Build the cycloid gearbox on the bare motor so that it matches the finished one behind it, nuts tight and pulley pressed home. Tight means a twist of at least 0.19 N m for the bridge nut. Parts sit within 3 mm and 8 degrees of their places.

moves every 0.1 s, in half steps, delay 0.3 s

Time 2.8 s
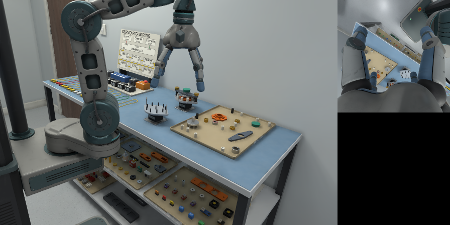C523 R510549433500600500438500578160t500407658i593500658m500593658r407500658e444510419

hold
B500500498
B499500493
B498500484
B498500476
B497500468
B496500462
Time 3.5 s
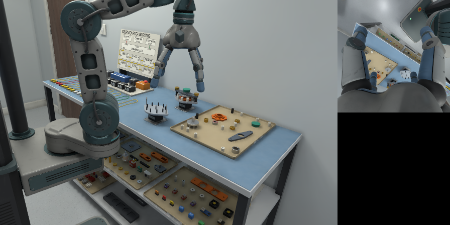C523 R510549432500600500439500579160t500407658i593500658m500593658r407500658e444510419

R499500498 B495500456
R499500498 B495500450
B494500443
B493500438
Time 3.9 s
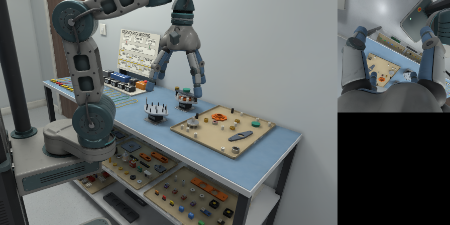C523 R508549420500600500447500585160t500407658i593500658m500593658r407500658e442510415

B493500433
R499500498 B493501429
B492501425
B492501422
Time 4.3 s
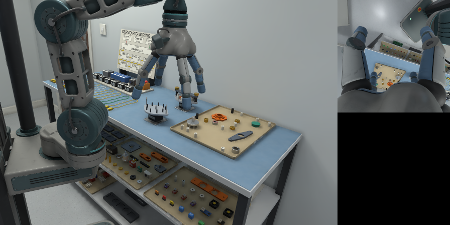C523 R502549400500600500463500593160t500407658i593500658m500593658r407500658e436510407

B491501420
B491501418
B491501417
B491501416
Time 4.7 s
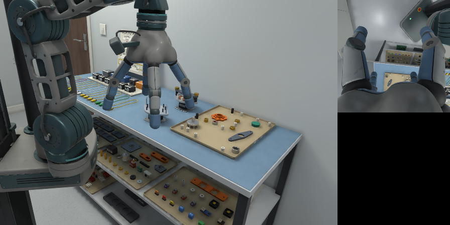C523 R489549376500600500485500599160t500407658i593500658m500593658r407500658e427510398

B491501417
B492501419
B492501421
B492501423
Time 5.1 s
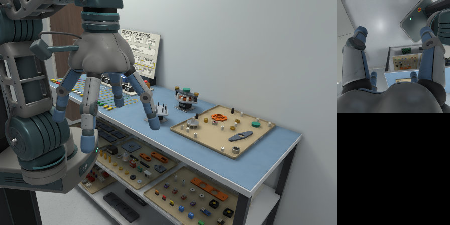C523 R469550354500600500511500599160t500407658i593500658m500593658r407500658e415510391

B492501427
B493501431
B493501436
B494501440
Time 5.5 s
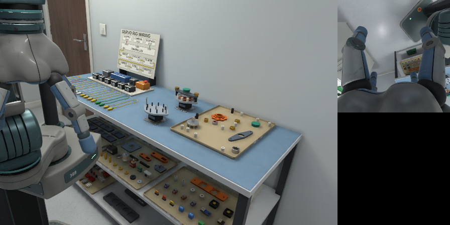C523 R446549338500600500534500594160t500407658i593500658m500593658r407500658e401510387

B495501446
R503500501 B495501452
B495501458
B496501465
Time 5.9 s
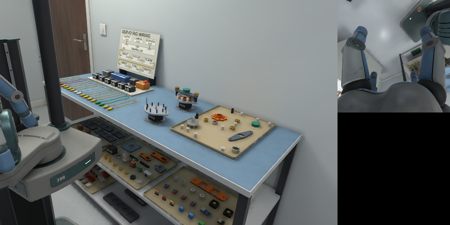C523 R424549330500600500552500586160t500407658i593500658m500593658r407500658e390510387

B498501473
R502500499 B498501480
B499501487
B500501494
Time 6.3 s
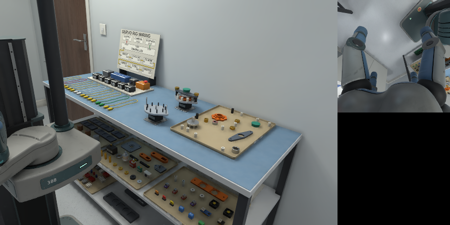C523 R411549327500600500562500579160t500407658i593500658m500593658r407500658e383510388

R502500499 B506500499
B518501500
B532500498
B544500494
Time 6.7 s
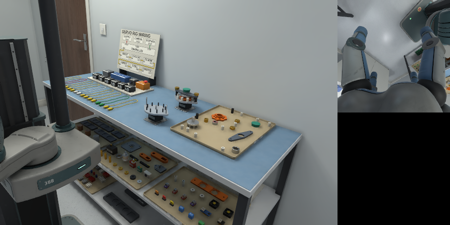C523 R407549326500600500564500577160t500407658i593500658m500593658r407500658e380510388

B553500493
B558500496
B560499495
B558499495
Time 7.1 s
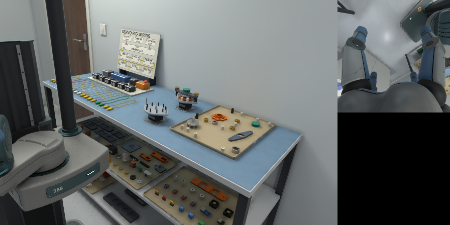C523 R420549317500600500564500577160t500407658i593500658m500593658r407500658e391510380

B553499497
B545499498
B534499498
B521499499
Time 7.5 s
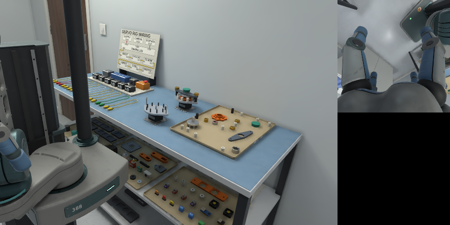C523 R439550300500600500564500577160t500407658i593500658m500593658r407500658e410510364

R497498503 B508499502
B502499507
B502499513
B504499521
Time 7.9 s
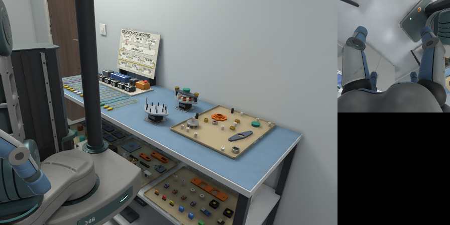C523 R448550291500600500565500576160t500407658i593500658m500593658r407500658e422510354

B505500528
B507500534
R503500501 B509500539
B510500544
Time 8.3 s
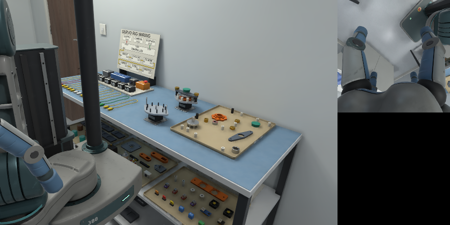C523 R453549292500600500562500579160t500407658i593500658m500593658r407500658e424510353

B512500550
B513500556
B514500562
B516500566
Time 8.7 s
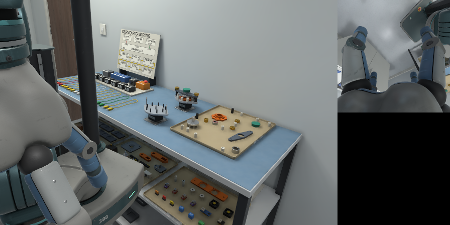C523 R470549294500600500551500586160t500407658i593500658m500593658r407500658e432510351

B517501570
B517501575
B518501578
B519501580
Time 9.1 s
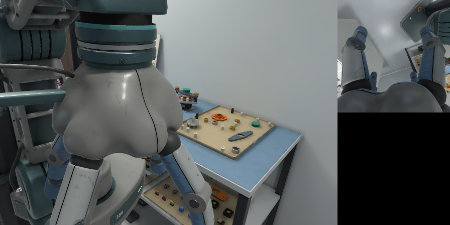C523 R493549300500600500534500594160t500407658i593500658m500593658r407500658e445510349

R503500501 B520501583
B520501585
B520501586
B520502587
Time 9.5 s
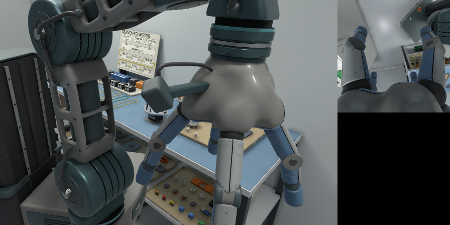C523 R517549312500600500515500599160t500407658i593500658m500593658r407500658e462510351

B520502587
B520502585
B519502582
B519502580
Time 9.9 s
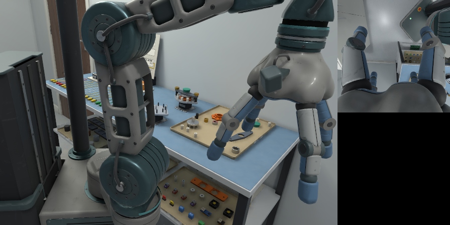C523 R546549337500600500486500599160t500407658i593500658m500593658r407500658e480510357

B519502577
B518501574
B517501570
B516501567
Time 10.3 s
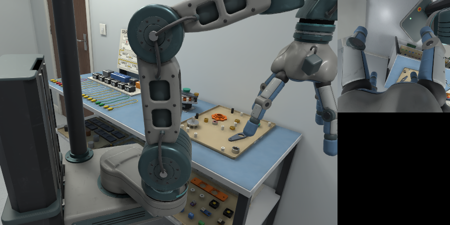C523 R564549364500600500462500592160t500407658i593500658m500593658r407500658e495510367

B514501562
R499500498 B513501556
B512501550
B511501545
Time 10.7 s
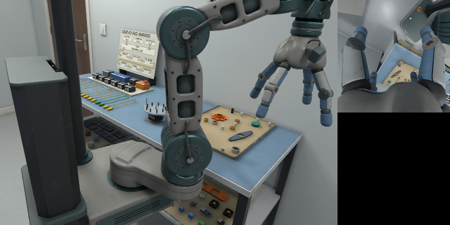C523 R574549390500600500443500582160t500407658i593500658m500593658r407500658e506510379

B510501539
B508501532
B506501525
B504501519
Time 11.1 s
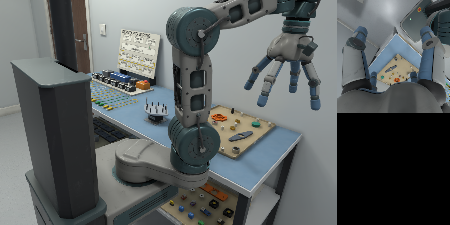C523 R577549409500600500431500573160t500407658i593500658m500593658r407500658e512510389

B503501512
R501500497 B502501506
hold
hold
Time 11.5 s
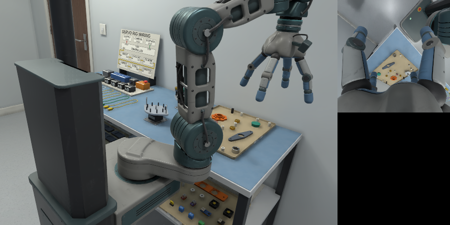C523 R578549419500600500426500568160t500407658i593500658m500593658r407500658e515510394

hold
hold
R494500519500502500500 B500500500
R490500542500506500500
R485500569500510500500
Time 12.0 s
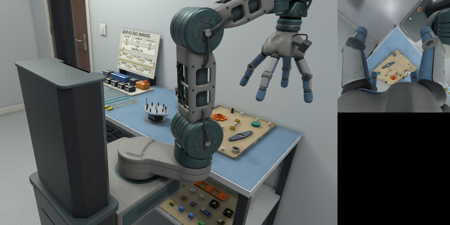C523 R578549419500600500426500567160t500407658i593500658m500593658r407500658e515510395

R480500586500514500500t500506500i494500500m500494500r506500500
R476500603500518500500t500512500i488500500m500488500r512500500
R474500614500522500500t500512500
R472500621501524502500t500511499i489500499m500489499r511500499
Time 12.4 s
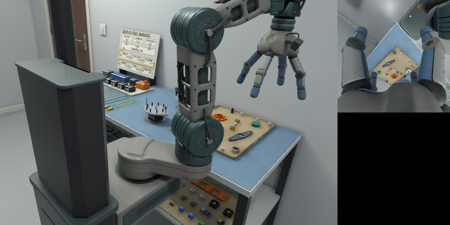C523 R576549427500600500429500570160t500407658i593500658m500593658r407500658e516511397

R473500623503526501500t500511500i489500500m500489500r511500500
R472500621502528499500t500511500i489500500m500489500r511500500
R472500621502528499500t500512500i488500500m500488500r512500500
R472504621503528501500t500512500i489500500m500489500r511500500
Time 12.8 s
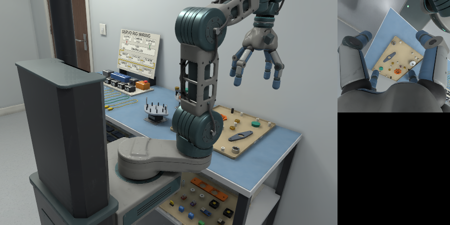C523 R571549450500600499440501580142t500420658i581500658m500581658r419500658e520510407

R472508621501528502500t500512500i489500500m500489500r511500500
R471514619500528500500t500512500i489500500m500489500r511500500
R471524619502528499500t500512500i489500500m500489500r511500500
R474538614502526499500t500512500i488500500m500488500r512500500
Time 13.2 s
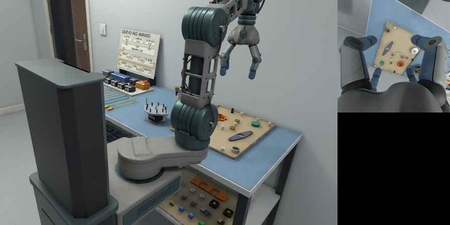C523 R566550476500600500458500591114t500435658i568500658m500568658r432500658e524510423

R476552609502522499500t500512500i488500500m500488500r512500500
R477568600502518499500t500512500i488500500m500488500r512500500
R480580590502516499500t500512500i488500500m500488500r512500500
R483592576502514499500t500513500i487500500m500487500r513500500
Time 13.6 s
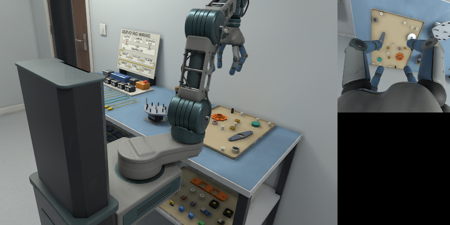C523 R560555500500600499478501597086t500450658i555500658m500555658r445500658e527512441

R487604564502510499500t500513500i487500500m500487500r513500500
R488612549502508499500t500508500i487500500m500487500r513500500
R491616540502506499500t500506500i488500500m500488500r512500500e512518527
R495618527t500505499i493500498m500493498r507500498
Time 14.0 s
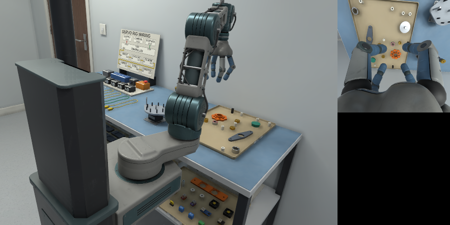C523 R556571520500600499490501599057t500465658i541500658m500541658r459500658e527515455

R498618518502502499500t500515494i481500491m500481491r519500491
R499606509t500505498i493500497m500493497r507500497
R500592504t500508496i485500494m500485494r515500494
R502568499t500492503i507500504m500507504r493500504
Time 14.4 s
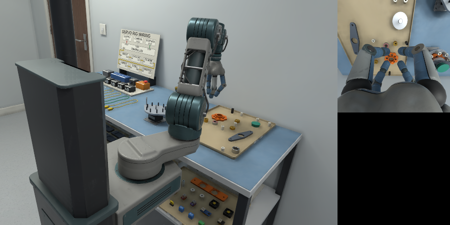C523 R554595529500600499495501600034t500474658i527500658m500527658r473500658e529519463

R502548499
R502524499i510500505m500510505r490500505
hold
R499500498
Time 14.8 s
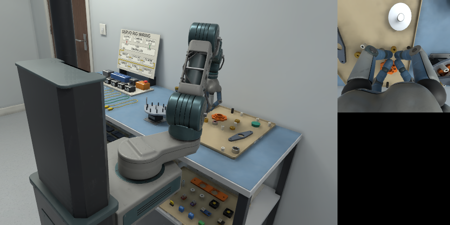C523 R554614531500600499495501600013t500483654i515500653m500515653r485500653e531522468

hold
hold
R502512499
R502526499
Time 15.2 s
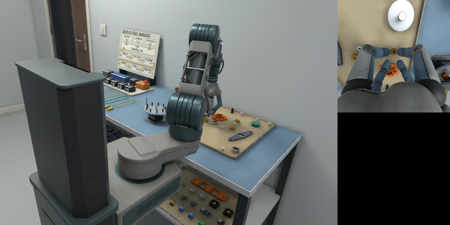C523 R554617531500600500495500600030t500475657i525500657m500525657r475500657e531523469

R500534500
R500532500502500499500
R500526500
R499520498t500504500i495500500m500495500r505500500
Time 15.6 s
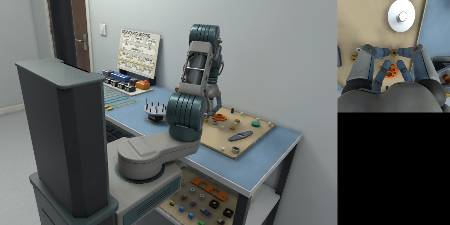C523 R554620531500600500495500600030t500475657i525500657m500525657r475500657e532524470

R500512500
Rt500504500i495500500m500495500r505500500
Rt500504500i495500500m500495500r505500500
Rt500504500i495500500m500495500r505500500
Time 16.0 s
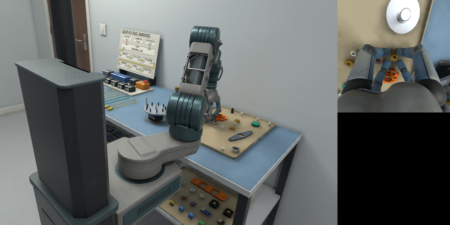C523 R554626531500600500495500600029t500476657i524500657m500524658r476500657e532525471

Rt500504500i495500500m500495500r505500500
Rt500501500i497500499m500497499r503500499
Rt500504497i491500495m500491495r509500495
Rt500508496i486500492m500486492r514500492
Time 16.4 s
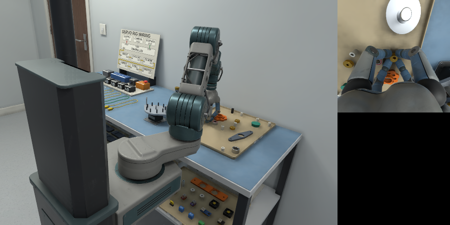C523 R554626531500600500495500600019t500481657i519500658m500519658r481500658e533525472

Rt500509495i484500491m500484491r516500491
R500496500m500485492
R498478501
R496456500500502500500
R480432499500506500500
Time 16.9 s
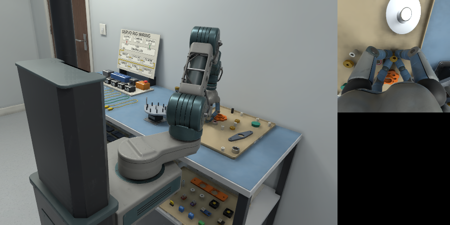C523 R554626531500600500495500600016t500482657i517500657m500517657r483500657e533525472

R461418499500514500500
R429422498500528500500
R403436497499542503500
R390458498499552503500
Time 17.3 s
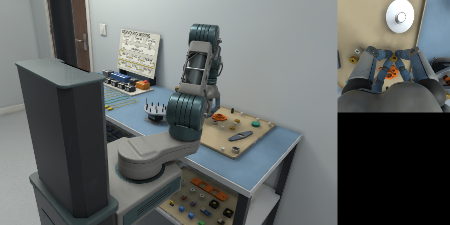C523 R552618531500600501497499600015t500483656i517500657m500517657r483500657e531522468

R390476498498558501500
R393490499498558501500
R395496498500558500500
R395500498501558502500
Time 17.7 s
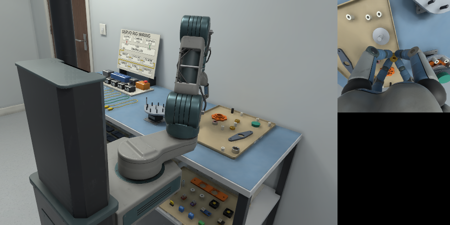C523 R534604531500600501524499597015t500483656i517500657m500517657r483500657e521516463

R390500498501558502500
R395502498499552503500
R408502498498542501500
R431506498500528500500
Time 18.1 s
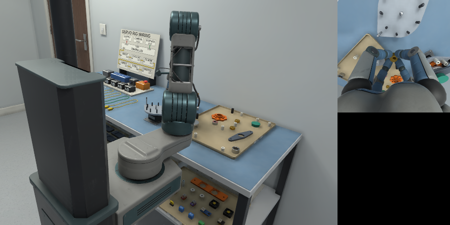C523 R512603530500600501562499578015t500483656i517500657m500517657r483500657e511514462

R454508498500516500500
R478504499501508502500e500504504
R494502500
R502500499
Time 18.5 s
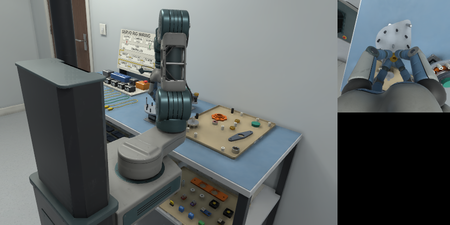C523 R493604530501600500583499556015t500483656i517500657m500517657r483500657e503513464

hold
hold
R502500499500496500500
R500502500499492498500
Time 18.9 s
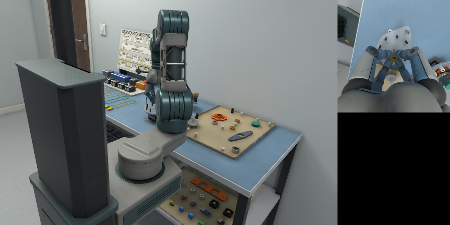C523 R490605530500600501585500553015t500483656i517500657m500517657r483500657e503513464

R498506501499490496500
R498508501
R500510500
R502510499
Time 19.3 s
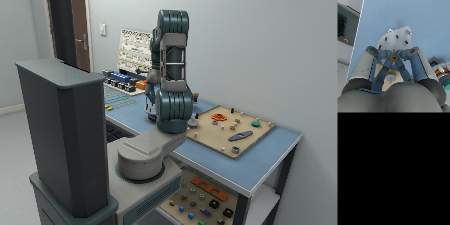C523 R490605530500600500584499555015t500483656i517500657m500517657r483500657e503513464

R502510499
R500510500
R500510500
R500510500
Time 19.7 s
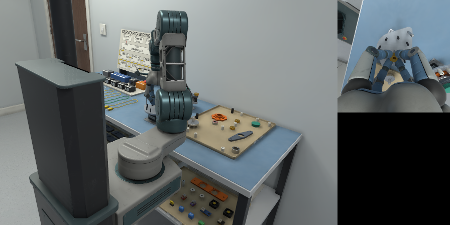C523 R490607530502600500582499557015t500483656i517500657m500517657r483500657e503514465

R500510500
R500510500
R500510500
R500508500
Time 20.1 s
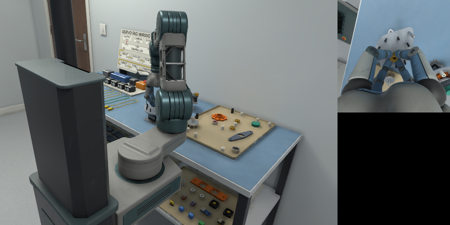C523 R490609530502600500582499557015t500483656i517500657m500517657r483500657e502514466

R500508500
R500506500
R500504500
R500502500
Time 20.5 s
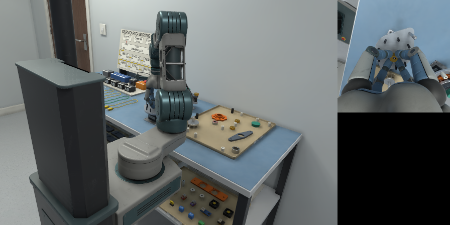C523 R490611530502600500582499557015t500483656i517500657m500517657r483500657e502514467

hold
hold
hold
Rt500503498i492500496m500492496r508500496
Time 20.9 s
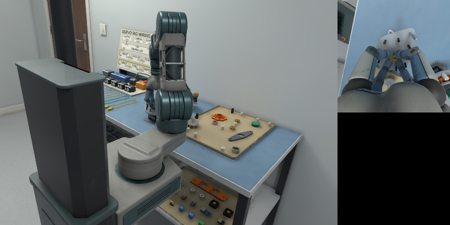C523 R490612530502600500582499557015t500483656i517500657m500517657r483500657e502515467

Rt500501500i499500500m500499500r499500500
Rt500498500i502500500m500502500r498500500
Rt500496500i504500500m500504500r496500500
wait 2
Ri503500500m500503500r498500500
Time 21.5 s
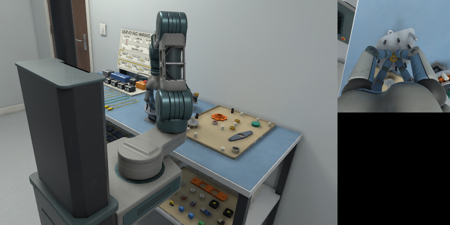C523 R490612530502600500582499557019t500481657i519500658m500519658r480500658e502515467

Rt500499501
R500490500
R500470500t500499501r499500500
R508450493500502500500
R521436482500504500500
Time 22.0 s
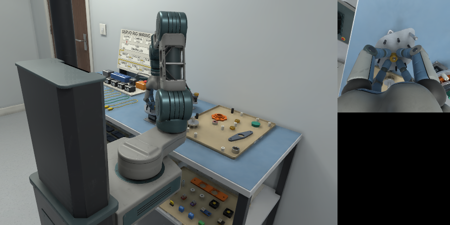C523 R490612530502600500582499557026t500477657i523500657m500523658r477500658e502515467

R546440464500508500500t500497500i503500500m500503500r497500500
R573454443500514500500
R589472429500518500500t500497500r497500500
R596482424498520501500
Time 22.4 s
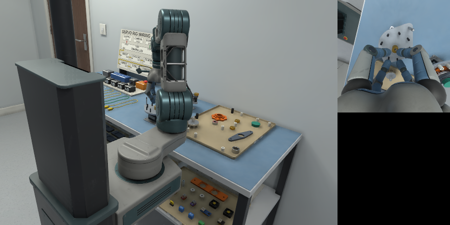C523 R493601528501600500583499555028t500477658i524500657m500524658r477500658e504513462

R596490424498520501500
R598494424498522501500
R597496422498524501500
R597496422500524500500
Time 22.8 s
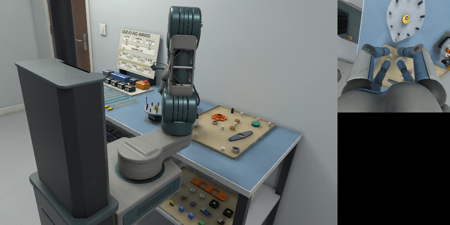C523 R511596513501600501590499544034t500473658i526500657m500526658r474500658e511510446

R598500424500522500500
R598502424498522501500e516500450
R596508424497524499500e516500458
R596512424499524498500
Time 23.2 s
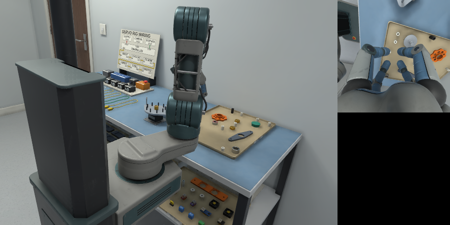C523 R531595497500600501596499529034t500473658i526500658m500526658r473500658e516510430

R596520424500522500500
R595528427500522500500
R590542431498520501500
R581556436499516498500
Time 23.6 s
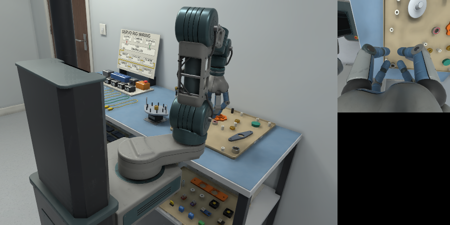C523 R551597480500600501599500512034t500473658i526500658m500526658r473500658e519510420

R566568448499512498500
R546574462499508498500
R525568480
R510554492
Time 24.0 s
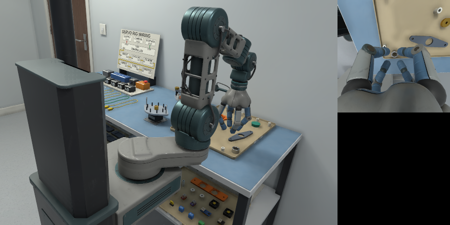C523 R569607466499600500600501499034t500473658i526500657m500526658r473500658e524510419

R502534499
R500516500
hold
hold
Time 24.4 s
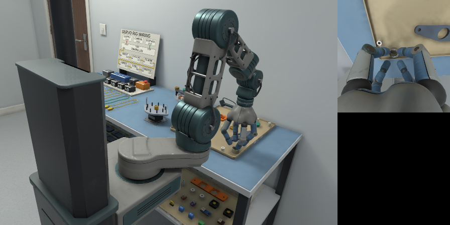C523 R574620462499600500600501496034t500473658i526500657m500526658r473500658e531511423

hold
R501506502
R501512502
R500514500
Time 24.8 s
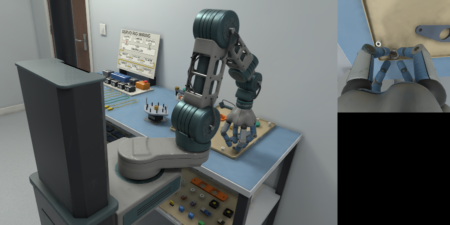C523 R574621462500600500600500497034t500473658i526500657m500526658r473500658e532511424

R500512500500502500500
R499508503
R498504505
R496504508
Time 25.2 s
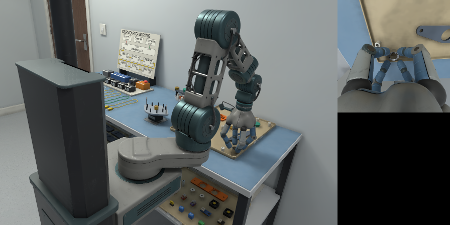C523 R574623462500600500600500496034t500473658i526500657m500526658r473500658e533511425

R497506510
R497510510
R497510510
R495508510
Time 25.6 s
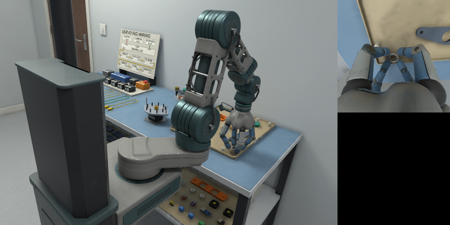C523 R574624463500600500600500496034t500473658i526500657m500526657r473500658e534511426

R497502510
R496500508
R498500505
hold
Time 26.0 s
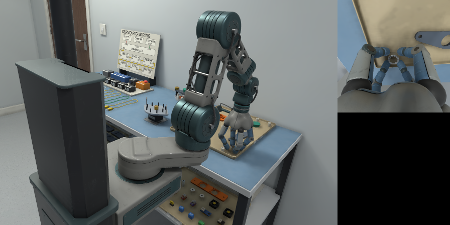C523 R573626465500600500600500496034t500473658i526500657m500526657r473500658e535512429

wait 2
Rt500505500i495500500m500495500r505500500
hold
Rt500505500i495500500m500495500r506500500
Rt500501500i495500500m500499500r501500500
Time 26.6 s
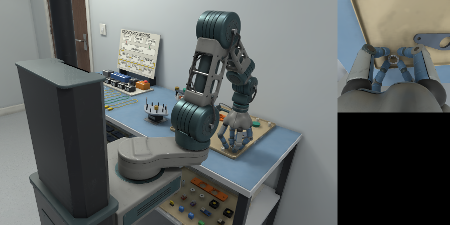C523 R573626466500600500600500496034t500473658i526500657m500526657r473500658e535512429

Rt500503499i495500498m500495498r505500498
Rt500507497i490500495m500489495r511500495
Rt500511495i485500492m500483492r517500492
hold
R500494500
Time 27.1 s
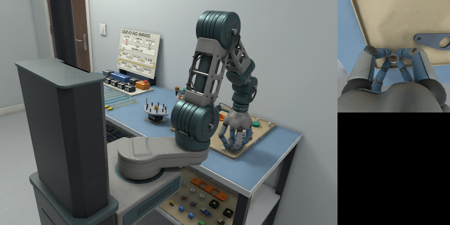C523 R573626466500600500600500496027t500477658i522500658m500523658r476500658e535512429

R499476498
R496454501
R486430509
R473416520500502500500
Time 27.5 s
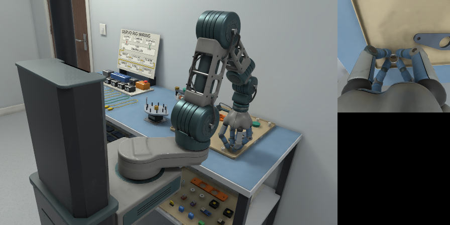C523 R573625466500600500600500496024t500478657i521500657m500522657r477500658e534512429

R451414539
R428422554500504500500e460498483
R414438568500506500500e468500495
R405454571499508503500e476502509
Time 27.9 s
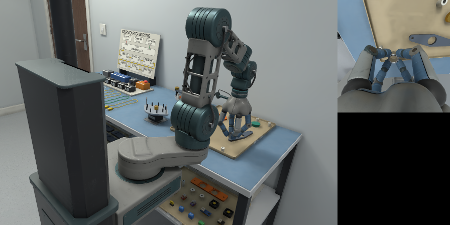C523 R569610469500600500600500495024t500478657i521500657m500522657r477500658e527510423

R400470577499510503500
R399480578499510503500
R396490577500510500500
R397494578500510500500
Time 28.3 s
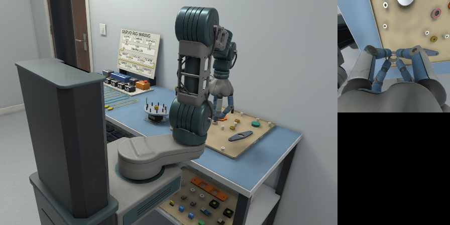C523 R551598483500600500599500490024t500478657i521500657m500522657r477500658e519510422

R397498578501510502500
R399502578501510502500
R398504576501510502500
R398506576501510502500
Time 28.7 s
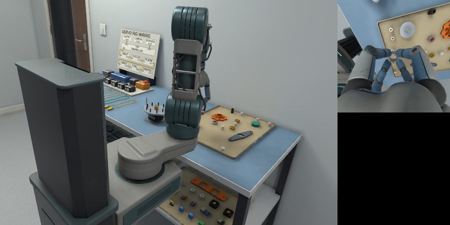C523 R529596500501600500598499482024t500478657i521500657m500522657r477500658e515510430

R400510575502508499500
R404514574502508499500
R413520566503506501500
R430526553501504502500
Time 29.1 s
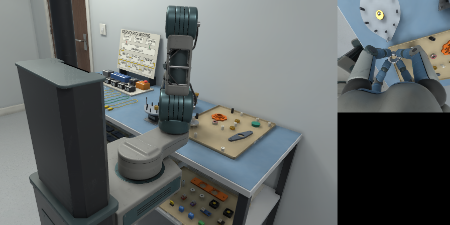C523 R508597516500600499597500475024t500478657i521500657m500522657r477500658e509510445

R457530533503504501500
R477530519
R493518505
hold
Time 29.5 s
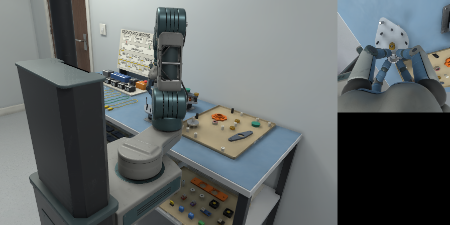C523 R492602529500600499596500471024t500478657i521500657m500522657r477500658e501512461

hold
hold
hold
R501502502498500501500
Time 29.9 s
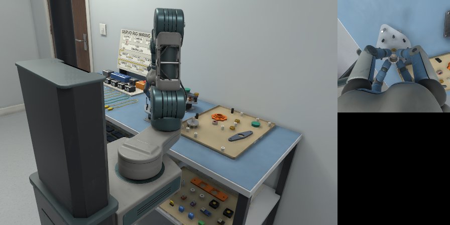C523 R490605530500600500595500470024t500478657i521500657m500522657r477500658e500512464

R501502502496500500500
R501506502
R500510500
R500510500
R500510500
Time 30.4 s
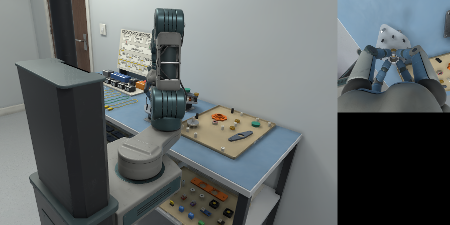C523 R490605530500600499595500470024t500478657i521500657m500522657r477500658e500513465

R500510500
R500512500
R502512499
R500510500
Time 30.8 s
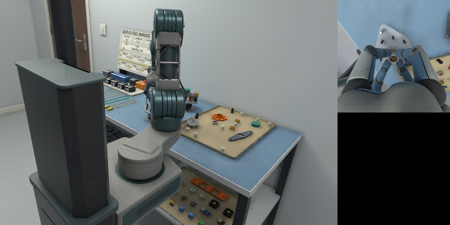C523 R490607531500600499595499470024t500478657i521500657m500522657r477500658e499513466

R500510500m499485493r516500492
R500510500m499485493
R500510500m499485493
R500508500m499485492
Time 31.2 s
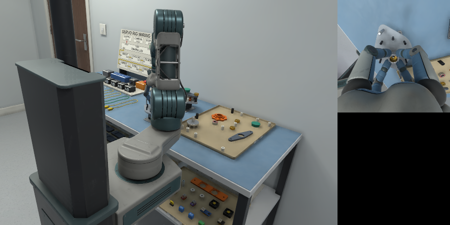C523 R490610531500600499595499470024t500478657i521500657m500522657r477500658e499513467

Rm499485492
Rm499485492
Rm499485493
Rm499485493
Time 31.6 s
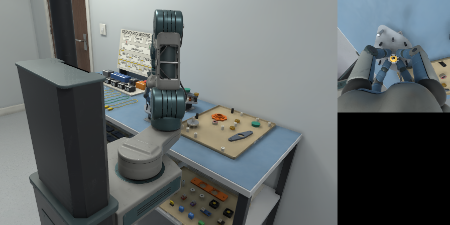C523 R490612531500600499595499470024t500478657i521500657m500522657r478500657e499514468

Rm499485493
Rt500506497i490500495m499489495r511500495
Rt500502499i497500499m500497499r503500499
Rt500499500i501500500m500501500r499500500
Rt500497500i503500500m500503500r497500500
Rt500495500i505500500m500505500r495500500
hold
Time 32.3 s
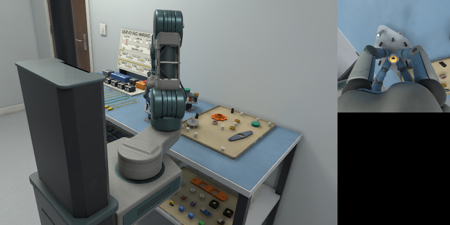C523 R490612531500600499595499470025t500478657i521500657m500522657r477500658e499514468

Rm500502500r498500500
Ri502500500m500501500
R502496499
R502476499
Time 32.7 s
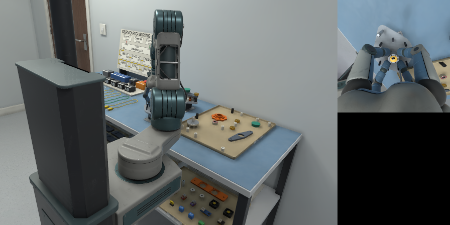C523 R490612531500600499595499470034t500473657i526500657m500527657r473500658e499514468

R509458501t500495500i505500500m500505500r496500500e513496484
R534458505500498500500
R570470511500496500500m500504500
R602484518498494501500t500499500
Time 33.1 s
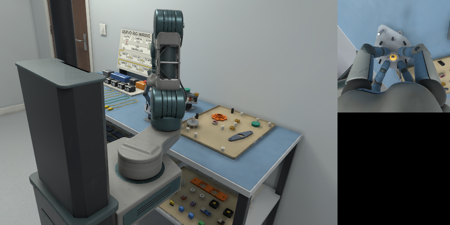C523 R490609531500600499595500470036t500472657i528500657m500528657r472500658e499513467

R622494523500492500500
R630498524500492500500
R630500523500492500500
R630500523502490499500
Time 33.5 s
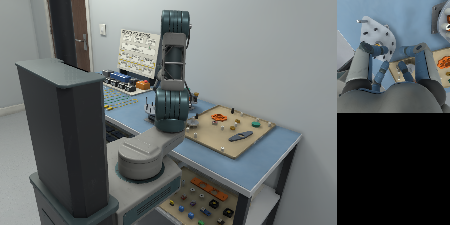C523 R506603533500600498596500474045t500468657i532500657m500532657r468500658e505513466

R630502523502490499500
R630506523502490499500
R628514523502490499500
R625524522502492499500
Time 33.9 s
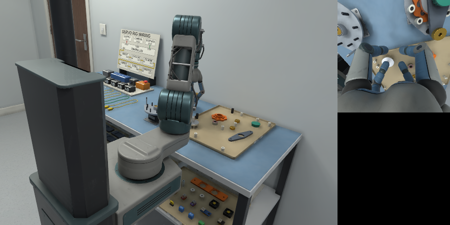C523 R534603538500600499598500480045t500468657i532500657m500532658r468500658e516517471

R618534520502494499500
R596550518501494497500
R569560515
R538556510
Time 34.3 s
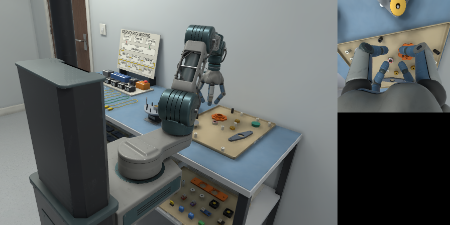C523 R560607542499600499599501487045t500468657i532500657m500532658r468500658e529525478

R515544505
R501524502502500499500
hold
hold
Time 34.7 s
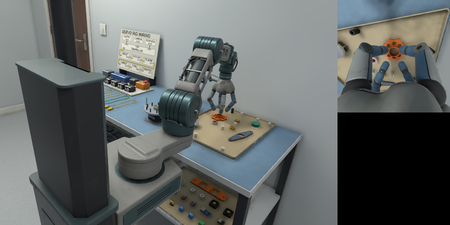C523 R574618544500600499599500489045t500468657i532500657m500532658r468500658e538535484

hold
hold
R500512500
R500522500
R500526500
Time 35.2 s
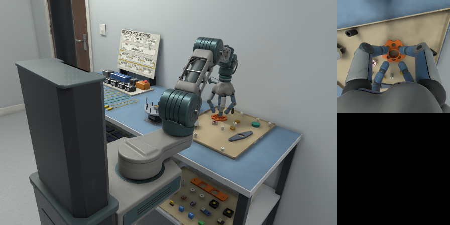C523 R573620544500600500599500489045t500468657i532500657m500532658r468500658e539535484

R500520500502500499500t500505500i495500500m500495500r506500500
hold
Rt500505500i495500500m500495500r506500500
Rt500505500i495500500m500495500r506500500
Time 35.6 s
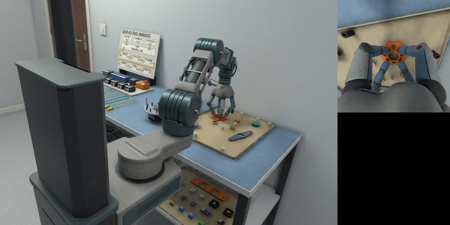C523 R573623544500600500599500489045t500468657i532500657m500532658r468500658e539536485

Rt500505500i495500500m500495500r501500500
Rt500501499i498500499m500498499r503500498
Rt500504498i493500497m500493497r509500496
R500502500t500508496i487500494m500487494r515500494
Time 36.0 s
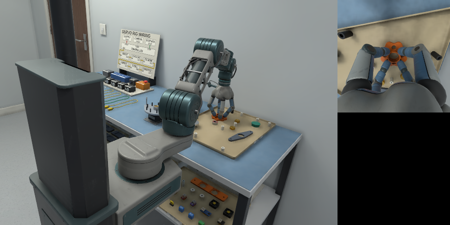C523 R573625544500600500599500489034t500474658i527500658m500527658r474500659e539536485

R500498500t500507497i489500495m500489495r512500495
R500480500
R498458501
R489434498
R475420496
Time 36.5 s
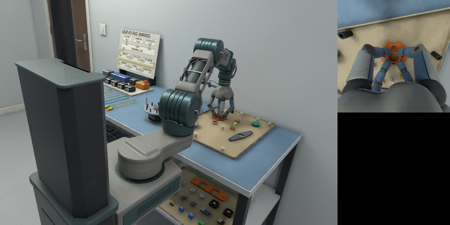C523 R573625544500600500599500489032t500475657i526500657m500526657r475500657e539536485

R452412492500498500500
R427414486498496501500t500508497i487500495m500488495r514500494
R406428481498494501500t500509496i485500494m500486494r515500493e449454461
R392448480500494500500i485500493r516500493e448456457
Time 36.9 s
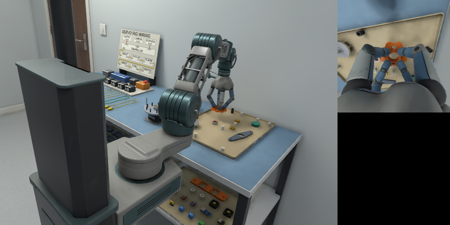C523 R570610544500600501599500489032t500475657i526500657m500526657r475500657e536531482

R385466478498494501500e447462460
R381478478498494501500m500485493
R379490478498492501500
R377498477498492501500
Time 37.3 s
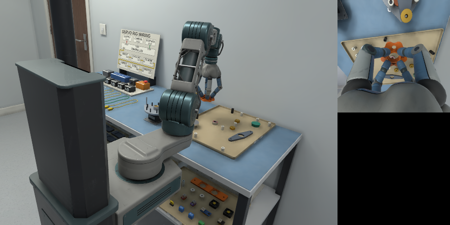C523 R553598541501600501600500493031t500475657i526500657m500526657r475500657e526521474

R378502477498492501500
R379504478499492503500
R381508478499494503500
R385514478500494500500
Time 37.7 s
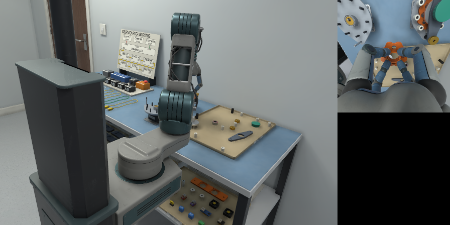C523 R524595536501600500600499499031t500475657i526500657m500525657r475500657e514515467

R398522482500494500500
R418526485
R450530491499498503500
R473530495
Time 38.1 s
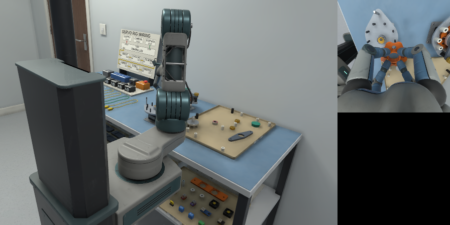C523 R500597532501600501600499503031t500475657i526500657m500525657r475500657e505513463

R490520497
hold
hold
hold
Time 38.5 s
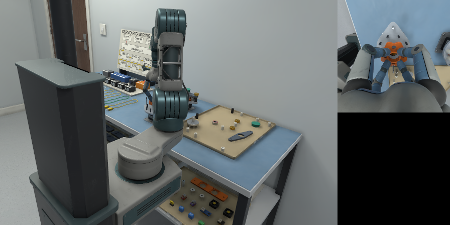C523 R490603530500600500600500505031t500475657i526500657m500525657r475500657e501513464

hold
R500500500
R500502500500498500500
R500506500
R500510500
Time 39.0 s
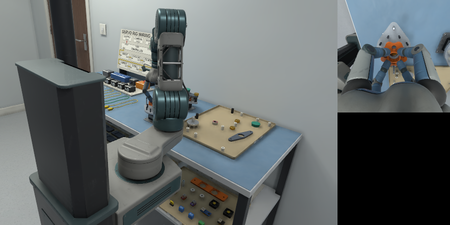C523 R490604530500600500600500505031t500475657i526500657m500525657r475500657e501513464

R502510499
R500510500
R500510500
R500512500
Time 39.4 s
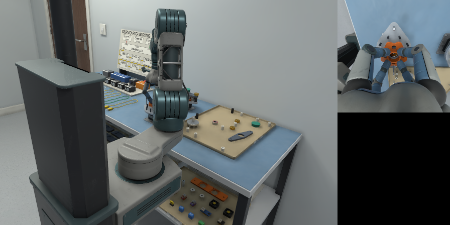C523 R490605530500600500600500506031t500475657i526500657m500525657r475500657e501513464

R500512500
R499510498
R499510498
R500510500
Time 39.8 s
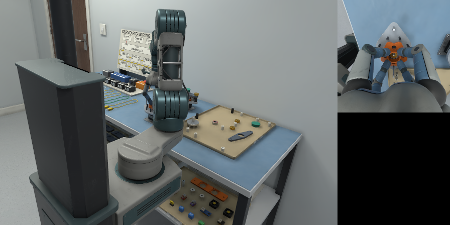C523 R490608530500600500600500506031t500475657i526500657m500525657r475500657e501513465

R500510500
R500508500
R500504500
hold
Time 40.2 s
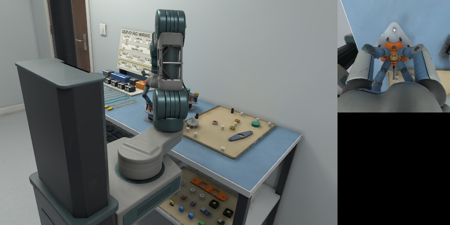C523 R490610530500600500600500506031t500475657i526500657m500525657r475500657e501513466

hold
Rt500506497i488500495m500489495r512500495
R500500500t500502499i496500498m500496498r504500498
Rt500499500i501500500m500501500r499500500
Rt500497500i503500500m500503500r497500500
Rt500497500i503500500m500503500r497500500
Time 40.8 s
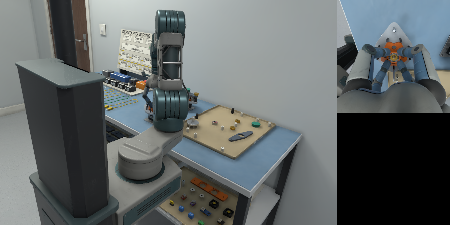C523 R490611530500600500600500506032t500475657i526500657m500526657r475500657e501513467

hold
R502496499i501500500r497500500
R502480499
R504460500t500499500
R526450501500498500500m500501500
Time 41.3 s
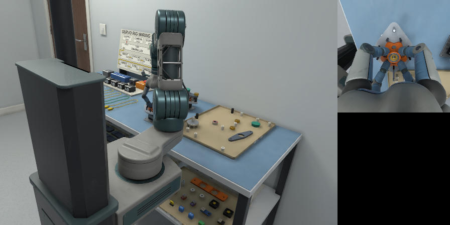C523 R490611530500600500600500506039t500471657i530500657m500529657r472500657e501513467

R556454503501498497500t500504501i496500500m500496500r505500500
R591468505501496497500t500509501
R613482507501494497500t500506500i496500500r505500500
R625490509503494497500t500505500i496500500m500496500r505500500
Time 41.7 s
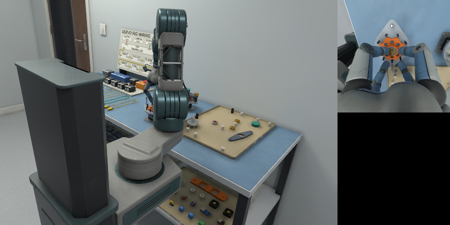C523 R494603530500600501600500506040t500470657i530500657m500530657r470500658e502513464

R629494508504494494500i496500500m500496500r505500500
R628496506504494494500t500502500i496500500m500496500
R627498509504492494500i499500499m500499499r502500499
R627500509504492494500t500505498i494500498m500494498r507500497
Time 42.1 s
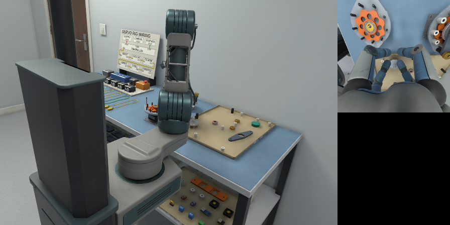C523 R517599532502600502599498510028t500478657i525500657m500525657r476500658e509513461

R627500509504492494500t500502499i498500499m500498499r503500499
R626498507504492494500t500505498i493500498m500493498r508500497
R626500507504492494500t500506497i489500495m500490495r511500495
R626502507504492494500t500497502i501500502m500501502r497500502
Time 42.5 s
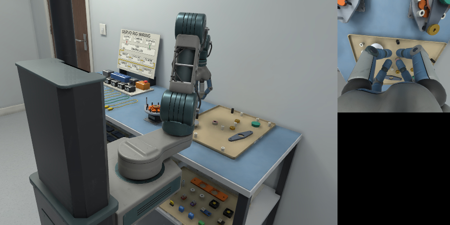C523 R544599533505600505599494516020t500481657i521500656m500521656r481500656e518515463

R627506509506492493500t500495502r493500503
R627510509505492492500
R625514509504494492500
R625518509504494494500
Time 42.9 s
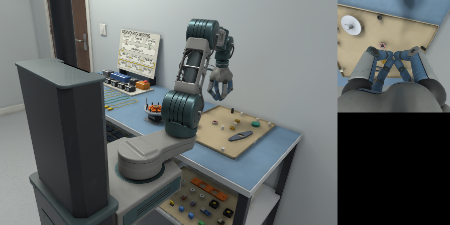C523 R571599534508599508597490522013t500483656i515500655m500515655r486500655e530519467

R623526510504494494500i501500500m500501500
R620538507504494494500
R610548509504494494500
R588560508
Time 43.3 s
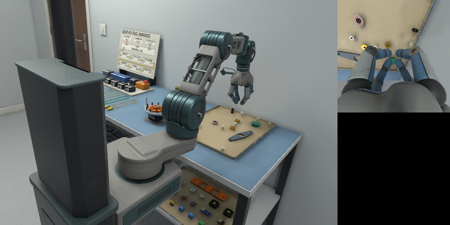C523 R594601536511599511596486526021t500480657i520500658m500520658r480500657e543528472

R562566507503498497500
R532560507
R513546506
R503524503
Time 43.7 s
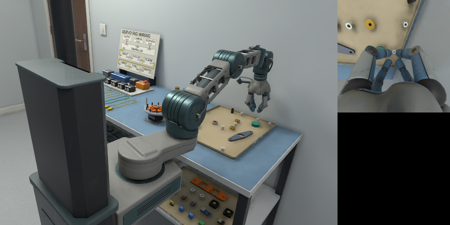C523 R619613536513598513594483529022t500480657i520500658m500520657r480500657e557545477

hold
hold
hold
hold
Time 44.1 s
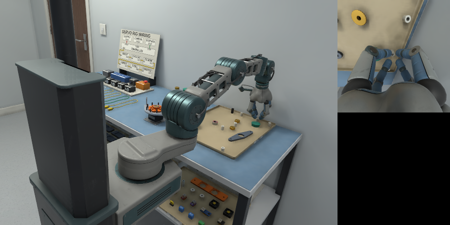C523 R622621537514598514594482529022t500480657i520500658m500520657r480500657e560552478

R499512503
R498522501
R498526501
R500520500t500505500i495500500m500495500r504500500
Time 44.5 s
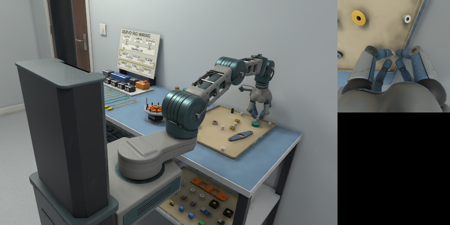C523 R622621537514598514594482529022t500480657i520500658m500520657r480500657e560552478

hold
Ri495500500m500495500r505500500
Rt500505500i495500500m500495500r505500500
R500500500t500505500i495500500m500495500r505500500
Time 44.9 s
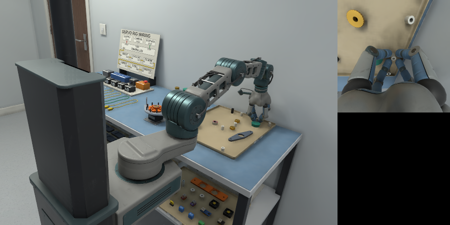C523 R621625537514598514594482529020t500480657i520500658m500520657r480500657e560553479

Rt500499500i495500500m500499500r500500499
Rt500502498i495500497m500494497r505500497
Rt500506496i491500494m500489494r509500495
R500498500i492500495m500490495
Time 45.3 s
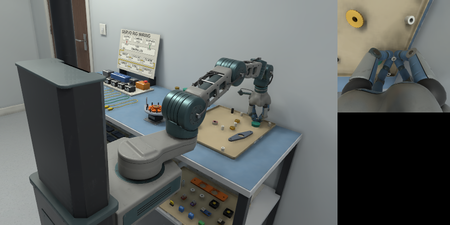C523 R621625537514598514594482529011t500485658i515500658m500516658r484500658e560553479

R500480500
R500456500r509500496
R496430500
R489410498500498500500t500505498
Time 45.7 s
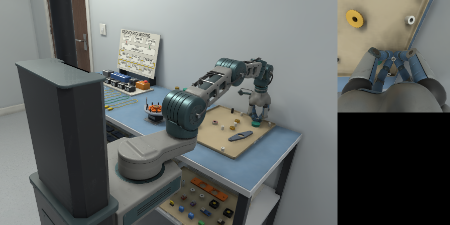C523 R621625537514598514594482529009t500486657i513500657m500514658r485500657e560553479

R473396495499494498500
R455394493497488499500t500506497i491500495m500490494r510500495
R424414490498480501500t500507497i490500495m500489494r511500495e456418467
R399444486496474501500t500508496i489500494m499488493r513500493e443410450
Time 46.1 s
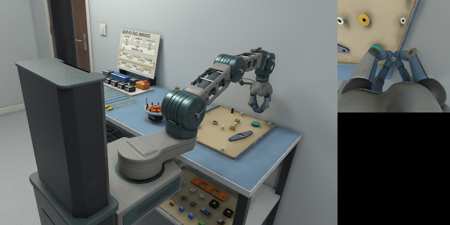C523 R620610537515598514594482530009t500486657i513500657m500514658r485500657e559549478

R382472481496470500500
R375490484496466500500m499488494r512500494
R377500484496464501500m499488494
R382500481496466501500
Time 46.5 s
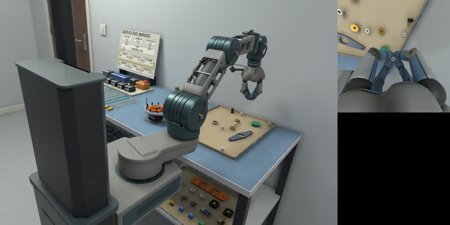C523 R603594535513598515588481544009t500486657i513500657m500514657r485500657e550533472

R388500484496466501500
R387500488494464502500
R389502488495464504500
R390500485495464504500
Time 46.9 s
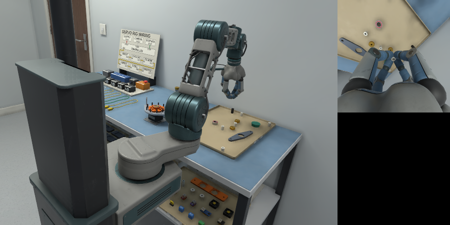C523 R578593532511598516574482565009t500486657i513500657m500514657r485500657e536519461

R392500484496466501500
R391500487496466501500
R386500486494466502500
R386500486494464502500
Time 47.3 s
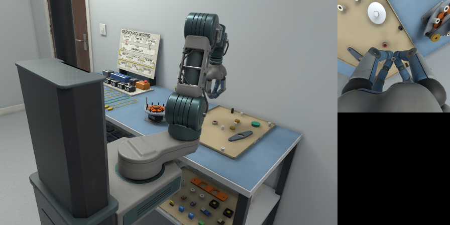C523 R554594529506599515555484582009t500486657i513500657m500514657r485500657e526514454

R382500486494464502500
R379500485495466504500
R377506484495468504500
R381516484497470503500m499488494
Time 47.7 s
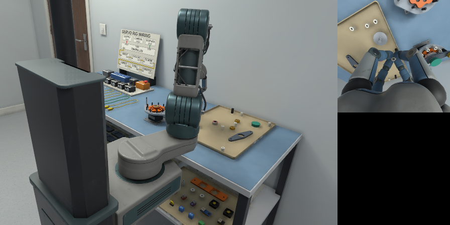C523 R531594527502599513532487594009t500486657i513500657m500514657r485500657e519512449

R404534488496476501500m499488494
R431548491496482501500m499488494
R463552497499490503500m499488494
R484544497m499488494
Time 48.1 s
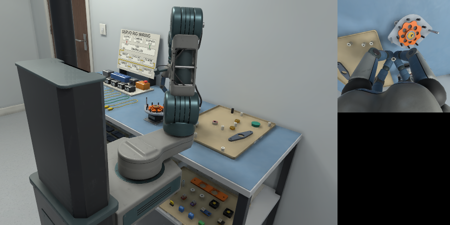C523 R505596524498599511510490599009t500486657i513500657m500514657r485500657e513511447

R499524498m499488494
R502508499m498488494
Rm498488494
Rm498488494
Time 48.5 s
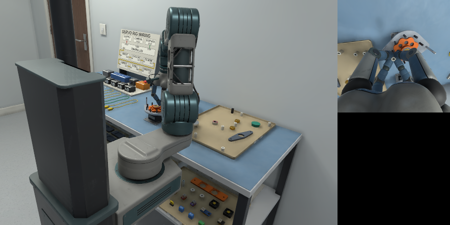C523 R498606523496599509504491599009t500486657i513500657m500514657r485500657e510511452

Rm498488494
R500500500m498488494
R498502501m498488494
R498504501497500499500i489499494m498489494
R500508500i490499494m498489494
R500510500i490499494m498489494
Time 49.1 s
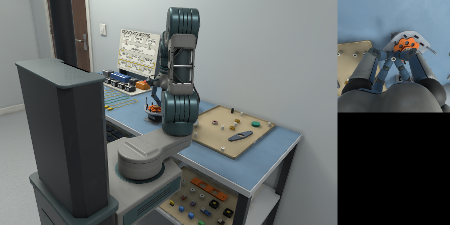C523 R498606523496599510505491599009t500486657i513500657m500514657r485500657e511511452

R499510498499500498500m498489494
R499508498499500496500i490499495m498489494r513499493
R500508500i490499495m498489494r513499493
R500510500i490499495m498489494r513499493
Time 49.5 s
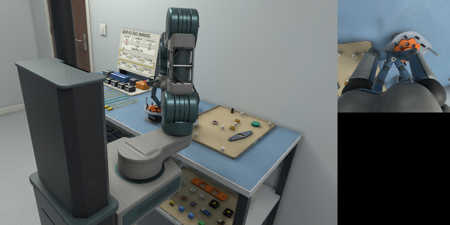C523 R498608523497600508505492600009t500486657i513500657m500514657r485500657e510511453

R500510500i490499495m498489494
R500508500i490499495m498489494
R500506500i490499495m498489494
Ri490499495m498489495r513499494
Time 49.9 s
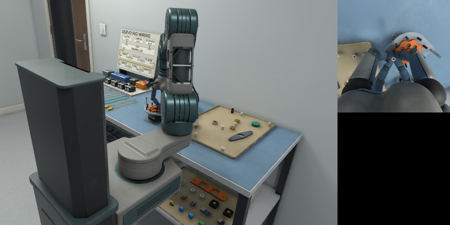C523 R498610523498600508504492600009t500486657i513500657m500514657r485500657e509512454

Ri490499495m498489495r513499494
Ri490499495m498489495r512499494
Ri490499495m498488494r513499493
Ri490499495m498488494r513499493
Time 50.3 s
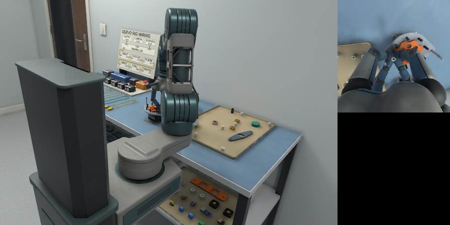C523 R498611523498600508504492600009t500486657i513500657m500514657r485500657e509512455

Rt500506497i492499496m498491496r510499495
Rt500502499i497500499m499497499r503500499
Rt500499500i501500500m500501500r499500500
Rt500497500i503500500m500503500r497500500
Rt500497500i503500500
hold
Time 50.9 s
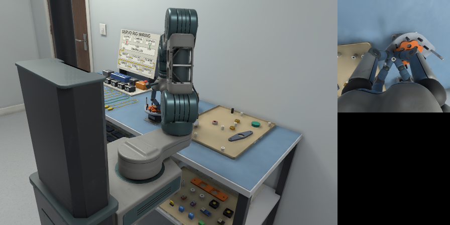C523 R498611523498600508504492600009t500486657i513500657m500515657r485500657e509512455

Ri502500500m500501500
hold
R500498500
R500480500
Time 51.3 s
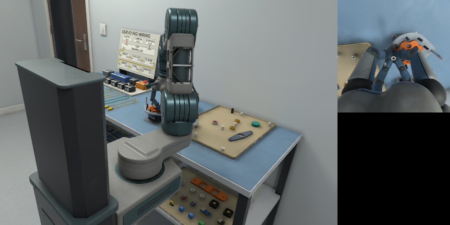C523 R498611523498600508504492600015t500483657i516500657m500517657r482500657e509512455

R503458501i501500500m500501500
R510432503501498497500t500499500r499500500
R524422508501496497500t500497500i503500500m500503500r498500500
R560436518500496496500
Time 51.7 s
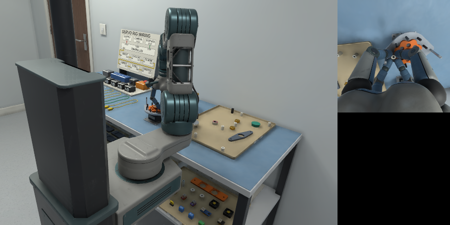C523 R498608523498600508504492600016t500482657i517500657m500518658r482500657e509512454

R596464529502494495500i502500501r498500500
R616486536504494494500
R620496537505494492500
R620500537505492492500e536514527
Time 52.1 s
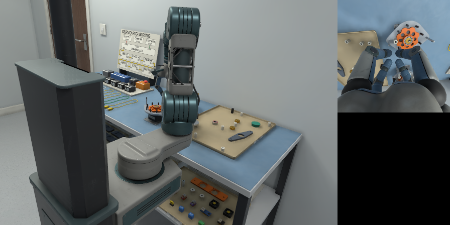C523 R507594525500600509501491600021t500480657i520500657m500520658r480500657e511511450

R622502536505492492500e539516530
R622502536505492490500e538518533
R620500537507492489500
R620500537507492489500
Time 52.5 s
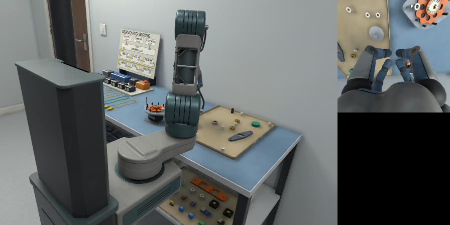C523 R532594533504599512495488599022t500479657i520500658m500521658r479500657e517513455

R623500538507492489500
R623502538505492490500
R621502539505492490500
R620502537507492489500
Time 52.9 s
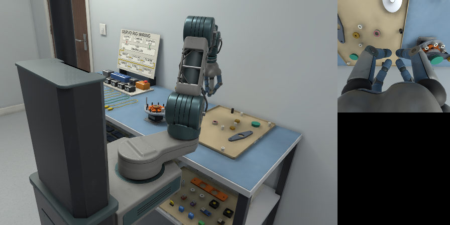C523 R557593540510598516489485598022t500479657i520500658m500521658r479500657e526517462

R620502537507492489500
R621504539505494492500
R614516539504494492500
R585556528504494492500
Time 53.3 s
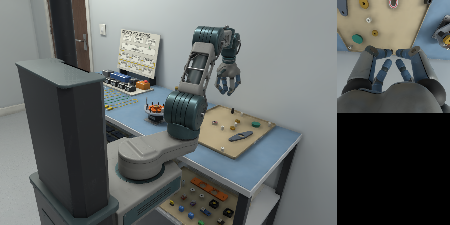C523 R582594548515597519482483597022t500479657i520500658m500521658r479500657e536525471

R554592519504496492500
R527602509
R511592507
R501572504
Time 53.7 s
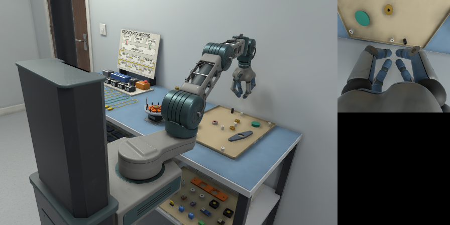C523 R603601554518596522476483596022t500479657i520500658m500521658r479500657e547540481

R498550501
R498526501502500499500
hold
hold
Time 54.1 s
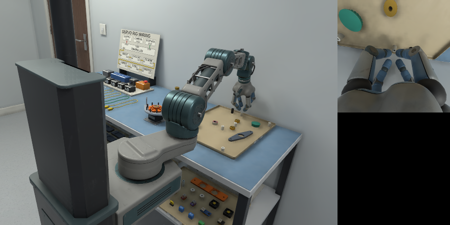C523 R606618555519596522476483595022t500479657i520500658m500521658r479500657e550545483

hold
R500512500
R500524500
R500526500
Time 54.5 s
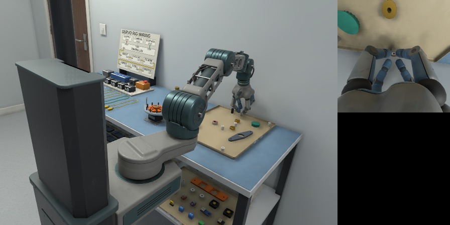C523 R606620555520595523476482595022t500479657i520500658m500521658r479500657e550545483

R500520500t500505500i494500500m500495500r505500500
R500510500
Ri494500500m500495500r505500500
Rt500505500i494500500m500495500r505500500
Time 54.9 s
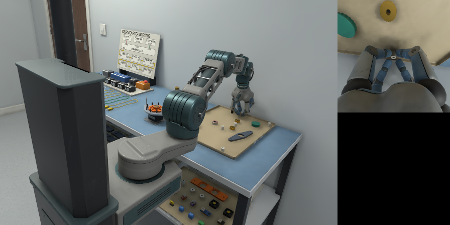C523 R606625555519595523476482595022t500479657i520500658m500521658r479500657e551546483

Rt500505500i499500499m500495500r501500500
Rt500501500i497500499m500498499r502500499
Rt500503498i492500496m500494496r507500496
Rt500506496i488500494m500489494r512500494
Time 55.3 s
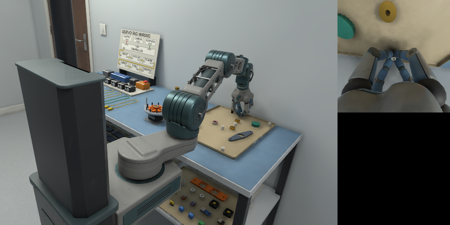C523 R606625555520595523476482595012t500485658i515500659m500516658r484500658e551547483

R500498500t500508495i486500493m500487493r514500493
R499480498m500488494
R493456498500498500500r512500494
R472436493500490500500
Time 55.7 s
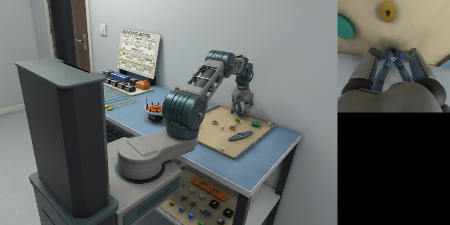C523 R606625555520595523476482595009t500485657i514500658m500514657r485500657e551547483

R446430486499480498500
R417436477499468496500e464428449
R396450472497456497500
R392466472497448497500
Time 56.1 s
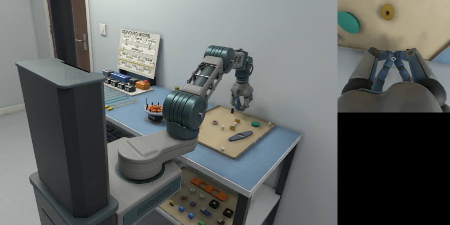C523 R603618554519595524473482595009t500486657i513500658m500514657r485500657e549542481

R394478473496446500500
R399486475496444500500
R404492476493444498500
R408496476493444498500
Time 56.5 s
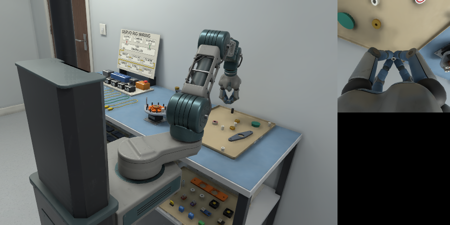C523 R581606549514595528443484580009t500486657i513500658m500514657r485500657e541527470

R410498480493444498500
R411498479494446500500
R411500477494446500500
R411500477493446498500
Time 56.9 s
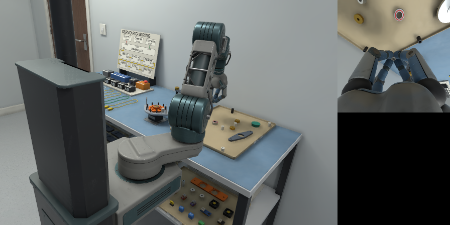C523 R560605544504596528415489552009t500486657i513500658m500514657r485500657e534521462

R411500477493446498500
R407500479493446498500
R403500478492446501500
R397500476491446499500
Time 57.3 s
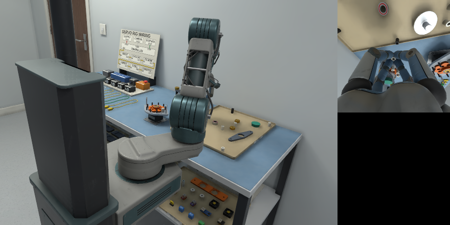C523 R541604540496597524402492516009t500486657i513500658m500514657r485500657e529518458

R393500475491448499500
R397502476492454501500
R409502478494462500500
R432506482494474500500
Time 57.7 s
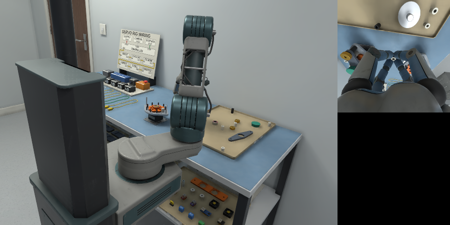C523 R520605535489598515403493477009t500486657i513500658m500514657r485500657e524516458

R453508489496484501500
R479506495498492501500
hold
R500500500
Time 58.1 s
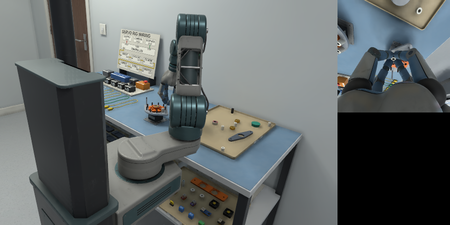C523 R503605531486599507411491455009t500486657i513500658m500514657r485500657e518516459

hold
hold
R500500500499500503500
R502502499498500505500
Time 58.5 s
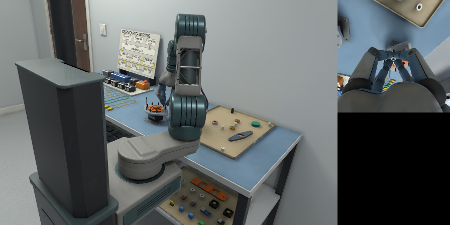C523 R501606530486599507412491453009t500486657i513500658m500514657r485500657e517516459

R502504499
R502508499
R500510500
R500510500502500499500
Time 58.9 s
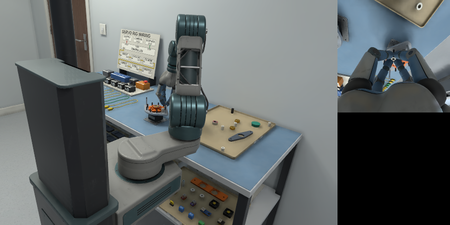C523 R502606530484599506412489453009t500486657i513500658m500514657r485500657e518516460

R500510500504500499500
R500508500
R500510500501500497500
R500510500
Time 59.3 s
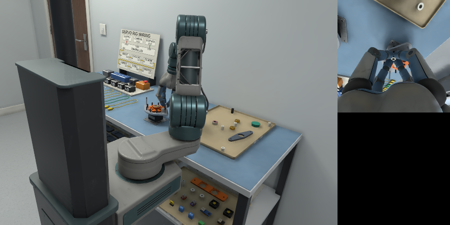C523 R502608530484599506413489453009t500486657i513500658m500514657r485500657e518516460

R500508500
R501506502
R501504502
hold
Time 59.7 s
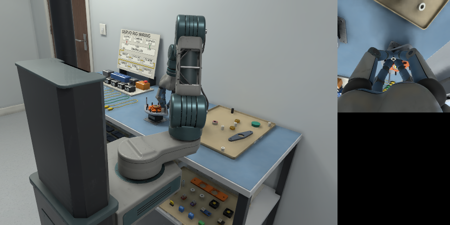C523 R501610530485599507412491453009t500486657i513500658m500514657r485500657e517516460

hold
Rt500503499i493500497m500494497r506500497
Rt500499500i501500500m500499500r501500500
Rt500498500i502500500m500502500r498500500
Rt500497500i503500500m500503500r497500500
hold
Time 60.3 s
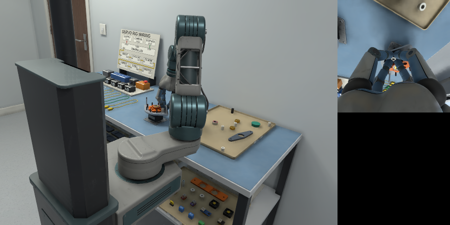C523 R502611530485599507412491453009t500486657i514500658m500514657r485500657e517517461

Rt500499500
Ri502500500m500501500
R499500498i502500499m500501500r499500500
R499490498t500499500m500501500
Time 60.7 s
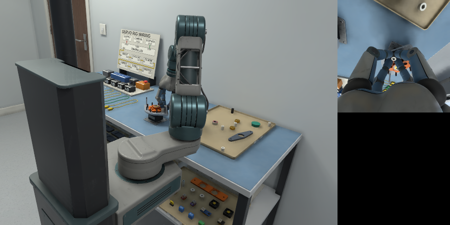C523 R502611530485599507412491453015t500483657i517500658m500517657r483500657e517517461

R500470500m500501500
R509452490500504500500
R524444472497508499500
R543454450495514498500t500498500i502500500m500502500r498500500
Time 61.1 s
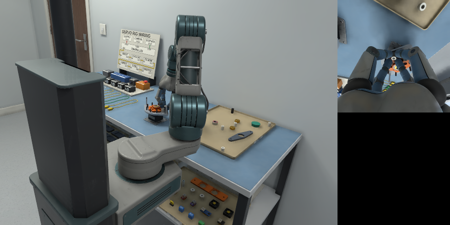C523 R502611530485599507412491453016t500482657i518500658m500518657r482500657e517516460

R562472430493520494500
R570488419491526493500
R570494417491528493500
R567502422493528492500
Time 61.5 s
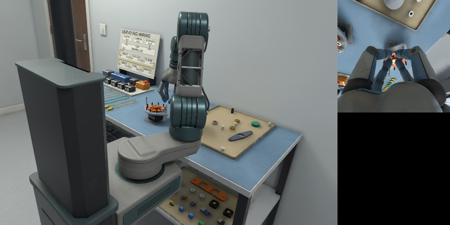C523 R506600525487599507410491458018t500481657i519500657m500519657r481500657e519513452

R566510425493526492500
R565526423493524492500
R564546425493524492500
R554564438495518493500
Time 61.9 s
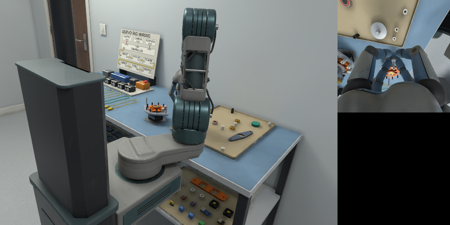C523 R521599508493600504403494477021t500480657i521500657m500520657r479500657e522511437

R538574458498512494500
R519570476
R507556491
R503534497
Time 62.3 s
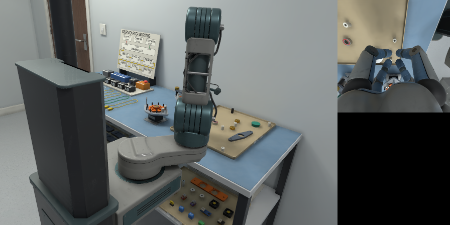C523 R533608493498600501400498493021t500480657i521500657m500520657r479500657e524510429

R502514499
hold
R498500501
hold
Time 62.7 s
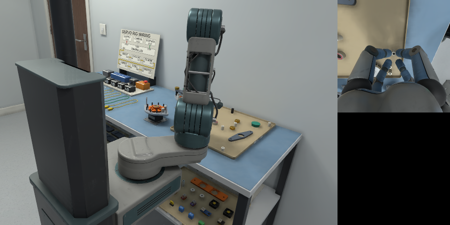C523 R536620490499600500400499495021t500480657i521500657m500520657r479500657e525511433

hold
hold
R500512500
R501522497497500499500
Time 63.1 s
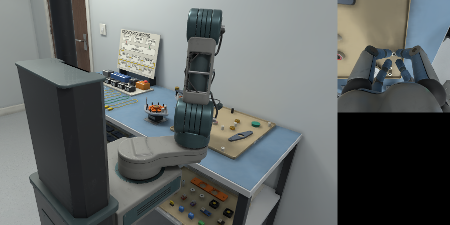C523 R536620490500600501400500495021t500480657i521500657m500520657r479500657e525511433

R501524497
R500520500t500504500i495500500m500495500r505500500
hold
Rt500504500m500495500r505500500
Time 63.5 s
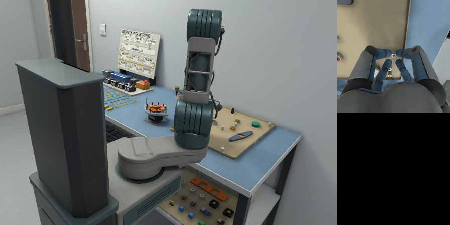C523 R536622489500600500400500495021t500480657i521500657m500520657r479500657e525511435

Rt500504500i495500500m500495500r505500500
R500500500t500504500i495500500m500495500r505500500
Rt500499500i498500500m500499500r501500500
Rt500502498i496500497m500495497r505500497
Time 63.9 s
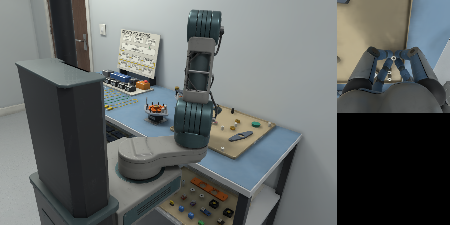C523 R536625489500600499400500495013t500483657i517500657m500516658r484500657e526512437

Rt500505496i491500494m500490494r509500494
R500498500t500508496i488500493m500487493r513500493
R500482500
R499460503m500489494
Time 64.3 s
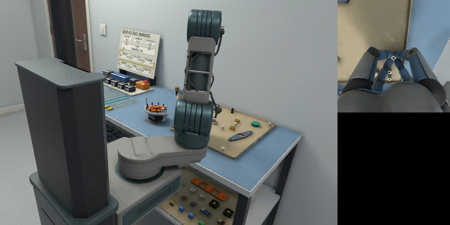C523 R536625489500600499400500495011t500484657i515500658m500514658r485500658e526512437

R491438512500502500500r511500494
R483426523500504500500
R465426545500508500500
R449434565498512501500
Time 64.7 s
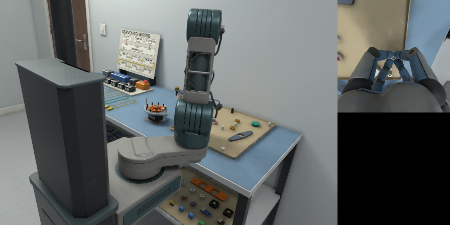C523 R536619490500600500400500495009t500485656i514500657m500513657r486500657e525511434

R434452582498516501500
R429472590498520501500e484510572
R426486593500522500500
R426496593500522500500
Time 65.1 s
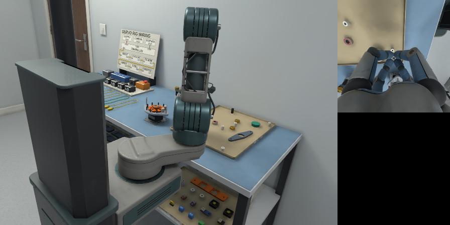C523 R528605500500600500400500502009t500485656i514500657m500513657r486500657e522510433

R426500593500522500500
R429504590502520499500
R437506578503516501500
R448510566503512501500
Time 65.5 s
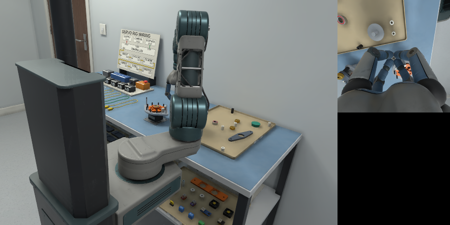C523 R513602520500600499402500518009t500485656i514500657m500513657r486500657e518513450

R464514547502508499500
R478516527502504499500
R490510512
hold
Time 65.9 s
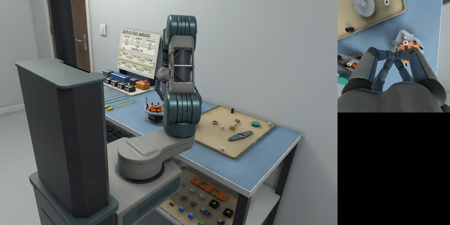C523 R502603534500600499404500528009t500485656i514500657m500513657r486500657e511517466

hold
hold
hold
R500502500501500502500
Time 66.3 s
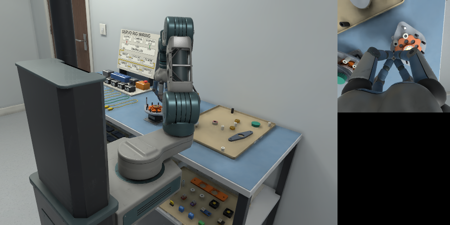C523 R499605538500600499405500530009t500485656i514500657m500513657r486500657e508518471

R500504500503500503500
R502508499503500503500
R499508498
R498510501503500501500
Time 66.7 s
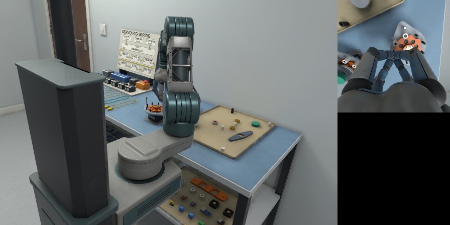C523 R499605538500600500404500530009t500485656i514500657m500513657r486500657e509518470

R500510500504500499500
R502510499
R500508500502500499500
R500510500
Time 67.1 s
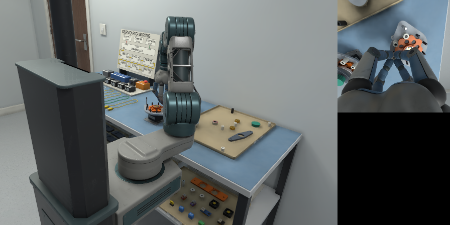C523 R499608538498600502405498530009t500485656i514500657m500513657r486500657e509518470

R500508500
R500508500
hold
R502502499
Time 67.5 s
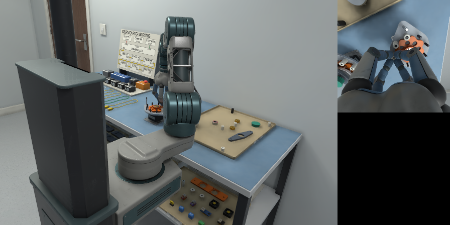C523 R499610538499600503404498530009t500485656i514500657m500513657r486500657e509518469

hold
hold
hold
R500500500t500503499i494499497m500494497r506499497
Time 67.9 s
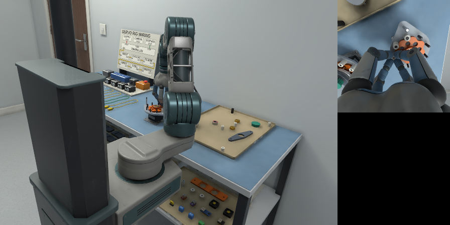C523 R499610538499600503404498530009t500485656i514500657m500513657r486500657e509518470

Rt500499500i499500500m500499500r499500500
Rt500498500i502500500m500502500r498500500
Rt500498500i502500500m500502500r498500500
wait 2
R500490500t500501500
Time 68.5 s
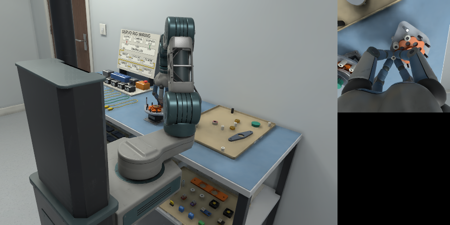C523 R499610538499600503404498530012t500484657i515500657m500515658r485500657e509518470

R502472499t500499500i502500500m500503500r498500500
R521466492500504500500
R551478481500508500500r498500500
R583490472500512500500t500497500i503500500m500503500r497500500
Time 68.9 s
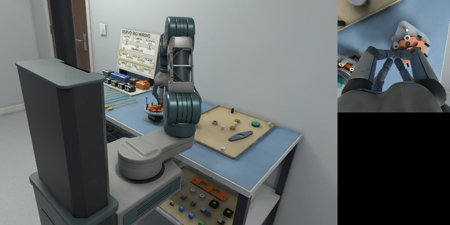C523 R499609538499600503404498530013t500483657i517500657m500516657r484500657e509518469

R601496463498516501500
R609496460498518501500t500498501
R613498459498520501500
R613500459498522501500
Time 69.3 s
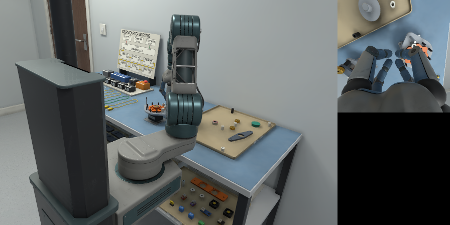C523 R511605534499600504407498536019t500481657i519500657m500519657r481500657e513516464

R613502459497522499500
R611504459497522499500
R611508459497522499500
R609516460497522499500
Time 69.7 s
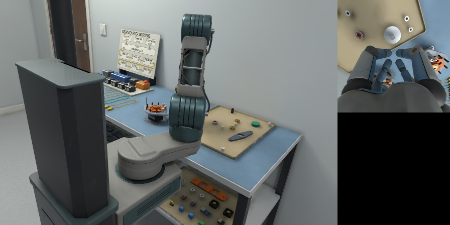C523 R534605525499600502413498549022t500479658i521500657m500520657r480500657e522515457

R605528461497518499500
R592540466498514501500
R571550474500510500500
R545550483499506498500
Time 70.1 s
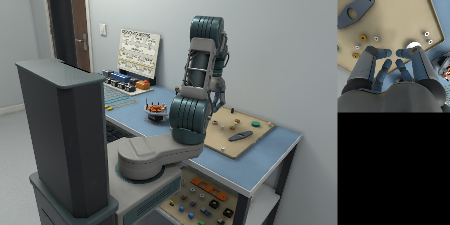C523 R557607516499600501422499562022t500479658i521500657m500520657r480500657e531516453

R521544492
R506530498
R502514499
hold
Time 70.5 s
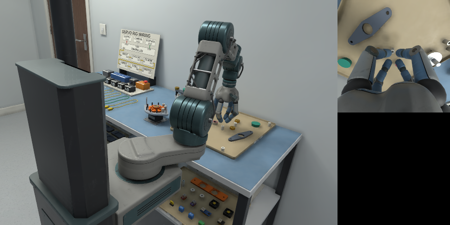C523 R570617511499600500426499567022t500479658i521500657m500520657r480500657e539520454

R500500500
hold
R500502500
R500512500
R500522500
R500524500500502500500
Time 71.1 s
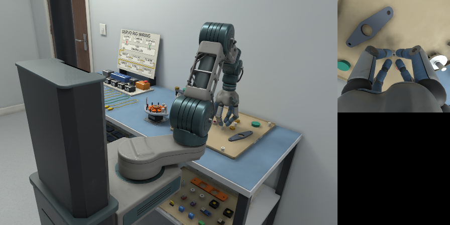C523 R571620511500600500426500567022t500479658i521500657m500520657r480500657e539521456

R499520498t500506500i496500500m500495500r504500500
hold
R500502500r504500500
Rt500506499i496500500m500495500r504500500
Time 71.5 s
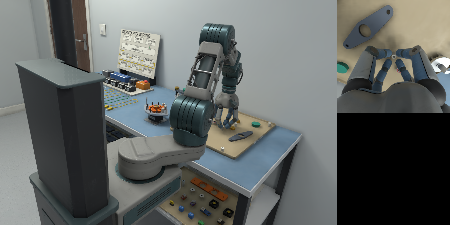C523 R571624511500600500426500567022t500479658i521500657m500520657r480500657e540522457

Rt500506500i496500501m500495500r504500501
Rt500501499i496500500m500500499r504500500
Ri498500500m500500499r499500500
Rt500505497i496500497m500492496r505500497
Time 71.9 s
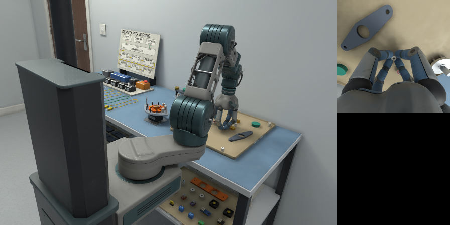C523 R571625511500600500426500568012t500485658i517500657m500516658r484500657e540522457

Rt500509497i491500495m500487495r510500495
Rt500510496i488500494m500485493r514500493
R500496500i489500494
R498480501t500509495
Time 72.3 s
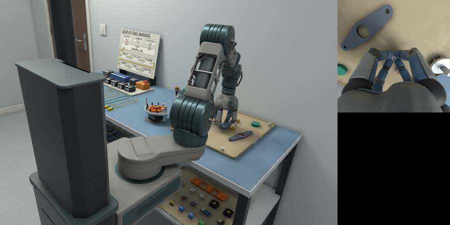C523 R571625511500600500426500568011t500486657i515500658m500516658r484500658e540522457

R494458502
R479434508500502500500e483484476
R459422515500504500500
R429426526500508500500
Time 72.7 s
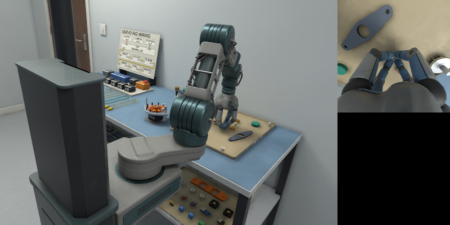C523 R571623511500600500426500568008t500488658i514500657m500515658r486500657e540521457

R403440538500512500500
R387460546498518501500
R382474545498520501500
R381486546501522502500
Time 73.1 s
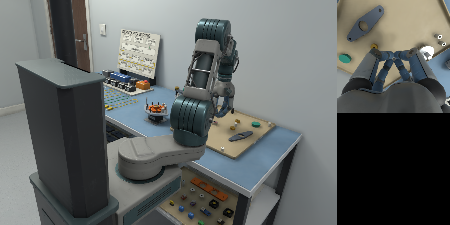C523 R562609514500600501429500570008t500488657i514500657m500515658r486500657e534517453

R379492547501522502500
R381498546500522500500
R379500549498522501500
R379502547501520502500
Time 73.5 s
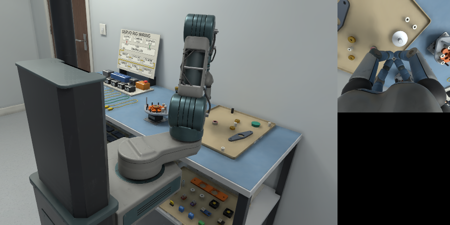C523 R538602524500600500439500579008t500488657i514500657m500515658r486500657e524515456

R382504545501518502500
R396506541501516502500
R411508535500512500500
R437512525500508500500
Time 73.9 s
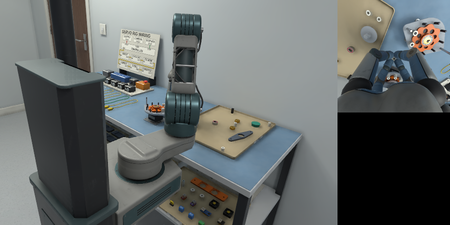C523 R513602534500600500453500588008t500488657i514500657m500515658r486500657e513516465

R461516514
R483512506501502502500
hold
hold
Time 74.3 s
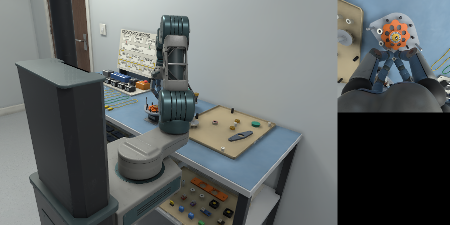C523 R494604542500600500461501592008t500488657i514500657m500515658r486500657e504518473

hold
hold
hold
R499502498502500499500
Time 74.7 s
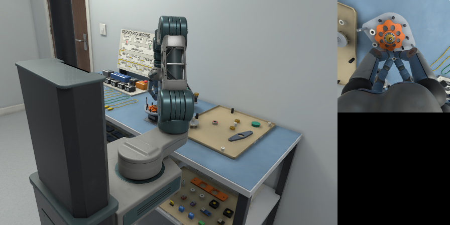C523 R492605542500600500462500592008t500488657i514500657m500515658r486500657e503518475

R501504497504500499500
R501506497
R499508498502500499500
R500510500503500501500
R500510500504500500500
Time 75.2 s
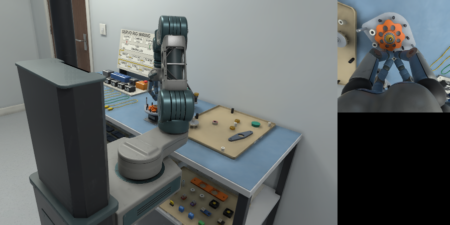C523 R492606542500600501462499592008t500488657i514500657m500515658r486500657e503518474

R502508499
R500508500
R500510500t500508496i490501495m499485493r513501493
R500510500
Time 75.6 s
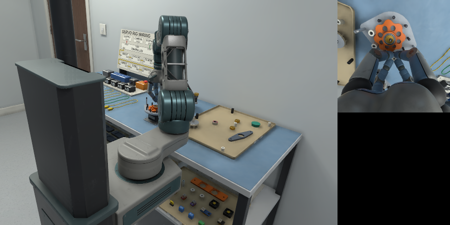C523 R492608542500600503462497592008t500488657i514500657m500515658r486500657e504518473

R500508500
hold
R500502500i490501495m499485492r513501493
hold
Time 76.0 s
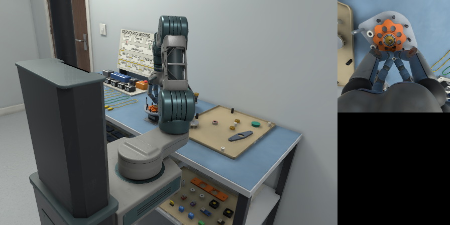C523 R492610542500600504462497592008t500487657i514500657m500515658r486500657e504518473

hold
Ri490501494m499485492r513501493
Ri490501494m499485492r513501493
Rt500504498i495501497m499492496r507501496
Rt500501500i500500501m500501500r499500500
Rt500498500i502500500m500502500r498500500
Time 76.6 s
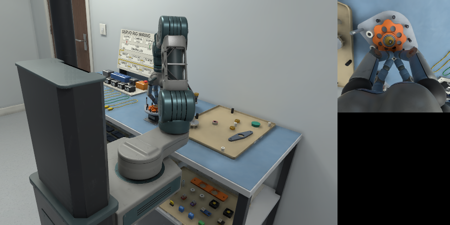C523 R492610542500600504462497592008t500487657i514500657m500515658r486500657e504518474

Rt500496500i504500500m500504500r496500500
Rt500496500i504500500m500504500r496500500
Rt500497500i503500500r497500500
Rt500497500i501500500m500501500r499500500
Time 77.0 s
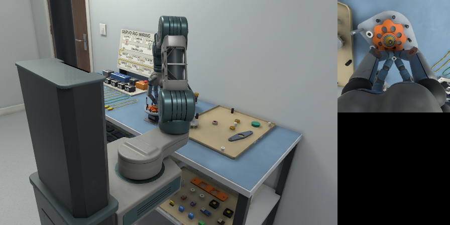C523 R492610542500600504462497592011t500486658i515500657m500517659r484500658e504518474

Rm500500499
R502490499m500499499
R504472499
R528466494
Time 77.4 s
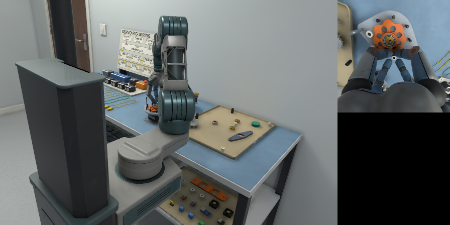C523 R492610542500600504462497592019t500482658i519500657m500520659r481500658e504518474

R564478487
R598490481500502500500t500499500i502500500m500501500r499500500
R615496477498504501500
R623496476
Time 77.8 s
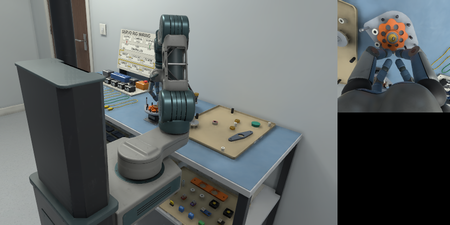C523 R496605541500600504462496592020t500481658i519500657m500519658r481500658e505517472

R627498475498504501500r499500500
R627500475
R625500475497504499500e555510486
R625500475497504499500
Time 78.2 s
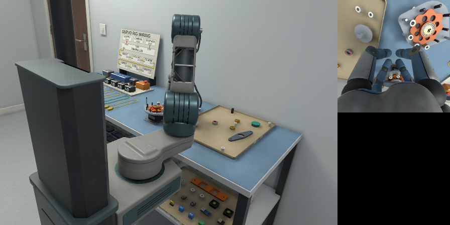C523 R520604536500600503463497593021t500480658i520500657m500520658r480500658e514516466

R625502475
R623506476500504500500
R623510476499504498500
R625518475497504499500
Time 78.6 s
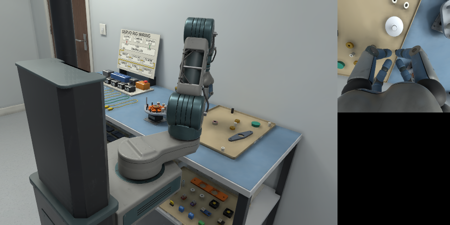C523 R546604531500600502466498594021t500480658i520500657m500520658r480500658e526518463

R621526475
R608536480500502500500
R587548483
R560552489499502498500
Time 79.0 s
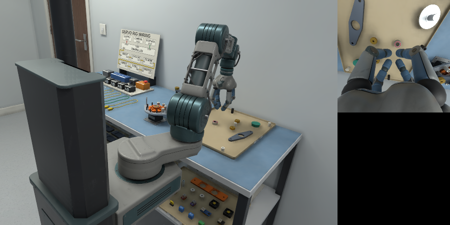C523 R572607525499600500468499595021t500480658i521500657m500520658r479500658e537522464

R530548495
R508532499
R502514499
hold
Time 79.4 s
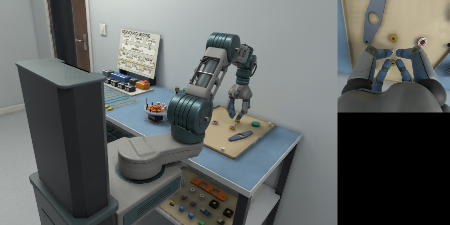C523 R589617522499600500469500595021t500480658i520500657m500520658r479500658e548529466

hold
R498500501
R498502501
R500512500
R500522500
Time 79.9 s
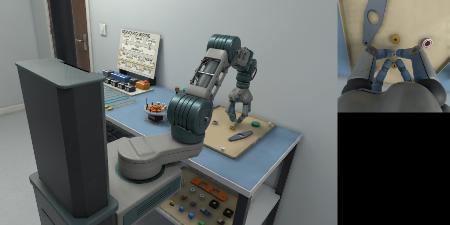C523 R589620521500600500469500595021t500480658i521500657m500520658r479500658e549531467

R500524500
R500518500501500497500t500506500i496500500m500495500r505500500
R500510500
Rt500506500i496500501m500494500r505500500
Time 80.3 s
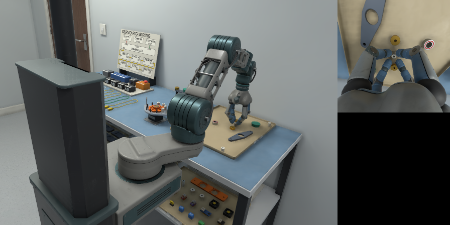C523 R589623521500600500469500595021t500480658i521500657m500520658r479500658e549531467

Rt500506500i496500501m500494500r505500500
Rt500501500i495500500m500499500r505500500
Ri494500500r501500500
Rt500505498i496500498m500494497r504500498
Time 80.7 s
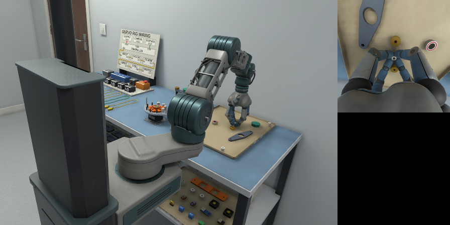C523 R589625522501600500469500595012t500485658i517500658m500516658r484500658e549532468

Rt500508496i492500495m500489495r508500495
R498498501t500509496i491500494m500488494r511500494
R498482501r510500495
R494460500
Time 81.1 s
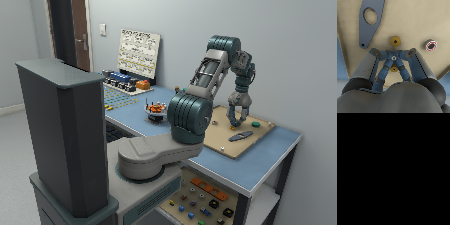C523 R589625522501600500469500595011t500486658i515500659m500516658r485500658e549532468

R480438503
R458428507500498500500
R426432514500494500500
R402442517498492501500t500509496i490500495m500487494r511500495
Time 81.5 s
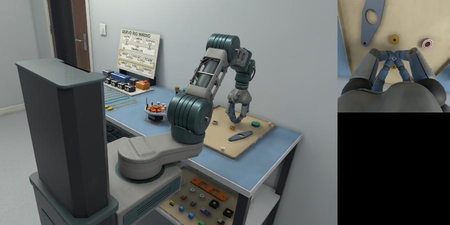C523 R588619522501600501470500595009t500487658i514500657m500515658r486500658e548530467

R386458521498490501500i489500494m500485493r512500494
R382470520499490503500t500510495i488500494r513500493
R380480521499488503500
R380486521498486501500
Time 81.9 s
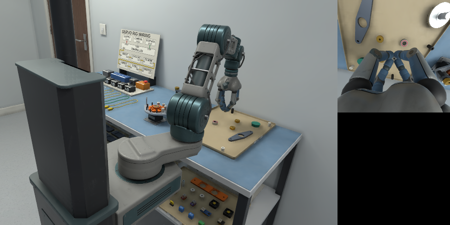C523 R572606525501600501466500594009t500487658i514500657m500515658r486500658e539523464

R378492521500486500500
R378496521500486500500e458494503
R378500521499486503500
R380500521499486503500
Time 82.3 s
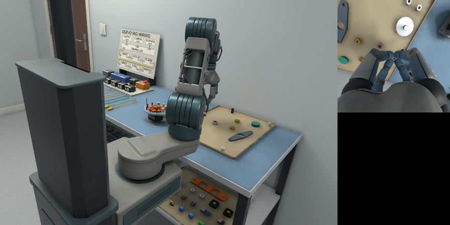C523 R547602530501600500457500590008t500487658i514500657m500515658r486500657e527518463

R378502521501486502500
R378502521500488500500
R380502521500488500500
R382504520500488500500
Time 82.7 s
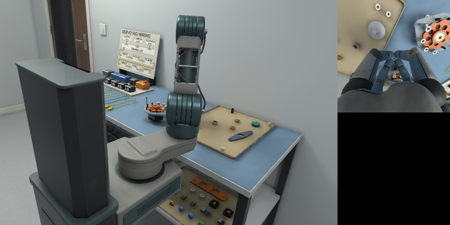C523 R521602534501600500448500586008t500487658i514500657m500515658r486500657e518517465

R394506518501492502500
R412508515501494502500
R438512512
R462514506500496500500
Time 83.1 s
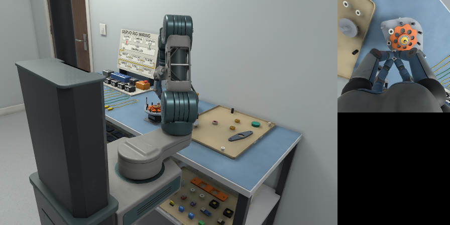C523 R496603539501600500441500581008t500487658i514500657m500515658r486500657e507517470

R482510502
hold
R500500500501500502500
hold
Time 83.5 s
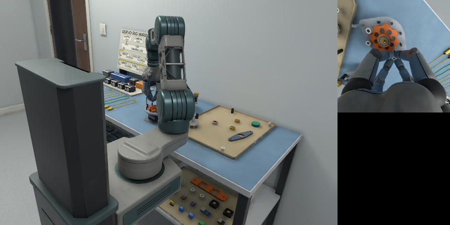C523 R484605541501600500439500579008t500487658i514500657m500515658r486500657e501518474

hold
hold
R502500499
R504502499
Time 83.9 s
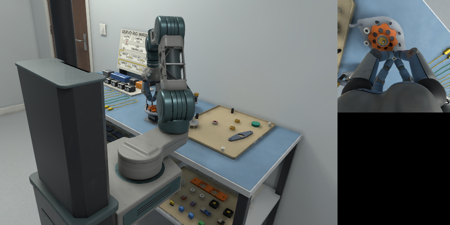C523 R484605541500600501439500579008t500487658i514500657m500515658r486500657e501518474

R504504499503500501500
R502508499i489501494m499484492r513501493
R500508500503500501500i489501494m499484492r513501493
R500510500503500501500t500509495i489501494m499484492r513501493
R500510500503500501500i489501494m499485492r513501493
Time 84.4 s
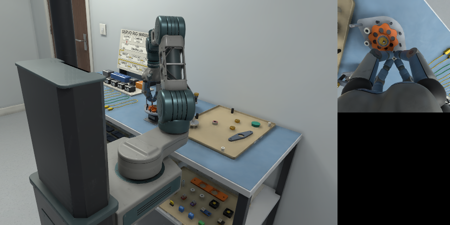C523 R484606541500600501439499579008t500487658i514500657m500515658r486500657e501518474

R500510500i489501494m499485491r513501493
R500508500501500502500i489501495m499484492r513501494
R500508500i489501495m499485492r513501494
R500508500i489501494m499485492r513501493
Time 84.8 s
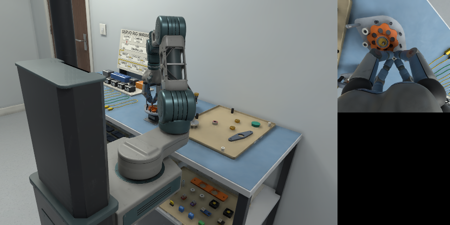C523 R484608541499600503439497579008t500487658i514500657m500515658r486500657e502518473

R500506500t500509496i488501494m499485492r513501493
R500504500i488501494m499485492r513501493
Ri489502494m499485492r513501493
Ri489502494m499485492r513502493
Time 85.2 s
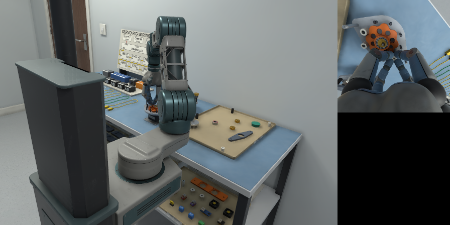C523 R484610541498600503439496579008t500487658i514500657m500515658r486500658e502519474

Ri489502494m499485492r513502493
Ri489502494m499485492r513502493
Rt500507497i491501496m499488494r510501495
Rt500502499i497500499m500496498r503500498
Rt500499500i501500500m500501500r499500500
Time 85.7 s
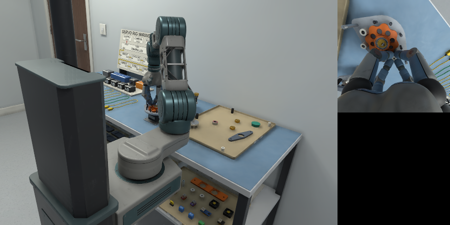C523 R484610541498600503439496579008t500487658i514500657m500515658r486500658e502519474

Rt500497500i503500500m500503500r497500500
Rt500495500i505500500m500505500r495500500
Rt500494499i506500499m500505499r495500499
Rt500496499i502500499m500502499r497500499
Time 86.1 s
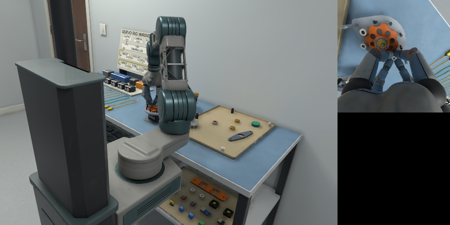C523 R484610541498600503439496579011t500486658i516500658m500516658r485500658e502519474

Rr499500500
R500496500t500501500i499500500m500499500
R501480497500502500500t500501500m500499500
R506462493500504500500
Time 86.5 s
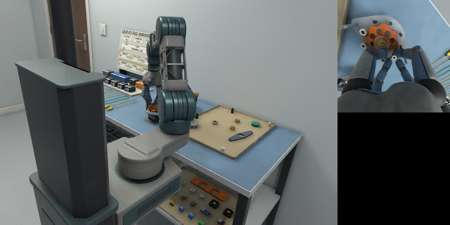C523 R484610541498600503439496579021t500480657i520500657m500520658r480500657e502519474

R526452478500508500500
R549452459500514500500t500498500i501500500m500501500r499500500
R569462438497522499500
R584476427496528500500t500499500
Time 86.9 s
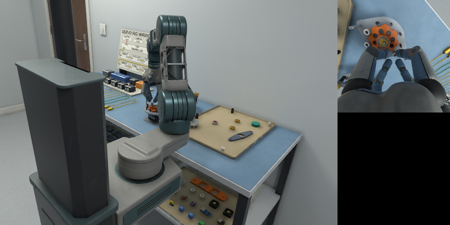C523 R485605540498600503440496580019t500481657i519500657m500520657r480500658e502518472

R591488422496532500500
R592496419496532501500
R590508420496532500500
R589522423496532500500
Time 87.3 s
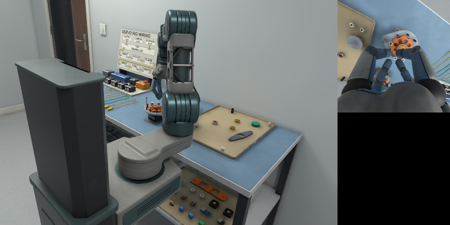C523 R500598527499600503455497589022t500479657i520500657m500520658r480500658e510513459

R583542429497530499500
R573560437497524499500
R549570454497516499500
R529572474497508499500
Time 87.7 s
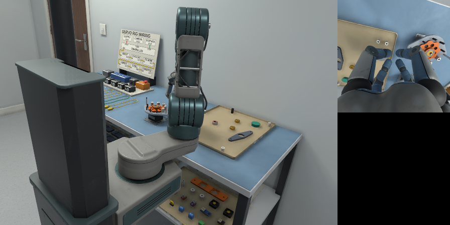C523 R519601510499600501477499597021t500480657i520500657m500520658r480500658e517511443

R513560489
R507544495
R501524497
hold
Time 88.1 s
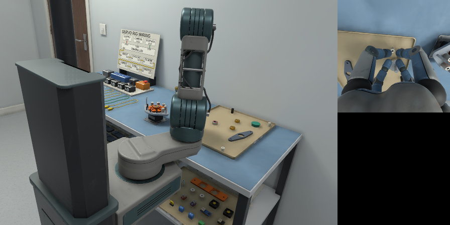C523 R528616502500600499486501599021t500480657i520500657m500520658r480500658e520511441

hold
hold
R500512500
R500522500502502499500
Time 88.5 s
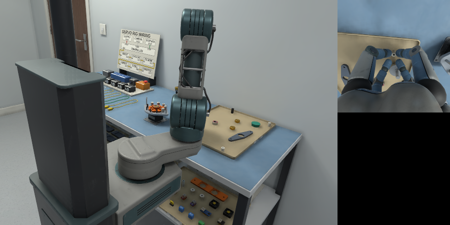C523 R528620501500600499486500599021t500480657i520500657m500520658r480500658e521512444

R500524500
R499520498t500505500i496500500m500495500r505500500
hold
Rt500505500i496500500m500495500r505500500
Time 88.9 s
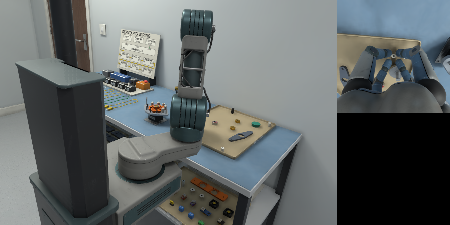C523 R528623501500600500487500599021t500480657i520500657m500520658r480500658e521512446

R500500500t500505500i496500500m500495500r506500500
Rt500505500i496500500m500495500r506500500
Rt500500499i496500501m500499500r501500500
Rt500503498i497500498m500495497r504500497
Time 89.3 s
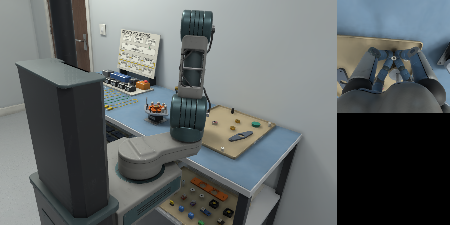C523 R528625501500600500487500599012t500485658i517500657m500516658r484500658e521512447

Rt500506497i493500496m500491495r509500495
Rt500508496i490500494m500488493r513500493
Rt500506497i492500496m500491495r510500495
R500496500i493500496
R500478500
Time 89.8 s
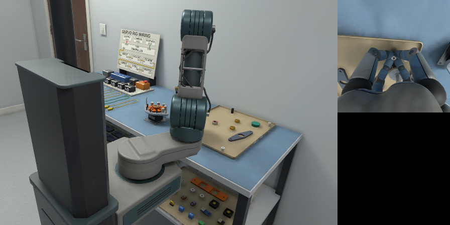C523 R528625501500600500487500599010t500486657i515500657m500515658r486500658e521512447

R499456503
R491432505
R481416513500502500500
R461410527500506500500t500507497i491500496m500489495r511500495e492496477
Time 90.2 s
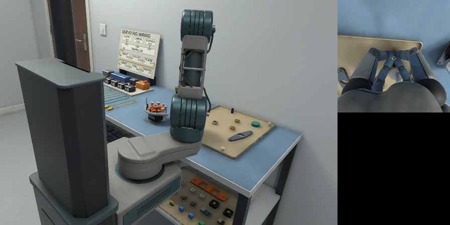C523 R528623501500600500487500599009t500486657i515500657m500515657r486500658e521512446

R439414542498510501500t500508496i490500495m500488494r512500494
R417434554498516501500i489500494m500487494r513500493
R402456564498520501500
R395478568498522501500
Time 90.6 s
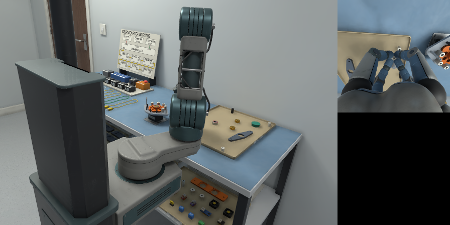C523 R525609503500600501488499599009t500486657i515500657m500515657r486500658e519510439

R396494570500524500500
R396506570501522502500
R397512568501520502500
R411520558503518501500
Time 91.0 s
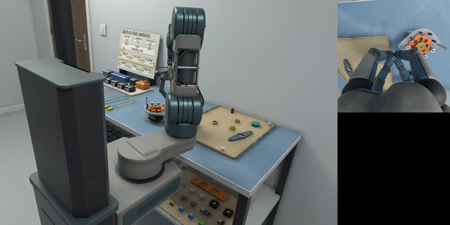C523 R505596517500600500503500600009t500486657i514500657m500514658r486500658e513511448

R428530548502514499500
R455534529502508499500
R478534515
R495522504
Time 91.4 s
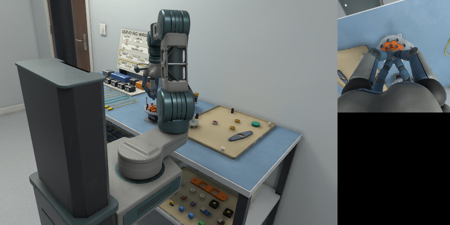C523 R485599531500600500518500598009t500486657i514500657m500514658r486500658e503514464

R500508500501500502500t500506497i491500496m500489495r511500495
Rt500505498i493500497m500491496r509500496
hold
Rm500491495r509500495
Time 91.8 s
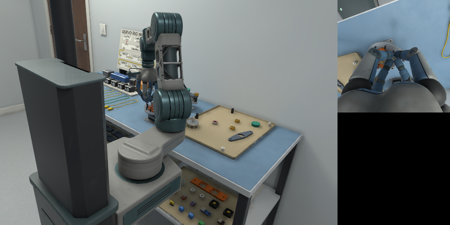C523 R478605535501600500521500598009t500486657i514500657m500514658r486500658e498516470

R502502499502500499500
R502504499503500497500
R501504497
R499506498
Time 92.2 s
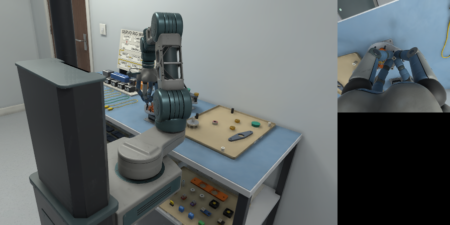C523 R478605535500600500522500598009t500486657i515500657m500514658r486500658e498516470

R500508500
R500510500501500504500
R500510500
R500510500
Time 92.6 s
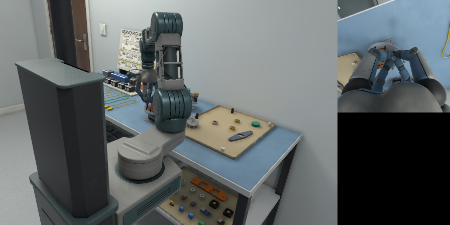C523 R479606535501600502521498598009t500486657i515500657m500514657r486500657e498515470

R498510501501500502500
R500508500
R502508499
R500506500
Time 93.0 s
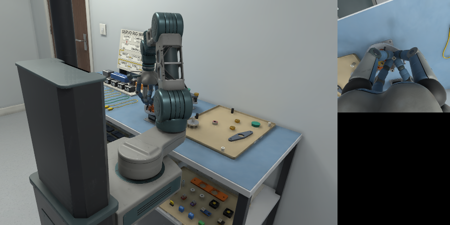C523 R479608535500600502522498598009t500486657i515500657m500514657r486500657e499516470

R498504501
R500502500
hold
hold
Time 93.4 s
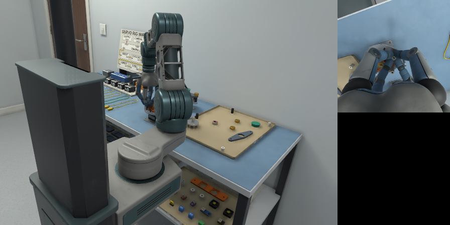C523 R479610535499600502522498598009t500486657i515500657m500514657r486500657e499516471

hold
Rt500503499i496500498m500495498r505500498
Rt500499500i500500501m500499500r499500500
Rt500498500i502500500m500502500r498500500
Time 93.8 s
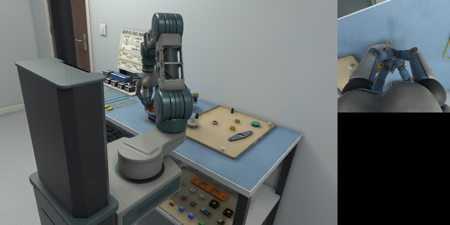C523 R479610535499600502522498598009t500486657i515500657m500514657r486500657e499516471

Rt500496500i504500500m500504500r496500500
hold
Rt500497500
Ri501500500
hold
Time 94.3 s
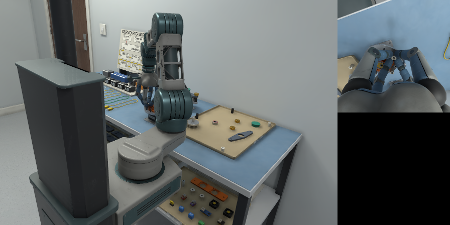C523 R479610535499600502522498598014t500484658i517500657m500517658r484500658e499516471

R502488499
R503468497
R520452486
R547448472
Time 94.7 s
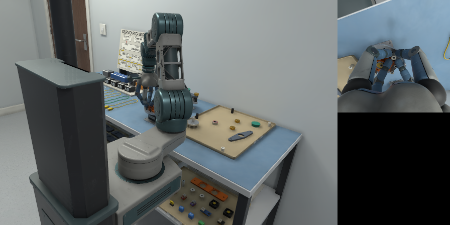C523 R479610535499600502522498598019t500481658i519500657m500519658r482500658e499516471

R575456455t500499500i502500500m500502500r498500500
R596470441497500499500
R606488433
R609502432497500499500
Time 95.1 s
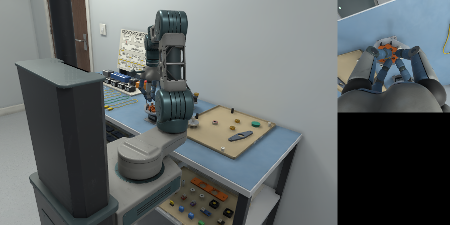C523 R485601531499600503522497598019t500481658i519500657m500519658r482500658e502514465

R606522433497500499500
R597544439
R578566452497500499500
R552578468497500499500
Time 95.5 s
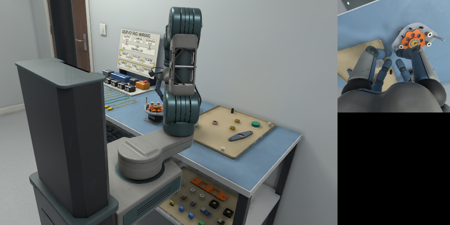C523 R507599517499600502521498598022t500480658i521500657m500521658r480500658e512511450

R527576481
R510560492
R504536499
R500514500
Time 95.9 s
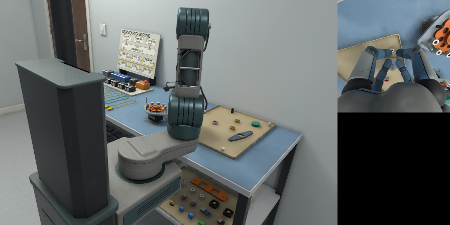C523 R521613508500600500521500598022t500480658i521500657m500521658r480500658e518511445

hold
hold
R500500500
R500502500
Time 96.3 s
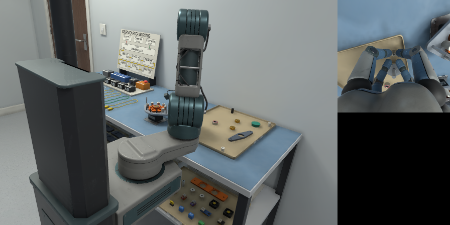C523 R522620508500600500521500598022t500480658i521500657m500521658r480500658e518512449

R500512500
R500522500
R500524500
R500520500t500506500i495500500m500494500r506500500
hold
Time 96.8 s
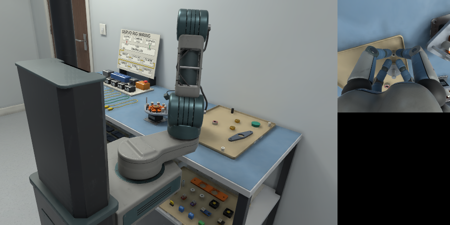C523 R522621507500600500521500598022t500480658i521500657m500521658r480500658e518512450

Rt500506500i495500500m500494500r506500500
R500500500500500500500t500506499i495500500m500494499r506500499
Rt500501499i495500500m500499499r502500499
Rt500502499i498500499m500496498r503500498
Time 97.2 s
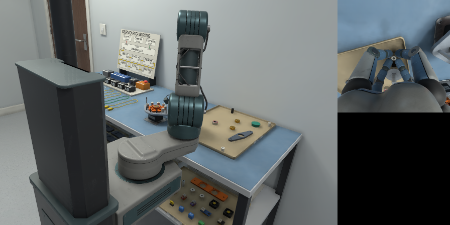C523 R522625507500600500521500598014t500484658i518500657m500517658r483500658e518513453

Rt500505497i494500496m500492496r508500496
Rt500508496i490500494m500487494r512500494
R500496500t500507497i492500495m500489495r510500495
R500478500i492500496
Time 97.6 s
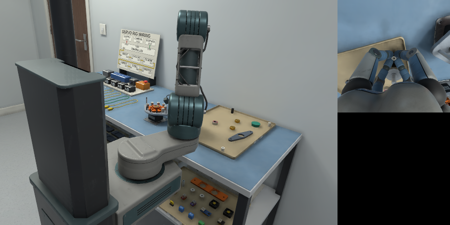C523 R522625507500600500521500598011t500485658i515500658m500516658r485500658e518513453

R498456501
R492430503500502500500e503492461
R482412509500504500500t500507497i491500496m500489495r510500495e499492458
R458404518498510501500t500508496i490500495m500487494r512500494
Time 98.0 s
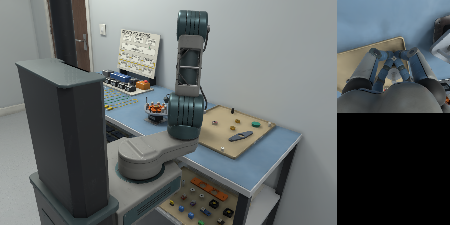C523 R522623508500600500521500598009t500487657i515500657m500515658r486500657e518512451

R432408529498518501500i488500494m500486493r513500494
R407434543498526501500
R392462548500532500500t500508496
R383488552498536501500
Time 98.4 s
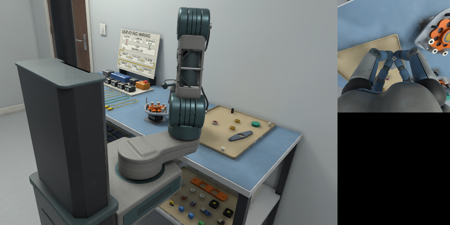C523 R518606509500600501525499597009t500487658i515500657m500515658r486500657e517511444

R383504552500536500500
R399520544500530500500
R419532534500522500500
R449538523501512502500
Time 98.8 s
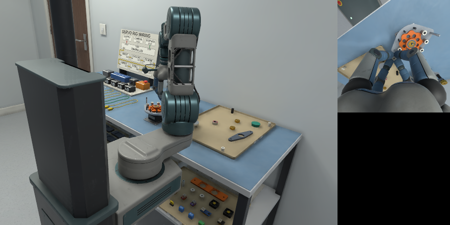C523 R500597518500600500542500591009t500487657i515500657m500515658r487500658e509511451

R474536512501506502500
R492522503
R500508500
hold
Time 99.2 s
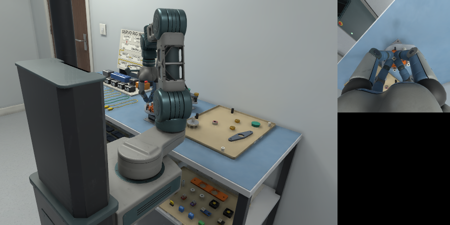C523 R479602527500600499560500580009t500487657i515500657m500515658r487500658e500513463

hold
hold
R499502498502500499500
hold
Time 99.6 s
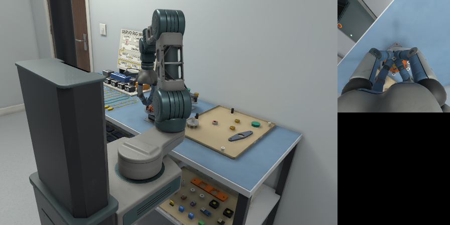C523 R478605527500600500561500579009t500487657i515500657m500515658r487500658e500513464

R499504498501500497500
R500508500
R500510500500500500500
R500510500501500504500
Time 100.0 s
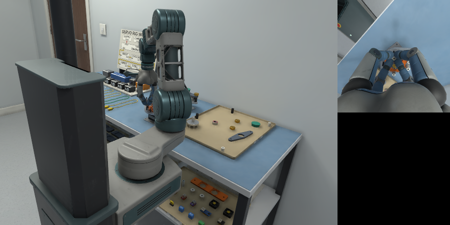C523 R478606527500600500561500580009t500487657i515500657m500515658r487500658e500513464

R502510499
R500510500
R500508500499500503500
R500508500
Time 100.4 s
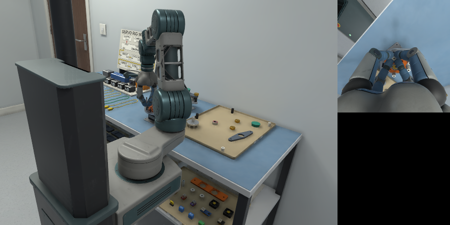C523 R478607527500600501561499580009t500487657i515500657m500515658r487500658e499513464

R500508500
R499506498
R500504500
R500502500
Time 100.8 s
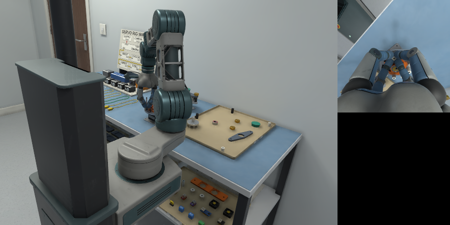C523 R478609527499600501561500580009t500487657i514500657m500515658r486500658e500513465

hold
hold
Rt500504498i494500497m500493497r507500497
Rt500499500i501500500m500499500r501500500
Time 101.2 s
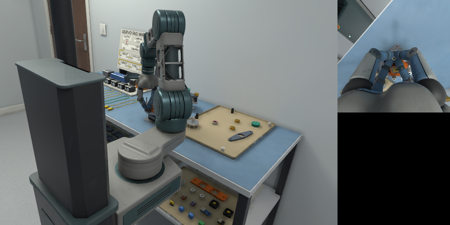C523 R478610527498600501561501580009t500487657i514500657m500515658r486500658e500514465

Rt500498500i502500500m500502500r498500500
Rt500496500i504500500m500504500r496500500
Ri504500499m500504499r496500499
Rt500497500i503500500
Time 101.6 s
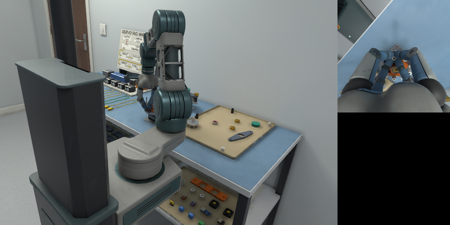C523 R478610527498600501561500580010t500486658i515500657m500515658r486500658e500514465

Rt500498500i500500501r498500500
Ri499500501r499500500
R504490500i499500500m500499500
R511470500m500499500
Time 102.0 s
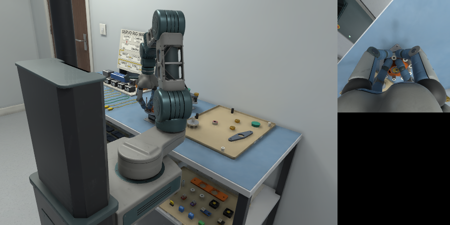C523 R478610527498600501561501580018t500482658i519500657m500519658r482500658e500514465

R534458500501498497500
R566460499503494497500
R596468501503492497500
R620476501501490497500
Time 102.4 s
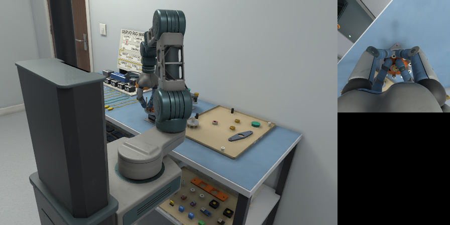C523 R479608527498600501561501580019t500481658i518500657m500519658r481500658e500513464

R628482500502488495500
R630488499502488495500
R630490501502488495500
R630494501502488493500
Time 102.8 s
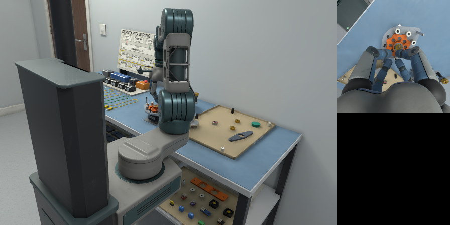C523 R497601527500600503556498583019t500481658i518500657m500519658r481500658e508512458

R630496501504486492500
R630496501504486492500
R632498500504486492500
R630500501504486492500
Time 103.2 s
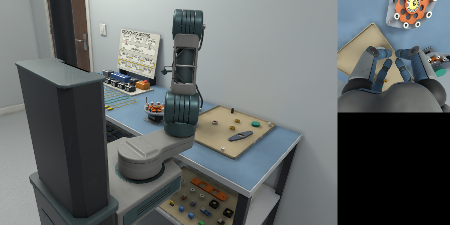C523 R525598527503600504548495588019t500481658i518500657m500519658r481500658e516512455

R630500501504486492500
R630502501504486492500
R630504501504486492500
R630506501504486492500
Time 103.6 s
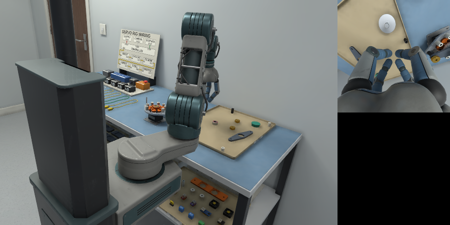C523 R549598527507600507539491591019t500481658i518500657m500519658r481500658e525514456

R630508501504488492500
R629512502503488490500
R629518502503488490500
R629522502504488492500
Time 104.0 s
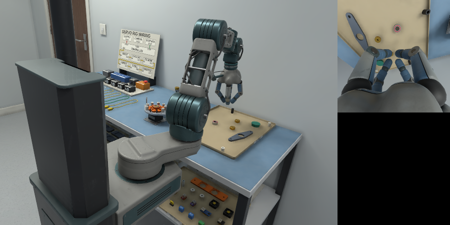C523 R577598527510599510529488595019t500481658i518500657m500519658r481500658e536519460

R627532502504488492500
R623542504504490492500
R606554504502492493500
R582564504502494495500
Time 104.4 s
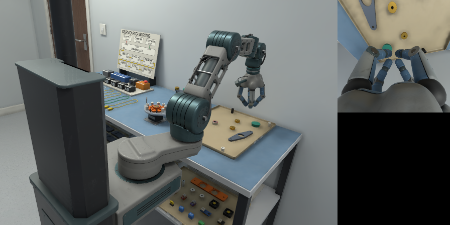C523 R607602526515598512519485597019t500481658i518500657m500519658r481500658e550529465

R553564504
R525554506
R508536505
R501516504
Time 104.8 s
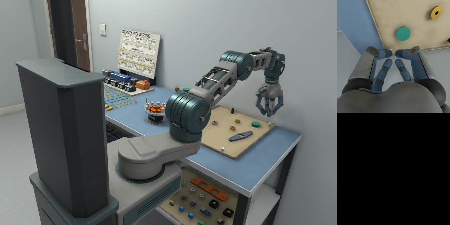C523 R630613526517598514512484598019t500481658i518500657m500519658r481500658e564547470

hold
hold
hold
hold
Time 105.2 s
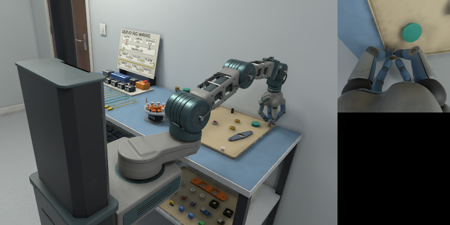C523 R633621526518597515511483598019t500481658i518500657m500519658r481500658e566552471

R501510502499498498500
R499518503
R498520501
R500516500
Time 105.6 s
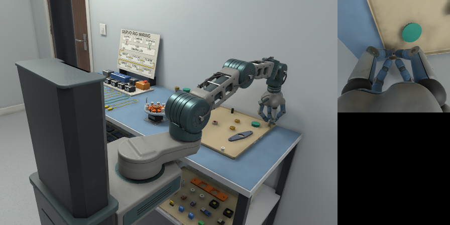C523 R633621526518597515511483598019t500481658i518500657m500519658r481500658e566552471

R498512501
R498508505
R496504506
R496502506
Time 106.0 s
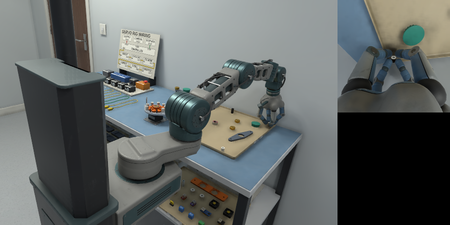C523 R633625527518597515510483598019t500481658i518500657m500519658r481500658e566553471

R496502506
hold
R498500501
Rt500505500i496500500m500495500r506500500
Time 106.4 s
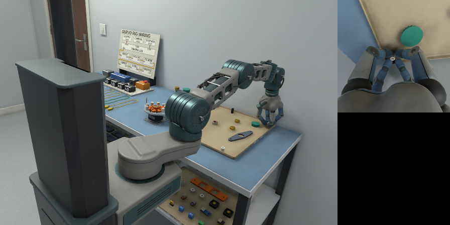C523 R633626528518597515510483598019t500481658i518500657m500519658r481500658e566553472

hold
Rt500506500i496500500m500495500
R502500499t500501500m500499500r501500500
Rt500503498i496500498m500494497r506500497
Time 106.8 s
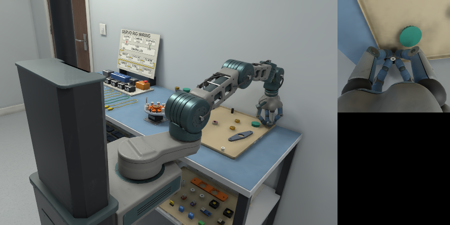C523 R632626528519597515510483598015t500483658i517500657m500517658r483500658e566553472

Rt500506496i491500495m500490494r510500494
R500496500t500509495i488500493m500487492r514500492
R498478501t500508496m500488494
R494456500r512500494
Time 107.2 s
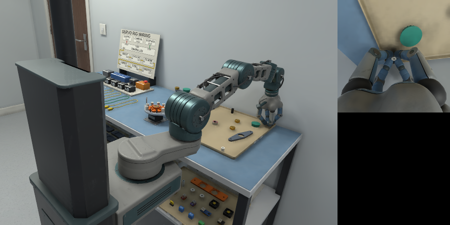C523 R632626528518597515510483598011t500485658i515500657m500515658r485500658e566553472

R480430497r511500494
R463416497e475444484
R432414495498498501500
R406422494
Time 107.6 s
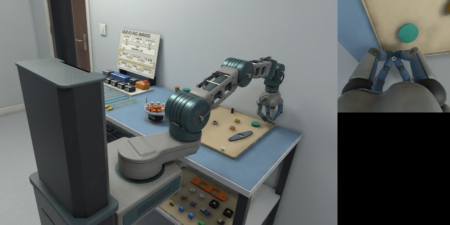C523 R631620528519597515510483598009t500486657i514500657m500514657r487500657e565551472

R385434493497496503500
R378450492497496503500
R373466491497496503500
R371474492495496504500
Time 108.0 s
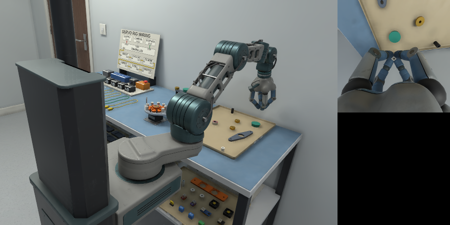C523 R616602527519597515509483598009t500486657i514500657m500514657r486500657e556536467

R368480493495494504500
R368486493495494504500
R367492491496496506500
R367494491498496505500
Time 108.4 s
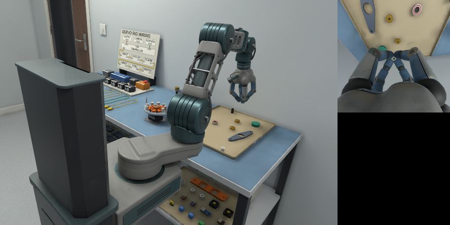C523 R590595526517598514506485599009t500486657i514500657m500514657r486500657e540521459

R368498493497494503500
R368500493495494504500
R368502493495496504500e465490481
R368504493497496503500
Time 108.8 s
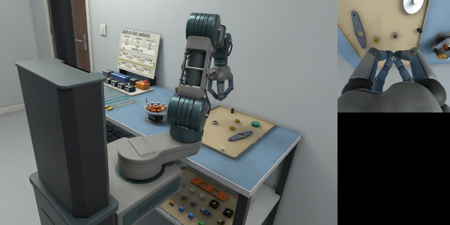C523 R562593524514598513503486599009t500486657i514500656m500514657r486500657e527514452

R369504491497494503500
R368506493496494506500
R368508493
R369510493497496503500
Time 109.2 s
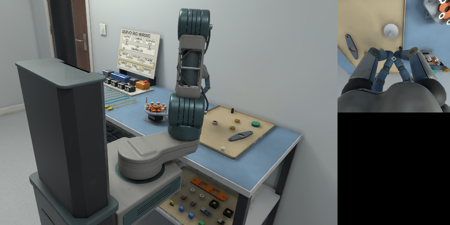C523 R535594523513599512500488599009t500486657i514500656m500514657r486500657e519512447

R369516493497494503500
R374522493
R391528493499496503500
R411532495499496503500
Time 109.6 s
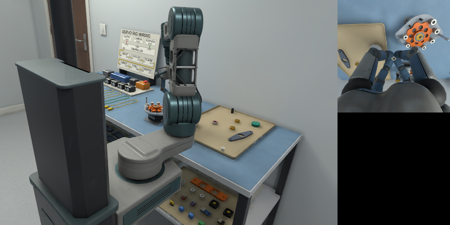C523 R507596522510599510497490599009t500486657i514500656m500514657r486500657e512511447

R441536496
R470536498
R489524498
hold
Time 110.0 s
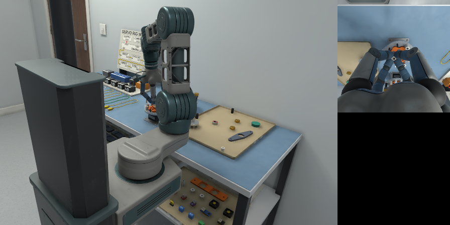C523 R486602521509599509494491599009t500486657i514500656m500514657r486500657e505511452

hold
hold
hold
R501500502495500504500
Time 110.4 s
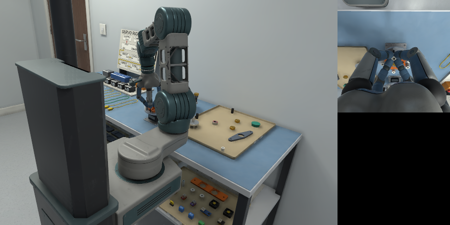C523 R483606521509599509494491599009t500486657i514500656m500514657r486500657e503511455

R503500503488500507500
R503502503484500508500
R503502503482500509500
R503504501486500507500
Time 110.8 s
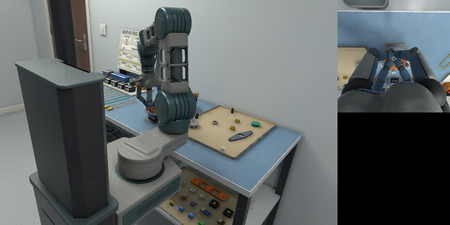C523 R483606521507600507494494600009t500486657i514500656m500514657r486500657e503511455

R503508501491500505500
R500510500498500505500
R500508500500500504500
R500508500
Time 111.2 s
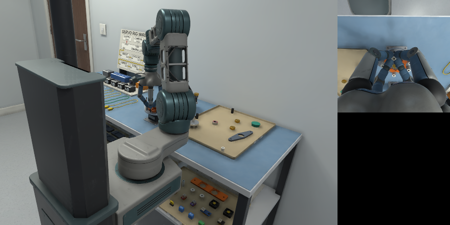C523 R483607521502600496494504600009t500486657i514500656m500514657r486500657e503513460

R500510500
R500510500
R500508500
R500508500
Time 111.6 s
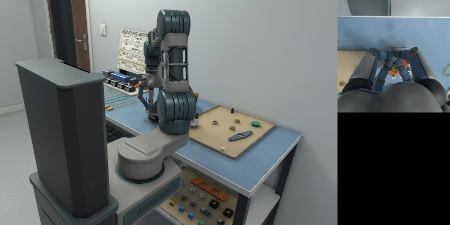C523 R483609521499600495494505600009t500486657i514500656m500514657r486500657e504513462

R500506500
hold
hold
Rt500506497i492499496m500491496r509499496
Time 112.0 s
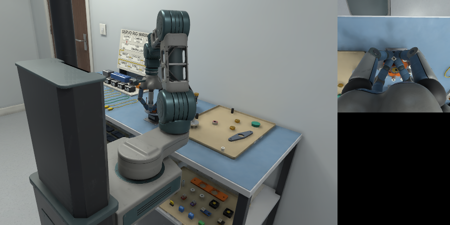C523 R483611521499600495494505600009t500486657i514500656m500514657r486500657e503513463

Rt500502499i497500499m500497499r503500499
Rt500499500i501500500m500501500r499500500
Rt500497500i503500500m500503500r497500500
Rt500497500i503500500m500503500
hold
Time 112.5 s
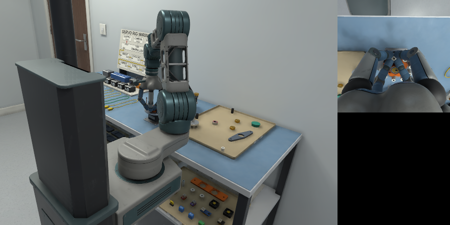C523 R483611521499600495494505600009t500486657i515500657m500514657r486500657e503514463

Ri500500499
Ri499500500m500501500r499500500
R502498499
R507484495
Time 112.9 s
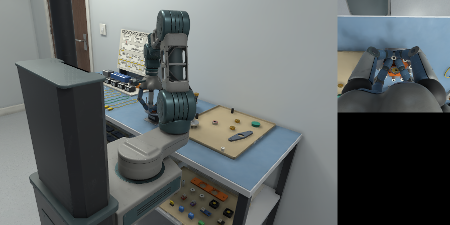C523 R483611521499600495494505600015t500483657i518500657m500517657r483500657e503514463

R517468487i501500500m500501500r499500500
R540464468t500499500i501500500r499500500
R565470451m500501500
R587480436i501500501r499500500
R596486426500500500500
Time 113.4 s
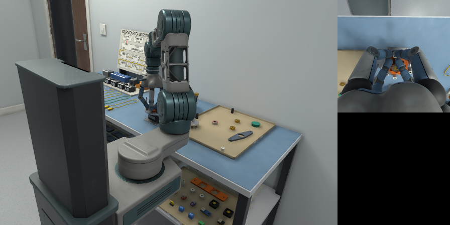C523 R485607520499600495494505600016t500482657i517500657m500518657r482500657e505513460

R601492422
R601494422502502499500
R602496424
R602498424502500499500
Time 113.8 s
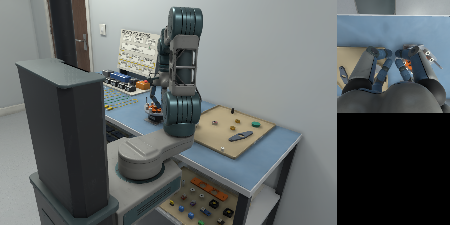C523 R501603507499600496494504600018t500481657i518500657m500519657r481500657e513510444

R602502424
R601506422
R602510424499502498500
R600516425502502499500e511500453
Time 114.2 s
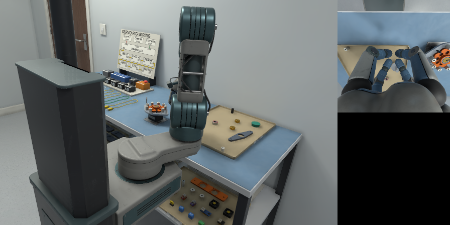C523 R522602491499600498495502600018t500481657i519500658m500519657r481500657e519510425

R598528425
R593538429501500497500
R575550445
R554558461
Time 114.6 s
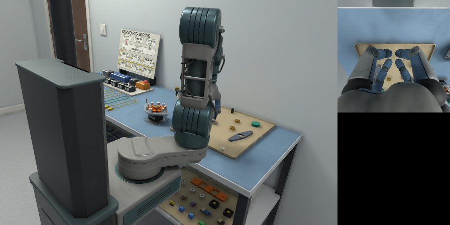C523 R543604475499600499495501600018t500481657i519500658m500519657r481500657e521510413

R530556476
R512544491
R502524499
hold
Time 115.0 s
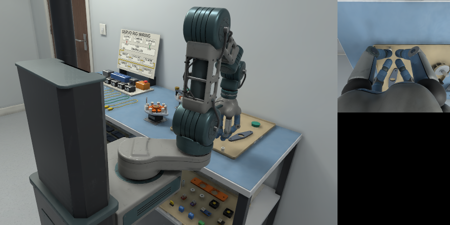C523 R559614462499600500495500600018t500481657i519500658m500519657r481500657e525510413

hold
hold
hold
R500510500
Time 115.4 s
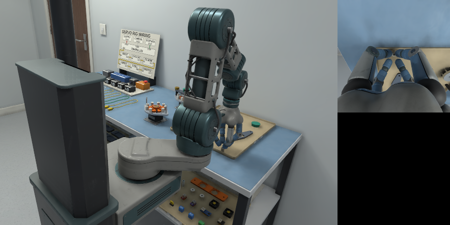C523 R561620461499600500495500600018t500481657i519500658m500519657r481500657e527510416

R500518500
R500520500e515502505
R500514500502500499500
R503508501
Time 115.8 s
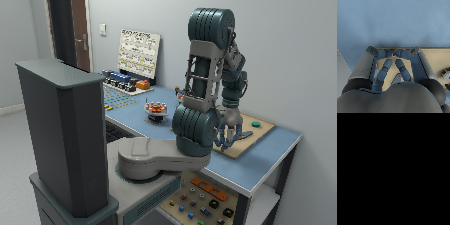C523 R561621461500600500495500600018t500481657i519500658m500519657r481500657e527510416

R504504505
R505504507
R507508506i501500500
R508508510
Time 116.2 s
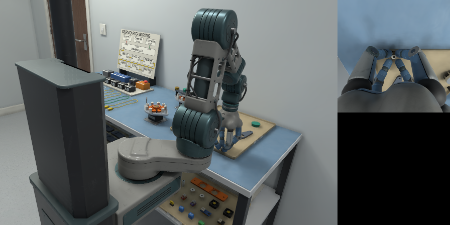C523 R561624462500600500495500600018t500481657i518500658m500519657r481500657e530511417

R507504508
R507500506
R505500507
hold
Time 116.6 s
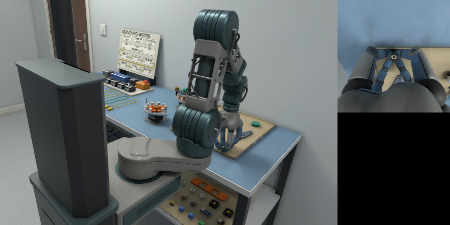C523 R562625463500600500495500600018t500481657i519500658m500519657r481500657e531511419

R500500500t500505500i495500500m500495500r505500500
hold
Rt500505500i495500500r505500500
Rt500501500i494500500m500499500r505500500
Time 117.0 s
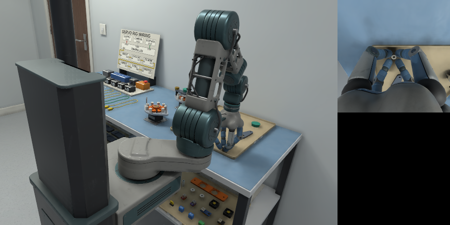C523 R563625464500600500495500600018t500481657i519500658m500519657r481500657e532511421

Rt500502499i496500498m500497498r503500498
Rt500505497i492500495m500492496r507500496
Rt500508496i488500493m500487494r512500493
Rt500508496i487500493m500487494
R500496500
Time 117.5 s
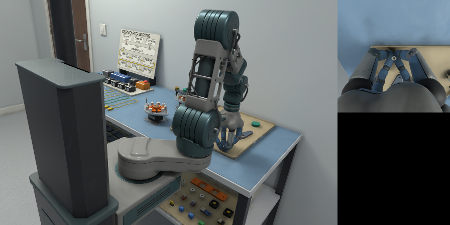C523 R563625464500600500495500600011t500485658i515500659m500516658r485500658e532511420

R498478501
R496456501
R488434509500502500500i488500494
R475418520500506500500
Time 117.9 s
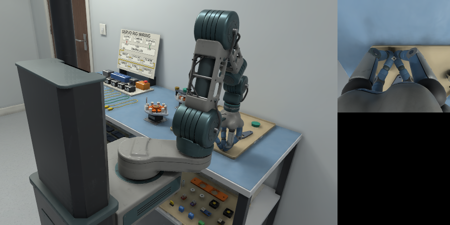C523 R563625464500600500495500600009t500486657i514500657m500514657r486500657e532511420

R452414537498510501500
R431422551498516501500
R415440565499522503500
R405456573501526502500
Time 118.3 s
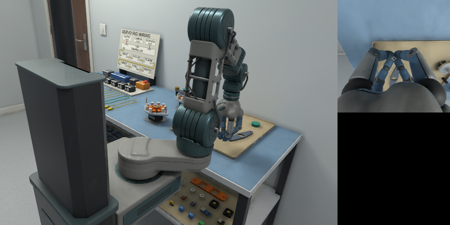C523 R561612466500600501497499600009t500486657i514500657m500514657r486500657e526510414

R400472575501528502500
R396484577498530501500
R396492577498532501500
R397498578501532502500
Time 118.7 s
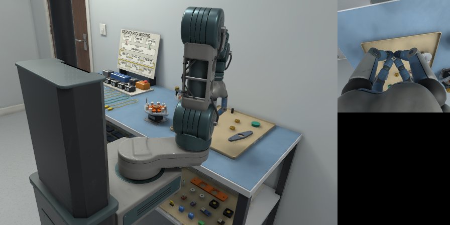C523 R544599478500600501512499599009t500486657i514500657m500514657r486500657e521510414

R398502576501532502500
R400506575501530502500
R398510576501528502500e475500584
R402512575503528501500e471504583
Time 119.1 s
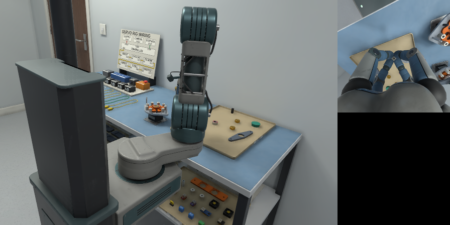C523 R523596495500600500534500594009t500486657i514500657m500514657r486500657e519510426

R413520566503522501500
R428526554503516501500
R455532534501510502500
R479532518501506502500
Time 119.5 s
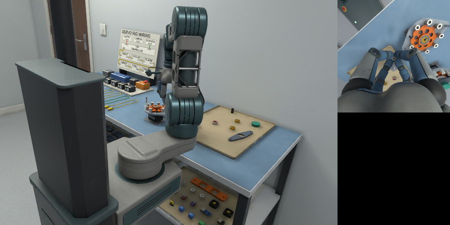C523 R502598511500600500553500585009t500486657i514500657m500514657r486500657e514510443

R492520507
hold
R500500500502500499500
R502500499
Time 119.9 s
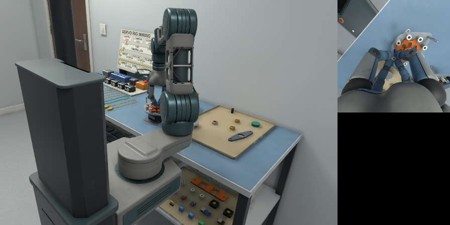C523 R492604519500600499560501580009t500486657i514500657m500514657r486500657e508512455

hold
hold
hold
R500502500
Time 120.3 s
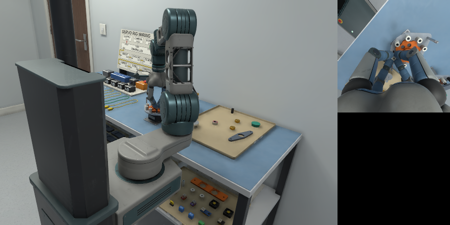C523 R491605519500600500561500580009t500486657i514500657m500514657r486500657e508512455

R500506500
R499508498
R499510498498500501500
R500510500496500501500
R500510500
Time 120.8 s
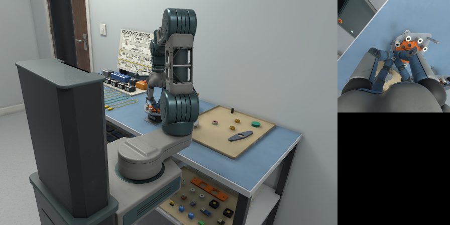C523 R491606519500600500561500580009t500486657i514500657m500514657r486500657e508512455

R500510500498500501500
R500510500
R500510500
R500508500
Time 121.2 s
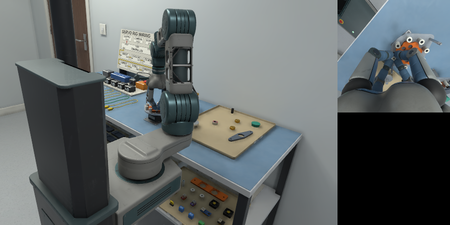C523 R491608519499600499561502580009t500486657i514500657m500514657r486500657e508512457

R499506498
hold
R500502500
hold
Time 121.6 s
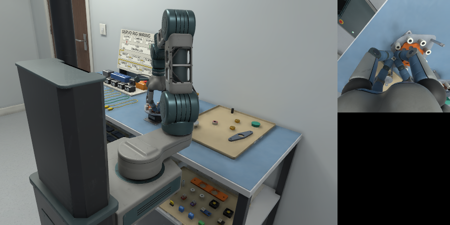C523 R491610519499600498561502579009t500486657i514500657m500514657r486500657e508513458

hold
hold
Rt500503498i494500497m500494497r506500497
Rt500500499i499500500m500499500r501500500
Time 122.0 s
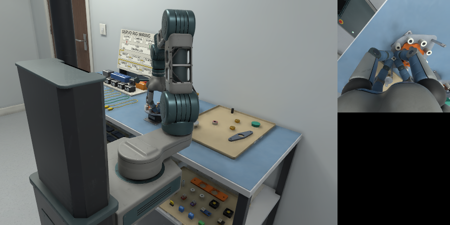C523 R491610519499600498561502579009t500486657i514500657m500514657r486500657e507513458

Rt500498500i502500500m500502500r498500500
Rt500496500i504500500m500504500r496500500
Rt500497500
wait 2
Rr499500500
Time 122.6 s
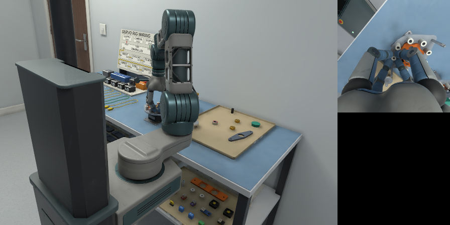C523 R491610519499600498561502579013t500484657i516500658m500516658r484500658e507513458

R500488500
R502468499
R512452504500502500500t500499501
R533444514500506500500
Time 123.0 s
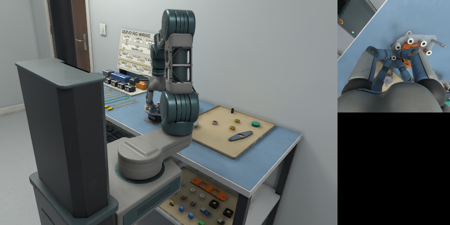C523 R491610519499600498561502579017t500482657i518500658m500519658r482500657e507513458

R563452528501512497500t500498500i502500500m500502500r498500500
R594472540505518496500
R612490548505522496500
R617500551507524495500
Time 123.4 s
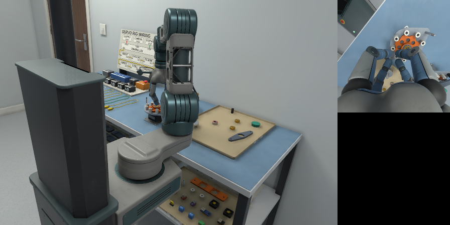C523 R495600521499600499563502578019t500481658i519500658m500519658r481500657e509512455

R617502553507526495500
R617500551509526495500
R617500551509528495500
R616502549511530496500
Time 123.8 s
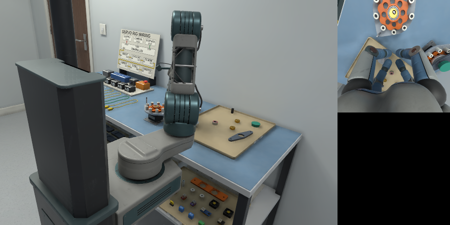C523 R518598531502600502574497567021t500480657i520500658m500520658r479500657e514513459

R615502552511530496500
R617500551511528496500
R615500552511528496500
R615502552511528496500
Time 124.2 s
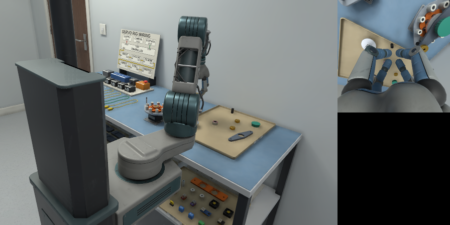C523 R543598541505600507586492550022t500480657i520500658m500520658r479500658e521517467

R616502553512526498500
R618504555512524498500
R612518550510522498500
R601544548509520497500
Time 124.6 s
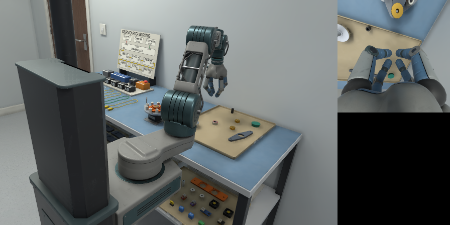C523 R565598550509599512594488533022t500480657i520500658m500520658r479500658e530525477

R578568539508516497500
R549582524
R524578514504504499500
R507560508
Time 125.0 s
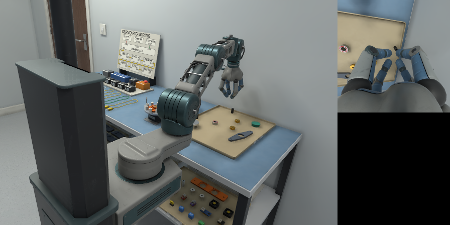C523 R590604561512598517598486515022t500480657i520500658m500521658r479500657e542542489

R500538504
R499516503
hold
hold
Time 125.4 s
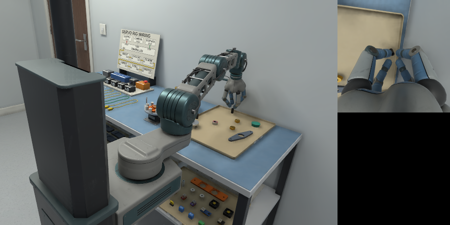C523 R595618563512598518598485512022t500480657i520500658m500521658r479500658e546553492

hold
R500512500
R500524500
R500526500
R500518500t500504500i495500500m500495500r505500500
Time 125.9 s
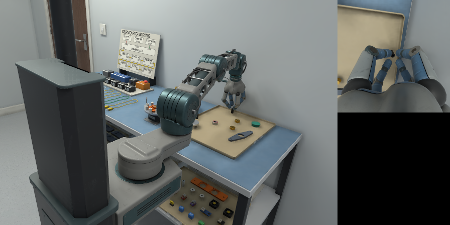C523 R595619563513597518598485512022t500480657i520500658m500521658r479500658e546553492

R500510500
Rt500504500i495500500m500495500r505500500
Rt500504500i494500500m500495500r505500500
Rt500504500i494500500m500495500r505500500
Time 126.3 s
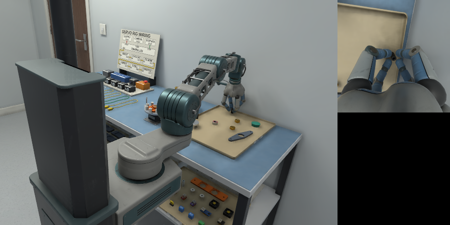C523 R595624563513597518598485512020t500480657i520500658m500520658r480500658e546554492

Rt500501500i498500499m500498499r502500499
Rt500503498i494500496m500494496r506500496
Rt500505496i489500493m500489493r511500493
R500496500t500507496i487500493m500487493r513500493
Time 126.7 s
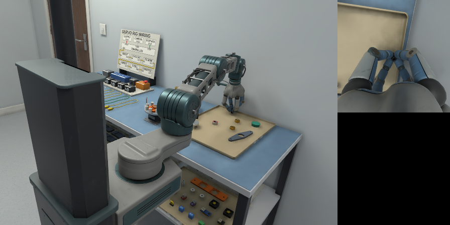C523 R595624563513597518598485512011t500485658i515500659m500515658r484500658e546554492

R500478500
R496456500502498499500m500489495
R484432491502494499500e495458481
R468418482499490498500e485440471
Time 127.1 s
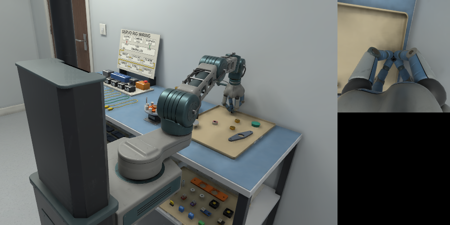C523 R595624563513597518598485512009t500485657i514500657m500514657r485500657e546554492

R441416468497480499500
R415424459497468499500
R400440449497458499500
R395458445496452500500
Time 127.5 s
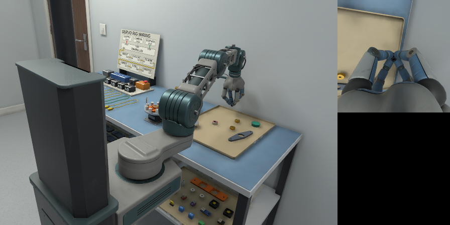C523 R592611562513597519597484516009t500485657i514500657m500514657r486500657e545545488

R393476446494448500500
R393484448494446500500
R397490451494444500500
R400496449494444500500
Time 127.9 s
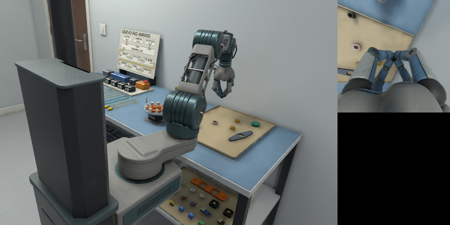C523 R572599552509597521589482542009t500485657i514500657m500514657r486500657e535526474

R401500451494444500500
R401500451494446500500
R399500452492446501500
R394500449492444501500
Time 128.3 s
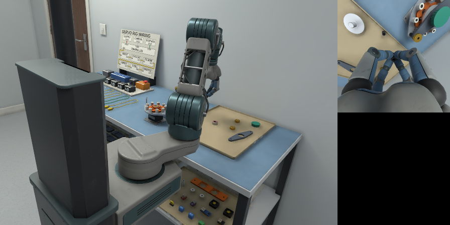C523 R551596542503598520566483573009t500485657i514500657m500514657r486500657e528518462

R389502447492446501500
R389502447492448501500
R397502453492456501500
R413502460494466502500
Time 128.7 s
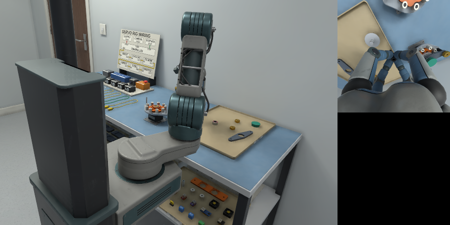C523 R529596532496599516532486594009t500485657i514500657m500514657r486500657e522513453

R435506468496478501500
R460508478496486501500
R479506491
hold
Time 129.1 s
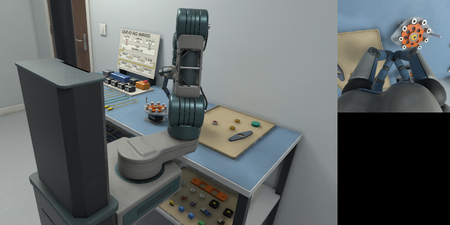C523 R508597522492599510502491600009t500485657i514500657m500514657r486500657e517511447

hold
hold
hold
R500502500501500502500
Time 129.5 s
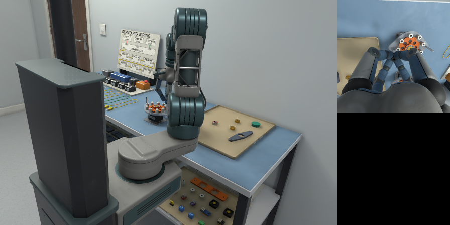C523 R502598519491599508496492600009t500485657i514500657m500514657r486500657e516511446

R500504500503500503500
R500508500
R500510500
R500512500
R502512499i489499494m499489494r512499494
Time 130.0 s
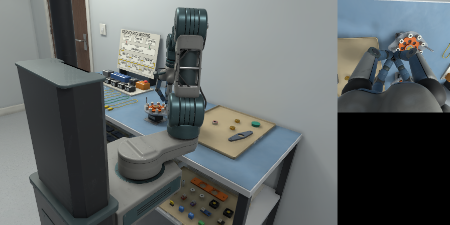C523 R502598519490599508496491600009t500485657i514500657m500514657r486500657e516511446

R502510499i489499494m499489494r512499494
R500510500i489499494m499489494r512499494
R498510501i489499494m499489494r512499494
R500510500i489499494m499489494r512499494
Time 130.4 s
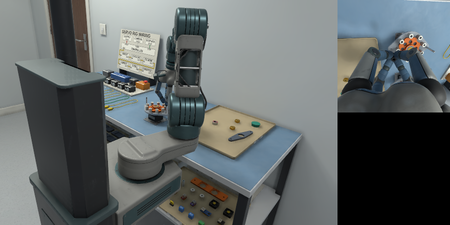C523 R502600519490599509496491599009t500485657i514500657m500514657r486500657e516511446

R500510500i489499494m499490494r512499494
R500510500i489498494m499490494r512498494
R500512500i489498494m499490495r512498494
R500512500i489498494m499489495r512498494
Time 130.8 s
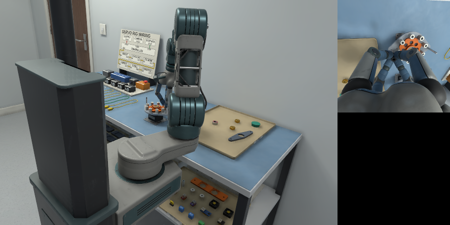C523 R502603519490599509496491599009t500485657i514500657m500513657r486500657e516511447

R500510500i489498494m499490495r512498494
R500510500i489498494m499489495r512498494
R500510500i489498495m499489495r512498494
R500510500i489498495m499489495r512498494
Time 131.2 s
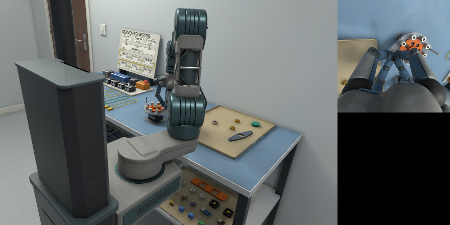C523 R502605519490599509496491599009t500485657i514500657m500514657r486500657e516512448

R500510500i489498494m499489494r512498494
R499512498i489498494m499489494r512498494
R500512500i489498494m499489494r512498494
R500510500i489498494m499490495r512498494
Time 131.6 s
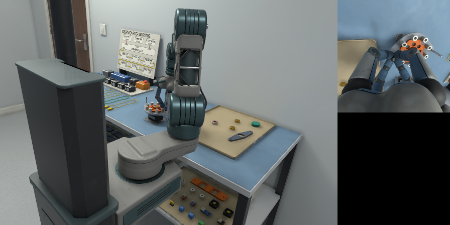C523 R502607519490599509496491599009t500485657i514500657m500514657r486500657e516512449

R500508500i489498494m499490495r512498494
R500506500i489498494m499490495r512498494
Ri489498495m499490495r512498494
Ri489498495m499490495r512498494
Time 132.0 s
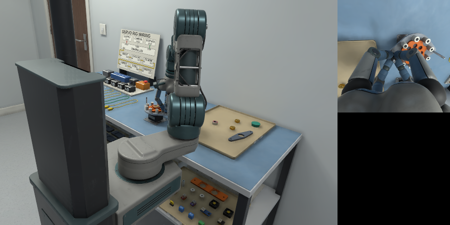C523 R502610519490599509496491599009t500485657i514500657m500513657r486500657e516512450

Ri489498495m499490495r512498494
Ri489498494m499490495r512498494
Ri489498494m499490495r512498494
Rt500503498i494499497m499495497r506499497
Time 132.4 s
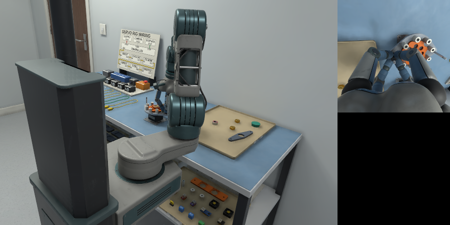C523 R502610519490599509496491599009t500485657i514500657m500513657r486500657e516512450

Rt500499500i500500501m500501500r501500500
Rt500498500i502500500m500502500r498500500
Rt500497500i503500500m500503500r497500500
Rm500502500
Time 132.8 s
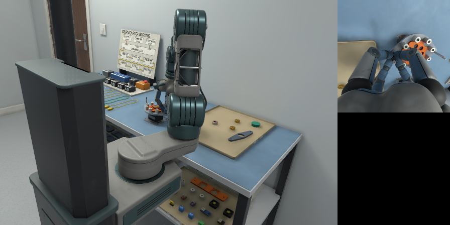C523 R502610519490599509496491599010t500485657i514500657m500514657r485500657e516512450

Rt500499500
R500488500t500501500
R500468500500498500500i501500500
R513444506499494498500t500499500i504500500m500503500r498500500
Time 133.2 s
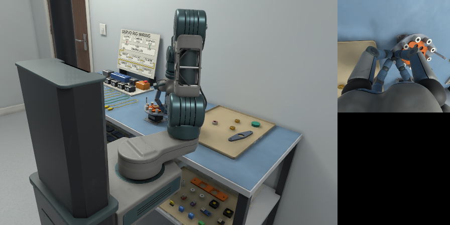C523 R502610519490599509496491599015t500482657i516500657m500516657r482500657e516512450

R531428516499486496500t500498501e514502491
R560432531498474494500t500497501m500503500r498500500
R591452545497462492500
R609478558497454491500
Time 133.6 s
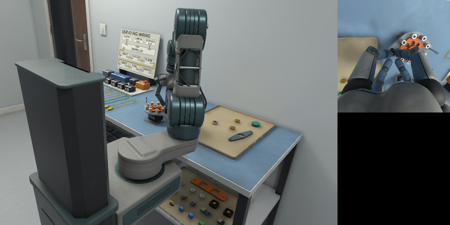C523 R504602520490599509492491599016t500482657i518500657m500518657r481500657e516512448

R614500560496450489500
R608528556496452489500
R598562551496458489500
R574586539497468491500
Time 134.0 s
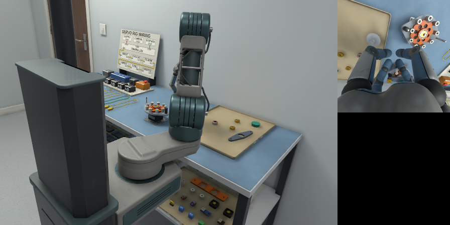C523 R523593530494600504465494593021t500480658i521500657m500520657r480500657e521514454

R547594523498480494500
R523584511
R510566505501498497500
R503542501
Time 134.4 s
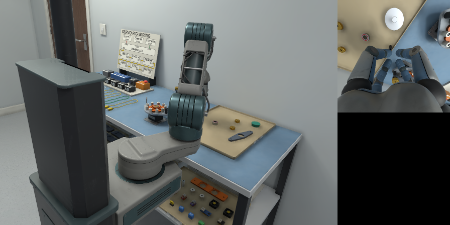C523 R541606539499600500441499580021t500480658i521500657m500520657r480500657e526522469

R500518500
hold
hold
hold
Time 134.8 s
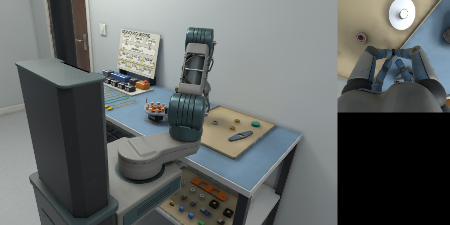C523 R543618540500600500439500579021t500480658i521500657m500520657r480500657e528526474

R500514500
R502524499
R502526499
R502520499t500505500i495500500m500495500r505500500
hold
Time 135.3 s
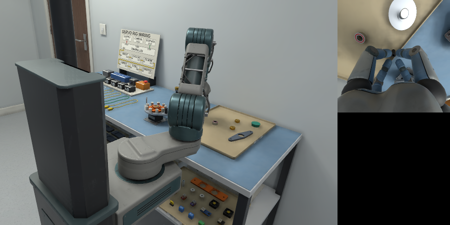C523 R543620539500600500439500579021t500480658i521500657m500520657r480500657e528527474

R500504500t500505500i495500500r505500500
Rt500505500i495500500m500495500r505500500
Rt500505500i495500500m500495500r505500500
Rt500502499i498500499m500498499r502500499
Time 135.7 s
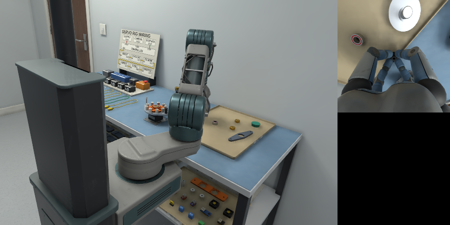C523 R543624540500600500439500579013t500484658i517500657m500516657r484500657e529528476

Rt500504497i494500496m500494496r506500496
Rt500507495i489500493m500489493r511500493
R500496500t500508495i487500493m500487493r512500493
R498478501i488500494m500488494
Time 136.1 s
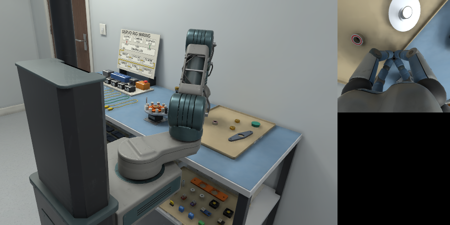C523 R543623539500600500439500579011t500486658i515500658m500516658r485500658e529528475

R496456501
R487432500500498500500
R475414501t500507497
R445410501500496500500
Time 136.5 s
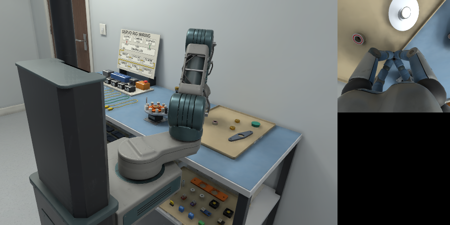C523 R543621540500600500439500579009t500486657i514500657m500514657r486500657e528527475

R415416501500494500500
R393438503499492498500
R382460503497490499500
R374480504498490501500
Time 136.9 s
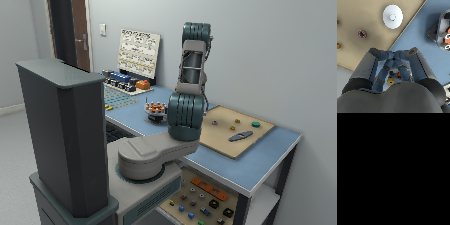C523 R535603540500600501437499578009t500486657i514500657m500514657r486500657e525522471

R372492505498490501500
R372498505500488500500
R374500506501488502500e455506517
R388500503501492502500
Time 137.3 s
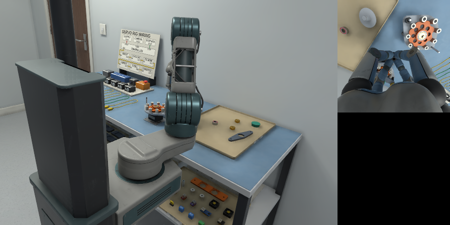C523 R513596541501600500433500574009t500486657i514500657m500514657r486500657e514518469

R407502502498494501500
R430506502
R454510502501496502500
R479506501
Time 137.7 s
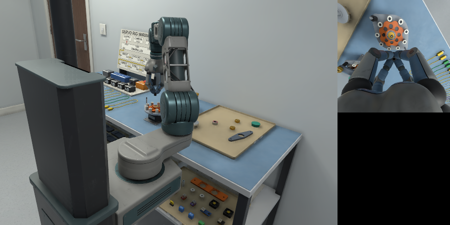C523 R488596542501600501427500569009t500486657i514500657m500514657r486500657e504519472

hold
hold
hold
hold
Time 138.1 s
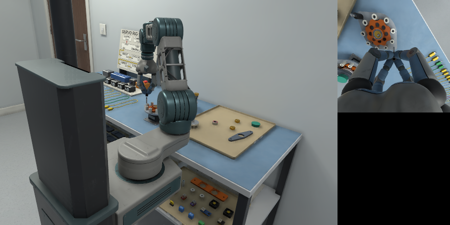C523 R477597542500600500426500567009t500486657i514500657m500514657r486500657e499520475

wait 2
R502502499
R502504499498500501500
R502508499
R500510500
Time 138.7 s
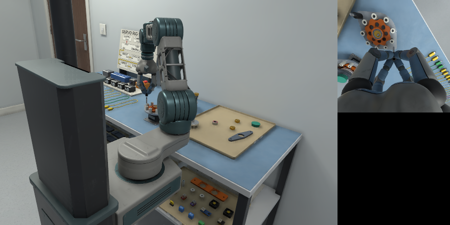C523 R477597543500600500426500567009t500486657i514500657m500514657r486500657e499520475

R499510498
R500510500
R500510500
R500512500
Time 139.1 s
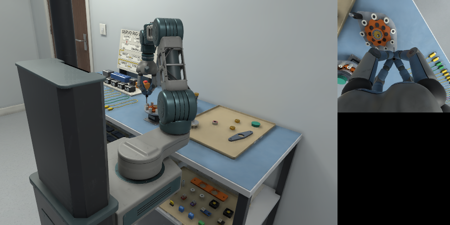C523 R477599542500600500426500567009t500486657i514500657m500514657r486500657e499520475

R500510500
R500510500
R500510500
R501512497
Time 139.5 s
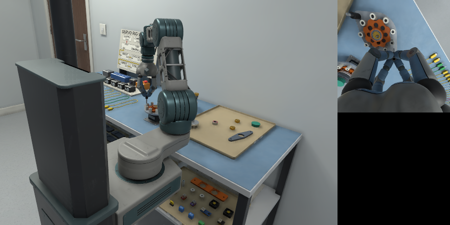C523 R477601542500600500426500567009t500486657i514500657m500514657r486500657e499521476

R502512499
R500510500
R500510500
R500510500
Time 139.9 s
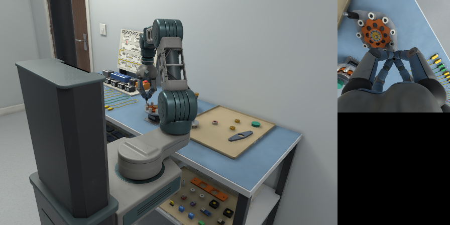C523 R477603542500600500426500567009t500486657i514500657m500514657r486500657e499521476

R500510500
R500510500
R500512500
R500512500
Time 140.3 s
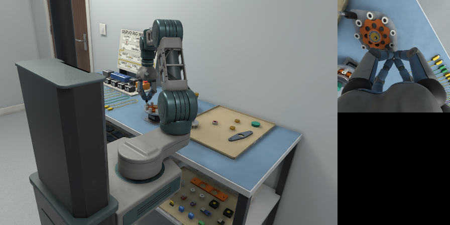C523 R477605542500600500426500567009t500486657i514500657m500514657r486500657e499521476

R500510500
R500508500
R500508500
R500506500
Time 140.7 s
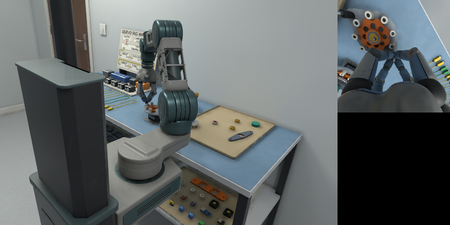C523 R477608542500600500426500567009t500486657i514500657m500514657r486500657e499522477

hold
hold
Rt500505497i491500495m500491495r508500496
Rt500502499i497500499m500497499r503500499
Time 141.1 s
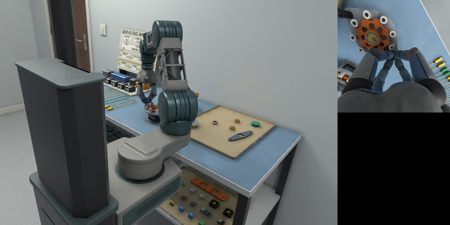C523 R477610542500600500426500567009t500486657i514500657m500514657r486500657e499522478

Rt500499500i501500500m500501500r499500500
Rt500497500i503500500m500503500r497500500
Rt500497500i503500500m500503500
hold
Rt500498500r498500500
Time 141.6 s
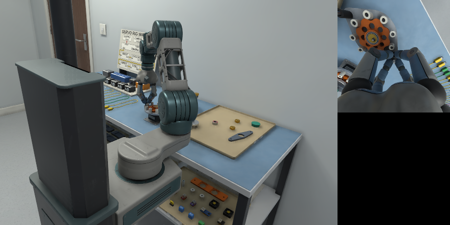C523 R477610542500600500426500567011t500485657i516500657m500516657r485500657e499522478

hold
R500498500r498500500
R502478499i501500500m500501500
R503456497t500497500i503500500m500503500r497500500
R520436491
R542428482
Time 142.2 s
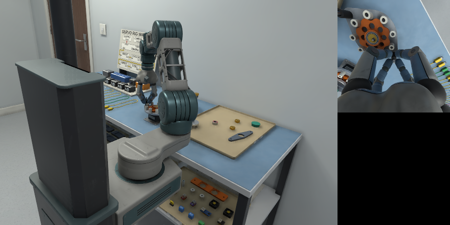C523 R477610542500600500426500567017t500482657i518500657m500518657r482500657e499522478

R577440467
R605462455r499500500
R619482448
R623494446
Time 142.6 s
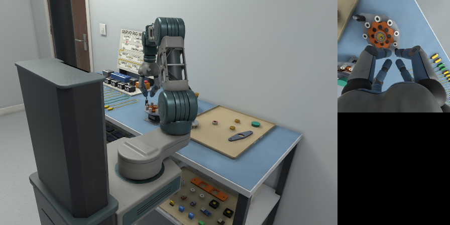C523 R481598541500600500426500567022t500479657i521500657m500521657r480500657e502519473

R621504447499502498500
R620512450
R614532450
R605552455
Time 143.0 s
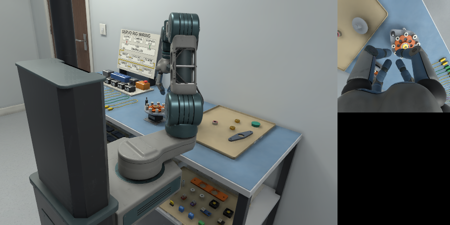C523 R504593530499600500426499567023t500479657i521500657m500521657r479500657e513515459

R581568466
R552576479
R524568489
R509550495
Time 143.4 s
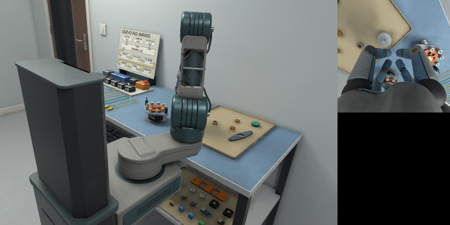C523 R528599519500600500426500567023t500479657i521500657m500521657r479500657e522514451

R501526497
Re506506500
R500500500
hold
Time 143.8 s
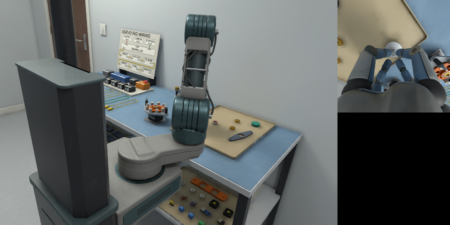C523 R535613516500600500426500567023t500479657i521500657m500521657r479500657e525516453

hold
R500512500
R502524499
R502526499
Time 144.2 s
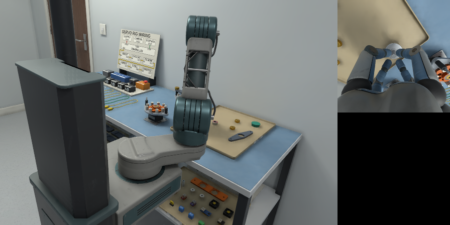C523 R535614516500600500426500567023t500479657i521500657m500521657r479500657e526516452

R500520500t500504500i495500500m500495500r504500500
hold
Rt500504500i495500500m500495500r504500500
R500500500t500504500i495500500m500495500r504500500
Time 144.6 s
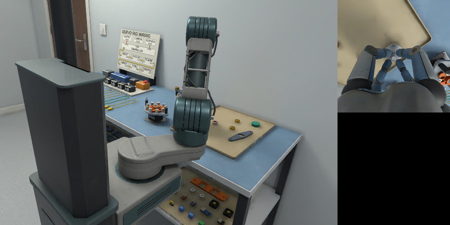C523 R536618516500600500426500567023t500479657i521500657m500521657r479500657e526517454

Rt500504500i495500500m500495500r504500500
Rt500504500i495500500m500499500r504500500
Rt500502499i496500498m500496498r503500499
Rt500507496i488500493m500487493r511500494
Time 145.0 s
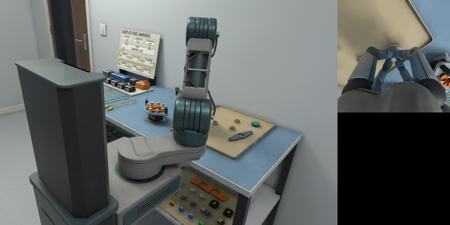C523 R535619516500600500426500567014t500483657i516500658m500516658r483500657e526517454

Rt500511493i481500488m500479488r518500489
Rt500513493i479500487m500478487r520500488
R500496500t500508496i486500492m500485492r513500493
R500480500
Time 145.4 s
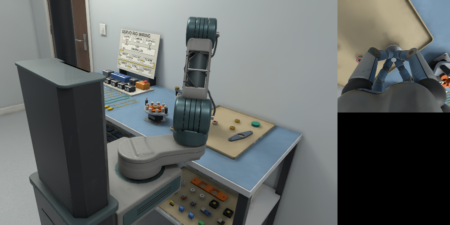C523 R535619516500600500426500567010t500486657i514500658m500515658r485500657e526517454

R498458501
R491436503
R479420506i485500491m500484491r514500492
R452416514500502500500t500510495i483500490m500482490r516500491
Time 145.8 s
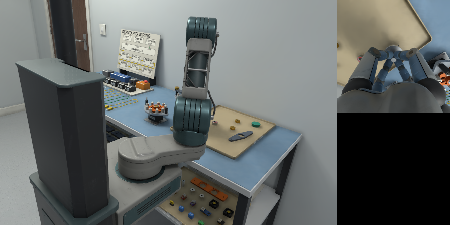C523 R535616516500600500426500567009t500486657i514500657m500514657r485500657e526517454

R425424523500504500500t500511494i481500489m500480489r518500490
R405446531500506500500t500512494i480500488m500479488r519500489
R391470534498508501500
R386488533498510501500
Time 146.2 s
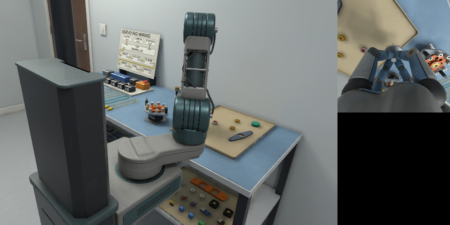C523 R529600518500600501427500568009t500486657i514500657m500514657r485500657e523514449

R387498535500508500500
R400506530501506502500
R417508524501506502500
R442514517
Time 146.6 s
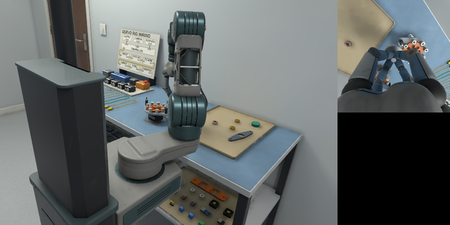C523 R506594525501600500431500573009t500486657i513500657m500514657r485500657e516513454

R466518511
R485512506
hold
hold
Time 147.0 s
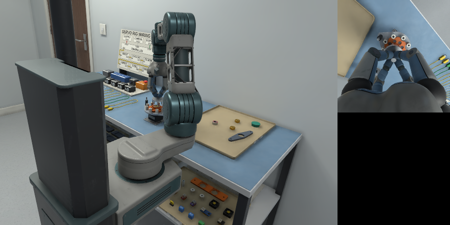C523 R491597530500600500434500575009t500486657i513500657m500514657r485500657e508515462

hold
hold
hold
R499502498500496500500
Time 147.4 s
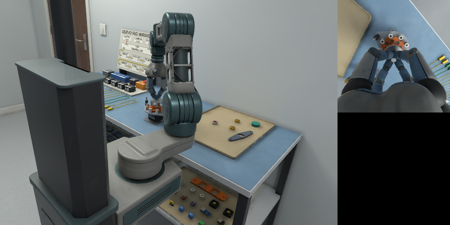C523 R489598531500600500434500575009t500486657i513500657m500514657r485500657e507515463

R499504498501494502500
R500506500
R502508499
R500510500
R500510500
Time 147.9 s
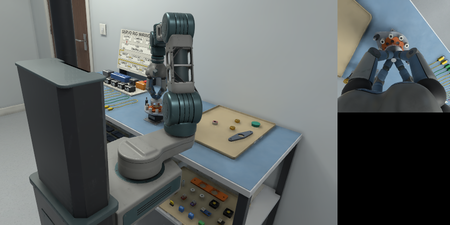C523 R489598531499600501432499573009t500486657i513500657m500514657r485500657e508515463

R500510500
R500510500
R499510498
R500510500
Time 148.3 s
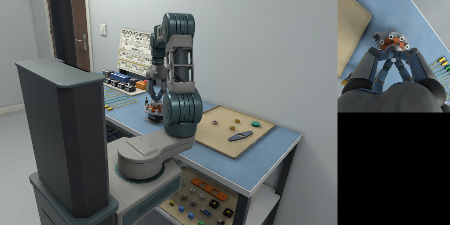C523 R490600531499600501432499573009t500486657i513500657m500514657r485500657e508515463

R500510500
R500510500
R500508500
R500504500
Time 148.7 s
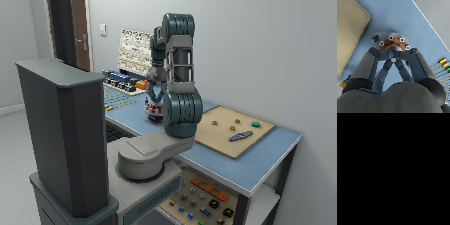C523 R489602531499600501432499573009t500486657i513500657m500514657r485500657e508516464

R500502500
hold
hold
hold
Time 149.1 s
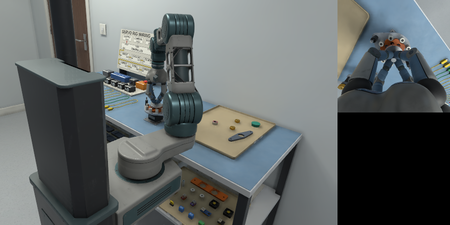C523 R489604531499600501432499573009t500486657i513500657m500514657r485500657e508516464

Rt500506497i490500495m500489495r510500495
Rt500501500i501500500m500499500r500500501
Rt500498500i502500500m500502500r498500500
Rt500496500i504500500m500504500r496500500
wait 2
Rt500498500i503500500m500503500
Rr499500500
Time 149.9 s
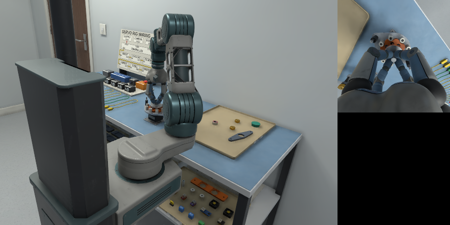C523 R489604531499600501432499573014t500484657i516500657m500517658r483500657e508516464

R500490500r499500500
R500468500
R516456498t500499500r499500500
R545460496
R581474496t500492501i508500500m500508500r492500500
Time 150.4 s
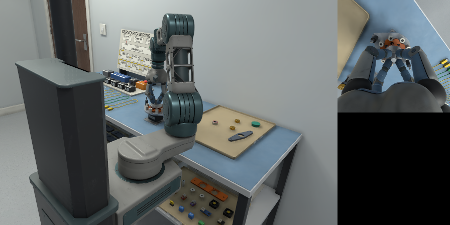C523 R489604531499600501432499573020t500481657i520500657m500520658r481500657e508516464

R609488494
R623496493
R629498491499500498500
R629500491
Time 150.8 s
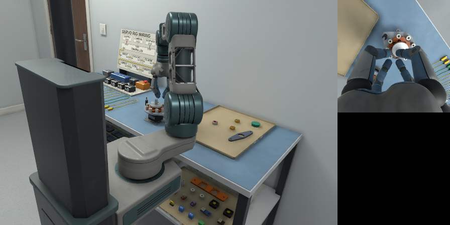C523 R498596530499600501432499573024t500478657i521500657m500522658r479500657e511515460

R627504492
R628512494
R626522494499502498500e550522507
R619538493
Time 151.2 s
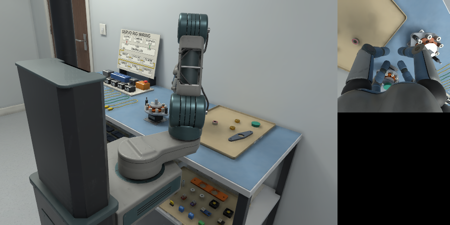C523 R525595528499600500432499573037t500472658i528500657m500528658r472500657e520515457

R608558492
R584574497
R555584499
R529576498
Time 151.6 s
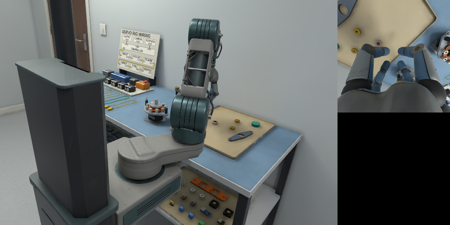C523 R551600526499600500432500573037t500472658i528500657m500528658r472500657e531519459

R510560498
R502538499
hold
hold
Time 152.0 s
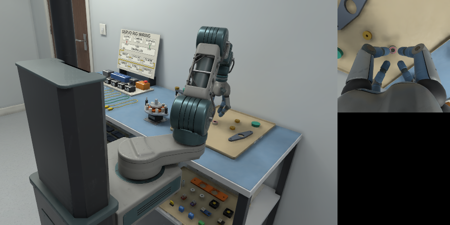C523 R564616525499600500432500573037t500472658i528500657m500528658r472500657e538525464

hold
hold
R500510500
R500518500
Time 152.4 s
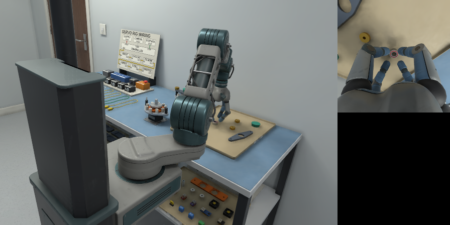C523 R565621525500600500432500573037t500472658i528500657m500528658r472500657e539526465

R498522501
R498520501
R500518500
R500514500t500506500i495500500m500494500r504500500
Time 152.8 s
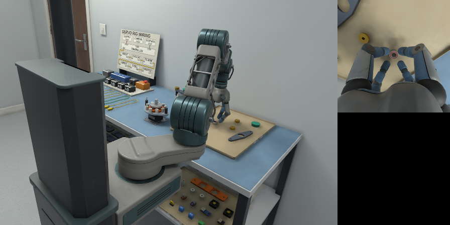C523 R564623525500600500432500573037t500472658i528500657m500528658r472500657e539527465

hold
Rt500506499i495500500r504500500
R500500500t500506499i495500500m500494499r504500500
Rt500503500i495500500m500494500r504500500
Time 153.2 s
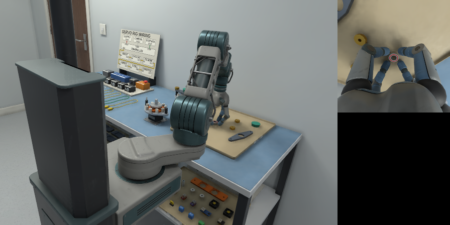C523 R564627525500600500432500573035t500473658i527500657m500528658r473500657e539528467

Rt500501500i495500500m500499499r504500500
Rt500502499i497500499m500496498r502500499
Rt500507497i492500496m500490496r507500497
Rt500510495i486500493m500484493r513500494
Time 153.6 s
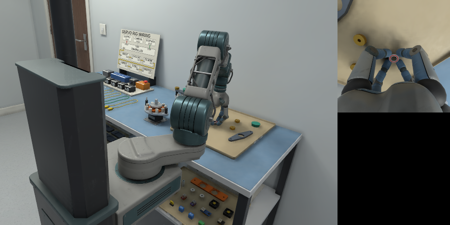C523 R564627525500600500432500573024t500479658i522500658m500523658r477500657e539528466

Rt500511495i485500492m500483492r515500493
R500498500
R500480500
R498458501
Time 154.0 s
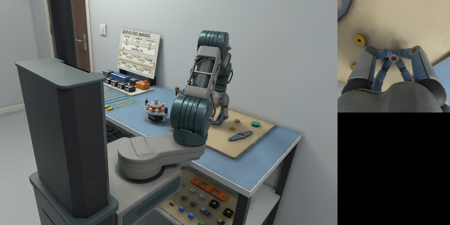C523 R564627525500600500432500573022t500480657i521500658m500522658r478500657e539528466

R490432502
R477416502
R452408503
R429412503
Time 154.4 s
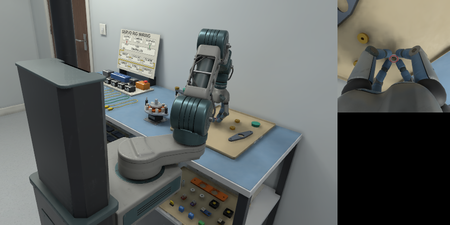C523 R564621525500600500432500574022t500480657i520500657m500522658r479500657e539526465

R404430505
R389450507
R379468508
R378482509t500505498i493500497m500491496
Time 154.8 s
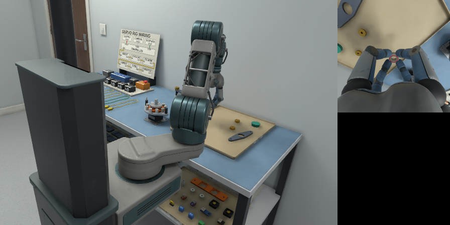C523 R553603526500600501432500574022t500480657i520500657m500522658r479500657e532520460

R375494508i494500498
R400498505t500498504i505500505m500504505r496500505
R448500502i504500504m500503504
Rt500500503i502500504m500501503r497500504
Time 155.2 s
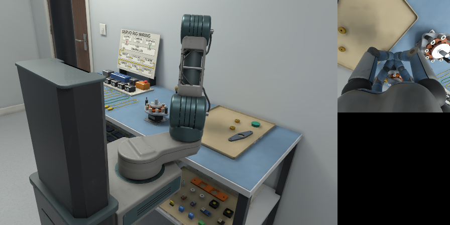C523 R528597528501600500432500574003t500488654i511500653m500511653r488500653e522516458

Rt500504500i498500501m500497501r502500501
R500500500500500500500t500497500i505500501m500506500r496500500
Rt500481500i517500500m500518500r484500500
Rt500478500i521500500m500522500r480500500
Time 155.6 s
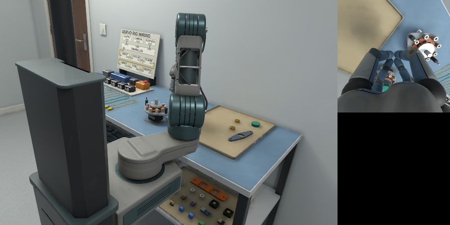C523 R518597529500600500432500574007t500487658i514500657m500513657r485500657e517515458

Rt500483500
hold
Ri503500500m500503500
hold
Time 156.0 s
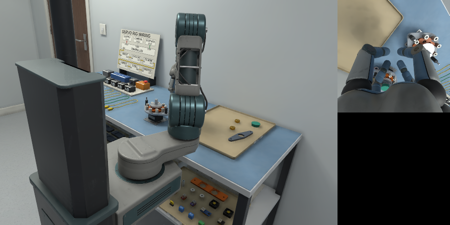C523 R518597529500600500432500574034t500473658i526500658m500526657r474500658e517515458

hold
R503498503501504502500t500490500i510500500m500510500r490500500
R507498506501508504500t500478500i522500500m500522500r478500500
R510500509502510506500t500468500i532500500m500532500r468500500
R510500511501512508500t500463500i538500500m500538500r462500500
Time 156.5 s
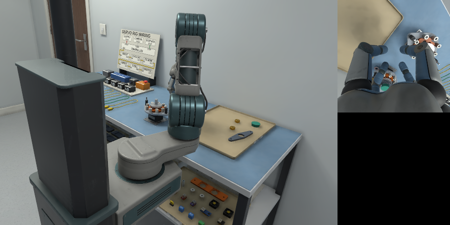C523 R518597529500600500432500574050t500466658i534500658m500534658r465500658e517515458

R514500514502516510500t500467499i536500499m500536499r464500499
R514500516502518510500t500478499
R518500519504520511500i513500499m500513499r487500499
R518500521505524513500
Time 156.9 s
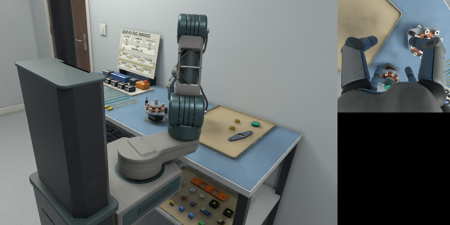C523 R519596531496600501439497579122t500428659i569500659m500569659r431500659e519515459

R523500523504526516500
R525500527502528518500
R526504529503528520500
R526504529503530520500
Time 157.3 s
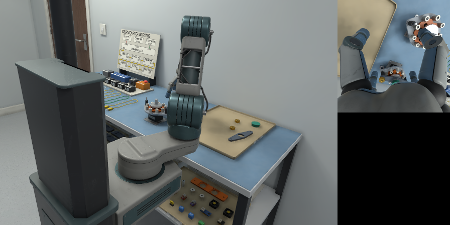C523 R523596535488599505453490588157t500412657i588500657m500588657r412500657e523517462

R526504529503530520500
R526504531503530520500
R526506531504530522500
R524506532504530522500
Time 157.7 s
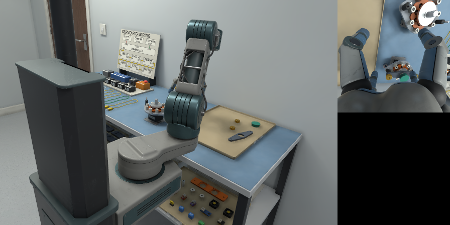C523 R528597541476597511474483595157t500412657i588500658m500588657r412500657e529520467

R523508532502530523500
R521508533500528523500
R519508534501528525500
R519510534501528525500
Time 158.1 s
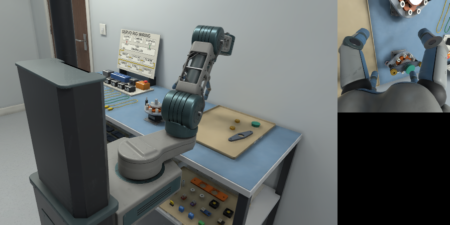C523 R533598548465592519499479598157t500412657i588500658m500588657r412500657e535524472

R517510534501530525500
R515512535501528527500
R513512536501526527500
R512512534501526525500
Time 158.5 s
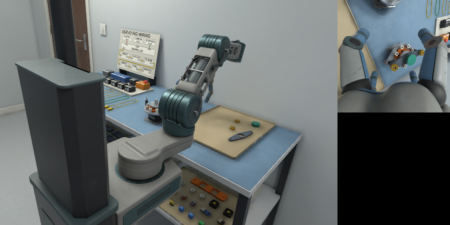C523 R537599555455585528522481596157t500412657i588500658m500588657r412500657e543532479

R510510533500524523500
R507508530500522523500
R506510528499520522500
R505508526501518519500
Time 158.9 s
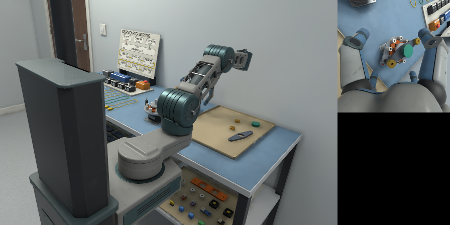C523 R539602563446576537544487589157t500412657i588500658m500588657r412500657e549542483

R504506522502516516500
R503508520502514516500
R504508518501512515500
R504506516500510511500
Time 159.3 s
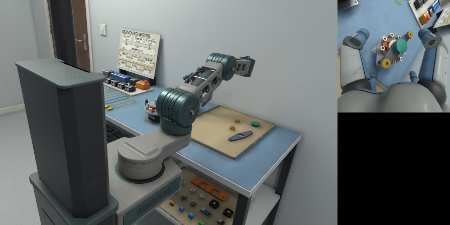C523 R540603568442568545557495582157t500412657i588500658m500588657r412500657e553550485

R502502512501508508500
R499502509500506506500
hold
R501500502
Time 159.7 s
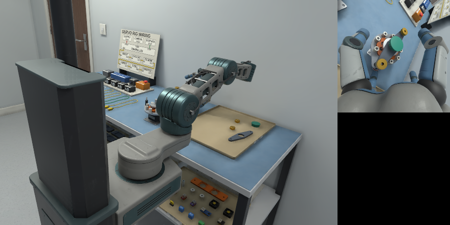C523 R540604572439562550564500577157t500412657i588500658m500588657r412500657e554554486

hold
hold
hold
R498502501501500502500
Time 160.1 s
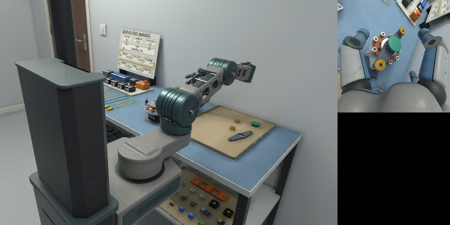C523 R540604573439561551565502576157t500412657i588500658m500588657r412500657e554555486

R495504504
R493508505
R491508505
R493506505
R493506505
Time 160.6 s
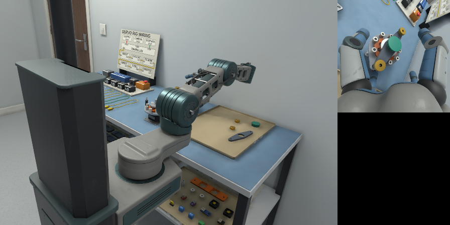C523 R540605573439560551565502576157t500412657i588500658m500588657r412500657e554555486

R493506505
R493506505
R495506504
R495504504
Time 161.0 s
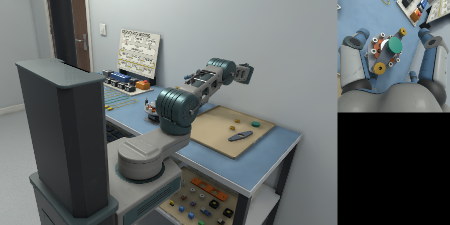C523 R538607574439560551565502576157t500412657i588500658m500588657r412500657e554555487

R496504501
R496504501
R498504501
hold
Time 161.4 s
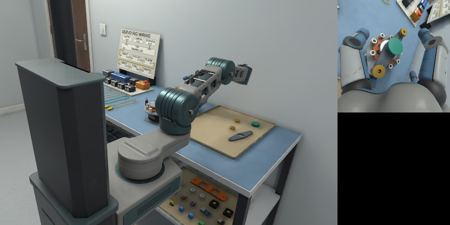C523 R537608575439560551565502576157t500412657i588500658m500588657r412500657e553555488

R500502500
R500502500
R500504500
hold
R502504499
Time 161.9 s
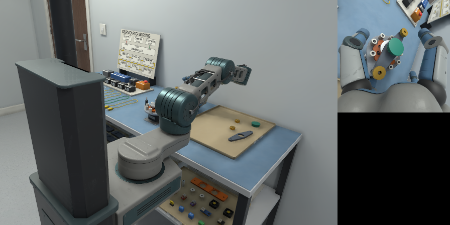C523 R537609575439560551565502576157t500412657i588500658m500588657r412500657e552554488

hold
R500504500r498500499
R500504500
R500500500
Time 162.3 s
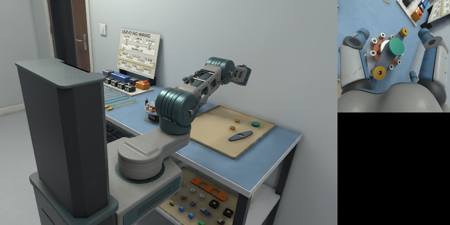C523 R537609575439560551565502576157t500412657i588500658m500588657r413500658e552554488

Rr496500499
Rr495500499
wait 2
Rr495500499
Rr495500498
hold
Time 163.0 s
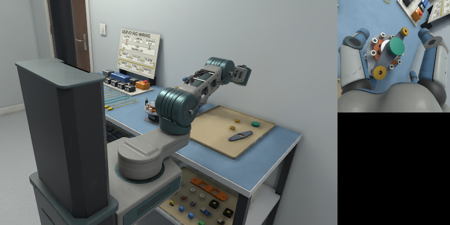C523 R537609575439560551565502576157t500412657i588500658m500588657r413500658e552554488

R499502498499502498500
R500502496497504497500r494500498
R500504494496504495500
R500504494495506493500
R499504492495508493500r494500498
R497504491493510494500
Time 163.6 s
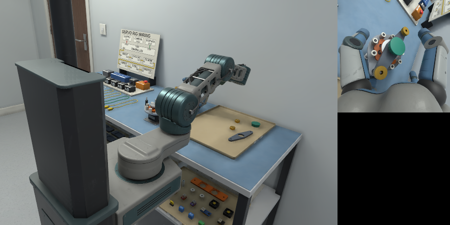C523 R537609575441562552567502575157t500412657i588500658m500588657r412500658e551551487

R497506492491512493500
R497506492490514491500
R495506493490516491500r493500498
R495506493489520493500r493500497
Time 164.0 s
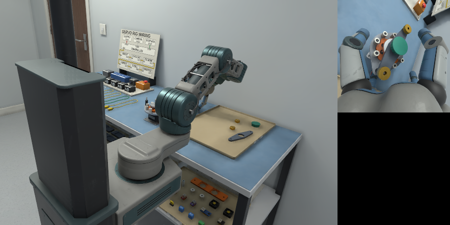C523 R537610573447566553571501570157t500412657i588500658m500588657r413500658e548543485

R494508496487524494500
R494508496490528495500
R494506496492530496500
R493504494494530500500r494500498
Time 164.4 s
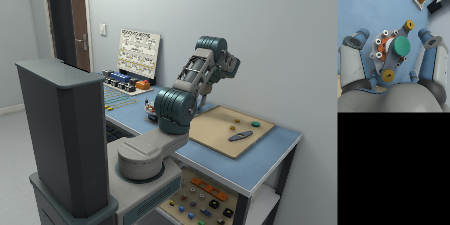C523 R537612572458573554580502560157t500412657i588500658m500588657r412500658e541534483

R493504492494530502500
R494502489497532503500
R493500488501532504500r495500499
R493500486504530505500
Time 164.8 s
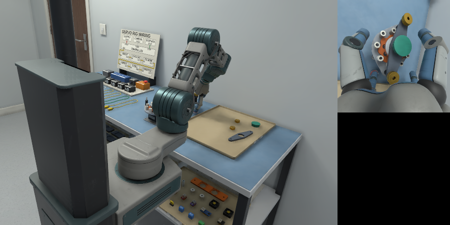C523 R536613571470577557591504542157t500412657i588500658m500588657r411500657e533527480

R490500484506528504500
R487500483507528506500
R484498480507524506500
R482500481508520504500r495500498
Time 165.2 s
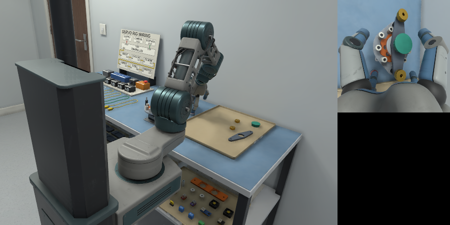C523 R535612568482576563597506522157t500412657i588500658m500588657r411500657e526521476

R483500483508516504500
R481500483505512502500
R486500486503508503500
R485502488503504501500
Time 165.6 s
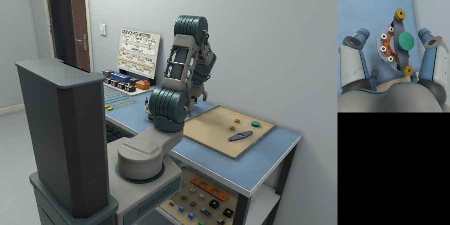C523 R532612564491573568600507506157t500412657i588500658m500588657r412500658e520517471

R486502492503504501500
R487502494
R490502495
R495502498
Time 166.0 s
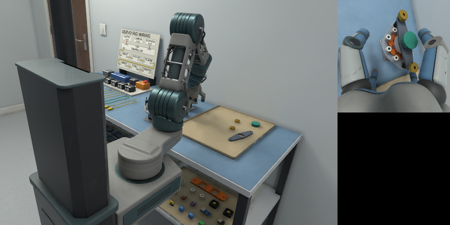C523 R530611561494571570600508501157t500412657i588500658m500588657r412500657e516515469

hold
R498498501
R498494501r495500499
R500486500
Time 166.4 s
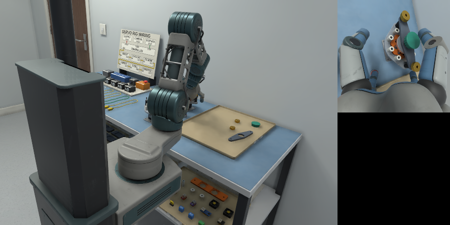C523 R528611560494571570600508500157t500412657i588500658m500588657r412500657e514514467

R500482496
R502480493r500500499
R502482493r504500501
R500486496
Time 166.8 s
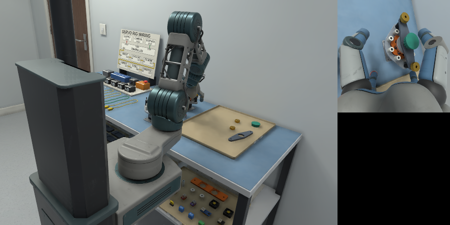C523 R528610560494571570600508500157t500412657i588500658m500588657r407500656e514514467

Rr504500501
hold
hold
R501500497497500499500
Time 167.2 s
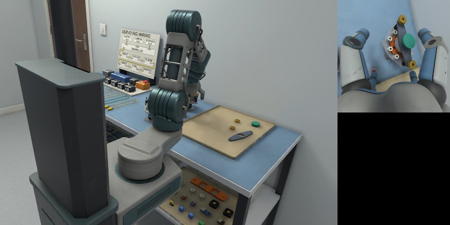C523 R528606558494571570600508500157t500412657i588500658m500588657r410500657e513513463

R504500492
R503500486495498498500
R505500483495498498500t500506500i494500500m500494500r506500500
R502498482492500496500t500512500i488500500m500488500r512500500
R501500480492500496500t500512500m500488500r512500500
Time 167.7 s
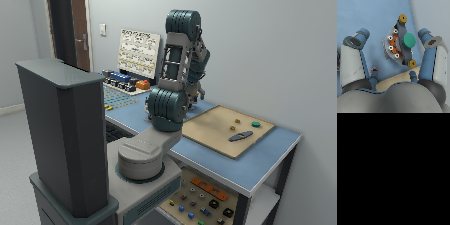C523 R528607557494572569600508500157t500412657i588500658m500588657r412500657e512513463

R503500480490498495500t500511500i489500500m500489500r512500500
R504502477488496496500t500511500i489500500m500489500r512500500
R502502478488496496500t500511500i489500500m500489500r512500500
R501502478487496494500t500511500i489500500m500489500r512500500
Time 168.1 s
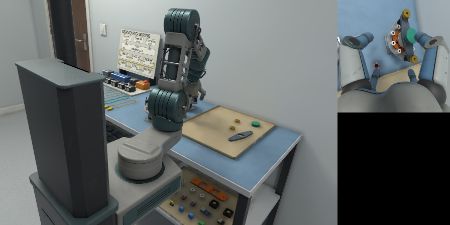C523 R529607553496576565600505501134t500424658i577500658m500577658r423500657e511512460

R499504481485494495500t500511500i489500500m500489500r512500500
R498506484485492495500t500512500i489500500m500489500r512500500
R499508485485492493500t500512500i489500500m500489500r512500500
R500508487483492494500t500512500i488500500m500488500r512500500
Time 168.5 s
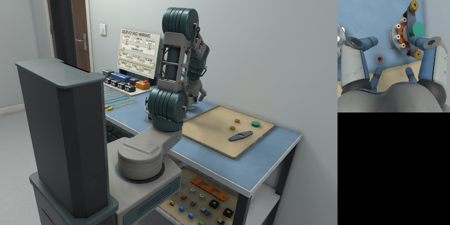C523 R530607548497581558600502503108t500437658i565500658m500565658r437500658e510511458

R498508490483492495500t500512500i488500500m500488500r512500500
R499510492483492495500t500513500i488500500m500488500r512500500
R495512493481492494500t500513500i487500500m500487500r512500500
R494514496479490495500t500513500i487500500m500487500r512500500
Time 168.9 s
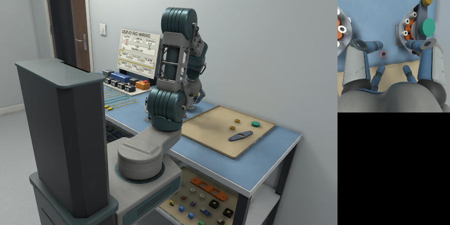C523 R529609545497588548600499509081t500452658i552500658m500552658r451500658e509511459

R496514500479490495500t500506500i487500500m500487500r512500500
R498516501479490495500t500506500i489500500m500492500r506500500
R496516501480490497500i494500500m500494500r506500500
R494518502482490496500t500503499i497500499m500496499r503500499
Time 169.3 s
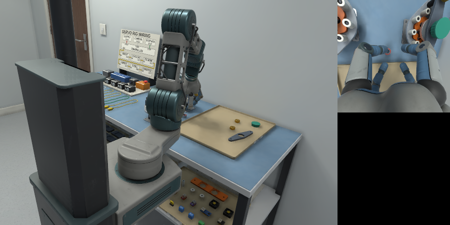C523 R528612543497594535599497516050t500468658i537500658m500537658r464500658e509512463

R495516504482490496500t500506498i492500497m500491497r509500497
R495516504482490496500t500501500i498500500m500498500r501500500
R497514503483492495500
R497514503484492497500
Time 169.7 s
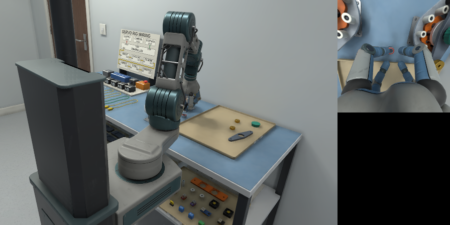C523 R528615543497598521597497524038t500472657i529500658m500530658r471500657e509514470

R497512503487492499500
R499512503489494498500t500499500
R499510503490496497500
R498506501491496499500
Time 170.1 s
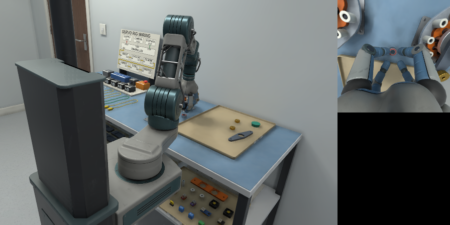C523 R527618544498600509595499531035t500473658i527500658m500528658r472500657e509517477

R499506503493496498500
R500504500496498500500
R498504501
hold
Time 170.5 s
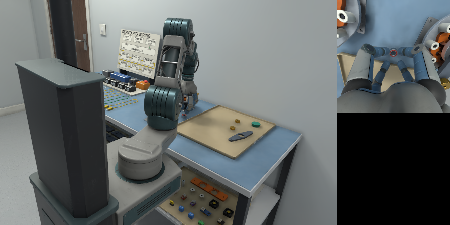C523 R527620544499600502594500534036t500472658i528500658m500528658r472500657e509520482

hold
hold
R500510500499502498500
R500520500
R500526500499504498500
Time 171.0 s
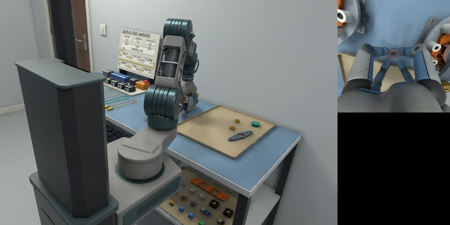C523 R526621544499600501594501534036t500472658i528500658m500528658r472500657e509521483

R502524499500504500500
R502520499500504500500
R502516499
R499508498500502500500
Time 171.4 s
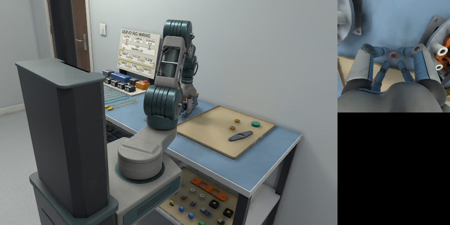C523 R526625544500600500595500532036t500472658i528500658m500528658r472500657e509522485

hold
R500500500
Rt500505500i494500500m500494500r505500500
hold
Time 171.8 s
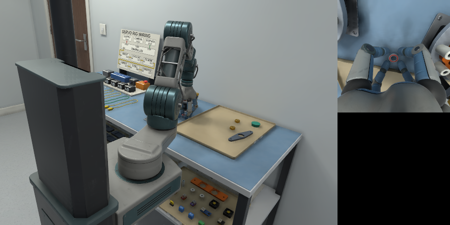C523 R527628544500600500595500531036t500472658i528500658m500528658r472500657e509523486

Rt500505500i494500500r505500500
Rt500505500i494500500m500494500r505500500
Rt500505500i494500500m500494500r505500500
Rt500501499i497500499m500498499r502500499
Rt500505497i492500496m500492496r507500496
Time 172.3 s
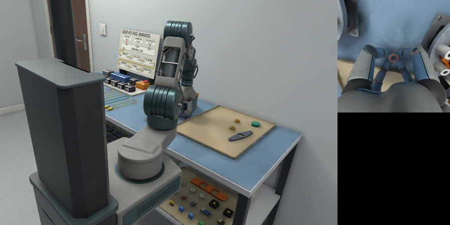C523 R527628544500600500595500531027t500477658i523500658m500523658r476500657e509523486

Rt500508495i486500492m500487492r513500493
R500498500t500510495i484500491m500484491r516500492
R500480500m500485492r515500493
R500460500
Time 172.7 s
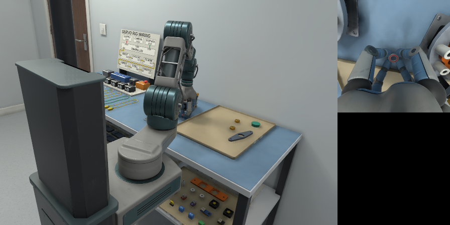C523 R527628544500600500595500531024t500478658i521500658m500522658r478500658e509523486

R495438498i485500493
R490420497
R478406493
R463402486
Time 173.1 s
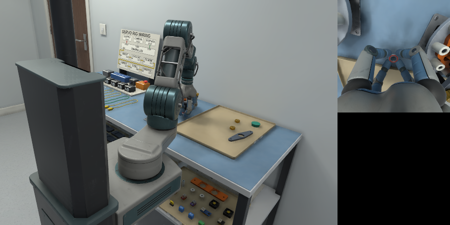C523 R527624544500600500595500531022t500479657i520500657m500521657r479500657e509521485

R439414478
R416436469
R401464464
R396486461
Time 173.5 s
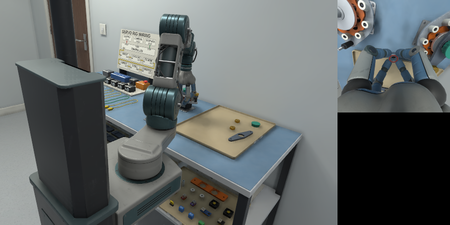C523 R522605542500600501595500531022t500479657i520500657m500521657r479500657e505516476

R407498466
R421502471
R444506480
R464510488
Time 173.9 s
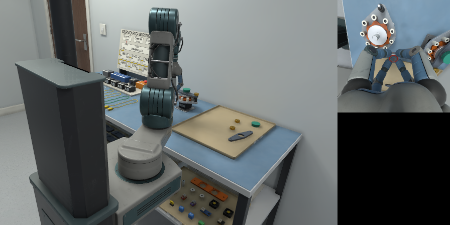C523 R503596536500600501595499531022t500479657i520500657m500521657r479500657e495512466

R485508493
R495502498
hold
hold
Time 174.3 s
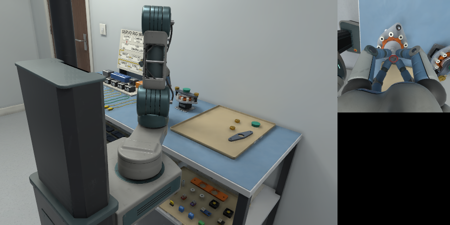C523 R490598531500600500595500531022t500479657i520500657m500521657r479500657e490511462

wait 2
R501504502
R501508502
R500510500
R500510500
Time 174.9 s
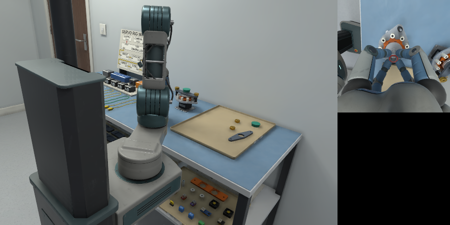C523 R489598531500600500595500531022t500479657i520500657m500521657r479500657e490511462

R500510500
R500510500
R500510500
R500510500
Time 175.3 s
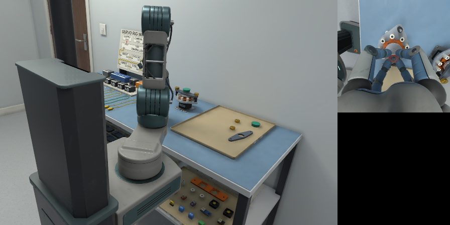C523 R489600531500600500595500531022t500479657i520500657m500521657r479500657e490511463

R500510500
R500510500
R500510500
R500510500
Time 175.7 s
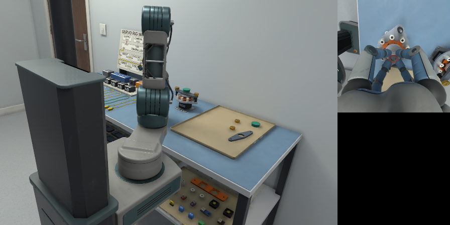C523 R489602531500600500595500531022t500479657i520500657m500521657r479500657e490511464

R500510500
R500508500
R500506500
hold
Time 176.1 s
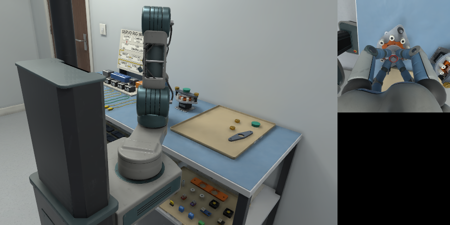C523 R489604531500600500595500531022t500479657i520500657m500521657r479500657e490511465

hold
hold
Rt500504499i492500497m500492497r508500497
Rt500499500i499500500m500499500r499500500
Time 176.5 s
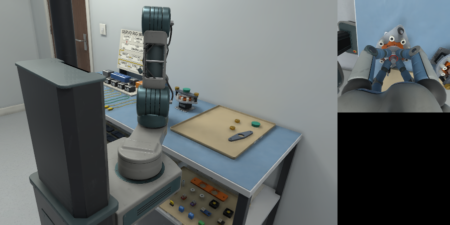C523 R489606531500600500595500531023t500479657i521500658m500521657r478500657e490511465

Rt500498500i502500500m500502500r498500500
Rt500496500i504500500m500504500r496500500
hold
Rt500498500
Rt500499500i503500500m500502500
Rt500499500m500502500r499500500
R500488500
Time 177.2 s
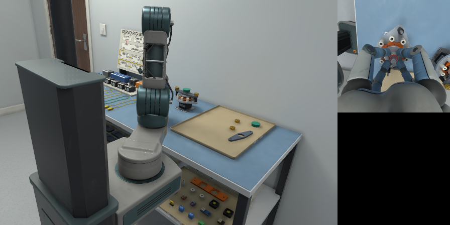C523 R489606531500600500595500531031t500475657i524500658m500525657r474500657e490511465

R500468500
R513454495500496500500
R538450486500492500500
R570458476500484500500t500488500i512500500m500512500r488500500
R598474466498474501500t500485500i515500500m500515500r485500500
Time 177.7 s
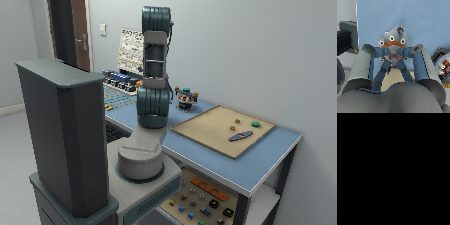C523 R489603531500600500595500531034t500474657i526500658m500526658r474500657e490511464

R613488460497468499500
R618494461499466498500
R613494460500464500500
R611496461498462501500
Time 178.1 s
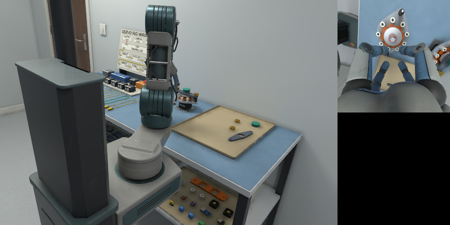C523 R502594527500600500591500542051t500465657i534500658m500534658r466500657e495510457

R608498463500462500500
R604500464499462498500
R604502464499464498500
R605504466499464498500
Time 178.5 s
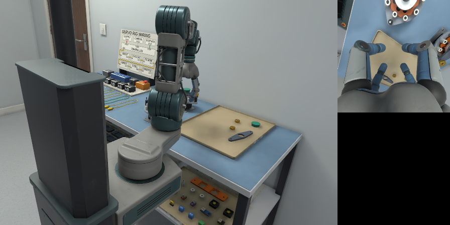C523 R526593518500600500577500564063t500459657i541500658m500541658r459500657e505510452

R605508466500464500500
R606512463500462500500
R608520463500462500500
R610530462499464498500
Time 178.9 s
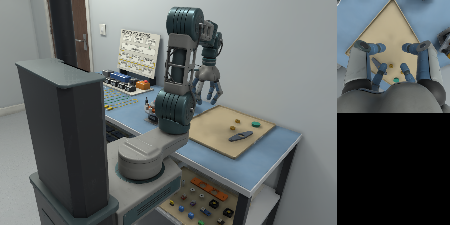C523 R548594510500600500557500582064t500459657i541500658m500541658r459500657e514511449

R606544463499470498500
R598562466501474497500
R580574473502482499500
R554580480500488500500
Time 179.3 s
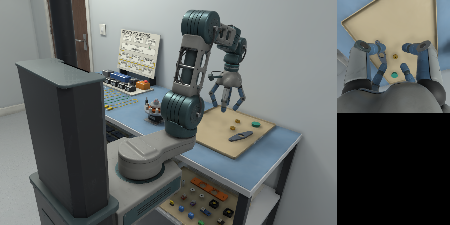C523 R571598502499600499533501595064t500459657i541500658m500541658r459500657e527512449

R529572492499494498500
R510558498
R502536499501500497500
hold
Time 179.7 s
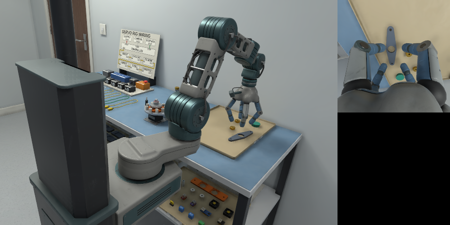C523 R588612496499600499519501598064t500459657i541500658m500541658r459500657e540517452

hold
R498500501
hold
R500502500
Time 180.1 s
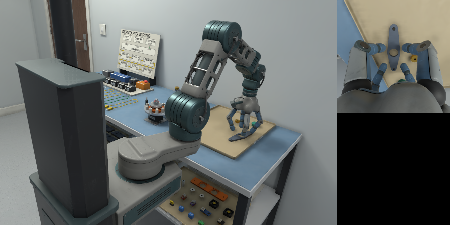C523 R589621495500600500517501598064t500459657i541500658m500541658r459500657e543519454

R500510500
R500520500
R500526500
R500526500
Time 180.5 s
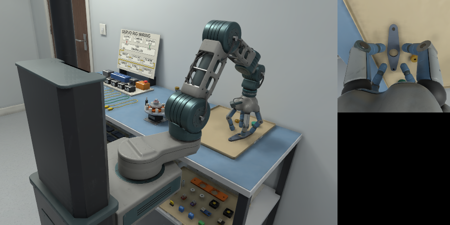C523 R589621495500600500518500598064t500459657i541500658m500541658r459500657e543519454

R500520500
R500516500
hold
hold
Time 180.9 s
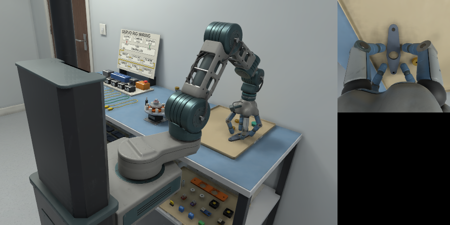C523 R589626495500600500518500598064t500459657i541500658m500541658r459500657e545520455

hold
Rt500505500i495500500m500495500r505500500
hold
hold
Rt500504500i495500500m500495500r505500500
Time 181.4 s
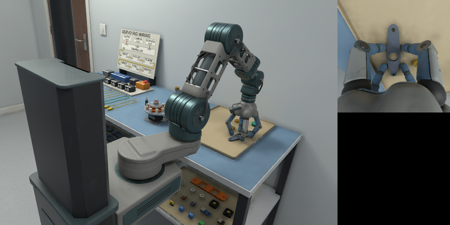C523 R589627496500600500518500598063t500459657i541500657m500541657r458500657e545521456

Rt500505500i495500500m500495500
Ri495500500r505500500
Rt500501500i499500500m500499500r501500500
Rt500511495i482500493m500482493r518500493
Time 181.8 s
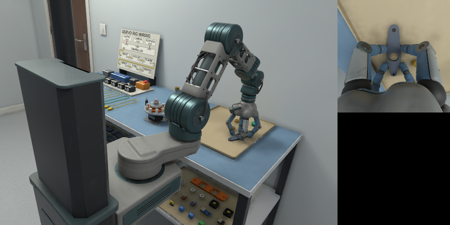C523 R589627496500600500518500598053t500464657i537500657m500536657r463500657e545521456

Rt500522490i466500483m500466483r534500483
Rt500529485i457500475m500457475r542500475
Rt500522490i464500481m500464481r535500482
Ri468500483m500469483r531500483
Ri467500482m500468482r532500482
Rt500521490i466500481m500467481r533500481
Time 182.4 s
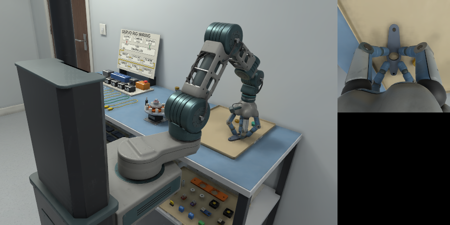C523 R589626496500600500518500598039t500471655i530500655m500529655r471500655e545521456

Rm500466481r534500481
R499506498t500522489i464500479m500465479r535500479
R497488499
R496466500t500523488i463500478m500463478r537500478
R487434505500504500500
R472414510500508500500
R447408519500514500500
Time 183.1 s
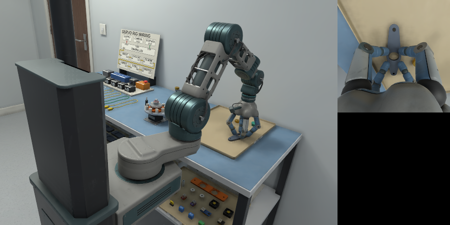C523 R589626495500600500518500598039t500471655i530500655m500529655r471500655e545520455

R422414526500522500500
R401430532500532500500
R390448538498540501500
R383464541499546503500
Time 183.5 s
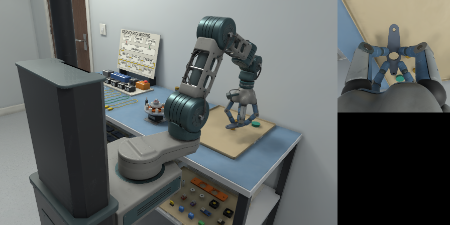C523 R585612497500600500522500598039t500471655i530500655m500529655r471500655e536515451

R379476542501550502500
R378486540501552502500
R377492541499554503500
R377496543499556503500
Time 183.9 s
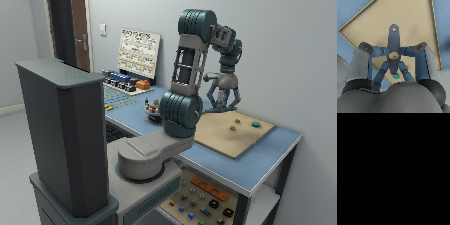C523 R562598505501600500549500587039t500471655i530500655m500529655r471500655e521511449

R379498542500556500500
R378500540500554500500
R378500540501552502500
R380500540501548502500
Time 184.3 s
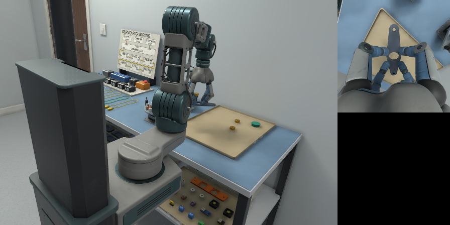C523 R536596514500600500578500562039t500471655i530500655m500529655r471500655e508510451

R382500539501544502500
R394500537500536500500
R411502531500528500500
R437506521501520502500
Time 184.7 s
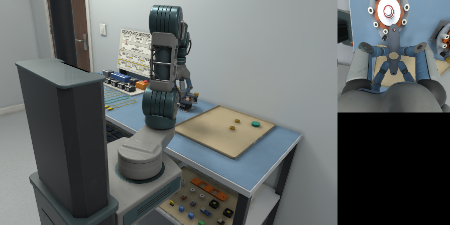C523 R511596523500600500596500528039t500471655i530500655m500529656r471500655e497510456

R458506513503512501500
R481504507
R494502502
hold
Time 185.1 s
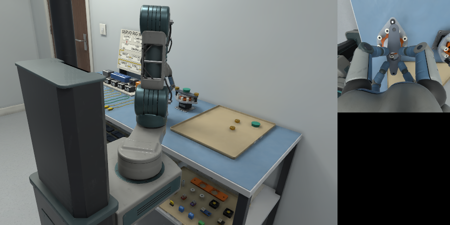C523 R492597530501600499600500507039t500471655i530500655m500529656r471500655e489511461

hold
hold
R500500500
R502502499
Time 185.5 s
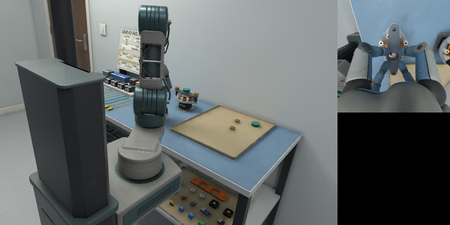C523 R489598531500600500600500505039t500471655i530500655m500529656r471500655e488511462

R501506497497498499500
R501508497
R498508501
R500510500
R500510500
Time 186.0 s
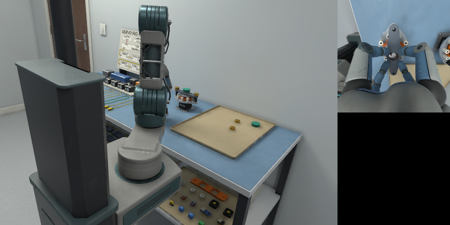C523 R490598531501600500600499505039t500471655i530500655m500529656r471500655e488511462

R500510500
R500510500
R500510500
R500510500
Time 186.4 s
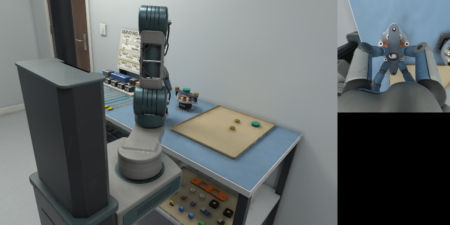C523 R490600531501600499600499506039t500471655i530500655m500529656r471500655e488511463

R499510498
R499508498
R500508500
R500508500
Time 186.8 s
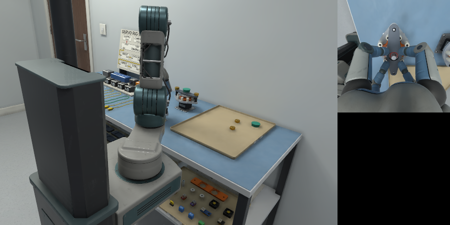C523 R490603531501600499600499506039t500471655i530500655m500529656r471500655e488511464

R500508500
hold
hold
hold
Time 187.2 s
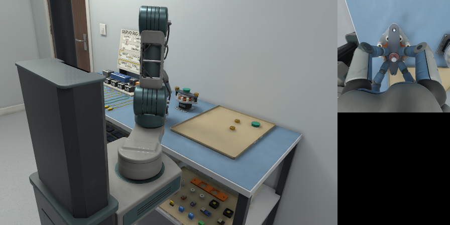C523 R489605531501600499600499506039t500471655i530500655m500529656r471500655e488511465

R502500499t500521490i466500480m500466480r534500480
Rt500509497i482500492m500482492r518500492
Rt500494501i503500500m500503500r497500500
R500500500t500489503i511500502m500511502r489500502
Rt500487503i512500502m500513502r487500502
Ri513500503m500514502r488500502
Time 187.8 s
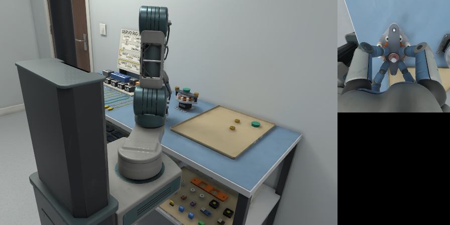C523 R490605531501600499600499506039t500471655i530500655m500529656r471500655e488511465

Rt500497500i505500501m500505501r495500501
Rt500501500i501500500r499500500
R500488500i498500500m500498500r501500500
R500468500t500501500
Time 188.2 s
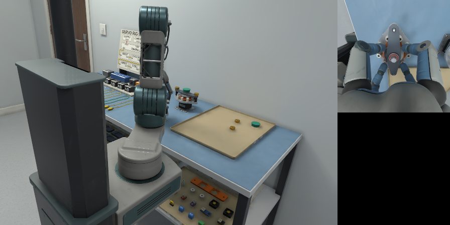C523 R490605531501600499600499506064t500458658i542500658m500542657r459500657e488511465

R514452497500494500500
R540448492500480500500
R576458487500462500500t500512500i488500500m500488500r511500500e542498476
R606474480500446500500r512500500
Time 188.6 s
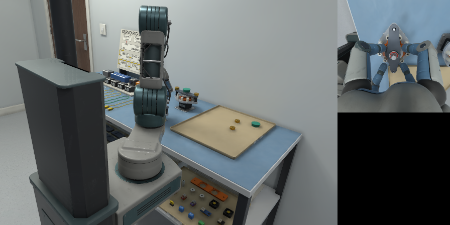C523 R490601531501600499600499506062t500460658i541500658m500541658r459500657e488511464

R622488479500434500500t500512500i487500500m500488500r512500500
R624494478498426501500i494500500m500494500r505500500
R620498479498422501500t500503500i496500500m500496500r505500500
R616498479500420500500t500506498i492500497m500492497r508500497
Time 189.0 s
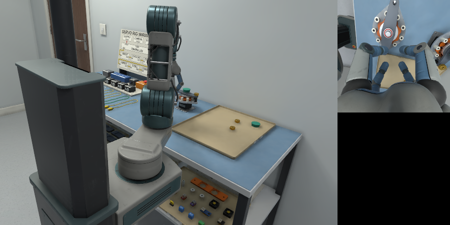C523 R504594528501600500595499531046t500468658i533500658m500533658r466500658e495511459

R611500478500420500500t500501500i499500500m500499500r502500500
R611502478500422500500
R612506480500422500500m500502501
R612510480500420500500
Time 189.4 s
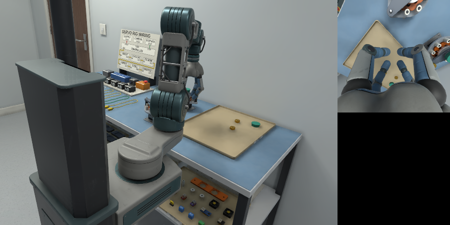C523 R532593522500600500559500581029t500476657i524500657m500524657r475500656e507511456

R612518480500422500500
R614530479500424500500
R612546480501432497500
R604564481501444497500
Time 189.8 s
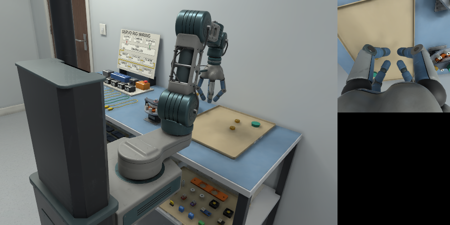C523 R552594519500600500513500599032t500475658i526500658m500526657r474500657e520513456

R582578485502460499500
R554586491500476500500
R528576496501488497500
R510560498501494497500
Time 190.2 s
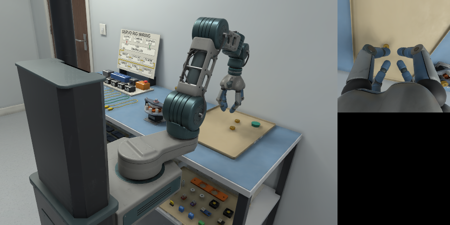C523 R577605513499600500461500592032t500475658i526500658m500526657r474500657e534517459

R502536499
R500516500
hold
hold
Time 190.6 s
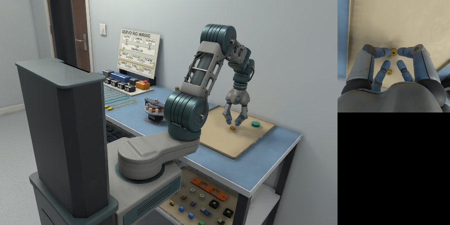C523 R583620512499600500453500588032t500475658i526500658m500526657r474500657e542522462

hold
R500508500500496500500
R500518500500492500500
R500524500499492498500
R500522500499492498500
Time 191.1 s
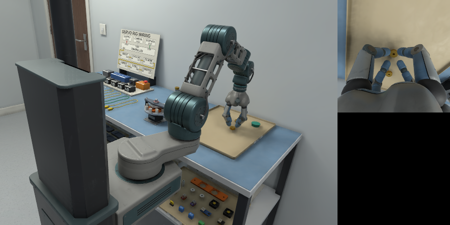C523 R583621512500600500453500588032t500475658i526500658m500526657r474500657e543523463

R497516499500492500500
R499512498500494500500t500505500i495500500m500495500r505500500
R500506500
Rt500506500i494500500r505500500
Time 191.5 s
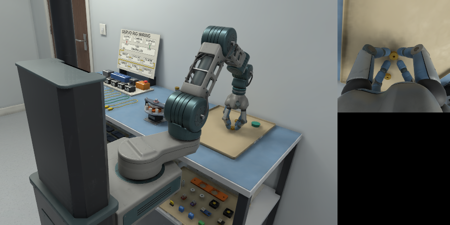C523 R583625512500600500448500586032t500475658i526500658m500526657r474500657e543524464

Rt500506500i494500500m500495500r505500500
R500500500t500501500i494500500m500499500r505500500
Rt500503498i496500498m500497498r503500498
R500502500t500506496i491500495m500491495r508500495
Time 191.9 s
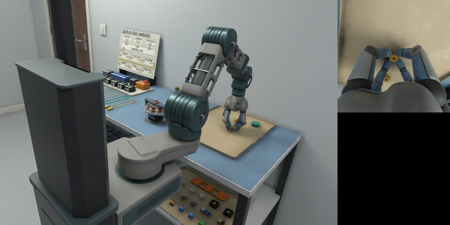C523 R583627512500600500446500584023t500479658i522500658m500522657r478500657e544524465

Rt500510495i486500492m500485493r514500493
R500498500t500511495i484500492m500484493r515500493
R500480500i485500492m500485493
R497458499500498500500
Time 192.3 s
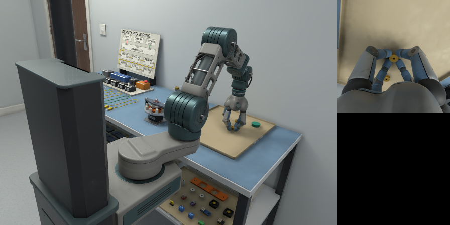C523 R583627512500600500446500584021t500480657i520500658m500521657r479500657e544524465

R487434500500494500500t500510496
R473420501500486500500
R446416505500468500500
R424420507500452500500
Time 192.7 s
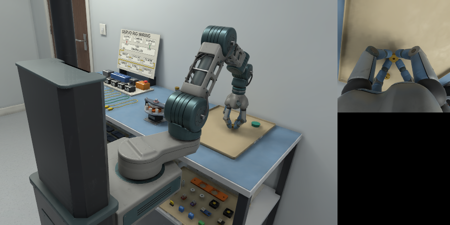C523 R583623512500600500446500584020t500481657i519500657m500520657r480500657e543523463

R409438508498438501500
R403458508498428501500
R405476507499424503500
R410484505499422503500
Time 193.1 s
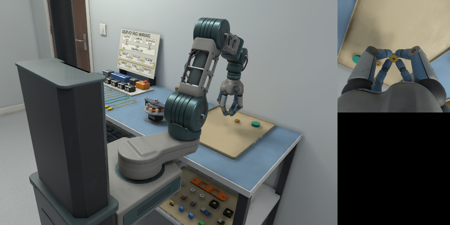C523 R573606513501600500429500571020t500481657i519500657m500520657r480500657e534517457

R415490506498422501500
R417496505500424500500
R417498507501426502500
R417498507499424503500
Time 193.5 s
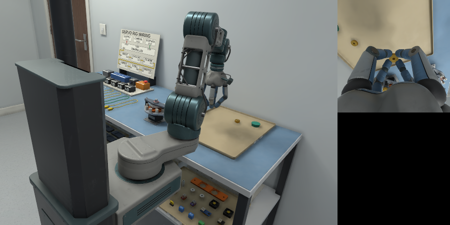C523 R553599515500600500403500525020t500481657i519500657m500520657r480500657e525513452

R415500506498424501500
R413500506500424500500
R410500505500424500500
R407500507498426501500
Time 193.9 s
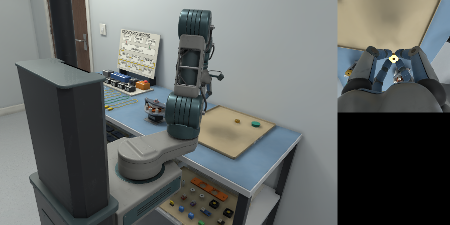C523 R536599516500600500405500470020t500481657i519500657m500520657r480500657e520512450

R408502506499434503500
R415502506501446502500
R437504504501462502500
R458508503500476500500
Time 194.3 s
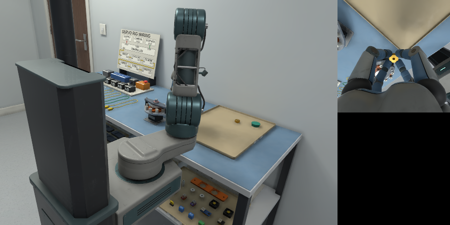C523 R517599518501600500435500424020t500481657i519500657m500520657r480500657e515511450

R481506501
R494502500
R500500500501500502500
R501500502
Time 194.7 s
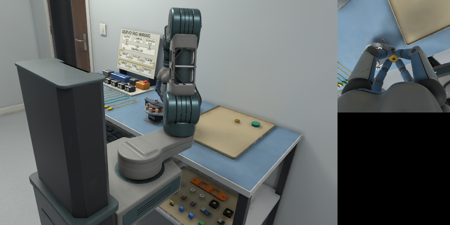C523 R503600519501600500461500408020t500481657i519500657m500520657r480500657e512511452

hold
hold
R503502501
R503504501
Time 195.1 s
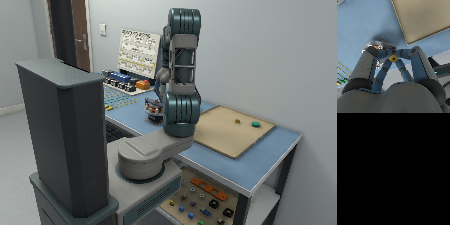C523 R502600519500600500462500407020t500481657i519500657m500520657r480500657e512511452

R500508500
R500508500
R500508500
R502506499
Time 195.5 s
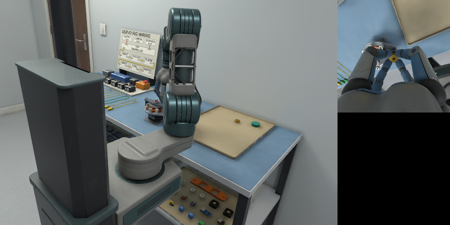C523 R502601520500600500462500408020t500481657i519500657m500520657r480500657e512512452

R500506500
hold
hold
hold
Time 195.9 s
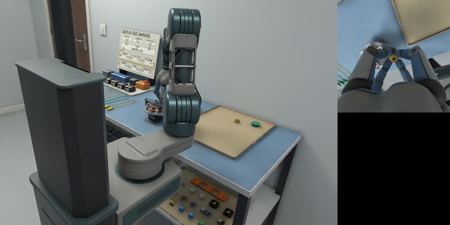C523 R502603519500600500462500408020t500481657i519500657m500520657r480500657e512512453

R500500500500548500500
R500500500500596500500
R500500500500616500500
R500500500500618500500
R500500500500618500500
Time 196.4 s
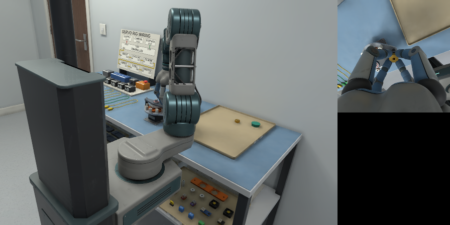C523 R502603519500600500451500413020t500481657i519500657m500520657r480500657e511512453

R500500500500618500500
R500500500500618500500
R500500500498620501500
R500500500498620501500
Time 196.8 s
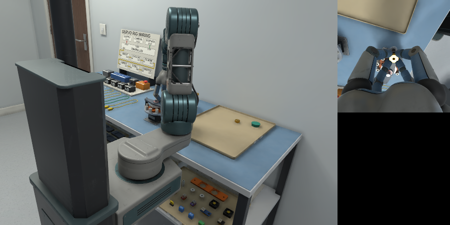C523 R502603519500600500402500479020t500481657i519500657m500520657r480500657e510511452

R498500501500618500500
R498500501500618500500
R498500501500618500500
R498500501500618500500
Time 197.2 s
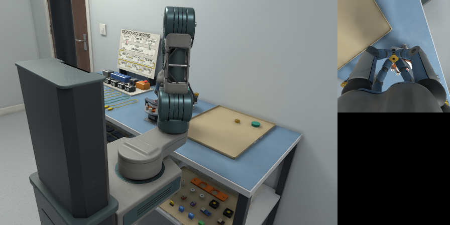C523 R502603519500600500421500561020t500481657i519500657m500520657r480500657e507511452

R498498501500618500500
R499498503500618500500i486501493m499485492r515501493
R499500503500618500500
R501498502500618500500
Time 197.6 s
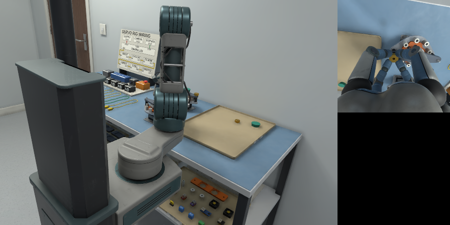C523 R502603519500600500494500600020t500481657i519500657m500520657r480500657e504510452

R501498502500618500500
R501498502500618500500e485500501
R501498502502618499500
R501498502502618499500
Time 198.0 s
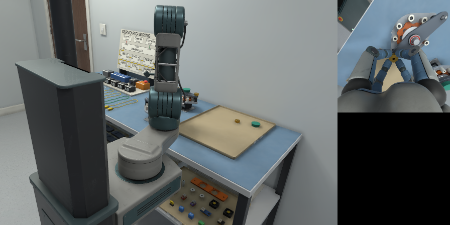C523 R502603519500600500571500570020t500481657i519500657m500520657r480500657e500510453

R501498502500618500500
R501498502500618500500
R501498502500618500500t500507497i489501495m499488495r511501495
R501498502500618500500t500502499i496500498m500496498r504500498
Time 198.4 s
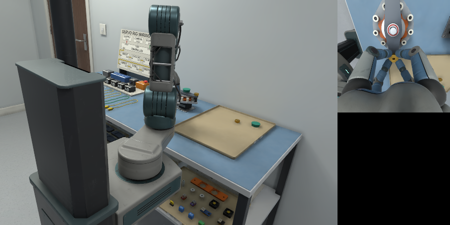C523 R502603519500600500600500492020t500481657i519500657m500520657r480500657e496510453

R501498502500610500500t500499500i501500500m500501500r499500500
R500498500499570498500t500497500i503500500m500503500r497500500
R500500500499528498500t500495500i504500500m500504500r496500500
R500500500t500496500
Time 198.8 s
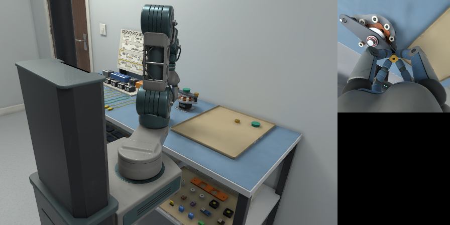C523 R502603520499600500559500419020t500481658i519500657m500521657r480500657e491510454

Rr499500500
Rt500498500i502500500m500499500
R499500498500472500500t500499500m500499500r499500500
R499500498500426500500r499500500
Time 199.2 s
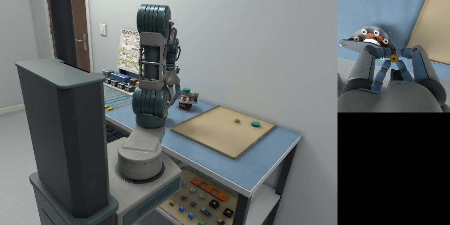C523 R502603520500600500531500405029t500477658i523500657m500525657r476500657e489510455

R499500498500392500500m500501500
R500500500500380500500m500501500
R500500500501378502500
R502500499501378502500
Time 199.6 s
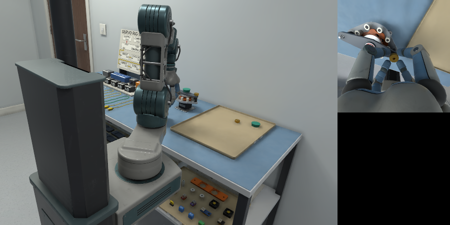C523 R502603520500600500553500415030t500475658i525500657m500524657r475500657e490510454

R501500497500378500500
R500500500500378500500
R500500500500378500500
R502500499500378500500
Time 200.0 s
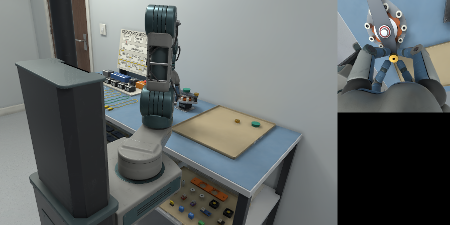C523 R502603519500600500599500486031t500475658i525500657m500525657r475500657e495510453

R500498500500378500500
R500498500500378500500
R500500500500378500500
R500500500500378500500
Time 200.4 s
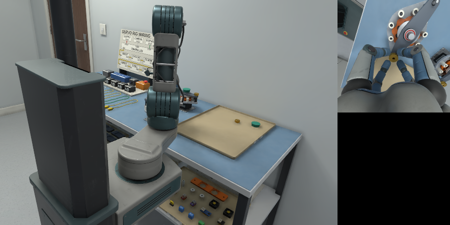C523 R502603519500600500581500559031t500475658i525500657m500525657r475500657e500510452

R500500500498378501500
R500500500498378501500
R500500500500378500500
R500500500500378500500
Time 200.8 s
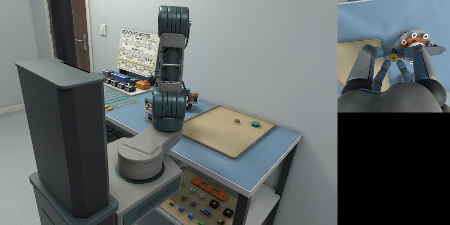C523 R502603519500600501494499600031t500475658i525500657m500525657r475500657e504510452

R500500500500378500500
R500500500500378500500
R502500499500378500500
R500500500500378500500
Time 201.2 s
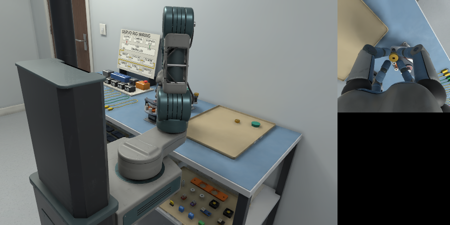C523 R502603519500600500419500558031t500475658i525500657m500525657r475500657e507511453

R500500500500378500500
R500500500501378502500
R499500498501378502500t500505500i495500500m500495500r505500500
R500500500502378499500
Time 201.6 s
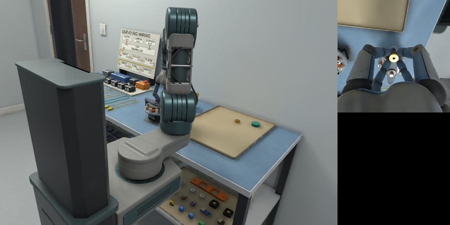C523 R502603519500600500404500474031t500475658i525500657m500525657r475500657e510511453

R500500500502404499500t500505500i495500500m500495500r505500500
R500500500500452500500t500503500i499500500m500495500r505500500
Rt500500499m500500499r505500500
Rt500504498i495500498m500495498r504500498
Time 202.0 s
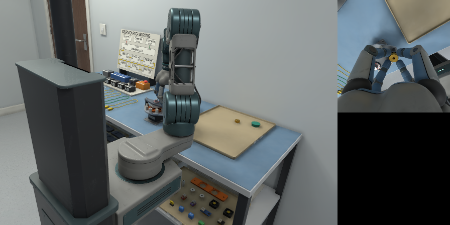C523 R502603519500600500459500409025t500478658i522500658m500522657r478500658e511512453

Rt500508496i488500495m500490495r509500495
R502500499500508500500i487500494m500488495r510500495
R502498499500550500500r510500495
R500498500500594500500
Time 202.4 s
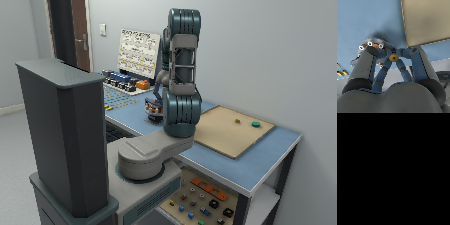C523 R502603519500600500480500402023t500479657i522500658m500521658r480500658e512512453

R500498500500618500500i488500494m500488494r511500494
R500498500500622500500t500509496i486500493m500487493r512500493
R500498500500622500500t500510496i484500493m500485493r514500493
R500498500500622500500i484500492
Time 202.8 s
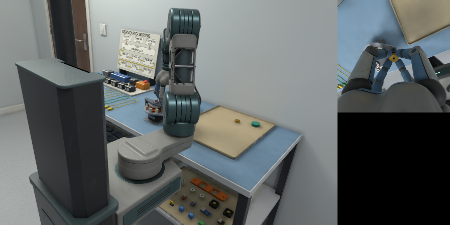C523 R502603519500600500448500414020t500481657i520500657m500520657r481500657e511512453

R500498500500622500500
R500498500500622500500
R500498500500622500500
R500498500500622500500
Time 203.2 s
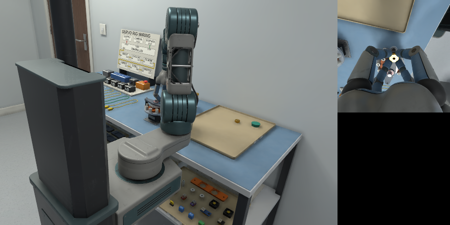C523 R502603519500600500401500486020t500481657i520500657m500520657r481500657e509511453

R498498501500622500500
R498498501500622500500
R498498501500622500500
R498498501500622500500
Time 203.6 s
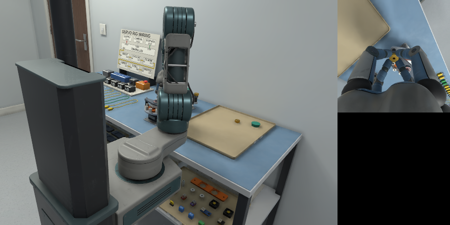C523 R502603519500600500426500568020t500481657i520500657m500520657r481500657e507511452

R500498500501622502500e492498501
R500498500501622502500
R500498500500622500500
R499498503500624500500
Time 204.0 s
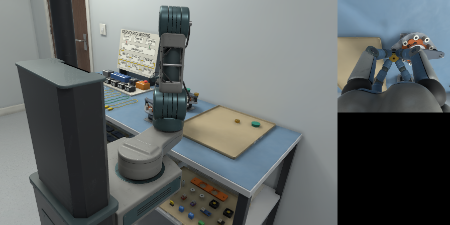C523 R502603519500600500506500600020t500481657i520500657m500520657r481500657e503510453

R501498502500622500500
R501498502500622500500
R501498502500622500500
R500498500500622500500
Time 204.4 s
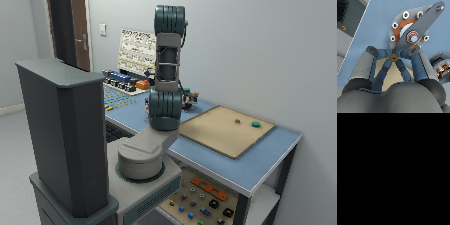C523 R502603519500600500581500558020t500481657i520500657m500520657r481500657e500510453

R500498500500622500500
R501498502499622498500t500507497i488500495m501489495r511500495
R500498500499622498500t500502499i496500498m500496498r504500498
R500498500502614499500t500499500i501500500m500501500r499500500
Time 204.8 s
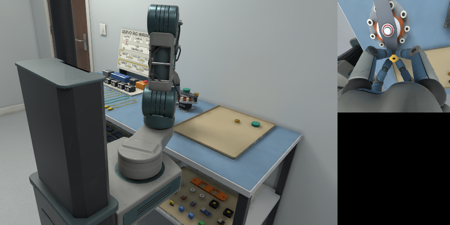C523 R502603519499600500597501474020t500481657i520500657m500520657r481500657e495510453

R500498500502574499500t500497500i503500500m500503500r497500500
Rt500496500i504500500m500504500r496500500
R500500500
Rt500497500
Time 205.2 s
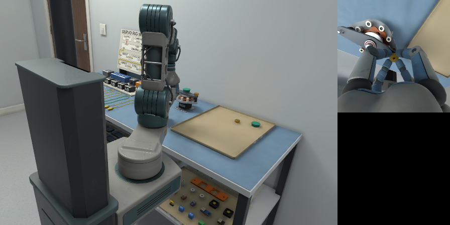C523 R502603519500600500543500410022t500480658i521500658m500521658r480500657e490510454

R500500500500500500500
Rr499500500
hold
R500500500500474500500
R500500500500426500500
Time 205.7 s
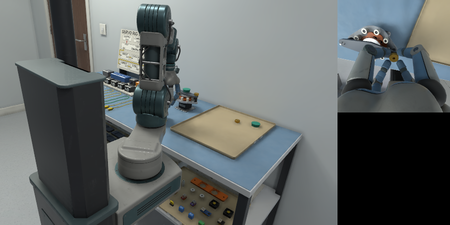C523 R502603519500600501531501405030t500475657i525500658m500525658r476500657e489510454

R502500499500390500500
R502500499500380500500
R500500500500378500500e533502496
R500500500500378500500
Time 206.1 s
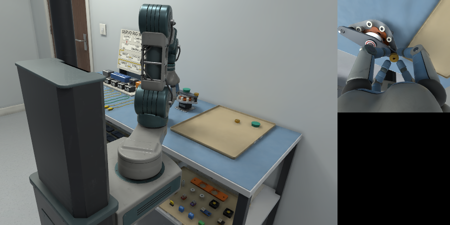C523 R502603519500600500561500421031t500475658i525500658m500525658r475500657e490510454

R502500499500378500500
R500500500500378500500
R500500500500378500500
R502500499500378500500
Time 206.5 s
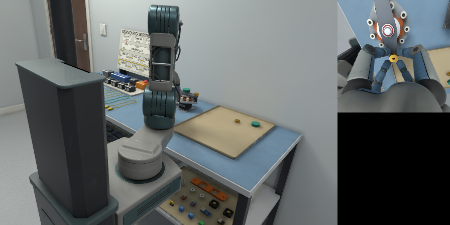C523 R502603519500600500600500497031t500475658i525500658m500525658r475500657e496510453

R500500500500378500500
R500500500500378500500
R500500500500378500500
R499500498500378500500
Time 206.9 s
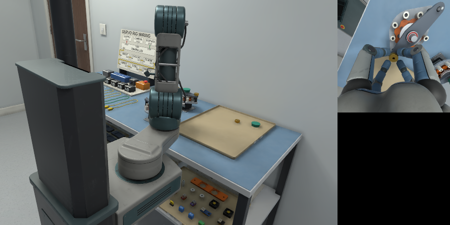C523 R502603519500600500573500568031t500475658i525500658m500525658r475500657e501510452

R500500500500378500500
R500498500500378500500
R500500500500378500500
R500500500500378500500
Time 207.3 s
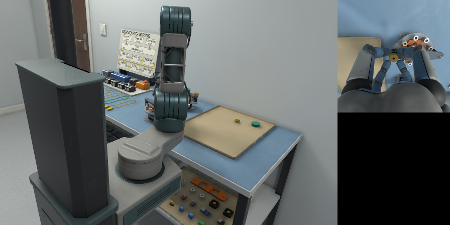C523 R502603519500600500482500598031t500475658i525500658m500525658r475500657e505510452

R500500500500378500500
R500500500500380500500
R500500500500380500500
R500500500500378500500
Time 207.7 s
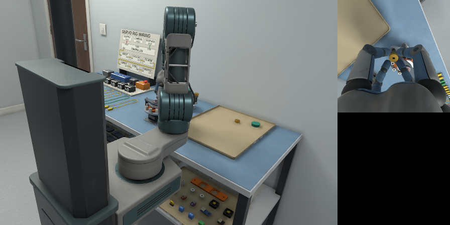C523 R502603519500600500413500549031t500475658i525500658m500525658r475500657e508511453

R499500498502378499500
R502500499502378499500
R502498499500378500500t500505500i494500500m500495500r505500500
R500500500500378500500
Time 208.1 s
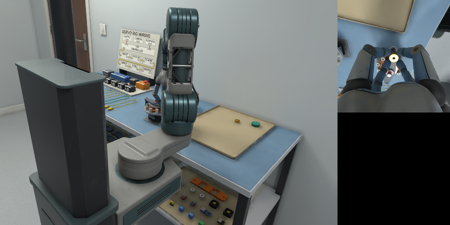C523 R502603519500600500407499464031t500475658i525500658m500525658r475500657e510511453

R500500500500404500500t500505500i494500500m500495500r505500500
R500500500502450499500t500505500i499500500r502500500
Rt500504498i493500497m500494497r505500497
R500500500500500500500t500507496i488500494m500489494r511500494
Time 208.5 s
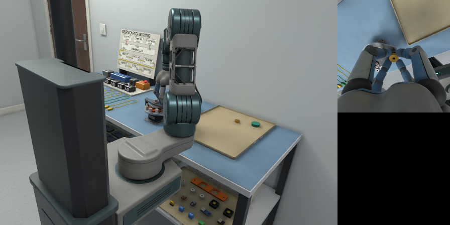C523 R502603519500600500468500405024t500479658i521500658m500522658r479500658e512512453

Rm500488494r512500494
Rm500489495r511500495
hold
hold
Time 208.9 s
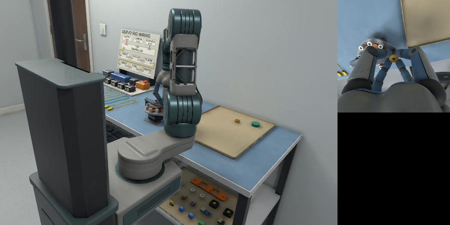C523 R502603519500600500480500402021t500480657i520500658m500520657r480500657e512512453

R500496500
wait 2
R500496500500550500500
R500496500500598500500
R500496500500620500500
R498496501500622500500t500507497i487500494m500487494r513500495
R498496501500624500500t500508496i485500492m500486493r514500493
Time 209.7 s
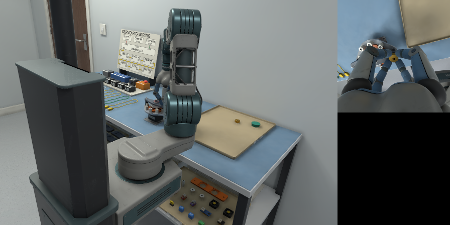C523 R502603519500600500468500405021t500480657i520500658m500520657r480500657e512512453

R500496500500622500500t500509496m500485493
R500496500500622500500r514500493
R500496500500622500500
R498496501500622500500
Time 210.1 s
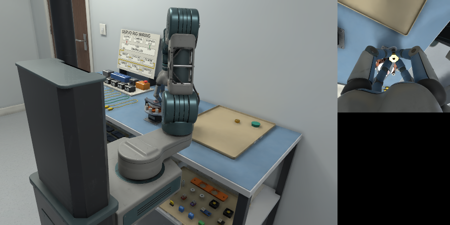C523 R502603519500600500406500465020t500480657i520500658m500520657r480500657e510511453

R498496501500622500500
R500496500500622500500
R500496500500622500500
R500496500500622500500
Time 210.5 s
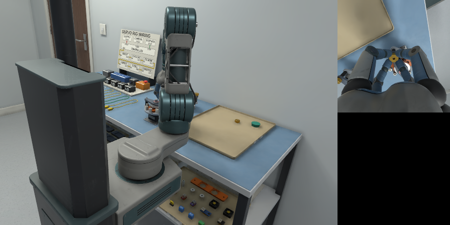C523 R502603519500600500413500550020t500480657i520500657m500520657r480500657e508511452

R500496500498622501500
R500496500500622500500
R500496500500622500500
R500496500500624500500
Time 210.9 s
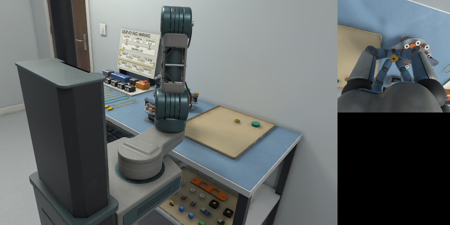C523 R502603519500600500484500599020t500481657i519500657m500520657r480500657e505510452

R500496500500624500500
R500496500500622500500
R500496500500622500500e485498499
R500496500500622500500
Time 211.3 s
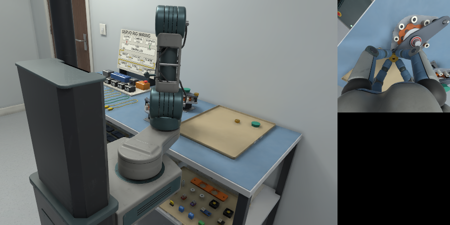C523 R502603519500600500557500582020t500481657i519500657m500520657r480500657e501510453

R500496500500622500500
R500496500500622500500
R500496500500622500500t500506497i489500495m500489495r511500495
R500496500500622500500t500502499i496500498m500496498r504500498
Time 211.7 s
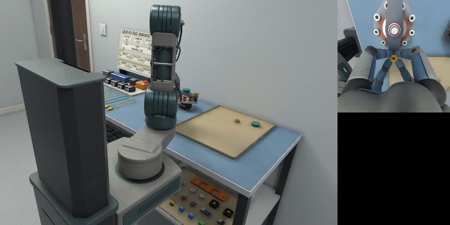C523 R502603519500600500600500507020t500481657i519500657m500520657r480500657e497510453

R500496500499614498500t500499500i501500500m500501500r499500500
R500496500499572498500t500497500i503500500m500503500r497500500
R500498500502528499500t500496500i503500500m500503500r497500500
Rt500497500
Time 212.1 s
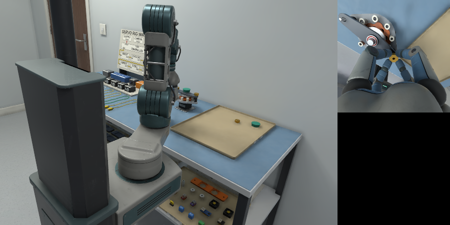C523 R502603519499600500560500420021t500480657i520500657m500520657r480500657e492510454

R499500498
Ri502500500m500501500r499500500
R499500498498472501500t500499500r499500500
R500500500498426501500
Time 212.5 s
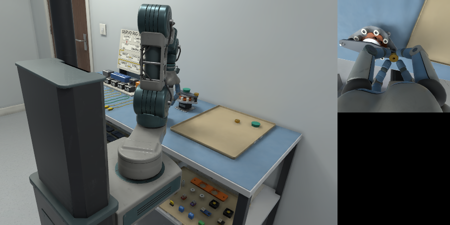C523 R502603519500600501531501405028t500476657i523500658m500524658r477500657e489510454

R502500499500392500500
R500500500502380499500
R500500500500378500500
R500500500500378500500
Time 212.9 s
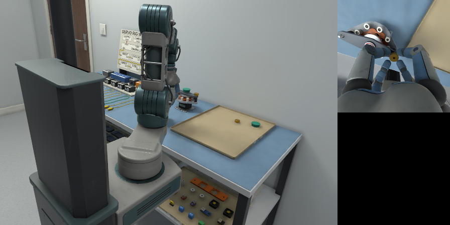C523 R502603519500600500553500415030t500475657i525500658m500524658r476500657e491510454

R500500500500378500500
R500500500500378500500
R500500500500378500500
R502500499500378500500
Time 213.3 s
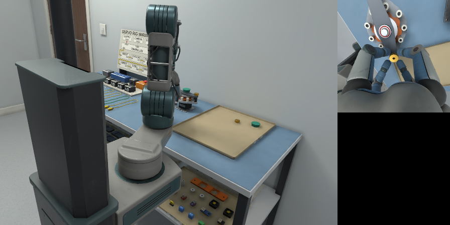C523 R502603519500600500599500486030t500475657i525500658m500525658r475500657e496510453

R502500499500378500500
R500500500498378501500
R498500501498378501500
R500500500500378500500
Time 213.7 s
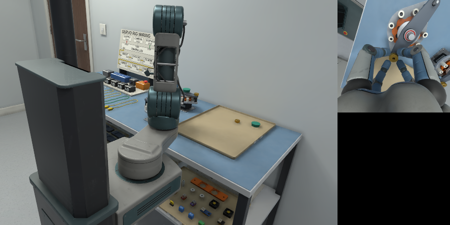C523 R502603519500600500580500559030t500475657i525500658m500525658r475500657e500510453

R502500499500378500500
R500498500500378500500
R500500500500378500500
R500500500500378500500
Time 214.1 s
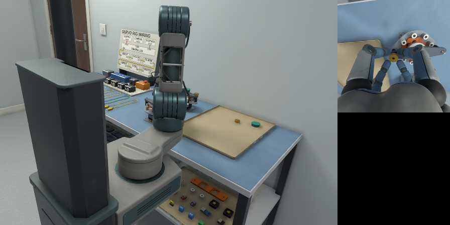C523 R502603519500600500494500600030t500475657i525500658m500525658r475500657e504510453

R500500500500378500500
R500500500500378500500
R500500500500378500500
R500498500500378500500
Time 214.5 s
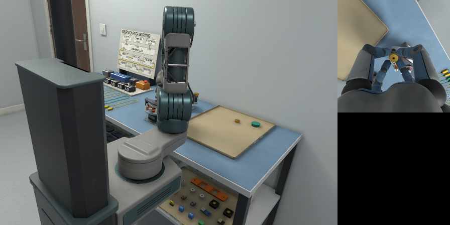C523 R502603519500600500419500558030t500475657i525500658m500525658r475500657e507511453

R499500498500378500500
R499500498500378500500
R502500499500378500500t500504500i495500500m500495500r505500500
R502500499500378500500
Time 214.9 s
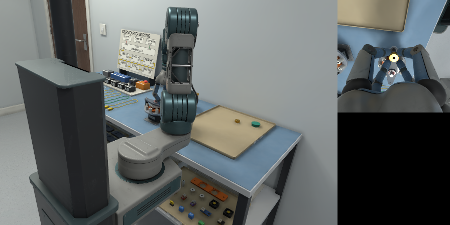C523 R502603519500600500404500474030t500475657i525500658m500525658r475500658e510511453

R500500500500406500500t500504500i495500500m500495500r505500500
R500500500500452500500t500504500i494500500m500494500r505500500
Rt500502499i495500498m500496498r504500498
Rt500506497i490500495m500490495r510500495
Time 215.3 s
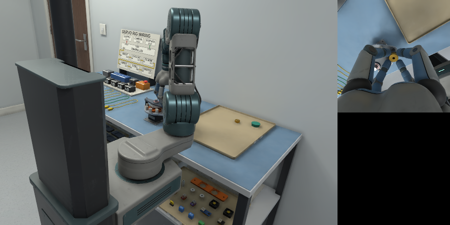C523 R502603519500600500459500409025t500478657i522500658m500522658r478500658e511512453

Rt500509495i484500491m500485491r515500491
Rm500484492r516500492
Rm500485492
R500498500500526500500r515500493
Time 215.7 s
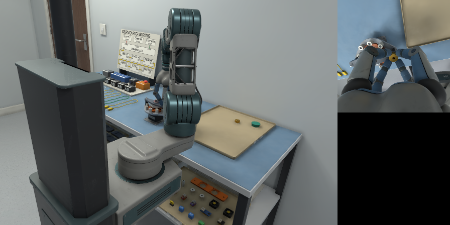C523 R502603519500600499480500402022t500479657i520500658m500520658r479500658e512512453

R500498500500574500500
R500498500500608500500
R500498500502620499500
R500498500500622500500
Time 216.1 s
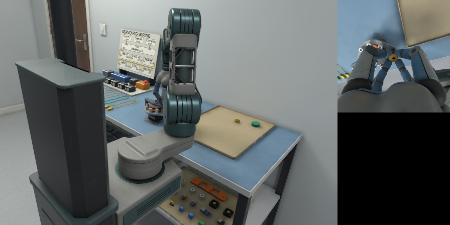C523 R502603519500600499466500406020t500480657i520500657m500519657r480500657e512512453

R500498500500622500500
R500498500500622500500
R500498500500624500500
R500498500500624500500
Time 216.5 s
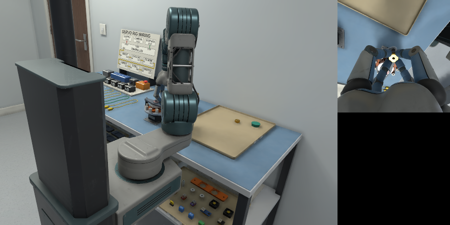C523 R502603519500600500407500464020t500480657i520500657m500519657r480500657e510511453

R500498500500622500500
R500498500498622501500
R500498500498622501500
R500498500500622500500e493500498
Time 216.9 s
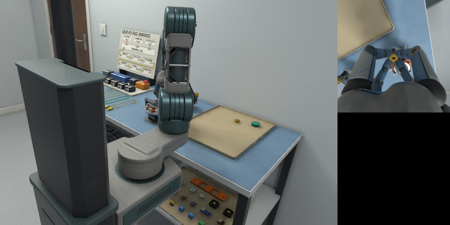C523 R502603519500600500414500550020t500480657i520500657m500519657r480500657e508511453

R499498498500622500500
R499498498500622500500
R500498500500622500500
R499498498500622500500
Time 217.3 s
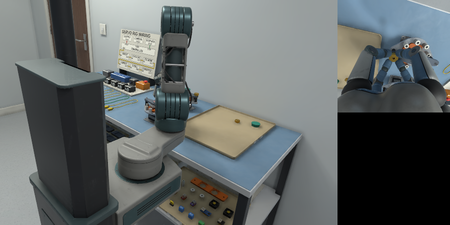C523 R502603519500600500484500599020t500479657i520500657m500519657r480500657e506511453

R499498498500622500500
R500498500500622500500
R500498500500622500500
R498498501500622500500
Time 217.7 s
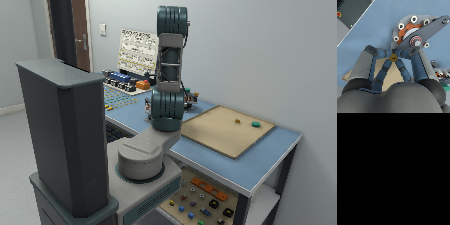C523 R502604519500600500566500575020t500480657i520500657m500519657r480500657e502510453

R498498501500622500500
R498498501500622500500
R498498501500622500500
R498498501500622500500t500504499i492500497m500493497r508500497
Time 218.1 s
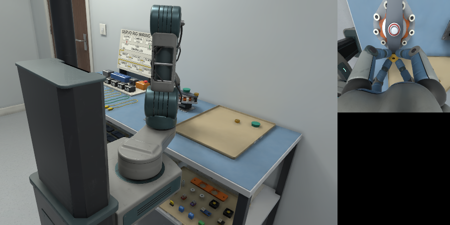C523 R502604519500600500600500496020t500480657i520500657m500519657r480500657e498510453

R498498501499622498500t500499500i499500500m500499500r499500500
R498498501499596498500t500498500i502500500m500502500r498500500
R498498501502548499500t500497500i503500500m500503500r497500500
R500500500i502500499
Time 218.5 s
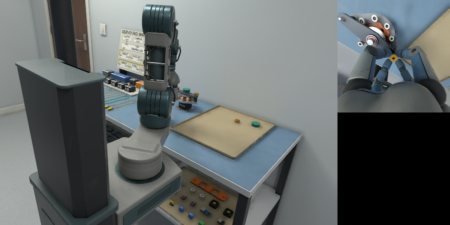C523 R502604519499600500560500420021t500479657i520500658m500520657r480500657e492510454

R502500499500500500500t500499500
Ri502500500m500502500r498500500
Rt500499500i502500500
hold
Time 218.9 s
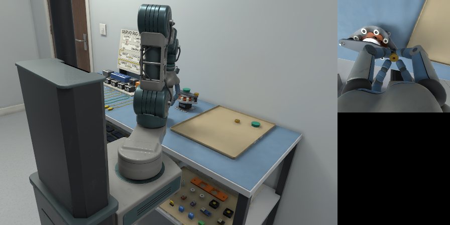C523 R502603519500600500531501405027t500476657i523500658m500523658r477500658e489510454

hold
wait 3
R500502500500452500500
R500502500500402500500
R502500499500380500500
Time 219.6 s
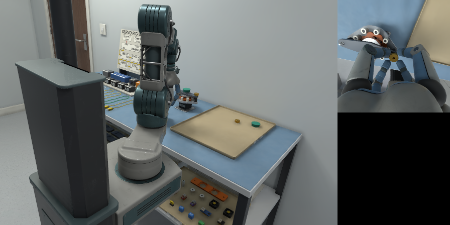C523 R502603519500600500531500405030t500475657i525500657m500525658r475500658e489510454

R502498499500378500500
R500500500500378500500e533500496
R500500500500378500500
R500500500501378502500
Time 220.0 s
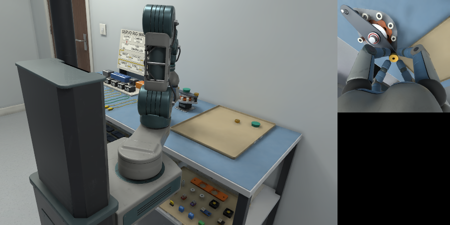C523 R502604519500600500583500445030t500475657i525500657m500525658r475500658e493510454

R500500500501378502500
R500500500500378500500
R502500499500378500500
R500500500500378500500
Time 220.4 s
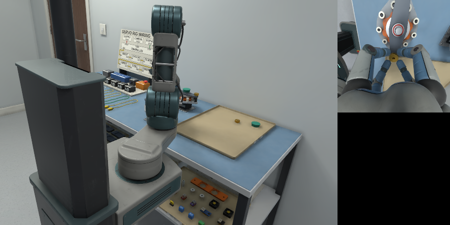C523 R502604519500600500595500530030t500475657i525500657m500525658r475500658e499510453

R500500500500378500500
R500500500500378500500
R500500500500378500500
R500500500500378500500
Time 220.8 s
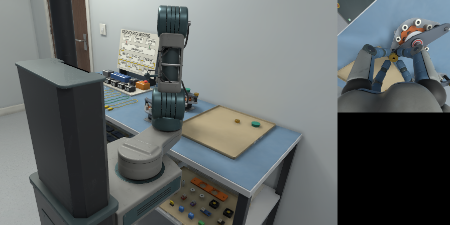C523 R502604519500600500537500593030t500475657i525500657m500525658r475500658e503510453

R500500500500378500500
R500500500500378500500
R500498500500378500500
R499500498500378500500
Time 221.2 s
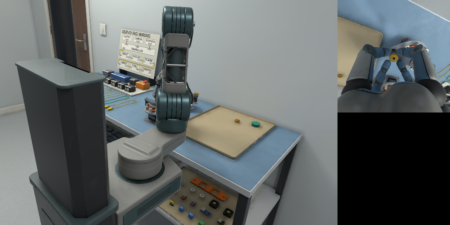C523 R502604519500600500451500587030t500475657i525500657m500525658r475500658e506511453

R500500500500378500500
R500500500500378500500
R500500500500378500500
R502500499502378499500
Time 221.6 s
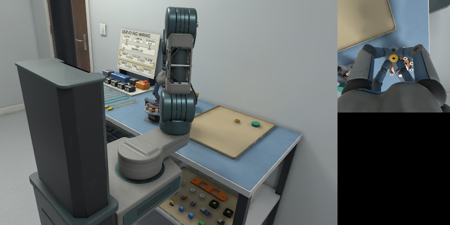C523 R502604519500600500402500518030t500475657i525500657m500525658r475500658e509511453

R502500499502378499500t500504501i495500500m500495500r505500500
R500500500500378500500
R500498500500386500500t500504500i495500500m500494500r505500500
R500498500500428500500t500506500i495500500m500499500r501500500
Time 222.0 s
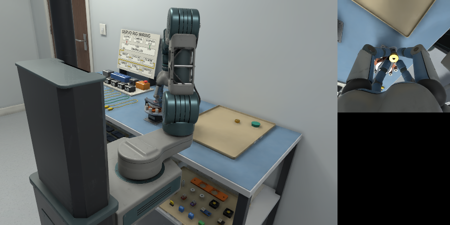C523 R502604519500600500424500435030t500475657i525500657m500524658r475500658e511512453

R500500500500472500500t500502499i498500499m500497499r502500499
Rt500510495i486500493m500484492r516500492
Rt500518489i474500484m500471483r529500483
Rm500473484
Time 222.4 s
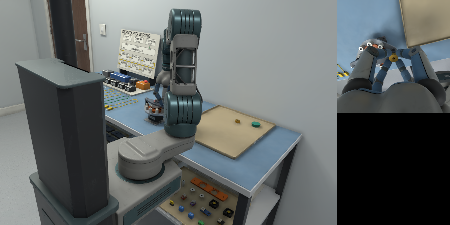C523 R502603519500600500479500402022t500480658i520500658m500521658r479500658e512512453

R500498500500526500500t500516491r526500485
R500498500500572500500i476500486
R499498498502604499500t500517491i474500485m500472483r527500484
R500498500502616499500t500519490i471500482m500469481r530500481
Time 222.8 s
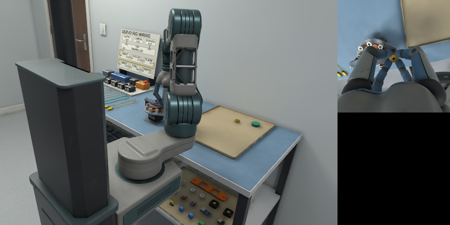C523 R502604519500600500478500402019t500481657i519500657m500519657r481500657e512512453

R500498500500618500500t500521488i468500479m500466477r533500478
R500498500500618500500t500522487i467500477m500465476r535500476
R500498500500618500500
R500498500500618500500
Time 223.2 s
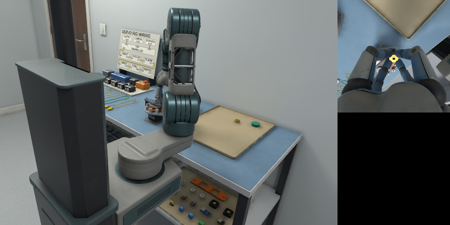C523 R502604519500600500418500442018t500482657i519500657m500519657r481500657e511512453

R500498500500616500500
R500498500500616500500
R500498500500618500500
R500498500498618501500
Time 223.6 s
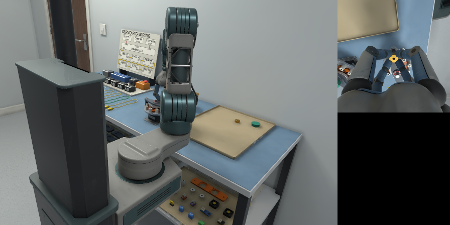C523 R502604519500600500403500523018t500482656i519500657m500519657r481500657e509511453

R500498500498618501500
R500498500500618500500
R500498500500618500500
R500498500500616500500
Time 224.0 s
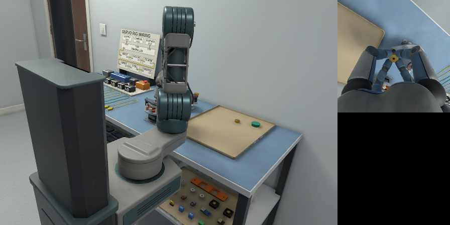C523 R502604519500600500453500588018t500482657i519500657m500519657r481500657e507511453

R500498500500616500500
R500498500500618500500
R500498500500618500500
R500498500500618500500
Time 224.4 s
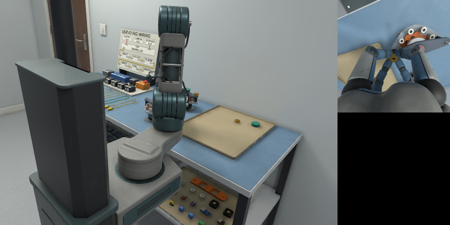C523 R502604519500600500536500593018t500482656i519500657m500519657r481500657e503510453

R500498500500618500500
R500498500500618500500t500517491i474501484m499471482r528501483e485500501
R500498500500592500500t500516492i475501485m499472483r527501484
R502498499500548500500t500518490i471501482m499469480r530501481
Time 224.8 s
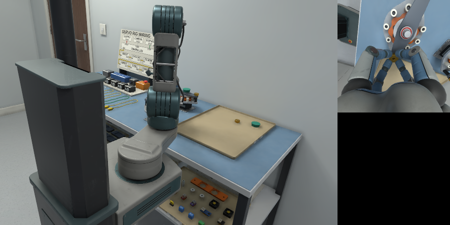C523 R502604519500600500594500535018t500482656i519500657m500519657r481500657e499510453

Rt500521488i468501479m499466477r533501477
Rt500522487i467501478m499465476r535501476
Ri467501478m499465476r535501476
Rr535501476
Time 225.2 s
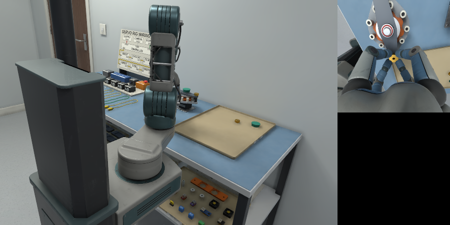C523 R502604519500600500599500484018t500481657i519500657m500519657r481500657e497510453

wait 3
Rt500511495i482500491m499481490r519500490
R500496500t500501500i499500500m500501500r499500500
Rt500498500i502500500m500502500r498500500
R500498500t500496500i504500500m500504500r496500500
Rt500497499i503500499
hold
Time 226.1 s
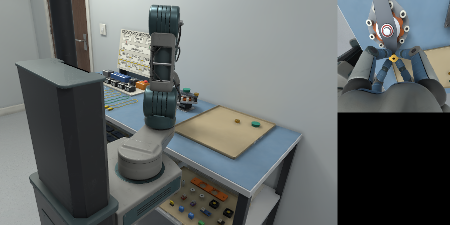C523 R502604519500600500599500484021t500480657i520500657m500521658r480500657e497510453

Rt500499500m500502500
Rt500499501r499500500
Rt500499501i501500501r499500500
Rt500499500
Rt500499500i501500501r499500500
R500498500i501500500
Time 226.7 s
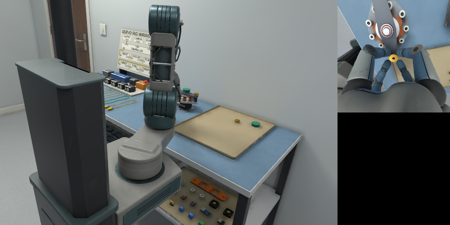C523 R502604519500600500599500483029t500476657i524500657m500525657r476500657e497510453

R502488499
R504472500500498500500
R527468503500488500500
R561478510500470500500
R593492515500450500500t500499500i501500500m500501500r499500500
R611498517500434500500
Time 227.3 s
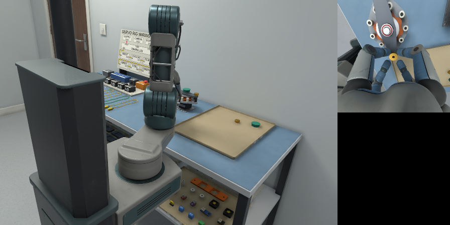C523 R503601519500600500599500483030t500475657i525500657m500525657r475500657e497510452

R613498518500426500500
R609498519500424500500m500501500
R605498519500424500500
R602500516502422499500
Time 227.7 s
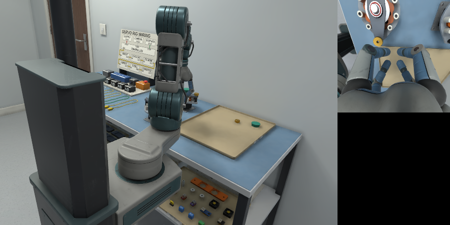C523 R519598522500600500599500516031t500475657i526500657m500525658r475500657e504511455

R599500515502422499500
R597502515502422499500
R597504515501422497500
R598508517501422497500
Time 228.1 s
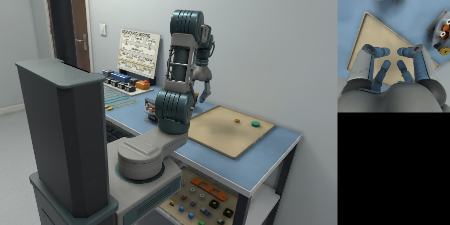C523 R542598525499600500575501566032t500474657i526500657m500526658r474500657e517513461

R600512517500424500500
R607520518500424500500
R611534517502428499500
R607550518501436497500
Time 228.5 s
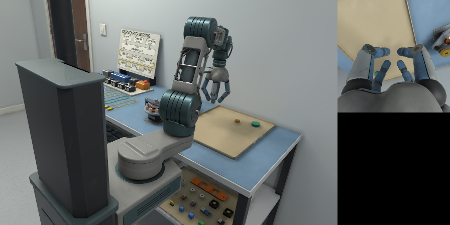C523 R562598528500600500528500596033t500474657i526500657m500526658r474500657e529518466

R589564516501450497500
R562574511501468497500
R536568506504482499500
R516554503
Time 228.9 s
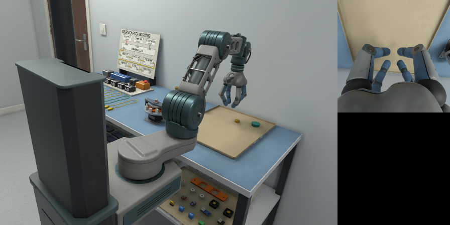C523 R585605532499600499477501597033t500474657i526500657m500526658r474500657e544530474

R505534502
R499516503499500498500
hold
hold
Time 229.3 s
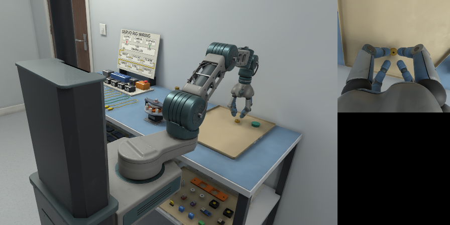C523 R594619533499600500461500592033t500474657i526500657m500526658r474500657e551539478

hold
R499508498500498500500
R499518498502494499500
R502522499502490499500
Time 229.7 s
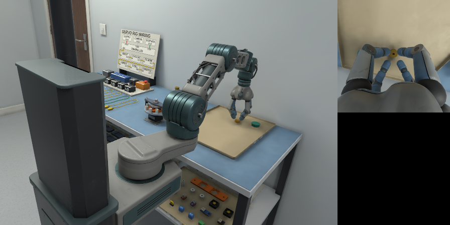C523 R594621533500600500461500592033t500474657i526500657m500526658r474500657e551540478

R502520499500490500500
R500518500500492500500
R498514501t500505500i495500500m500495500r505500500
R500506500500498500500
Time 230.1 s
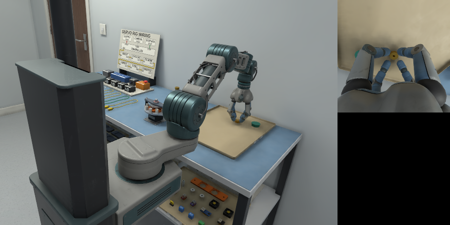C523 R595624533500600500457500590033t500474657i526500657m500526658r474500657e551540478

R500502500t500505500m500495500r505500500
Rt500505500i495500500m500495500r505500500
Rt500501500i499500500m500499500r501500500
Rt500504498i494500497m500493497r506500497
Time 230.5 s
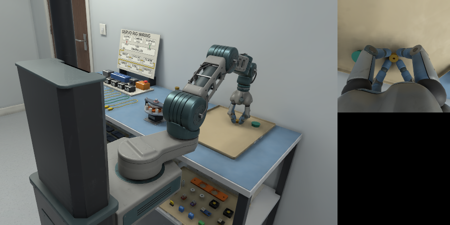C523 R595627533500600500454500589025t500478657i522500657m500522658r478500657e552541478

Rt500507496i488500494m500488494r512500494
Rt500510495i485500492m500484492r516500492
R500496500r515500493
R498478501r514500493
R494456500500498500500t500508496
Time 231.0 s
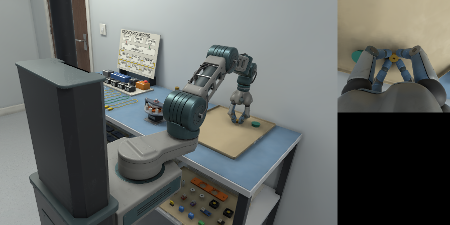C523 R595627533500600500454500589021t500480657i521500657m500521658r480500657e552541479

R479432501500492500500
R460418502500482500500
R429418505500468500500
R404428505500454500500
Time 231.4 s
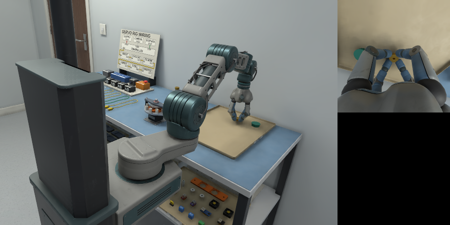C523 R594622533500600500454500589020t500481657i520500657m500520657r480500657e551540478

R386444508500440500500
R378460509498430501500
R375474508498424501500
R378482509498420501500
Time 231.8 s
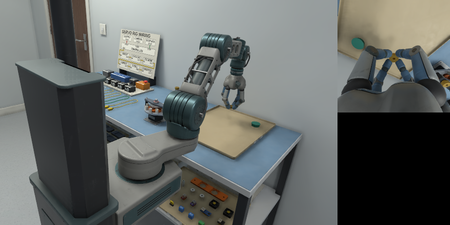C523 R581606534500600501436500577020t500481656i520500657m500520657r480500657e542529474

R383488507498420501500
R386492508498420501500
R388496507500420500500
R388498507500420500500
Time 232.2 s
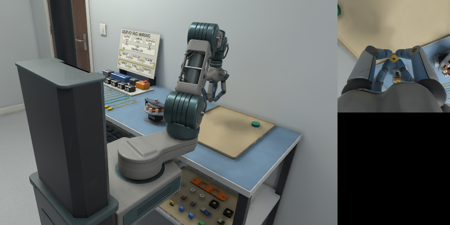C523 R555600536501600501405500533020t500481656i520500657m500520657r480500657e529521469

R388500507498420501500
R386500508498420501500
R383500507499420503500
R379500508501420502500
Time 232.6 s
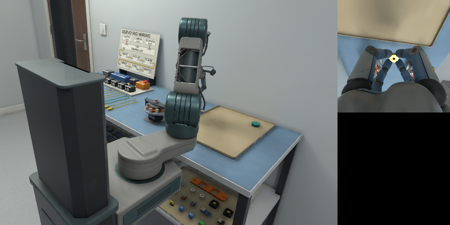C523 R531599538501600501403501475020t500481656i520500657m500520657r480500657e520518468

R376500510500424500500
R375502508500428500500
R386502508500440500500
R404502505500452500500
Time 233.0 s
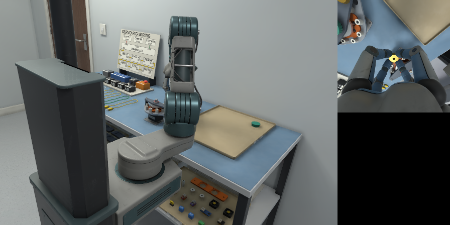C523 R507599540500600500433500425020t500481656i520500657m500520657r480500657e511518469

R429504505501468502500
R455506504501482502500
R479506501501492502500
hold
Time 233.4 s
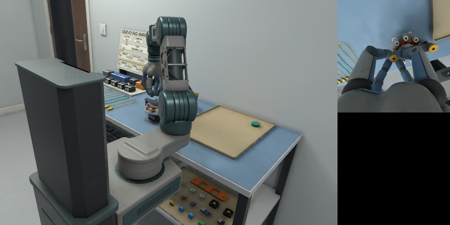C523 R483599542501600500473500404020t500481656i520500657m500520657r480500657e501519474

R500500500500500500500
R502498499
hold
R502500499
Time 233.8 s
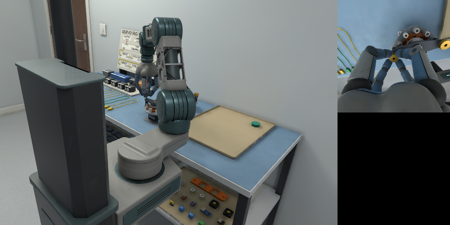C523 R477600543500600501481501402020t500481656i520500657m500520657r480500657e498520475

R503502501498500501500
R503506501
R501508502498500501500t500507497i487501494m500484492r514501493
R500508500
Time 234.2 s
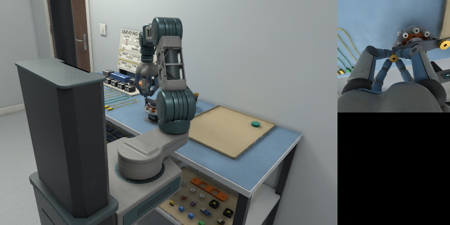C523 R477600542500600501481501402020t500481656i520500657m500520657r480500657e498520475

R500506500
R500506500
R502506499
hold
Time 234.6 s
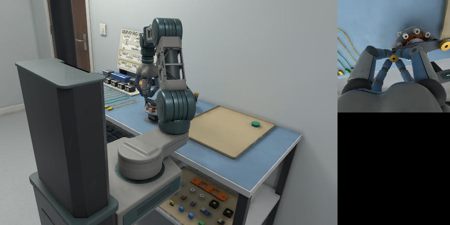C523 R477602543500600499481499402020t500481657i520500657m500520657r480500657e498520476

hold
hold
R502500499500548500500e504504500
R502500499500596500500
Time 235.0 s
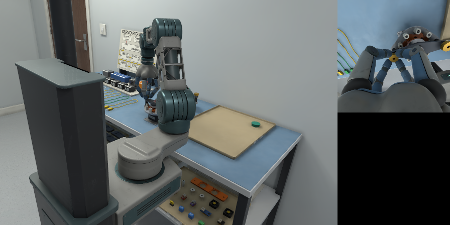C523 R477603543500600499481499402020t500481657i520500657m500520657r480500657e498520476

R502500499500618500500
R502500499500620500500
R502500499500620500500
R502500499500620500500
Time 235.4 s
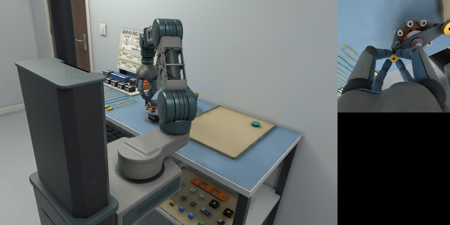C523 R477603543499600500442499419020t500481657i520500657m500520657r480500657e499521476

R502498499500620500500
R502498499500618500500
R501500497500618500500
R501498497500618500500
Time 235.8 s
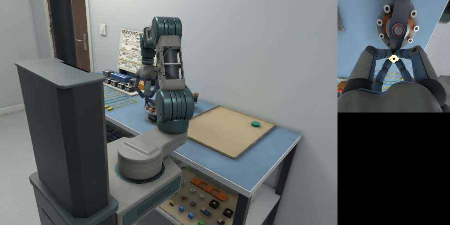C523 R477603543499600500400499492020t500481657i520500657m500520657r480500657e498519476

R501498497498618501500
R502498499498620501500
R502498499500620500500
R499498498500618500500
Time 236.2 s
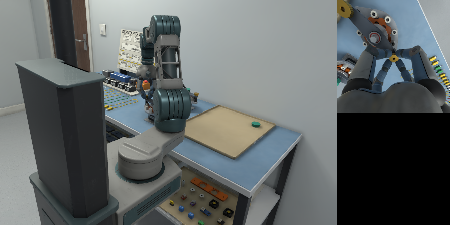C523 R477603542500600501428499570020t500481657i520500657m500520657r480500657e497518475

R500498500500618500500
R500498500500618500500
R500498500500620500500e496500501
R500498500500620500500
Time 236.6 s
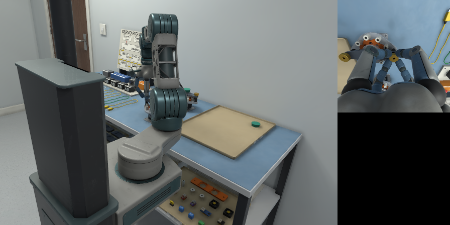C523 R477603542500600501506499600020t500481657i520500657m500520657r481500657e495517475

R500498500500618500500
R500498500500618500500
R500498500500618500500
R501498502500618500500
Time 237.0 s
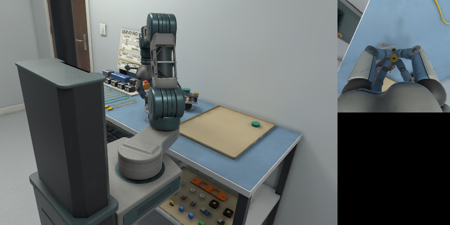C523 R477603542501600500573499568020t500481657i520500657m500520657r481500657e493517476

R501498502500620500500
R503498501502620499500t500506498i490501496m500488494r511501495
R503498501502618499500t500502499i497500498m500496498r504500498
R503498501500610500500t500499500i501500500m500501500r499500500
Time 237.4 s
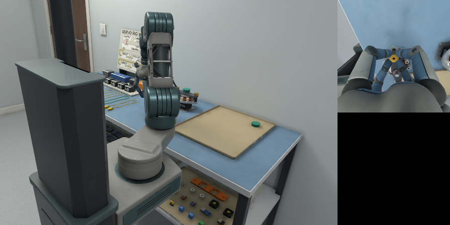C523 R477603542500600499598499479020t500481657i520500657m500520657r480500657e491516476

R501498502500572500500t500497500i503500500m500503500r497500500
R500498500499528498500t500497500i503500500m500503500
hold
hold
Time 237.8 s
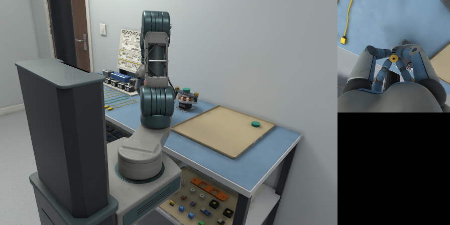C523 R477603543500600499553500415023t500479657i521500657m500522658r478500657e489515475

Rt500499500i501500500r499500500
R502500499500474500500t500499500m500501500
R502500499500426500500t500499500i501500500r498500500
R502500499501392502500t500499500
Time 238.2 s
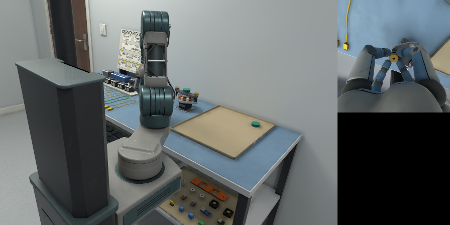C523 R477603543500600499548499412028t500477657i523500657m500524657r477500657e488515476

R499500498501378502500
R499500498500378500500
R500500500500378500500
R500500500501378502500e520506501
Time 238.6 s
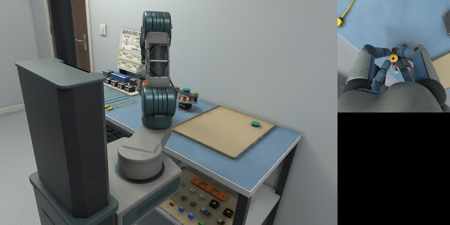C523 R477603543500600500587500451030t500476657i524500657m500525657r475500657e489515475

R502500499501378502500
R502500499500378500500
R500500500500378500500
R500500500500378500500
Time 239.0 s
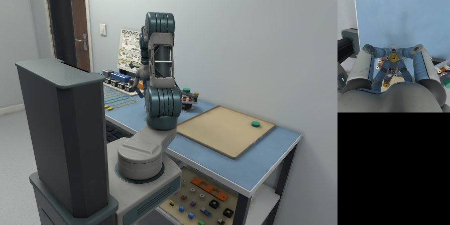C523 R477603542500600500593500537030t500475657i524500657m500525657r475500657e492516475

R502498499500378500500
R500500500500378500500
R498500501500378500500
R500500500499378498500
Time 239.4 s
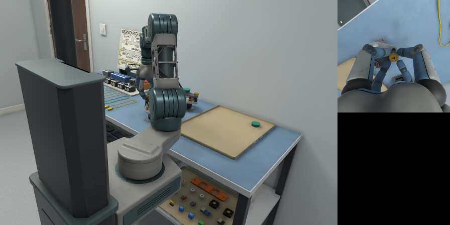C523 R477603542500600500541500591030t500475657i524500657m500525657r475500657e495517475

R500500500499378498500
R500500500500378500500
R500500500500378500500
R502500499500378500500
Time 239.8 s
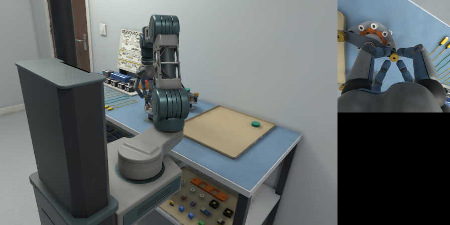C523 R477603542500600500445500584030t500475657i524500657m500525657r475500657e496518476

R500500500500378500500
R500500500500378500500
R499500498500378500500
R500500500500378500500
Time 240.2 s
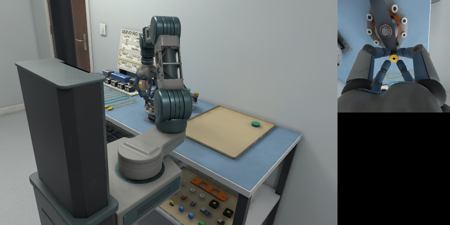C523 R477603543500600500401500511030t500475657i524500657m500525657r475500657e497519476

R500498500500378500500
R500500500500378500500t500504500i496500500m500495500r504500500
R500500500500378500500
R500500500500404500500t500504500m500495500r504500500
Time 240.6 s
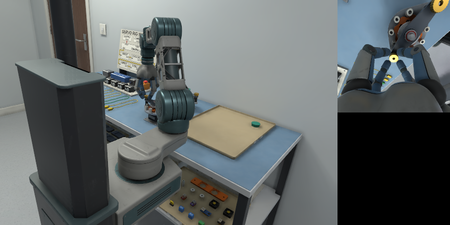C523 R477603543500600500429500430030t500475657i524500657m500525657r475500657e498520476

R500500500502452499500t500504500i496500500r504500500
Rt500499500i501500500m500499499r501500500
R502500499500500500500t500503498i495500497m500493496r506500497
Rt500507496i489500495m500487494r512500494
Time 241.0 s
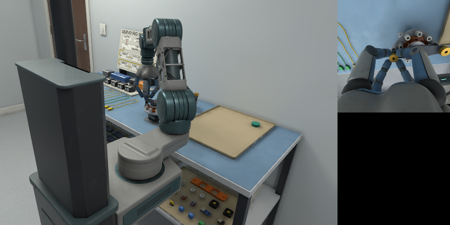C523 R477603542500600499496499400024t500479657i521500657m500521658r478500658e498521476

Rt500507497i490500496m500488495r511500495
R500498500500508500500
R500498500500548500500
R500498500500594500500
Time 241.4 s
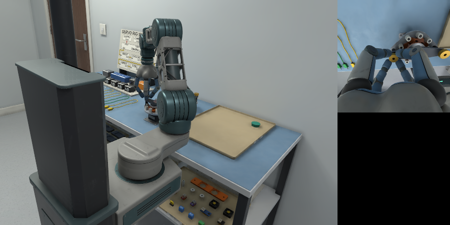C523 R477603542500600500498500400021t500480657i520500656m500520657r479500657e499521476

R500498500500618500500t500507497i490500495m500488494r512500494
R500498500502622499500t500508497i489500495m500486494r513500494e502502499
R500498500502622499500t500508496i487500494m500485493r515500493
R500498500500622500500
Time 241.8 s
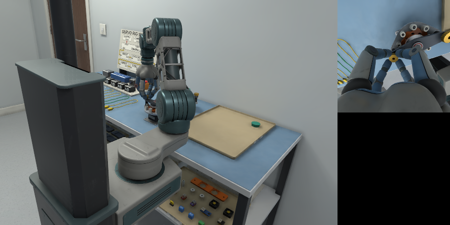C523 R477603542500600500455500411021t500480657i520500657m500520657r479500657e498520476

R500498500500622500500t500508496
R500498500500622500500
R502498499500624500500
R503498501500624500500
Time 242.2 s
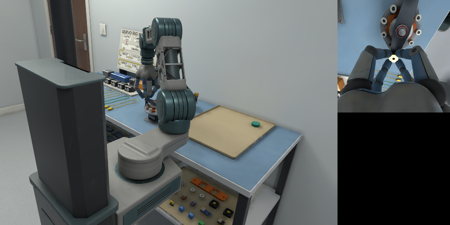C523 R477603542500600500402500479021t500480656i519500657m500520657r480500657e498520476

R503498501500622500500
R503498501500622500500
R502498499500622500500
R502498499500624500500
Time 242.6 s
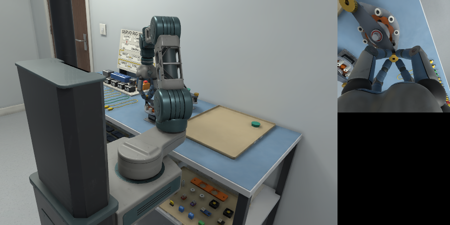C523 R477603542500600500422500562021t500480656i520500657m500520657r480500657e497519476

R502498499500624500500
R502498499500622500500
R502498499500622500500
R502498499500622500500
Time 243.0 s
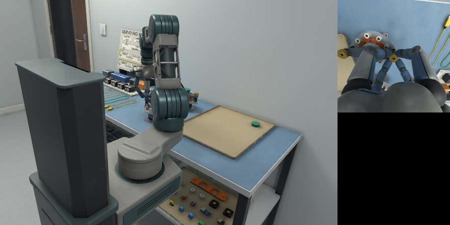C523 R477603542500600500499500600021t500480656i520500657m500520657r480500657e496518476

R502498499500622500500
R502498499500622500500
R502498499500622500500
R502498499500622500500
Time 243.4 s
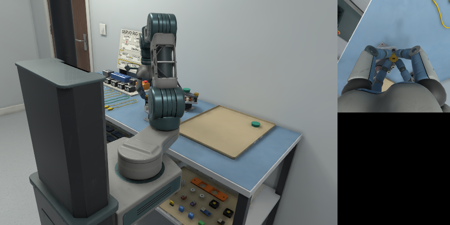C523 R477603543500600500577500564021t500480657i520500657m500520657r480500657e494516476

R502498499500622500500
R502498499500624500500t500506497i490500495m500489495r511500495
R502498499500624500500t500502499i497500498m500496498r504500498e493498498
R501498497500614500500t500499500i501500500m500501500r499500500
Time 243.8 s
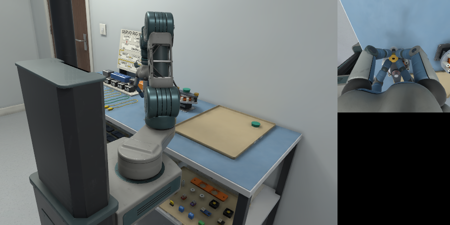C523 R477603543500600500598500481021t500480657i519500657m500520657r480500657e491515475

R502498499500572500500t500497500i503500500m500503500r497500500
R500500500500528500500
hold
Ri502500500m500503500
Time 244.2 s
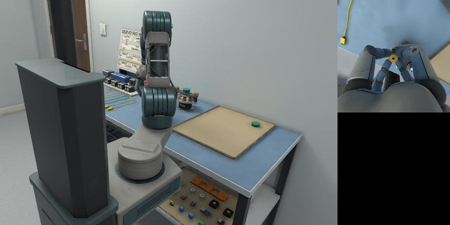C523 R477603542500600500552500415023t500478657i520500657m500521657r478500658e489515475

Rt500499500r499500500
R500498500500474500500t500499501i502500501
R500498500500426500500
R499500498500390500500
R499500498500380500500i501500500
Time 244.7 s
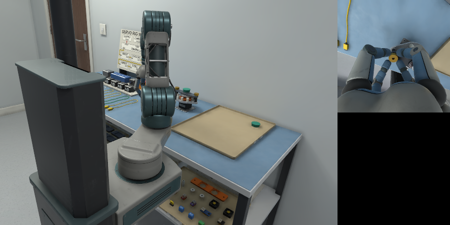C523 R477603542500600500548500412028t500476657i523500657m500524657r476500657e489515475

R500500500500378500500
R500500500500378500500t500499500
R500500500500378500500
R500500500500378500500
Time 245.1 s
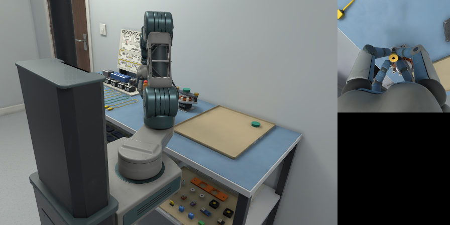C523 R477603542500600500592500461030t500476658i525500658m500525657r475500657e491515475

R502500499500378500500
R502500499500378500500
R500500500500378500500
R500500500500378500500
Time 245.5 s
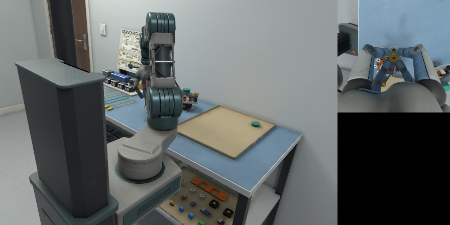C523 R477603542500600500593500536031t500475658i525500657m500525657r475500657e493516475

R500498500500378500500
R500500500500378500500
R500500500500378500500
R500500500500378500500
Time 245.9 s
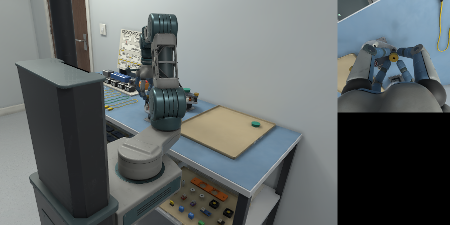C523 R477603542500600500520500598031t500475658i525500657m500525657r475500657e495517476

R500500500499378498500
R500500500499378498500
R500500500500378500500
R500500500500378500500
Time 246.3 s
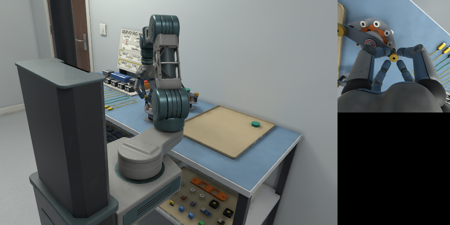C523 R477603542500600500437500577031t500475658i525500657m500525657r475500657e496518476

R500498500500378500500
R499500498500378500500
R502500499500378500500
R500500500500378500500
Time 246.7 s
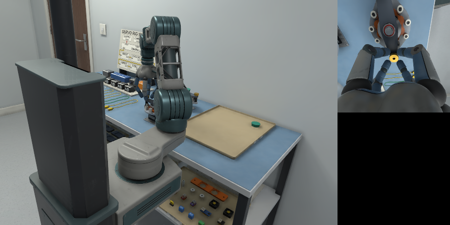C523 R477603542500600500400500500031t500475658i525500657m500525657r475500657e497519476

R500500500500378500500t500505500i495500500m500495500r505500500e508510499
R500500500500378500500
R502498499500404500500t500505500m500495500
R500498500500452500500t500506500i495500500m500495500r500500499
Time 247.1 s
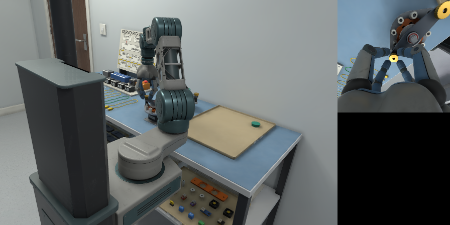C523 R477603542500600500437500422031t500475658i525500657m500525657r475500657e498520476

Rt500501500i495500500m500499500r499500500
Rt500504497i495500497m500494497r506500497
R499502498500500500500t500507496i491500495m500489494r513500495
Rt500508496i491500495m500488494
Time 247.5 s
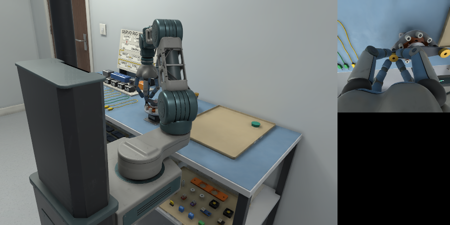C523 R477603542500600500497500400022t500479658i521500658m500521658r478500658e499521476

R500500500500508500500
R500500500500550500500
R500500500500594500500i490500495
R500500500500616500500i489500495m500489495r512500495
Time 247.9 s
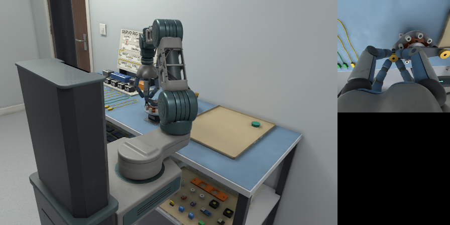C523 R477603542500600500498500400020t500480657i519500657m500520657r480500657e499521476

R500500500500622500500t500509496i488500494m500487494r513500494
R500500500500624500500t500510495i486500493m500485493r515500493
R500500500500622500500
R500500500500622500500
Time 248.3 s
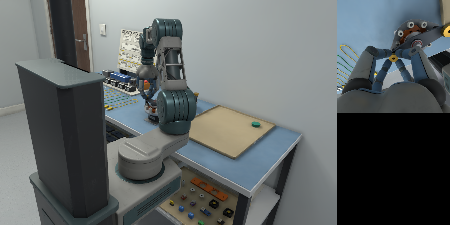C523 R477603542500600500445500416020t500480657i519500657m500520657r480500657e498520476

R500500500500622500500
R500500500499622498500
R500498500499622498500
R503498501500622500500
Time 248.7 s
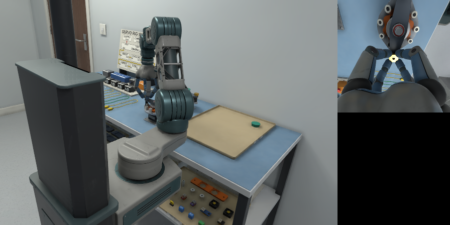C523 R477603542500600500402500479020t500481657i519500657m500520657r480500657e498519476

R503500501500622500500e503500501
R502500499500624500500
R502500499500624500500
R502500499500622500500
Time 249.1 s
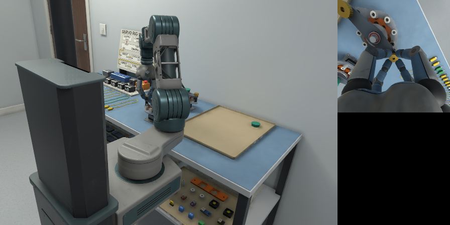C523 R477603542500600500429500570020t500481657i519500657m500520657r480500657e496518476

R502500499500622500500
R502498499500622500500
R502498499500622500500
R502500499500622500500
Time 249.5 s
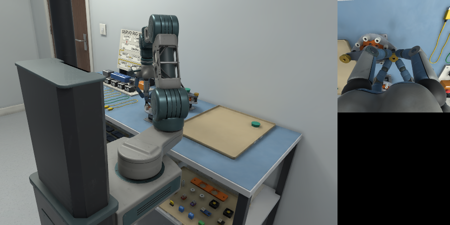C523 R477603542500600500510500600020t500481657i519500657m500520657r480500657e495517476

R502500499500622500500
R502500499500622500500
R502500499502622499500
R501498497502624499500
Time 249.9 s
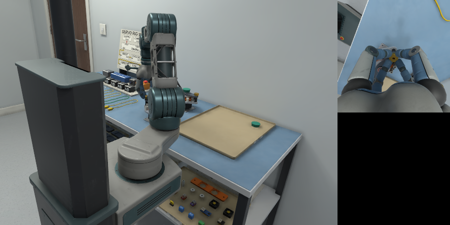C523 R477603543500600500583500555020t500481657i519500657m500520657r480500657e493516476

R501498497500624500500t500507497i489500495m499489495r511500495
R502500499500622500500t500502499i496500498m500496498r504500498
R502500499500614500500t500499500i501500500m500501500r499500500
R499500498500572500500t500497500i503500500m500503500r497500500
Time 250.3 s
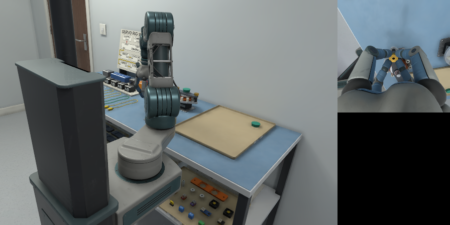C523 R477603543500600500595500470020t500481657i519500657m500519657r480500657e491515475

R500500500500528500500t500497500i504500500m500504500r497500500
Rm500503500
hold
Rt500499500m500501500r499500500
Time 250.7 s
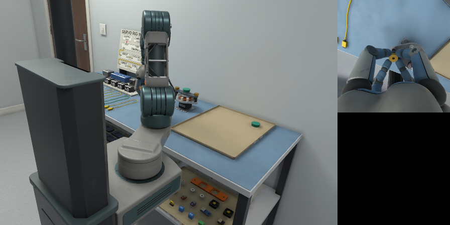C523 R477603542500600500550500413023t500478657i521500657m500521657r478500657e489515475

Rt500499500i501500500m500501500
R500498500500492500500r499500500
R500498500500450500500i501500500m500501500
R500500500500406500500
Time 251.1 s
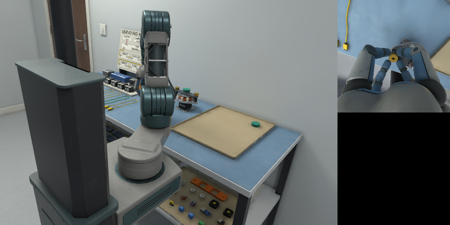C523 R477603542500600500548500412029t500476657i524500657m500524657r476500657e489515475

R502500499500384500500e520506501
R499500498500378500500
R501500497500378500500
R500500500500378500500
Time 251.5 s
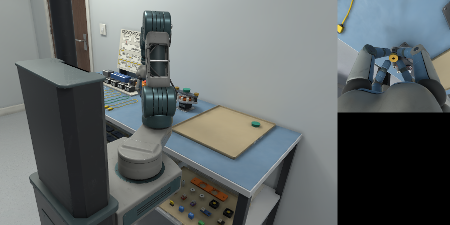C523 R477603543500600500581500442030t500475657i525500657m500525657r475500657e489515475

R500500500500378500500
R500500500500378500500
R500500500498378501500
R500500500498378501500
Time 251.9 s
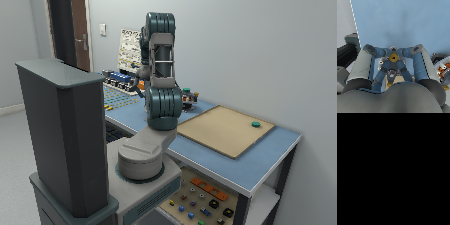C523 R477603542500600500597499526030t500475657i525500657m500525657r475500657e492516475

R500500500500378500500
R500500500500378500500
R500500500500378500500
R502500499500378500500
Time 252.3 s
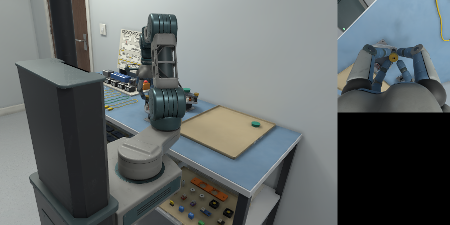C523 R477603542500600500541500591030t500475657i525500657m500525657r475500657e494517476

R500500500500378500500
R500500500500378500500
R500500500500378500500
R502498499500378500500
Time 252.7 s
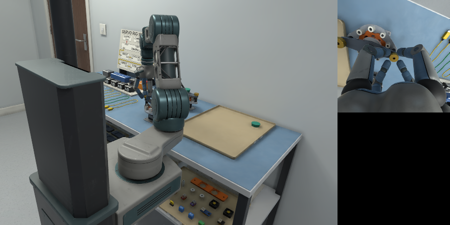C523 R477603542500600500455500589030t500475657i525500657m500525657r475500657e496518476

R499498498500378500500
R500500500500378500500
R498500501500378500500
R500500500500378500500
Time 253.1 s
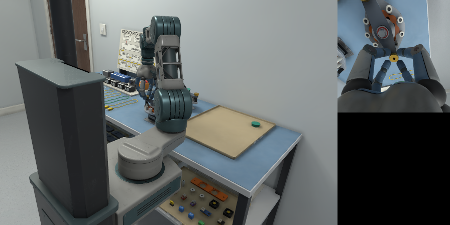C523 R477603542500600500402500522030t500475657i525500657m500525657r475500657e497519476

R500500500500378500500
R502500499502378499500t500505500i496500500m500495500r505500500
R500500500502378499500
R500500500500386500500i496500500m500495500r505500500
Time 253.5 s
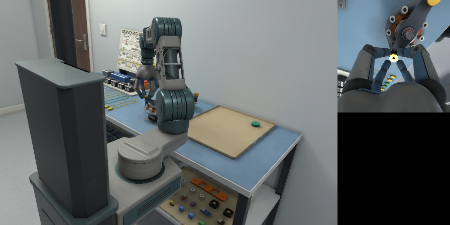C523 R477603542500600500421499438030t500475657i525500657m500525657r475500657e498520476

R500500500500426500500t500501500i496500500m500495500r501500500
Rt500500499i496500500m500500499
R499500498500496500500t500501500i499500500m500498499r502500499
R500500500t500505498i495500497m500493496r508500496
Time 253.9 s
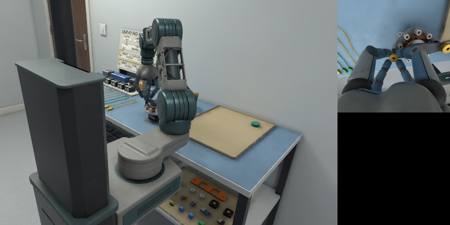C523 R477603542500600500492500400023t500479658i521500657m500521658r479500658e499520476

Rt500509497i490500495m500488495r513500495
R500500500500526500500r512500495
R500498500500574500500
R500498500500610500500i490500495m500488495r512500495e501500497
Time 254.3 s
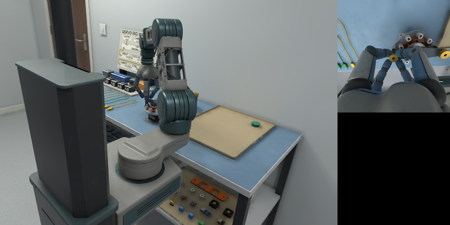C523 R477603542500600500498500400021t500480657i520500657m500520657r479500657e499521476

R500500500500622500500t500508496i488500494m500487494r513500494
R500498500500622500500t500509495i486500493m500485493r515500493
R500498500500622500500t500510495
R500498500500622500500
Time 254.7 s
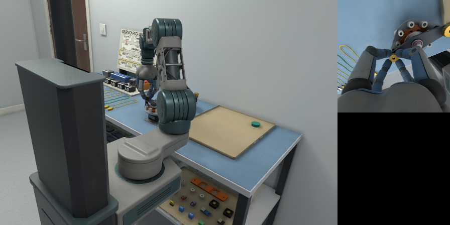C523 R477603542500600500445500417020t500480657i520500657m500520657r480500657e498520476

R500498500500622500500
R500498500499622498500
R502498499499622498500
R502498499500624500500
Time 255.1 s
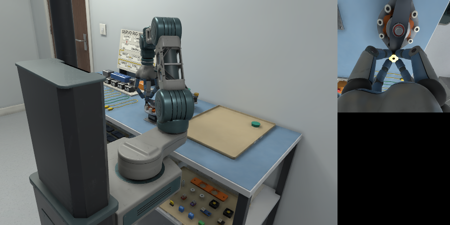C523 R477603542500600500401500490020t500481657i519500657m500520657r480500657e498519476

R502498499500624500500
R502498499500622500500
R502498499500622500500e500498500
R502498499500622500500
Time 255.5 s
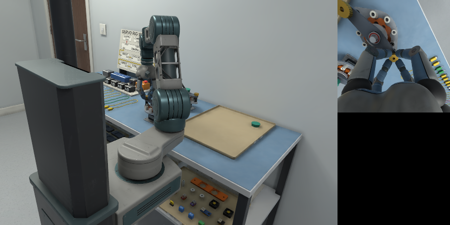C523 R477603542500600500429500571020t500481657i519500657m500520657r480500657e496518476

R502498499500622500500
R502498499500622500500
R502498499500622500500
R502498499500622500500
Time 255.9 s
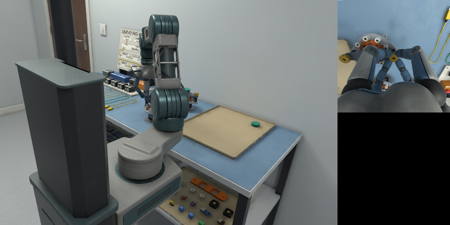C523 R477603542500600500510500600020t500481657i519500657m500519657r480500657e495518476

R502498499500622500500
R502498499500622500500
R502498499502624499500
R502498499502624499500
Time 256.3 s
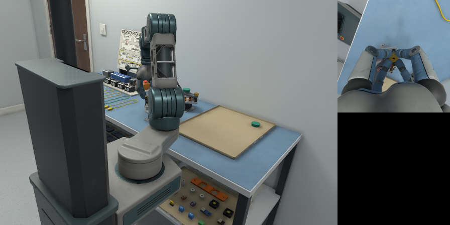C523 R477604543500600500583500556020t500481657i519500657m500519657r480500657e493517476

R502498499500622500500
R502498499500622500500t500505498i493500497m500493497r508500497e495498498
R502498499500622500500t500499500i501500500m500499500r501500500
R501498497502596499500t500498500i502500500m500502500r498500500
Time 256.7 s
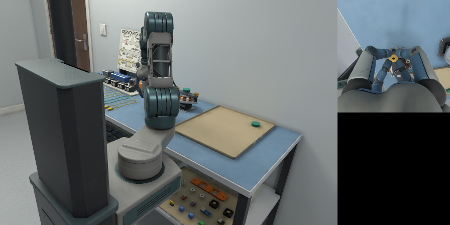C523 R477604543500600500595500470020t500480657i519500657m500519657r480500657e491516476

R499500498500550500500t500496500i504500500m500504500r496500500
R500500500r497500499
R501500502500500500500
Rm500502500
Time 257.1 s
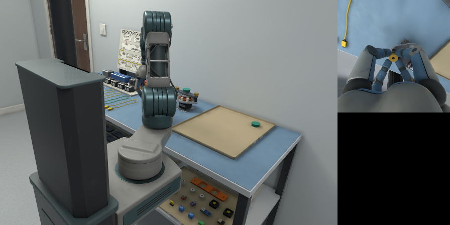C523 R477603542500600500549500413024t500478657i521500657m500521658r478500658e490515475

R497500499500490500500i501500500r499500500
R499500498500450500500
R500500500500406500500i501500500m500501500
R500500500500382500500
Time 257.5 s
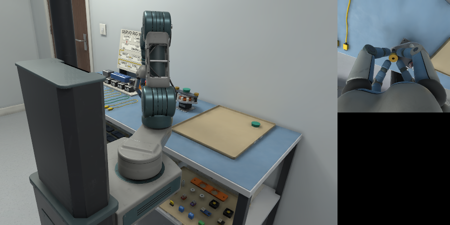C523 R477603543500600500548500412029t500476657i524500657m500524658r476500657e489515475

R500500500500378500500
R502500499500378500500
R502500499500378500500
R500500500500378500500
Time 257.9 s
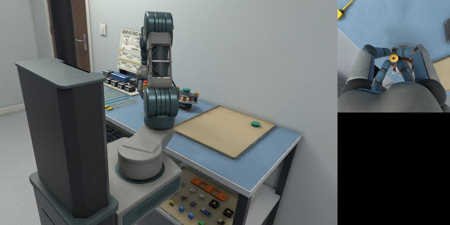C523 R477604542500600500592500461030t500476657i524500657m500525658r475500657e491515475

R500500500500378500500t500499500
R500500500500378500500
R500500500500378500500
R500498500500378500500
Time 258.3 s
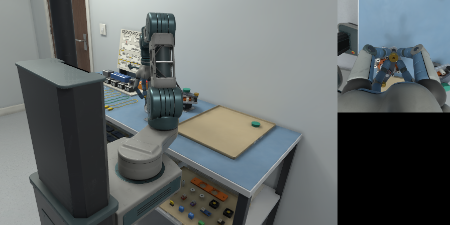C523 R477604542500600500588500547030t500476657i525500657m500525658r475500657e493516476

R500498500498378501500
R500500500498378501500
R500502500500378500500
R499500498500378500500
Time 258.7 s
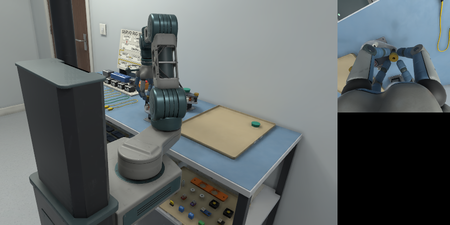C523 R477603542500600500520500598031t500475657i525500657m500525658r475500657e495517476

R502500499500378500500
R500500500500378500500
R500500500500378500500
R500498500500378500500
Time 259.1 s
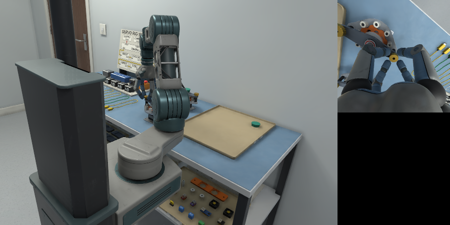C523 R477603542500600500436500577031t500475657i525500657m500525658r475500657e496518476

R500498500500378500500
R500500500500378500500
R500500500500378500500
R500500500500378500500
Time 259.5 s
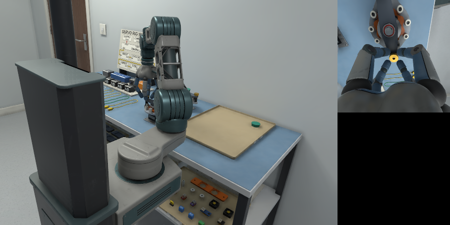C523 R477603542500600500400500500031t500475657i525500657m500525658r475500657e497519476

R500500500500378500500t500505500i496500500m500495500r505500500
R500500500500378500500
R500500500500386500500t500505500m500495500r505500500
R500500500501428502500t500505500i496500500m500495500r505500500
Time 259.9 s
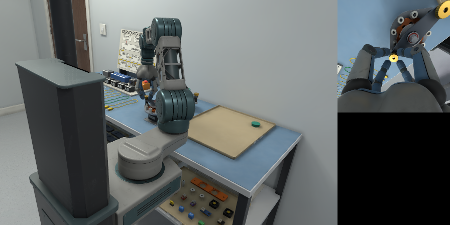C523 R477603542500600499437500422031t500475657i525500657m500525658r475500657e498520476

R502500499501472502500t500504498i494500498m500493497r507500497
Rt500513493i480500490m500479489r520500489
Rt500521487i469500480m500468479r532500479
Rt500523486i466500477m500465476r535500476
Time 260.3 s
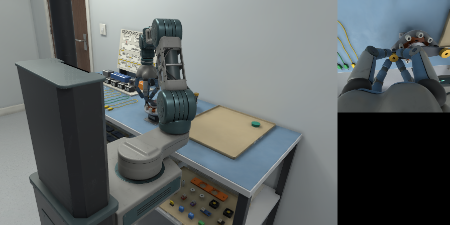C523 R477603543500600500497500400022t500480658i521500658m500521658r479500658e498521476

R500498500502526499500i467500478
R500498500502570499500i468500478e501502497
R500498500500604500500
R502498499500616500500
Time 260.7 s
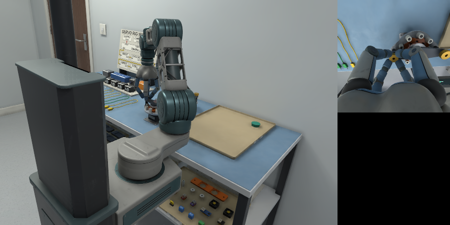C523 R477604543500600500496500400018t500481656i519500656m500519657r481500657e499521476

R500498500500618500500
R500496500500618500500
R500496500500616500500
R500498500499616498500
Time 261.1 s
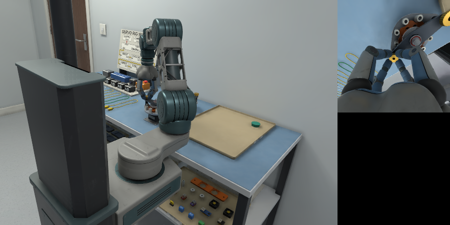C523 R477604543500600500431500428018t500481656i519500656m500519657r481500657e499521476

R500498500500618500500
R500496500500618500500
R500496500500616500500
R500498500500616500500
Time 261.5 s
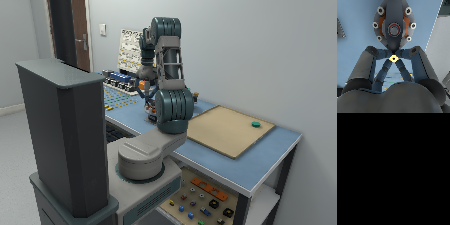C523 R477604542500600500400500504018t500481656i519500656m500519657r481500657e498519476

R500496500500618500500
R500496500500618500500
R500498500500616500500
R500496500500616500500e500498500
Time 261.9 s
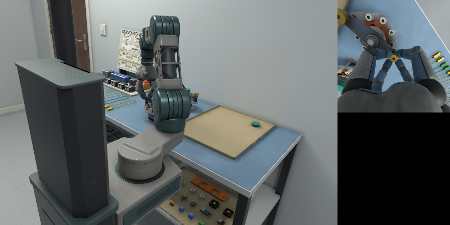C523 R477604542500600500437500578018t500481656i519500656m500519657r481500657e496518476

R500496500500616500500
R502496499500616500500
R500496500500618500500
R500496500500618500500
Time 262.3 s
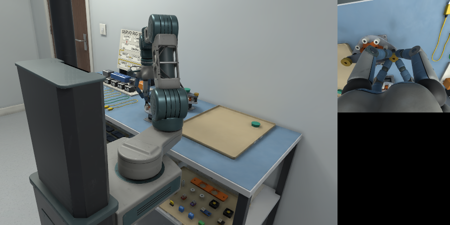C523 R477604542500600500517500599018t500481656i519500656m500519657r481500657e495517476

R502496499501618502500
R502496499501618502500
R502496499500592500500
R500496500500548500500
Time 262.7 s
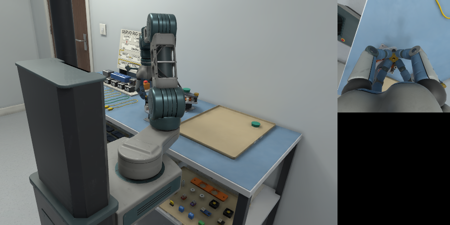C523 R477604542501600500585500553018t500481656i519500656m500519657r481500657e494517476

hold
R502496499500504500500
hold
Rt500521488
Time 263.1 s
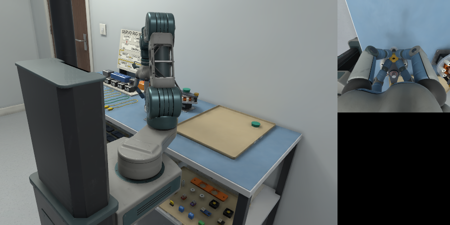C523 R477604542500600500600500504019t500481656i519500656m500519657r481500657e492516476

hold
Rt500516491i475500484m500473483r527500483
Rt500506498i491500496m500490496r510500496
Rt500499500i501500500m500501500r499500500
Rt500497500i503500500m500503500r497500500
R500498500t500497499m500503499r497500499
Ri502500499
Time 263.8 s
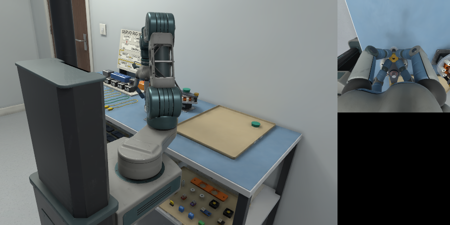C523 R477604542500600500600500504020t500480657i520500657m500520657r480500657e492516476

hold
Ri501500500m500501500
Rt500499501m500502501r498500501
Ri501500501
Rt500499501i501500501
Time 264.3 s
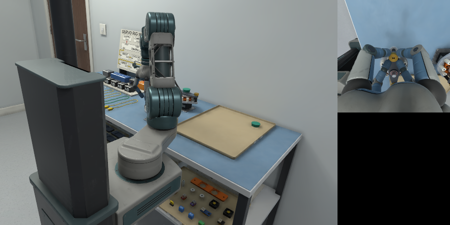C523 R477603543500600500600500503028t500476657i524500656m500523657r477500657e492516476

Ri501500501
R502496499t500499500m500501500
R504478499
R512462498
R545462494
R585474492t500494500i506500500m500506500r493500500
R615484490500500500500t500489500i512500500m500512500r488500500
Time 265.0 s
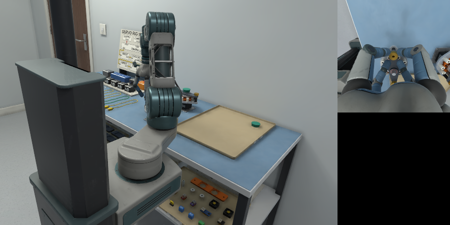C523 R477601542500600500600500503031t500475657i525500658m500525658r476500658e493516475

R627490487i511500500
R631494486m500507500
R633496485
R633496485501500497500
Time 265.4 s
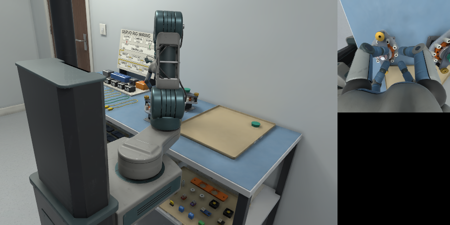C523 R496596540500600500600500503045t500467657i532500658m500532658r468500658e499514471

R631498486
R629498487
R632500488
R632500488500498500500
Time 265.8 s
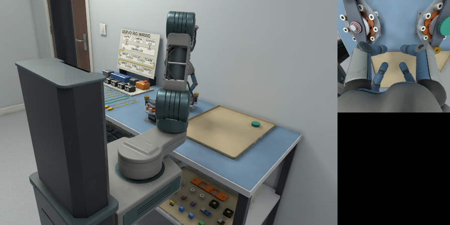C523 R523595537500600501600500503053t500464657i536500658m500536658r464500658e510514467

R631502486
R631504486501500497500
R631506486501500497500
R632510488
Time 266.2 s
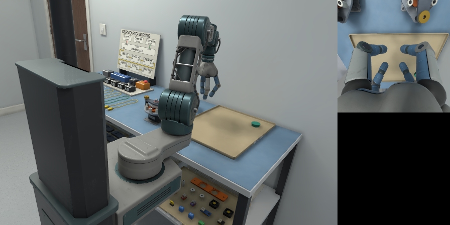C523 R551595534500600500600500504053t500464657i536500658m500536658r464500658e522517468

R632516488
R629526487501500497500
R626532488
R621546487
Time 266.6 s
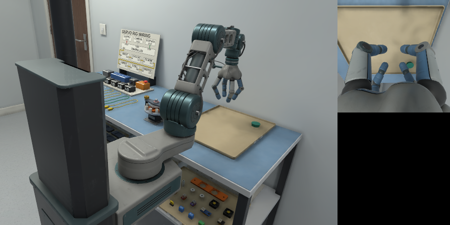C523 R575596531500600500600500505053t500464657i536500658m500536658r464500658e535523471

R614560490
R589572493
R561576497
R530566502
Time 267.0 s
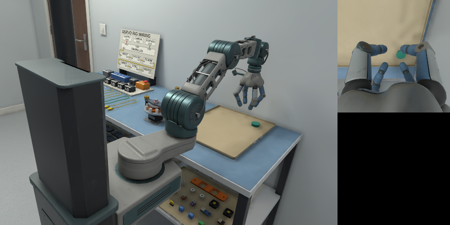C523 R605604527501600500600499505053t500464657i536500658m500536658r464500658e551536475

R511550502
R501526504
R501508502
hold
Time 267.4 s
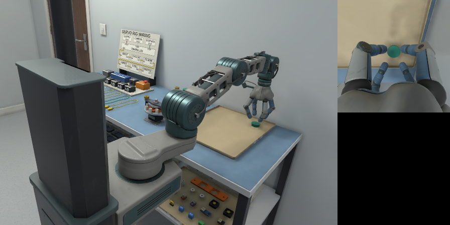C523 R616619526501600501600499505053t500464657i536500658m500536658r464500658e561552477

hold
R498508501
R498518501
R500522500
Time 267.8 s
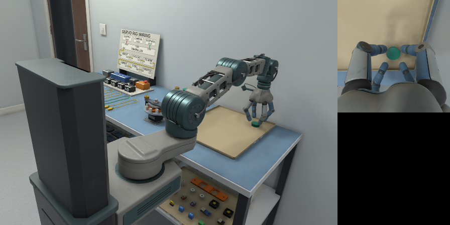C523 R616621526501600501600499505053t500464657i536500658m500536658r464500658e561553478

R500522500502498499500
R499518498
R499512498t500504500i494500500m500495500r505500500
R500506500
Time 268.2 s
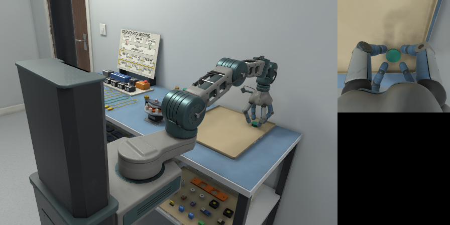C523 R616624526502600501600498505053t500464657i536500658m500536658r464500658e561553478

Rt500504500m500495500r505500500
Rt500504500i494500500m500494500r505500500
Rt500504500i495500500m500495500r505500500
Rt500504500i498500500m500494500r502500500
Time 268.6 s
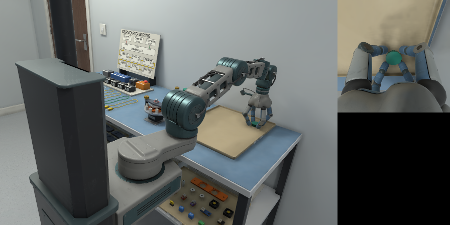C523 R616627526502600502600498505046t500467657i532500658m500533658r467500658e561552477

Rt500505498i491500496m500491496r509500496
Rt500516493i474500487m500474487r526500487
Rt500526486i460500475m500460475r540500475
Rt500528484i457500471m500457471r543500472
R500496500t500525486i461500474m500461474
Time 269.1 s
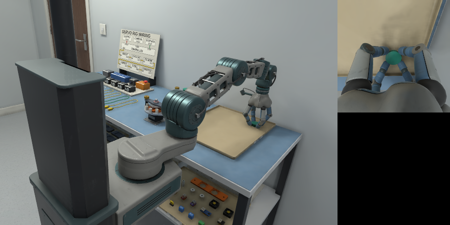C523 R616627526502600502600498505039t500470657i529500658m500529658r470500658e561552477

R500480500
R497458499
R487434500
R473418501
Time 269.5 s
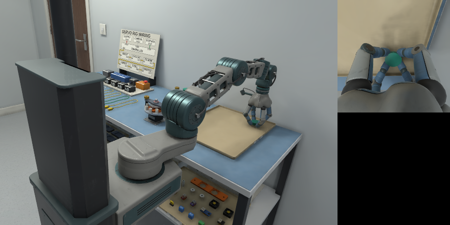C523 R616626526502600502600498505031t500474655i524500656m500525656r474500656e561552477

R448412502e469438484
R422416501
R402428500
R390444502
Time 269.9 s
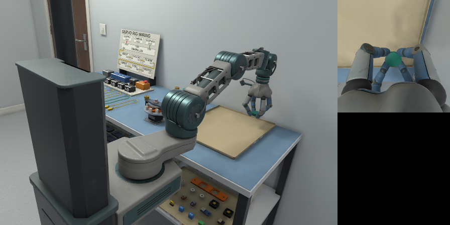C523 R612612527502600502600498505031t500474655i524500656m500525656r474500656e559546476

R382460503499500503500
R379470502
R375478503
R374484504
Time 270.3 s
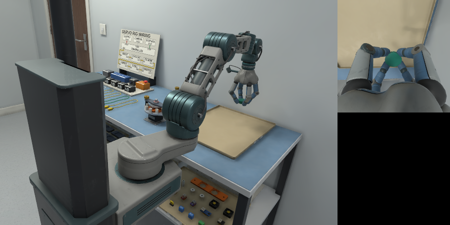C523 R591598527503600502600497505031t500474655i524500656m500525656r474500656e546529471

R375490503
R375496503
R374498504
R374500504
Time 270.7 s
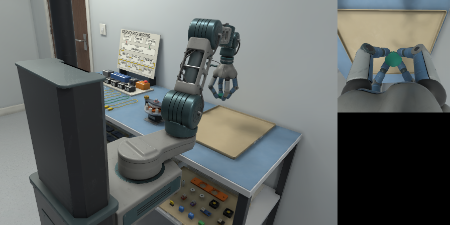C523 R566594528502600502600498505031t500474655i524500656m500525656r474500656e531519465

R375500503
R377502502
R375504503499500503500
R375504503
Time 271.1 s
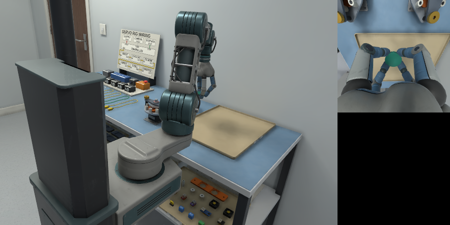C523 R539593529502600502600498505031t500474655i524500656m500525656r474500656e519514461

R377506502
R381508501498500501500
R394510501
R411514503
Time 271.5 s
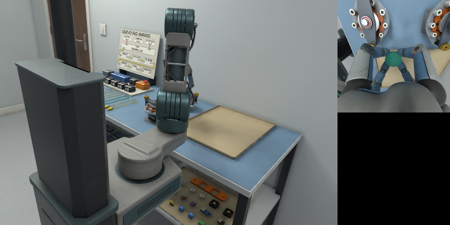C523 R513594530501600502600499505031t500474655i524500656m500525656r474500656e509512459

R439520501
R464522500
R485514501
hold
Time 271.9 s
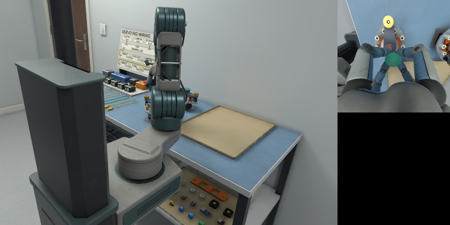C523 R493597531502600501600498505031t500474655i524500656m500525656r474500656e501511461

hold
hold
hold
R501502502498500501500
R501506502i462499474m499461473r540499473
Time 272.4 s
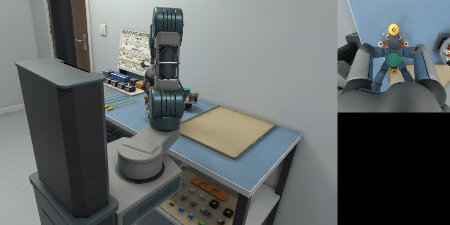C523 R489599531501600501600499505031t500474655i524500656m500525656r474500656e499512462

R501510502
R500510500
R500510500
R500510500
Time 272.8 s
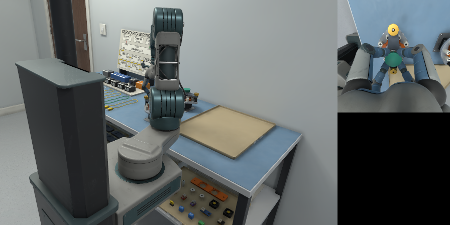C523 R489600531501600500600499505031t500474655i524500656m500525656r474500656e499512463

R500510500
R500510500
R500508500i462499474m499461473r540499473
Ri462499474m499461473r540499473
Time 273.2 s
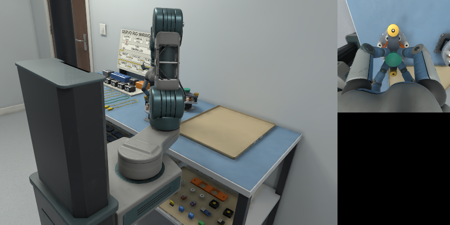C523 R489602531501600500600499505031t500474655i524500656m500525656r474500656e499512464

Ri462499474m499461473r540499473
Ri462499474m499461473r540499473
Ri462499475m499461473r540499473
Ri462499475m499461473r540499473
Ri462499475m499461473r540499473
R500504500i462499475m498461473r540499474
R500508500i462499475m498461473r540499473
R502512499i462499475m498461473r540499473
R500516500i462499475m498461473r540499473
R500518500497500499500i462499475m498461474r540499474
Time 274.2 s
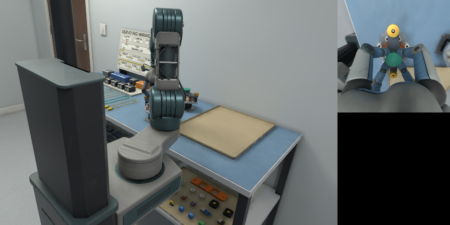C523 R489604531501600500600499505031t500474655i524500656m500525656r474500656e499512465

R500522500i461500474
hold
hold
R500514500
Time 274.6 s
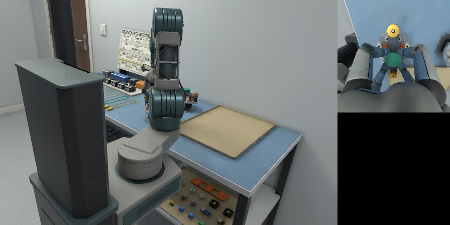C523 R490604531501600500600499505031t500474655i524500656m500525656r474500656e499512465

R500508500
R500502500
R500498500
R500494500
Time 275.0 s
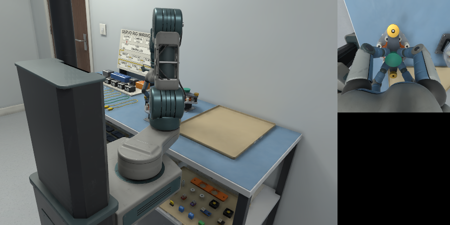C523 R490604531501600500600499505031t500474655i524500656m500525656r474500656e498512465

R500492500
hold
hold
hold
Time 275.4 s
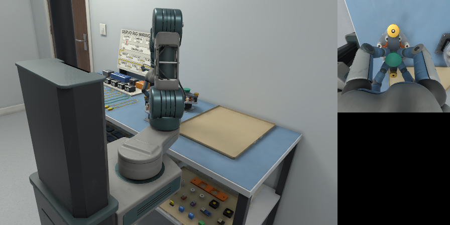C523 R490604531501600499600499505031t500474655i524500656m500525656r474500656e498512465

R500500500
R500504500
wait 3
Rt500513494i479500489m500478489r522500489
Rt500501500i499500500m500501500r499500500
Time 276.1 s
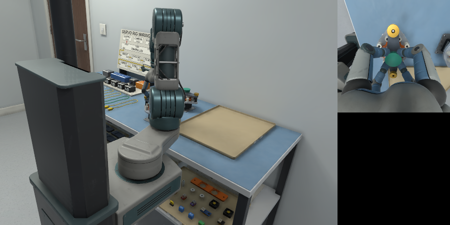C523 R490604531501600499600499505031t500474655i524500656m500525656r474500656e498512465

Rt500498500i502500500m500502500r498500500
Rt500496500i504500500m500504500r496500500
Rt500494500i508500500m500507500r495500500
Rt500492501i509500500m500509500r493500500
Rt500495502i507500501m500506501r495500501
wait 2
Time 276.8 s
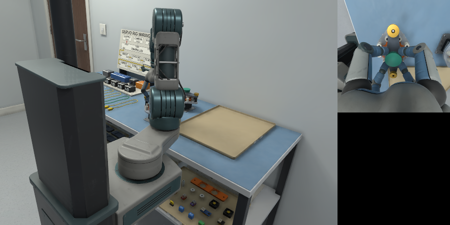C523 R490604531501600499600499505043t500468656i531500656m500531657r468500656e498512465

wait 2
R500498500
R500488500
R500470500
R512452498e515498482
R532440495
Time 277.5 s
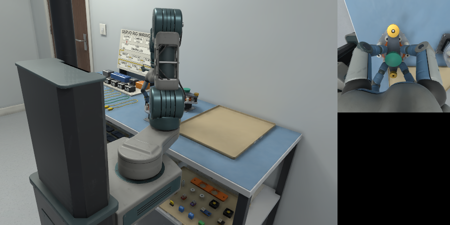C523 R490604531501600499600499505052t500464657i536500657m500535657r464500657e498512465

R564446489
R593464485
R613482482m500501500
R623492480
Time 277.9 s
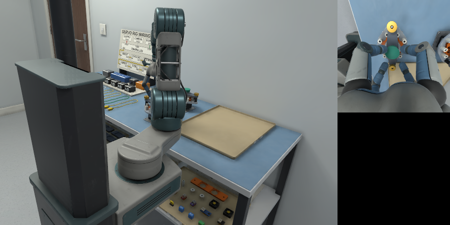C523 R492595531501600500600499505052t500464657i536500657m500535657r464500657e501512462

R621498481
R619502482
R611502483
R596500484
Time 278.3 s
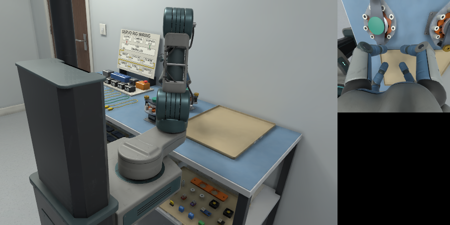C523 R514590527501600500600499505052t500464657i536500657m500536657r464500657e508511456

R574500488
R555500493
R535500496
hold
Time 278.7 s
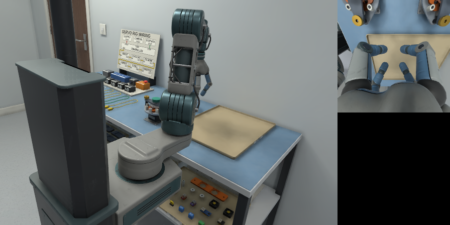C523 R537590523501600499600499505053t500464657i536500657m500536657r464500657e516512455

R502500499
hold
R500500500
hold
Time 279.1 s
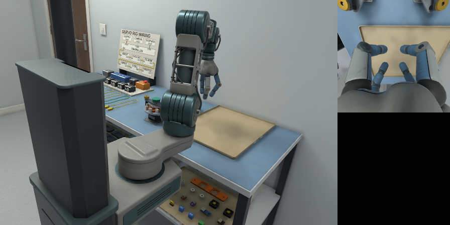C523 R545590522501600499600499505053t500464657i536500657m500536657r464500657e519513456

hold
hold
hold
hold
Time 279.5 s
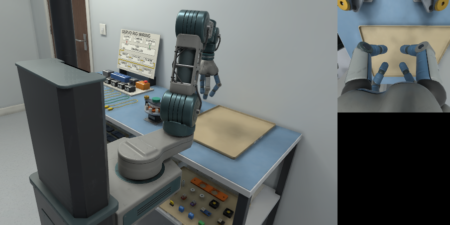C523 R545590522501600499600499505053t500464657i536500657m500536657r464500657e519513456

hold
hold
hold
hold
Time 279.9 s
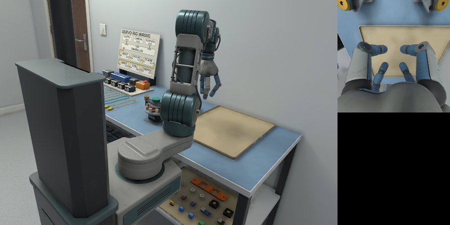C523 R545590522501600499600499505053t500464657i536500657m500536657r464500657e519513456

done
